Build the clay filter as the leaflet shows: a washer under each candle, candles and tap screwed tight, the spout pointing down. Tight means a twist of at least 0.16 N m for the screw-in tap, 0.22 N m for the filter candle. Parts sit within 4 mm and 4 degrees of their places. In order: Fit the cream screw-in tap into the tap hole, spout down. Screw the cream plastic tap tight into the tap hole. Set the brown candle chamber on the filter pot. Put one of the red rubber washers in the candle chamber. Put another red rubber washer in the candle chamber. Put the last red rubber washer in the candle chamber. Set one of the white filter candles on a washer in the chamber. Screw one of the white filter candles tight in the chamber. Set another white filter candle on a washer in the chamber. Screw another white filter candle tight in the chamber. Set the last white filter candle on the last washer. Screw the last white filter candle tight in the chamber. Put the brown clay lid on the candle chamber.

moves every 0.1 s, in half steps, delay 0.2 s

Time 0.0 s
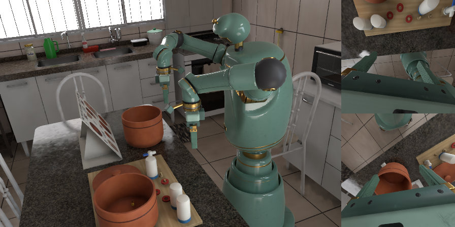C525 R489631586500600500499500400110e507572656 L515638494500600500501500600110e569563449

hold
R502494499 L502494501e502480508
R502480499e508476498 L502480501e506446521
R502464501e516456497 L502464501e506422529
R504452501501500502500e518446497 L504452499501500502500e509416531
R504444501e520442496 L502444499e511416530
R502452499e515450496 L502452499e504430522
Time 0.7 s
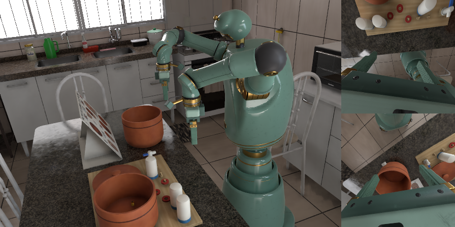C525 R489625586500600500499500400110e509567655 L515632494500600500501500600110e569553453

R500458500e513454496 L500458500e501440516
R498460501e513456496 L500460500e500446515
R500460500e512458497 L500460500e500448513
R500460500e512458497 L500460500e497448511
R500464500e512458497 L500462500e495448512
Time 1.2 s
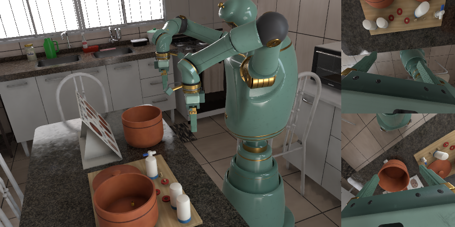C525 R489612586500600500499500400110e513553654 L515620494499600500501500600110e571533459

R500474500e508464498 L500472500499500498500e491454511
R500490500499500498500e504482499 Le490474509
R498498501
hold
hold
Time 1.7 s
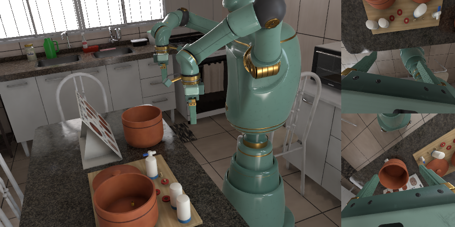C525 R489606586501600500499500400110e515544653 L515613494500600500501500600110e569521462

hold
hold
B501505505
B503514514
B506524524
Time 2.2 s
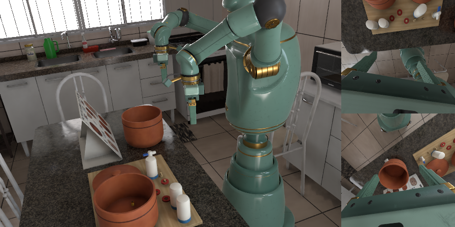C525 R489606586501600500500500400110e515544653 L515613494500600500500500600110e569521462

L500502492 B508533534
B510541542
B511549549
B511554555
B512558558
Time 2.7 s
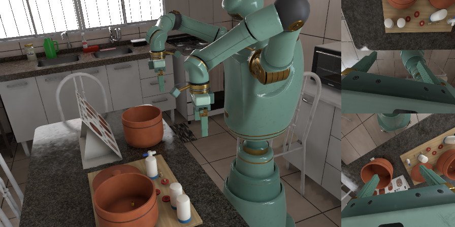C525 R485606555501600500512500401110e504544629 L522613467500600500488500599110e578521445

B513560560
B512558559
B511555556
B511551551
B510544544
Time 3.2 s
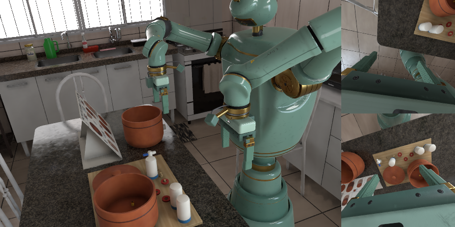C525 R488606498501600500533500406110e491544576 L543613420500600500467500594110e602521412

B509536536
B507526527
B504517517
hold
hold
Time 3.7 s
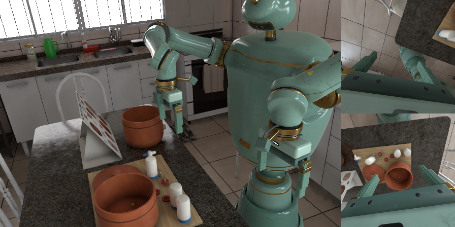C525 R496606463501600501546500411110e488544537 L562613394500600500454500589110e624521393

hold
hold
hold
hold
hold
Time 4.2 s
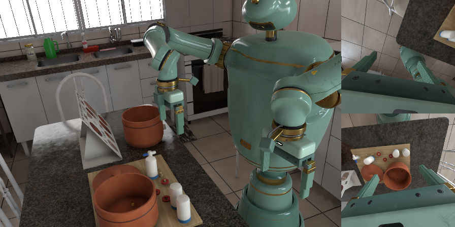C525 R496606462501600500546500411110e488544534 L563613394500600500454500589110e626521391

hold
hold
hold
R499502511500508500460
R494506523500518500460
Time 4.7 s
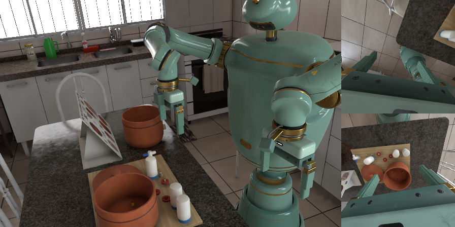C525 R497606463501600500546500411110e488544534 L563613394500600500454500589110e625521391

R487510535500526500460
R484514544500534500470
R485514548500536500500
R484512546500536500500
R484512544500538500500
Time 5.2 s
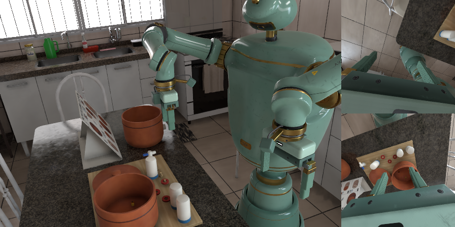C525 R494608471501600500525500403050e486545541 L563613394500600500454500589110e625521391

R486514544502538499500
R486518544502538499500
R485518542500536500500
R485518542500536500500
R485518542500536500500
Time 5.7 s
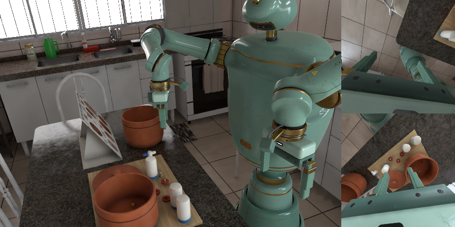C525 R489613483501600500489500401050e483548553 L563613394500600500454500589110e626521391

R487518541500538500500
R487516541502538499500
R488516539502536501500
R488518537501536502500
R487520535500538500500
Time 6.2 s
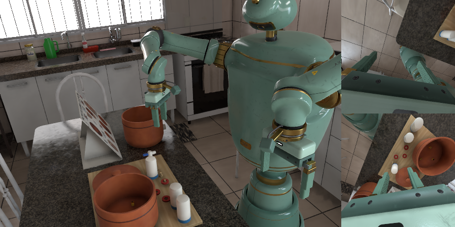C525 R485618494501600500455500411050e483552565 L563613394500600500454500589110e626521391

R487522535500538500500
R487520535500536500500
R487518535500536500500
R487520535500536500500
R489520534500536500500
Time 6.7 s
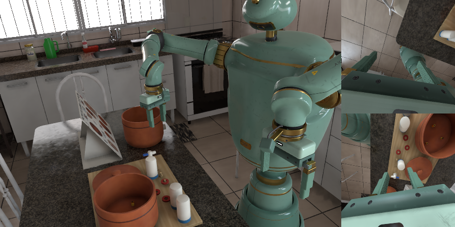C525 R481623504500600499427500432050e484557575 L563613394500600500454500589110e625521391

R491520534500538500500
R489520532502538501500
R491522532502536499500
R490522530500536500500
R490524530500538500500
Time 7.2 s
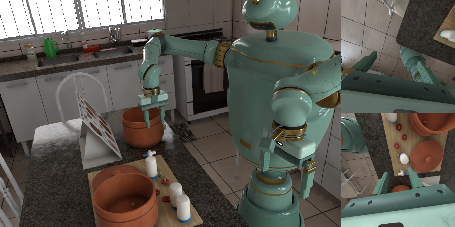C525 R478629513500600500407500462050e486561583 L563613394500600500454500589110e625521391

R490526530500538500500
R490524530501536502500
R492524529501536502500
R492524529500536500500
R490526530500536500500
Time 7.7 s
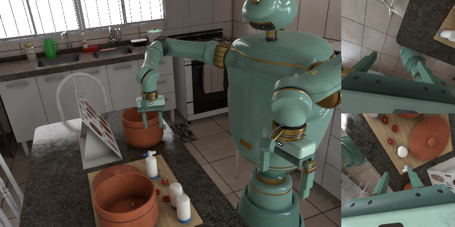C525 R475636521500600500400500497050e488566590 L563613394500600500454500589110e625521391

R491528528500538500500
R493528525500538500500
R493528525500536500500
R493528525500536500500
R492530523501538502500
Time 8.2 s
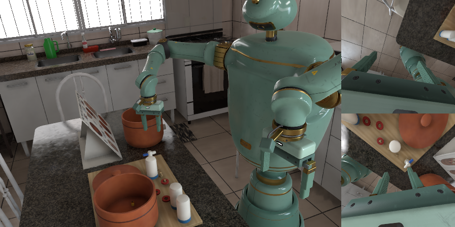C525 R473644529500600500405500532050e491571596 L563613394500600500454500589110e625521391

R492530523501538502500
R492530523500536500500e507506510
R492530523500536500500
R494530523500536500500
R494530523500538500500
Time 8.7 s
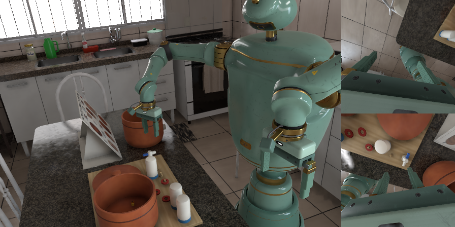C525 R471652535500600500423500563050e494575600 L563613394500600500454500589110e625521391

R494530521500538500500
R493532519500536500500
R493534519501536502500
R495532518501536502500
R496526516500530500500
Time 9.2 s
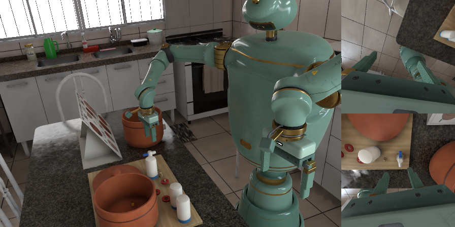C525 R469661541500600500450500586050e495578602 L563613394500600500454500589110e625521391

R497518511500520500500
R500508506500510500500
hold
hold
hold
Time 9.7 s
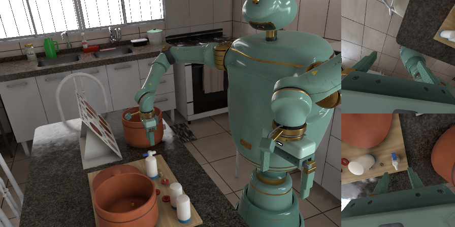C525 R468667544500600500468500595050e496581603 L563613394500600500454500589110e625521391

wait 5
R496508495
R493520492
R493530492
R491536492501498502500
R494540493
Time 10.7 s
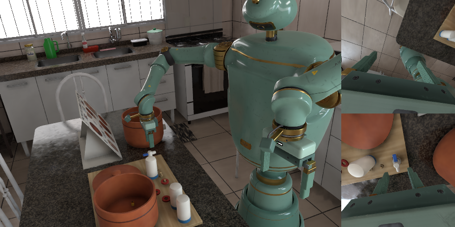C525 R467670543500600500468500595050e495582601 L563613394500600500454500589110e625521391

R497542497
R498542501
R499542502
R501534502498500501500
R501522502
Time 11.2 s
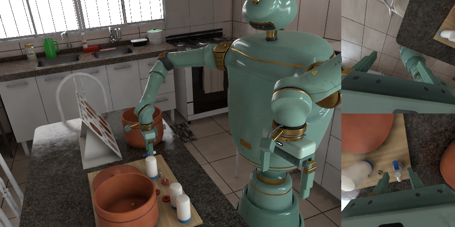C525 R465681542500600501467499594050e492587597 L563613394500600500454500589110e625521391

R501510502e496500495
hold
hold
hold
R501500498500500500460
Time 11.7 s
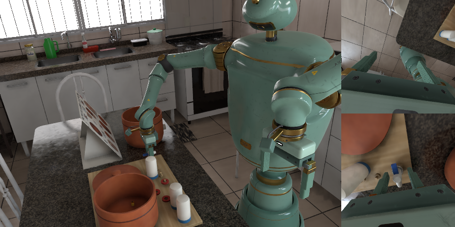C525 R465686542500600500467500594050e492589595 L563613394500600500454500589110e625521391

R501502496500500500460
R501500498500500500470
hold
R500500500
hold
hold
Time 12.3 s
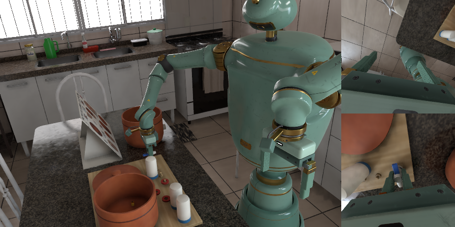C525 R465686542500600500467500594020e492589595 L563613394500600500454500589110e625521391

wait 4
R500492500
R500484500
R500476500
R502468499
R504462499
R510456499
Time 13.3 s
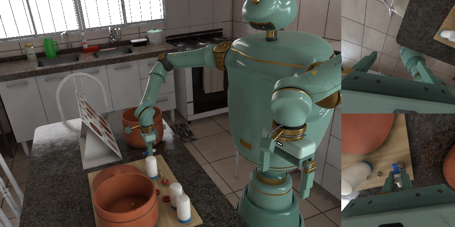C525 R465682541499600500467500594020e492587596 L563613394500600500454500589110e625521391

R523456502
R537458506
R545468512
R546478514
R528490511
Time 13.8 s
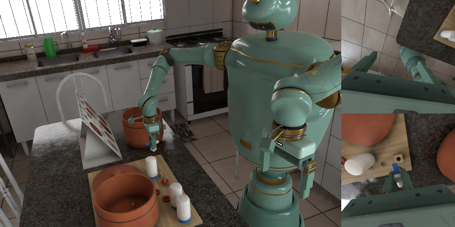C525 R472671542499600500467500594020e495583601 L563613394500600500454500589110e625521391

R509498504
hold
hold
R507498508495496504500
R512498519485492506500
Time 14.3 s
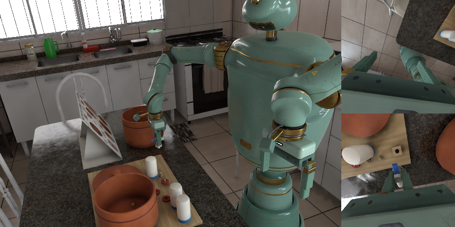C525 R476669544500600500467500594020e498582605 L563613394500600500454500589110e625521391

R521500529478488509500
R527500536472484512500
R530498539468482513500
R530498539468482513500
R532500539468482513500
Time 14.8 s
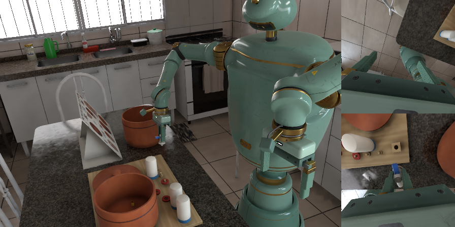C525 R481669551492598482457513589020e510580616 L563613394500600500454500589110e626521391

R532500537470482513500
R528500540478482517500e574484531
R525502543486482525500
R527504544494482529500
R529506548501482531500
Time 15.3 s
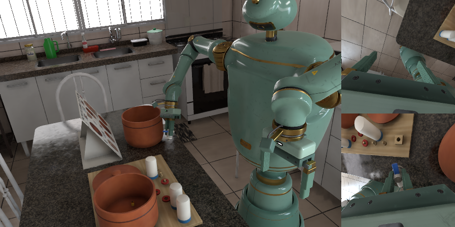C525 R489669561484588456439526575020e532575628 L563613394500600500454500589110e626521391

R527508548503482532500
R524508547501484533500
R520510546501484533500
R515510544503482532500
R510508541507482531500
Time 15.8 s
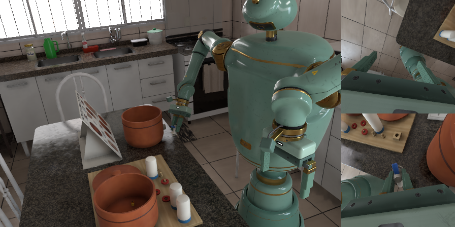C525 R496671574466581452422504563020e546570632 L563613394500600500454500589110e625521391

R507508540511484530500
R507508538515486531500
R507508538519486530500
R506508536519484528500
R504508534517484528500e527514500
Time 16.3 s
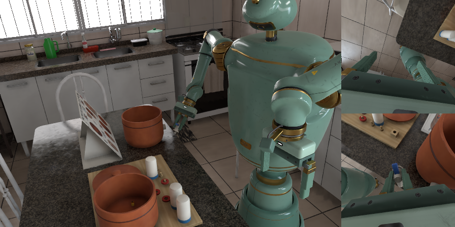C525 R499674585450573453417474549020e553570632 L563613394500600500454500589110e625521391

R503506530515486529500e473494500
R505506530517486528500e405478495
R503510530520486527500e386486487
R500512529519486530500e397508482
R502510527517486530500e410526478
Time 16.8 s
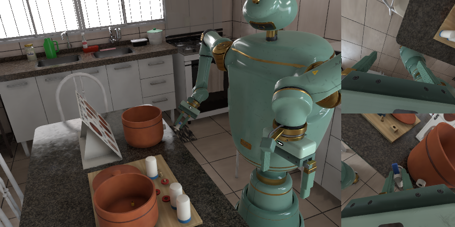C525 R500675594438565456422445530020e550570632 L563613394500600500453500589110e625521391

R501508525517486530500e427534478
R498508521519488530500e444538479
R498506521523490529500e455540482
R498506521524494526500
R496508522524496526500
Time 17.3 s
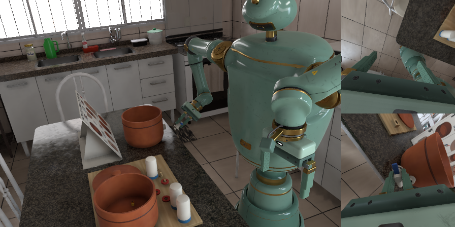C525 R500678601427554458438422508020e528576627 L563613394500600500454500589110e626521391

R496508522525494528500e478550481
R496508522525494528500e487550485
R498508521525496528500e494548487
R492506517525496528500e502542491
R492506517524496526500e509538495
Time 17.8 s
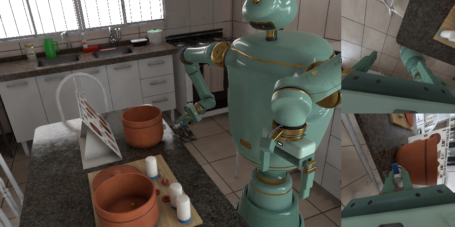C525 R499680608416542465461409484020e520588622 L563613394500600500454500589110e625521391

R495506518524496526500e511538495
R497504518525496528500e513538494
R494504516525496528500
R494504514524496526500
R491504513524494526500
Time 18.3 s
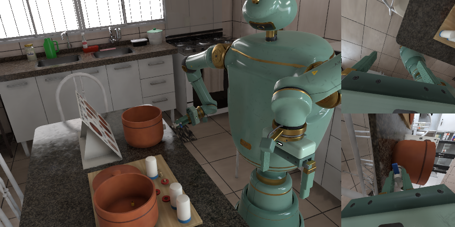C525 R498682612409527469487409461020e522599620 L563613394500600500454500589110e625521391

R493504510527494528500
R493504510525496528500
R493504510524496526500
R492504509524496526500
R492502507521496521500
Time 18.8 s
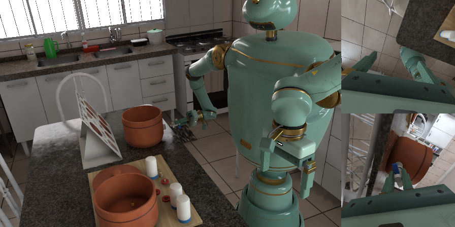C525 R495683616406510468512421440020e526609617 L563613394500600500454500589110e625521391

R495502506515498516500
hold
R498500501501500504500
hold
hold
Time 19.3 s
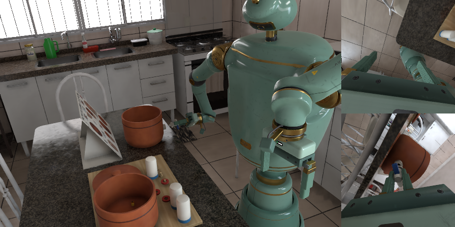C525 R494684617406500467525433430020e531616615 L563613394500600500454500589110e625521391

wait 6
R498498499
R493498498
R491500496
R490500495502500499500
R490500495
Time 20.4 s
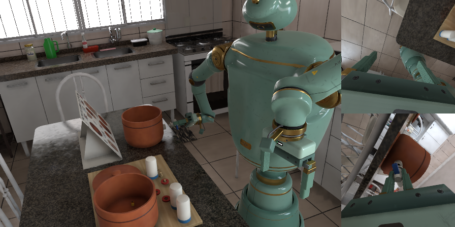C525 R493684617406500466525433430020e530616615 L563613394500600500454500589110e625521391

R491500496
R491500496
R491498498
R491498498
R493498498
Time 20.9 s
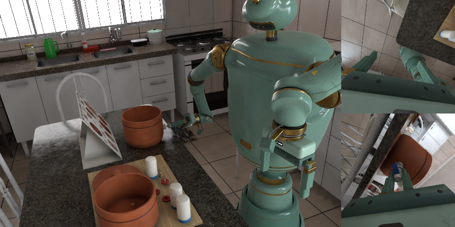C525 R490684616406500466525434430020e529616615 L563613394500600500454500589110e625521391

hold
R498500499
R498500499
hold
R498498499
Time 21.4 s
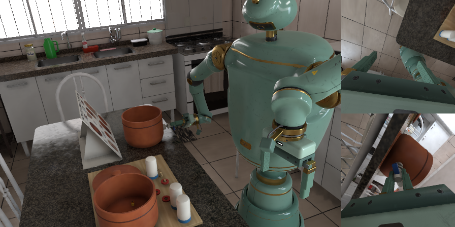C525 R489684615406500466525434430020e528615614 L563613394500600500454500589110e625521391

hold
R498500499
hold
hold
hold
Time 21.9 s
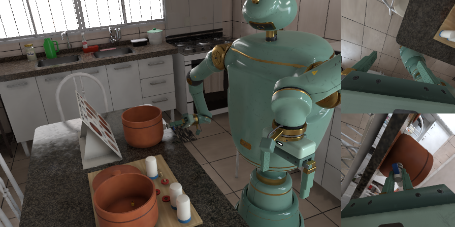C525 R488684615406500466525434430020e527615614 L563613394500600500454500589110e625521391

R498500501
hold
R498498499
hold
R498500499
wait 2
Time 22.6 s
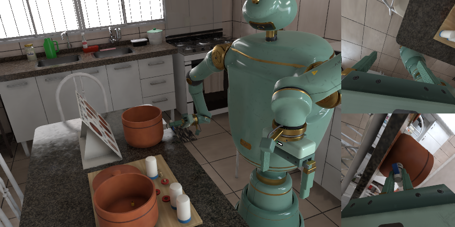C525 R487684615406500467525434430020e527615614 L563613394500600500454500589110e625521391

R498498501
R498498499
hold
hold
hold
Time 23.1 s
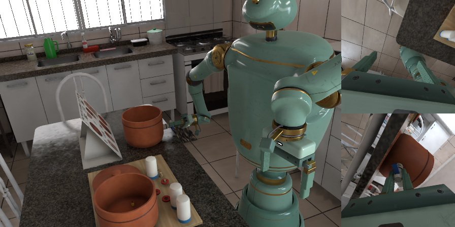C525 R487684615406500466525433430020e527615614 L563613394500600500454500589110e625521391

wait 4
R500498500461500486500
R499498498423500472500
R499498498412500469500
R499498498412500469500
R500498500412500469500
R500498500409500468500
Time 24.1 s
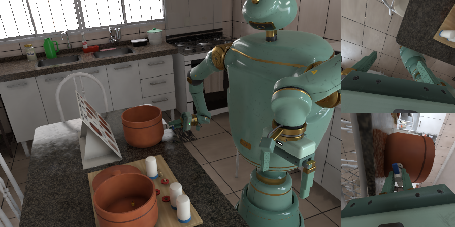C525 R487684615406500466509404475020e528614615 L563613394500600500454500589110e625521391

R500498500410500470500
R499498498410500470500
R499498498412500469500e501500502
R499498498410500470500
R500498500410500470500
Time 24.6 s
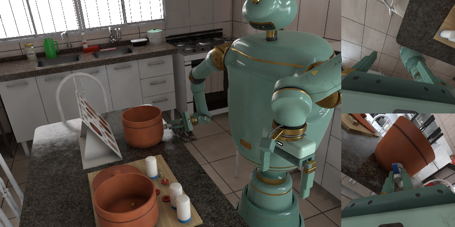C525 R487684615406500467480420556020e531614617 L563613394500600500454500589110e625521391

R500498500410500470500
R500498500412502469500
R500498500410500470500
R500498500410500470500
R500498500409502468500
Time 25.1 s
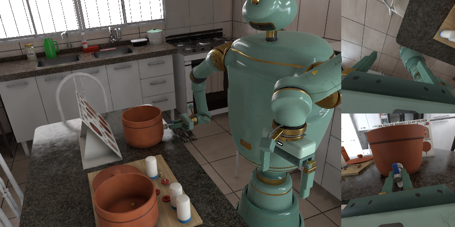C525 R487684615406500467467497594020e532613618 L563613394500600500454500589110e626521391

R500498500410502470500e502500499
R500498500412502469500
R500498500412500469500
R500500500409502468500
R500498500409502468500
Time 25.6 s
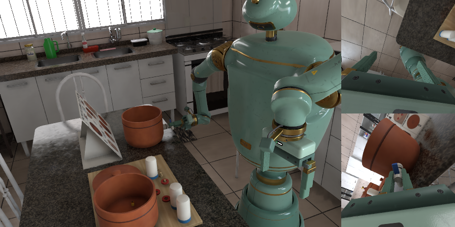C525 R487684615406500467479576561020e534613618 L563613394500600500454500589110e625521391

R500498500417500472500
R500498500449500482500
hold
hold
hold
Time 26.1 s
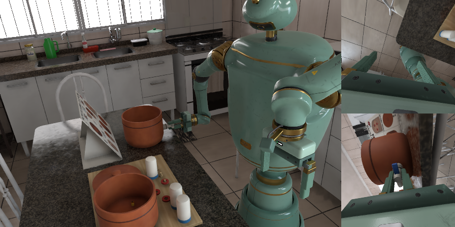C525 R487684614406500467500600500020e536613619 L563613394500600500454500589110e625521391

R500498500500502500515
R500498500500502500514
hold
hold
R509500504
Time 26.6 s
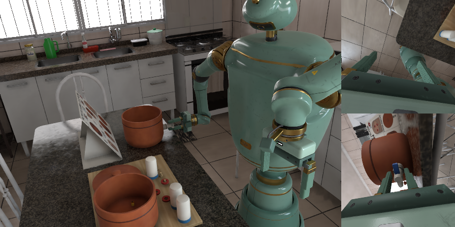C525 R486684614405500468500600500034e536612619 L563613394500600500454500589110e625521391

R524500510
R535500513
R537498512
R528498511523500508500
R512498505562500521500e495504497
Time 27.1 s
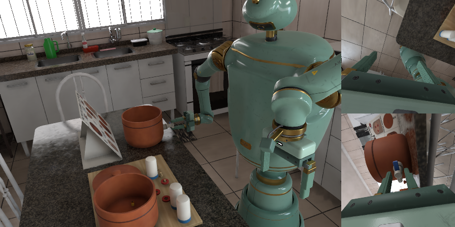C525 R492684616405501468501600500034e538613620 L563613394500600500454500589110e625521391

R502500501588500531500
R500500500596498535500
R500500500596498535500
R499500498596500535500
R499500498597500534500
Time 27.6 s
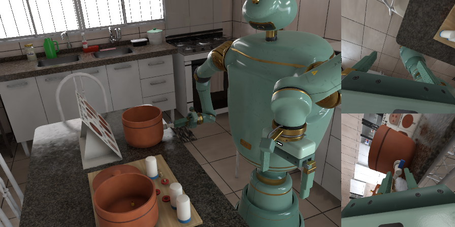C525 R495684618406500467478575562034e538614619 L563613394500600500454500589110e625521391

R502500499597500534500e488502495
R500498500596500535500
R500498500596500535500
R500500500597500534500
R500500500597500534500
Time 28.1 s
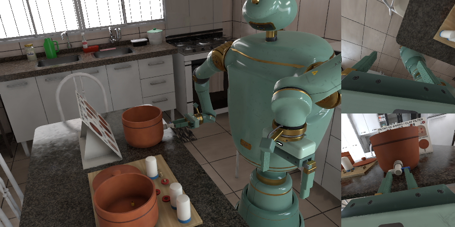C525 R495684617406499467467487594034e536614618 L563613394500600500454500589110e626521391

R500500500596500535500
R500498500596500535500e487504491
R500498500597500534500
R500500500597500534500
R493500498574500526500
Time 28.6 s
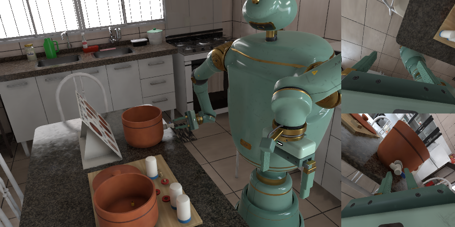C525 R495683617406499467486410542034e534615617 L563613394500600500454500589110e625521391

R478498490535500513500
R467498487
R465500487
R474500491
R488498495
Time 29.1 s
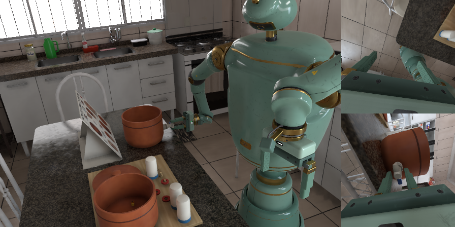C525 R489683615406499466501400500034e530615616 L563613394500600500454500589110e625521391

hold
R500500500
hold
hold
R501500502502500499466
hold
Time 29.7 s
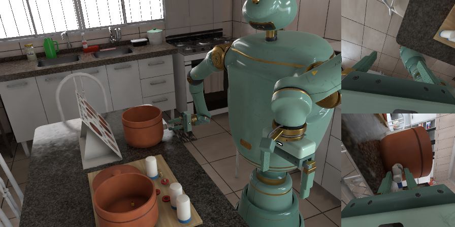C525 R487684614406499466501400500034e528614615 L563613394500600500454500589110e625521391

R500500500500502500500
R500500500493502498500
R500500500458500485500
R500498500504500501500
hold
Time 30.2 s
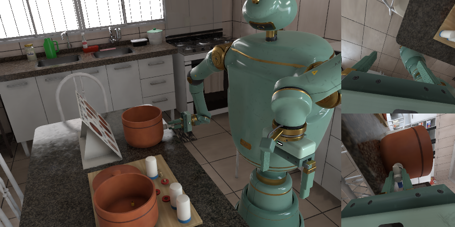C525 R487684614406500467498400506020e528614615 L563613394500600500454500589110e625521391

hold
hold
hold
R500498500459500487500
R500500500419500472500
R500498500404500465500
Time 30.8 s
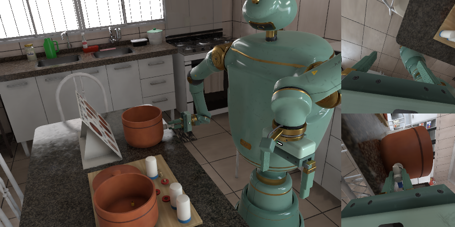C525 R487684614406500467499400504020e528614615 L563613394500600500454500589110e625521391

R500498500403500466500
R500498500403500466500
R500498500403500466500e502500501
R500498500403500468500
R500498500403502468500
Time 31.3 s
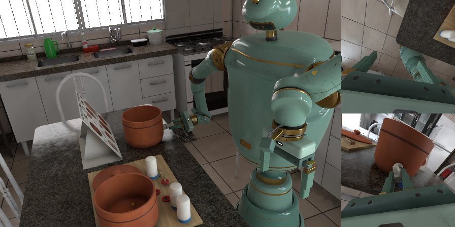C525 R487684615406500467472447580020e531613617 L563613394500600500454500589110e625521391

R500498500403502466500
R500498500403500466500
R500498500403502468500
R500498500403502468500
R500498500403502466500e501500502
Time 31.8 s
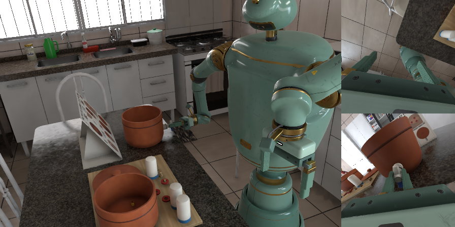C525 R487684615406500467470541586020e533613618 L563613394500600500454500589110e625521391

R500498500403502466500
R500498500403502468500
R500498500410502470500
R500498500444500481500
R500498500479500494500
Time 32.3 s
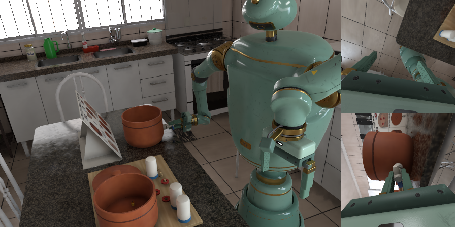C525 R487684614406500467494598517020e534613619 L563613394500600500454500589110e625521391

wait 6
R500496500
hold
hold
R500498500500500500500
hold
hold
hold
R500498500500500500514
hold
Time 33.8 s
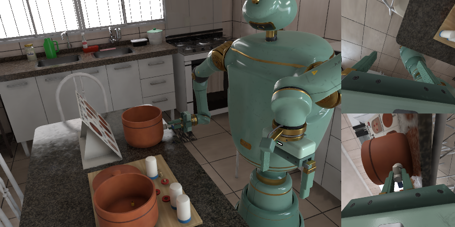C525 R487684615406500467500600500020e535613619 L563613394500600500454500589110e625521391

R502500499
hold
R507500502
R521498506
R532498511500502500500
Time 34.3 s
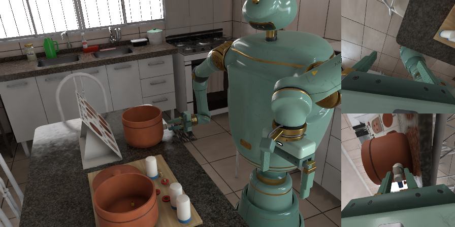C525 R487684615406500467500600500034e535613619 L563613394500600500454500589110e625521391

R537498512
R532500509516500506500
R518500505554500520500
R504498501584500532500
R498498501595500533500
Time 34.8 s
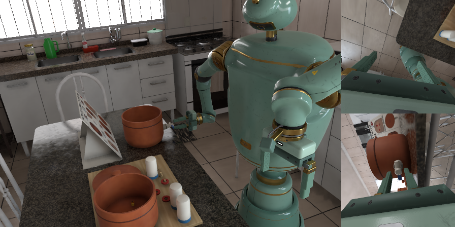C525 R495684617405501468497599511034e539613620 L563613394500600500454500589110e625521391

R498500501597500534500
R500500500597500534500e488504493
R500500500596500535500
R498498501597500534500
R500500500597500534500
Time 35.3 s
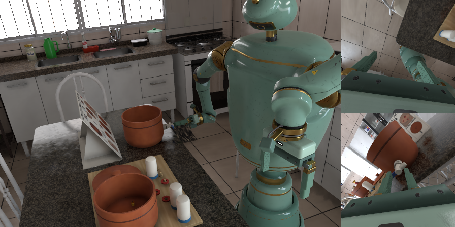C525 R495684617405500468471548583034e537614619 L563613394500600500454500589110e625521391

R500500500597500534500
R502500499597500534500
R502498499597500534500
R500498500596500535500e488504493
R500500500597500534500
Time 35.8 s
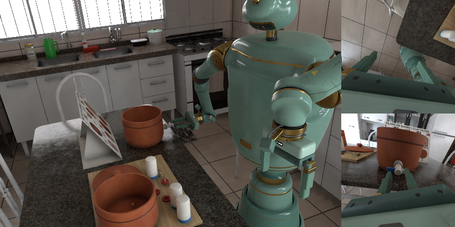C525 R495684617406499467471453584034e535614618 L563613394500600500454500589110e625521391

R500500500597500532500
R500498500597500532500
R493498498581500528500
R479500494542500517500
R468500489
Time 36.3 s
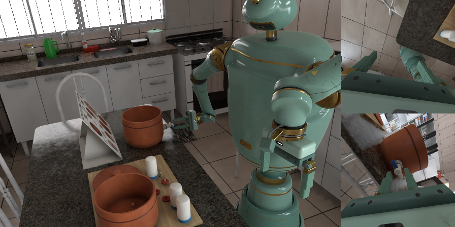C525 R495683617406500467496401511034e532615617 L563613394500600500454500589110e625521391

R464500485502500499500
R470500490
R484500494
hold
hold
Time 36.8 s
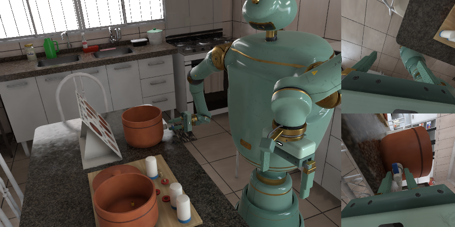C525 R487684614406500467501400499034e528614615 L563613394500600500454500589110e625521391

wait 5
R500500500500500500466
hold
hold
hold
R500498500484500494500
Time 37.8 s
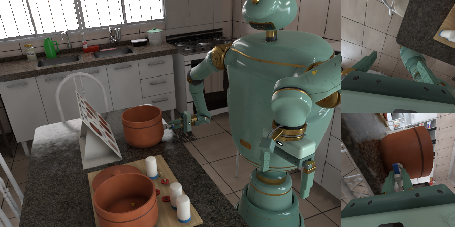C525 R487684614406500467500400500020e528614615 L563613394500600500454500589110e625521391

R500498500447500482500e499502498
R500498500416500470500
R500500500405500467500
R500500500403500466500
R500500500403500466500
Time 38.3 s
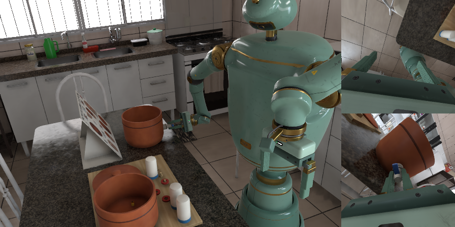C525 R487684614406500467485411543020e528614615 L563613394500600500454500589110e625521391

R500500500401500467500
R501500502403500468500
R501500502403500468500e504500501
R500500500403500466500
R500500500403502466500
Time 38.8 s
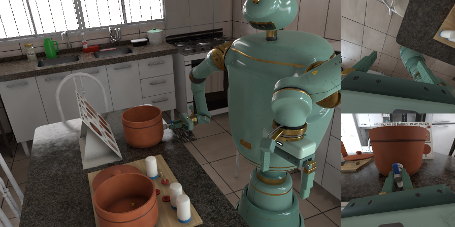C525 R486684614406500467467489594020e531613617 L563613394500600500454500589110e625521391

R500500500403502466500
R500500500403502466500
R500498500403502466500
R500498500403502466500
R500498500403502466500e502500501
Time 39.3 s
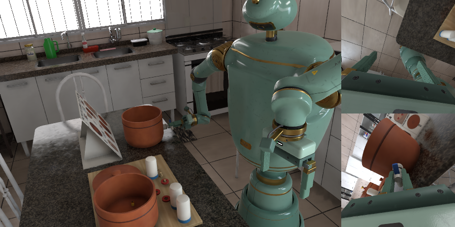C525 R486684615406500467479576561020e533613618 L563613394500600500454500589110e625521391

R501498502419502472500
R500498500456502486500
hold
hold
hold
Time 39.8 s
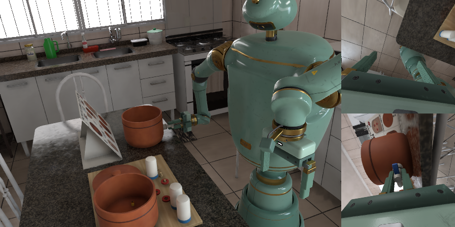C525 R486684614406500467500600500020e534613619 L563613394500600500454500589110e625521391

hold
hold
hold
R500496500
hold
hold
R501496502500500500514
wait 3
R506500500
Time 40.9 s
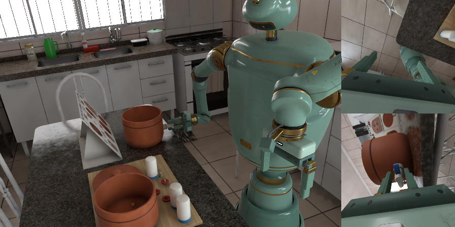C525 R486683615406500467500600501034e534612619 L563613394500600500454500589110e625521391

R520500505
R532498509
R535498513
R531500512514502506500
R517500508554500520500
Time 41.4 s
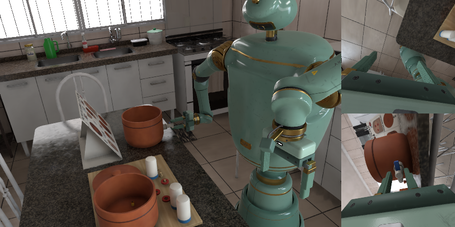C525 R491683616406500467500600501034e536612619 L563613394500600500454500589110e625521391

R505500503584500530500
R500500500595500533500
R499500498597500534500e488504495
R500498500597500534500
R500500500597500534500
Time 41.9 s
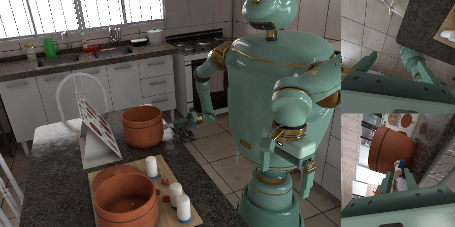C525 R494684617405500468480578559034e537613619 L563613394500600500454500589110e625521391

R500500500597500534500
R502500499596500535500
R502498499596500535500e490506493
R500500500597500534500
R498500501597500534500
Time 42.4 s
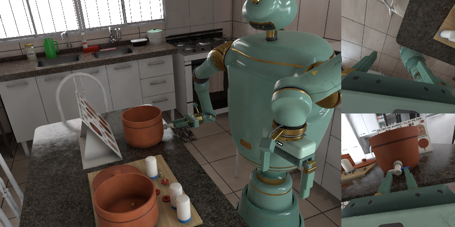C525 R495683617405499467468491594034e535614618 L563613394500600500454500589110e625521391

R500498500596500535500
R502498499597500534500
R502500499597500532500
R500500500597500532500e485504492
R493500498581500528500
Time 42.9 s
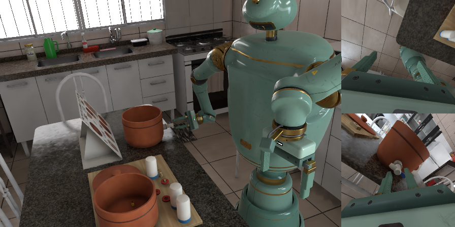C525 R495683617406499467485412545034e533615617 L563613394500600500454500589110e625521391

R479498492544500516500
R468498489
R464498490
R471498492
R486500494
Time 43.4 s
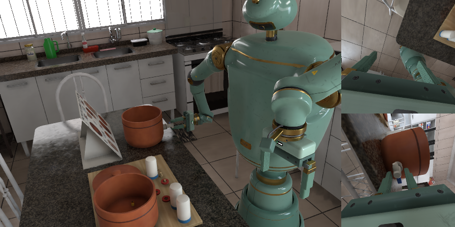C525 R489683615406500467501400499034e529615615 L563613394500600500454500589110e625521391

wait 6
R500500500
hold
hold
R501500502500500500466
hold
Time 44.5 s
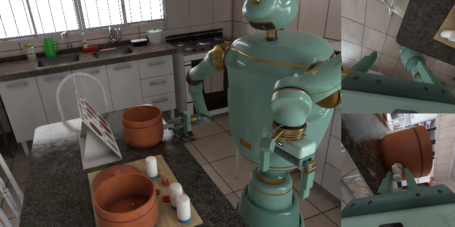C525 R486683614406500467500400500034e527614614 L563613394500600500454500589110e625521391

hold
hold
R500496500498500499500
R500496500468500489500
R500498500428500475500
R500498500408500469500
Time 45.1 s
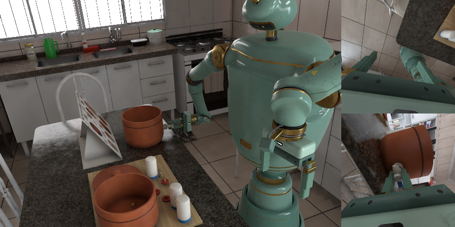C525 R487684615406500467500400501020e527615614 L563613394500600500454500589110e625521391

R499496498405500467500
R499496498426500476500
R499496498452500485500
R499496498464500490500
R499496498466500491500e497500497
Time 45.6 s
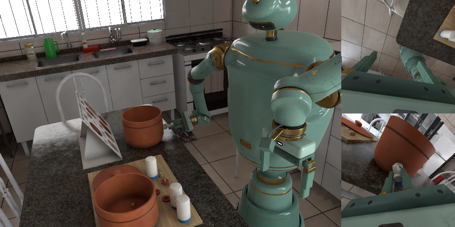C525 R486684615406500467476430567020e529614616 L563613394500600500454500589110e625521391

R499496498468500491500
R498496499466500489500
R498496501445500483500
R498496501419500474500
R499496498408502469500
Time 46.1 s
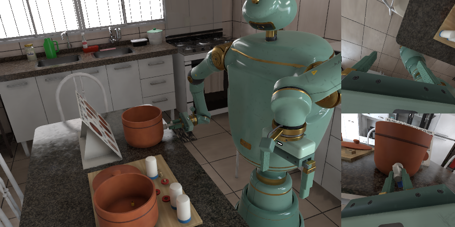C525 R486684615406500467470459586020e529614616 L563613394500600500454500589110e625521391

R499496498403502468500
R498496501403502468500
R499496502403502468500e503498503
R499496502403502468500
R498496501405502467500
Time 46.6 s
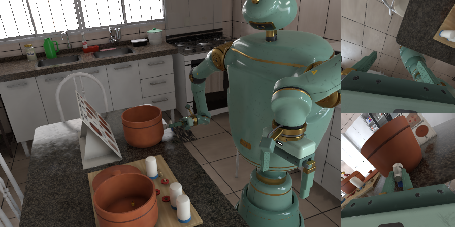C525 R486684614406500467471546584020e532613617 L563613394500600500454500589110e625521391

R498496501403502466500
R498498501405502467500
R498498501438502479500
R498498501474502491500
hold
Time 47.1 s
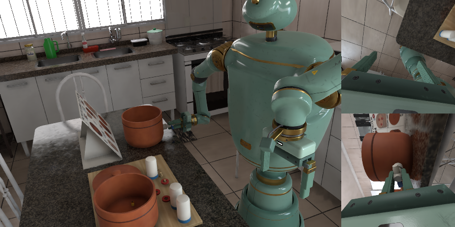C525 R486684615406500466496599511020e534613618 L563613394500600500454500589110e626521391

hold
R500500500500500500500
hold
hold
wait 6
R500500500500500500515
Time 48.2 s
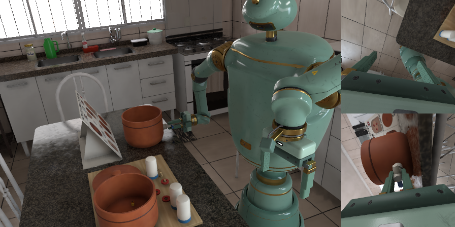C525 R486684615406500466500600500020e534613619 L563613394500600500454500589110e626521391

R500500500500500500514
hold
hold
R507498502
R521498508502502501500
R532498511
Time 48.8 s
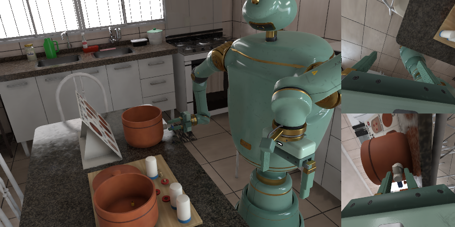C525 R486684614406500466500600500034e534613618 L563613394500600500454500589110e626521391

R536498510500502500500
R530498510518502505500
R514498506556500521500
R502500501586500531500
R500500500595500533500
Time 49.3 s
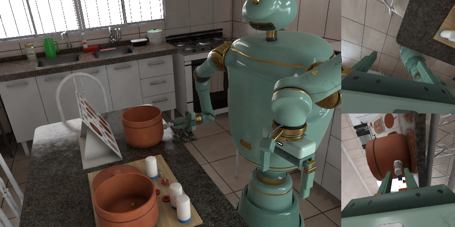C525 R494684617405501468499600506034e537613620 L563613394500600500454500589110e626521391

R501498502597500534500
R501500502597500534500e490506493
R500500500596500535500
R499500498597500534500
R501500498597500534500
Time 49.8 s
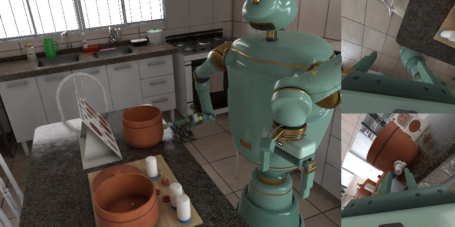C525 R494684618405500468473554579034e536614619 L563613394500600500454500589110e626521391

R502498499597500534500
R500500500596500535500
R500500500597500534500e488504493
R500500500597500534500
R500498500597500532500
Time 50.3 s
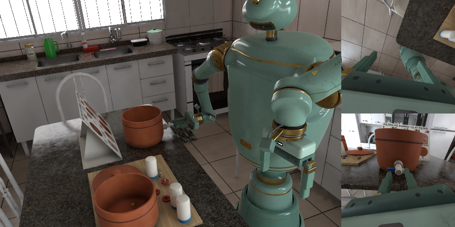C525 R494684617406499467470460587034e534615617 L563613394500600500454500589110e625521391

R500498500597500532500
R500498500596500535500
R493500498579500529500
R479500492539500514500e479500492
R468500489
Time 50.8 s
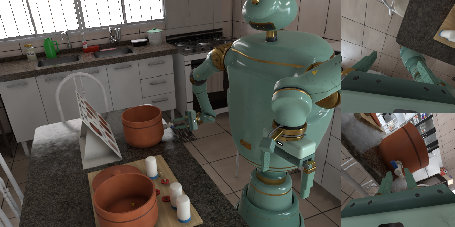C525 R494683617406500467494402517034e532615616 L563613394500600500454500589110e626521391

R463500488
R470500490
hold
hold
hold
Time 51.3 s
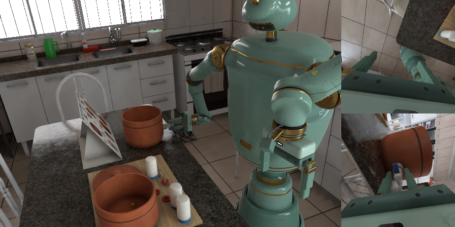C525 R487684615406500467501400500034e527615614 L563613394500600500454500589110e626521391

R500498500
R500498500500500500466
hold
hold
hold
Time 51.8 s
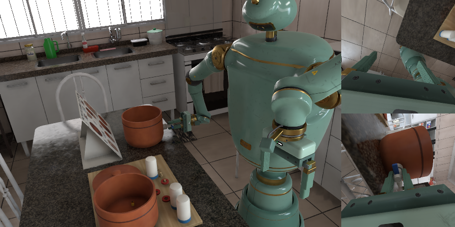C525 R486684614406500467500400500020e526615614 L563613394500600500454500589110e626521391

R500498500481500493500
R500498500444500481500
R500500500414500471500
R500500500403500468500
R500500500403500466500
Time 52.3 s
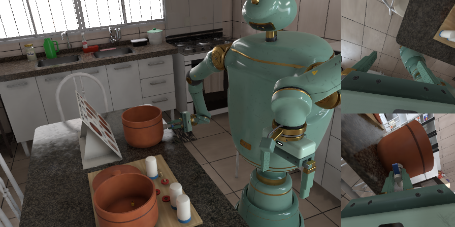C525 R486684614406500467490404528020e527614615 L563613394500600500454500589110e626521391

R500500500403500468500e506502500
R500500500415500473500
R500500500438500481500
R500500500459500487500
R500500500468502491500
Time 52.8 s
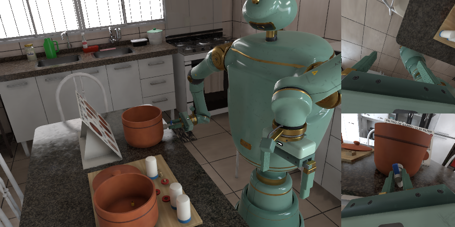C525 R486684615406500467469464588020e529614616 L563613394500600500454500589110e625521391

R499500498468502491500
R499502498466502491500
R502502499454502486500
R500500500431502477500
R500500500410502470500
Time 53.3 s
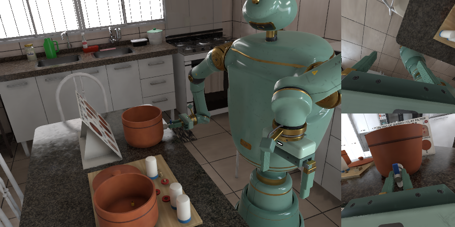C525 R486684615406500467467498594020e530613617 L563613394500600500454500589110e625521391

R499500498403502468500
R499500498403502466500e502502501
R499500498403502466500
R499500498403502466500
R500500500403502466500
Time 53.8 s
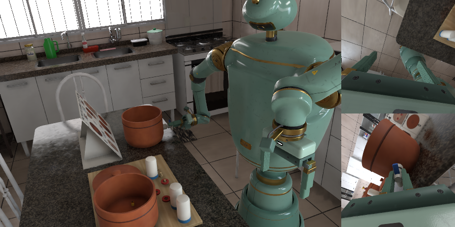C525 R486684615406500467479578559020e532613618 L563613394500600500454500589110e626521391

R500500500421502473500
R502500499461502486500
hold
hold
R500498500501502502515
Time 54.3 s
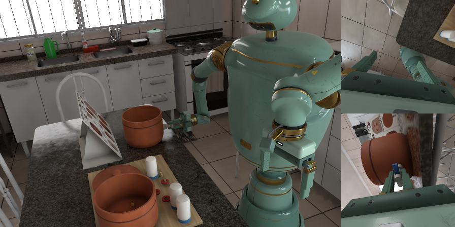C525 R486684615406500467500600500020e534613618 L563613394500600500454500589110e626521391

R500498500501502502514
hold
hold
R502500499
R516500504
R530500510
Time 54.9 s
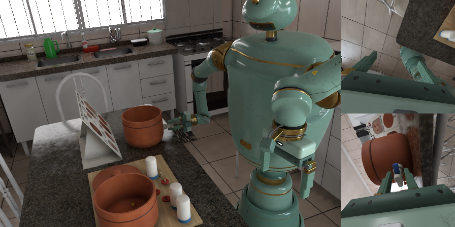C525 R486684615405500468500600500034e534613618 L563613394500600500454500589110e626521391

R537498514
R535498513504500501500
R521498508537500512500
R507500502576500526500e493504496
R499500498593500533500
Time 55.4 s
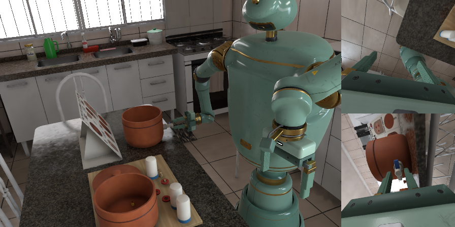C525 R493684617405500468500600502034e537613619 L563613394500600500454500589110e626521391

R499500498597498534500
R500500500597500534500
R498498501597500534500
R500500500597500534500e488504493
R500500500596500535500
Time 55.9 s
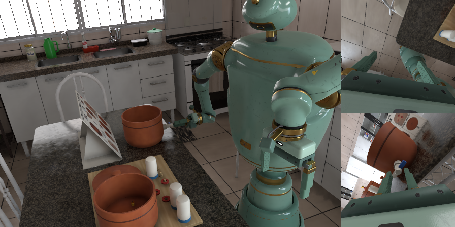C525 R494684618405500468475562574034e536614618 L563613394500600500454500589110e626521391

R499500498596500535500
R502498499597500534500
R502498499597500534500
R502500499597500534500
R500500500597500534500e487506491
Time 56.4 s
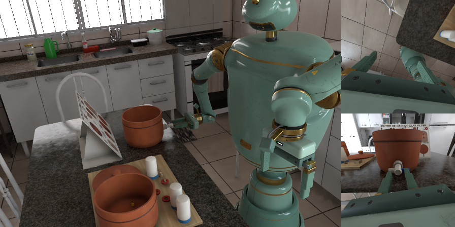C525 R494684617405499467469469590034e533615617 L563613394500600500454500589110e626521391

R500500500595500533500
R500500500597500534500
R498500501592500531500
R484498494558500521500
R467500487521498508500
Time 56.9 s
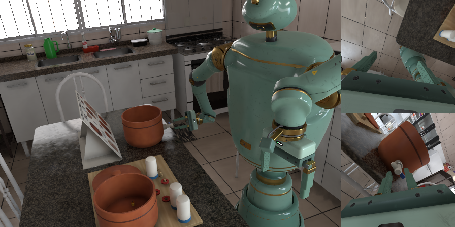C525 R494684617406500467491404526034e531616615 L563613394500600500454500589110e626521391

R462500484
R465500487
R479500494
hold
hold
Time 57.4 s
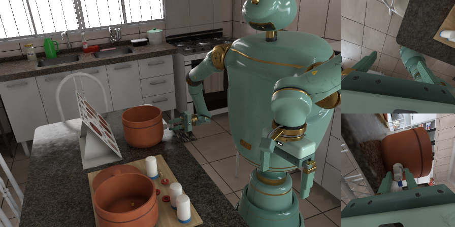C525 R487684614406499466501400500034e526615614 L563613394500600500454500589110e626521391

R500498500500500500466
hold
R500500500
hold
R500500500498500499500
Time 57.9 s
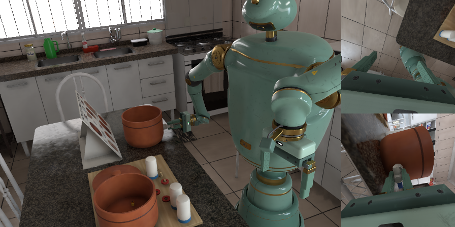C525 R486684614406499466501400500020e526615614 L563613394500600500454500589110e626521391

R500500500481500491500
R500500500460500485500e498500499
R500500500451500481500
R500500500449500482500
R500500500449500482500
R500500500449500482500
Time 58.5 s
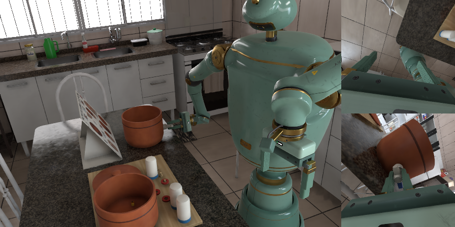C525 R486684614406500466490405530020e526615614 L563613394500600500454500589110e626521391

R500500500449500482500
R500500500449500482500
R500500500449500482500
R500500500449500482500
R498500501449500482500
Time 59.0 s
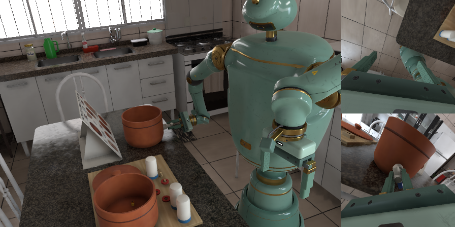C525 R486684614406499466475433570020e527615615 L563613394500600500454500589110e626521391

R498498501449500482500
R498498501449500482500
R498498501449500482500e498498501
R498498501449500482500
R498498501451500481500
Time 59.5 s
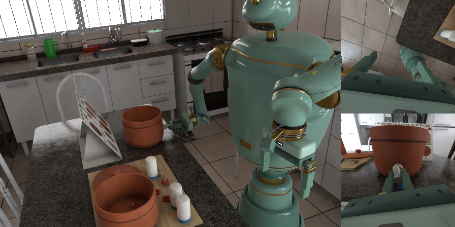C525 R485684614406499467467480592020e529614616 L563613394500600500454500589110e626521391

R498498501449500482500
R498498501449500482500
R498498501449500482500
R498498501451500483500
R500500500502500501500
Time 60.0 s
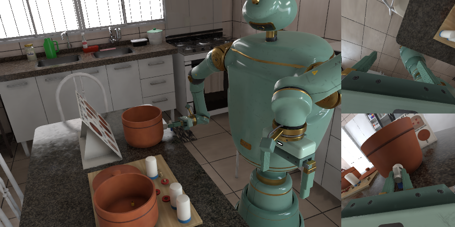C525 R485684614406500467468531590020e530614616 L563613394500600500454500589110e626521391

hold
hold
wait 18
R500500500498500499500
R500500500493500498500
R500500500491500496500
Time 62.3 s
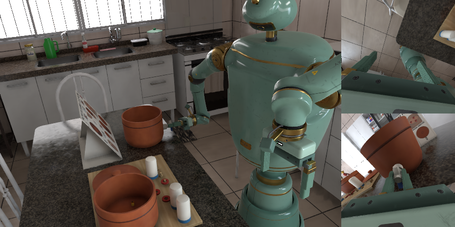C525 R485684614406499467469535588020e530614617 L563613394500600500454500589110e626521391

R500500500491500496500
R500500500491500496500
R502500499491500496500
hold
hold
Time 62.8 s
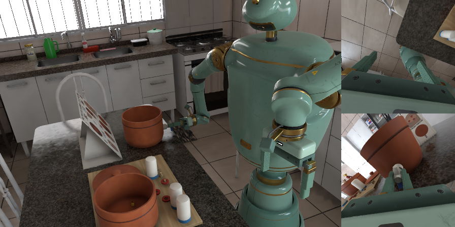C525 R485684614406499467470542586020e530614617 L563613394500600500454500589110e626521391

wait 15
R502500499495500497500
R500500500491500496500
R500500500491500496500
R500500500491500496500
R500500500489500497500
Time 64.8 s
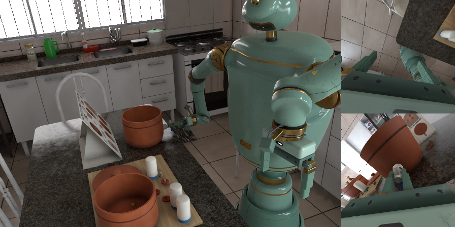C525 R485684614406499467471547583020e531614617 L563613394500600500454500589110e626521391

R500500500491500496500
R500500500493500498500
hold
R499500498498500499500
hold
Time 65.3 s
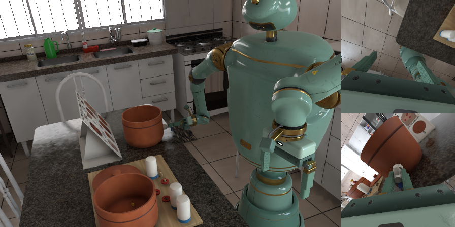C525 R485684614406499467472553580020e531614617 L563613394500600500454500589110e626521391

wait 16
R500500500516500506500
R500500500535500513500
R502500499560500520500
R502500499579500529500
R502500499586500531500e490504493
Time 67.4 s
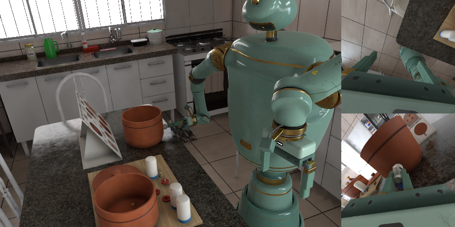C525 R485684614406499467470542585020e531614617 L563613394500600500454500589110e626521391

R502500499588500531500
R502500499588500531500
R502500499588500531500
R502500499586500531500
R502498499586500531500
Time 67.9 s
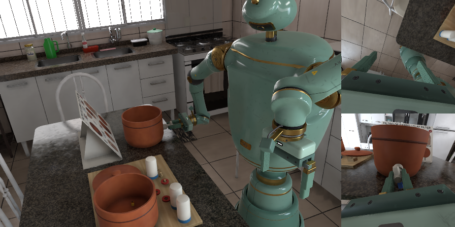C525 R485684614406499467469461587020e529614616 L563613394500600500454500589110e626521391

R502498499586500531500
R500500500586500531500e487504491
R500500500586500531500
R501500502586500531500
R501500502586500529500
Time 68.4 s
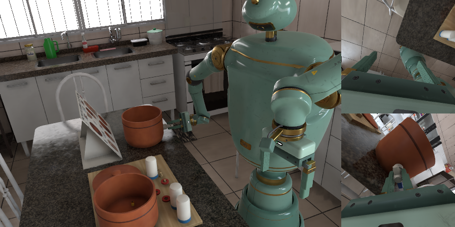C525 R486684614406499466491404528020e526615614 L563613394500600500454500589110e626521391

R500500500586500531500
R500500500586500531500
R500498500586500529500
R500498500586500531500
R500498500586500531500
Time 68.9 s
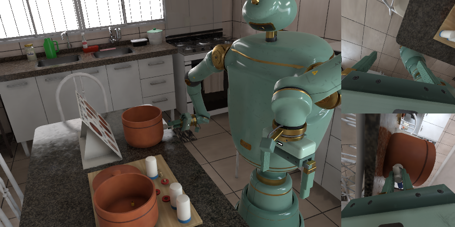C525 R486684614406500466519416448020e525615613 L563613394500600500454500589110e626521391

R500498500586500531500e500498500
R500498500586500531500
R500498500586500531500
R500498500586500531500e502498501
R500498500584500532500
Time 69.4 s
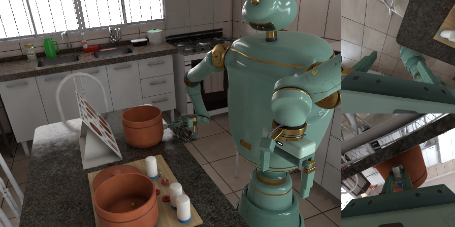C525 R486684614406501466533488406020e524616612 L563613394500600500454500589110e626521391

R500498500584500532500
R499498498586500531500
R499498498579500529500
R499498498549500517500
hold
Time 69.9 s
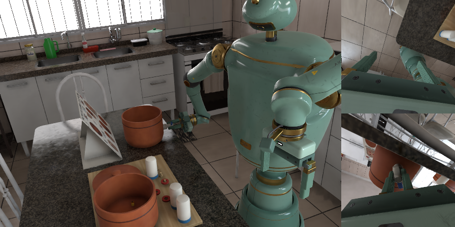C525 R486684614406501467525569432020e523616611 L563613394500600500454500589110e626521391

R499498498502500501500
hold
hold
R499498498500498500514
hold
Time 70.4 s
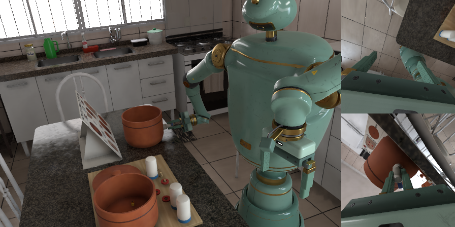C525 R486684614406501467519584448020e522616611 L563613394500600500454500589110e626521391

hold
R501500502
R510500505
R526500509
R535500513
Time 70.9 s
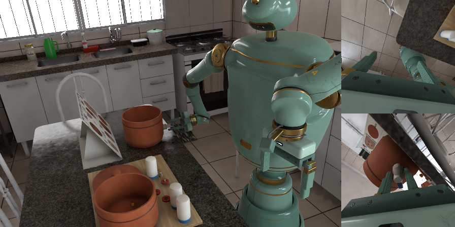C525 R486684614406501466519584449034e522616611 L563613394500600500454500589110e626521391

R537500514
R528500511477500492500
R514500504438502479500
R502498499412500469500
R499498498404500465500
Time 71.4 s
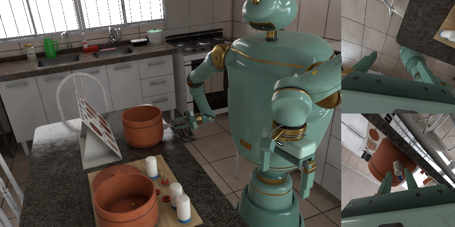C525 R494684617406501467523575438034e527617613 L563613394500600500454500589110e626521391

R500498500404500463500
R500498500403500466500e503498503
R500500500403500466500
R500500500404498465500
R501500502404500465500
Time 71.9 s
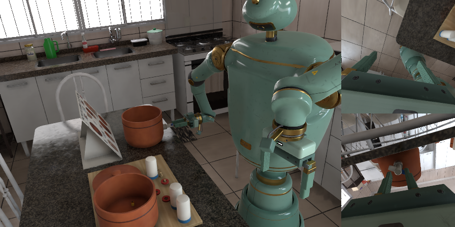C525 R494684617406501467533487407034e529616615 L563613394500600500454500589110e626521391

R502500501403500466500
R502498499403500468500
R500498500404500465500
R500500500404500465500
R500500500404500465500
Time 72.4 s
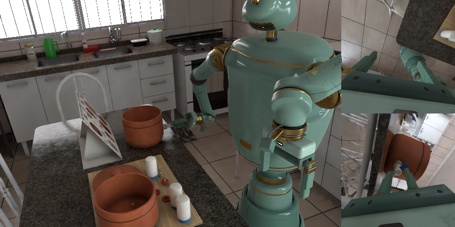C525 R494684617406500466515411458034e532615616 L563613394500600500454500589110e626521391

R500500500403500466500
R500498500403500466500e504500501
R502500499404500465500
R500500500403500466500
R500500500403500466500
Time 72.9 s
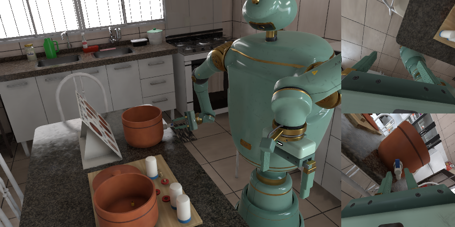C525 R494684617406500466484413546034e534614618 L563613394500600500454500589110e626521391

R500498500404500465500
R502498499403500466500
R501500502403500466500
R501500502403500466500e502500501
R501500502404500465500
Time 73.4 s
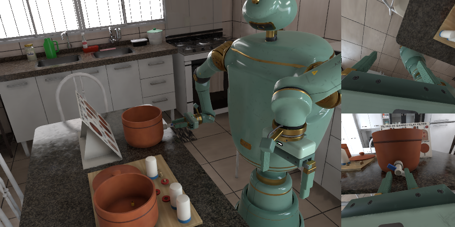C525 R494684617406499467467493594034e537614619 L563613394500600500454500589110e625521391

R500498500403500466500
R502498499402500464500
R502500499404500463500
R500500500404500465500
R500500500403500466500
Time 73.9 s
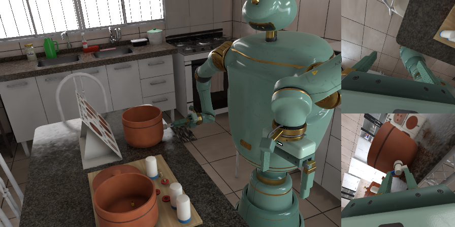C525 R494684617406500467480579558034e539613620 L563613394500600500454500589110e626521391

R500500500404500465500
R500500500403500466500e499498498
R502500499403500466500
R493500498426500474500
R477498494465500487500
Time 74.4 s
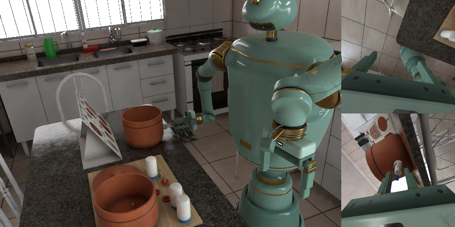C525 R494684617406500467510595470034e541613620 L563613394500600500454500589110e626521391

R466498491493500496500
R463502488
R471500492
hold
R499500498
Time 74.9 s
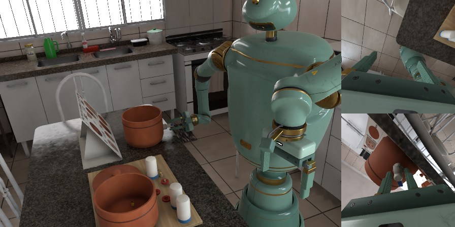C525 R486684615406501467519583448034e538613620 L563613394500600500454500589110e626521391

hold
R500500500
R500500500500500500466
hold
R501498498
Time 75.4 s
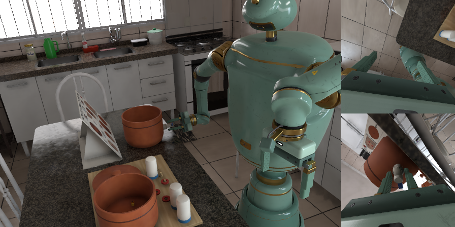C525 R486684615406501467519584448034e537613620 L563613394500600500454500589110e626521391

hold
hold
hold
R502498499519500507500
R502498499554500520500
R501498498579500527500
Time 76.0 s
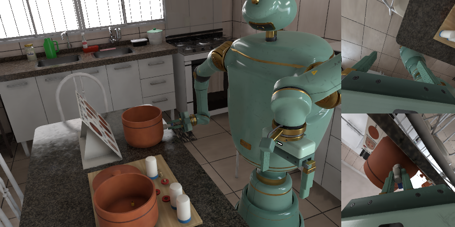C525 R486684614406501467519584448020e537612620 L563613394500600500454500589110e626521391

R501498498586500531500
R501498498586500531500
R503500497586500529500
R503500497586498531500
R503500497586498531500e490502495
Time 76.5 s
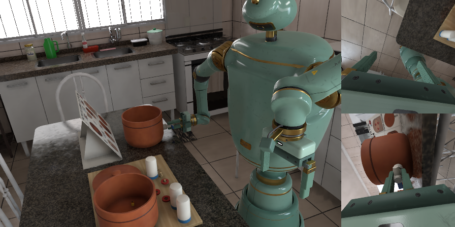C525 R486684614405500468496599513020e537612620 L563613394500600500454500589110e626521391

R503500497586500529500
R503500497586498529500
R504500499586498531500
R504502499586500531500
R504502499586500529500
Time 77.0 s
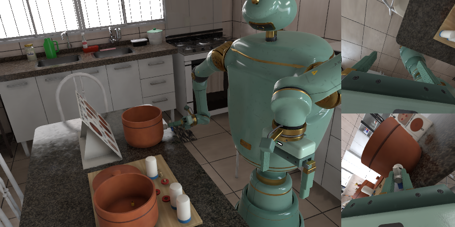C525 R486684614405500467472554580020e535613619 L563613394500600500454500589110e626521391

R502502499586498529500
R502502499586498531500
R502502499586500531500e490506493
R502502499586498531500
R502502499586498529500
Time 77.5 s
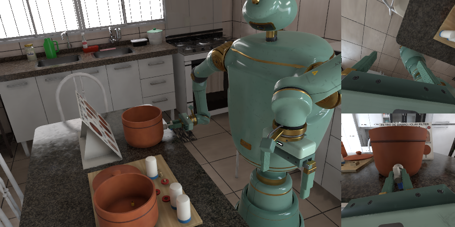C525 R486683614406499467469470590020e534613618 L563613394500600500454500589110e626521391

R502502501584500530500
R502500501586498531500
R502500501586498531500
R502500501586500531500
R502500501586500531500
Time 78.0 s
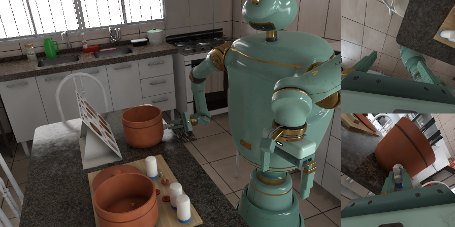C525 R486684614406499466487408537020e531613617 L563613394500600500454500589110e626521391

R502500501586500531500
R502500501586500531500e487502491
R502498501586500531500
R502498501586498531500
R502498499586498531500
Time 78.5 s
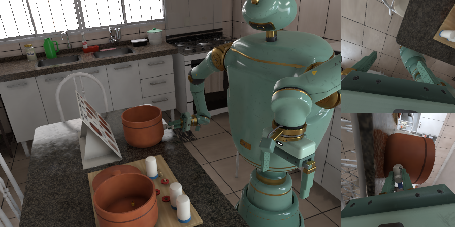C525 R486684614406500466515411458020e529614616 L563613394500600500454500589110e626521391

R502498499586500531500
R502498499586500531500
R502498499584498532500
R502498499584498530500
R503498497586500531500
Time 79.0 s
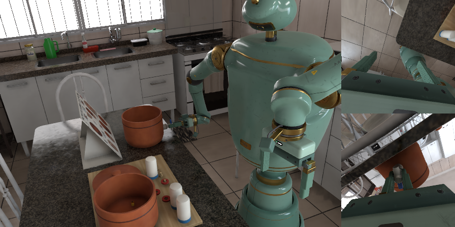C525 R486684614406501467532477408020e527614615 L563613394500600500454500589110e626521391

R503498497586498531500
R503498497579498529500
R503498497567498524500
R503498497561498522500e483506486
R503498497542498515500
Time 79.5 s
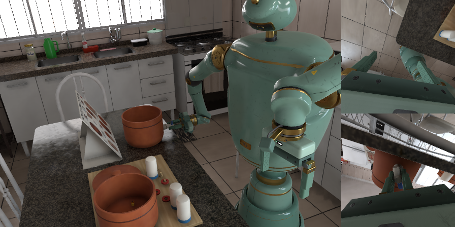C525 R486684614406501467527558423020e526615614 L563613394500600500454500589110e626521391

R501498498519498507500
hold
R501498498500498500500
hold
hold
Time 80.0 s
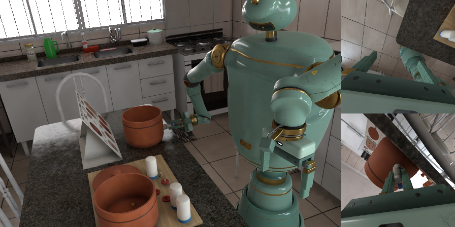C525 R486684614405501468519582446020e523616612 L563613394500600500454500589110e626521391

R501498498500498500514
hold
hold
hold
R505500503
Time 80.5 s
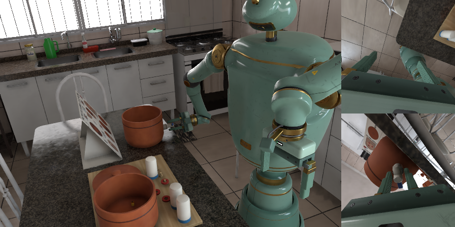C525 R486684614406501467519582446034e523616612 L563613394500600500454500589110e626521391

R517500508
R530500510
R535500513
R533500513489500497500
R521498506454500484500
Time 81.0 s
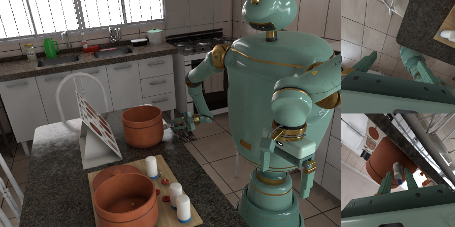C525 R491684616406501467520582446034e525617612 L563613394500600500454500589110e626521391

R507498502421500471500
R500498500406500465500
R500500500403500466500
R500500500403500466500e505500503
R500500500403500466500
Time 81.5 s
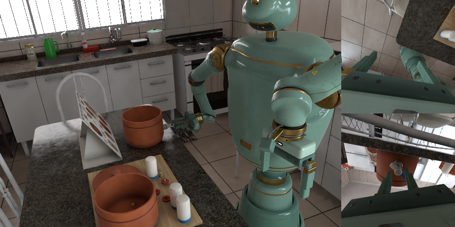C525 R494684617406501467532531410034e529616615 L563613394500600500454500589110e626521391

R500498500404500465500
R502498499404500465500
R500500500403500466500
R500500500403498466500
R500500500404498465500
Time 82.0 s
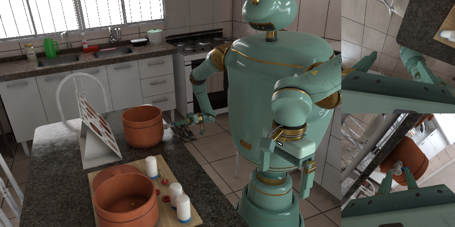C525 R494684617406500466526438426034e531615616 L563613394500600500454500589110e626521391

R501498502404500465500
R502498501404500465500
R502500501403500466500e506502500
R500500500403502466500
R500500500404500465500
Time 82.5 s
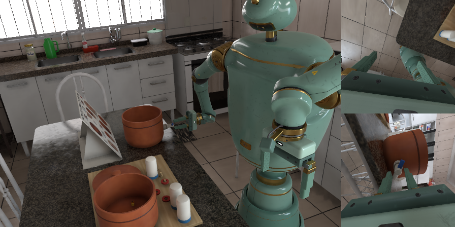C525 R495684617406500465497400508034e535614618 L563613394500600500454500589110e626521391

R500498500404500465500
R500498500403500466500
R500500500403500466500
R500500500404500465500
R500500500404500465500
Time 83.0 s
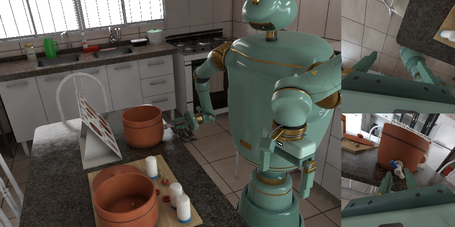C525 R494684617406499466471452582034e537614619 L563613394500600500454500589110e626521391

R500500500404500465500e502500501
R500500500404500465500
R500498500403502466500
R502498499403502466500
R502500499404500465500
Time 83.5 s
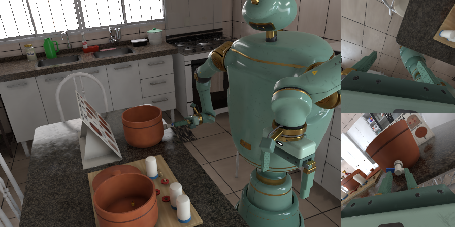C525 R494684617406500467470545584034e538614620 L563613394500600500454500589110e626521391

R500500500403500466500
R501500502404500465500
R501500502404500465500e500500500
R500500500403500466500
R499500498403500466500
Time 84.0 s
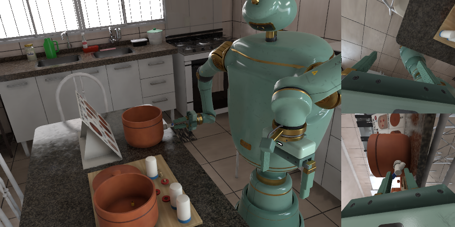C525 R494684617406500467497599511034e541613621 L563613394500600500454500589110e626521391

R498500499414500469500
R484498494449500482500
R471498492
R464498490
R468500489
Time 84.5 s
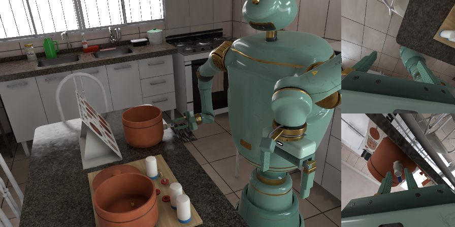C525 R492684616406500467519581445034e542613621 L563613394500600500454500589110e626521391

R481500493
R493498498
hold
hold
R502500499500500500466
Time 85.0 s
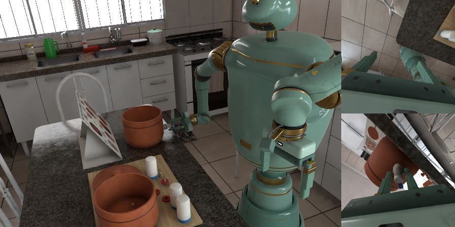C525 R486684614406500467519581445034e538612620 L563613394500600500454500589110e626521391

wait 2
R500500500
hold
R500500500504500501500
R500500500530500510500
R500498500556500519500
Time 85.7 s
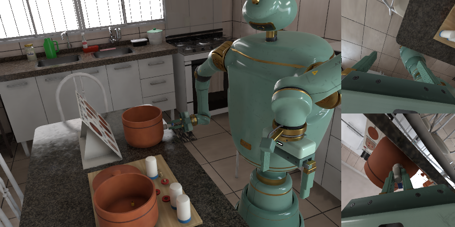C525 R486684614406500467519581445020e539613620 L563613394500600500454500589110e626521391

R500498500567500522500
R500498500569500523500
R502498499569500523500
R502500499569500523500e489500497
R501500498570500525500
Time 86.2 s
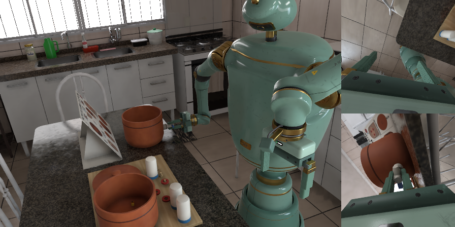C525 R486684614405501467504599490020e538612620 L563613394500600500454500589110e626521391

R501500498569500523500
R501500498569500523500
R502500499569500523500
R502500499569500523500
R502500499569500523500
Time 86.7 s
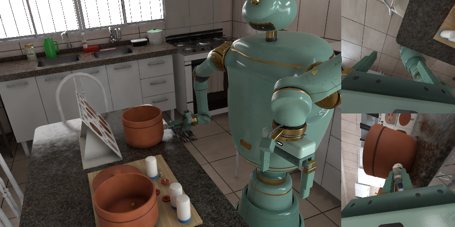C525 R486684614405500468482583553020e536612620 L563613394500600500454500589110e626521391

R501500498569500523500
R501500498569500523500
R502500499569500523500
R502500499569500523500
R502500499569500523500e490504495
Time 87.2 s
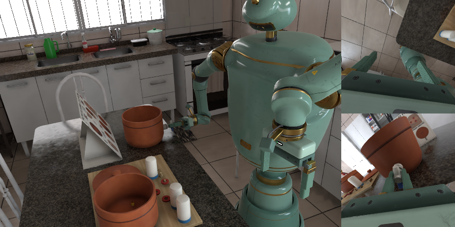C525 R486684614405500468469527591020e535612619 L563613394500600500454500589110e626521391

R502500499569500523500
R502500499569500523500
R502500499569500523500
R502500499569500523500
R502500499569500523500
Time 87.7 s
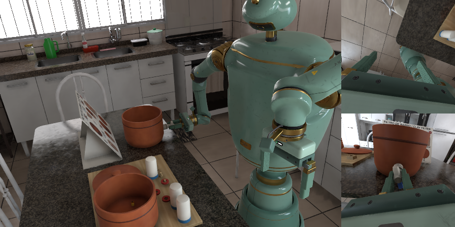C525 R486684614405500468471459586020e533613618 L563613394500600500454500589110e626521391

R502500499569500523500
R502500499567500524500
R502500499569500523500
R502500499569500523500
R502500499567500524500e490504493
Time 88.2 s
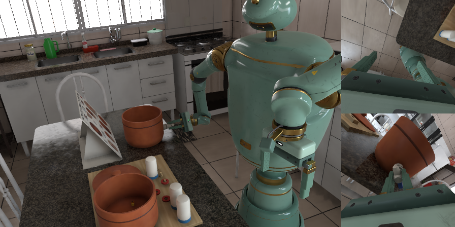C525 R487684614405500467486410541020e532613618 L563613394500600500454500589110e626521391

R500500500569500523500
R500500500569500523500
R502500499569500523500
R502500499569500523500
R502500499569500523500
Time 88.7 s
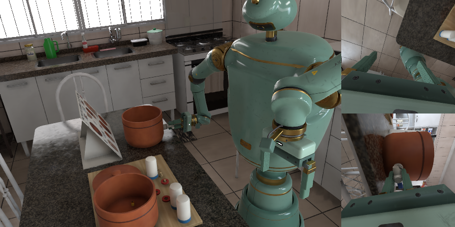C525 R487684614406500467509403476020e530614617 L563613394500600500454500589110e626521391

R502498499569500523500
R502498499569500523500
R502498499569500523500
R502498499569500523500
R502498499569500523500
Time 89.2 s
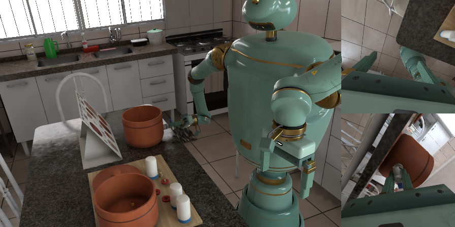C525 R487684614406500467527442423020e529614616 L563613394500600500454500589110e626521391

R502498499565500523500
R502498499539500514500
R502498499514500504500
hold
hold
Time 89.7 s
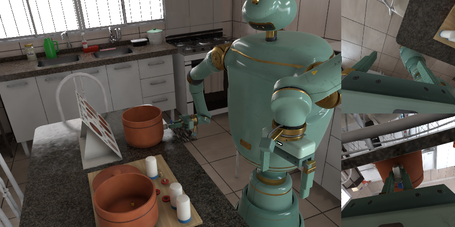C525 R487684614406500467533498406020e528614615 L563613394500600500454500589110e626521391

hold
R502498499500500500515
R502498499500500500514
hold
R500500500
R507500504
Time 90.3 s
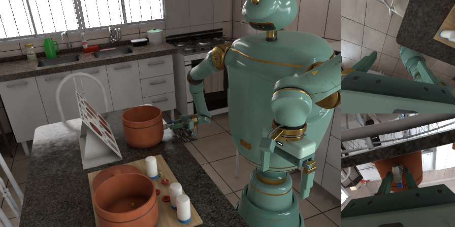C525 R487684614406500467533500406034e528614615 L563613394500600500454500589110e626521391

R524500510
R535500513
R537500512
R528500509477500492500
R512500505438500479500e507502502
R502500501412500469500e504500501
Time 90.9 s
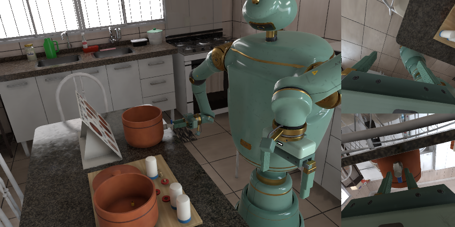C525 R493684616406500467533500406034e532615616 L563613394500600500454500589110e626521391

R500498500405500467500
R500498500403500466500
R500498500401500467500
R500498500403500468500
R500498500403500468500
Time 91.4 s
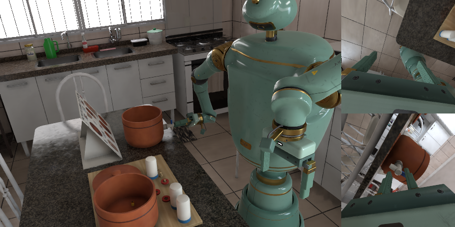C525 R495684617406500467522427435034e534615617 L563613394500600500454500589110e625521391

R500500500403500466500
R502500499403500468500
R502498499403500468500
R500500500403500466500e501498502
R500500500403500466500
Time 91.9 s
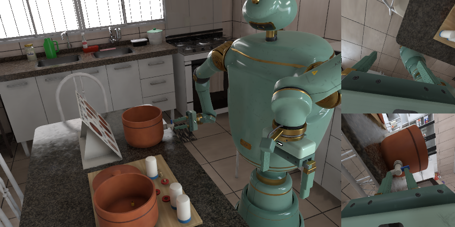C525 R495684617405499468493403522034e537614619 L563613394500600500454500589110e625521391

R500498500403500468500
R500498500403500468500
R500500500403500466500
R493500498426500474500
R479498494465500487500
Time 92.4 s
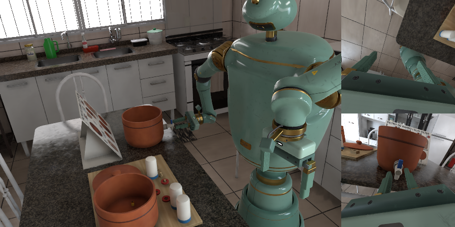C525 R495684617405499468470465589034e538613620 L563613394500600500454500589110e626521391

R468498489
R463502488
R472502489
R486500496
hold
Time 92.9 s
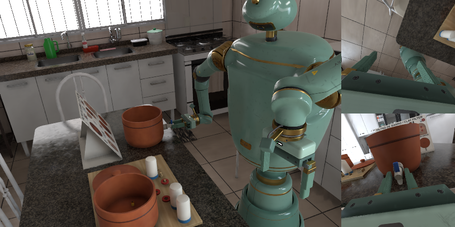C525 R489684615405500468468501595034e536613620 L563613394500600500454500589110e626521391

hold
R501498502500500500466
hold
R501498502
hold
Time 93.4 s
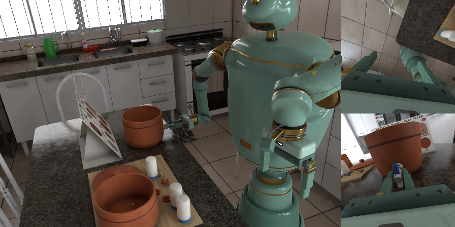C525 R487684614405500468468501595020e536612619 L563613394500600500454500589110e626521391

hold
R500498500505500503500
R500498500526500511500
R501498502551500518500
R502498499562500521500
R502498499565500523500e491502496
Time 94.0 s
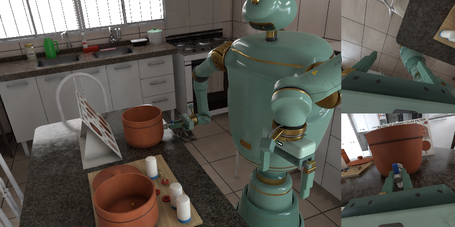C525 R487684614405500468468486594020e536612619 L563613394500600500454500589110e626521391

R502498499565500523500
R502498499565500523500
R502498499565500523500
R502498499563500523500
R502498499563500523500
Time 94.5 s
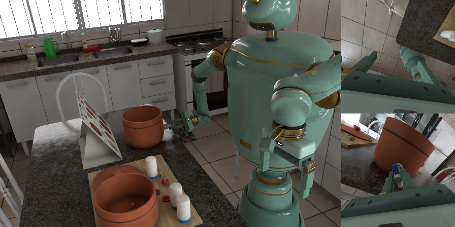C525 R487684614405500468478428566020e534613619 L563613394500600500454500589110e626521391

R502498499565500523500
R502498499565500523500
R502498499565500523500
R502498499565500523500
R502498499565500523500e488502495
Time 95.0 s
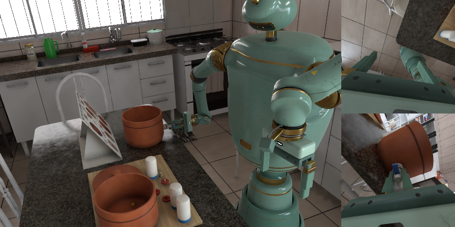C525 R487684614405499467497401511020e533613618 L563613394500600500454500589110e626521391

R502498499565500523500
R502498499564500521500
R502498499564500521500
R502498499565500523500
R502498499565500523500
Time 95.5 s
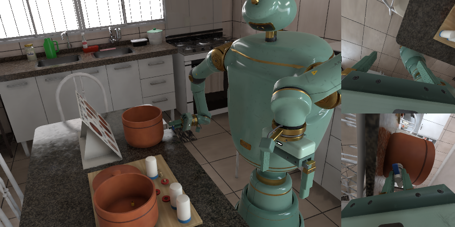C525 R487684614406500467517414452020e531614617 L563613394500600500454500589110e626521391

R502498499564500521500
R502498499565500523500
R500498500561500522500
R500498500537500512500
hold
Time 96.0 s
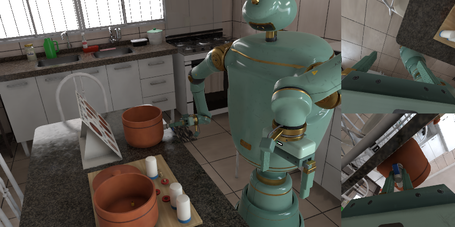C525 R487684614406500467531463412020e530614617 L563613394500600500454500589110e626521391

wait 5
R502498499
hold
R502498501
R504498501
hold
hold
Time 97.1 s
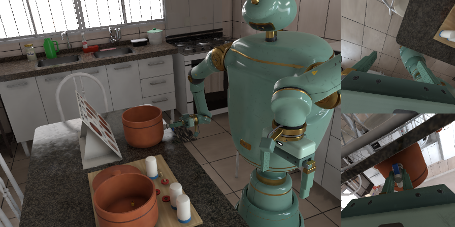C525 R488684614406501467532473409020e529613617 L563613394500600500454500589110e626521391

hold
R502500501
hold
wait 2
R500500500461500488500
R500500500422500475500
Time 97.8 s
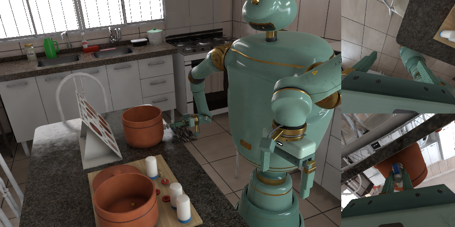C525 R488684614406501467532473409020e530614617 L563613394500600500454500589110e626521391

R502498499408500469500
R502498499407500467500
R502498499408498469500e502500501
R500498500408500469500
R500500500408500469500
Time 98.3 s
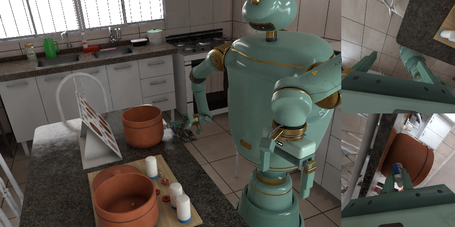C525 R488684614405500467519418445020e532613618 L563613394500600500454500589110e626521391

R501500502408500469500
R500500500408500469500
R500498500408500469500
R500498500408500469500
R501498502408500469500
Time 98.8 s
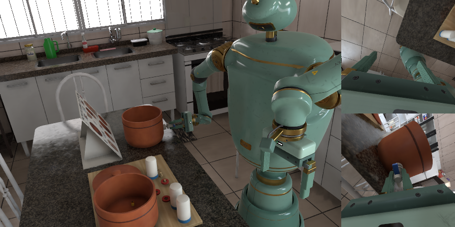C525 R488684614405500467490405530020e533613618 L563613394500600500454500589110e626521391

R502500501408500469500
R502500499408500469500
R500500500408500469500e499500498
R500500500414500469500
R500500500446500480500
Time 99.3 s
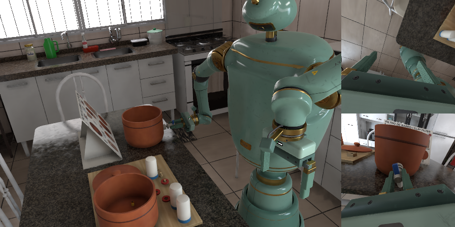C525 R488683615405499468470469590020e536613620 L563613394500600500454500589110e626521391

R500500500482500495500
hold
hold
hold
hold
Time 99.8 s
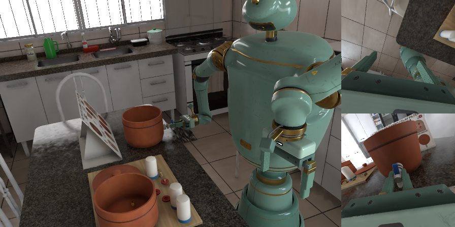C525 R488684615405499468468513594020e536613619 L563613394500600500454500589110e626521391

hold
hold
R498498499
hold
R498500499
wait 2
R498498501
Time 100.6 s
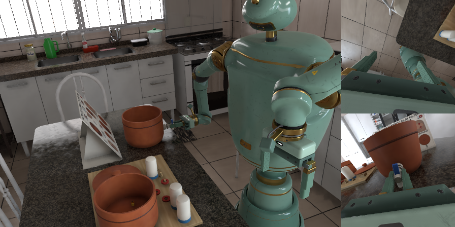C525 R487684614405499468468512594020e536613619 L563613394500600500454500589110e626521391

hold
R498498499
R498498499
R498498499
R498498499
R496498499
R500498500500500500500
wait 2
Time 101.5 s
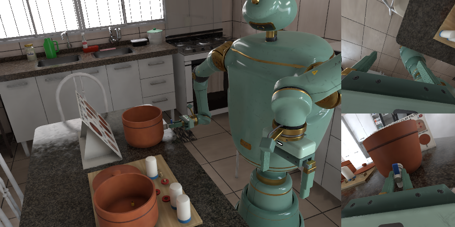C525 R487684614405500468468512594020e535613619 L563613394500600500454500589110e626521391

hold
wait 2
R500498500470500490500
R500498500438500479500
R500498500426500476500
R499498498426500476500
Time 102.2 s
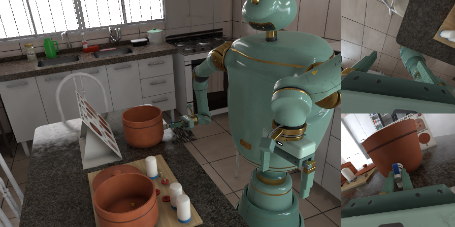C525 R487684614405500468469522592020e536612619 L563613394500600500454500589110e626521391

R499498498426500474500
R500498500426500474500
R500498500428500475500
R499496498428500475500
R499496498426500474500
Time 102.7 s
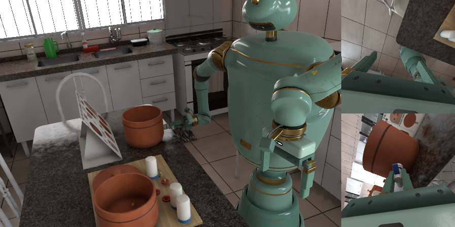C525 R487684614405500468482582554020e538612620 L563613394500600500454500589110e626521391

R500496500428500475500
R498498501428500475500e498500501
R498498501426500476500
R498496501426500474500
R498496501433500476500
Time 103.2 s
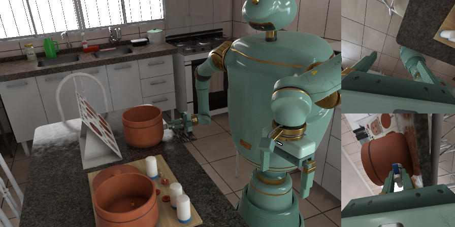C525 R487684614405500468505599488020e539612621 L563613394500600500454500589110e626521391

R500496500458500485500
hold
R499498498
R499498498500500500500
hold
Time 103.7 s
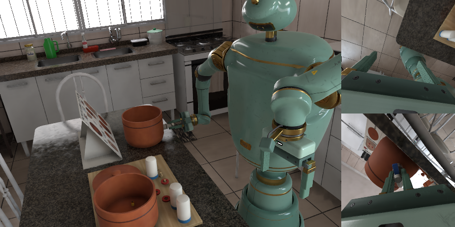C525 R487684614405501467520581445020e540612621 L563613394500600500454500589110e626521391

hold
R500496500500500500515
R500496500500500500514
hold
hold
R509502504
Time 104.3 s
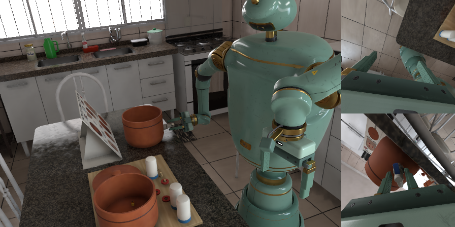C525 R487683614405500468519581444035e539612621 L563613394500600500454500589110e626521391

R523500508
R534500511
R537500512
R528500509523500508500
R512500505562500521500
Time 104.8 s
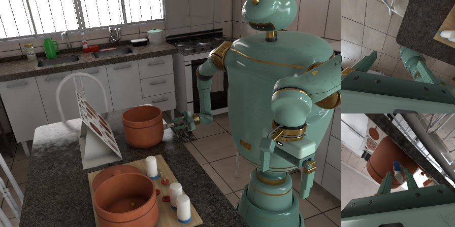C525 R491684616405501467520581444034e542612622 L563613394500600500454500589110e626521391

R502500501588500531500
R500500500595500533500e488504495
R500500500597500534500
R500500500597500534500
R500500500597500534500
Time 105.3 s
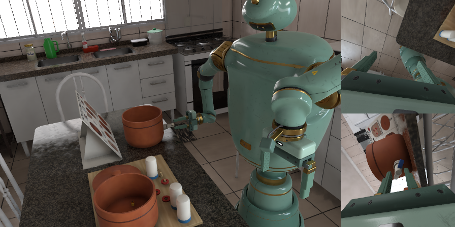C525 R495684617405501468501600499034e542612621 L563613394500600500454500589110e626521391

R500498500597500534500
R500498500597500534500
R500500500597500532500
R500498500597500534500e486502496
R500498500596500535500
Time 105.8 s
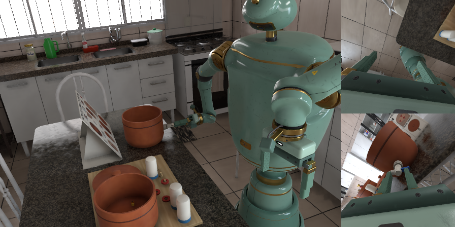C525 R495684617405500468474556578034e540613621 L563613394500600500454500589110e626521391

R500500500597500534500
R502500499597500532500
R502498499597500532500
R500500500597500534500
R500500500597500534500
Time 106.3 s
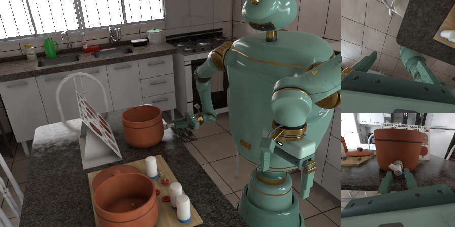C525 R495684617405500468471463588034e538613620 L563613394500600500454500589110e626521391

R500498500597500534500
R501498502597500532500e486502494
R500498500597500532500
R500498500597500534500
R500500500597500534500
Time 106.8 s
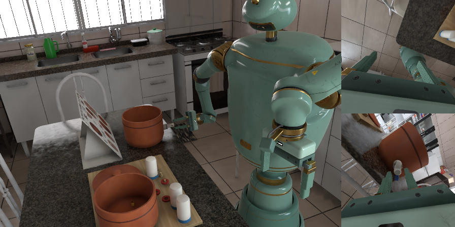C525 R495683617405499468494402520034e536614619 L563613394500600500454500589110e626521391

R502500499597500532500
R500500500597500532500
R500500500597500532500
R500500500597500534500
R500500500597500534500
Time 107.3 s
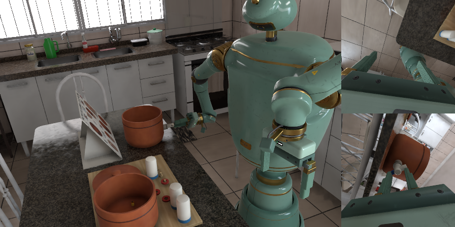C525 R495684617406500467523428434034e534615617 L563613394500600500454500589110e626521391

R499500498597500532500e485504492
R500500500597500532500
R500500500597500534500
R500500500597500534500
R500500500597500534500
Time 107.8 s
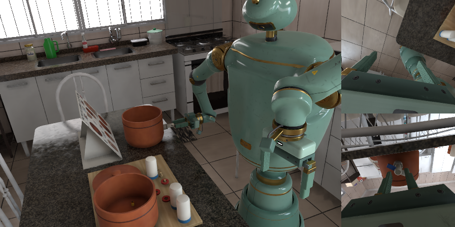C525 R495684617406501467533518407034e531616616 L563613394500600500454500589110e626521391

R493498496574500526500
R477500492534500511500
R467500487
R464498485
R474498491
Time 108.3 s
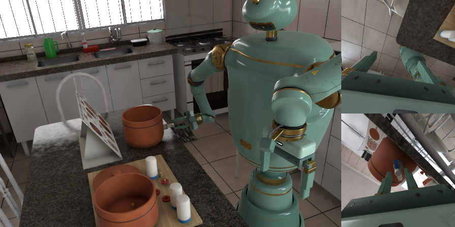C525 R492684616406501467520581445034e528616614 L563613394500600500454500589110e626521391

R487498498
hold
hold
hold
R500500500501500502466
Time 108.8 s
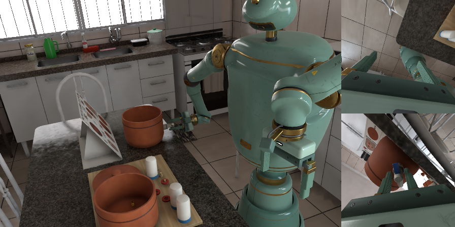C525 R487684614406501467520581444034e523615612 L563613394500600500454500589110e626521391

hold
hold
R500500500
hold
R500500500493500498500
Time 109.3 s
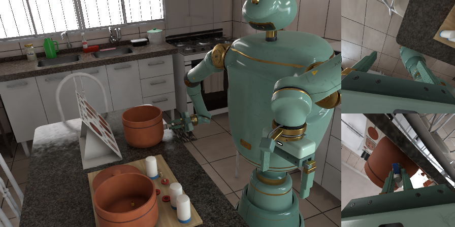C525 R487684614406500467520581445020e524616612 L563613394500600500454500589110e626521391

R500500500468500489500
R500500500442500479500
R500500500428500475500
R500500500426500474500e501500502
R500500500426500474500
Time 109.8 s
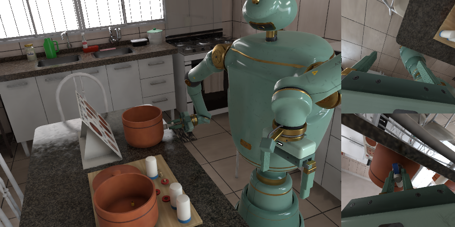C525 R487684614406500467527558423020e525616613 L563613394500600500454500589110e625521391

R500500500426500474500
R500500500426500474500
R501500502428500475500
R500500500428500475500
R500500500426500474500
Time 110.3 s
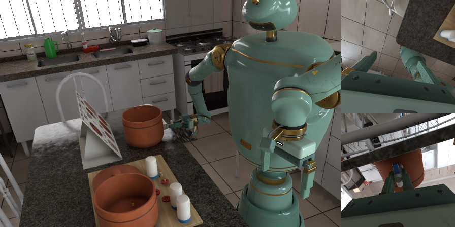C525 R487684614406500467533487406020e526615614 L563613394500600500454500589110e626521391

R500500500426500474500
R500500500426500474500
R500500500426500476500
R500500500426500476500
R500500500426500474500
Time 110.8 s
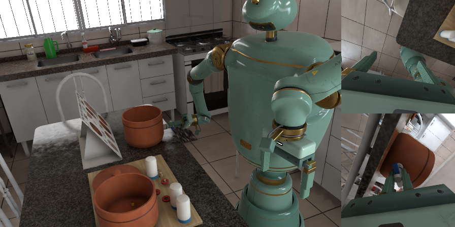C525 R487684614406500467521423440020e528614615 L563613394500600500454500589110e626521391

R500500500426500474500
R500500500426500476500e502500499
R500500500426500476500
R499500498426500474500
R499500498426500474500
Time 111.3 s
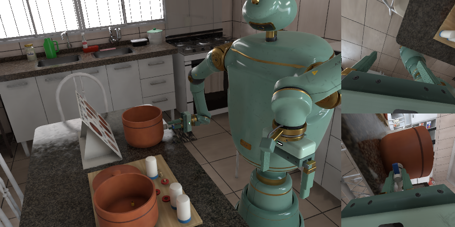C525 R487684614406500467499400505020e530614616 L563613394500600500454500589110e626521391

R500500500426500476500
R500500500428500475500
R500500500428500475500
R500498500426500474500
R500498500426500474500
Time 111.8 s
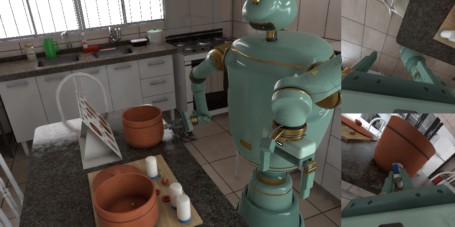C525 R486684614405500467477430568020e531613617 L563613394500600500454500589110e626521391

R500498500426500476500
R500498500426500476500e500500500
R500498500426500474500
R500498500426500476500
R500498500426500476500
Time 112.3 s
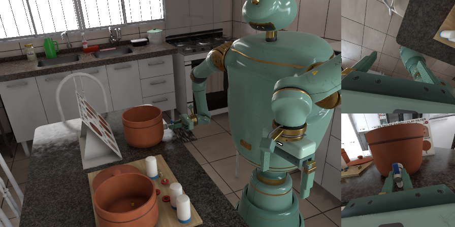C525 R486684614405500467467498595020e533613618 L563613394500600500454500589110e626521391

R500498500426500474500
R500498500426500476500
R500498500426500476500
R498498501428500473500
R498498501428500475500
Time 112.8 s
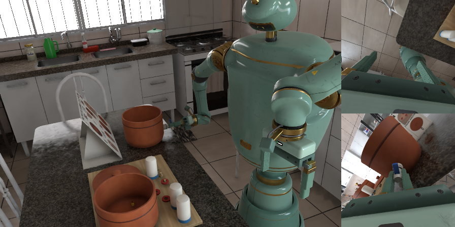C525 R486684614405500467476567570020e534613619 L563613394500600500454500589110e626521391

R498498501426502476500
R500498500426502474500e500500500
R500500500426500474500
R498500501426500474500
R499500502426502474500
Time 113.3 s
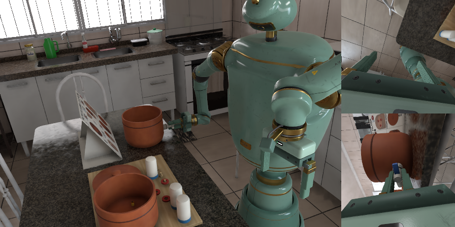C525 R486684614406500467497600509020e536613619 L563613394500600500454500589110e626521391

R499500502426502474500
R499500502431500477500
R499500502458500485500
R499500502486502494500
hold
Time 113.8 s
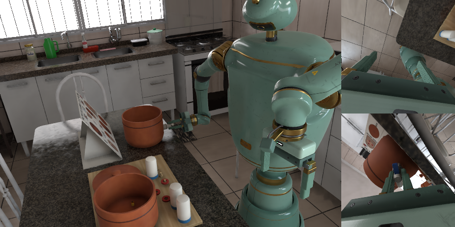C525 R486684614406500467519582446020e538613620 L563613394500600500454500589110e626521391

hold
R500500500500500500500
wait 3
R500500500500500500515
R500500500500500500514
hold
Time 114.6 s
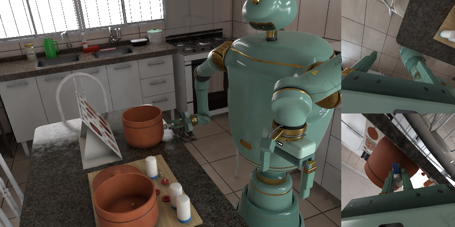C525 R486684614406500467520580444020e538612620 L563613394500600500454500589110e626521391

R514500504
R528500511
R537500512
R537500512504502501500
R525500507535502513500
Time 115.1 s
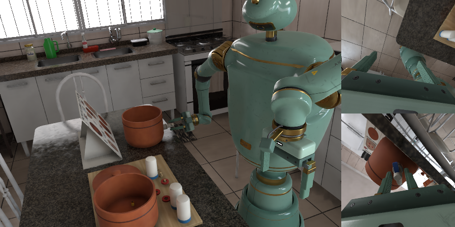C525 R489684615406500467520580444034e539613620 L563613394500600500454500589110e626521391

R509500502572500525500
R500500500592500531500
R498498501597500534500
R500498500597500534500
R501500502597500534500e486502494
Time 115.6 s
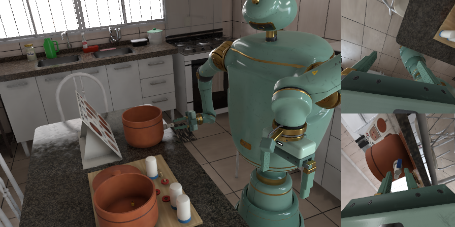C525 R494684617405501468506599486034e541613621 L563613394500600500454500589110e626521391

R501500502597500534500
R498498501597500534500
R500498500597500532500
R500500500597500532500
R501500502597500534500
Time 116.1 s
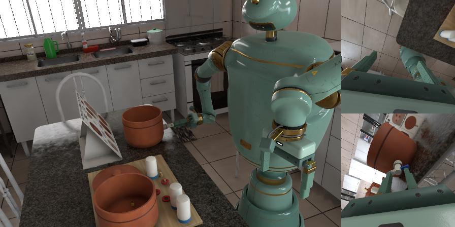C525 R494684617405500468476567570034e538613620 L563613394500600500454500589110e626521391

R500500500597500534500
R502500499597500532500
R502500499597500532500
R499498498597498534500e488506493
R500500500597498534500
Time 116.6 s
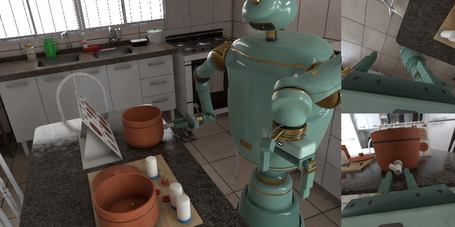C525 R494684617405500468469476592034e537614619 L563613394500600500454500589110e626521391

R498500501597500534500
R500500500595500533500
R500498500597500532500
R500498500597500534500
R500498500597500534500
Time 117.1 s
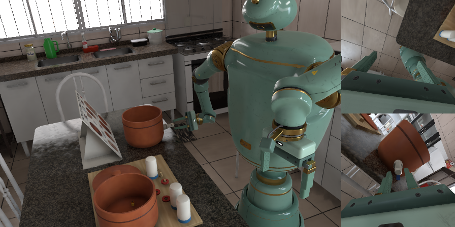C525 R494684617405500468489406532034e535615618 L563613394500600500454500589110e625521391

R500500500597500532500e485504492
R500500500597500532500
R499498498596500535500
R500498500597500534500
R500500500597500532500
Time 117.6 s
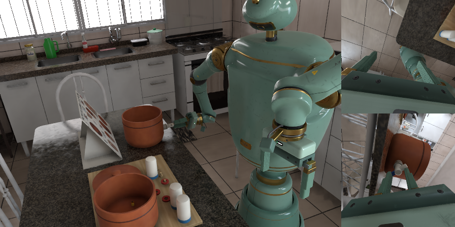C525 R494684617405500467519420444034e532615616 L563613394500600500454500589110e625521391

R500500500597500532500
R500500500597500534500
R500500500597500534500
R502498499595500533500e486506489
R502498499595500533500
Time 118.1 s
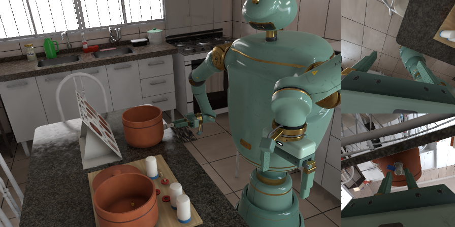C525 R494684617406500467533505406034e530616615 L563613394500600500454500589110e625521391

R498500499595500533500
R486500496565500523500
R474498491524500510500
R465498487
R463500488
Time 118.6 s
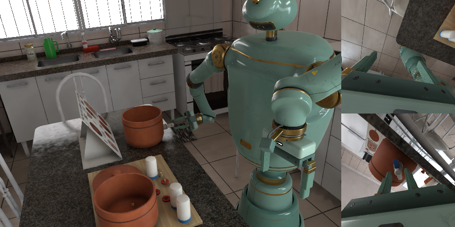C525 R493684617406501467520580443034e526618612 L563613394500600500454500589110e625521391

R477500492
R493500498
hold
hold
R500500500500500500466
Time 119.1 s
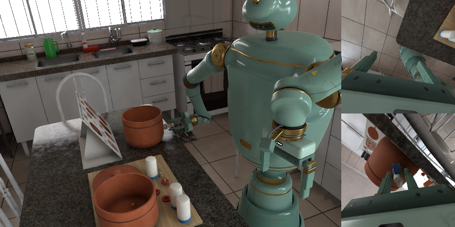C525 R486684614406500467519581444034e523617610 L563613394500600500454500589110e625521391

hold
hold
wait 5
R500498500498500499500
R500498500474500491500
R502498499444500481500
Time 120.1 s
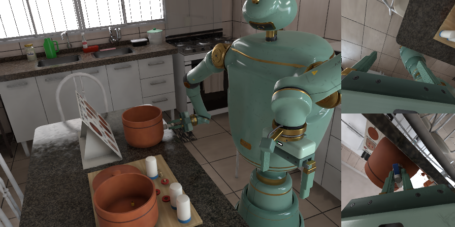C525 R486684614406500467519581444020e523617610 L563613394500600500454500589110e625521391

R502498499430500475500
R502498499428500475500
R502498499426500476500
R500498500426500474500
R500498500426500474500
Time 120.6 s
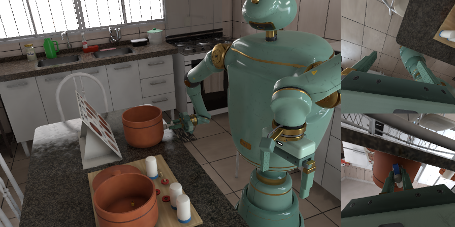C525 R486684614406500467530541414020e524616612 L563613394500600500454500589110e625521391

R500498500426500476500e503498503
R500498500426500476500
R500498500426500474500
R500498500426500476500
R500498500428500475500
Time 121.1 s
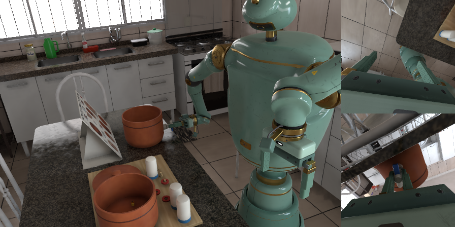C525 R486684614406500467531468411020e526615613 L563613394500600500454500589110e626521391

R500498500426500476500
R501500502426502476500
R501500502426502474500
R498500501426500476500
R498500501426500476500e499500498
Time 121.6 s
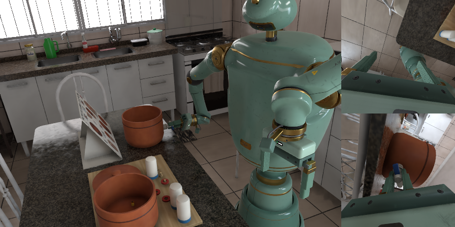C525 R486684614406500467516412455020e528614615 L563613394500600500454500589110e626521391

R498500501426502474500
R498500501426502474500
R499500502426502476500
R499500502426502476500
R499500502426502474500
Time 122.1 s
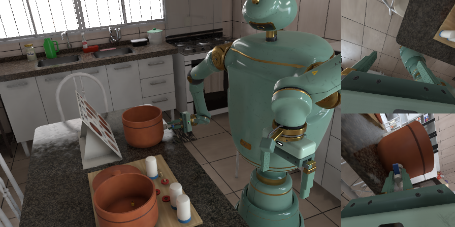C525 R486684614406500467492403524020e529614616 L563613394500600500454500589110e625521391

R499500502426502474500
R499500502426502474500
R499500502426502476500
R499500502426502476500
R501500502426502474500
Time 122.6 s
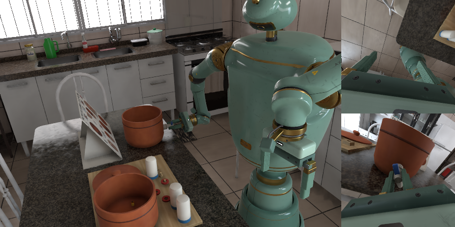C525 R486684614406500467472446580020e531613617 L563613394500600500454500589110e626521391

R498500501426502474500
R498500501426502476500e500500500
R501500502428502475500
R501500502426502474500
R501500502426500474500
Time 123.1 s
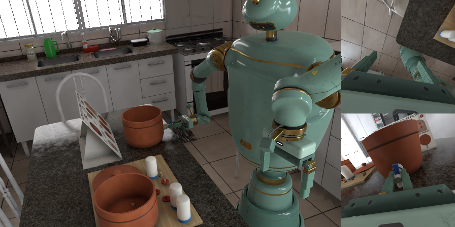C525 R486684614405500467468518593020e532613618 L563613394500600500454500589110e626521391

R500500500426500474500
R500500500428502473500
R500500500426502476500
R500500500426502474500
R500500500426500474500
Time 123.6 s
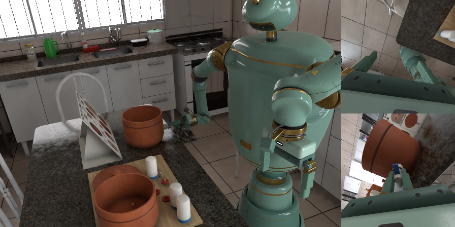C525 R486684614405500467481580557020e534613619 L563613394500600500454500589110e626521391

R500500500428500475500e499500498
R500498500428500473500
R500498500426500474500
R500498500426500474500
R498498501428500475500
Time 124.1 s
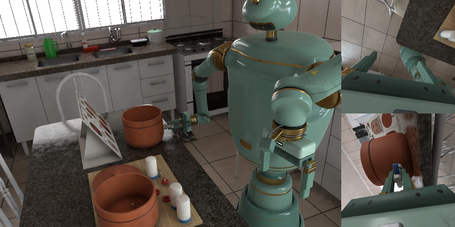C525 R486684614406500467504599491020e535613619 L563613394500600500454500589110e626521391

R498498501451500483500
hold
hold
R498498501500502500515
R498498501500500500514
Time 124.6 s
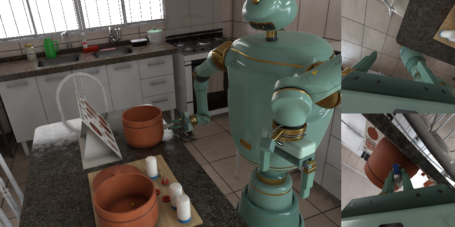C525 R486684614406500467520581444020e536613620 L563613394500600500454500589110e626521391

hold
hold
R502500501
R514500504
R529500508
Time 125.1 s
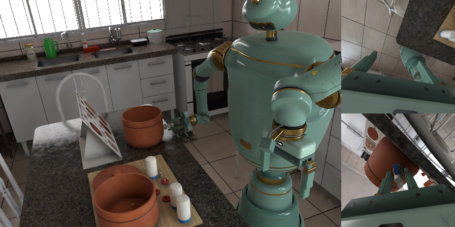C525 R486684614406500467520580444034e536612620 L563613394500600500454500589110e626521391

R537500512
R535500513502500501500
R523500508533500513500
R509498504572500525500
R502498499592502531500e487500498
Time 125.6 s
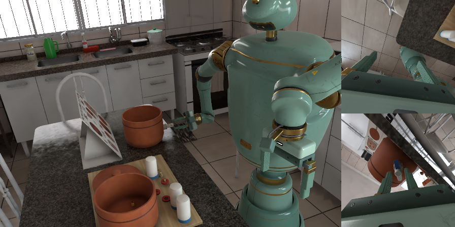C525 R493684617406500467519583448034e540613620 L563613394500600500454500589110e625521391

R499500498597500534500
R498500501597500534500
R500500500597500534500
R500500500597500534500
R500500500597500532500
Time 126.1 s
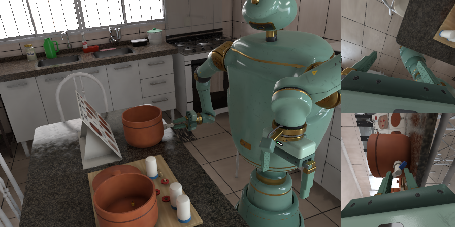C525 R494684617405500468490594532034e538613620 L563613394500600500454500589110e626521391

R500500500597500534500e488504493
R500500500597500534500
R500498500597500534500
R502498499595500533500
R502500499595500533500
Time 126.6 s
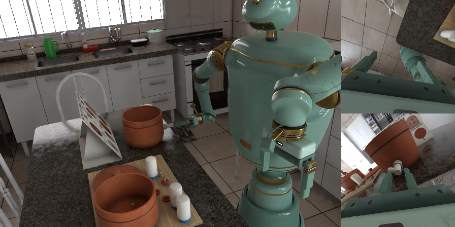C525 R494684617405500468469524592034e536614618 L563613394500600500454500589110e626521391

R500500500597500534500
R500498500597500534500
R500498500597500532500e486504494
R500500500597500532500
R500500500597498534500
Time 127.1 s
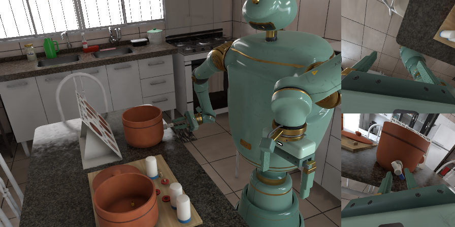C525 R494684617405500468477433571034e534614618 L563613394500600500454500589110e625521391

R500500500597498534500
R500500500597500534500
R499498498595500533500
R500500500595502533500
R500500500597500534500e486506489
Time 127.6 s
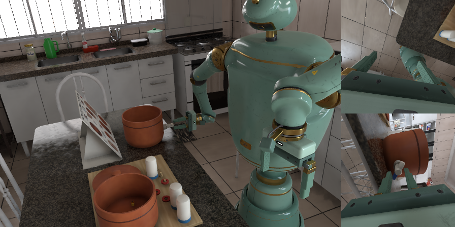C525 R494684617406499467505401486034e532616616 L563613394500600500454500589110e625521391

R502500499597500532500
R500500500597500532500
R500500500597500534500
R500498500597500534500
R500498500597500534500e498500499
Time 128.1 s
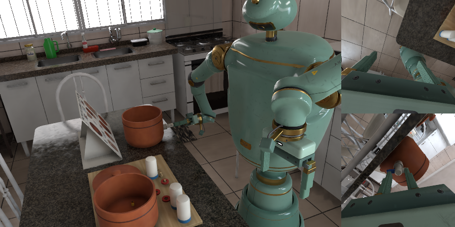C525 R494684617406500467530457415034e529617614 L563613394500600500454500589110e625521391

R500500500597500534500
R501500502597500534500
R502500499597500532500
R499500498593500533500
R486498496563500523500
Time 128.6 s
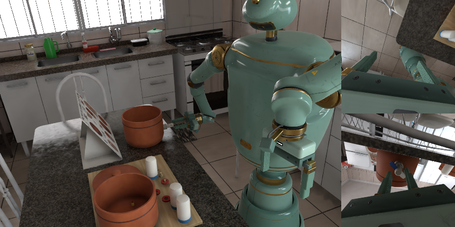C525 R494684617406500467529551419034e528618613 L563613394500600500454500589110e625521391

R472498491526502509500
R466500489
R466500489
R477498492
hold
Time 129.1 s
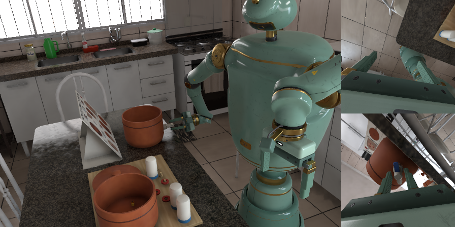C525 R488684615405500468519581444034e524618611 L563613394500600500454500589110e625521391

hold
R499500498500500500466
R498498499
R498498499
hold
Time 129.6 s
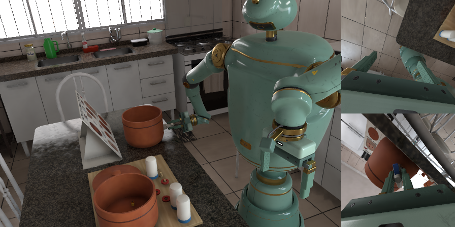C525 R486684614405500468519581444020e522617610 L563613394500600500454500589110e625521391

hold
R498498499493500498500
R498498499468500489500
R498498499440500480500
R498498499429500477500
R498498499426500476500
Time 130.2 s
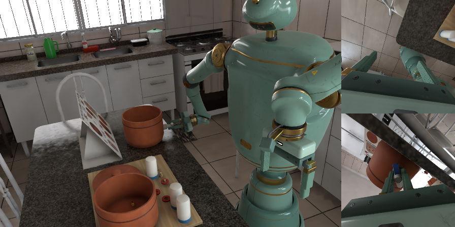C525 R486684614405501468524569432020e522617610 L563613394500600500454500589110e625521391

R498498499426500474500
R498498499424500476500
R498498501424500476500
R496498501424500476500
R498498501426500476500
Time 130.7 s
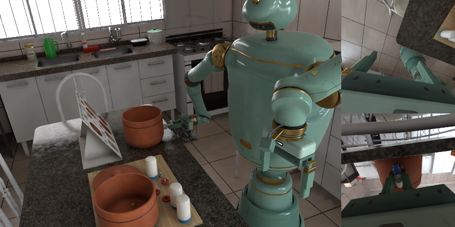C525 R486684614406501467533502406020e524616612 L563613394500600500454500589110e625521391

R498498499426500476500
R498498499426502476500
R498498499424502476500
R496500501426502476500
R496500501426502476500
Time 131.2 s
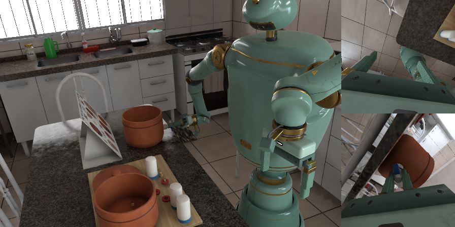C525 R486684614406500467524434429020e526614614 L563613394500600500454500589110e625521391

R496500501426502476500
R496500501426502476500
R496500501426502474500
R496500501426502476500
R496500501426502476500
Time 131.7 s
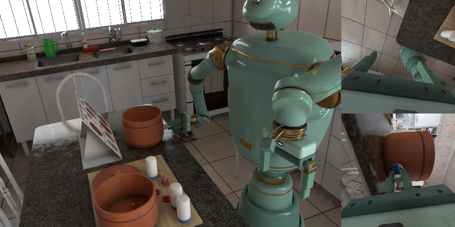C525 R486684614406500467503400491020e529614616 L563613394500600500454500589110e625521391

R496500499426502474500e498498501
R496500501426502476500
R496500501428502475500
R496500501442502479500
R494500502456502484500
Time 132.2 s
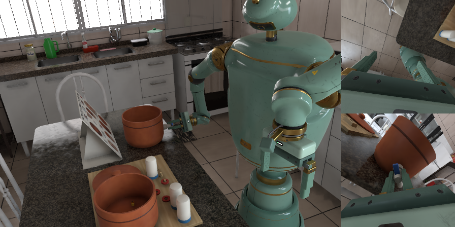C525 R486684614406500467480420557020e530614616 L563613394500600500454500589110e625521391

R496500501461502486500
R496500501463502488500
R496500501479502492500
R496500501493502498500
hold
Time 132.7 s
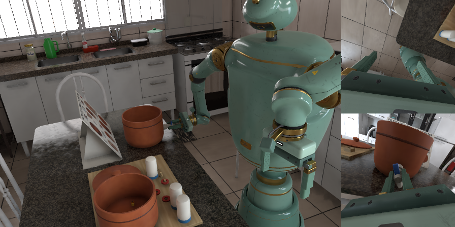C525 R486684614406500467471453583020e531613617 L563613394500600500454500589110e625521391

hold
R496500501495502497500
R496500501491502496500
R496500501489502497500
R496500501488502495500
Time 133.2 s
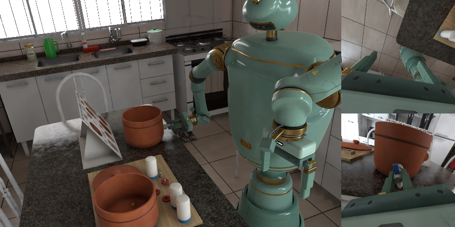C525 R486684614406500467471457585020e531613617 L563613394500600500454500589110e625521391

R496500501488502495500
R496500501488502495500
R496500499488502495500
R496500499488502495500
R498500499488502495500
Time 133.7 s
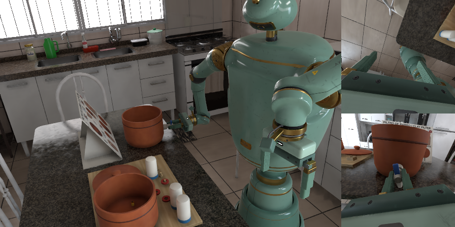C525 R486684614406500467469469590020e532613618 L563613394500600500454500589110e625521391

R498500499488502495500
hold
R498500501498500499500
hold
hold
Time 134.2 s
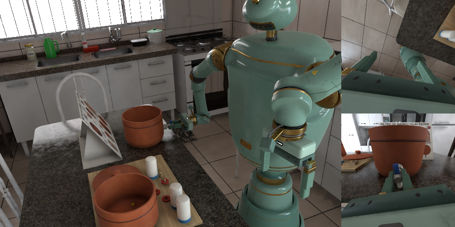C525 R486684614405500467468478592020e532613618 L563613394500600500454500589110e625521391

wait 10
R498500499498502499500
R498500501493502498500
R496500501491500496500
R496500501493500496500
R496500501493502498500
R496500501493502498500
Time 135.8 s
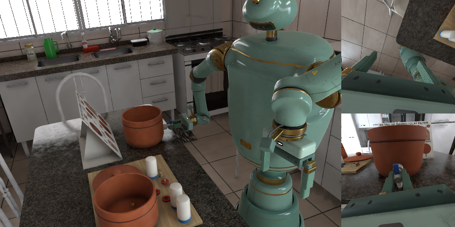C525 R486684614406500467468483593020e532613618 L563613394500600500454500589110e625521391

R496500501491500496500
R498500501491500496500
R498502501491502496500
R498502501493500498500
R498502501495500497500
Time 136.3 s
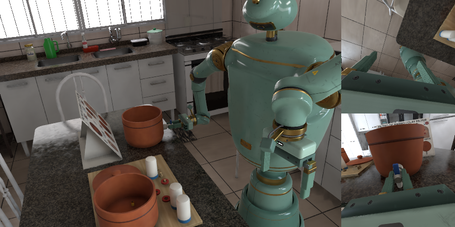C525 R486684614405500467468490594020e532613618 L563613394500600500454500589110e625521391

hold
hold
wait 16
R498502501498500499500
R498500501
R498500501498500499500
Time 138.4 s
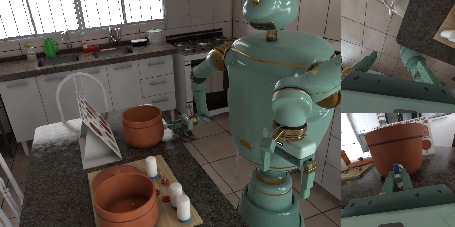C525 R486684614405500468468494594020e532613618 L563613394500600500454500589110e625521391

hold
hold
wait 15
R498500501500500500520
hold
hold
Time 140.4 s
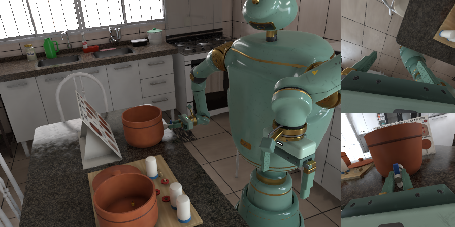C525 R486684614405500468468496594020e532613618 L563613394500600500454500589110e625521391

hold
R509500504
R533500513
R554498520
R562500519501500496500e516500506
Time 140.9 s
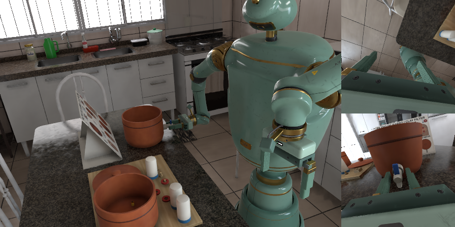C525 R486684614405500467468496594040e533613618 L563613394500600500454500589110e625521391

R554500515500500494500e512496507
R527500507501500496500
R509500502
hold
hold
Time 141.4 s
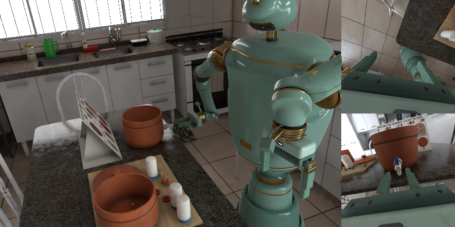C525 R499684619405503468467497594040e537613620 L563613394500600500454500589110e626521391

R502500487502498485500
R506498471504498470500
R509492458504498463500
R509490445504496463500
R506486434506496463500
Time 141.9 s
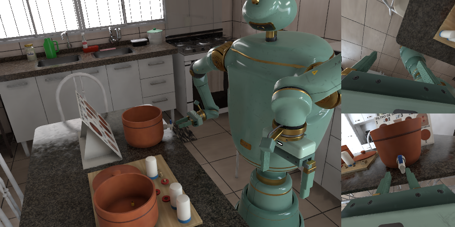C525 R500684614407518467467500594040e532607621 L563613394500600500454500589110e626521391

R504482428506496463500
R505482424503496462500
R504482422502494464500
R497484418497486470500
R485486413490480474500
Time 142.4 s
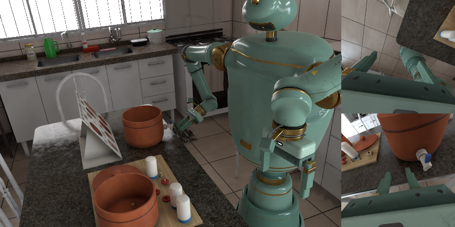C525 R501680596420550467466508594040e523586624 L563613394500600500454500589110e626521391

R472486404487480477500
R465484400488480479500
R458482400486478479500
R454482401486478479500
R455480409491476482500
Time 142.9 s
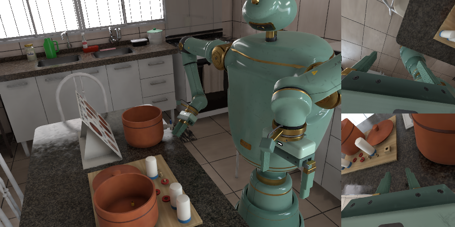C525 R495676571440562450455525586040e521575623 L563613394500600500454500589110e626521391

R457476417494474487500
R460468426500470494500
R461460436506466500500
R460450443507464504500
R461444447507464504500
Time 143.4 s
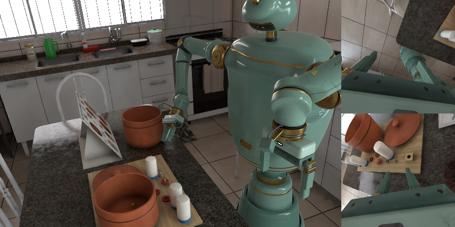C525 R483669548462566435439534571040e519574622 L563613394500600500454500589110e626521391

R461442447507464504500
R463444444507464504500
R468448447507464504500
R473454452507464504500
R481462449507464504500e470546475
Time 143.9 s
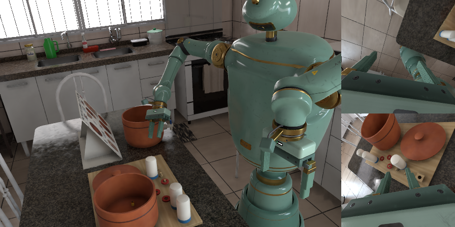C525 R472655533482570431417526548040e517576621 L563613394500600500454500589110e626521391

R488472445509464504500e461546468
R494486443514468504500
R500500442519470507500
R502504441521474508500
R502502441524476510500
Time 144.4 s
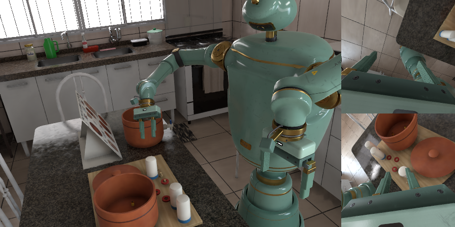C525 R468648518501576436404519521040e508588614 L563613394500600500454500589110e626521391

R502504441526476511500
R504504436526476511500
R505504432526476511500
R507504431526476511500
R508504429526476509500
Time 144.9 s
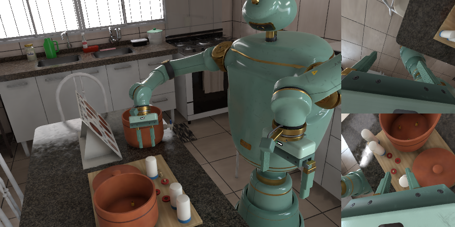C525 R469649501507590456400507500040e494597595 L563613394500600500454500589110e626521391

R510504426526476509500e460480391
R511506424524474512500
R511508422524474512500
R512508421526476511500
R515506423524478512500
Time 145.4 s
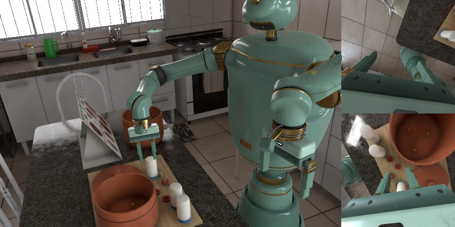C525 R471651481505598480403501477040e482594566 L563613394500600500454500589110e625521391

R515504437519482509500
R512504457514486506500
R506502479
R502500493501498502500
hold
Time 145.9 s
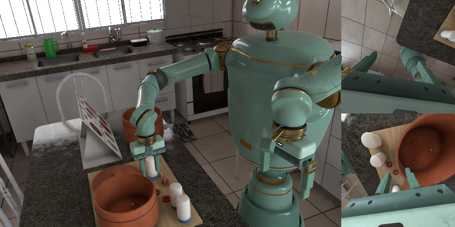C525 R475653464500600500408500461040e482589537 L563613394500600500454500589110e625521391

hold
R500510500
R500524500
R499536498499500498500
R499542498
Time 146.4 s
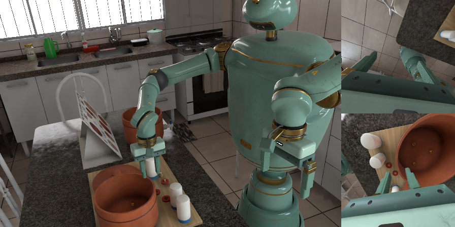C525 R474654464499600500408499460040e483589535 L563613394500600500454500589110e625521391

R502544499
R502544499
R502546501
R501546502
R500546500
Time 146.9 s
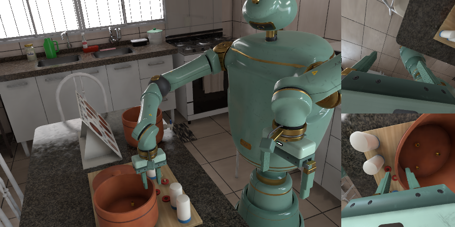C525 R474666463500600499408500460040e485596534 L563613394500600500454500589110e625521391

R502546499
R502536499
R501524502
R501512502
hold
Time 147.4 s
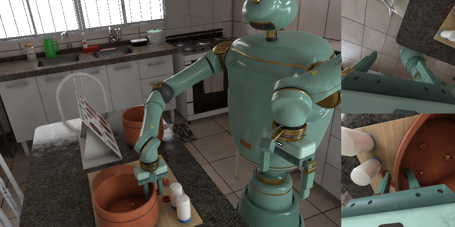C525 R475678463500600500408500460040e487603532 L563613394500600500454500589110e625521391

hold
R500498500
R500498500500500500460
hold
hold
hold
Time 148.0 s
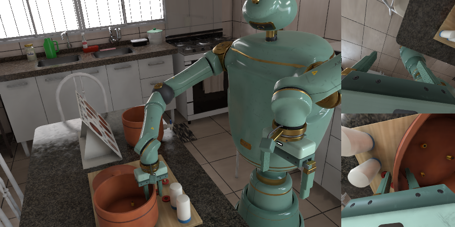C525 R475679463500600499408500460022e488603532 L563613394500600500454500589110e625521391

hold
hold
R500496500
R500494500
R500488500
R500484500
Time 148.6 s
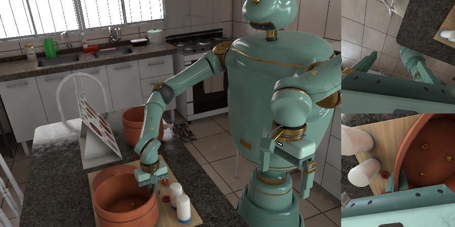C525 R475679463500600499409500459007e488603532 L563613394500600500454500589110e625521391

R500478500
R500474500
R498470499
R497470497
R495476497
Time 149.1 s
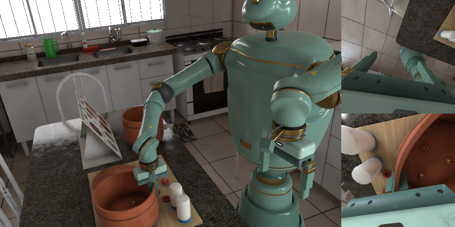C525 R475677464504600501408504460006e487602532 L563613394500600500454500589110e625521391

R494480495
hold
R495484497
hold
R496474499493500519500
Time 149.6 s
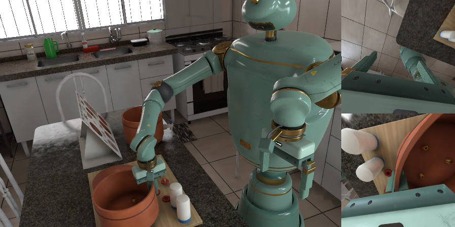C525 R475675463506600501408506460006e487601531 L562613394500600500454500589110e625521391

R496474499494500521500
R495480497
hold
R497486497494498516500
R496484499493500519500
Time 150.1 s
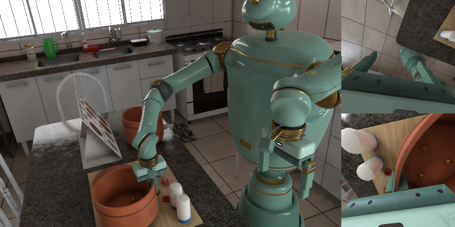C525 R475674464503600501408503460006e486600532 L562613394500600500454500589110e625521391

R496484499493500519500
hold
hold
hold
hold
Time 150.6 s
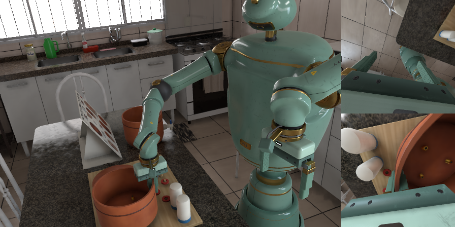C525 R475673463501600499408501460006e486600533 L562613394500600500454500589110e625521391

hold
R498486499494500516500
hold
hold
hold
hold
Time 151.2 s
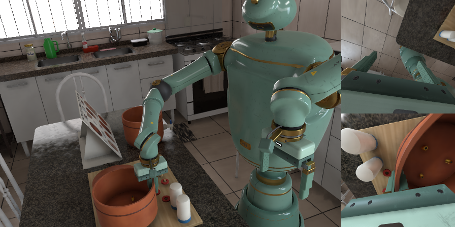C525 R475674463500600499408499460006e486600533 L562613393500600500454500589110e625521391

hold
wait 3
R496478499
R496472499e498500499
R494464500e496496499
R496460499e490488503
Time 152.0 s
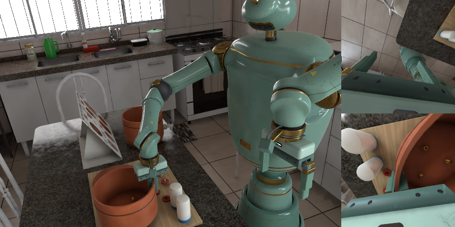C525 R475673463500600499408500460006e486600533 L562613393500600500454500589110e625521391

R498452501e485480506
R501446504e485476506
R497440505e483468507
R498434509e482466509
R498428515e482464518
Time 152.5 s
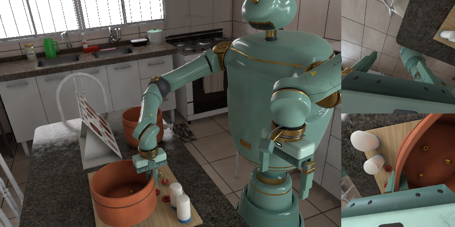C525 R475664464500600500408500460006e485597535 L562613393500600500454500589110e625521391

R498424523e483460526
R497422538e482458539
R496424551e484458553
R495430560496500514500e488460558
R496436564496498514500e491464563
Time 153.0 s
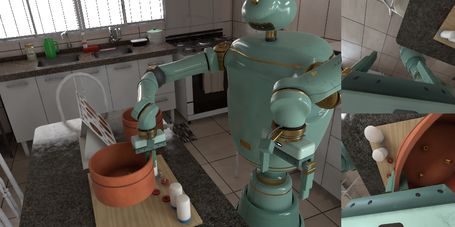C525 R475647471499600499409499459006e481588542 L562613393500600500454500589110e625521391

R498442571496496514500e495468570
R498448578496494514500e500470573
R499456582496494514500e506474577
R501468581496496514500e512480576
R500478579e517486578
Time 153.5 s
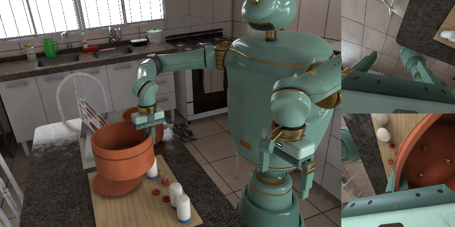C525 R475635490498600500410498456006e479580560 L562613394500600500454500589110e626521391

R497486582e522490581
R495488583493500512500e528492581
R495486583e534492580
R497484582e539492576
R501484583e542494573
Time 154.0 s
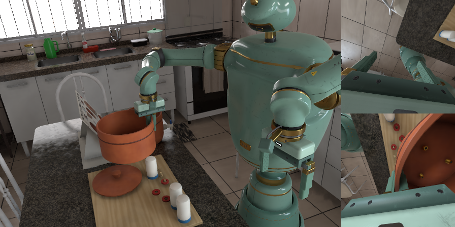C525 R475634512499600499411499454006e484577582 L562613394500600500453500589110e626522391

R501486583e545494570 Le495494497
R499488584e552496570
R498486586e558490569 Le494488493
R501490589e565498566
R497484588e564492561 Le496490495
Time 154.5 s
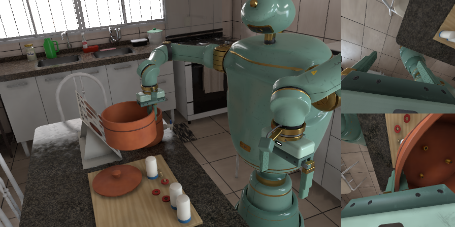C525 R475634535498600499411498454006e495576602 L563613394500600500453500589110e626522392

R500488585494502514500e568502555
R501484587
R504488586
R504488584
R501490583
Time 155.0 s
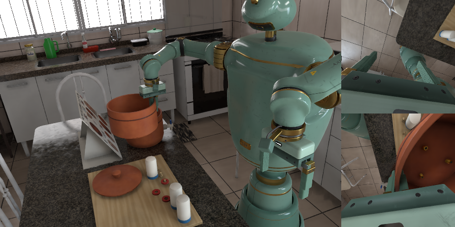C525 R475634559499600499411498454006e513575619 L562613394500600500454500589110e625521391

R501488581
R501486581
R501486581
R500486577
R498488571
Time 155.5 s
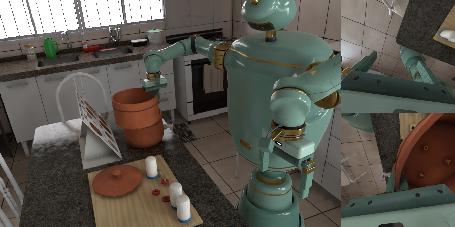C525 R476635582499600499411499454006e531575628 L562613394500600500454500589110e626521391

R499490567
R501490560
R499490554
R499492546e516504499
R499494540e511506503 Le500500500
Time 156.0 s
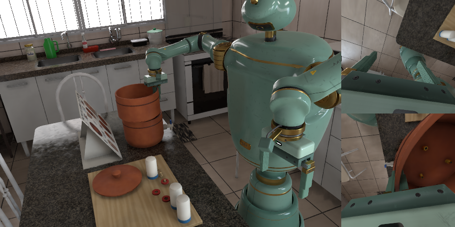C525 R476637601499600500411499454007e542573631 L562613394500600500454500589110e626521391

R501494531e512506499
R503492526e513510502 Le502504501
R501486518e510508499
R502488514e509510502 Le502506501
Re504506499
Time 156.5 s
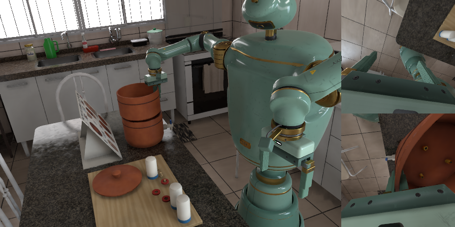C525 R476639611500600500411500454007e545572632 L562613394500600500453500589110e625521391

Re504510501
Re502508501
Re504508501
Re504508501
Re504508501
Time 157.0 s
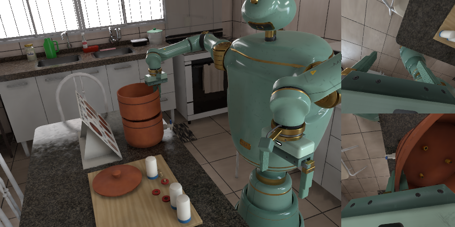C525 R476640612500600500411500454007e546572632 L562613394500600500454500589110e626521391

Re504508501
Re504508501
Re504508501
Re504508501
Re504508501
Re504508501
Re504508501
Re504508501
R504486499e508510498
R504488499492500517500e510510499
R504490499e508510500
R502490499492498517500e504510501 Le501502502
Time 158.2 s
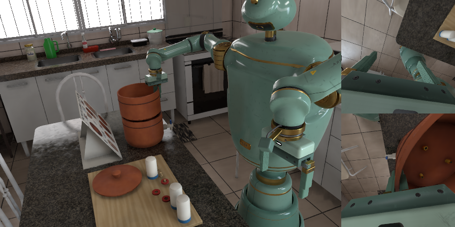C525 R477640612500600500411500455006e546573632 L562613394500600500454500589110e626521391

R501490498e506512500
R501488498e506512498
R499488496e502508501 Le501498502
R501490498e504510499
R501490498e506512498
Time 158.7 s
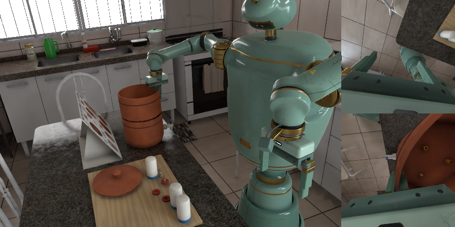C525 R477642613499600499411499454006e546573632 L562613394500600500454500589110e625521391

R498488499e504510501 Le500498500
R499490498e506510498
R501490498e506512498
R499486498e506510498
R502488499e508512498
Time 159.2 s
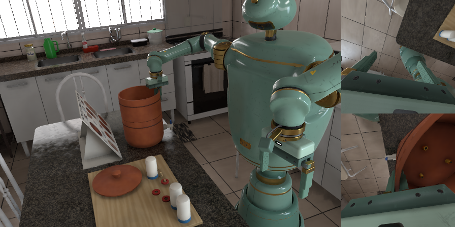C525 R477644613500600499411499454007e546573632 L562613394500600500454500589110e625521391

Re506510500
R501486498e506510498
Re502508501
R499488498e502510499
Re504510501
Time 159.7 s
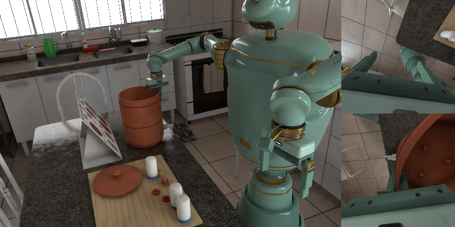C525 R477644613499600499411499454006e546574632 L562613394500600500454500589110e625521391

R500492500e503510497
Re504510499
R502486499494500514500
hold
hold
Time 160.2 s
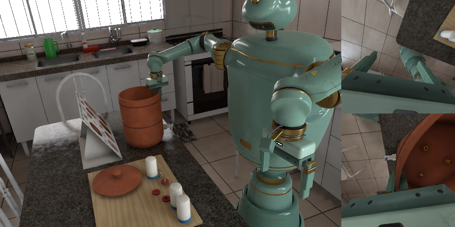C525 R477644613499600499411499454006e546573632 L563613394500600500454500589110e625521391

hold
hold
hold
R497486497494500516500
hold
hold
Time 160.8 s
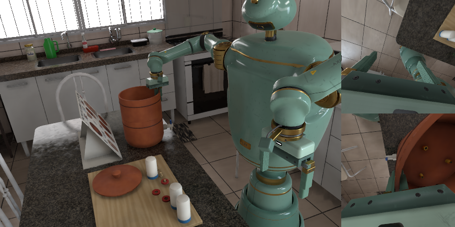C525 R477644613499600499411499454006e546573632 L562613394500600500454500589110e625521391

hold
hold
hold
R498486499496500514500
hold
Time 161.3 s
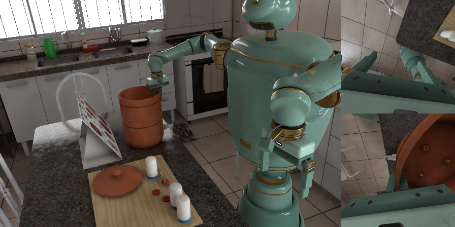C525 R477644613499600499411498454006e546573632 L563613394500600500454500589110e625521391

R499488498
R499488498496500514500
hold
R499490498497500511500
hold
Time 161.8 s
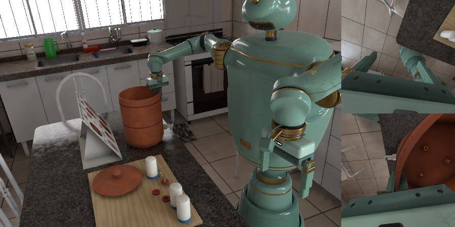C525 R477644613499600499411499454006e546573632 L563613394500600500454500589110e625521391

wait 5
R502486499494500514500
hold
R501486498
hold
R499498496500500500534
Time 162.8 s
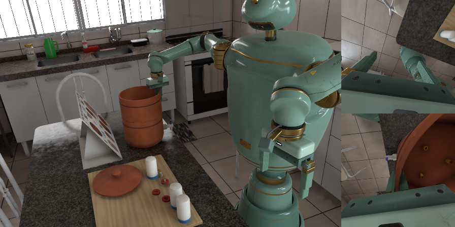C525 R478644613499600499411499454006e547573632 L562613394500600500454500589110e625521391

hold
hold
R501500502
hold
hold
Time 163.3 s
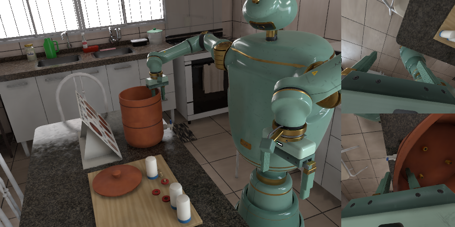C525 R477644612501600500411500454040e545573632 L563613394500600500454500589110e625521391

hold
R500478500502500499505
R498454501
R498432501
R501418496e502490499
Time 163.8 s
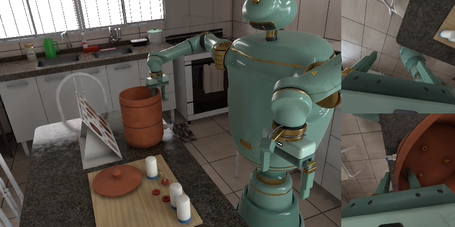C525 R477642613500600499411499454045e546572632 L563613394500600500454500589110e625521391

R507418475501496498500
R516428454501492498500
R520452432501490498500
R520476417502490499500
R515494410500492500500e467512495
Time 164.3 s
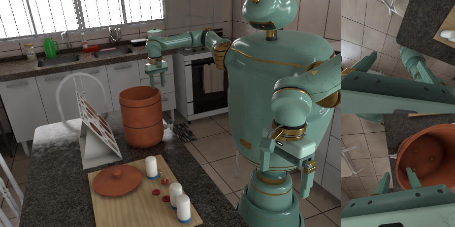C525 R479622607500600500412500452045e547568632 L563613394500600500454500589110e625521391

R513504409499492498500
R510510405498492499500
R511512401498494499500
R510512397500494500500
R509512395500492500500
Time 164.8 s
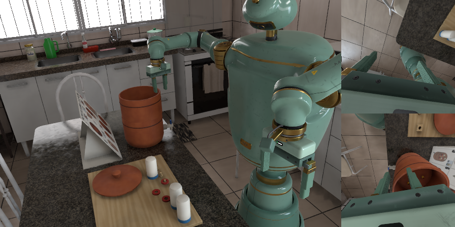C525 R483620583500600501417501445045e537570630 L563613394500600500454500589110e625521391

R504512401498492501500
R502514406498492499500
R502518406498492499500
R501522404498492501500
R502526406498492501500
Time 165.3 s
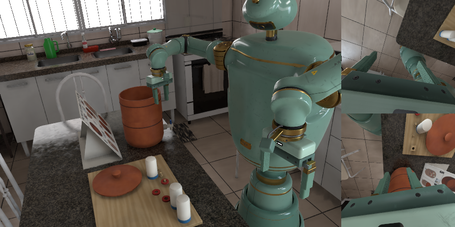C525 R484624556501600501421501439045e515574620 L563613394500600500454500589110e625521391

R500532406498492501500e429518427
R500536406500492500500
R500536406500492500500
R501540410498492501500
R499544413498492501500
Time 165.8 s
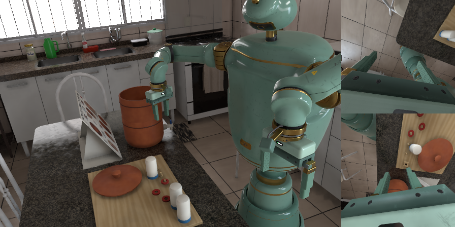C525 R484632530501600502425502434045e494579601 L563613394500600500454500589110e625521391

R498546413498492501500
R498548413498492501500
R496550416499492502500
R499550419499494502500
R500554423498494501500
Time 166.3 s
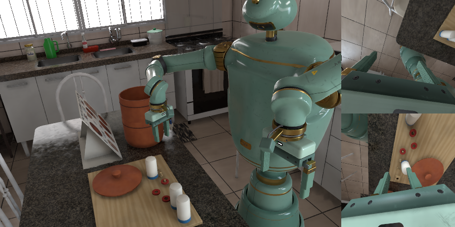C525 R484644506501600502430502428045e483588577 L563613394500600500454500589110e625521391

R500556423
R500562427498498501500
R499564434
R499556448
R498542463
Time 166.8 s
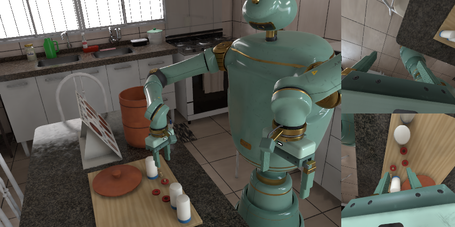C525 R484659484501600501434502425045e482597556 L563613394500600500454500589110e625521391

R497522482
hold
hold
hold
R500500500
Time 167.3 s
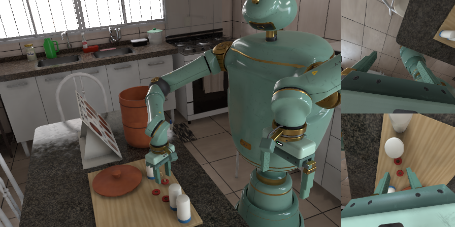C525 R484669476501600501434501425045e484602547 L563613394500600500454500589110e625521391

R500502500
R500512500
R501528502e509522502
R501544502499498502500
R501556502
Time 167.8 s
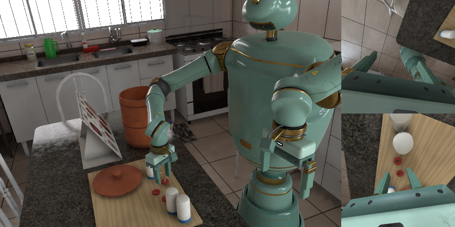C525 R484670476501600501434501425045e484603547 L563613394500600500454500589110e625521391

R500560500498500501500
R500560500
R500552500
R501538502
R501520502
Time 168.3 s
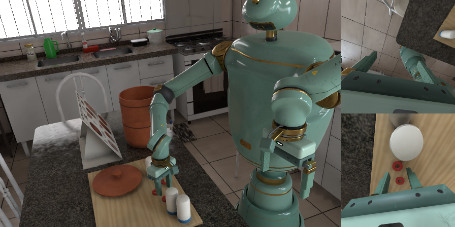C525 R484685476500600500434500425045e488611546 L563613394500600500454500589110e625521391

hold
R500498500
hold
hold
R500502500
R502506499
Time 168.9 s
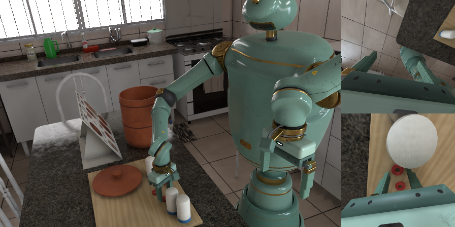C525 R484690476500600500434500425045e490614545 L563613394500600500454500589110e625521391

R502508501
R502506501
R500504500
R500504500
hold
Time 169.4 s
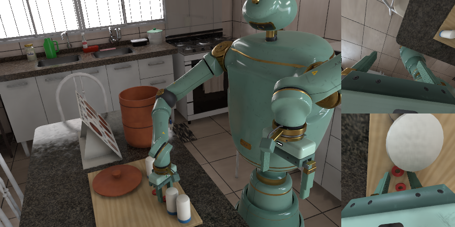C525 R484692476500600500434500425045e490614545 L563613394500600500454500589110e625521391

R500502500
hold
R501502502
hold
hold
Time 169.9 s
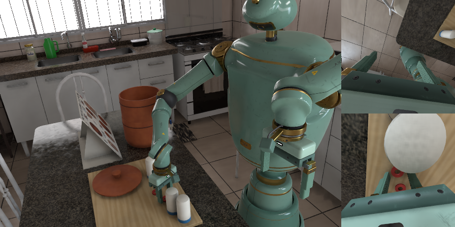C525 R484692476500600500434500425045e490615545 L563613394500600500454500589110e625521391

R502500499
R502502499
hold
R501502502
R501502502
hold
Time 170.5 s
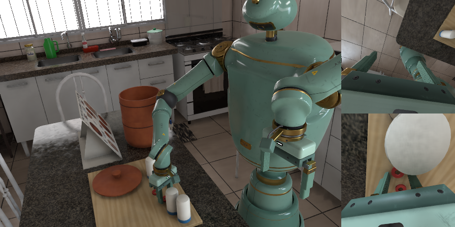C525 R484693476500600500434500425045e491615545 L563613394500600500454500589110e625521391

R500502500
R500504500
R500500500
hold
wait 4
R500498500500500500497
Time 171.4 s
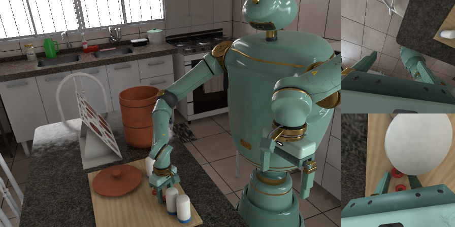C525 R484693476500600500434500425045e491615545 L563613394500600500454500589110e625521391

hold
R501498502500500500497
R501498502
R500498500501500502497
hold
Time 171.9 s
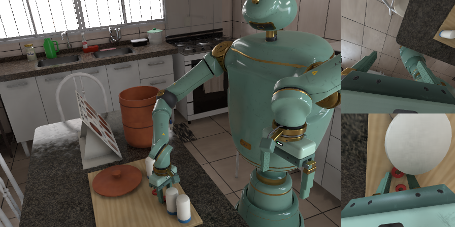C525 R484693476500600500434500425039e491615545 L563613394500600500454500589110e625521391

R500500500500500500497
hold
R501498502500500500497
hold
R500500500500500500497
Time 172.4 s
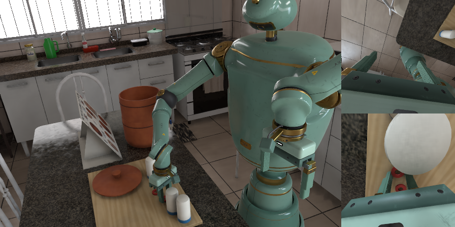C525 R484693476500600500434500425032e491615545 L563613394500600500454500589110e625521391

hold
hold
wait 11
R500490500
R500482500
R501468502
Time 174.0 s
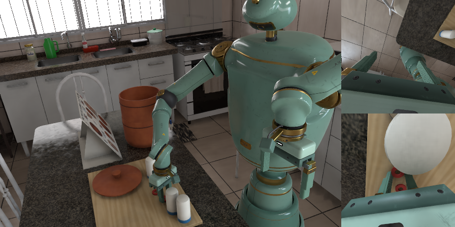C525 R484693476500600500434500425032e491615545 L563613394500600500454500589110e625521391

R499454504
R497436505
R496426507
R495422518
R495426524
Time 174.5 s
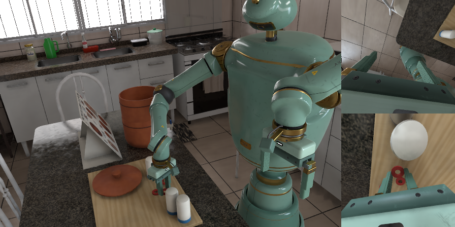C525 R484683477499600500434499425032e487609547 L563613394500600500454500589110e625521391

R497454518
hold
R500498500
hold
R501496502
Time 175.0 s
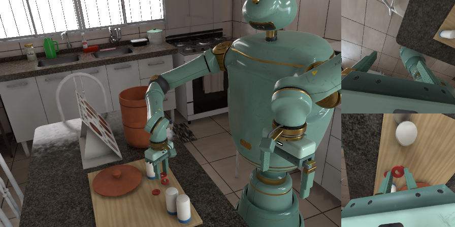C525 R482668481499600500434499425032e483601552 L563613394500600500454500589110e625521391

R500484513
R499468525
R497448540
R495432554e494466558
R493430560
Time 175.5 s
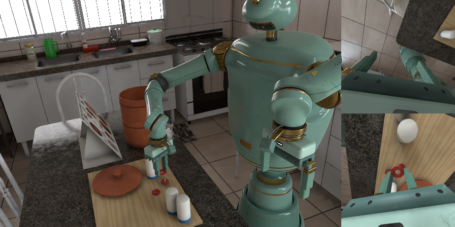C525 R482665483499600500434500425032e483599555 L563613394500600500454500589110e625521391

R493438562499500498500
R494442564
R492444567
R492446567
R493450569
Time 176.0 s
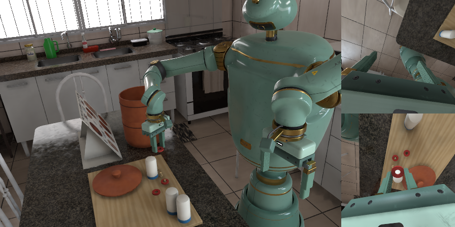C525 R480647499500600499434499425032e482589572 L563613394500600500454500589110e625521391

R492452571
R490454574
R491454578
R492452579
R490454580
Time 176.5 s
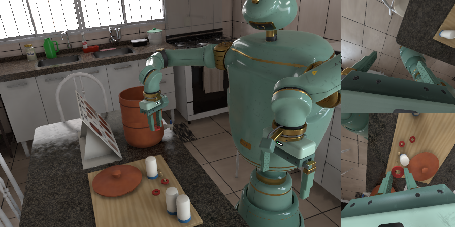C525 R478634518500600499434499425032e488580591 L563613394500600500454500589110e625521391

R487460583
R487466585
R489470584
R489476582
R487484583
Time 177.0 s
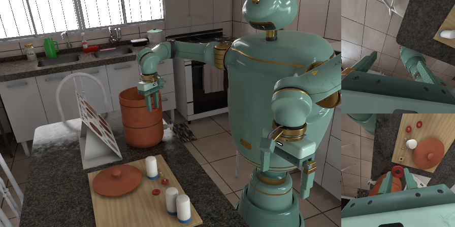C525 R475622541500600499434499425032e501574609 L563613394500600500454500589110e625521391

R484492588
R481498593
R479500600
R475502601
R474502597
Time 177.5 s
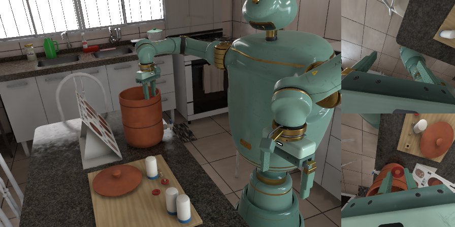C525 R471619564500600499434499425032e516573621 L563613394500600500454500589110e625521391

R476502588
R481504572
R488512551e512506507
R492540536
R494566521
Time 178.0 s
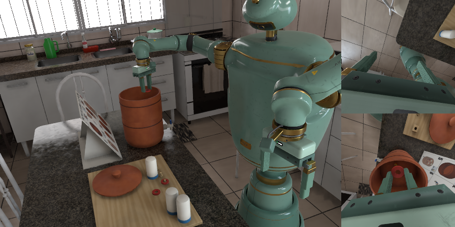C525 R465619589500600499434499425032e527573626 L563613394500600500454500589110e625521391

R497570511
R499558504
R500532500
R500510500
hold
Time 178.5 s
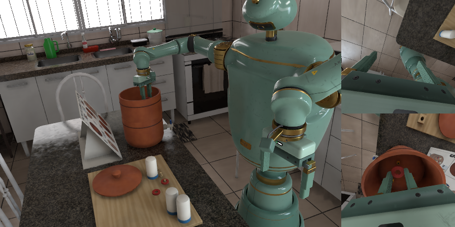C525 R463634595500600499434500425032e528574627 L563613394500600500454500589110e625521391

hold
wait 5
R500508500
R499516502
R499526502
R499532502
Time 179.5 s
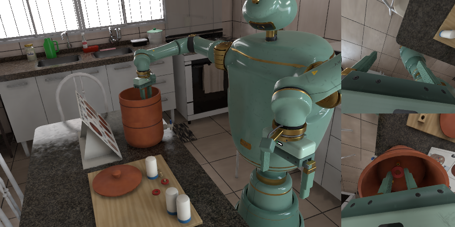C525 R463636595500600499434500425032e528574627 L563613394500600500454500589110e625521391

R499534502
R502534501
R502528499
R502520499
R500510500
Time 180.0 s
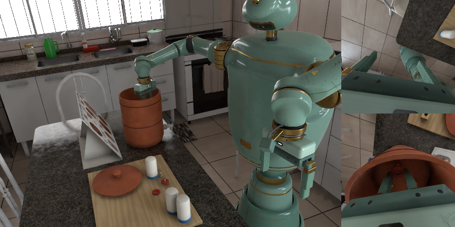C525 R463645595500600499434500425032e527575626 L563613394500600500454500589110e625521391

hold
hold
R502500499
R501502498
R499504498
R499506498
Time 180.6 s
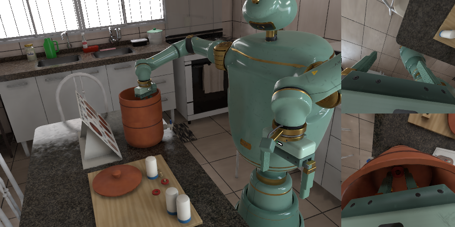C525 R463648595500600499434500425032e526575626 L563613394500600500454500589110e625521391

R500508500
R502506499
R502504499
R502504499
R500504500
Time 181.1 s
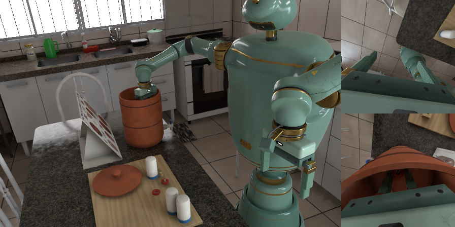C525 R463650595500600499434500425032e525575626 L563613394500600500454500589110e625521391

hold
R500502500
R500502500
R500504500
hold
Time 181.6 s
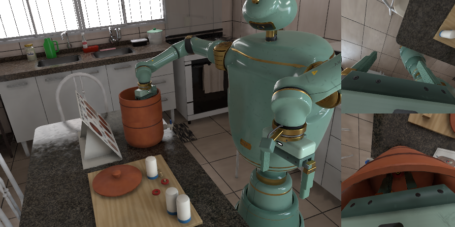C525 R463651595500600499434500425032e525575626 L563613394500600500454500589110e625521391

R500502500
R500502500
R502504499
hold
R500502500
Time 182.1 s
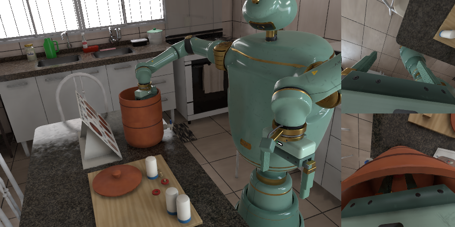C525 R463652595500600499434500425032e525575626 L563613394500600500454500589110e625521391

R500502500
R501502502
R501502502
R501502502
R500502500
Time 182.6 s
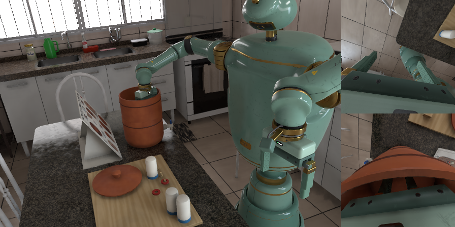C525 R463653595500600499434500425032e525575625 L563613394500600500454500589110e625521391

R500502500
R502502499
R502504499
hold
R500502500
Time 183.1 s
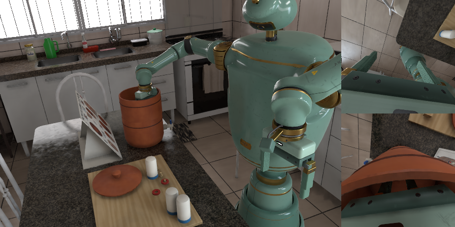C525 R463654595500600499434500425032e525575625 L563613394500600500454500589110e625521391

R500504500
R502504499
R500498500
hold
R500500500500500500497
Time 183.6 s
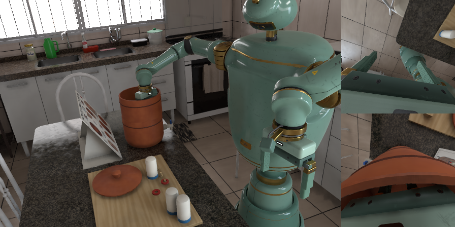C525 R463654595500600499434500425031e524575625 L563613394500600500454500589110e625521391

hold
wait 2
R502498501500500500514
hold
hold
R500500500
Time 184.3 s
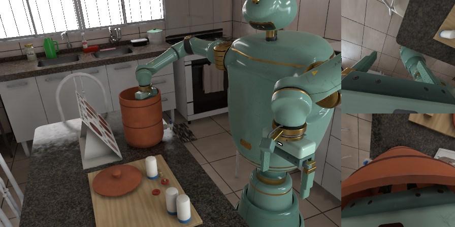C525 R463654595500600499434500425045e524575625 L563613394500600500454500589110e625521391

R500498500
R502488499
R502474499
R499458498
R498442499
R498428499
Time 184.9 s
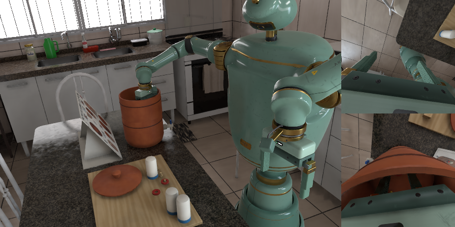C525 R463650595500600499434500425045e525575626 L563613394500600500454500589110e625521391

R500420500
R502416499
R502422499
R501436502
R501454502
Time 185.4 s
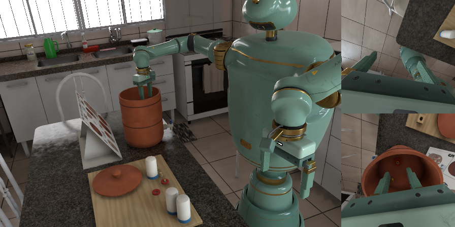C525 R463630594500600499434499425045e528573627 L563613394500600500454500589110e625521391

R500478500
hold
hold
R501498483502504499500
R503496462502510499500
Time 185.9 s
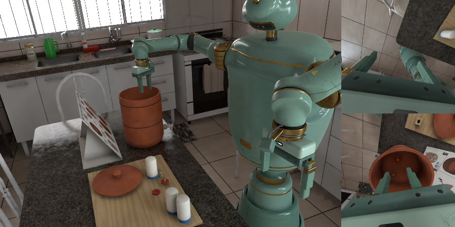C525 R463622594500600499434500425045e528572627 L563613394500600500454500589110e625521391

R507496438500514500500
R510498420500518500500
R510498414500518500500
R510500414500518500500
R510502414498518501500
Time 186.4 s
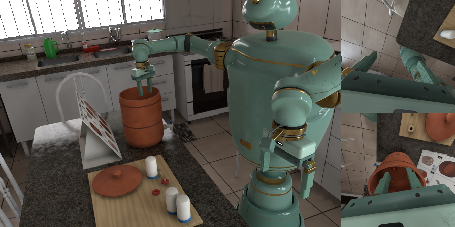C525 R465621579500600501425501433045e522572624 L563613394500600500454500589110e625521391

R511502418498518501500
R514504419499520498500
R512506419499520498500e450502465
R510512420498518501500
R511520422498518501500
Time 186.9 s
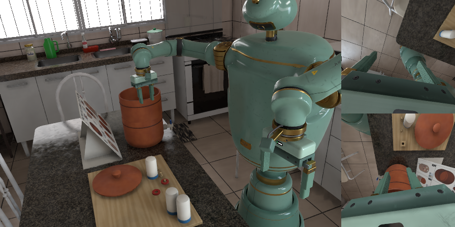C525 R468622556501600501415501448045e510575616 L563613394500600500454500589110e625521391

R511530422500520500500
R508534421498520501500
R509540422498518501500
R509544424498518501500
R509548424498520501500
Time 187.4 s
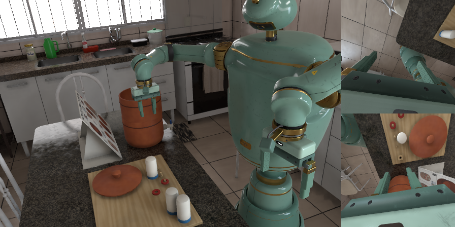C525 R470630535501600500406501465045e496577603 L563613394500600500454500589110e625521391

R509552424500520500500
R508554429500518500500
R505556432499518502500
R506558434499518502500
R506556436498518501500
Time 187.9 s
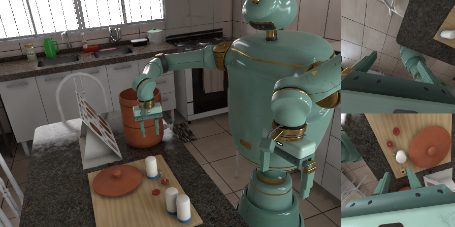C525 R472644514501600501402501482045e487586586 L563613394500600500454500589110e625521391

R504554436498516501500
R500554437498512501500
R501560439500510500500
R501564446501510502500
R498570459499508502500
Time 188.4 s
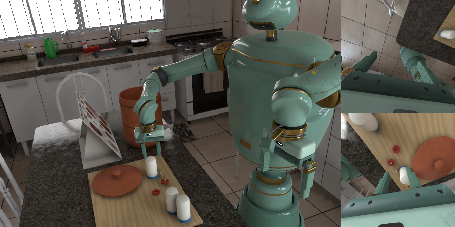C525 R473659496501600500400501497045e484597569 L563613394500600500454500589110e625521391

R498574473499506502500
R502580491
R502580501
R501568504498500501500
R499550504
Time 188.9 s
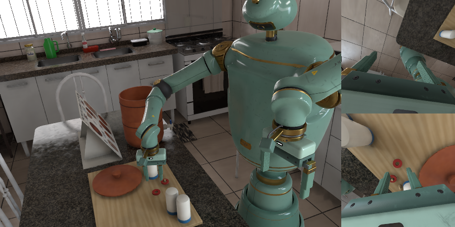C525 R474680488501600501400500503045e486608557 L563613394500600500454500589110e625521391

R499526502
hold
hold
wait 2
R500502500
R501506498
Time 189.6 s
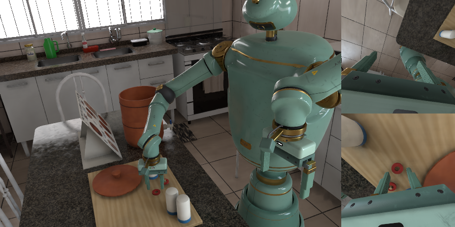C525 R474689488500600500400500503045e489613556 L563613394500600500454500589110e625521391

R503508497
R501508498501500502500
R499510498
R500510500
R502508499
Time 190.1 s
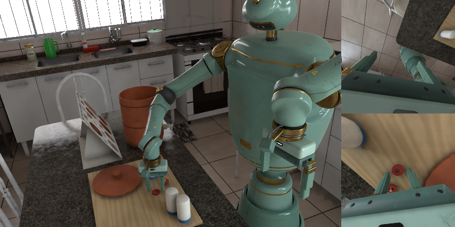C525 R474691487500600500400500503045e490614555 L563613394500600500454500589110e625521391

hold
R500502500
hold
R500500500
R500500500
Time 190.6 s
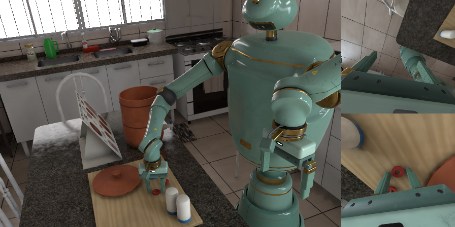C525 R474693487500600500400500503045e490615554 L563613394500600500454500589110e625521391

R500502500
R500502500
R500502500
hold
hold
R500500500
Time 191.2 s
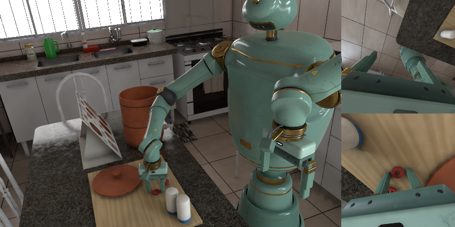C525 R474693487500600500400500503045e490615554 L563613394500600500454500589110e625521391

R500502500
hold
R500500500
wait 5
R502500501500500500497
R502498499
R500498500500500500497
hold
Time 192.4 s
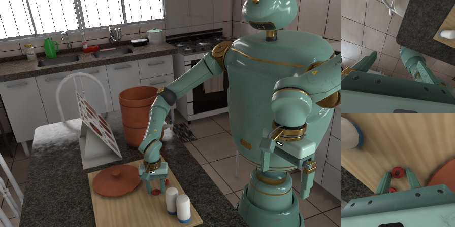C525 R474693487500600500400500503042e490616554 L563613394500600500454500589110e625521391

R501498502500500500497
hold
R500500500500500500497
hold
R500500500498500501497
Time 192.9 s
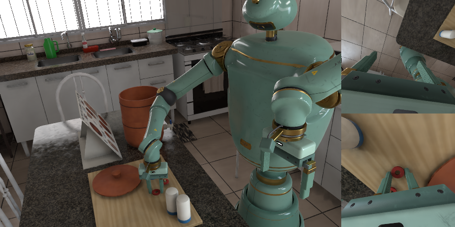C525 R474693487500600500400500503033e490615554 L563613394500600500454500589110e625521391

hold
R500498500500500500497
hold
hold
hold
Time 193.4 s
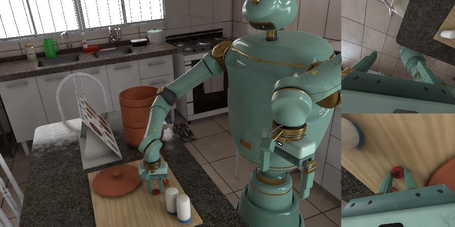C525 R474693487500600500400500503031e490616554 L563613394500600500454500589110e625521391

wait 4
R501480502
R500458500
R500436500
R501422504
R502414506500504500500
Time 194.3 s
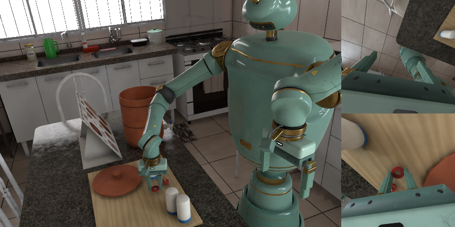C525 R474687487500600499400500503031e489613555 L563613394500600500454500589110e625521391

R503412510502508499500
R501412518502512499500
R496416530500514500500
R495420541499514498500
R495424547501514498500
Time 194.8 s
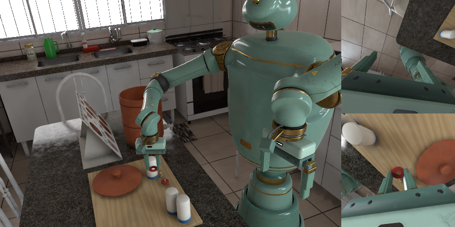C525 R474664490499600500400499509031e484602560 L563613394500600500454500589110e625521391

R492430550502518499500
R489436553502522499500
R485438556501524498500
R484440561501526498500
R480444566500528500500
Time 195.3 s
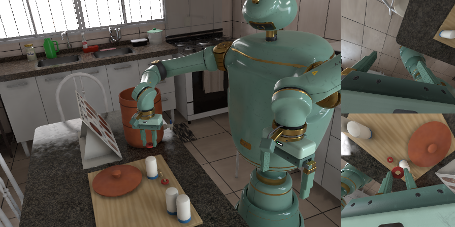C525 R471644503499600500403499526031e483591573 L563613394500600500454500589110e625521391

R477446569500530500500
R475448572502530499500
R474450574502528499500
R472456577502528499500
R473460579500528500500
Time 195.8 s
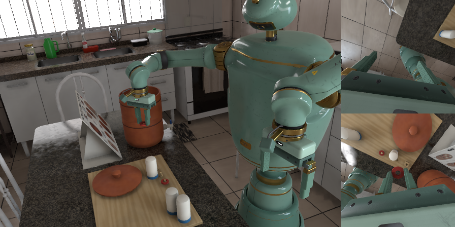C525 R465629522499600500414499551031e487582589 L563613394500600500454500589110e625521391

R472464581500530500500
R474472581502530499500
R475480580502528499500
R475488580500526500500
R475496584500524500500
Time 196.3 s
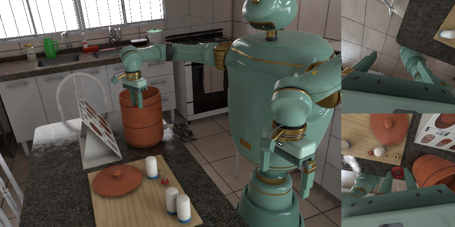C525 R458620544499600500431500573031e496577603 L563613394500600500454500589110e625521391

R474500589502520499500
R474500595502518499500
R473500600500518500500
R475502599501518502500
R478502596501518502500
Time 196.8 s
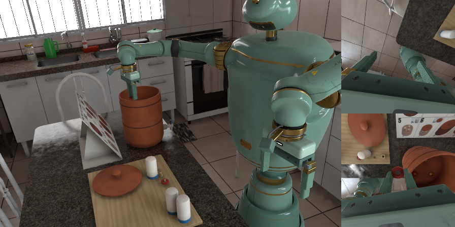C525 R450619568500600500448500585031e505575612 L563613394500600500454500589110e625521391

R480500587502518499500
R483502578502518499500
R486504560501518502500
R488512545501516502500
R491540532
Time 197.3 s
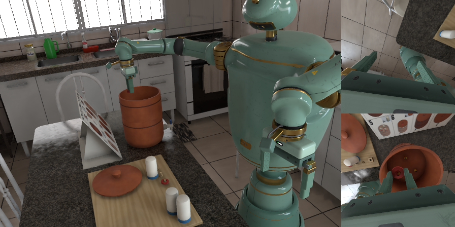C525 R445620592500600500463500593031e511574618 L563613394500600500454500589110e625521391

R494568521
R498572513
R502558506
R502532501
hold
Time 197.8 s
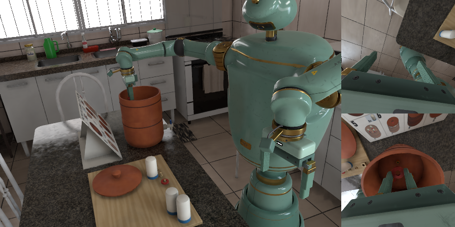C525 R443634599500600500468500595031e512575618 L563613394500600500454500589110e625521391

hold
hold
R498508499
R496516499
R496526499
R496532499
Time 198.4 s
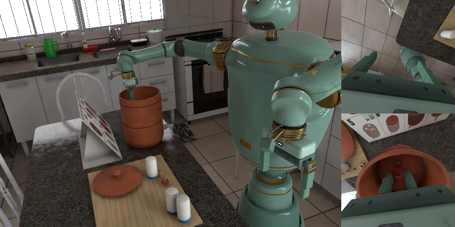C525 R443637599500600500468500595031e512576618 L563613394500600500454500589110e625521391

R498536499
R500536500
R500528500
R500518500
R500508500
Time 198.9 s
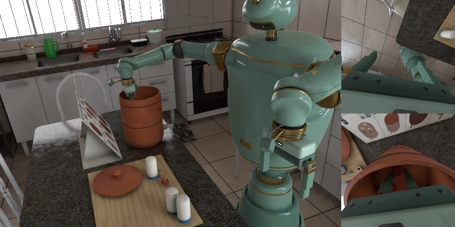C525 R442646599500600500468500595031e511578617 L563613394500600500454500589110e625521391

hold
hold
hold
R502500501
R504504501
R502506499
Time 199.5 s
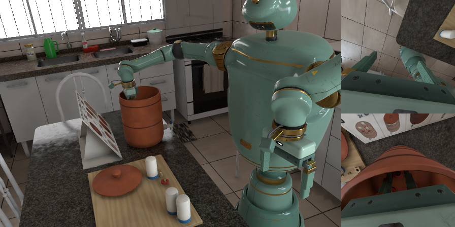C525 R442649599500600500468500595031e510578617 L563613394500600500454500589110e625521391

R502506499
hold
R500502500
R500502500
hold
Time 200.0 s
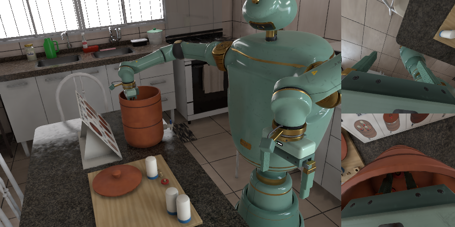C525 R442650599500600500468500595031e510579617 L563613394500600500454500589110e625521391

R501502502
R500502500
R500504500
R500504500
hold
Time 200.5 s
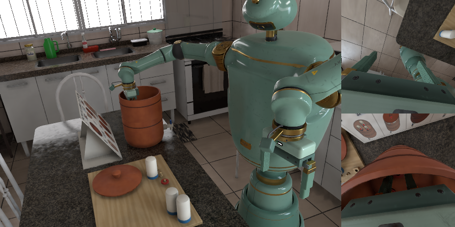C525 R442651599500600500468500595031e510579617 L563613394500600500454500589110e625521391

R501502502
R502502501
R502502499
R502502499
R500502500
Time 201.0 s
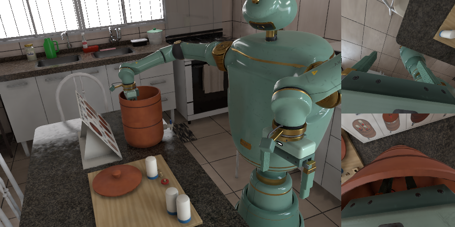C525 R442652599500600500468500595031e510579617 L563613394500600500454500589110e625521391

R500502500
R502504499
hold
R501502502
R501504502
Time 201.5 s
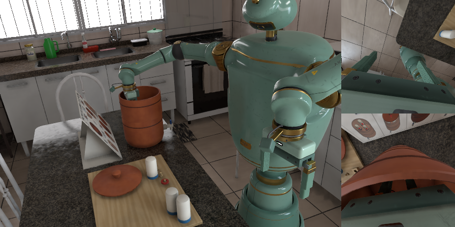C525 R442653599500600500468500595031e510579616 L563613394500600500454500589110e625521391

R500504500
R500502500
R502502499
R502502499
R500502500
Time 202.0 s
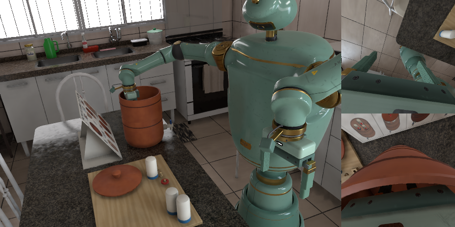C525 R442654599500600500468500595031e510579616 L563613394500600500454500589110e625521391

hold
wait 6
R500500500500500500514
hold
hold
hold
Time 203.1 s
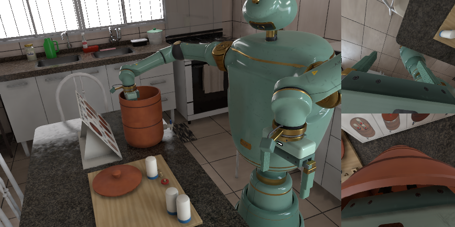C525 R442654599500600500468500595042e510580616 L563613394500600500454500589110e625521391

R500498500
R500490500
R500478500
R500462500
R502448501
R501432502
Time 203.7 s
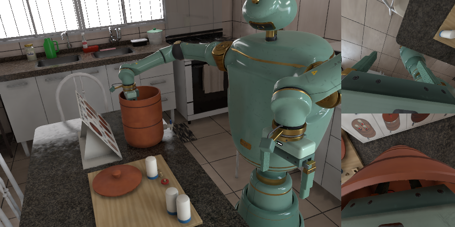C525 R442652599500600500468500595045e510579617 L563613394500600500454500589110e625521391

R498420501
R500416500
R502420501
R502432499
R500448500
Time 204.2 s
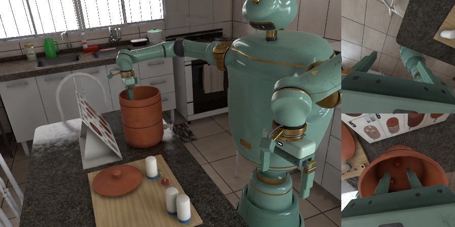C525 R442633599499600500468500595045e512576618 L563613394500600500454500589110e625521391

R500470500
hold
hold
hold
R507500481500506500500
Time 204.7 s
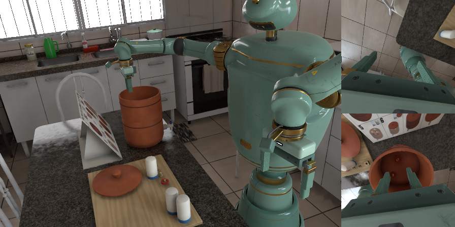C525 R442622599500600500468500595045e512575618 L563613394500600500454500589110e625521391

R515500460500510500500
R521498438500514500500
R526498424500518500500
R530500418500520500500
R532500418500520500500
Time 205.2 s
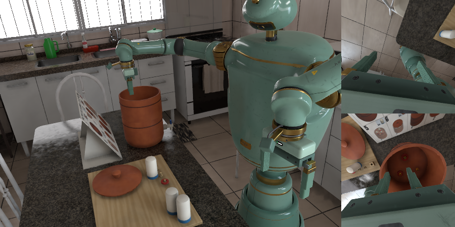C525 R446621589499600500476499597045e512575618 L563613394500600500454500589110e625521391

R532498418498520501500
R532498418498520499500
R531498422499520498500
R531500422500520500500
R534504423500522500500
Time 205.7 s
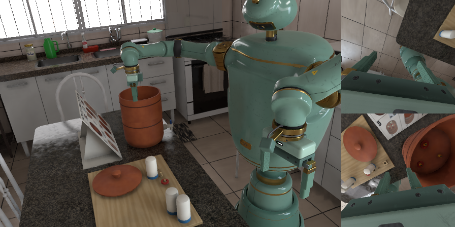C525 R454621566499600501495499600045e508576615 L563613394500600500454500589110e625521391

R536508425498524499500e474508474
R538514424498524499500e473508472
R541520426500524500500
R541528426500526500500
R541536426498526499500
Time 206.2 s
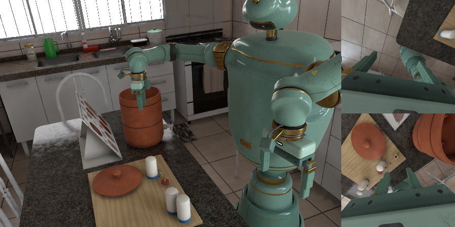C525 R464624545499600501517499598045e500579608 L563613394500600500454500589110e625521391

R539542428498524501500
R539546428500524500500
R538550431500524500500
R535552434500526500500
R530552437498526501500
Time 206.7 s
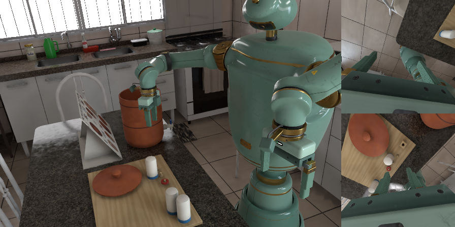C525 R475635525500600501540499592045e492587596 L563613394500600500454500589110e625521391

R524554441498524499500
R518556449500520500500
R513558452500516500500
R513566452498514501500
R512574455498510501500e501532460
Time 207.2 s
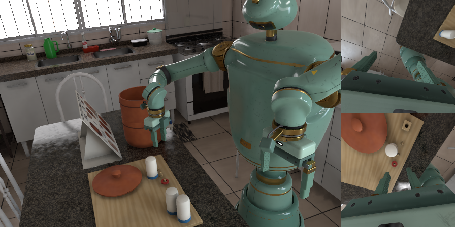C525 R482651509500600501559499580045e488599581 L563613394500600500454500589110e625521391

R509582466498508501500e501526468
R505584480498508501500e506526477
R502584493e511530488
R502578501
R501564504
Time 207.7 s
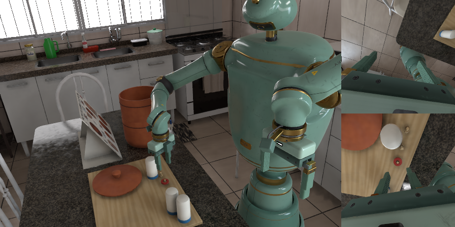C525 R484673499501600501567499574045e489609571 L563613394500600500454500589110e625521391

R499546502
R500524500
hold
hold
hold
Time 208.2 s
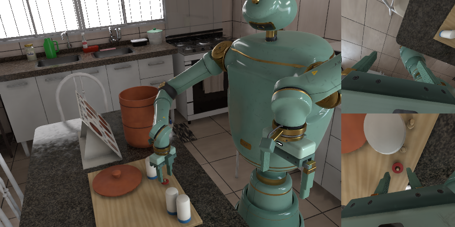C525 R484686499500600500567499575045e492615570 L563613394500600500454500589110e625521391

R498506501501500502500
R497514503501498502500
R499520502
R499522502
R498520501
R498514501
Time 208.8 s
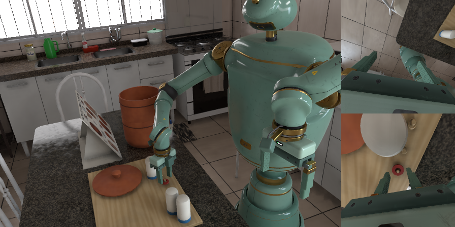C525 R484688500499600501566500575045e493616569 L563613394500600500454500589110e625521391

R500506500
hold
hold
R500500500500500500497
hold
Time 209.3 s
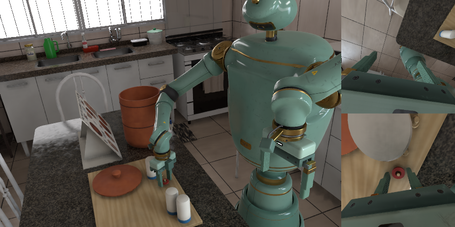C525 R483692500499600501566500575045e493618569 L563613394500600500454500589110e625521391

R502500499500500500497
hold
R501498502500500500497
hold
R500498500500500500497
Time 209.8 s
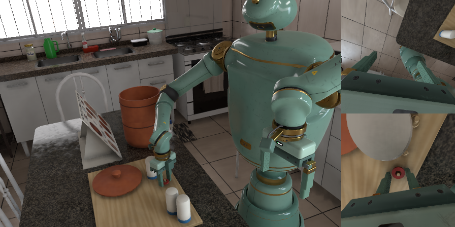C525 R483692500499600501566500575039e493618569 L563613394500600500454500589110e625521391

hold
R500500500500500500497
hold
R500500500500500500497
hold
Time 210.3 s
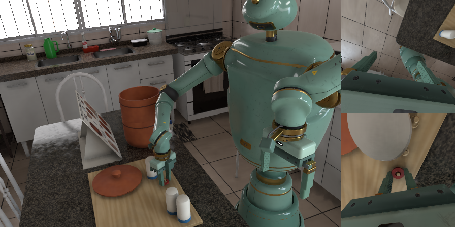C525 R483692500500600501566500575031e493618569 L563613394500600500454500589110e625521391

hold
hold
R500480500500500500497
R500456500
R501434502
R501418502500502500500
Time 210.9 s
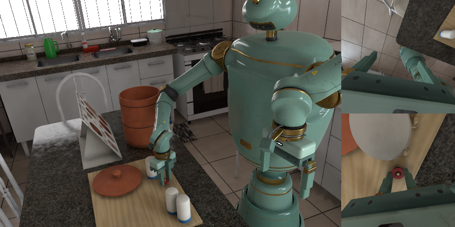C525 R483690500500600501566500575031e493617569 L563613394500600500454500589110e625521391

R499412504500506500500
R496412509500512500500
R497412518500516500500
R497410526499518498500
R494414535501518498500
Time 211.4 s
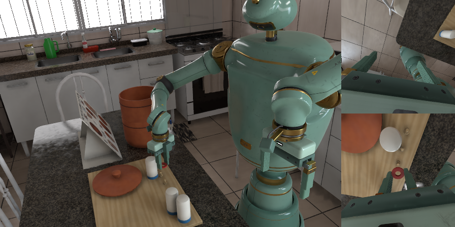C525 R483669501499600500569501572031e488607573 L563613394500600500454500589110e625521391

R493420542502518499500
R490428545500518500500
R486434546499520498500
R484436553501520498500
R483436563502520499500
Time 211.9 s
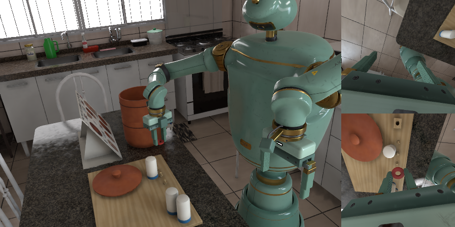C525 R481646510499600500581501559031e487596583 L563613394500600500454500589110e625521391

R483440570500520500500
R484446573500520500500
R481450576502520499500
R475452580502520499500
R475458584500520500500
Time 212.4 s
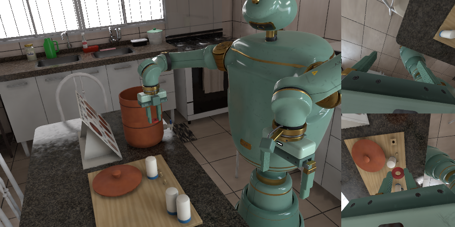C525 R476630528499600500590501543031e493586598 L563613394500600500454500589110e625521391

R477466586500520500500
R477474586502520499500
R477482584502520499500
R479492583500520500500
R481500585500518500500
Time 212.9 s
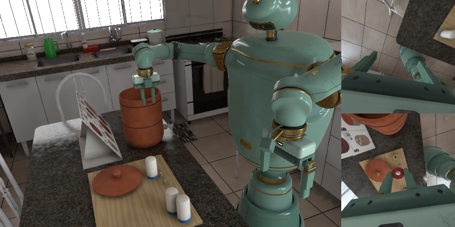C525 R470619550500600500597500525031e505578613 L563613394500600500454500589110e626521391

R481502591502518499500
R479502600502518499500
R477500607500518500500
R478498609501518502500
R478498604502518501500
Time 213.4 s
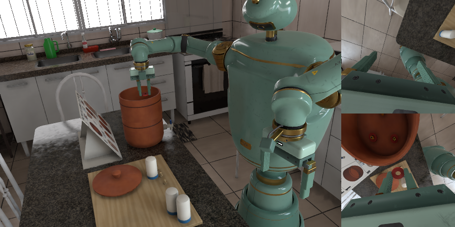C525 R464619575500600500600500507031e518572622 L563613394500600500454500589110e626521391

R481500599502518499500
R486502587500518500500e517498508
R489504576501518502500
R490506559502516501500
R495514545502514499500
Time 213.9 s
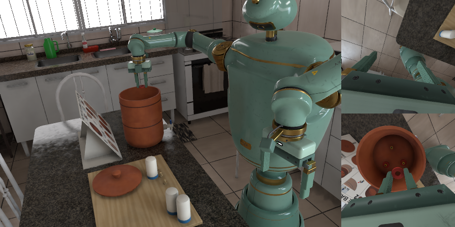C525 R459619603501600500599499490031e527568626 L563613394500600500454500589110e626521391

R496542530
R497568520
R500570513
R502558508
R501532502
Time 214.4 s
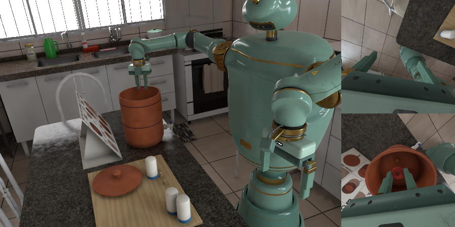C525 R457628614501600500598499480031e528569627 L563613394500600500454500589110e625521391

R500508500
hold
hold
hold
R500508500500502500500
R500516500
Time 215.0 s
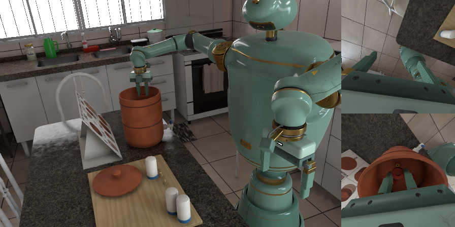C525 R457636615500600500598500480031e527570626 L563613394500600500454500589110e625521391

R498524501
R498532501
R498534501
R500532500
R500526500
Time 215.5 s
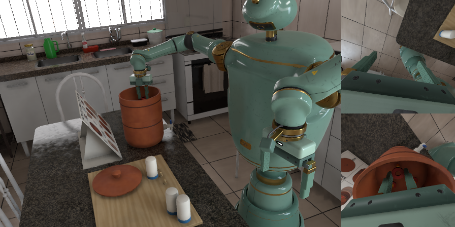C525 R457642615500600500598500480031e526570626 L563613394500600500454500589110e625521391

R501518502
hold
R502502499
hold
hold
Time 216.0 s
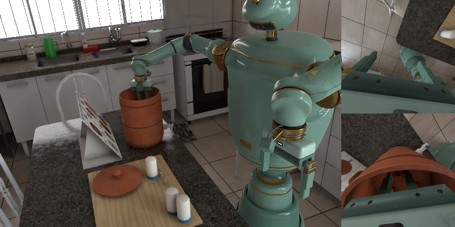C525 R456648616500600500598500480031e525571625 L563613394500600500454500589110e625521391

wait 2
R499502498
R499504496
R501504498
R502504499
R500504500
hold
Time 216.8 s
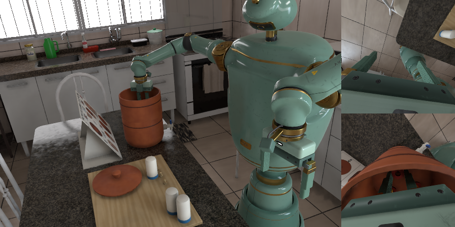C525 R456649615500600500598500479031e524572625 L563613394500600500454500589110e625521391

R500504500
R500504500
R500502500
R500502500
R502502499
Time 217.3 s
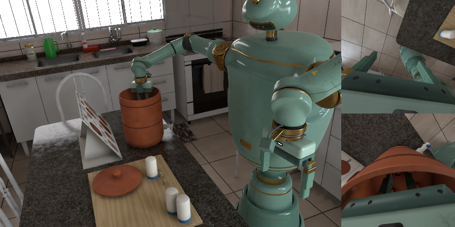C525 R456650615500600500598500480031e524572625 L563613394500600500454500589110e625521391

R502502499
R501502502
R500504500
R500504500
R500502500
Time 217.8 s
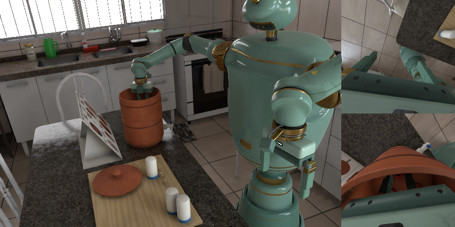C525 R456651615500600500598500480031e524572625 L563613394500600500454500589110e625521391

R500502500
R500502500
R501502502
R502502501
R502502499
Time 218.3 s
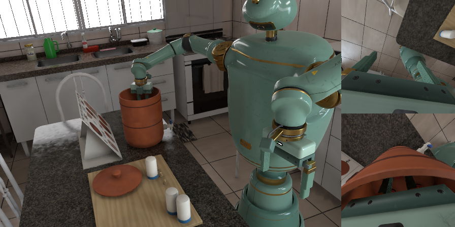C525 R456652615500600500598500480031e523572625 L563613394500600500454500589110e625521391

R500502500
R500504500
hold
R502502499
R502504499
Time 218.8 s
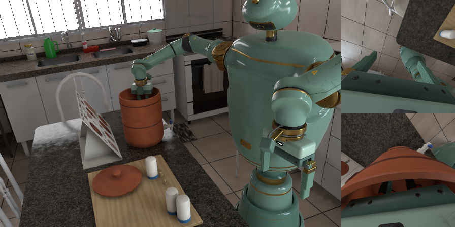C525 R456653615500600500598500480031e523572625 L563613394500600500454500589110e625521391

hold
R500502500
R500504500
hold
R500502500
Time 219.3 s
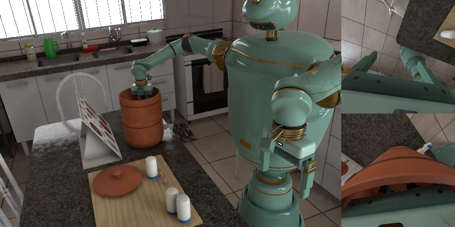C525 R456654615500600500598500480031e523573625 L563613394500600500454500589110e625521391

R500502500
R502504499
hold
R500500500
hold
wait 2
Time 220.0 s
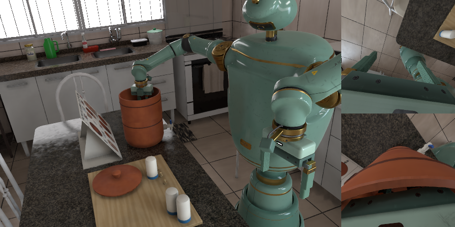C525 R456654615500600500598500479031e523573625 L563613394500600500454500589110e625521391

hold
hold
R502500499500500500514
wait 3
R501494502
R501486502
R502472499
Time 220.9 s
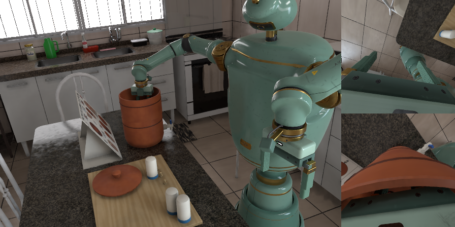C525 R456654615500600500598500480045e523573625 L563613394500600500454500589110e625521391

R502456499
R502440499
R499426498
R499418498
R499416498
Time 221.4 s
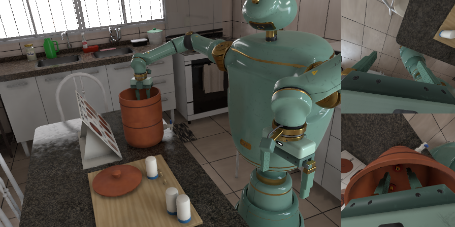C525 R457643615500600500598500479045e526570626 L563613394500600500454500589110e625521391

R500422500
R500436500
R500458500
R500482500
hold
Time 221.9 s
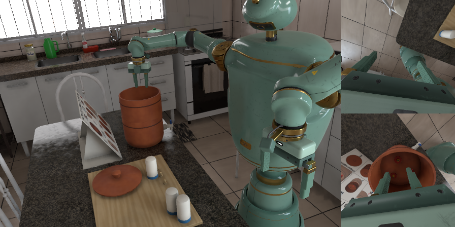C525 R456623615500600500598500479045e528567626 L563613394500600500454500589110e625521391

hold
R502498491500492500530
R503496480500482500500
R505494467500474500500
R506494457500468500500
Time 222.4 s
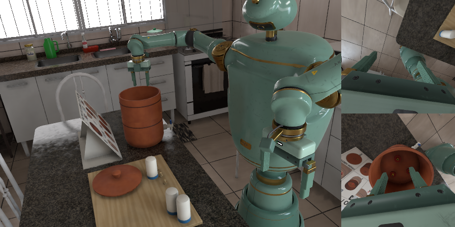C525 R457621613500600500599500484074e528567626 L563613394500600500454500589110e625521391

R507494452500464500500
R506496450500464500500
R506496450500466500500
R506496448500464500500
R507496446498464499500
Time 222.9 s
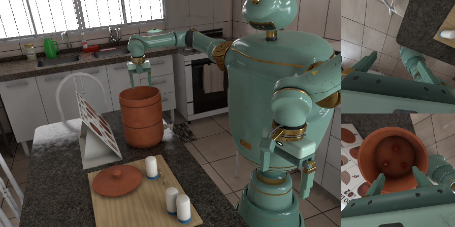C525 R458620601500600501599500515075e526567626 L563613394500600500454500589110e625521391

R507498444498464499500
R507498444500464500500
R508498443500464500500
R508496441500466500500
R508496441500466500500
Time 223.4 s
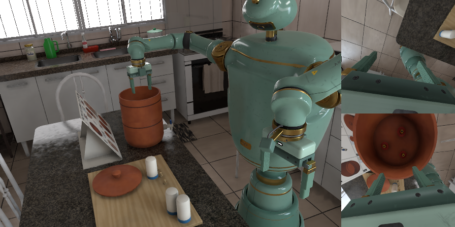C525 R460619586500600501588500548075e522569624 L563613394500600500454500589110e625521391

R508500441500464500500
R509504439498464499500
R511508436498464499500
R510510435500464500500
R508514429500464500500e460522470
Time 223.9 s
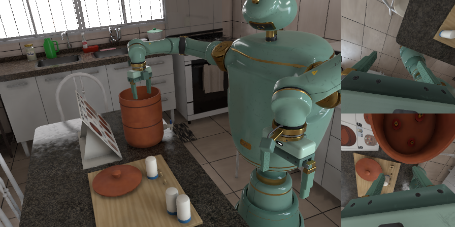C525 R462620570500600500567500575075e514574620 L563613394500600500454500589110e625521391

R509520424500464500500
R511524424500466500500
R514528425498466501500
R512532426498464501500
R510534428500464500500
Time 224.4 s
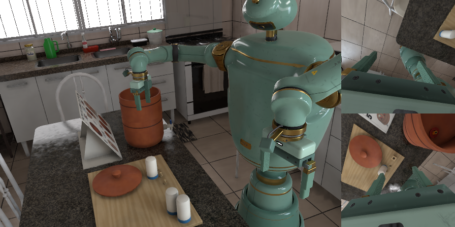C525 R465625549500600501538499593075e503581611 L563613394500600500454500589110e625521391

R509536433500464500500
R508538435498464501500
R508540441498466501500
R508542448500466500500
R507552452500470500500
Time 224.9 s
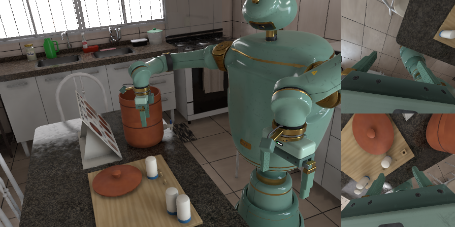C525 R467635530500600500504500600075e494588598 L563613394500600500454500589110e625521391

R508562456498474501500
R509574460498474501500
R506580465498476501500
R505572474500480500500
R503552482501486502500
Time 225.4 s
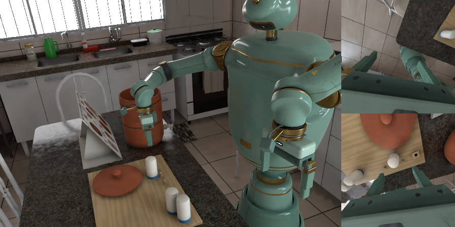C525 R469652518500600501476500597075e490597588 L563613394500600500454500589110e625521391

R502528491
R501506498498498501500
hold
hold
hold
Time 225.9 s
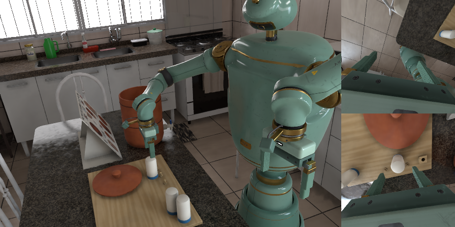C525 R469662514500600500468500595075e490602583 L563613394500600500454500589110e625521391

R500510500
R498522501
R498534501
R499542502
R499546502
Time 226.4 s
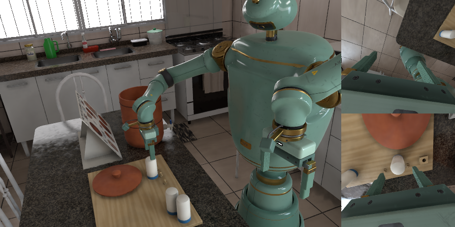C525 R469665514500600500468500595075e491604583 L563613394500600500454500589110e625521391

R498546501
R500538500
R502526499
R502512501
hold
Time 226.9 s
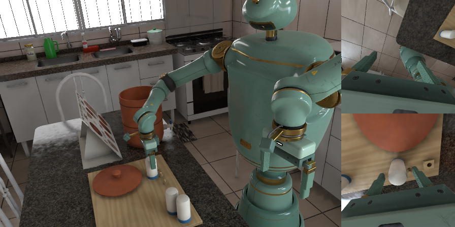C525 R469677515500600500468500595075e492609582 L563613394500600500454500589110e625521391

hold
hold
R499502498500500500493
R499504498
hold
R502500499498500501493
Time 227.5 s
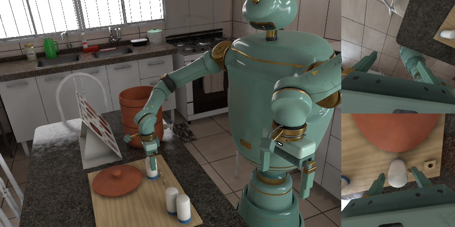C525 R469678514500600500468500595068e493610581 L563613394500600500454500589110e625521391

hold
R501498502500500500493
hold
R500500500500500500493
hold
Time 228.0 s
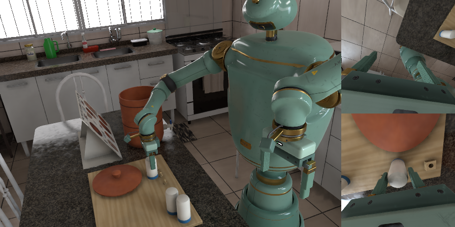C525 R469678515500600500468500595054e493610582 L563613394500600500454500589110e625521391

R500500500501500502493
hold
R500500500500500500500
hold
R500494500
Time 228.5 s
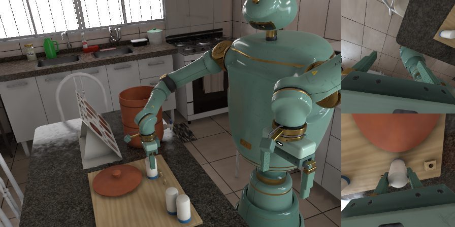C525 R469678514499600500468500595047e493610582 L563613394500600500454500589110e625521391

R500488500
R501480502
R502472501
R501466502
R501460502
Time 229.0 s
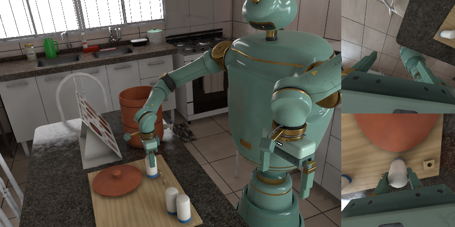C525 R469676515499600500468500595047e493609582 L563613394500600500454500589110e625521391

R501454504501492498500
R500446506501484498500
R499442511500480500500
R498436515500476500500
R498432523500474500500
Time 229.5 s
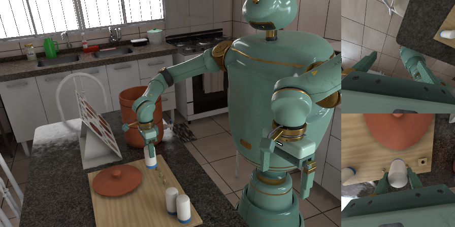C525 R469663516500600500461500592047e491603584 L563613394500600500454500589110e625521391

R496428528500474500500
R493430533500474500500
R494432537500474500500
R496434543502474499500
R495436545502474499500
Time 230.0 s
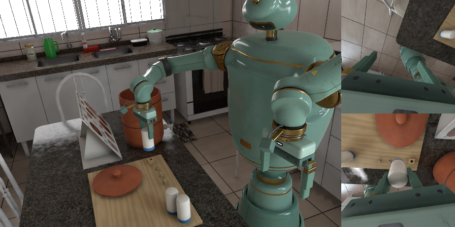C525 R468645523499600500439500579047e490592591 L563613394500600500454500589110e625521391

R494438543499472498500
R495440545500470500500
R496440549500472500500
R497438553500472500500
R495438556502470499500
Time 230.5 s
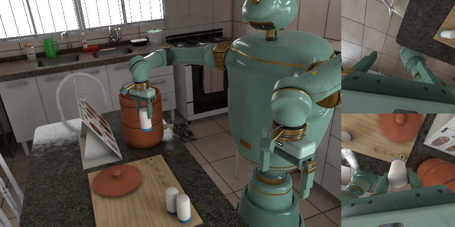C525 R466628535499600500420500560047e494581600 L563613394500600500454500589110e625521391

R494440558502470499500
R490442559500472500500
R489448562500472500500
R489454564502470499500
R490462565502470499500
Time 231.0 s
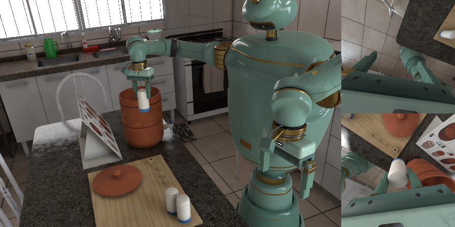C525 R464611551499600499407500536047e502574610 L563613394500600500454500589110e625521391

R490474565500472500500
R491484567500472500500
R493492569502474499500
R495498568502476499500
R493500569500476500500
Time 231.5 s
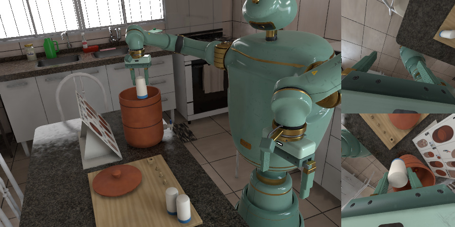C525 R462604569500600499400500509047e510572617 L563613394500600500454500589110e625521391

R492500571501476502500
R490500574502478501500
R490500574502478499500
R490500572500478500500
R493498569500478500500
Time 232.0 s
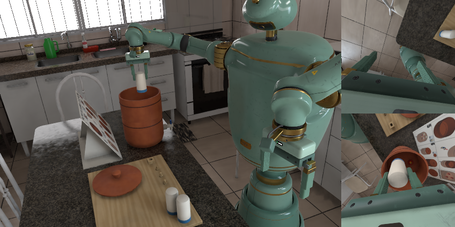C525 R459604589500600500401500487047e518572622 L563613394500600500454500589110e625521391

R493500562501482502500
R493502556501484502500
R494500550502484499500
R494500543502486499500
R496500535500490500500
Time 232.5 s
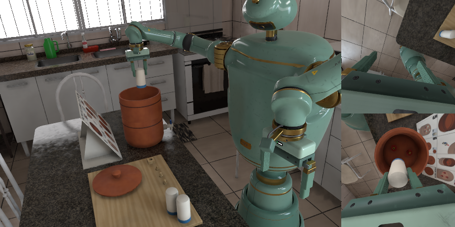C525 R457605606500600499405500469047e523572625 L563613394500600500454500589110e625521391

R498498528500492500500
R500498521
R500500515501496502500
R498500509
hold
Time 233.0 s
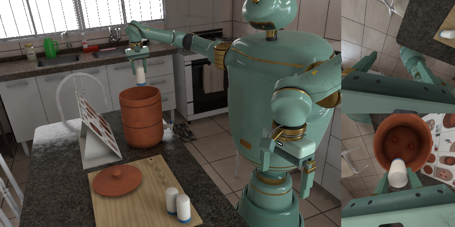C525 R456605614500600500408500461047e524572625 L563613394500600500454500589110e625521391

hold
hold
R502510499
R502524501
R503536503
R504544501499500498500
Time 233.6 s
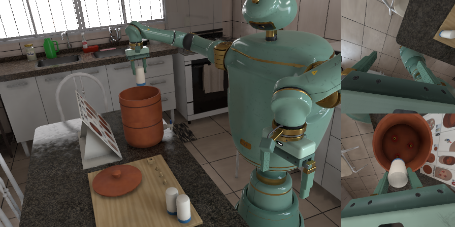C525 R456606615499600500408499460047e525572625 L563613394500600500454500589110e625521391

R502548501
R500550500
R500550500
R502550499
R502548499
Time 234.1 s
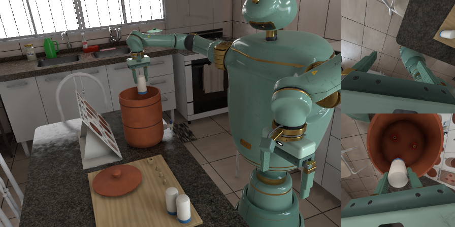C525 R456619616501600500408500460047e527573626 L563613394500600500454500589110e625521391

R502546501
R502536501
R501524502
R500512500
hold
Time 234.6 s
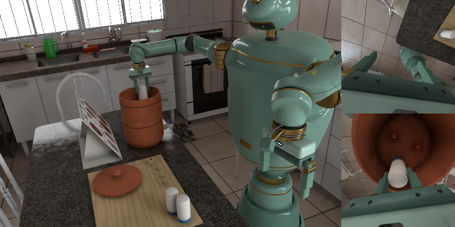C525 R456632616500600500408500460047e528573627 L563613394500600500454500589110e625521391

hold
hold
R502498499
R501500498
R501502496
R501504496
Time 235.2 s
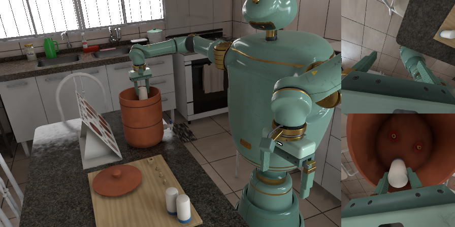C525 R456634616500600500408500460047e528574627 L563613394500600500454500589110e625521391

hold
R502500499
R502500499
R501502502
hold
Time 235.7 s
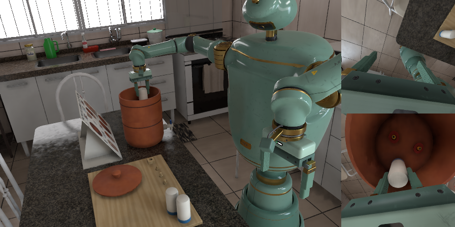C525 R456635615500600500408500460047e528574627 L563613394500600500454500589110e625521391

R500500500
R500500500
hold
R502500499
R501502498
hold
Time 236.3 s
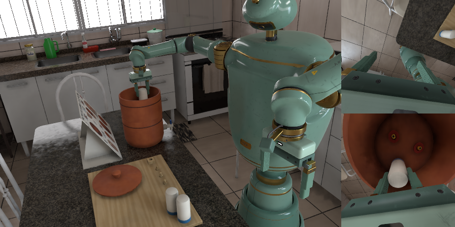C525 R456635615500600500408500460047e527574627 L563613394500600500454500589110e625521391

R500500500
R500500500
R500502500
hold
R501500502
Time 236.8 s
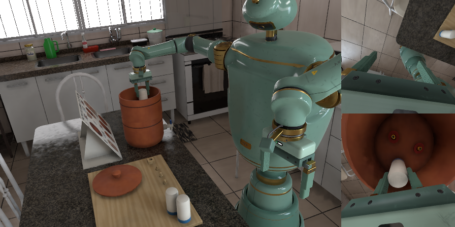C525 R456636615500600500408500460047e527574627 L563613394500600500454500589110e625521391

R502500501500500500504
hold
R500500500
R500500500
R500498500
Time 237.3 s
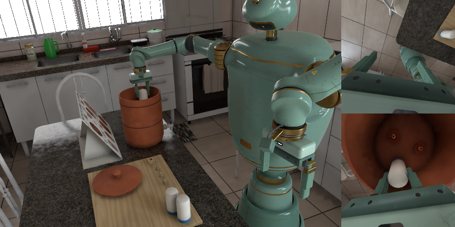C525 R456637615500600499408500460048e527574627 L563613394500600500454500589110e625521391

hold
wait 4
R500498500502522499500
R500500500502562499500
R500500500502592499500
R500502500502600499500
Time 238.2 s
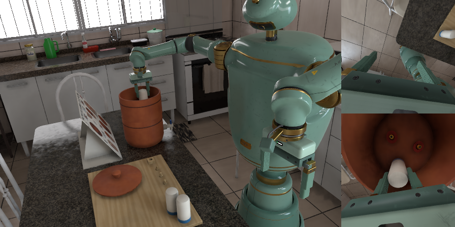C525 R456637615500600499404500473047e527574627 L563613394500600500454500589110e625521391

R500502500500600500500
R500502500500600500500
R500502500500600500500
R500502500500602500500
R500500500500600500500
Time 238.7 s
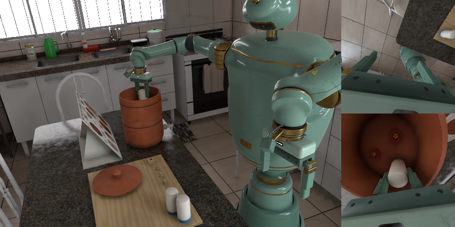C525 R456637615500600500422500562047e527574627 L563613394500600500454500589110e625521391

R500500500500600500500
R500502500500600500500
R500502500500600500500
R500500500500602500500
R500500500500602500500
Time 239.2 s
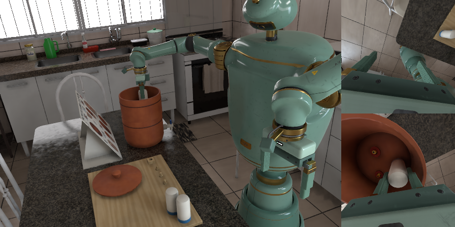C525 R456637615499600500506500600047e528573627 L563613394500600500454500589110e625521391

R500500500500600500500
R500500500500600500500
R500502500500600500500
R500500500500600500500
R500500500500602500500
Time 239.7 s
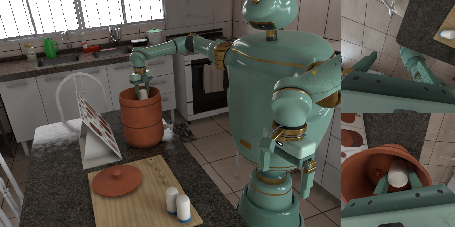C525 R457637615500600501585500552047e528573627 L563613394500600500454500589110e625521391

R500500500500602500500
R500500500500600500500
R500500500500600500500
R500502500500600500500
R500500500500600500500
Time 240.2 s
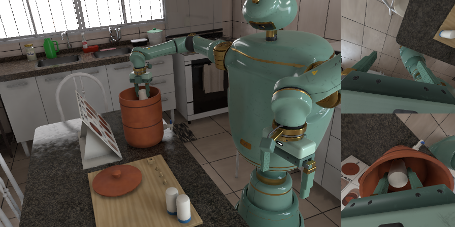C525 R457637615500600500592500460047e527573627 L563613394500600500454500589110e625521391

R500500500500600500500
R500500500500602500500
R500502500500578500500
R500500500500536500500
hold
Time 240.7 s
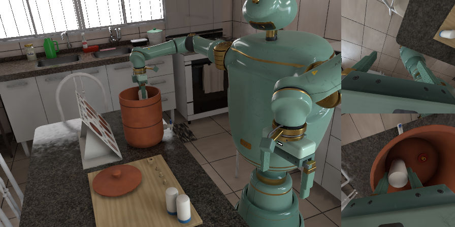C525 R457637615501600500522500402047e527573627 L563613394500600500454500589110e625521391

hold
R500502500500500500514
R500502500500500500509
hold
hold
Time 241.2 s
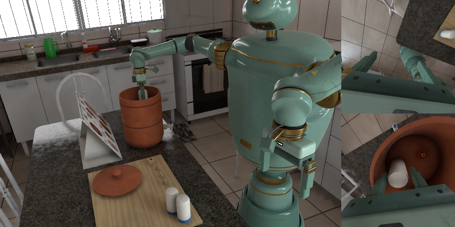C525 R456637615501600500513500401061e527573627 L563613394500600500454500589110e625521391

R500498500501492502500
R500498500501454502500
R502498499500414500500
R502500499499394498500e502502501
R501500502500390500500
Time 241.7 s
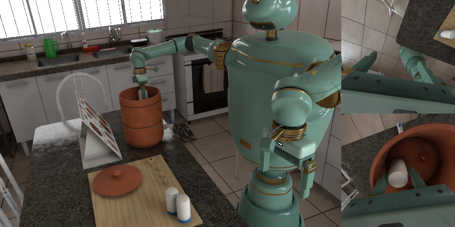C525 R456637615500600500537500407056e527573627 L563613394500600500454500589110e625521391

R500500500500392500500
R502500499500392500500
R500498500500390500500
R500498500500392500500
R500498500501392502500e498500501
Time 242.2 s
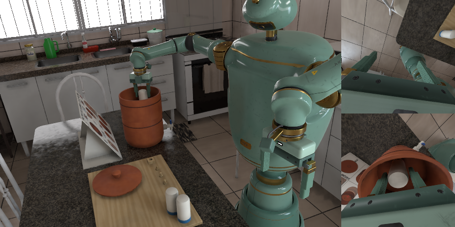C525 R457638615500600500599500484056e527572627 L563613394500600500454500589110e625521391

R500498500501392502500
R500498500500390500500
R500500500500390500500
R500500500500392500500
R502500499500392500500e498504501
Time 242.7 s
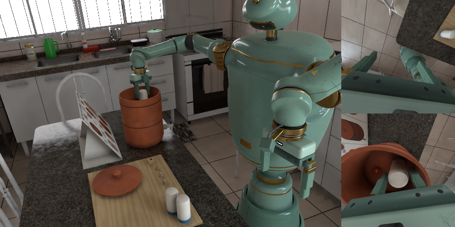C525 R456637615500600500563500578056e527571626 L563613394500600500454500589110e625521391

R502500499500392500500
R502498499500392500500
R502500501500390500500
R501500502500390500500
R500498500500392500500
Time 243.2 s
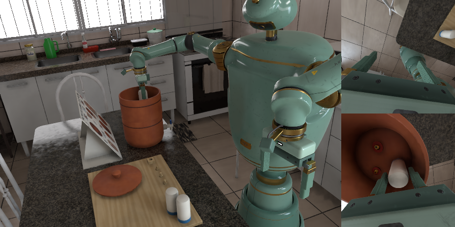C525 R456637615500600500466500594056e527571626 L563613394500600500454500589110e625521391

R500498500500392500500e500500500
R500498500500390500500
R501500502500390500500
R501500502500392500500
R500500500500392500500
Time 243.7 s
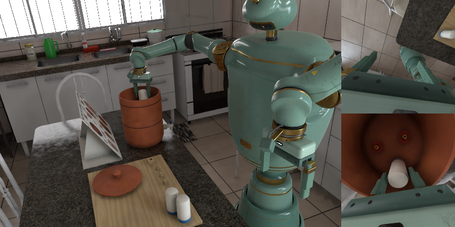C525 R456637615500600500402500518056e527570626 L563613394500600500454500589110e625521391

R502500499499392498500e500502500
R500498500499398498500
R500498500500436500500
R502500499500478500500
hold
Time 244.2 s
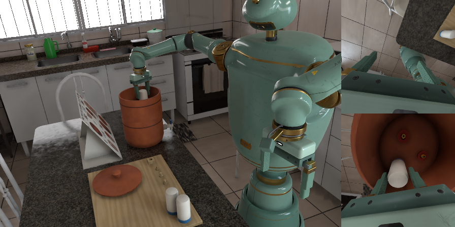C525 R456637615500600500430500429056e527569626 L563613394500600500454500589110e625521391

R500500500
R500500500500500500493
hold
R500498500500500500493
hold
R500498500500508500500
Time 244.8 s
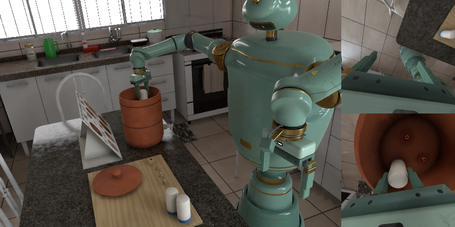C525 R456638615500600500433500426049e527569626 L563613394500600500454500589110e625521391

R500498500500540500500
R500498500500576500493
R500500500500592500504
R500500500500594500500e502506501
R500500500500594500500
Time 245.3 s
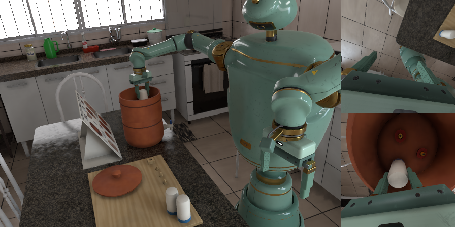C525 R456638615500600500414500449047e527569626 L563613394500600500454500589110e625521391

R500500500500594500500
R500500500500594500500
R500500500500594500500
R500500500500594500500
R500500500500594500500e501510502
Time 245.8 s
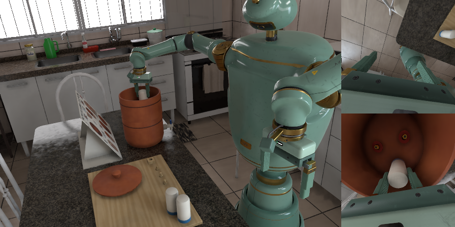C525 R456638615500600500407500536047e527570626 L563613394500600500454500589110e625521391

R500500500500594500500
R500500500500594500500
R500500500500596500500
R500500500500594500500
R500500500500594500500
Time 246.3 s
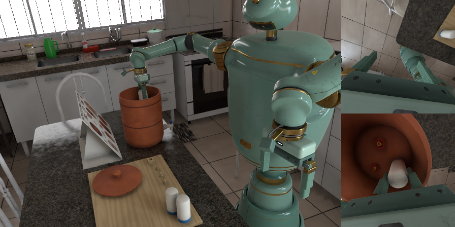C525 R456638615500600500470500595047e527571626 L563613394500600500454500589110e625521391

R500500500500594500500
R500500500500596500500
R500500500500594500500e501510502
R500500500500594500500
R500500500500594500500
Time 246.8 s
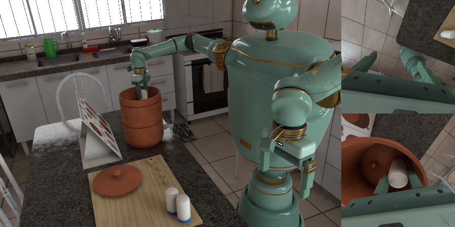C525 R456638615500600500557500582047e527571626 L563613394500600500454500589110e625521391

R500500500500596500500
R500500500500594500500
R500500500500594500500
R500500500500594500500
R500500500500594500500
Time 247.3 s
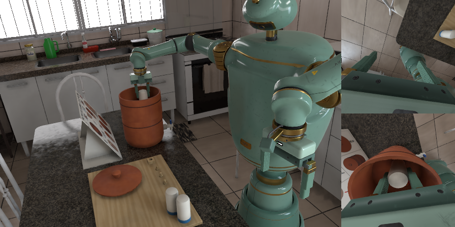C525 R457638615500600500600500507047e527572627 L563613394500600500454500589110e625521391

R500500500500596500500e498506501
R500500500500594500500
R500500500500594500500
R500500500500594500500
R500500500500586500500
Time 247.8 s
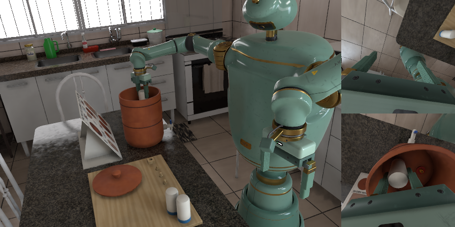C525 R457638615500600500567500426047e527573627 L563613394500600500454500589110e625521391

R500500500500554500500
R500500500500520500500
hold
hold
hold
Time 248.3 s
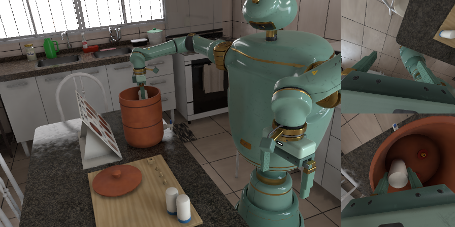C525 R457638615500600500513500401047e527573627 L563613394500600500454500589110e625521391

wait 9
R500500500500500500514
R500500500500500500509
hold
hold
R500500500500496500500
R500500500500462500500e502504501
R502498499500420500500
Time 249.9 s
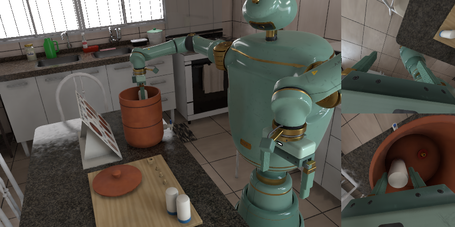C525 R456638615500600500514500401056e527573626 L563613394500600500454500589110e625521391

R502498499500396500500
R502500501500390500500
R501500502500390500500
R500498500500392500500e498502501
R499498498500392500500
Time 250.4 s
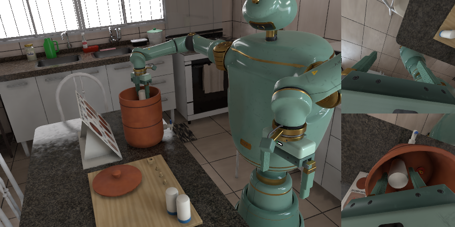C525 R457638615500600500582500443056e527572627 L563613394500600500454500589110e625521391

R499498498500392500500
R500500500500392500500
R500500500500390500500
R500500500500390500500
R500498500500392500500e502504501
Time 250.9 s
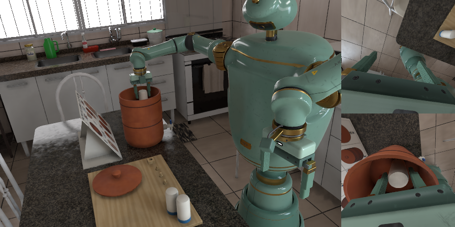C525 R456638615500600500591500541056e527572626 L563613394500600500454500589110e625521391

R501498502500392500500
R501500502500390500500
R500500500500392500500
R500498500500392500500
R500498500498390501500
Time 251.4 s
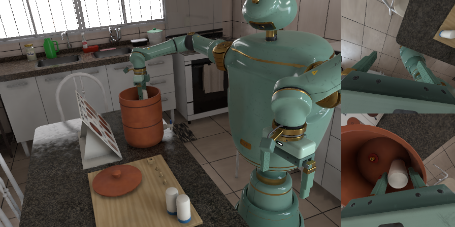C525 R456638616500600500510500599056e527571626 L563613394500600500454500589110e625521391

R502500501498390501500
R502500501500392500500e502502501
R500498500500392500500
R500498500500392500500
R500500500500390500500
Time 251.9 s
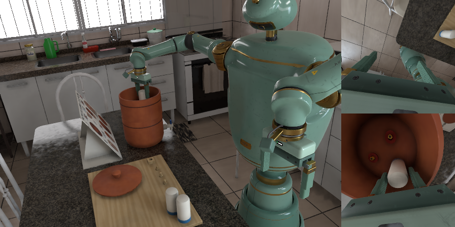C525 R456638615500600500420500560056e527571626 L563613394500600500454500589110e625521391

R500500500500390500500
R500500500500390500500
R500498500500392500500e500500500
R502498499500394500500
R502498499500428500500
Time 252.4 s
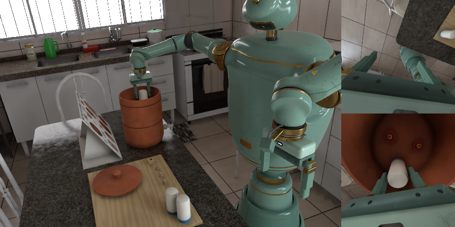C525 R456638615500600500408500460056e526569626 L563613394500600500454500589110e625521391

R500500500500472500500
R500500500
hold
R502498499500502500460
R500498500500500500460
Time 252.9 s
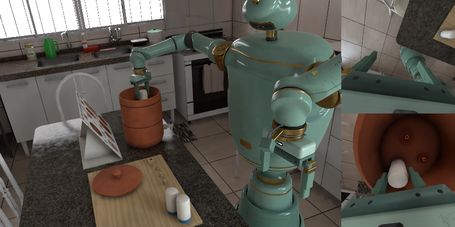C525 R456638615500600500433500426056e527569626 L563613394500600500454500589110e625521391

R500500500500500500460
R500500500500500500490
R500500500500502500490
R500500500500522500490
R501500502500548500500
R501500502500562500500
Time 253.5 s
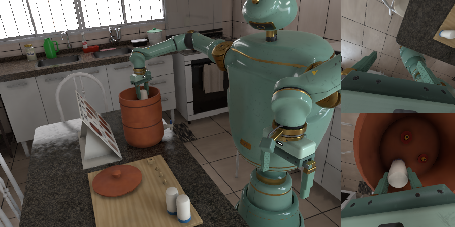C525 R456638615500600500432500426047e527569626 L563613394500600500454500589110e625521391

R500500500500564500500
R498500501500564500500e498508501
R498500501500564500500
R498500501500564500500
R500500500500564500500
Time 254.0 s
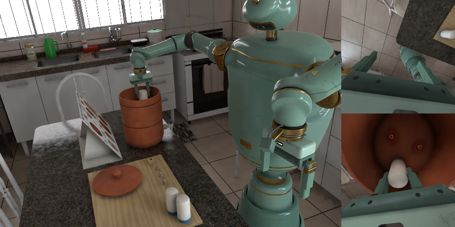C525 R456638615500600500404500472047e527570626 L563613394500600500454500589110e625521391

R500500500500564500500
R500500500500564500500
R500500500500564500500
R500500500500564500500
R500500500500564500500e498508501
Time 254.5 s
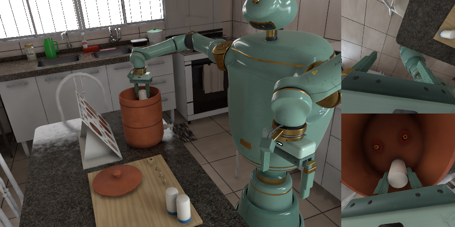C525 R456638615500600500405500532047e527570626 L563613394500600500454500589110e625521391

R501500502500564500500
R500500500500564500500
R500500500500564500500
R500500500500564500500
R500500500500564500500
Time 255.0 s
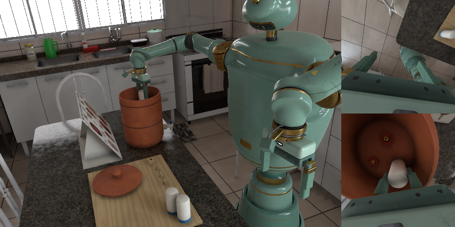C525 R456638615500600500441500581047e527571626 L563613394500600500454500589110e625521391

R502502499500566500500
R502502499500566500500
R502500499500564500500
R502500499500564500500e505508503
R502500499500564500500
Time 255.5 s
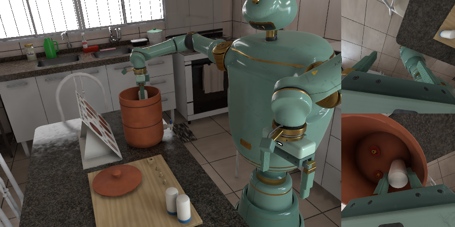C525 R456638615500600500499500600047e527571626 L563613394500600500454500589110e625521391

R500500500500564500500
R500500500500564500500
R500500500500562500500
R500500500500564500500
R500500500500564500500
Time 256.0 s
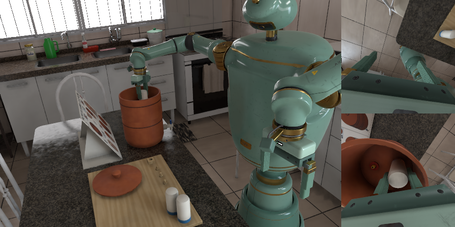C525 R456638615500600500557500582047e527572626 L563613394500600500454500589110e625521391

R500502500500564500500
R500502500500564500500
R500502500500564500500
R500502500500564500500
R500502500500564500500e505508503
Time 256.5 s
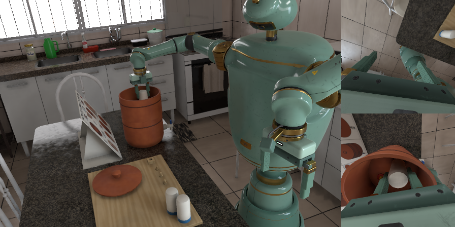C525 R456638615500600500594500534047e527572626 L563613394500600500454500589110e625521391

R500502500500564500500
R500502500500564500500
R500502500500564500500
R500502500500564500500
R500502500500564500500
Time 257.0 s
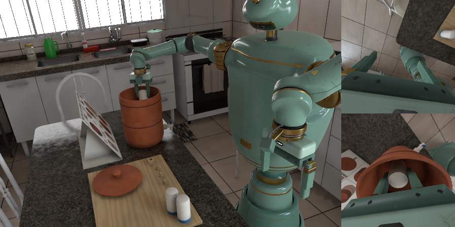C525 R457638615500600500597500474047e527573627 L563613394500600500454500589110e625521391

R500502500500564500500
R500502500500564500500
R500502500500564500500
R500502500500564500500
R500502500500564500500e501508502
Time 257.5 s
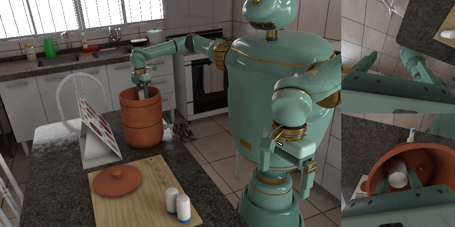C525 R457638615500600500564500423047e527573627 L563613394500600500454500589110e625521391

R498502501500562500500
R498502501500542500500
R499502502500516500500
hold
hold
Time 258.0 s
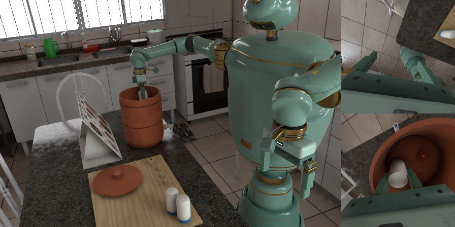C525 R457638615500600500514500401047e527574627 L563613394500600500454500589110e625521391

R500500500500500500500
hold
hold
hold
R500500500500500500514
R500500500500500500509
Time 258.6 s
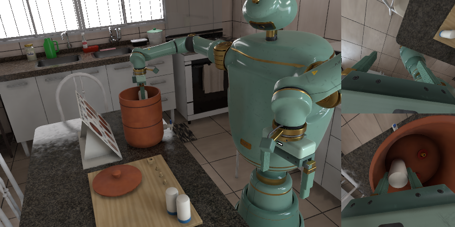C525 R457638615500600500513500401047e527574627 L563613394500600500454500589110e625521391

hold
hold
R500500500500488500500
R500500500500448500500
R500500500500412500500
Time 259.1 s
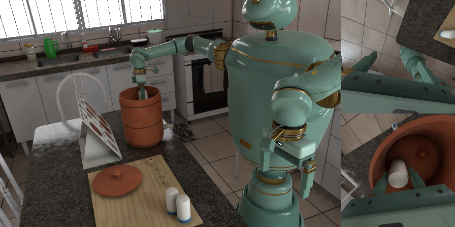C525 R456638615500600500514500401056e527574627 L563613394500600500454500589110e625521391

R502500499500396500500
R502500501500394500500
R501498502500392500500
R500498500500394500500e502502501
R500500500500394500500
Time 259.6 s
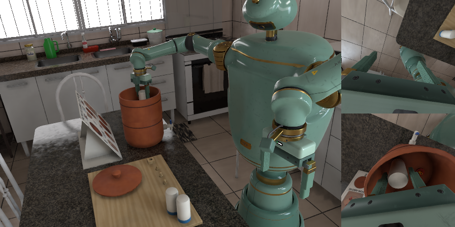C525 R457638615500600500584500446056e527572627 L563613394500600500454500589110e625521391

R500500500500394500500
R500500500500394500500
R500498500501394502500
R500500500500392500500
R500500500500394500500
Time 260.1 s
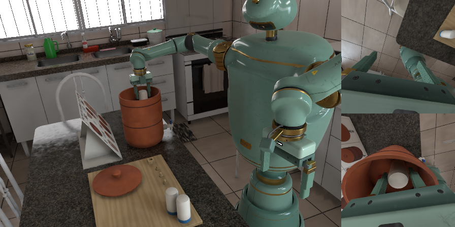C525 R456639615500600500590500543056e527572626 L563613394500600500454500589110e625521391

R500500500500394500500e498504501
R502498499500394500500
R500498500498392501500
R501500502500392500500
R500500500500394500500
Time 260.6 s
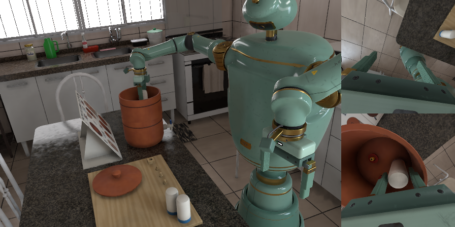C525 R456638615500600500511500599056e527571626 L563613394500600500454500589110e625521391

R502500499500394500500
R500498500500394500500e500500500
R500498500500394500500
R500500500500394500500
R502500499500394500500
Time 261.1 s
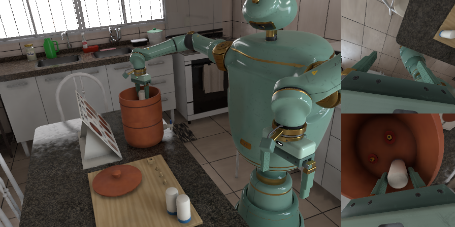C525 R456638615500600500421500561056e527570626 L563613394500600500454500589110e625521391

R502498499500394500500e502502501
R502498501500404500500
R500498500500442500500
hold
R500500500499498498500
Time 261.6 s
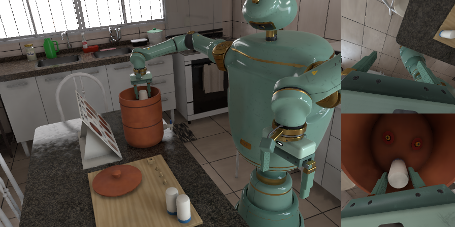C525 R456638615500600500404500473056e527570626 L563613394500600500454500589110e625521391

hold
R500498500500500500500
R502498499500500500460
R502500499500500500460
R500500500500500500460
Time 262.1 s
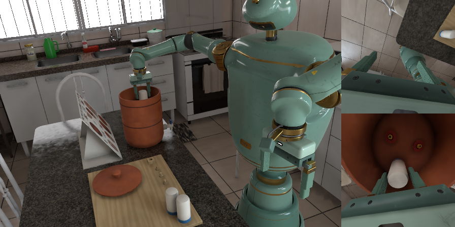C525 R456638615500600500405500469056e526570626 L563613394500600500454500589110e625521391

R500500500500500500490
R500500500500506500490
R500500500500524500490
R500500500500540500500
R500500500500548500500
R500502500500550500500
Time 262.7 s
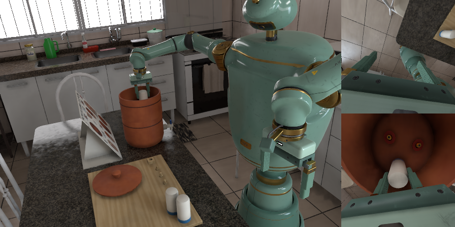C525 R456638615501600500403500477047e526570626 L563613394500600500454500589110e625521391

R500502500500550500500
R500502500500550500500
R500502500500550500500
R500502500500548500500
R500502500500548500500
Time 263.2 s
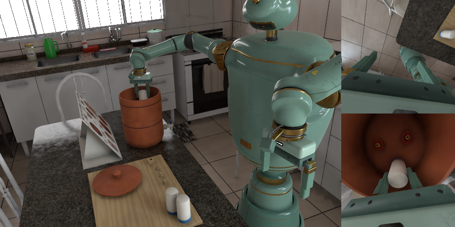C525 R456638615500600500403500524047e526570626 L563613394500600500454500589110e625521391

R500502500500550500500
R500502500500550500500
R500502500500548500500e501510502
R500502500500550500500
R500502500500550500500
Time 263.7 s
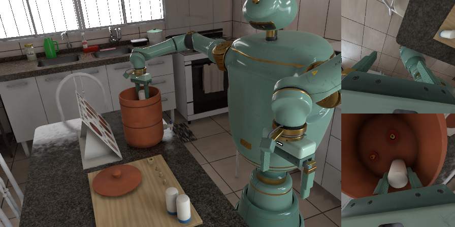C525 R456638615500600499424500566047e526570626 L563613394500600500454500589110e625521391

R500502500500548500500
R500502500500548500500
R500502500500550500500
R500502500500550500500
R500502500500548500500
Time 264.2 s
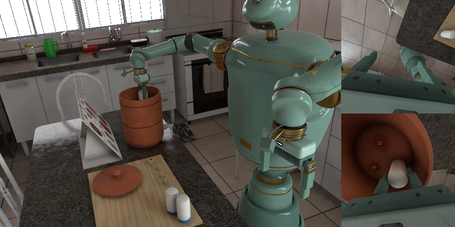C525 R456638615500600499462500593047e527571626 L563613394500600500454500589110e625521391

R501502502500548500500
R500502500500550500500
R500502500500550500500
R500502500500550500500
R500502500500550500500
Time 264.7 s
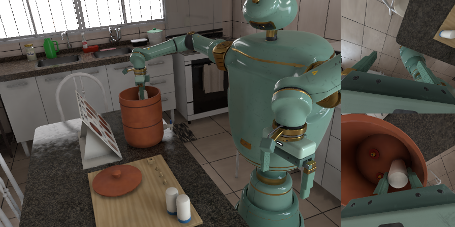C525 R456638615500600500509500600047e527571626 L563613394500600500454500589110e625521391

R500502500500548500500
R500502500500548500500
R500502500500550500500e498506501
R500502500500550500500
R500502500500550500500
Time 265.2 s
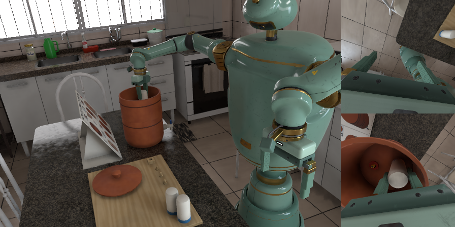C525 R456638615499600500553500585047e527571626 L563613394500600500454500589110e625521391

R500502500500550500500
R500502500500548500500
R500502500500548500500
R500502500500548500500
R500502500500546500500
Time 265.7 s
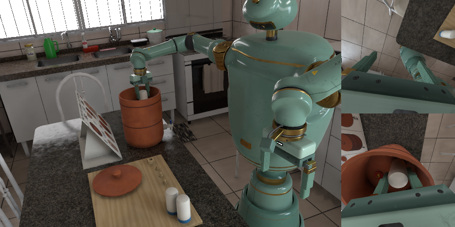C525 R456638615499600500586500550047e527571626 L563613394500600500454500589110e625521391

R500500500500492500500
hold
hold
hold
hold
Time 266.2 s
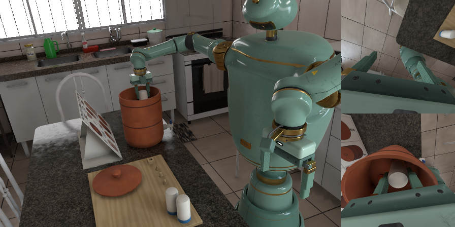C525 R456638615499600500593500537047e527571626 L563613394500600500454500589110e625521391

R500500500500500500500
R500500500500502500500
R500500500500504500500
R500498500500506500500
R500500500500506500500
R500500500500506500500
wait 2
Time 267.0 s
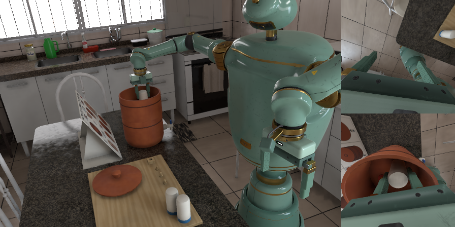C525 R456638615499600500594500534047e527571627 L563613394500600500454500589110e625521391

hold
hold
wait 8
R500500500500504500500
R500500500500508500500
R500500500500510500500
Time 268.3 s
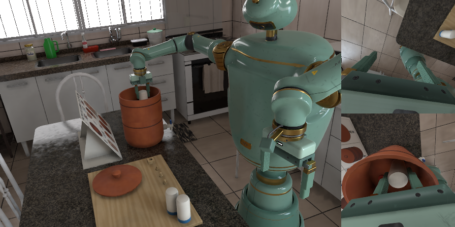C525 R456638615500600500595500533047e527571626 L563613394500600500454500589110e625521391

R500500500500512500500
R498500501500512500500
R498500501499510502500
R498500501499510502500
hold
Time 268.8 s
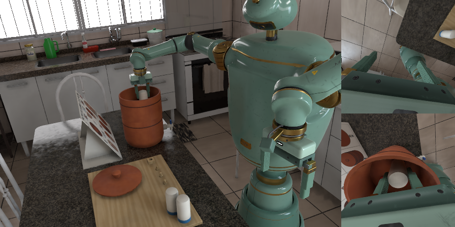C525 R457638615500600501597500525047e527571626 L563613394500600500454500589110e625521391

R500500500501506502500
R500500500500500500500
hold
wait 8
R500500500500498500505
hold
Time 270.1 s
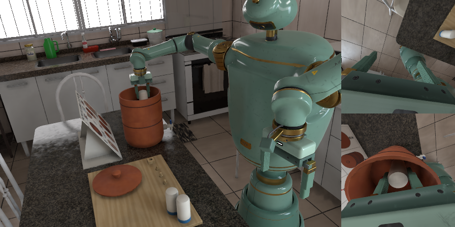C525 R457638615500600501597500523047e527571626 L563613394500600500454500589110e625521391

hold
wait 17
R500500500500504500500
R500500500500508500500
R500500500500512500500
R500498500500514500500
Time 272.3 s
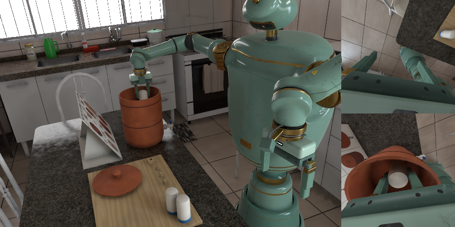C525 R457638615500600501597500522048e527571626 L563613394500600500454500589110e625521391

R500500500500516500500
R500500500500514500500
R500500500500510500500
hold
hold
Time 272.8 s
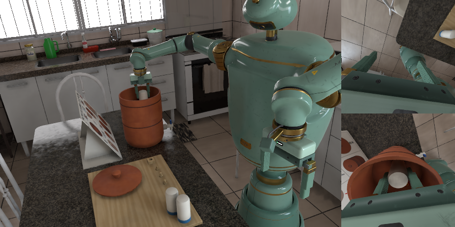C525 R457638615500600501599500513048e527571626 L563613394500600500454500589110e625521391

hold
R500500500500502500504
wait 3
R500500500500502500514
R500500500500502500510
hold
hold
R500498500
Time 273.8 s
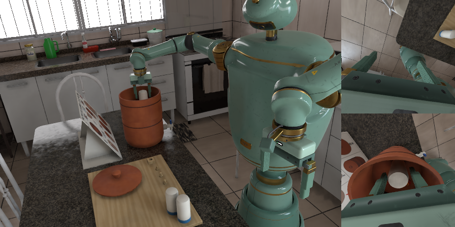C525 R456639615500600501599500512057e527571626 L563613394500600500454500589110e625521391

R500492500
R500486500
R500476500
R502466501
R502456501
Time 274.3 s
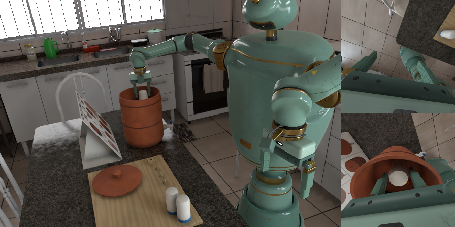C525 R456636615500600500599500511057e527571626 L563613394500600500454500589110e625521391

R502448499
R500446500
R500448500
R500456500
R500466500
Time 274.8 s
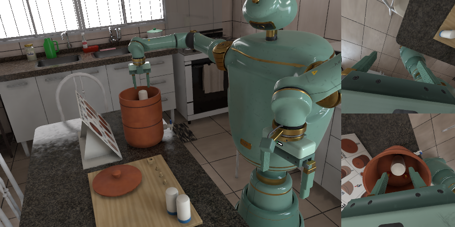C525 R457623615500600501599500511057e528569627 L563613394500600500454500589110e625521391

R500482500
R502494499
hold
hold
R502500487500492500515
R506500471500484500500
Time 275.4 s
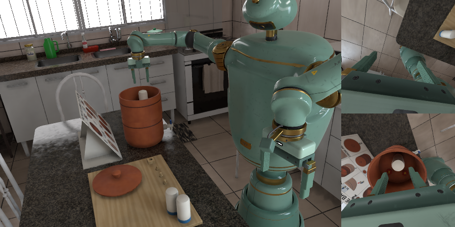C525 R457617615500600501599500511057e528568627 L563613394500600500454500589110e625521391

R511498453500474500500
R514498440500468500500
R514498435500464500500
R514498435498464501500e489512497
R514498435498464499500e488510495
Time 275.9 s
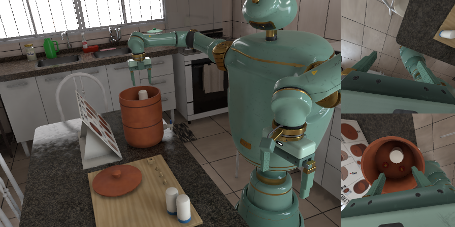C525 R459617606500600501596500529072e528568626 L563613394500600500454500589110e625521391

R515498437499464498500e486504494
R517500437500466500500
R514500435500466500500
R514500435499464498500
R514502435498464499500
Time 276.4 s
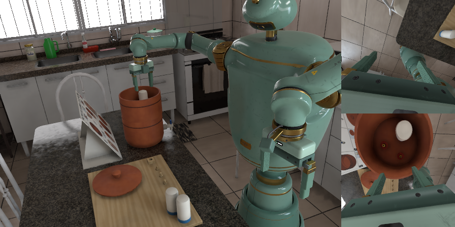C525 R463617588500600501580500560072e524570625 L563613394500600500454500589110e625521391

R516502435498464501500
R518502434500464500500
R518502434500464500500
R516502435500466500500
R516502433499466498500
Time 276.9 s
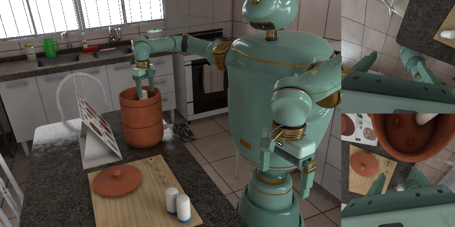C525 R467618570500600501555499583072e517572621 L563613394500600500454500589110e625521391

R515502431498464499500
R515504431498464501500
R516506433500464500500e458508462
R518510432500464500500
R519512430498464501500
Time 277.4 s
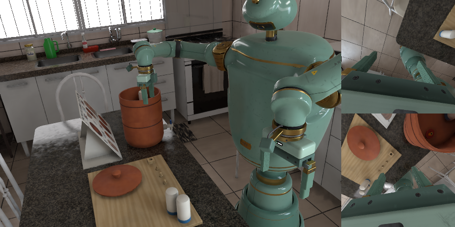C525 R471618551500600500524500597072e506577613 L563613394500600500454500589110e625521391

R520514432499464498500
R520512432500466500500
R520514432498466501500
R520518434498464501500
R520520434500464500500
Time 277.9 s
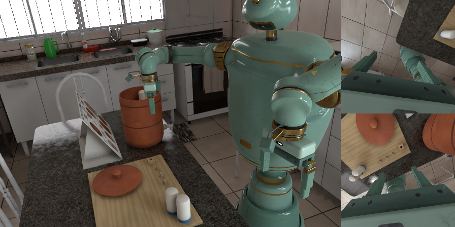C525 R476622532500600501490499599072e494580601 L563613394500600500454500589110e625521391

R520520432500464500500
R519520430498464501500
R518520432498464501500
R520522434500466500500
R521522436500466500500
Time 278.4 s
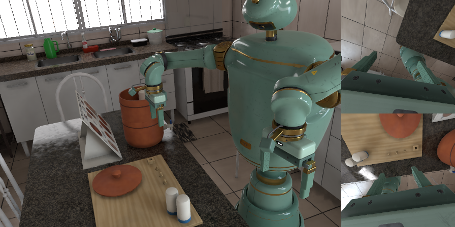C525 R481627513499600501457499590072e486584584 L563613394500600500454500589110e625521391

R521524436498464501500
R519526436498464499500
R519528438498464499500
R518530441500464500500
R516532441500466500500
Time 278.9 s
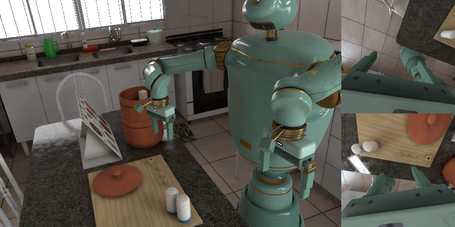C525 R486634495500600500429500570072e481587567 L563613394500600500454500589110e625521391

R516534441498466501500
R517544445498468501500
R516556449498470501500
R515566450498470501500
R515568452498470501500
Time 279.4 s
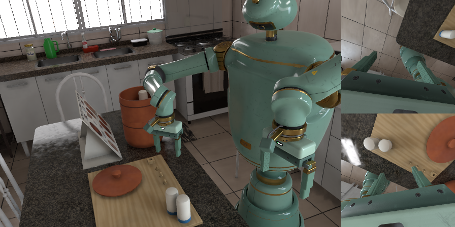C525 R491644479500600501410500543072e481591550 L563613394500600500454500589110e625521391

R514556461498476501500
R511542474498484501500e516530475
R507524488
hold
R501500502500500500500
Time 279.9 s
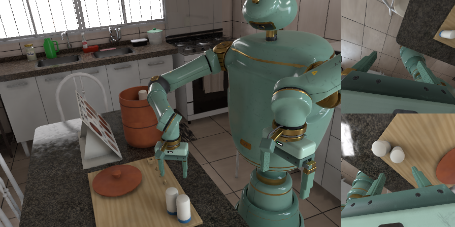C525 R495660467500600500402500520072e485599538 L563613394500600500454500589110e625521391

hold
hold
R498500494500492500500
R495500489500484500500
R491502484498474501500
R488506481498468501500
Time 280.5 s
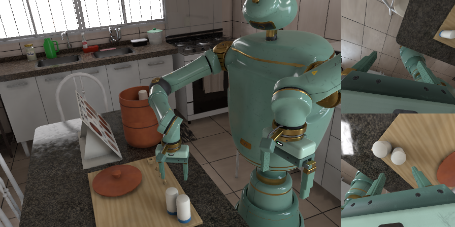C525 R495661466500600500402500517072e485600538 L563613394500600500454500589110e625521391

R491508482500466500500
R493510483500464500500
R494512487500464500500
R495516491500464500500
R496522495498466501500
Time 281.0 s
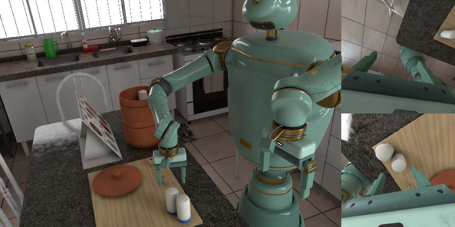C525 R492664462500600500401500488072e486598533 L563613394500600500454500589110e625521391

R499530498498468501500
R502542499500474500500
R502550499500484500500
R502542499
R502530501500498500500
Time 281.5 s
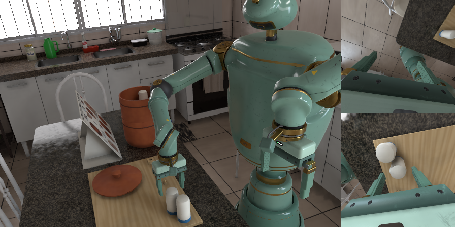C525 R492671460500600500409500458072e487600530 L563613394500600500454500589110e625521391

R501514502
hold
hold
R500502500498500501493
R498504501
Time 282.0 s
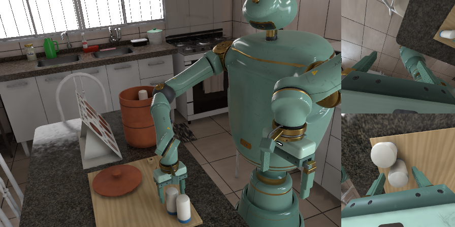C525 R492678460500600500411500455072e489603530 L563613394500600500454500589110e625521391

hold
R501500502500500500493
hold
R500500500500500500493
hold
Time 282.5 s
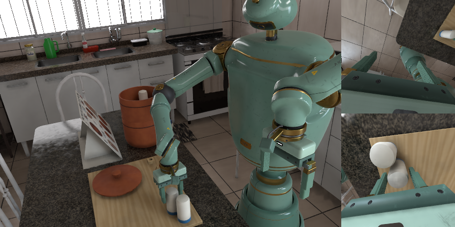C525 R492679460500600499411500455058e489604530 L563613394500600500454500589110e625521391

R500498500500500500493
hold
R501498502500500500493
hold
hold
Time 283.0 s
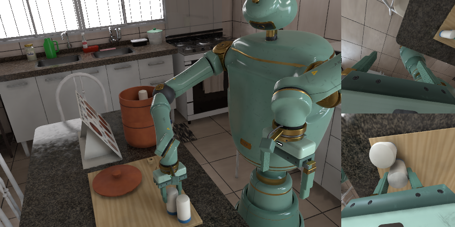C525 R491679460500600499411500455047e489604530 L563613394500600500454500589110e625521391

R500492500500500500504
R500484500
R500476500
R500470500
R501462502502500501500
R501458504
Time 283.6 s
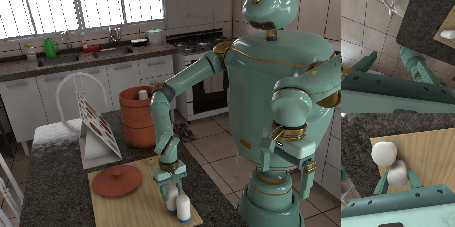C525 R491676460500600499411500455047e488602530 L563613394500600500454500589110e625521391

R500454506
R498448513e487478518
R493440525
R488438537
R482434547
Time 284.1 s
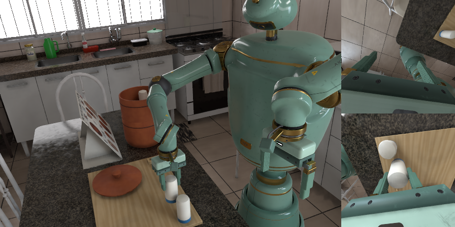C525 R491664462499600500411499455047e485596532 L563613394500600500454500589110e625521391

R477432557500498500500
R473432566
R473436572
R472442577
R472448577
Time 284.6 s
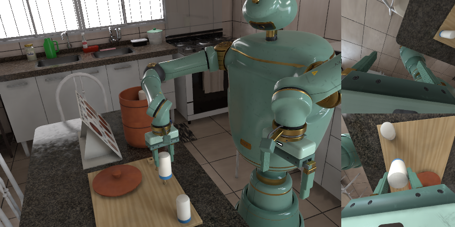C525 R486647475499600499411499454047e480585547 L563613394500600500454500589110e625521391

R475452572501498498500
R477454569
R475452570
R473452572
R476456576
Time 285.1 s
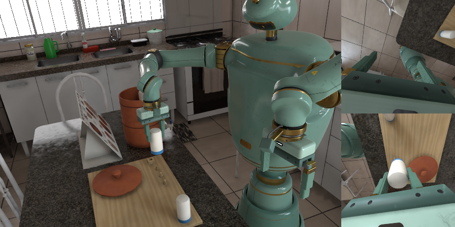C525 R479633495500600499412500453047e480575568 L563613394500600500454500589110e625521391

R474458576
R472456577502498499500
R472456577
R473458579
R473462579
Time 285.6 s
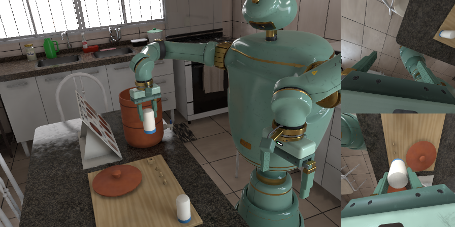C525 R471620515500600499412500453047e486568586 L563613394500600500454500589110e625521391

R472466581
R468468584
R469468586501498502500
R470470584
R472476583
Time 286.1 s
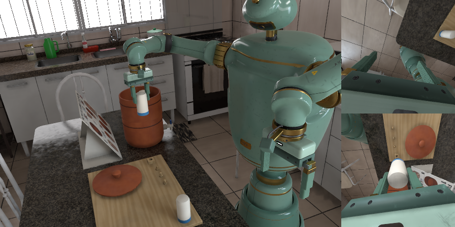C525 R464610537500600500412500452047e496566602 L563613394500600500454500589110e625521391

R470480582
R468482582502500499500
R468486584
R471494586
R471500586500498500500
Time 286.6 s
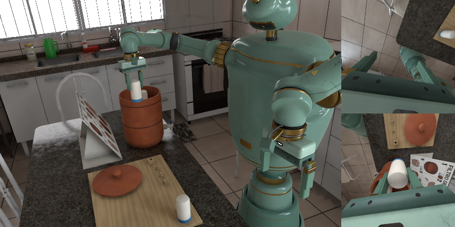C525 R456604560500600499413499451047e504567611 L563613394500600500454500589110e625521391

R471500579
R471500573
R475500566502498501500
R478502561
R482504553
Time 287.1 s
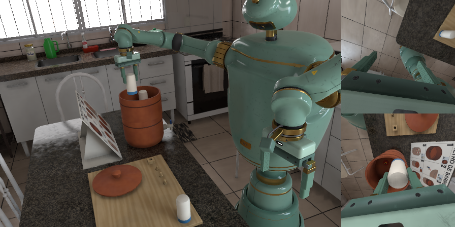C525 R448604581500600499413500450047e509569615 L563613394500600500454500589110e625521391

R484504546
R488502537
R490502530
R492502523
R494500516
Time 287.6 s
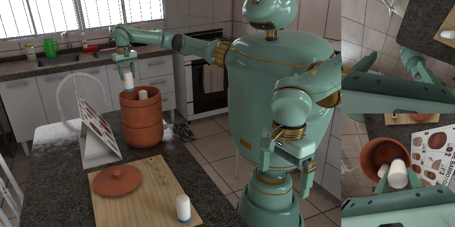C525 R443605595500600499414500450047e510569616 L563613394500600500454500589110e625521391

R496498509
hold
hold
hold
R502510499
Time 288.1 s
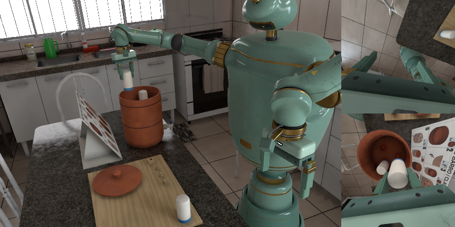C525 R441605599500600500414500450047e509569616 L563613394500600500454500589110e625521391

R503522497
R503536497500498500500
R504548499
R502552499
R501552498
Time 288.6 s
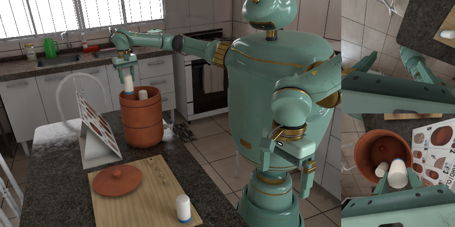C525 R442612598500600500414500449047e510570617 L563613394500600500454500589110e625521391

R501552498
R502550499
R501550502
R501550502
R500540500
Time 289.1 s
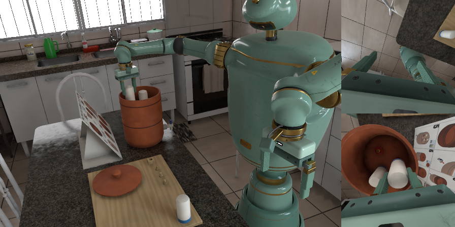C525 R442627598500600500414500449047e512573618 L563613394500600500454500589110e625521391

R501526498
R502510499
hold
R500498500
hold
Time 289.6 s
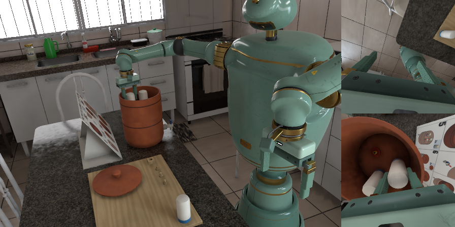C525 R442635598500600500414500449047e511574618 L563613394500600500454500589110e625521391

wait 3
R501500502
R499502502
hold
hold
R502500499
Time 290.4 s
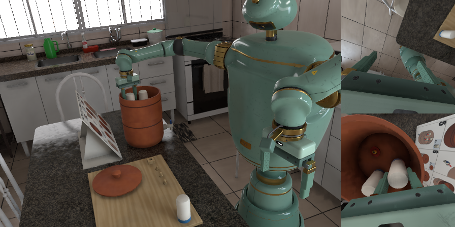C525 R441635598500600500414500449047e511574618 L563613394500600500454500589110e625521391

hold
R502500499
R501500498
hold
R500500500
R500502500
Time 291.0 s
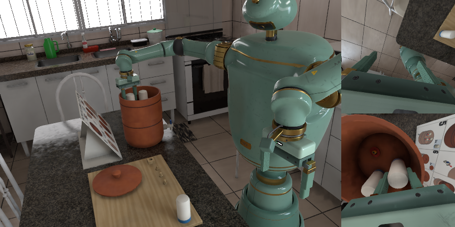C525 R441636598500600500414500449047e511574618 L563613394500600500454500589110e625521391

R502502499
hold
R501500502
hold
R500502500
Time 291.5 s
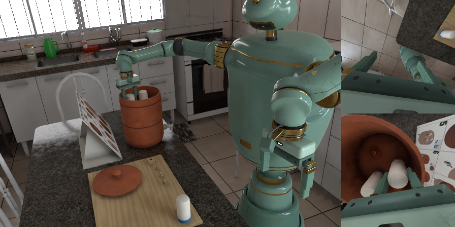C525 R442636598500600500414500449047e511574618 L563613394500600500454500589110e625521391

hold
hold
R502500499
hold
hold
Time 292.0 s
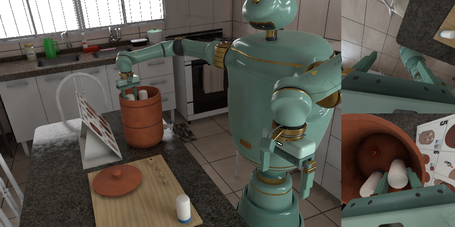C525 R441637598500600500414500449047e511575617 L563613394500600500454500589110e625521391

R500500500
hold
R500498500
hold
hold
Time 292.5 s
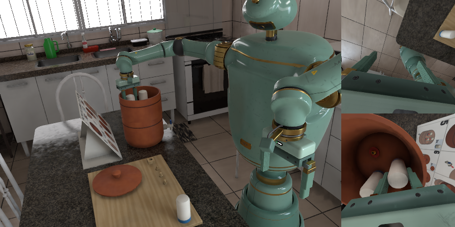C525 R441638598500600500414500449047e511575618 L563613394500600500454500589110e625521391

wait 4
R499498498500526500500
R499500498500568500500
R499502498500592500500
R499502498500600500500
R499502498500600500500
R499502498500600500500
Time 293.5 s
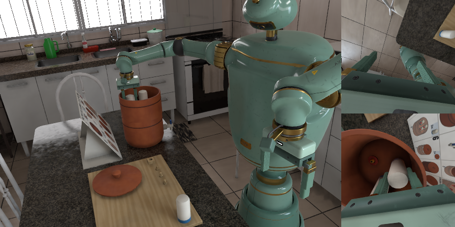C525 R441638598500600500401500489047e511575617 L563613394500600500454500589110e625521391

R499502498500602500500
R499500498500602500500
R499500498500602500500
R499500498500600500500
R499502498500600500500
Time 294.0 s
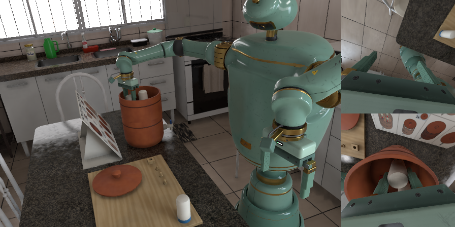C525 R442638598500600500434500575047e511575617 L563613394500600500454500589110e625521391

R498500499500602500500
R498500499500602500500
R498502499500602500500
R498502499500600500500
R498500501500600500500
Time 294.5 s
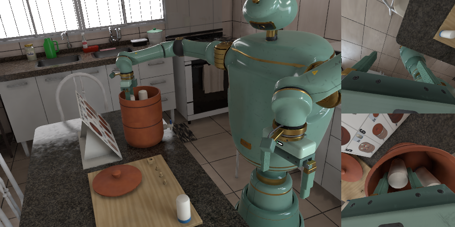C525 R442638598500600500524500597047e511575617 L563613394500600500454500589110e625521391

R498500501500602500500
R498502501500602500500
R498502501500600500500
R498502501500600500500
R500500500500602500500
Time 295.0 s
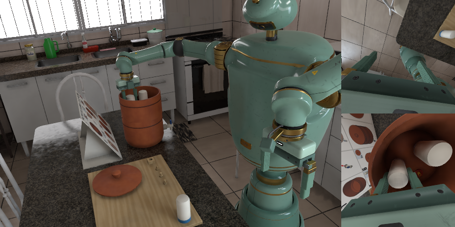C525 R442638598500600500593500536047e511576617 L563613394500600500454500589110e625521391

R500502500500602500500
R500502500500602500500
R500500500500600500500
R500500500500600500500
R500500500500600500500
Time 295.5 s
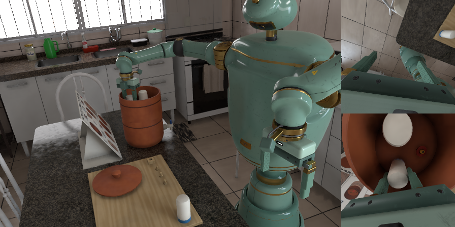C525 R442638598500600500583500444047e511576617 L563613394500600500454500589110e625521391

R500502500500574500500
R500500500500532500500
R500500500500508500500
hold
R500500500500500500514
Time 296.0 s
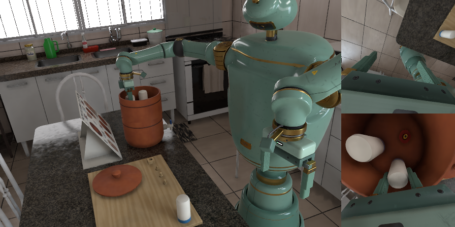C525 R442638598500600500526500404047e511576617 L563613394500600500454500589110e625521391

R500502500500500500509
hold
hold
R502498499500498500500
R502498499500470500500
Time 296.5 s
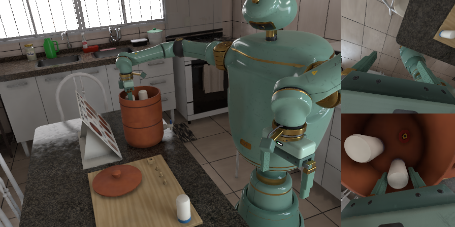C525 R441638598500600500525500403056e511576617 L563613394500600500454500589110e625521391

R500498500500426500500
R500500500500400500500
R500500500500392500500
R500500500500392500500
R500500500500392500500
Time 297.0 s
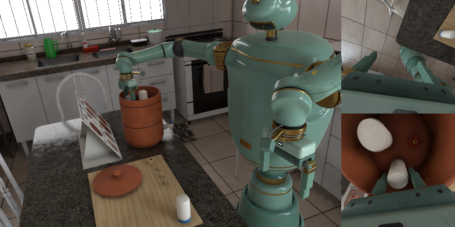C525 R442638598500600500567500425056e511576617 L563613394500600500454500589110e625521391

R502498499500390500500
R502498499500390500500
R500498500501392502500
R500498500501392502500
R501498502500390500500
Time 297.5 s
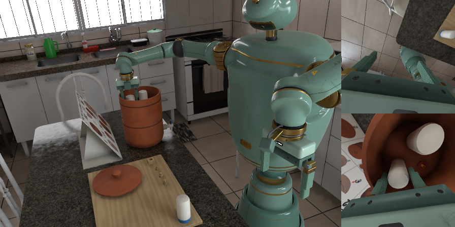C525 R442638598501600500598499520056e511576617 L563613394500600500454500589110e625521391

R501500502500390500500
R500500500500390500500
R502500499500392500500
R500500500500392500500
R500498500500392500500
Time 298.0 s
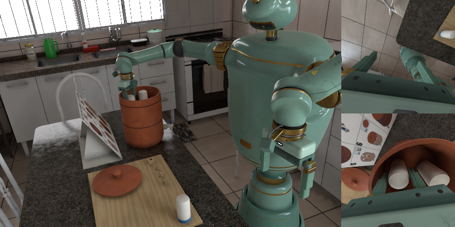C525 R441638598500600500532500595056e511576617 L563613394500600500454500589110e625521391

R500498500500392500500
R502500499500390500500
R502500501500392500500
R502500501500392500500
R500500500500392500500
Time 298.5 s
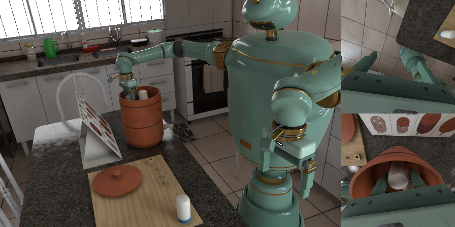C525 R441638598500600500435500576056e511576617 L563613394500600500454500589110e625521391

R500498500500390500500
R500498500500390500500
R500498500500392500500
R500498500500392500500
R502500501499392498500
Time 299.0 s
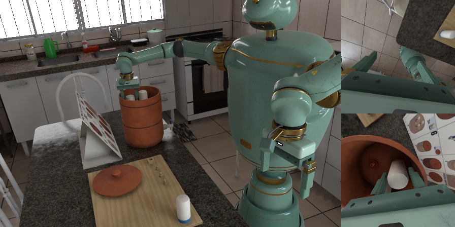C525 R441638598499600500402500482056e511576617 L563613394500600500454500589110e625521391

R502500501499420498500
R500500500500464500500
hold
hold
R502498499500502500493
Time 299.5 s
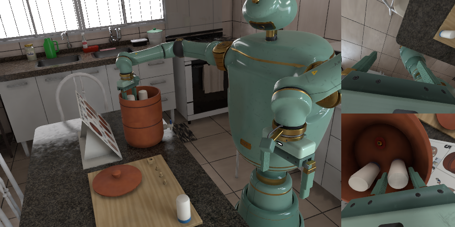C525 R442638598500600500443500418056e511576617 L563613394500600500454500589110e625521391

hold
R500498500500500500493
R500500500
hold
hold
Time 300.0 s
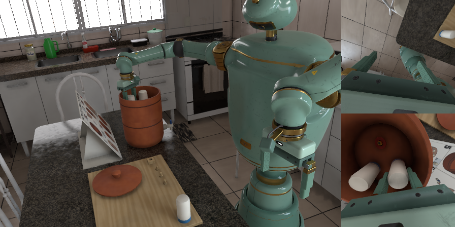C525 R442638598500600500443500418048e511576617 L563613394500600500454500589110e625521391

R500500500500510500493
R500500500500544500504
R500500500500578500500
R500500500500592500500
R500500500500594500500
R500500500500594500500
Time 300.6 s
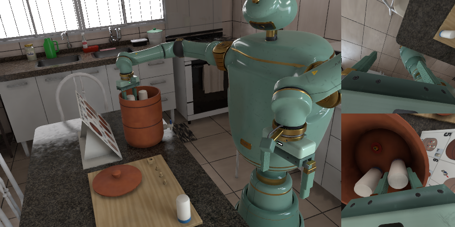C525 R442638598500600500420500440047e511576617 L563613394500600500454500589110e625521391

R500500500500594500500
R500500500500594500500
R500500500500594500500
R500500500500596500500
R500500500500596500500
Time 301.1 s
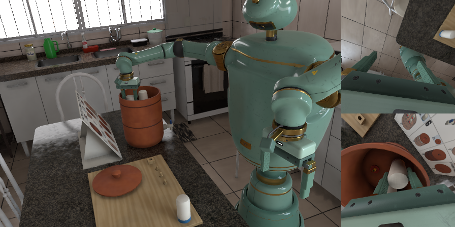C525 R441638598500600500403500525047e511577617 L563613394500600500454500589110e625521391

R500500500500594500500
R500500500500594500500
R502500499500594500500
R502502499500594500500
R500500500500594500500
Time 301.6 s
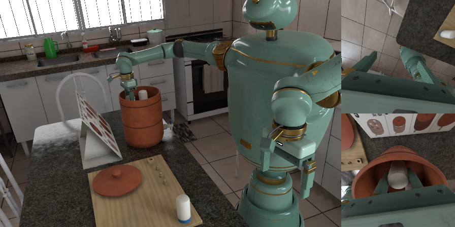C525 R441638598500600500460500592047e511577617 L563613394500600500454500589110e625521391

R500500500500594500500
R500500500500594500500
R500500500500594500500
R500500500500594500500
R500500500500594500500
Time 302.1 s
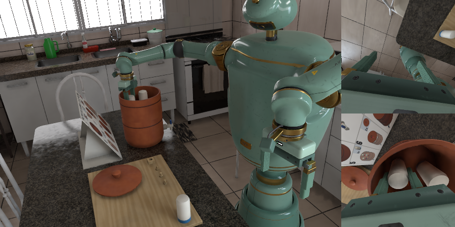C525 R442638598500600500547500588047e511577617 L563613394500600500454500589110e625521391

R499500498500594500500
R499500498500594500500
R500500500500596500500
R500500500500594500500
R500500500500594500500
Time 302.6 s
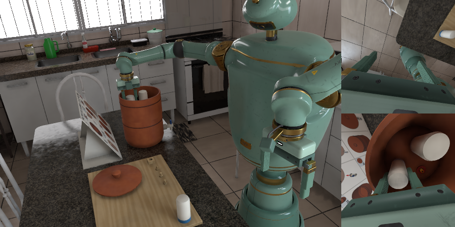C525 R442638598500600500598500518047e511577617 L563613394500600500454500589110e625521391

R500500500500596500500
R499502498500594500500
R499502498500594500500
R500502500500594500500
R500502500500584500500
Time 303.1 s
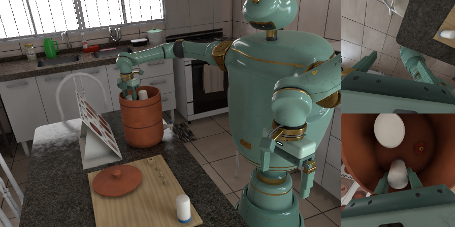C525 R442638598500600500575500434047e511578617 L563613394500600500454500589110e625521391

R498502501500552500500
hold
hold
R500500500500500500500
hold
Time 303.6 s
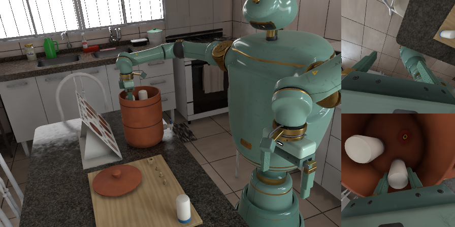C525 R442638598500600500526500403047e511578617 L563613394500600500454500589110e625521391

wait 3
R500500500500500500515
R500500500500500500509
hold
hold
R500500500500478500500
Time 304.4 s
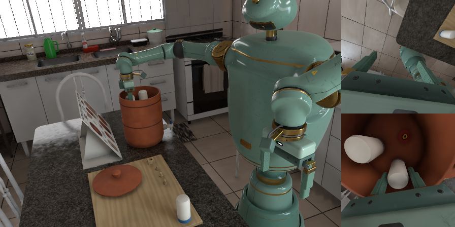C525 R442639598500600500525500403056e511578617 L563613394500600500454500589110e625521391

R500500500500434500500
R500498500500402500500
R500498500500392500500
R500500500500392500500
R502500499500392500500
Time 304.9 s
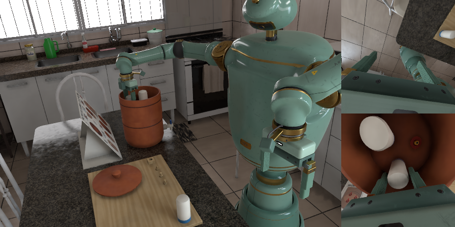C525 R442639598500600500571500430056e511578617 L563613394500600500454500589110e625521391

R502498499500390500500
R500498500500390500500
R500498500500390500500
R502500499500392500500
R502500499500392500500
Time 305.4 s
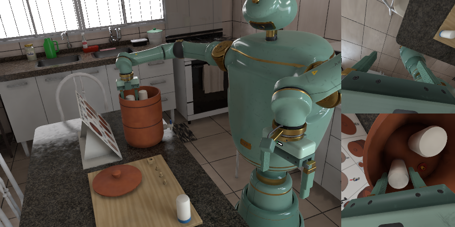C525 R442639598500600500597499526056e511578617 L563613394500600500454500589110e625521391

R502500501500390500500
R501498502500390500500
R500498500500392500500
R500498500498392501500
R500500500498392501500
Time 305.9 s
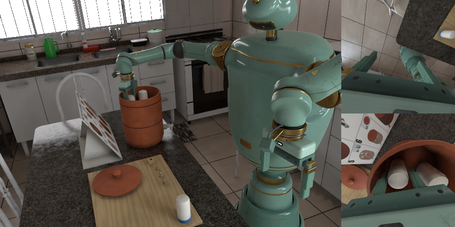C525 R442638598500600501526499596056e511578617 L563613394500600500454500589110e625521391

R500500500500392500500
R500500500500390500500
R500500500500392500500
R500498500500392500500
R500498500500390500500
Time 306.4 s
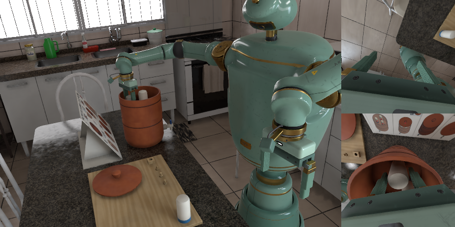C525 R441639598500600500430500572056e511578617 L563613394500600500454500589110e625521391

R502500501500392500500
R502500501500390500500
R500498500500392500500
R500498500500392500500
R500500500500392500500
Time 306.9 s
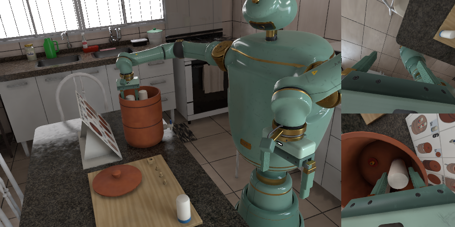C525 R442639598500600500403500476056e511578617 L563613394500600500454500589110e625521391

R500500500500412500500
R500500500500454500500
hold
hold
R502498501500502500493
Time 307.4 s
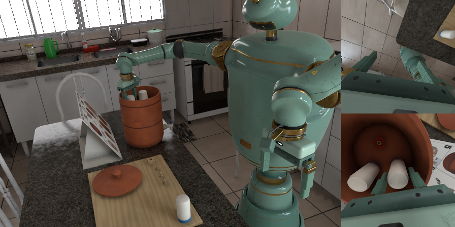C525 R441639598500600500443500418056e511578618 L563613394500600500454500589110e625521391

hold
hold
R500500500500500500493
hold
hold
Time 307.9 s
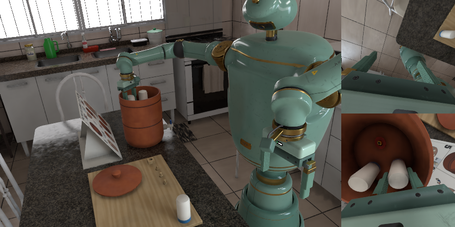C525 R442638598500600500442500418047e511577618 L563613394500600500454500589110e625521391

R500500500500504500500
R500500500500536500493
R500500500500574500504
R500500500500590500500
R500500500500594500500
R500500500500594500500
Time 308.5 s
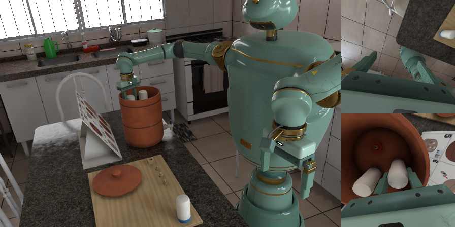C525 R442639598500600500422500437047e511578618 L563613394500600500454500589110e625521391

R500500500500594500500
R500500500500594500500
R500500500500594500500
R500500500500594500500
R500500500500594500500
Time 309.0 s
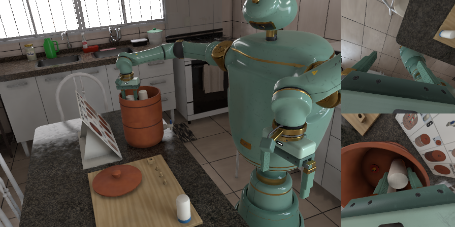C525 R442639598500600500403500522047e511578617 L563613394500600500454500589110e625521391

R499500498500594500500
R499500498500594500500
R500500500500596500500
R500500500500594500500
R500500500500594500500
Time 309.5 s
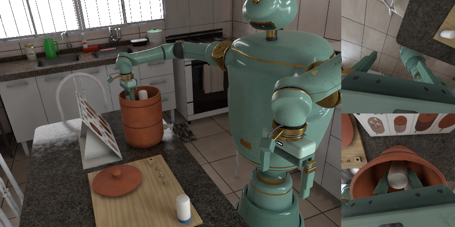C525 R442639598500600500457500590047e511578617 L563613394500600500454500589110e625521391

R500502500500596500500
R500502500500594500500
R500502500500594500500
R500502500500594500500
R500502500500594500500
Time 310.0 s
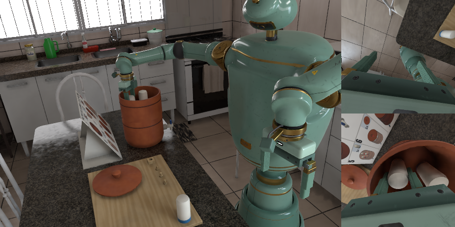C525 R442639598500600500544500590047e511579617 L563613394500600500454500589110e625521391

R500502500500594500500
R500502500500594500500
R500502500500594500500
R500502500500594500500
R500502500500594500500
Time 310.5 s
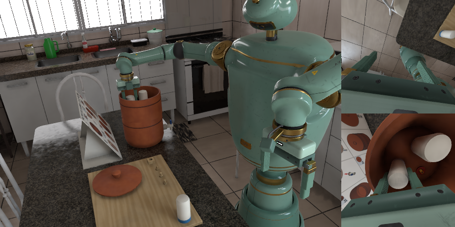C525 R442639598500600500598500521047e511579617 L563613394500600500454500589110e625521391

R500502500500596500500
R500502500500596500500
R500502500500594500500
R500500500500594500500
R500500500500590500500
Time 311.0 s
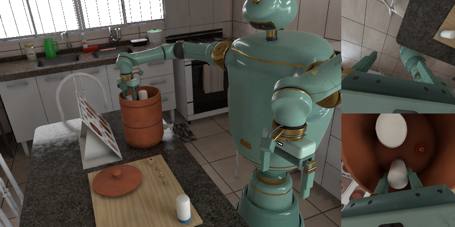C525 R442639598500600500577500436047e511579618 L563613394500600500454500589110e625521391

R500500500500558500500
R500500500500522500500
hold
hold
R500500500500500500514
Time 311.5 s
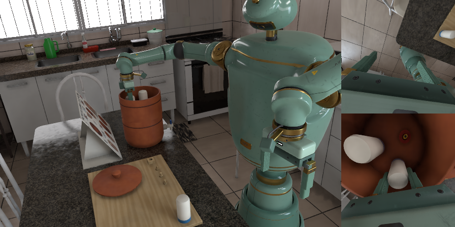C525 R442639598500600500526500403047e511579618 L563613394500600500454500589110e625521391

R500500500500500500509
hold
R500500500
R500500500500480500500
R500498500500438500500
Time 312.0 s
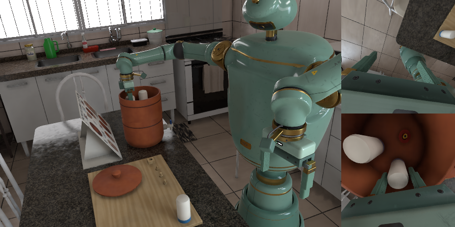C525 R442639598500600500526500403056e511579618 L563613394500600500454500589110e625521391

R502498499500406500500
R502500499500396500500
R500500500500396500500
R500500500500396500500
R501500502500394500500
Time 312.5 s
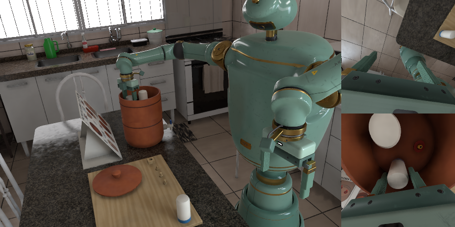C525 R442639598500600500582499443056e511579618 L563613394500600500454500589110e625521391

R501498502501394502500
R500498500501394502500
R502498499500396500500
R502500499500396500500
R500500500500396500500
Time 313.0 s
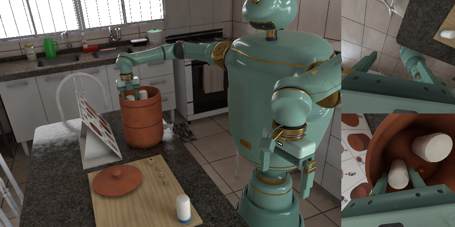C525 R442639598500600500592500539056e511579617 L563613394500600500454500589110e625521391

R500500500500396500500
R500500500500396500500
R500498500501396502500
R500498500501396502500
R500498500500394500500
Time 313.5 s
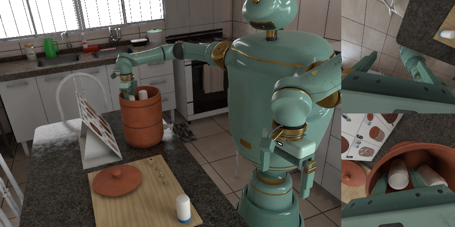C525 R441639598500600500517500598056e511579617 L563613394500600500454500589110e625521391

R500500500500396500500
R500500500500396500500
R502498499500396500500
R502498499500396500500
R501498502500396500500
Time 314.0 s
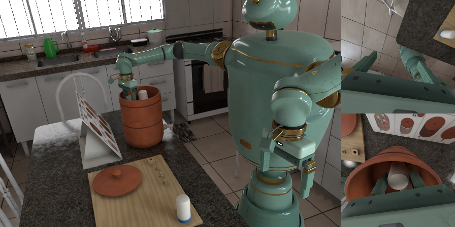C525 R441639598500600500426500568056e511579617 L563613394500600500454500589110e625521391

R501500502500416500500
R500500500500456500500
hold
hold
hold
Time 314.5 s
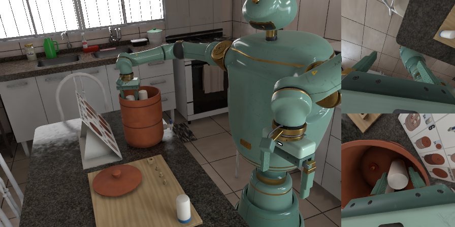C525 R441639598500600500400500505056e511579617 L563613394500600500454500589110e625521391

R501498502500500500493
hold
R502500499500500500493
R502500499
hold
hold
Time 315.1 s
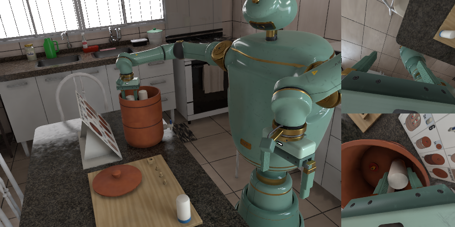C525 R441639598500600500400500505048e511579617 L563613394500600500454500589110e625521391

R500500500500514500493
R500500500500540500504
R500500500500560500500
R500500500500566500500
R500500500500566500500
R500500500500568500500
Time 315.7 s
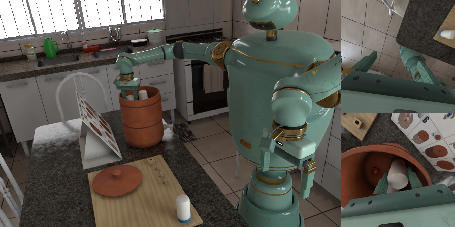C525 R441639598500600500405500531047e511579617 L563613394500600500454500589110e625521391

R500500500500568500500
R500500500500566500500
R499500498500566500500
R499500498500568500500
R499500498500568500500
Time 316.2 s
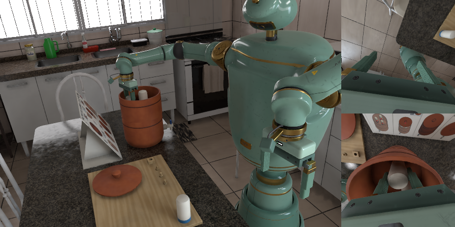C525 R441639598500600500442500582047e511579617 L563613394500600500454500589110e625521391

R500500500500568500500
R500500500500566500500
R500500500500566500500
R499500498500566500500
R499500498500568500500
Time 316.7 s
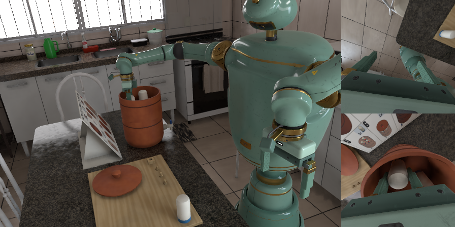C525 R441639598500600500504500600047e511579617 L563613394500600500454500589110e625521391

R499500498500566500500
R499500498500566500500
R501500498500566500500
R499500498500568500500
R499500498500568500500
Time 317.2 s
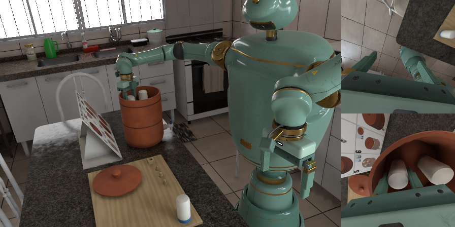C525 R442639598500600500562500578047e511580617 L563613394500600500454500589110e625521391

R499500498500566500500
R499500498500552500500
R499500498500526500500
R499500498500508500500
hold
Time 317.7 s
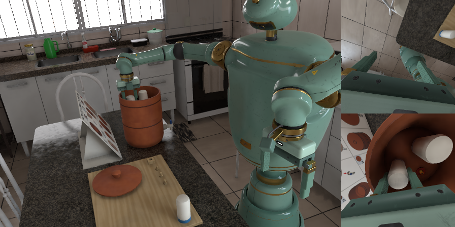C525 R442639598500600500596500529047e511580617 L563613394500600500454500589110e625521391

hold
R501500498500506500500
R501500498500512500500
R501500498500516500500
R499500498500516500500
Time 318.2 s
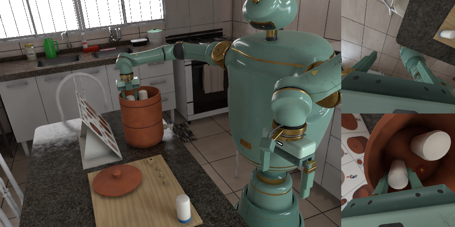C525 R442639598500600500597500523047e511580617 L563613394500600500454500589110e625521391

R499500498500516500500
R499500498500516500500
R499500498500516500500
R499500498500516500500
R499500498500510500500
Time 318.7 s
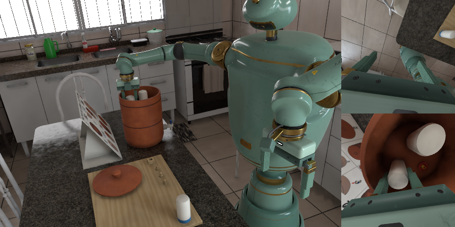C525 R442639598500600500600500507047e511580617 L563613394500600500454500589110e625521391

hold
hold
R499500498500508500500
R499498498500514500500
R499500498500516500500
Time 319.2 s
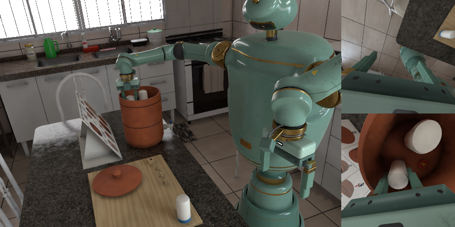C525 R442639598500600500600500500047e511580617 L563613394500600500454500589110e625521391

R499500498500516500500
R499500498500512500500
hold
hold
hold
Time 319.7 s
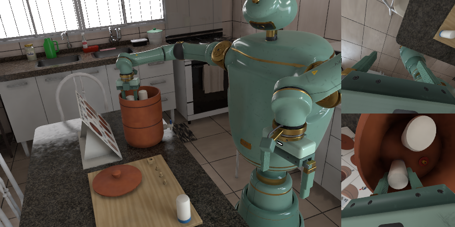C525 R442639598500600500599500488047e511580617 L563613394500600500454500589110e625521391

hold
hold
hold
hold
R500500500500500500500
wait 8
R500500500500500500514
R500500500500500500510
hold
hold
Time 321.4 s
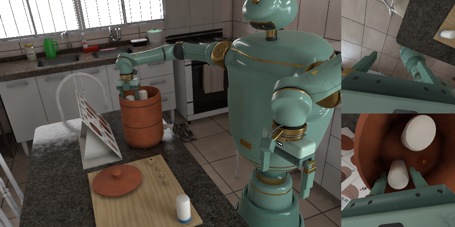C525 R442639598500600500599500488061e511580617 L563613394500600500454500589110e625521391

R500494500
R500488500500502500500
R500480500
R502468499
R502456499
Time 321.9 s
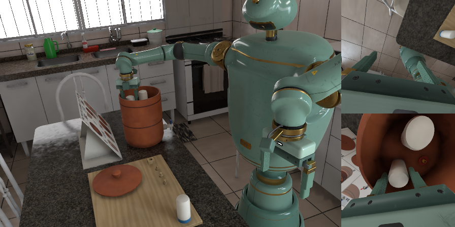C525 R442638598500600500599500487057e511580617 L563613394500600500454500589110e625521391

R502450499
R502446499
R502446501
R502450501
R500458500
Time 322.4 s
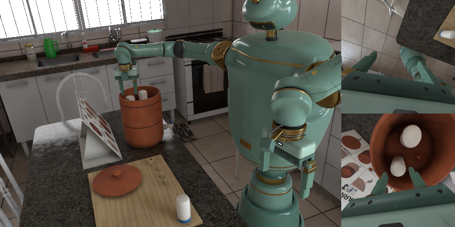C525 R442625598500600500599500487057e511578618 L563613394500600500454500589110e625521391

R500474500
R500490500
hold
hold
R507498488500492500515
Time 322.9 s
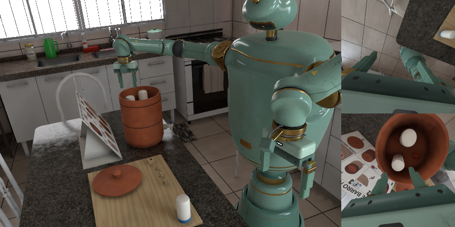C525 R442617598500600500599500487057e510577617 L563613394500600500454500589110e625521391

R513498473500482500500
R521500456500474500500
R525500443500466500500
R526498438500464500500
R528498438500462500500
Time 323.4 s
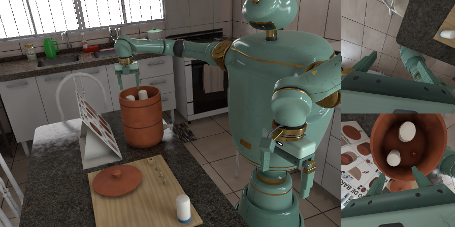C525 R445617591500600500600500502072e511577617 L563613394500600500454500589110e625521391

R527500436500462500500
R527500434500464500500
R527500434498464499500
R529500435498462499500
R531500435500462500500
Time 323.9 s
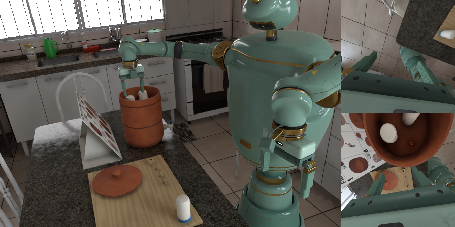C525 R452617573499600501593500537072e509578616 L563613394500600500454500589110e625521391

R531500435500462500500
R527500430499464498500
R528500425499464498500
R529502423498462501500e469510465
R531504422498462501500e468504463
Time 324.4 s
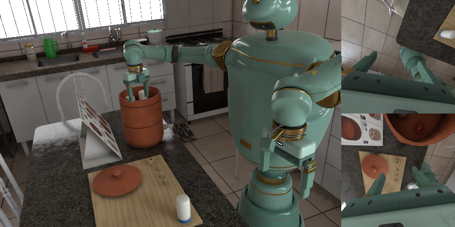C525 R460617555500600501574500567072e503583610 L563613394500600500454500589110e625521391

R531506422500464500500e465500458
R531510420500464500500
R530512418498462499500
R530512416498462499500e465502444
R532514416500464500500
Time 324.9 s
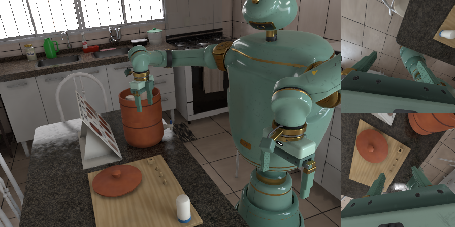C525 R468620533499600501545500589072e494584599 L563613394500600500454500589110e625521391

R534518415500464500500
R534520415498462501500
R534520415498464501500
R534522415500464500500
R532524418498462499500e484504425
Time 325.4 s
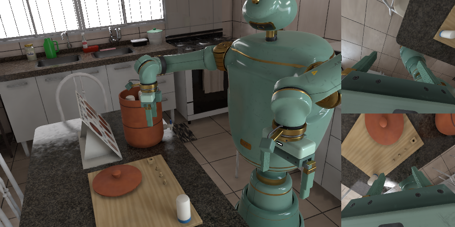C525 R477624509499600501511500599072e485587581 L563613394500600500454500589110e625521391

R531526420498462499500e488500431
R529526423498464501500e493508427
R532528424498464501500
R532530424498464501500
R533532426498462501500
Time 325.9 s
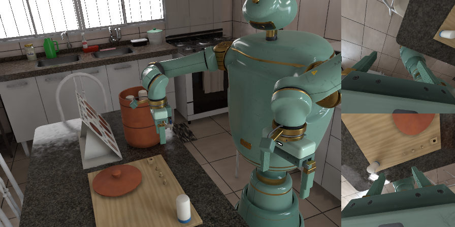C525 R486632487499600500476500597072e480588560 L563613394500600500454500589110e625521391

R532532430500462500500
R528532433500464500500
R525532436498464501500
R522542441498468499500
R521554444498470499500
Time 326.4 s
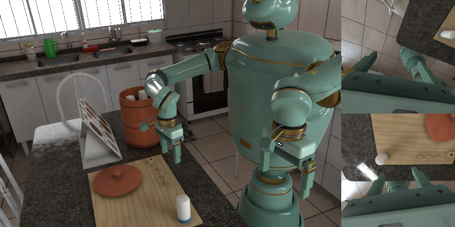C525 R494641467499600501443499582072e482591540 L563613394500600500454500589110e625521391

R518566449498472501500
R518570455498472501500
R517562464498476501500
R512546476498484501500
R505526490
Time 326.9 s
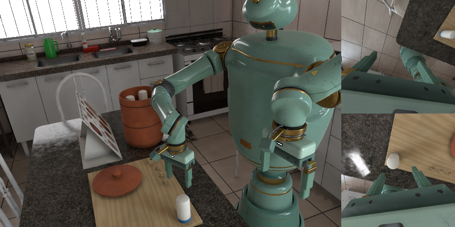C525 R500657453500600500422500563072e488598525 L563613394500600500454500589110e625521391

R501508498498498501500
hold
hold
R502510499
R503524497
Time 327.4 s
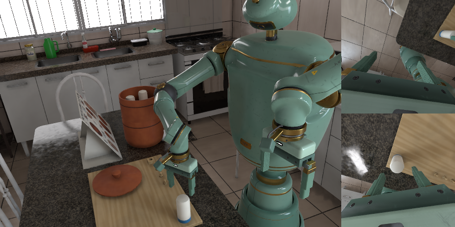C525 R501662450500600500419500559072e491601522 L563613394500600500454500589110e625521391

R503536495
R503544497500502500500e510516491
R503548497
R501546498
R500538500
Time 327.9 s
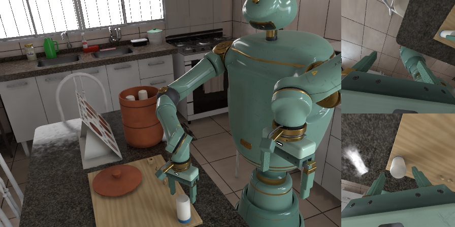C525 R501671449500600500420500560072e493604521 L563613394500600500454500589110e625521391

R501528502
R501514502
hold
hold
hold
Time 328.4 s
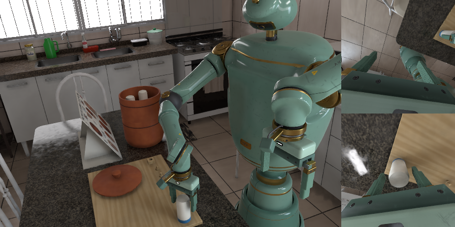C525 R502678449500600500420500560072e496609520 L563613394500600500454500589110e625521391

hold
R501500502500500500493
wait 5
R501500502500500500493
hold
R500498500500500500493
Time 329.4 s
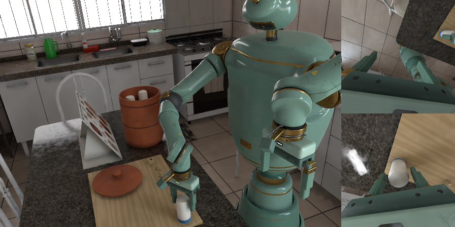C525 R502678449500600500420500560065e495609520 L563613394500600500454500589110e625521391

R500498500
R500498500500500500493
hold
R500500500500500500493
hold
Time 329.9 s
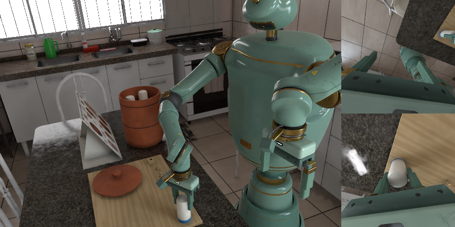C525 R501678450500600500420500560047e495609520 L563613394500600500454500589110e625521391

hold
R500500500500500500504
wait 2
R501494502
R501486502
R500476500
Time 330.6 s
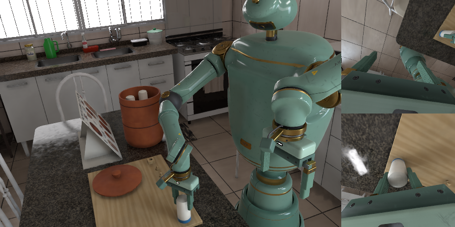C525 R501678450500600500420500560047e495609520 L563613394500600500454500589110e625521391

R502468501
R502460501501498502500
R501456502501496502500
R498454507500492500500
R495448512499488498500
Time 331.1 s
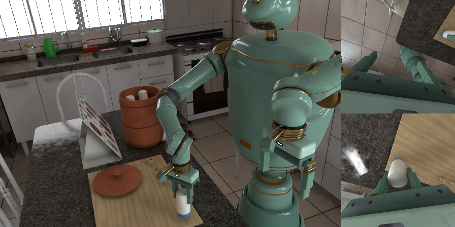C525 R502670450499600500419499559047e493605521 L563613394500600500454500589110e625521391

R495444524500486500500
R494440537502484499500
R489436553502482499500
R482434566502480499500
R479436577500480500500e471462573
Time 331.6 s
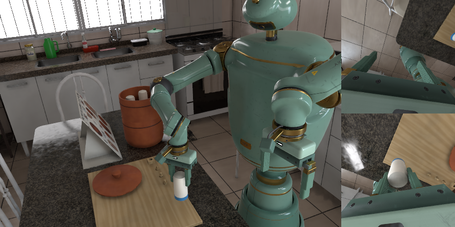C525 R500655456499600500412499548047e487596526 L563613394500600500454500589110e625521391

R481436585501480498500
R481440585502480499500
R479444585502480499500
R479450583502480499500
R479454579502482499500
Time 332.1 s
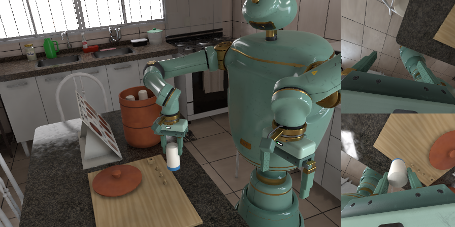C525 R494638478499600499405499530047e480584546 L563613394500600500454500589110e625521391

R479454577502484499500
R479456579502484499500
R480458583500484500500
R479458585500484500500
R475458586502486499500
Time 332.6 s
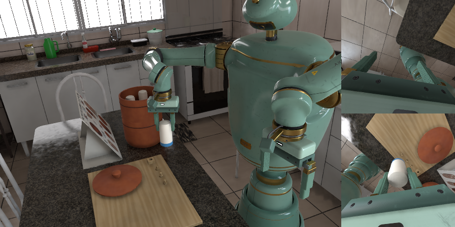C525 R489626499499600499401499514047e480574569 L563613394500600500454500589110e625521391

R473460587502486499500
R476462588502484499500
R476464590502484499500
R474466591502486499500
R475466593500486500500
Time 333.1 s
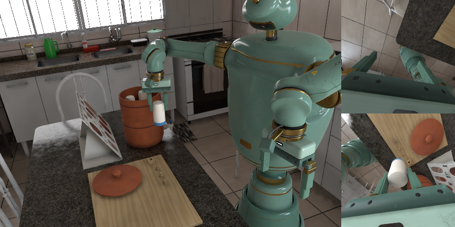C525 R482615523499600499400499499047e489568593 L563613394500600500454500589110e625521391

R477470592500486500500
R476472590502484499500
R476476588502484499500
R476482588502486499500
R478486588502486499500
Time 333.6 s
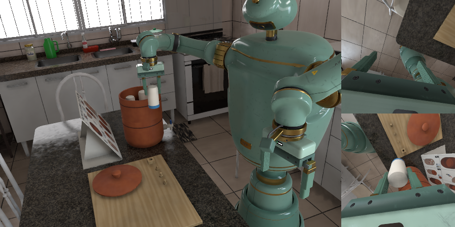C525 R476607548500600499401499485047e504568611 L563613394500600500454500589110e625521391

R479488585502484499500
R480492581502482501500
R479496577502480501500
R480498573502476499500
R480500568500472500500
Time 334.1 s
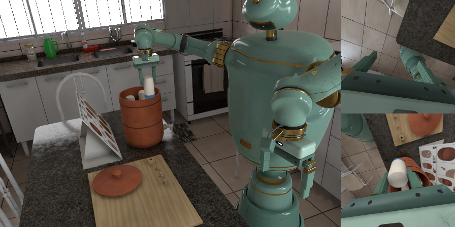C525 R470604570499600499405499469047e516572621 L563613394500600500454500589110e625521391

R484500559500472500500
R488500551502474499500
R490500545502476501500
R491500540501480502500
R492502531500484500500
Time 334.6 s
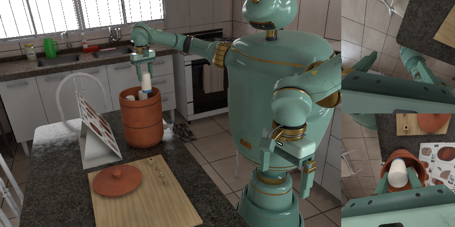C525 R465604587500600499416500446047e522574624 L563613394500600500454500589110e625521391

R495502524502486499500
R497500518502490499500
R500500513500494500500
R500500508
hold
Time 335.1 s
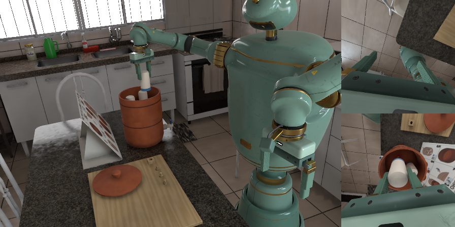C525 R464605594500600499424500436047e524575625 L563613394500600500454500589110e625521391

hold
hold
R501510498500498500500
R501522498
R500536500
R498544501
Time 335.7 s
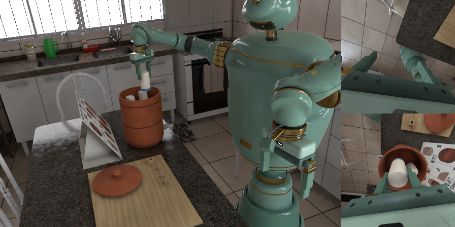C525 R464606594500600499424500435047e525575625 L563613394500600500454500589110e625521391

R498548501
R498548501
R500548500
R502550499
R502550499
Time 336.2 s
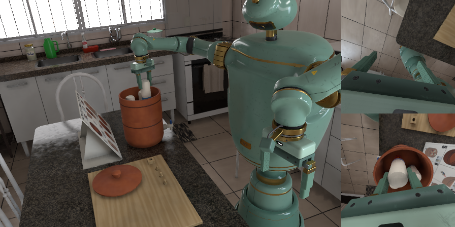C525 R463618594500600499424500435047e527576626 L563613394500600500454500589110e625521391

R502548501
R502540501
R504528501
R504512499
R502502499
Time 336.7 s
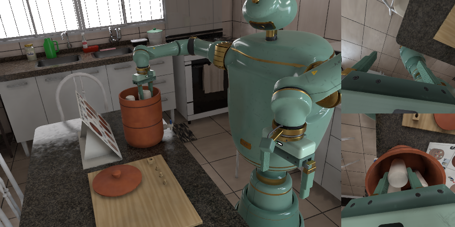C525 R463632594500600499424500435047e528577627 L563613394500600500454500589110e625521391

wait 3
R500500500
R500502500
R500502500
R500502500
R500502500
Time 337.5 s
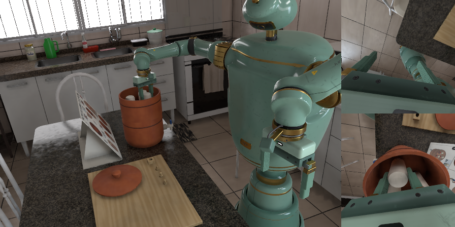C525 R464634594500600499424500435047e528577627 L563613394500600500454500589110e625521391

R502502499
hold
hold
R500500500
hold
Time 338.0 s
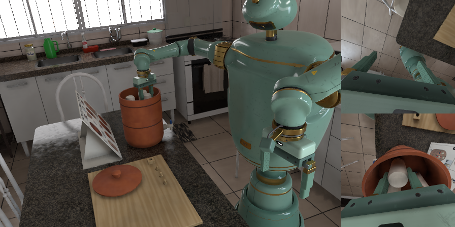C525 R464635594500600499424500435047e528577627 L563613394500600500454500589110e625521391

R500500500
R502500499
R502500499
R500500500
R500500500
R500502500
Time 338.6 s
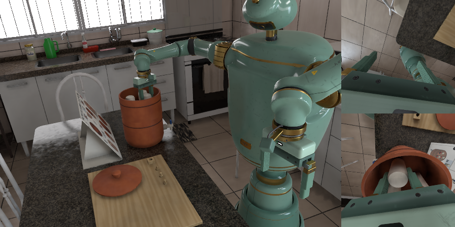C525 R464636594500600499424500435047e528577627 L563613394500600500454500589110e625521391

hold
hold
R500500500
hold
R502500499
hold
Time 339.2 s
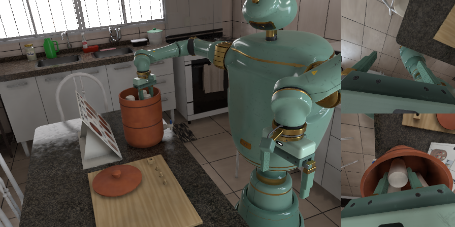C525 R463636594500600499424500435047e528577627 L563613394500600500454500589110e625521391

R500500500
R500502500
hold
R500498500
hold
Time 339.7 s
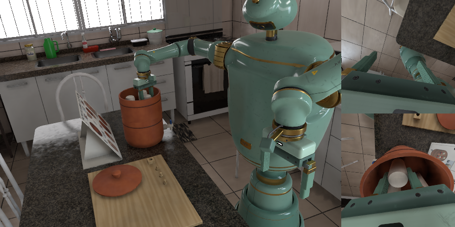C525 R464637594500600499424500435047e528577627 L563613394500600500454500589110e625521391

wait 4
R500498500500516500500
R500500500500554500500
R500500500500588500500
R500502500500600500500
R500502500500600500500
R500502500500600500500
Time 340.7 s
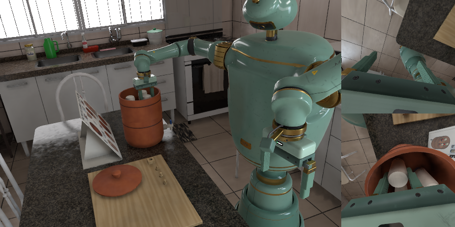C525 R464637594500600499406500467047e528577627 L563613394500600500454500589110e625521391

R498502501500600500500
R498500501500600500500
R498500501500600500500
R498502501500600500500
R498502501500600500500
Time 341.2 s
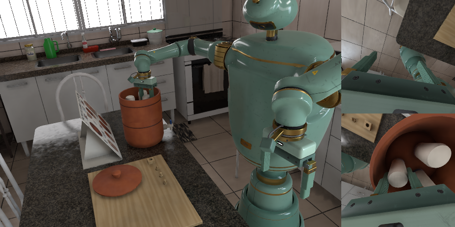C525 R464637594499600500419500558047e528577627 L563613394500600500454500589110e625521391

R498502501500602500500
R498500501500602500500
R498502501500600500500
R498502501500600500500
R498500501500600500500
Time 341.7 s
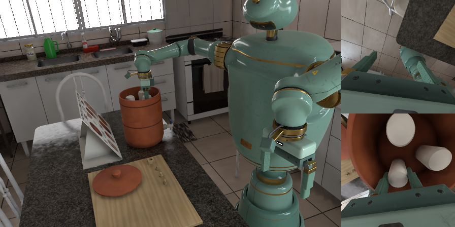C525 R464637594499600500501500600047e528577627 L563613394500600500454500589110e625521391

R498500501500600500500
R498502501500602500500
R498502501500600500500
R498500501500600500500
R499500502500602500500
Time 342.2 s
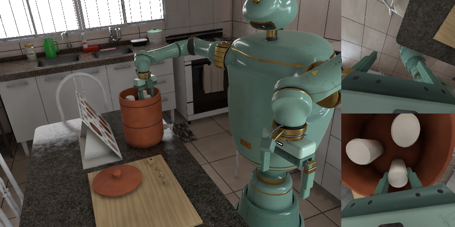C525 R464637594500600501583500556047e528577627 L563613394500600500454500589110e625521391

R499502502500602500500
R499502502500600500500
R499500502500600500500
R499502502500600500500
R499502502500600500500
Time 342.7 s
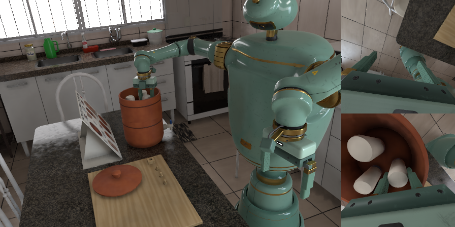C525 R464637594501600500594500465047e528577627 L563613394500600500454500589110e625521391

R499502502500586500500
R501500502500546500500
hold
hold
R500502500500500500515
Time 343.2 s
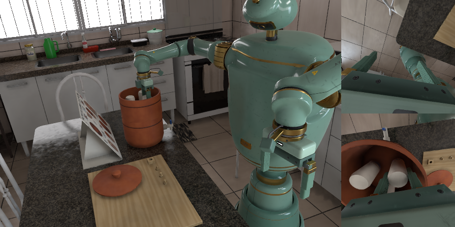C525 R464637594501600500542500409047e528577627 L563613394500600500454500589110e625521391

R500502500500500500509
R501500502500496500500
R501498502500462500500
R500498500500418500500e501500498
R500500500500396500500
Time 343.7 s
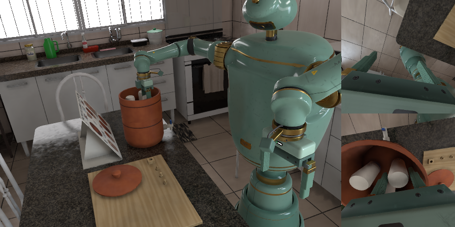C525 R464638594501600500543500410056e528577627 L563613394500600500454500589110e625521391

R500500500500392500500
R500500500500392500500
R499500498500392500500e498498501
R500500500500390500500
R500498500500390500500
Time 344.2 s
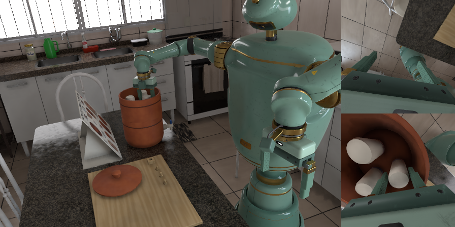C525 R463638594501600500598500479056e528576627 L563613394500600500454500589110e625521391

R502498499500390500500
R502498499500392500500e501502504
R501498502500392500500
R500500500498392501500
R502500499500390500500
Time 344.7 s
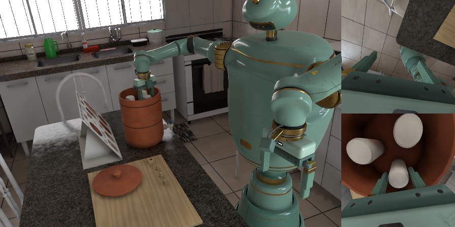C525 R463637594500600501567499574056e527575627 L563613394500600500454500589110e625521391

R502500499500390500500
R500500500500390500500
R500500500500390500500e499502502
R501500502500390500500
R500498500498392501500
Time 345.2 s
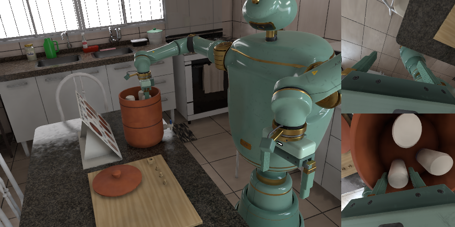C525 R463638594500600500471500596056e527574627 L563613394500600500454500589110e625521391

R502500499500392500500
R501498502500390500500
R501498502500392500500e501504502
R500500500500392500500
R500500500500390500500
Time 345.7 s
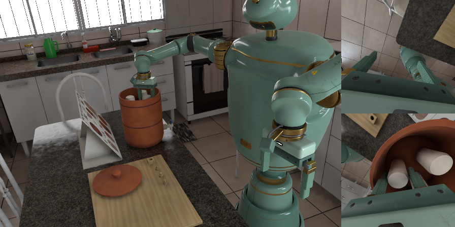C525 R463638594500600500403500523056e528573627 L563613394500600500454500589110e625521391

R500498500500390500500
R500498500500392500500
R502500499500396500500
R502500499500430500500
R500500500500472500500
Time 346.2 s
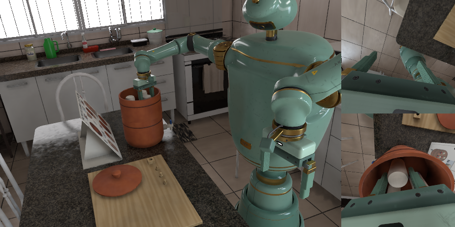C525 R463637594500600500431500427056e528572627 L563613394500600500454500589110e625521391

hold
hold
R501498502500500500493
hold
hold
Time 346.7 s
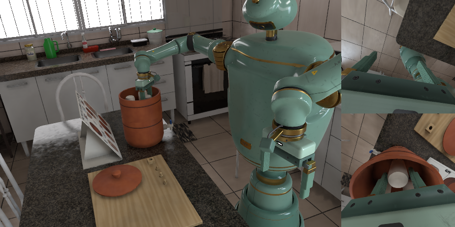C525 R463638594500600499458499409056e527572627 L563613394500600500454500589110e625521391

R502500499500500500493
hold
hold
R502500499500504500500
R502500499500534500493
R502498499500570500504e501510502
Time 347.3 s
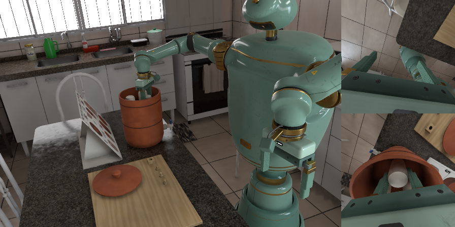C525 R463637594500600499458499409047e528572627 L563613394500600500454500589110e625521391

R502498499500588500500
R499498498500594500500
R499498498500596500500
R499500498500596500500
R499500498500594500500
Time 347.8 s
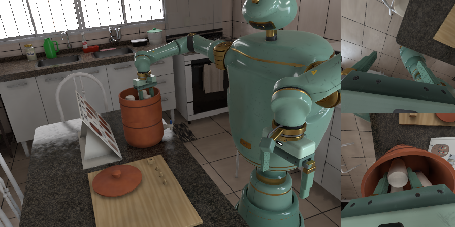C525 R463638594500600500413500451047e528573627 L563613394500600500454500589110e625521391

R499500498500594500500
R499500498500594500500e498506501
R498498499500594500500
R498498499500594500500
R498498499500594500500
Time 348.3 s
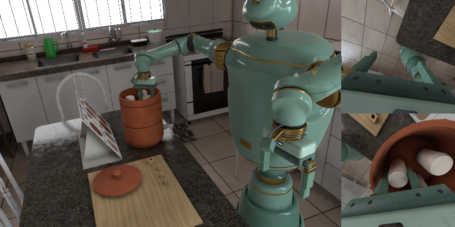C525 R464638594500600500408500538047e528573627 L563613394500600500454500589110e625521391

R498498499500594500500e499508502
R498500499500594500500
R496500499500594500500
R496500499500594500500
R496500501500594500500
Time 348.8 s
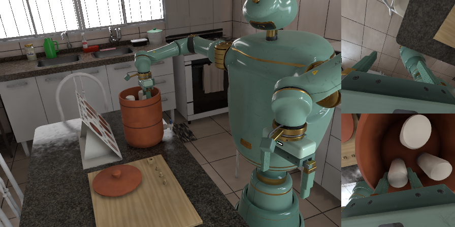C525 R464638594500600500473500596047e528575627 L563613394500600500454500589110e625521391

R496500501500594500500
R496500501500594500500e499508502
R496500501500596500500
R496500501500594500500
R497500503500594500500
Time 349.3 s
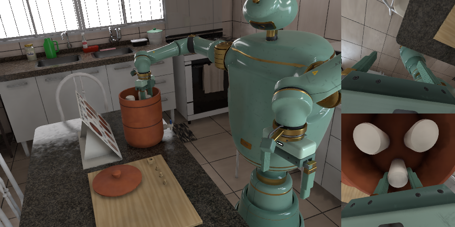C525 R464638594500600500558499581047e528575627 L563613394500600500454500589110e625521391

R497500503500594500500
R499500502500594500500e500508500 Le500498500
R499500502500594500500
R499500502500596500500
R499500502500594500500
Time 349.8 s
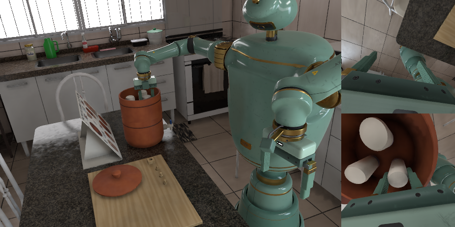C525 R464638594501600500600499505047e528576627 L563613394500600500453500589110e625521391

R499500502500594500500
R499500502500596500500e500506500
R501500502500592500500
R501500502500562500500
R501500502500524500500
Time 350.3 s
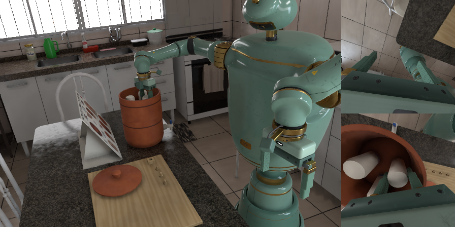C525 R464638594500600500565499424047e528577627 L563613394500600500454500589110e625521391

hold
hold
R501500502500500500515
R501500502500500500509
hold
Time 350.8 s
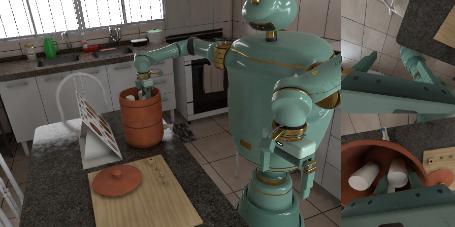C525 R463638594500600500542499409047e528577627 L563613394500600500454500589110e626521391

hold
R500498500500482500500
R500498500500440500500
R500500500500406500500
R502500499500394500500e500502500 Le499500498
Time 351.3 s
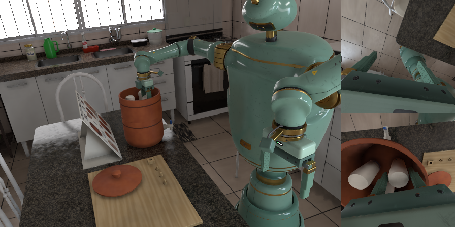C525 R463638594500600500553499415056e528577627 L563613394500600500454500589110e626521391

R500500500500390500500
R500498500500390500500
R502500499500392500500
R500500500501392502500
R500500500501392502500e499500502
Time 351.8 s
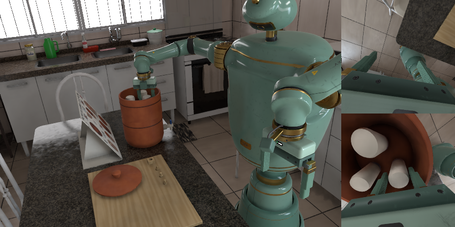C525 R464638594501600500600499500056e528576627 L563613394500600500454500589110e626521391

R502500499500390500500
R502500499500390500500
R500500500500390500500
R500498500500392500500
R501498502500392500500e501500502
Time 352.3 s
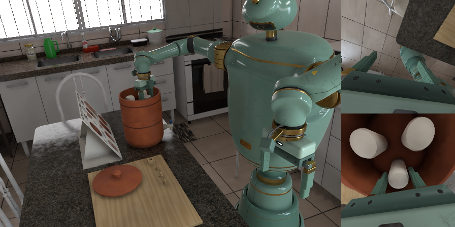C525 R463638594500600500551500586056e528575627 L563613394500600500454500589110e625521391

R501498502500392500500
R500498500500392500500
R500500500500390500500
R500500500500390500500e501500502
R500500500500392500500
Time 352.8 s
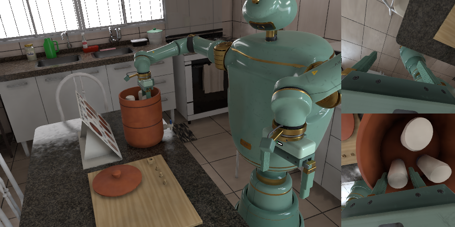C525 R463638594500600500451500587056e527574627 L563613394500600500454500589110e625521391

R500498500500392500500
R502498499500392500500
R502498499500390500500
R502500499499392498500e498502501
R500500500499392498500
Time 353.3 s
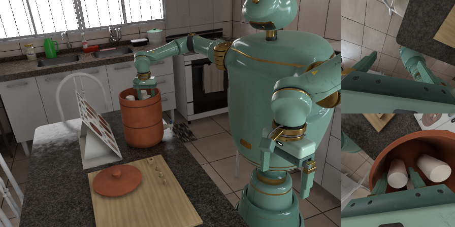C525 R463638594499600500400499502056e527573627 L563613394500600500454500589110e625521391

R500498500500390500500
R502500501500390500500
R500498500500408500500
R500498500500452500500
R500500500500486500500
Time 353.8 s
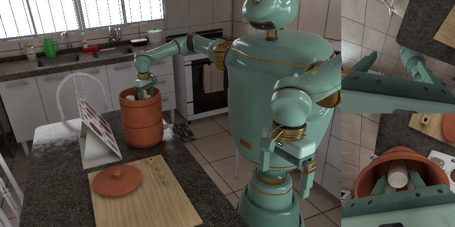C525 R464638594500600500446500416056e527572627 L563613394500600500454500589110e625521391

hold
hold
R500500500500502500493
hold
R502498499500500500493
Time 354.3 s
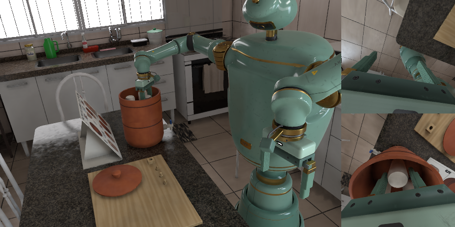C525 R463638594500600500458500409054e527572626 L563613394500600500454500589110e625521391

hold
R502498499
hold
R502498499500514500493
R502498499500552500504e501510502
R502498499500582500500
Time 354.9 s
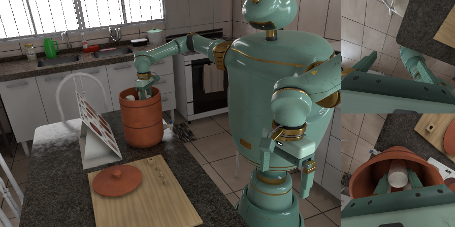C525 R463638594500600500458500409048e527572626 L563613394500600500454500589110e625521391

R502498499500594500500
R500500500500594500500
R500500500500594500500
R499500498500596500500
R499500498500594500500
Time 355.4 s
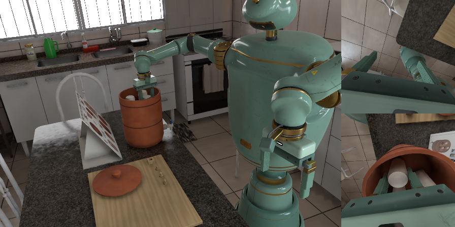C525 R463638594500600500409500459047e527573627 L563613394500600500454500589110e625521391

R499500498500594500500e501506502
R498500499500594500500
R498500499500594500500
R498498499500594500500
R496498499500596500500
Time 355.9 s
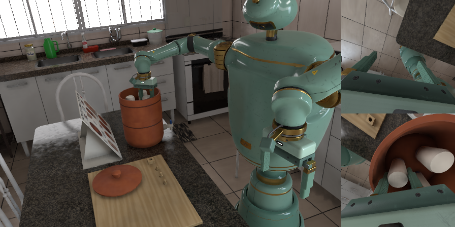C525 R464638594500600500411500547047e528574627 L563613394500600500454500589110e625521391

R496498499500594500500e499508502
R498498501500594500500
R498498501500594500500
R498498501500594500500
R498498501500594500500
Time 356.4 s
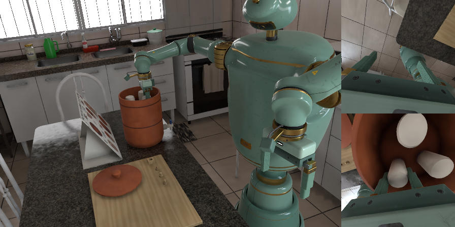C525 R464638594500600500481500598047e528575627 L563613394500600500454500589110e625521391

R496498501500594500500e499508502
R497498503500594500500
R499498502500596500500
R499498502500596500500
R499498504500594500500
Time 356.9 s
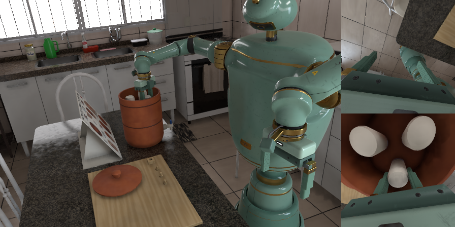C525 R464638594500600500565500576047e528576627 L563613394500600500454500589110e626521391

R499498504500594500500
R499498504500594500500e500508500 Le499500498
R499498504500596500500
R501498504500596500500
R501498504500594500500
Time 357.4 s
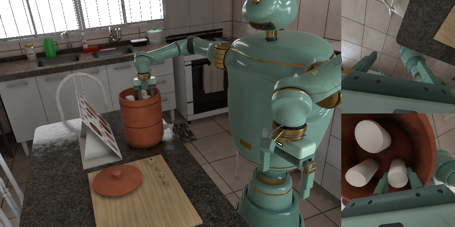C525 R463638594500600500600500496047e528576627 L563613394500600500453500589110e626521391

R501498504500594500500
R503498503500594500500e501506498
R503498503500580500500
R503498503500544500500
hold
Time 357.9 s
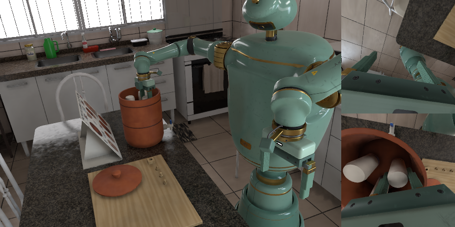C525 R463638594500600500559500419047e528577627 L563613394500600500454500589110e626521391

hold
R502498501500500500500
hold
hold
hold
R502498499500500500500
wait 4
R502498499500500500514
R502498499500500500509
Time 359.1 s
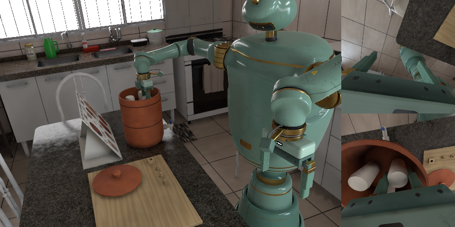C525 R463638594500600500541500409047e528577627 L563613394500600500454500589110e626522391

hold
hold
R501500502500478500500
R501500504500436500500
R501500502500406500500
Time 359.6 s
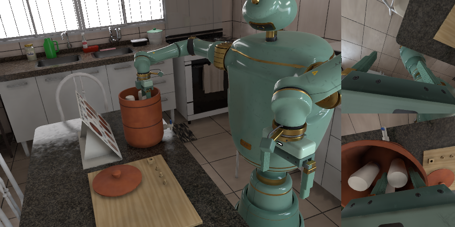C525 R463638594500600500541500409056e528577627 L563613394500600500454500589110e626522391

R502498499500396500500
R502498499500396500500
R501500502500396500500e499502502
R500500500500396500500
R500498500500396500500
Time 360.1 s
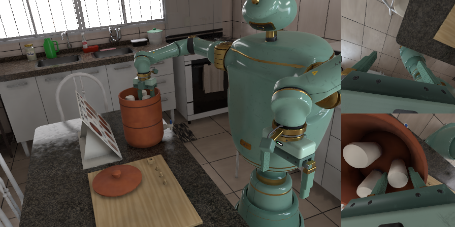C525 R464638594500600500595500468056e528576627 L563613394500600500454500589110e626522391

R500498500500394500500
R500500500500394500500
R501500502500396500500
R501498502500396500500e501500502
R500498500501396502500
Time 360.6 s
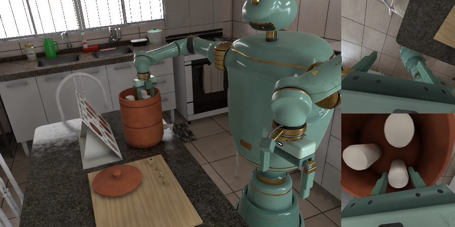C525 R463638594500600500578500562056e527575627 L563613394500600500454500589110e626522391

R502500499501396502500
R502500499500394500500
R500498500500394500500
R500500500500394500500e501504502
R502500499499396498500
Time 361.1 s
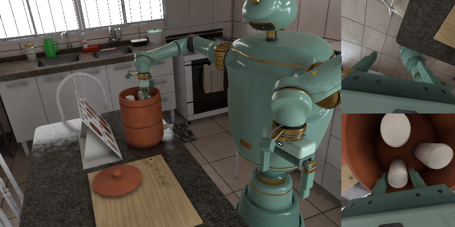C525 R463638594500600500490500600056e527574627 L563613394500600500454500589110e626522391

R500500500500396500500
R500500500500394500500
R500498500500396500500
R500498500500396500500
R502500499500416500500
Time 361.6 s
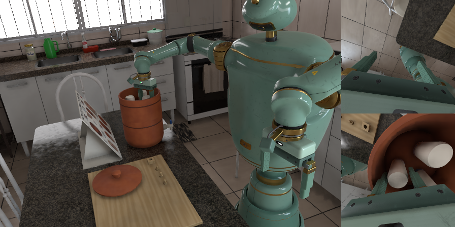C525 R463638594500600500411500545056e527573627 L563613394500600500454500589110e626522391

R502500499500458500500
R500498500500488500500
hold
hold
R501500502500502500493
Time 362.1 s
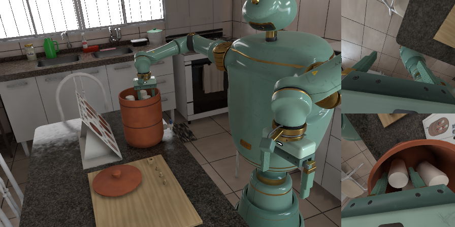C525 R463638594500600500401500488056e527572626 L563613394500600500454500589110e626522391

hold
R500500500500500500493
hold
hold
hold
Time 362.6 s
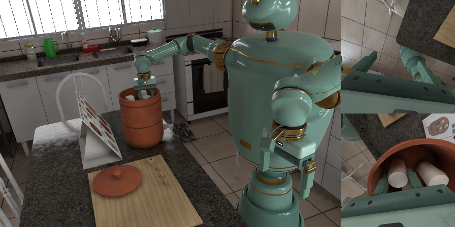C525 R463638594500600500401500488047e527572626 L563613394500600500454500589110e626522391

R500500500500512500493
R500500500500540500504e498508501
R500500500500560500500
R500500500500566500500
R500500500500568500500
R500500500500568500500
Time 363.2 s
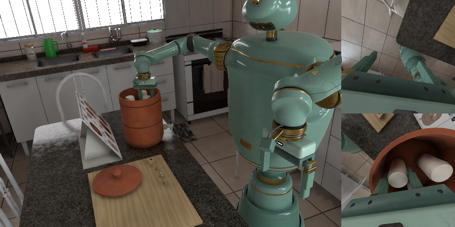C525 R463638594500600500402500520047e527573627 L563613394500600500454500589110e626521391

R500500500500568500500
R500500500500568500500
R500500500500566500500
R500500500500566500500e501508502
R500500500500568500500
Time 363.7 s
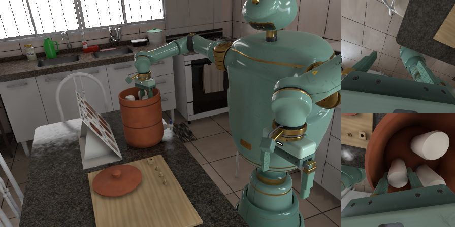C525 R463638594500600500434500575047e527573627 L563613394500600500454500589110e626522391

R498500501500568500500
R498500501500566500500
R501500502500566500500
R501500502500566500500
R501500502500568500500
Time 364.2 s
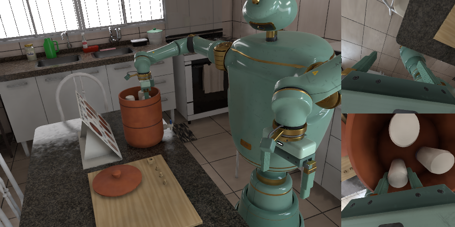C525 R464638594500600500492500600047e527574627 L563613394500600500454500589110e626522391

R499500502500568500500
R501500502500566500500e501506502
R501500502500566500500
R498500501500568500500
R499500502500568500500
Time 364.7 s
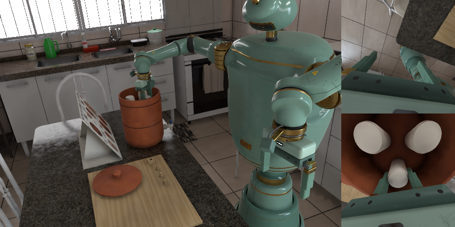C525 R464638594500600500553500585047e527575627 L563613394500600500454500589110e626522391

R499500502500566500500
R501500502500554500500
R501500502500528500500
hold
hold
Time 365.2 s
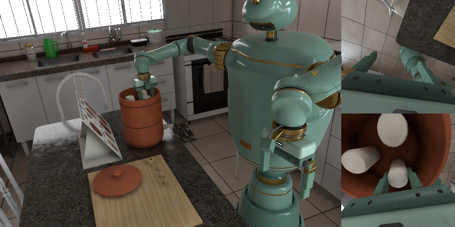C525 R464638594500600500590500543047e527575627 L563613394500600500454500589110e626522391

R499500502500506500500
R499500502500512500500
R499500502500514500500
R501500502500514500500e501508504
R501500502500514500500
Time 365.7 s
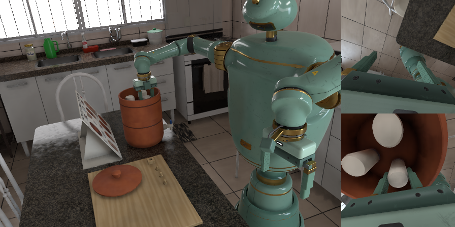C525 R464638594500600500593500536047e527575627 L563613394500600500454500589110e626522391

R501500502500514500500
R501500502500514500500
R501500502500514500500
R501500504500510500500
hold
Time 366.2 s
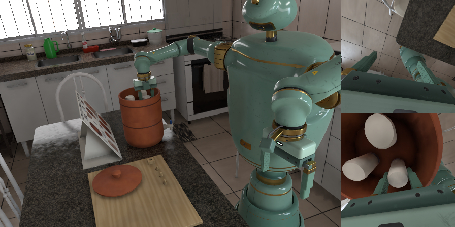C525 R464638594500600500597500523047e528576627 L563613394500600500454500589110e626522391

hold
R501500502500506500500
R501500502500510500500
R501500502500514500500
R501500504500514500500
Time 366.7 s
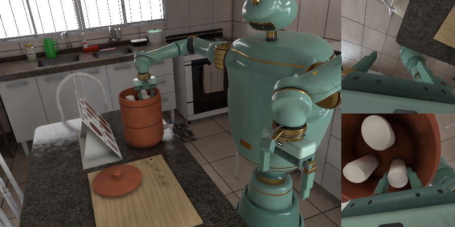C525 R464638594500600500598500518047e528576627 L563613394500600500454500589110e626522391

hold
hold
hold
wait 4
R501500502500504500500
R501500502500508500500
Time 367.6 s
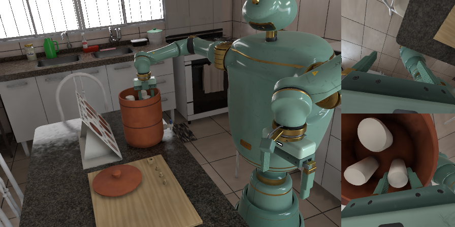C525 R464638594500600500599500511047e528576627 L563613394500600500454500589110e626522391

R501500502500510500500
R501498502500508500500
R501498504500506500500
hold
hold
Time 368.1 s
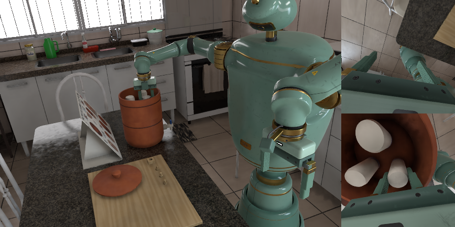C525 R464638594500600500600500507047e528576627 L563613394500600500454500589110e626522391

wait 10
R501500502500500500500
hold
hold
hold
R500500500
hold
hold
hold
R501500502500500500514
R501500502500500500510
hold
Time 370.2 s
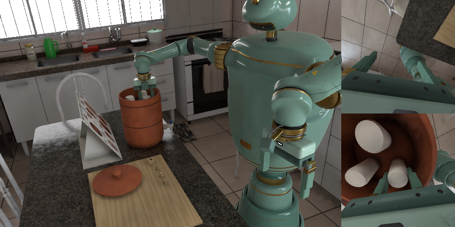C525 R464638594500600500600500506048e527576627 L563613394500600500454500589110e626522391

hold
hold
R500492500
R500484500500502500500
R500474500
R500464500
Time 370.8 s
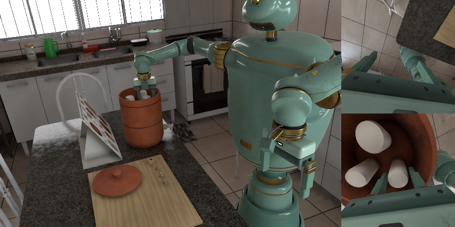C525 R463638594500600500600500506057e528576627 L563613394500600500454500589110e626522391

R500454500
R502446499
R502444499
R502444499
R500452500
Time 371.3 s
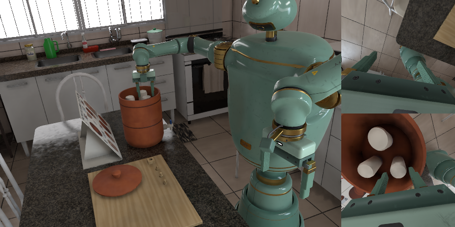C525 R463627594500600500600500505057e528575627 L563613394500600500454500589110e626522391

R501464502
R501480502
hold
hold
R496500480500500500508
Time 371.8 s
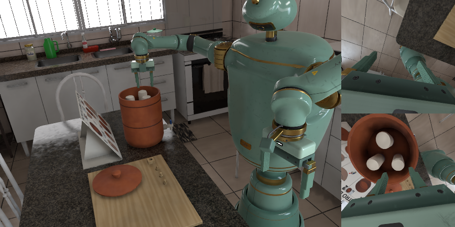C525 R464616594500600500600500505057e527573626 L563613394500600500454500589110e626522391

R490498459
R481500437500498500500
R475502420
R473502414500498500500
R471500415
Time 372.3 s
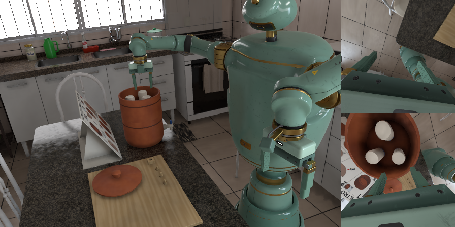C525 R461616586500600500600500506065e521574624 L563613394500600500454500589110e626522391

R471502417500498500500
R473504416
R475508420501498502500e446496451
R473510422
R471518423498498501500
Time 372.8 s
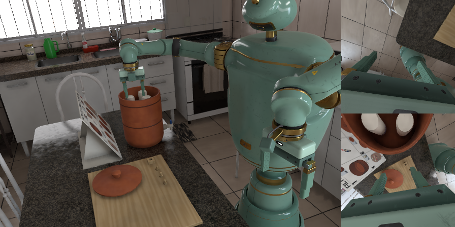C525 R453617563501600501600499507065e504574612 L563613394500600500454500589110e626522391

R469532422
R465542423
R464548425501498502500
R467554428501496502500
R472556431
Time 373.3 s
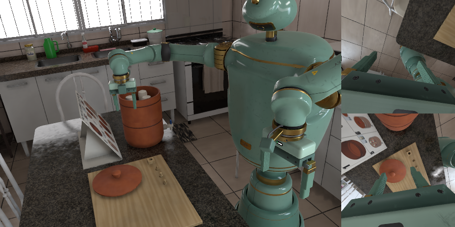C525 R445624541501600501600499508065e491576596 L563613394500600500454500589110e626521391

R473560437
R477562444499498502500
R481564449
R485564456
R485568463
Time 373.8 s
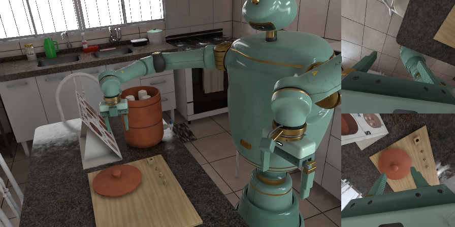C525 R437640522501600501599499511065e483583578 L563613394500600500454500589110e626521391

R485570469
R488578472
R489580476
R491570484
R495550491
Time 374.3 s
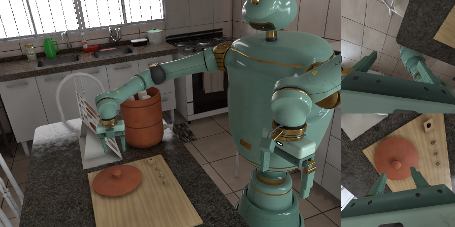C525 R433659512501600501599499511065e482593564 L563613394500600500454500589110e626521391

R497526497
R498508501
hold
hold
hold
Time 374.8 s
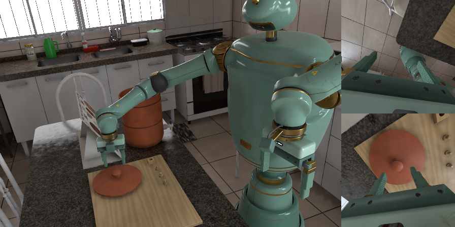C525 R432671509500600501599500511065e483599557 L563613394500600500454500589110e626522391

hold
R498508501
R496520501
R496532501499498498500
R497538503
R499542502
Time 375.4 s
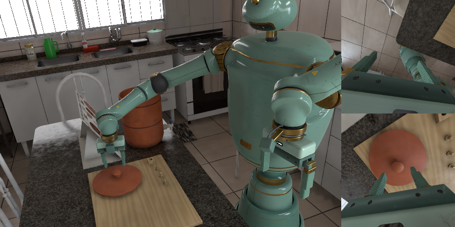C525 R431673509500600501599500511065e483600556 L563613394500600500454500589110e626522391

R500540500
R499532498
R500524500
R500512500
hold
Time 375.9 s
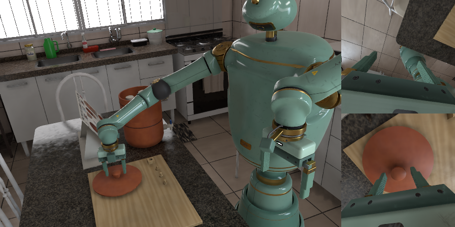C525 R431684509501600501599499512065e485605550 L563613394500600500454500589110e626522391

hold
hold
hold
R501498502498500501460
R501498502498500501460
R500500500500500500460
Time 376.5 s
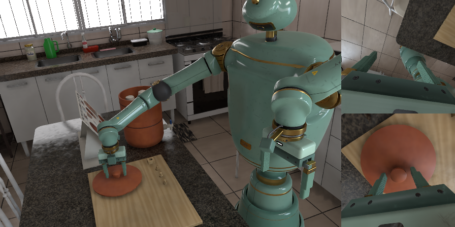C525 R431686509501600501599499512065e485606549 L563613394500600500454500589110e626522391

R500500500500500500461
hold
hold
hold
hold
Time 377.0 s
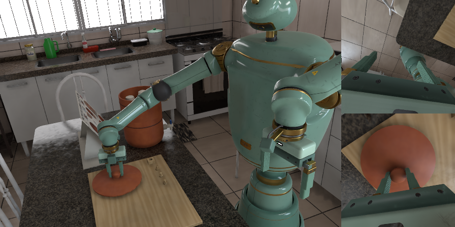C525 R431686509501600500599499512039e485606550 L563613394500600500454500589110e626522391

R500494500
R500488500
R500478500
R500468500501500502500
R500460500
R500452500
R503446503
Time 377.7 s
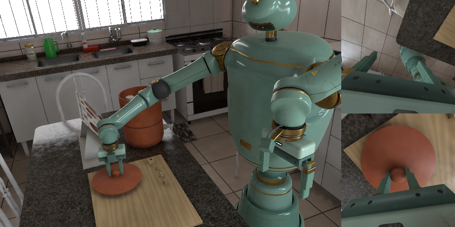C525 R431682510500600500599500512039e485605552 L563613394500600500454500589110e626522391

R505442503
R509436508
R511430509
R517424514
R520422517
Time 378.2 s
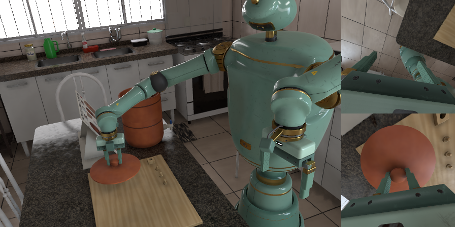C525 R431669510500600500599500512039e482598559 L563613394500600500454500589110e626522391

R523422520
R526422524
R524424526
R521426529
R519430530
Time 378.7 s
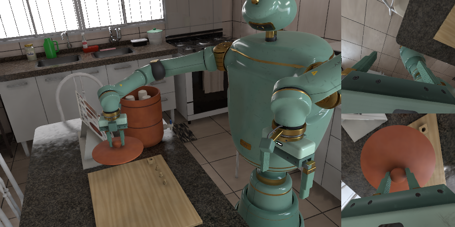C525 R437649515500600500599500512039e482588572 L563613394500600500454500589110e626522391

R519432530
R518432532
R518430539
R518432549
R518434555
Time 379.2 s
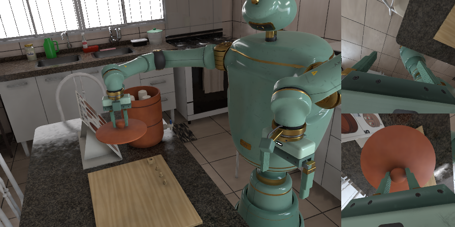C525 R442631524500600500599500512039e484579582 L563613394500600500454500589110e626522391

R517440560
R516448562
R515462564
R513476567
R512486569
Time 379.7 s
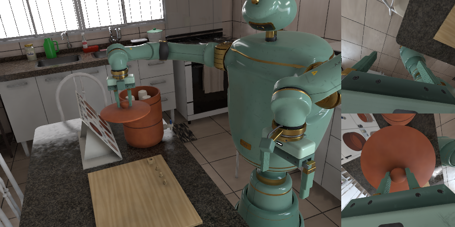C525 R446615539500600500599500512039e490572595 L563613394500600500454500589110e626522391

R510490570
R511494572
R511496574
R510496578
R508494579
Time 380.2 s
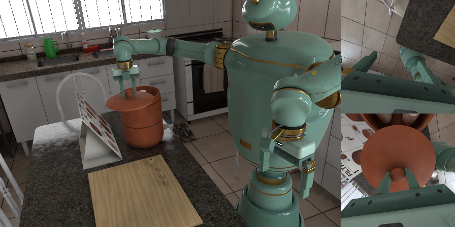C525 R449612558500600500599500512039e500572608 L563613394500600500454500589110e626522391

R508494579
R508496579
R507496575
R508496569
R507498560
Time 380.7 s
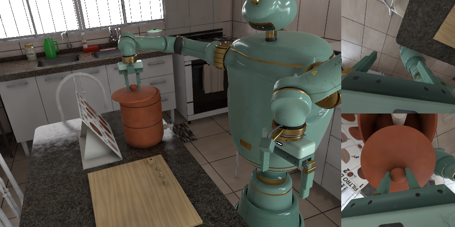C525 R452612580500600500599500512039e511573618 L563613394500600500454500589110e626522391

R506500555
R503504545
R503506539
R505508532
R505506526
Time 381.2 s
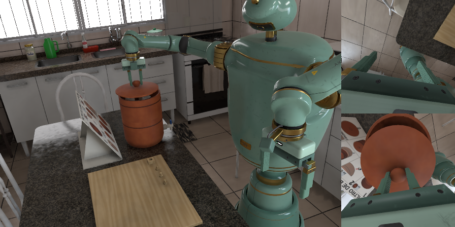C525 R453613596500600500599500512039e518574622 L563613394500600500454500589110e626522391

R503504518
R501500512
hold
R502496501
hold
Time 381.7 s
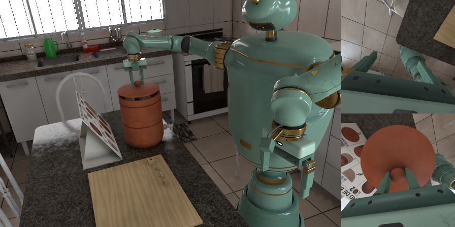C525 R453616602500600500599500512039e521574624 L563613394500600500454500589110e626522391

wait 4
R502494499
hold
R502494499
hold
hold
R502496499
R502500499
R504504501
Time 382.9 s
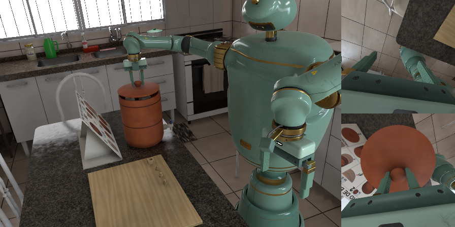C525 R454616603500600500599500512039e522574624 L563613394500600500454500589110e626522391

R504506501
R504504499
hold
R502498499
R502498499
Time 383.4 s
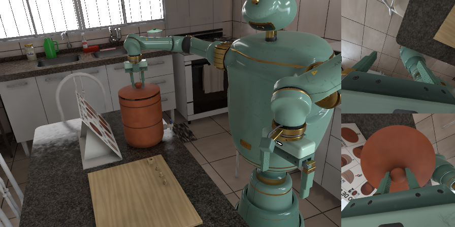C525 R454618603500600500599500512039e522574624 L563613394500600500454500589110e626522391

R502498499
hold
R502498499
hold
R500498500
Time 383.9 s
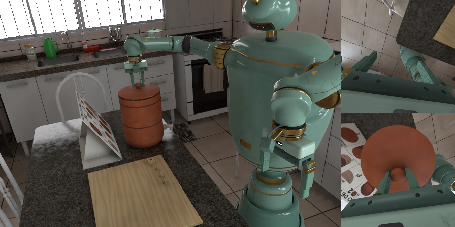C525 R454619603500600500599500512039e522574624 L563613394500600500454500589110e626522391

hold
R500498500
hold
R502498499
hold
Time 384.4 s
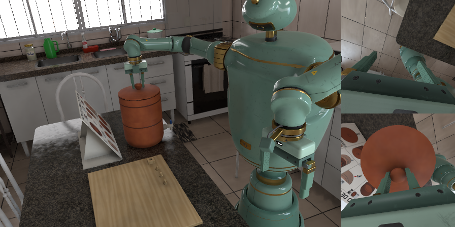C525 R454620603500600500599500512039e522574624 L563613394500600500454500589110e626522391

R502498499
hold
R502498499
hold
R502498499
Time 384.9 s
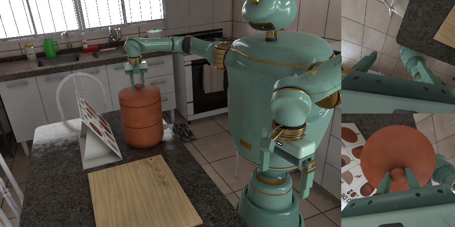C525 R454620603500600500599500512039e522574624 L563613394500600500454500589110e626522391

hold
R502498499
R502500499
hold
R502494499
hold
R500496500
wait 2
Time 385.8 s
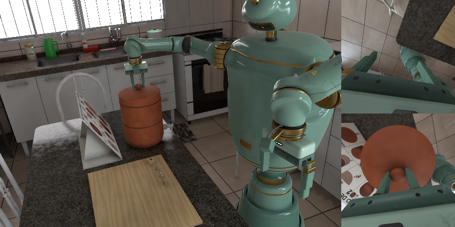C525 R454621603500600500599500512039e522575624 L563613394500600500454500589110e626522391

hold
hold
R500496500
hold
R499498498
hold
R500498500
hold
hold
R502496499
hold
hold
R500496500
R500498500500500500531
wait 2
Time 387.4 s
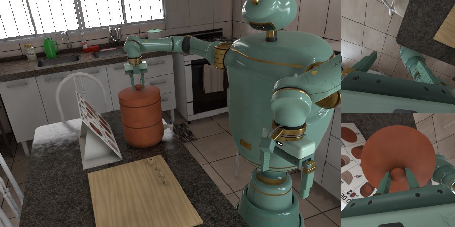C525 R454621603500600500599500512039e522574624 L563613394500600500454500589110e626522391

hold
hold
R502492499
R502480499
R501464498500502500500
R501452498
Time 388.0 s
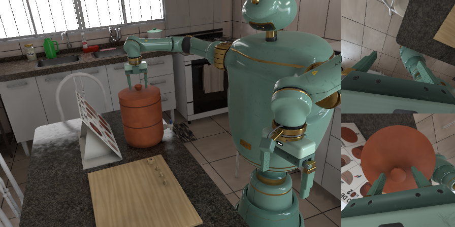C525 R454620603500600500599500512070e522574624 L563613394500600500454500589110e626522391

R504448501
R509448502
R520450505
R532454509
R539464512
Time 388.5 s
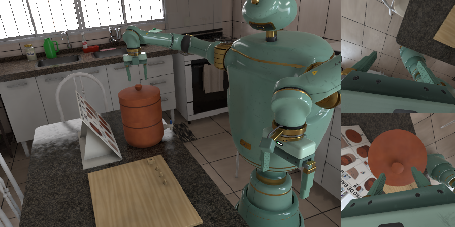C525 R455608603500600500599500511070e521573624 L563613394500600500454500589110e626522391

R541474513
R544484514e540488515
R545488518e544484516
R547490519e546488516
R551490518e550486515
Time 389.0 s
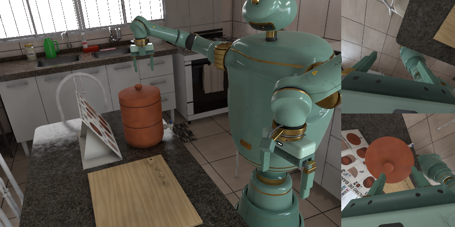C525 R465599606500600500599500511070e528572627 L563613394500600500454500589110e626521391

R554492520e558482514
R554494522e562478511
R547496518e552484508
R537498512e541490505
R523498506e521496502
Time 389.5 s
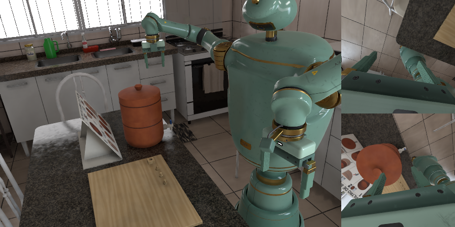C525 R479597611500600500599500511070e544567631 L563613394500600500454500589110e626521391

hold
hold
hold
hold
hold
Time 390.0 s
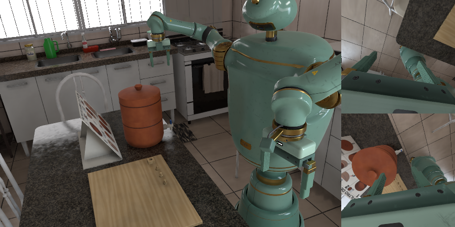C525 R484596613500600500599500511070e549566632 L563613394500600500454500589110e626522391

hold
hold
hold
hold
hold
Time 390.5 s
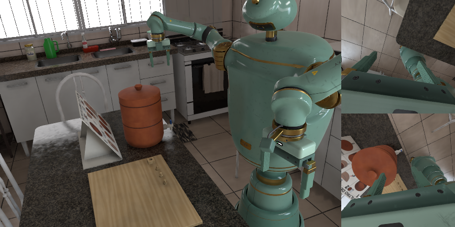C525 R484596613500600500599500511070e549566632 L563613394500600500454500589110e626522391

hold
hold
hold
hold
hold
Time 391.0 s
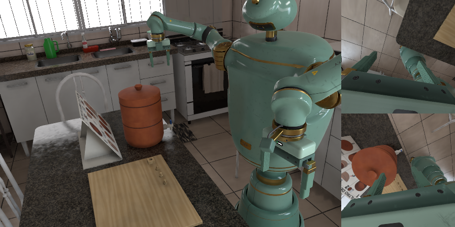C525 R484596613500600500599500511070e549566632 L563613394500600500454500589110e626522391

done
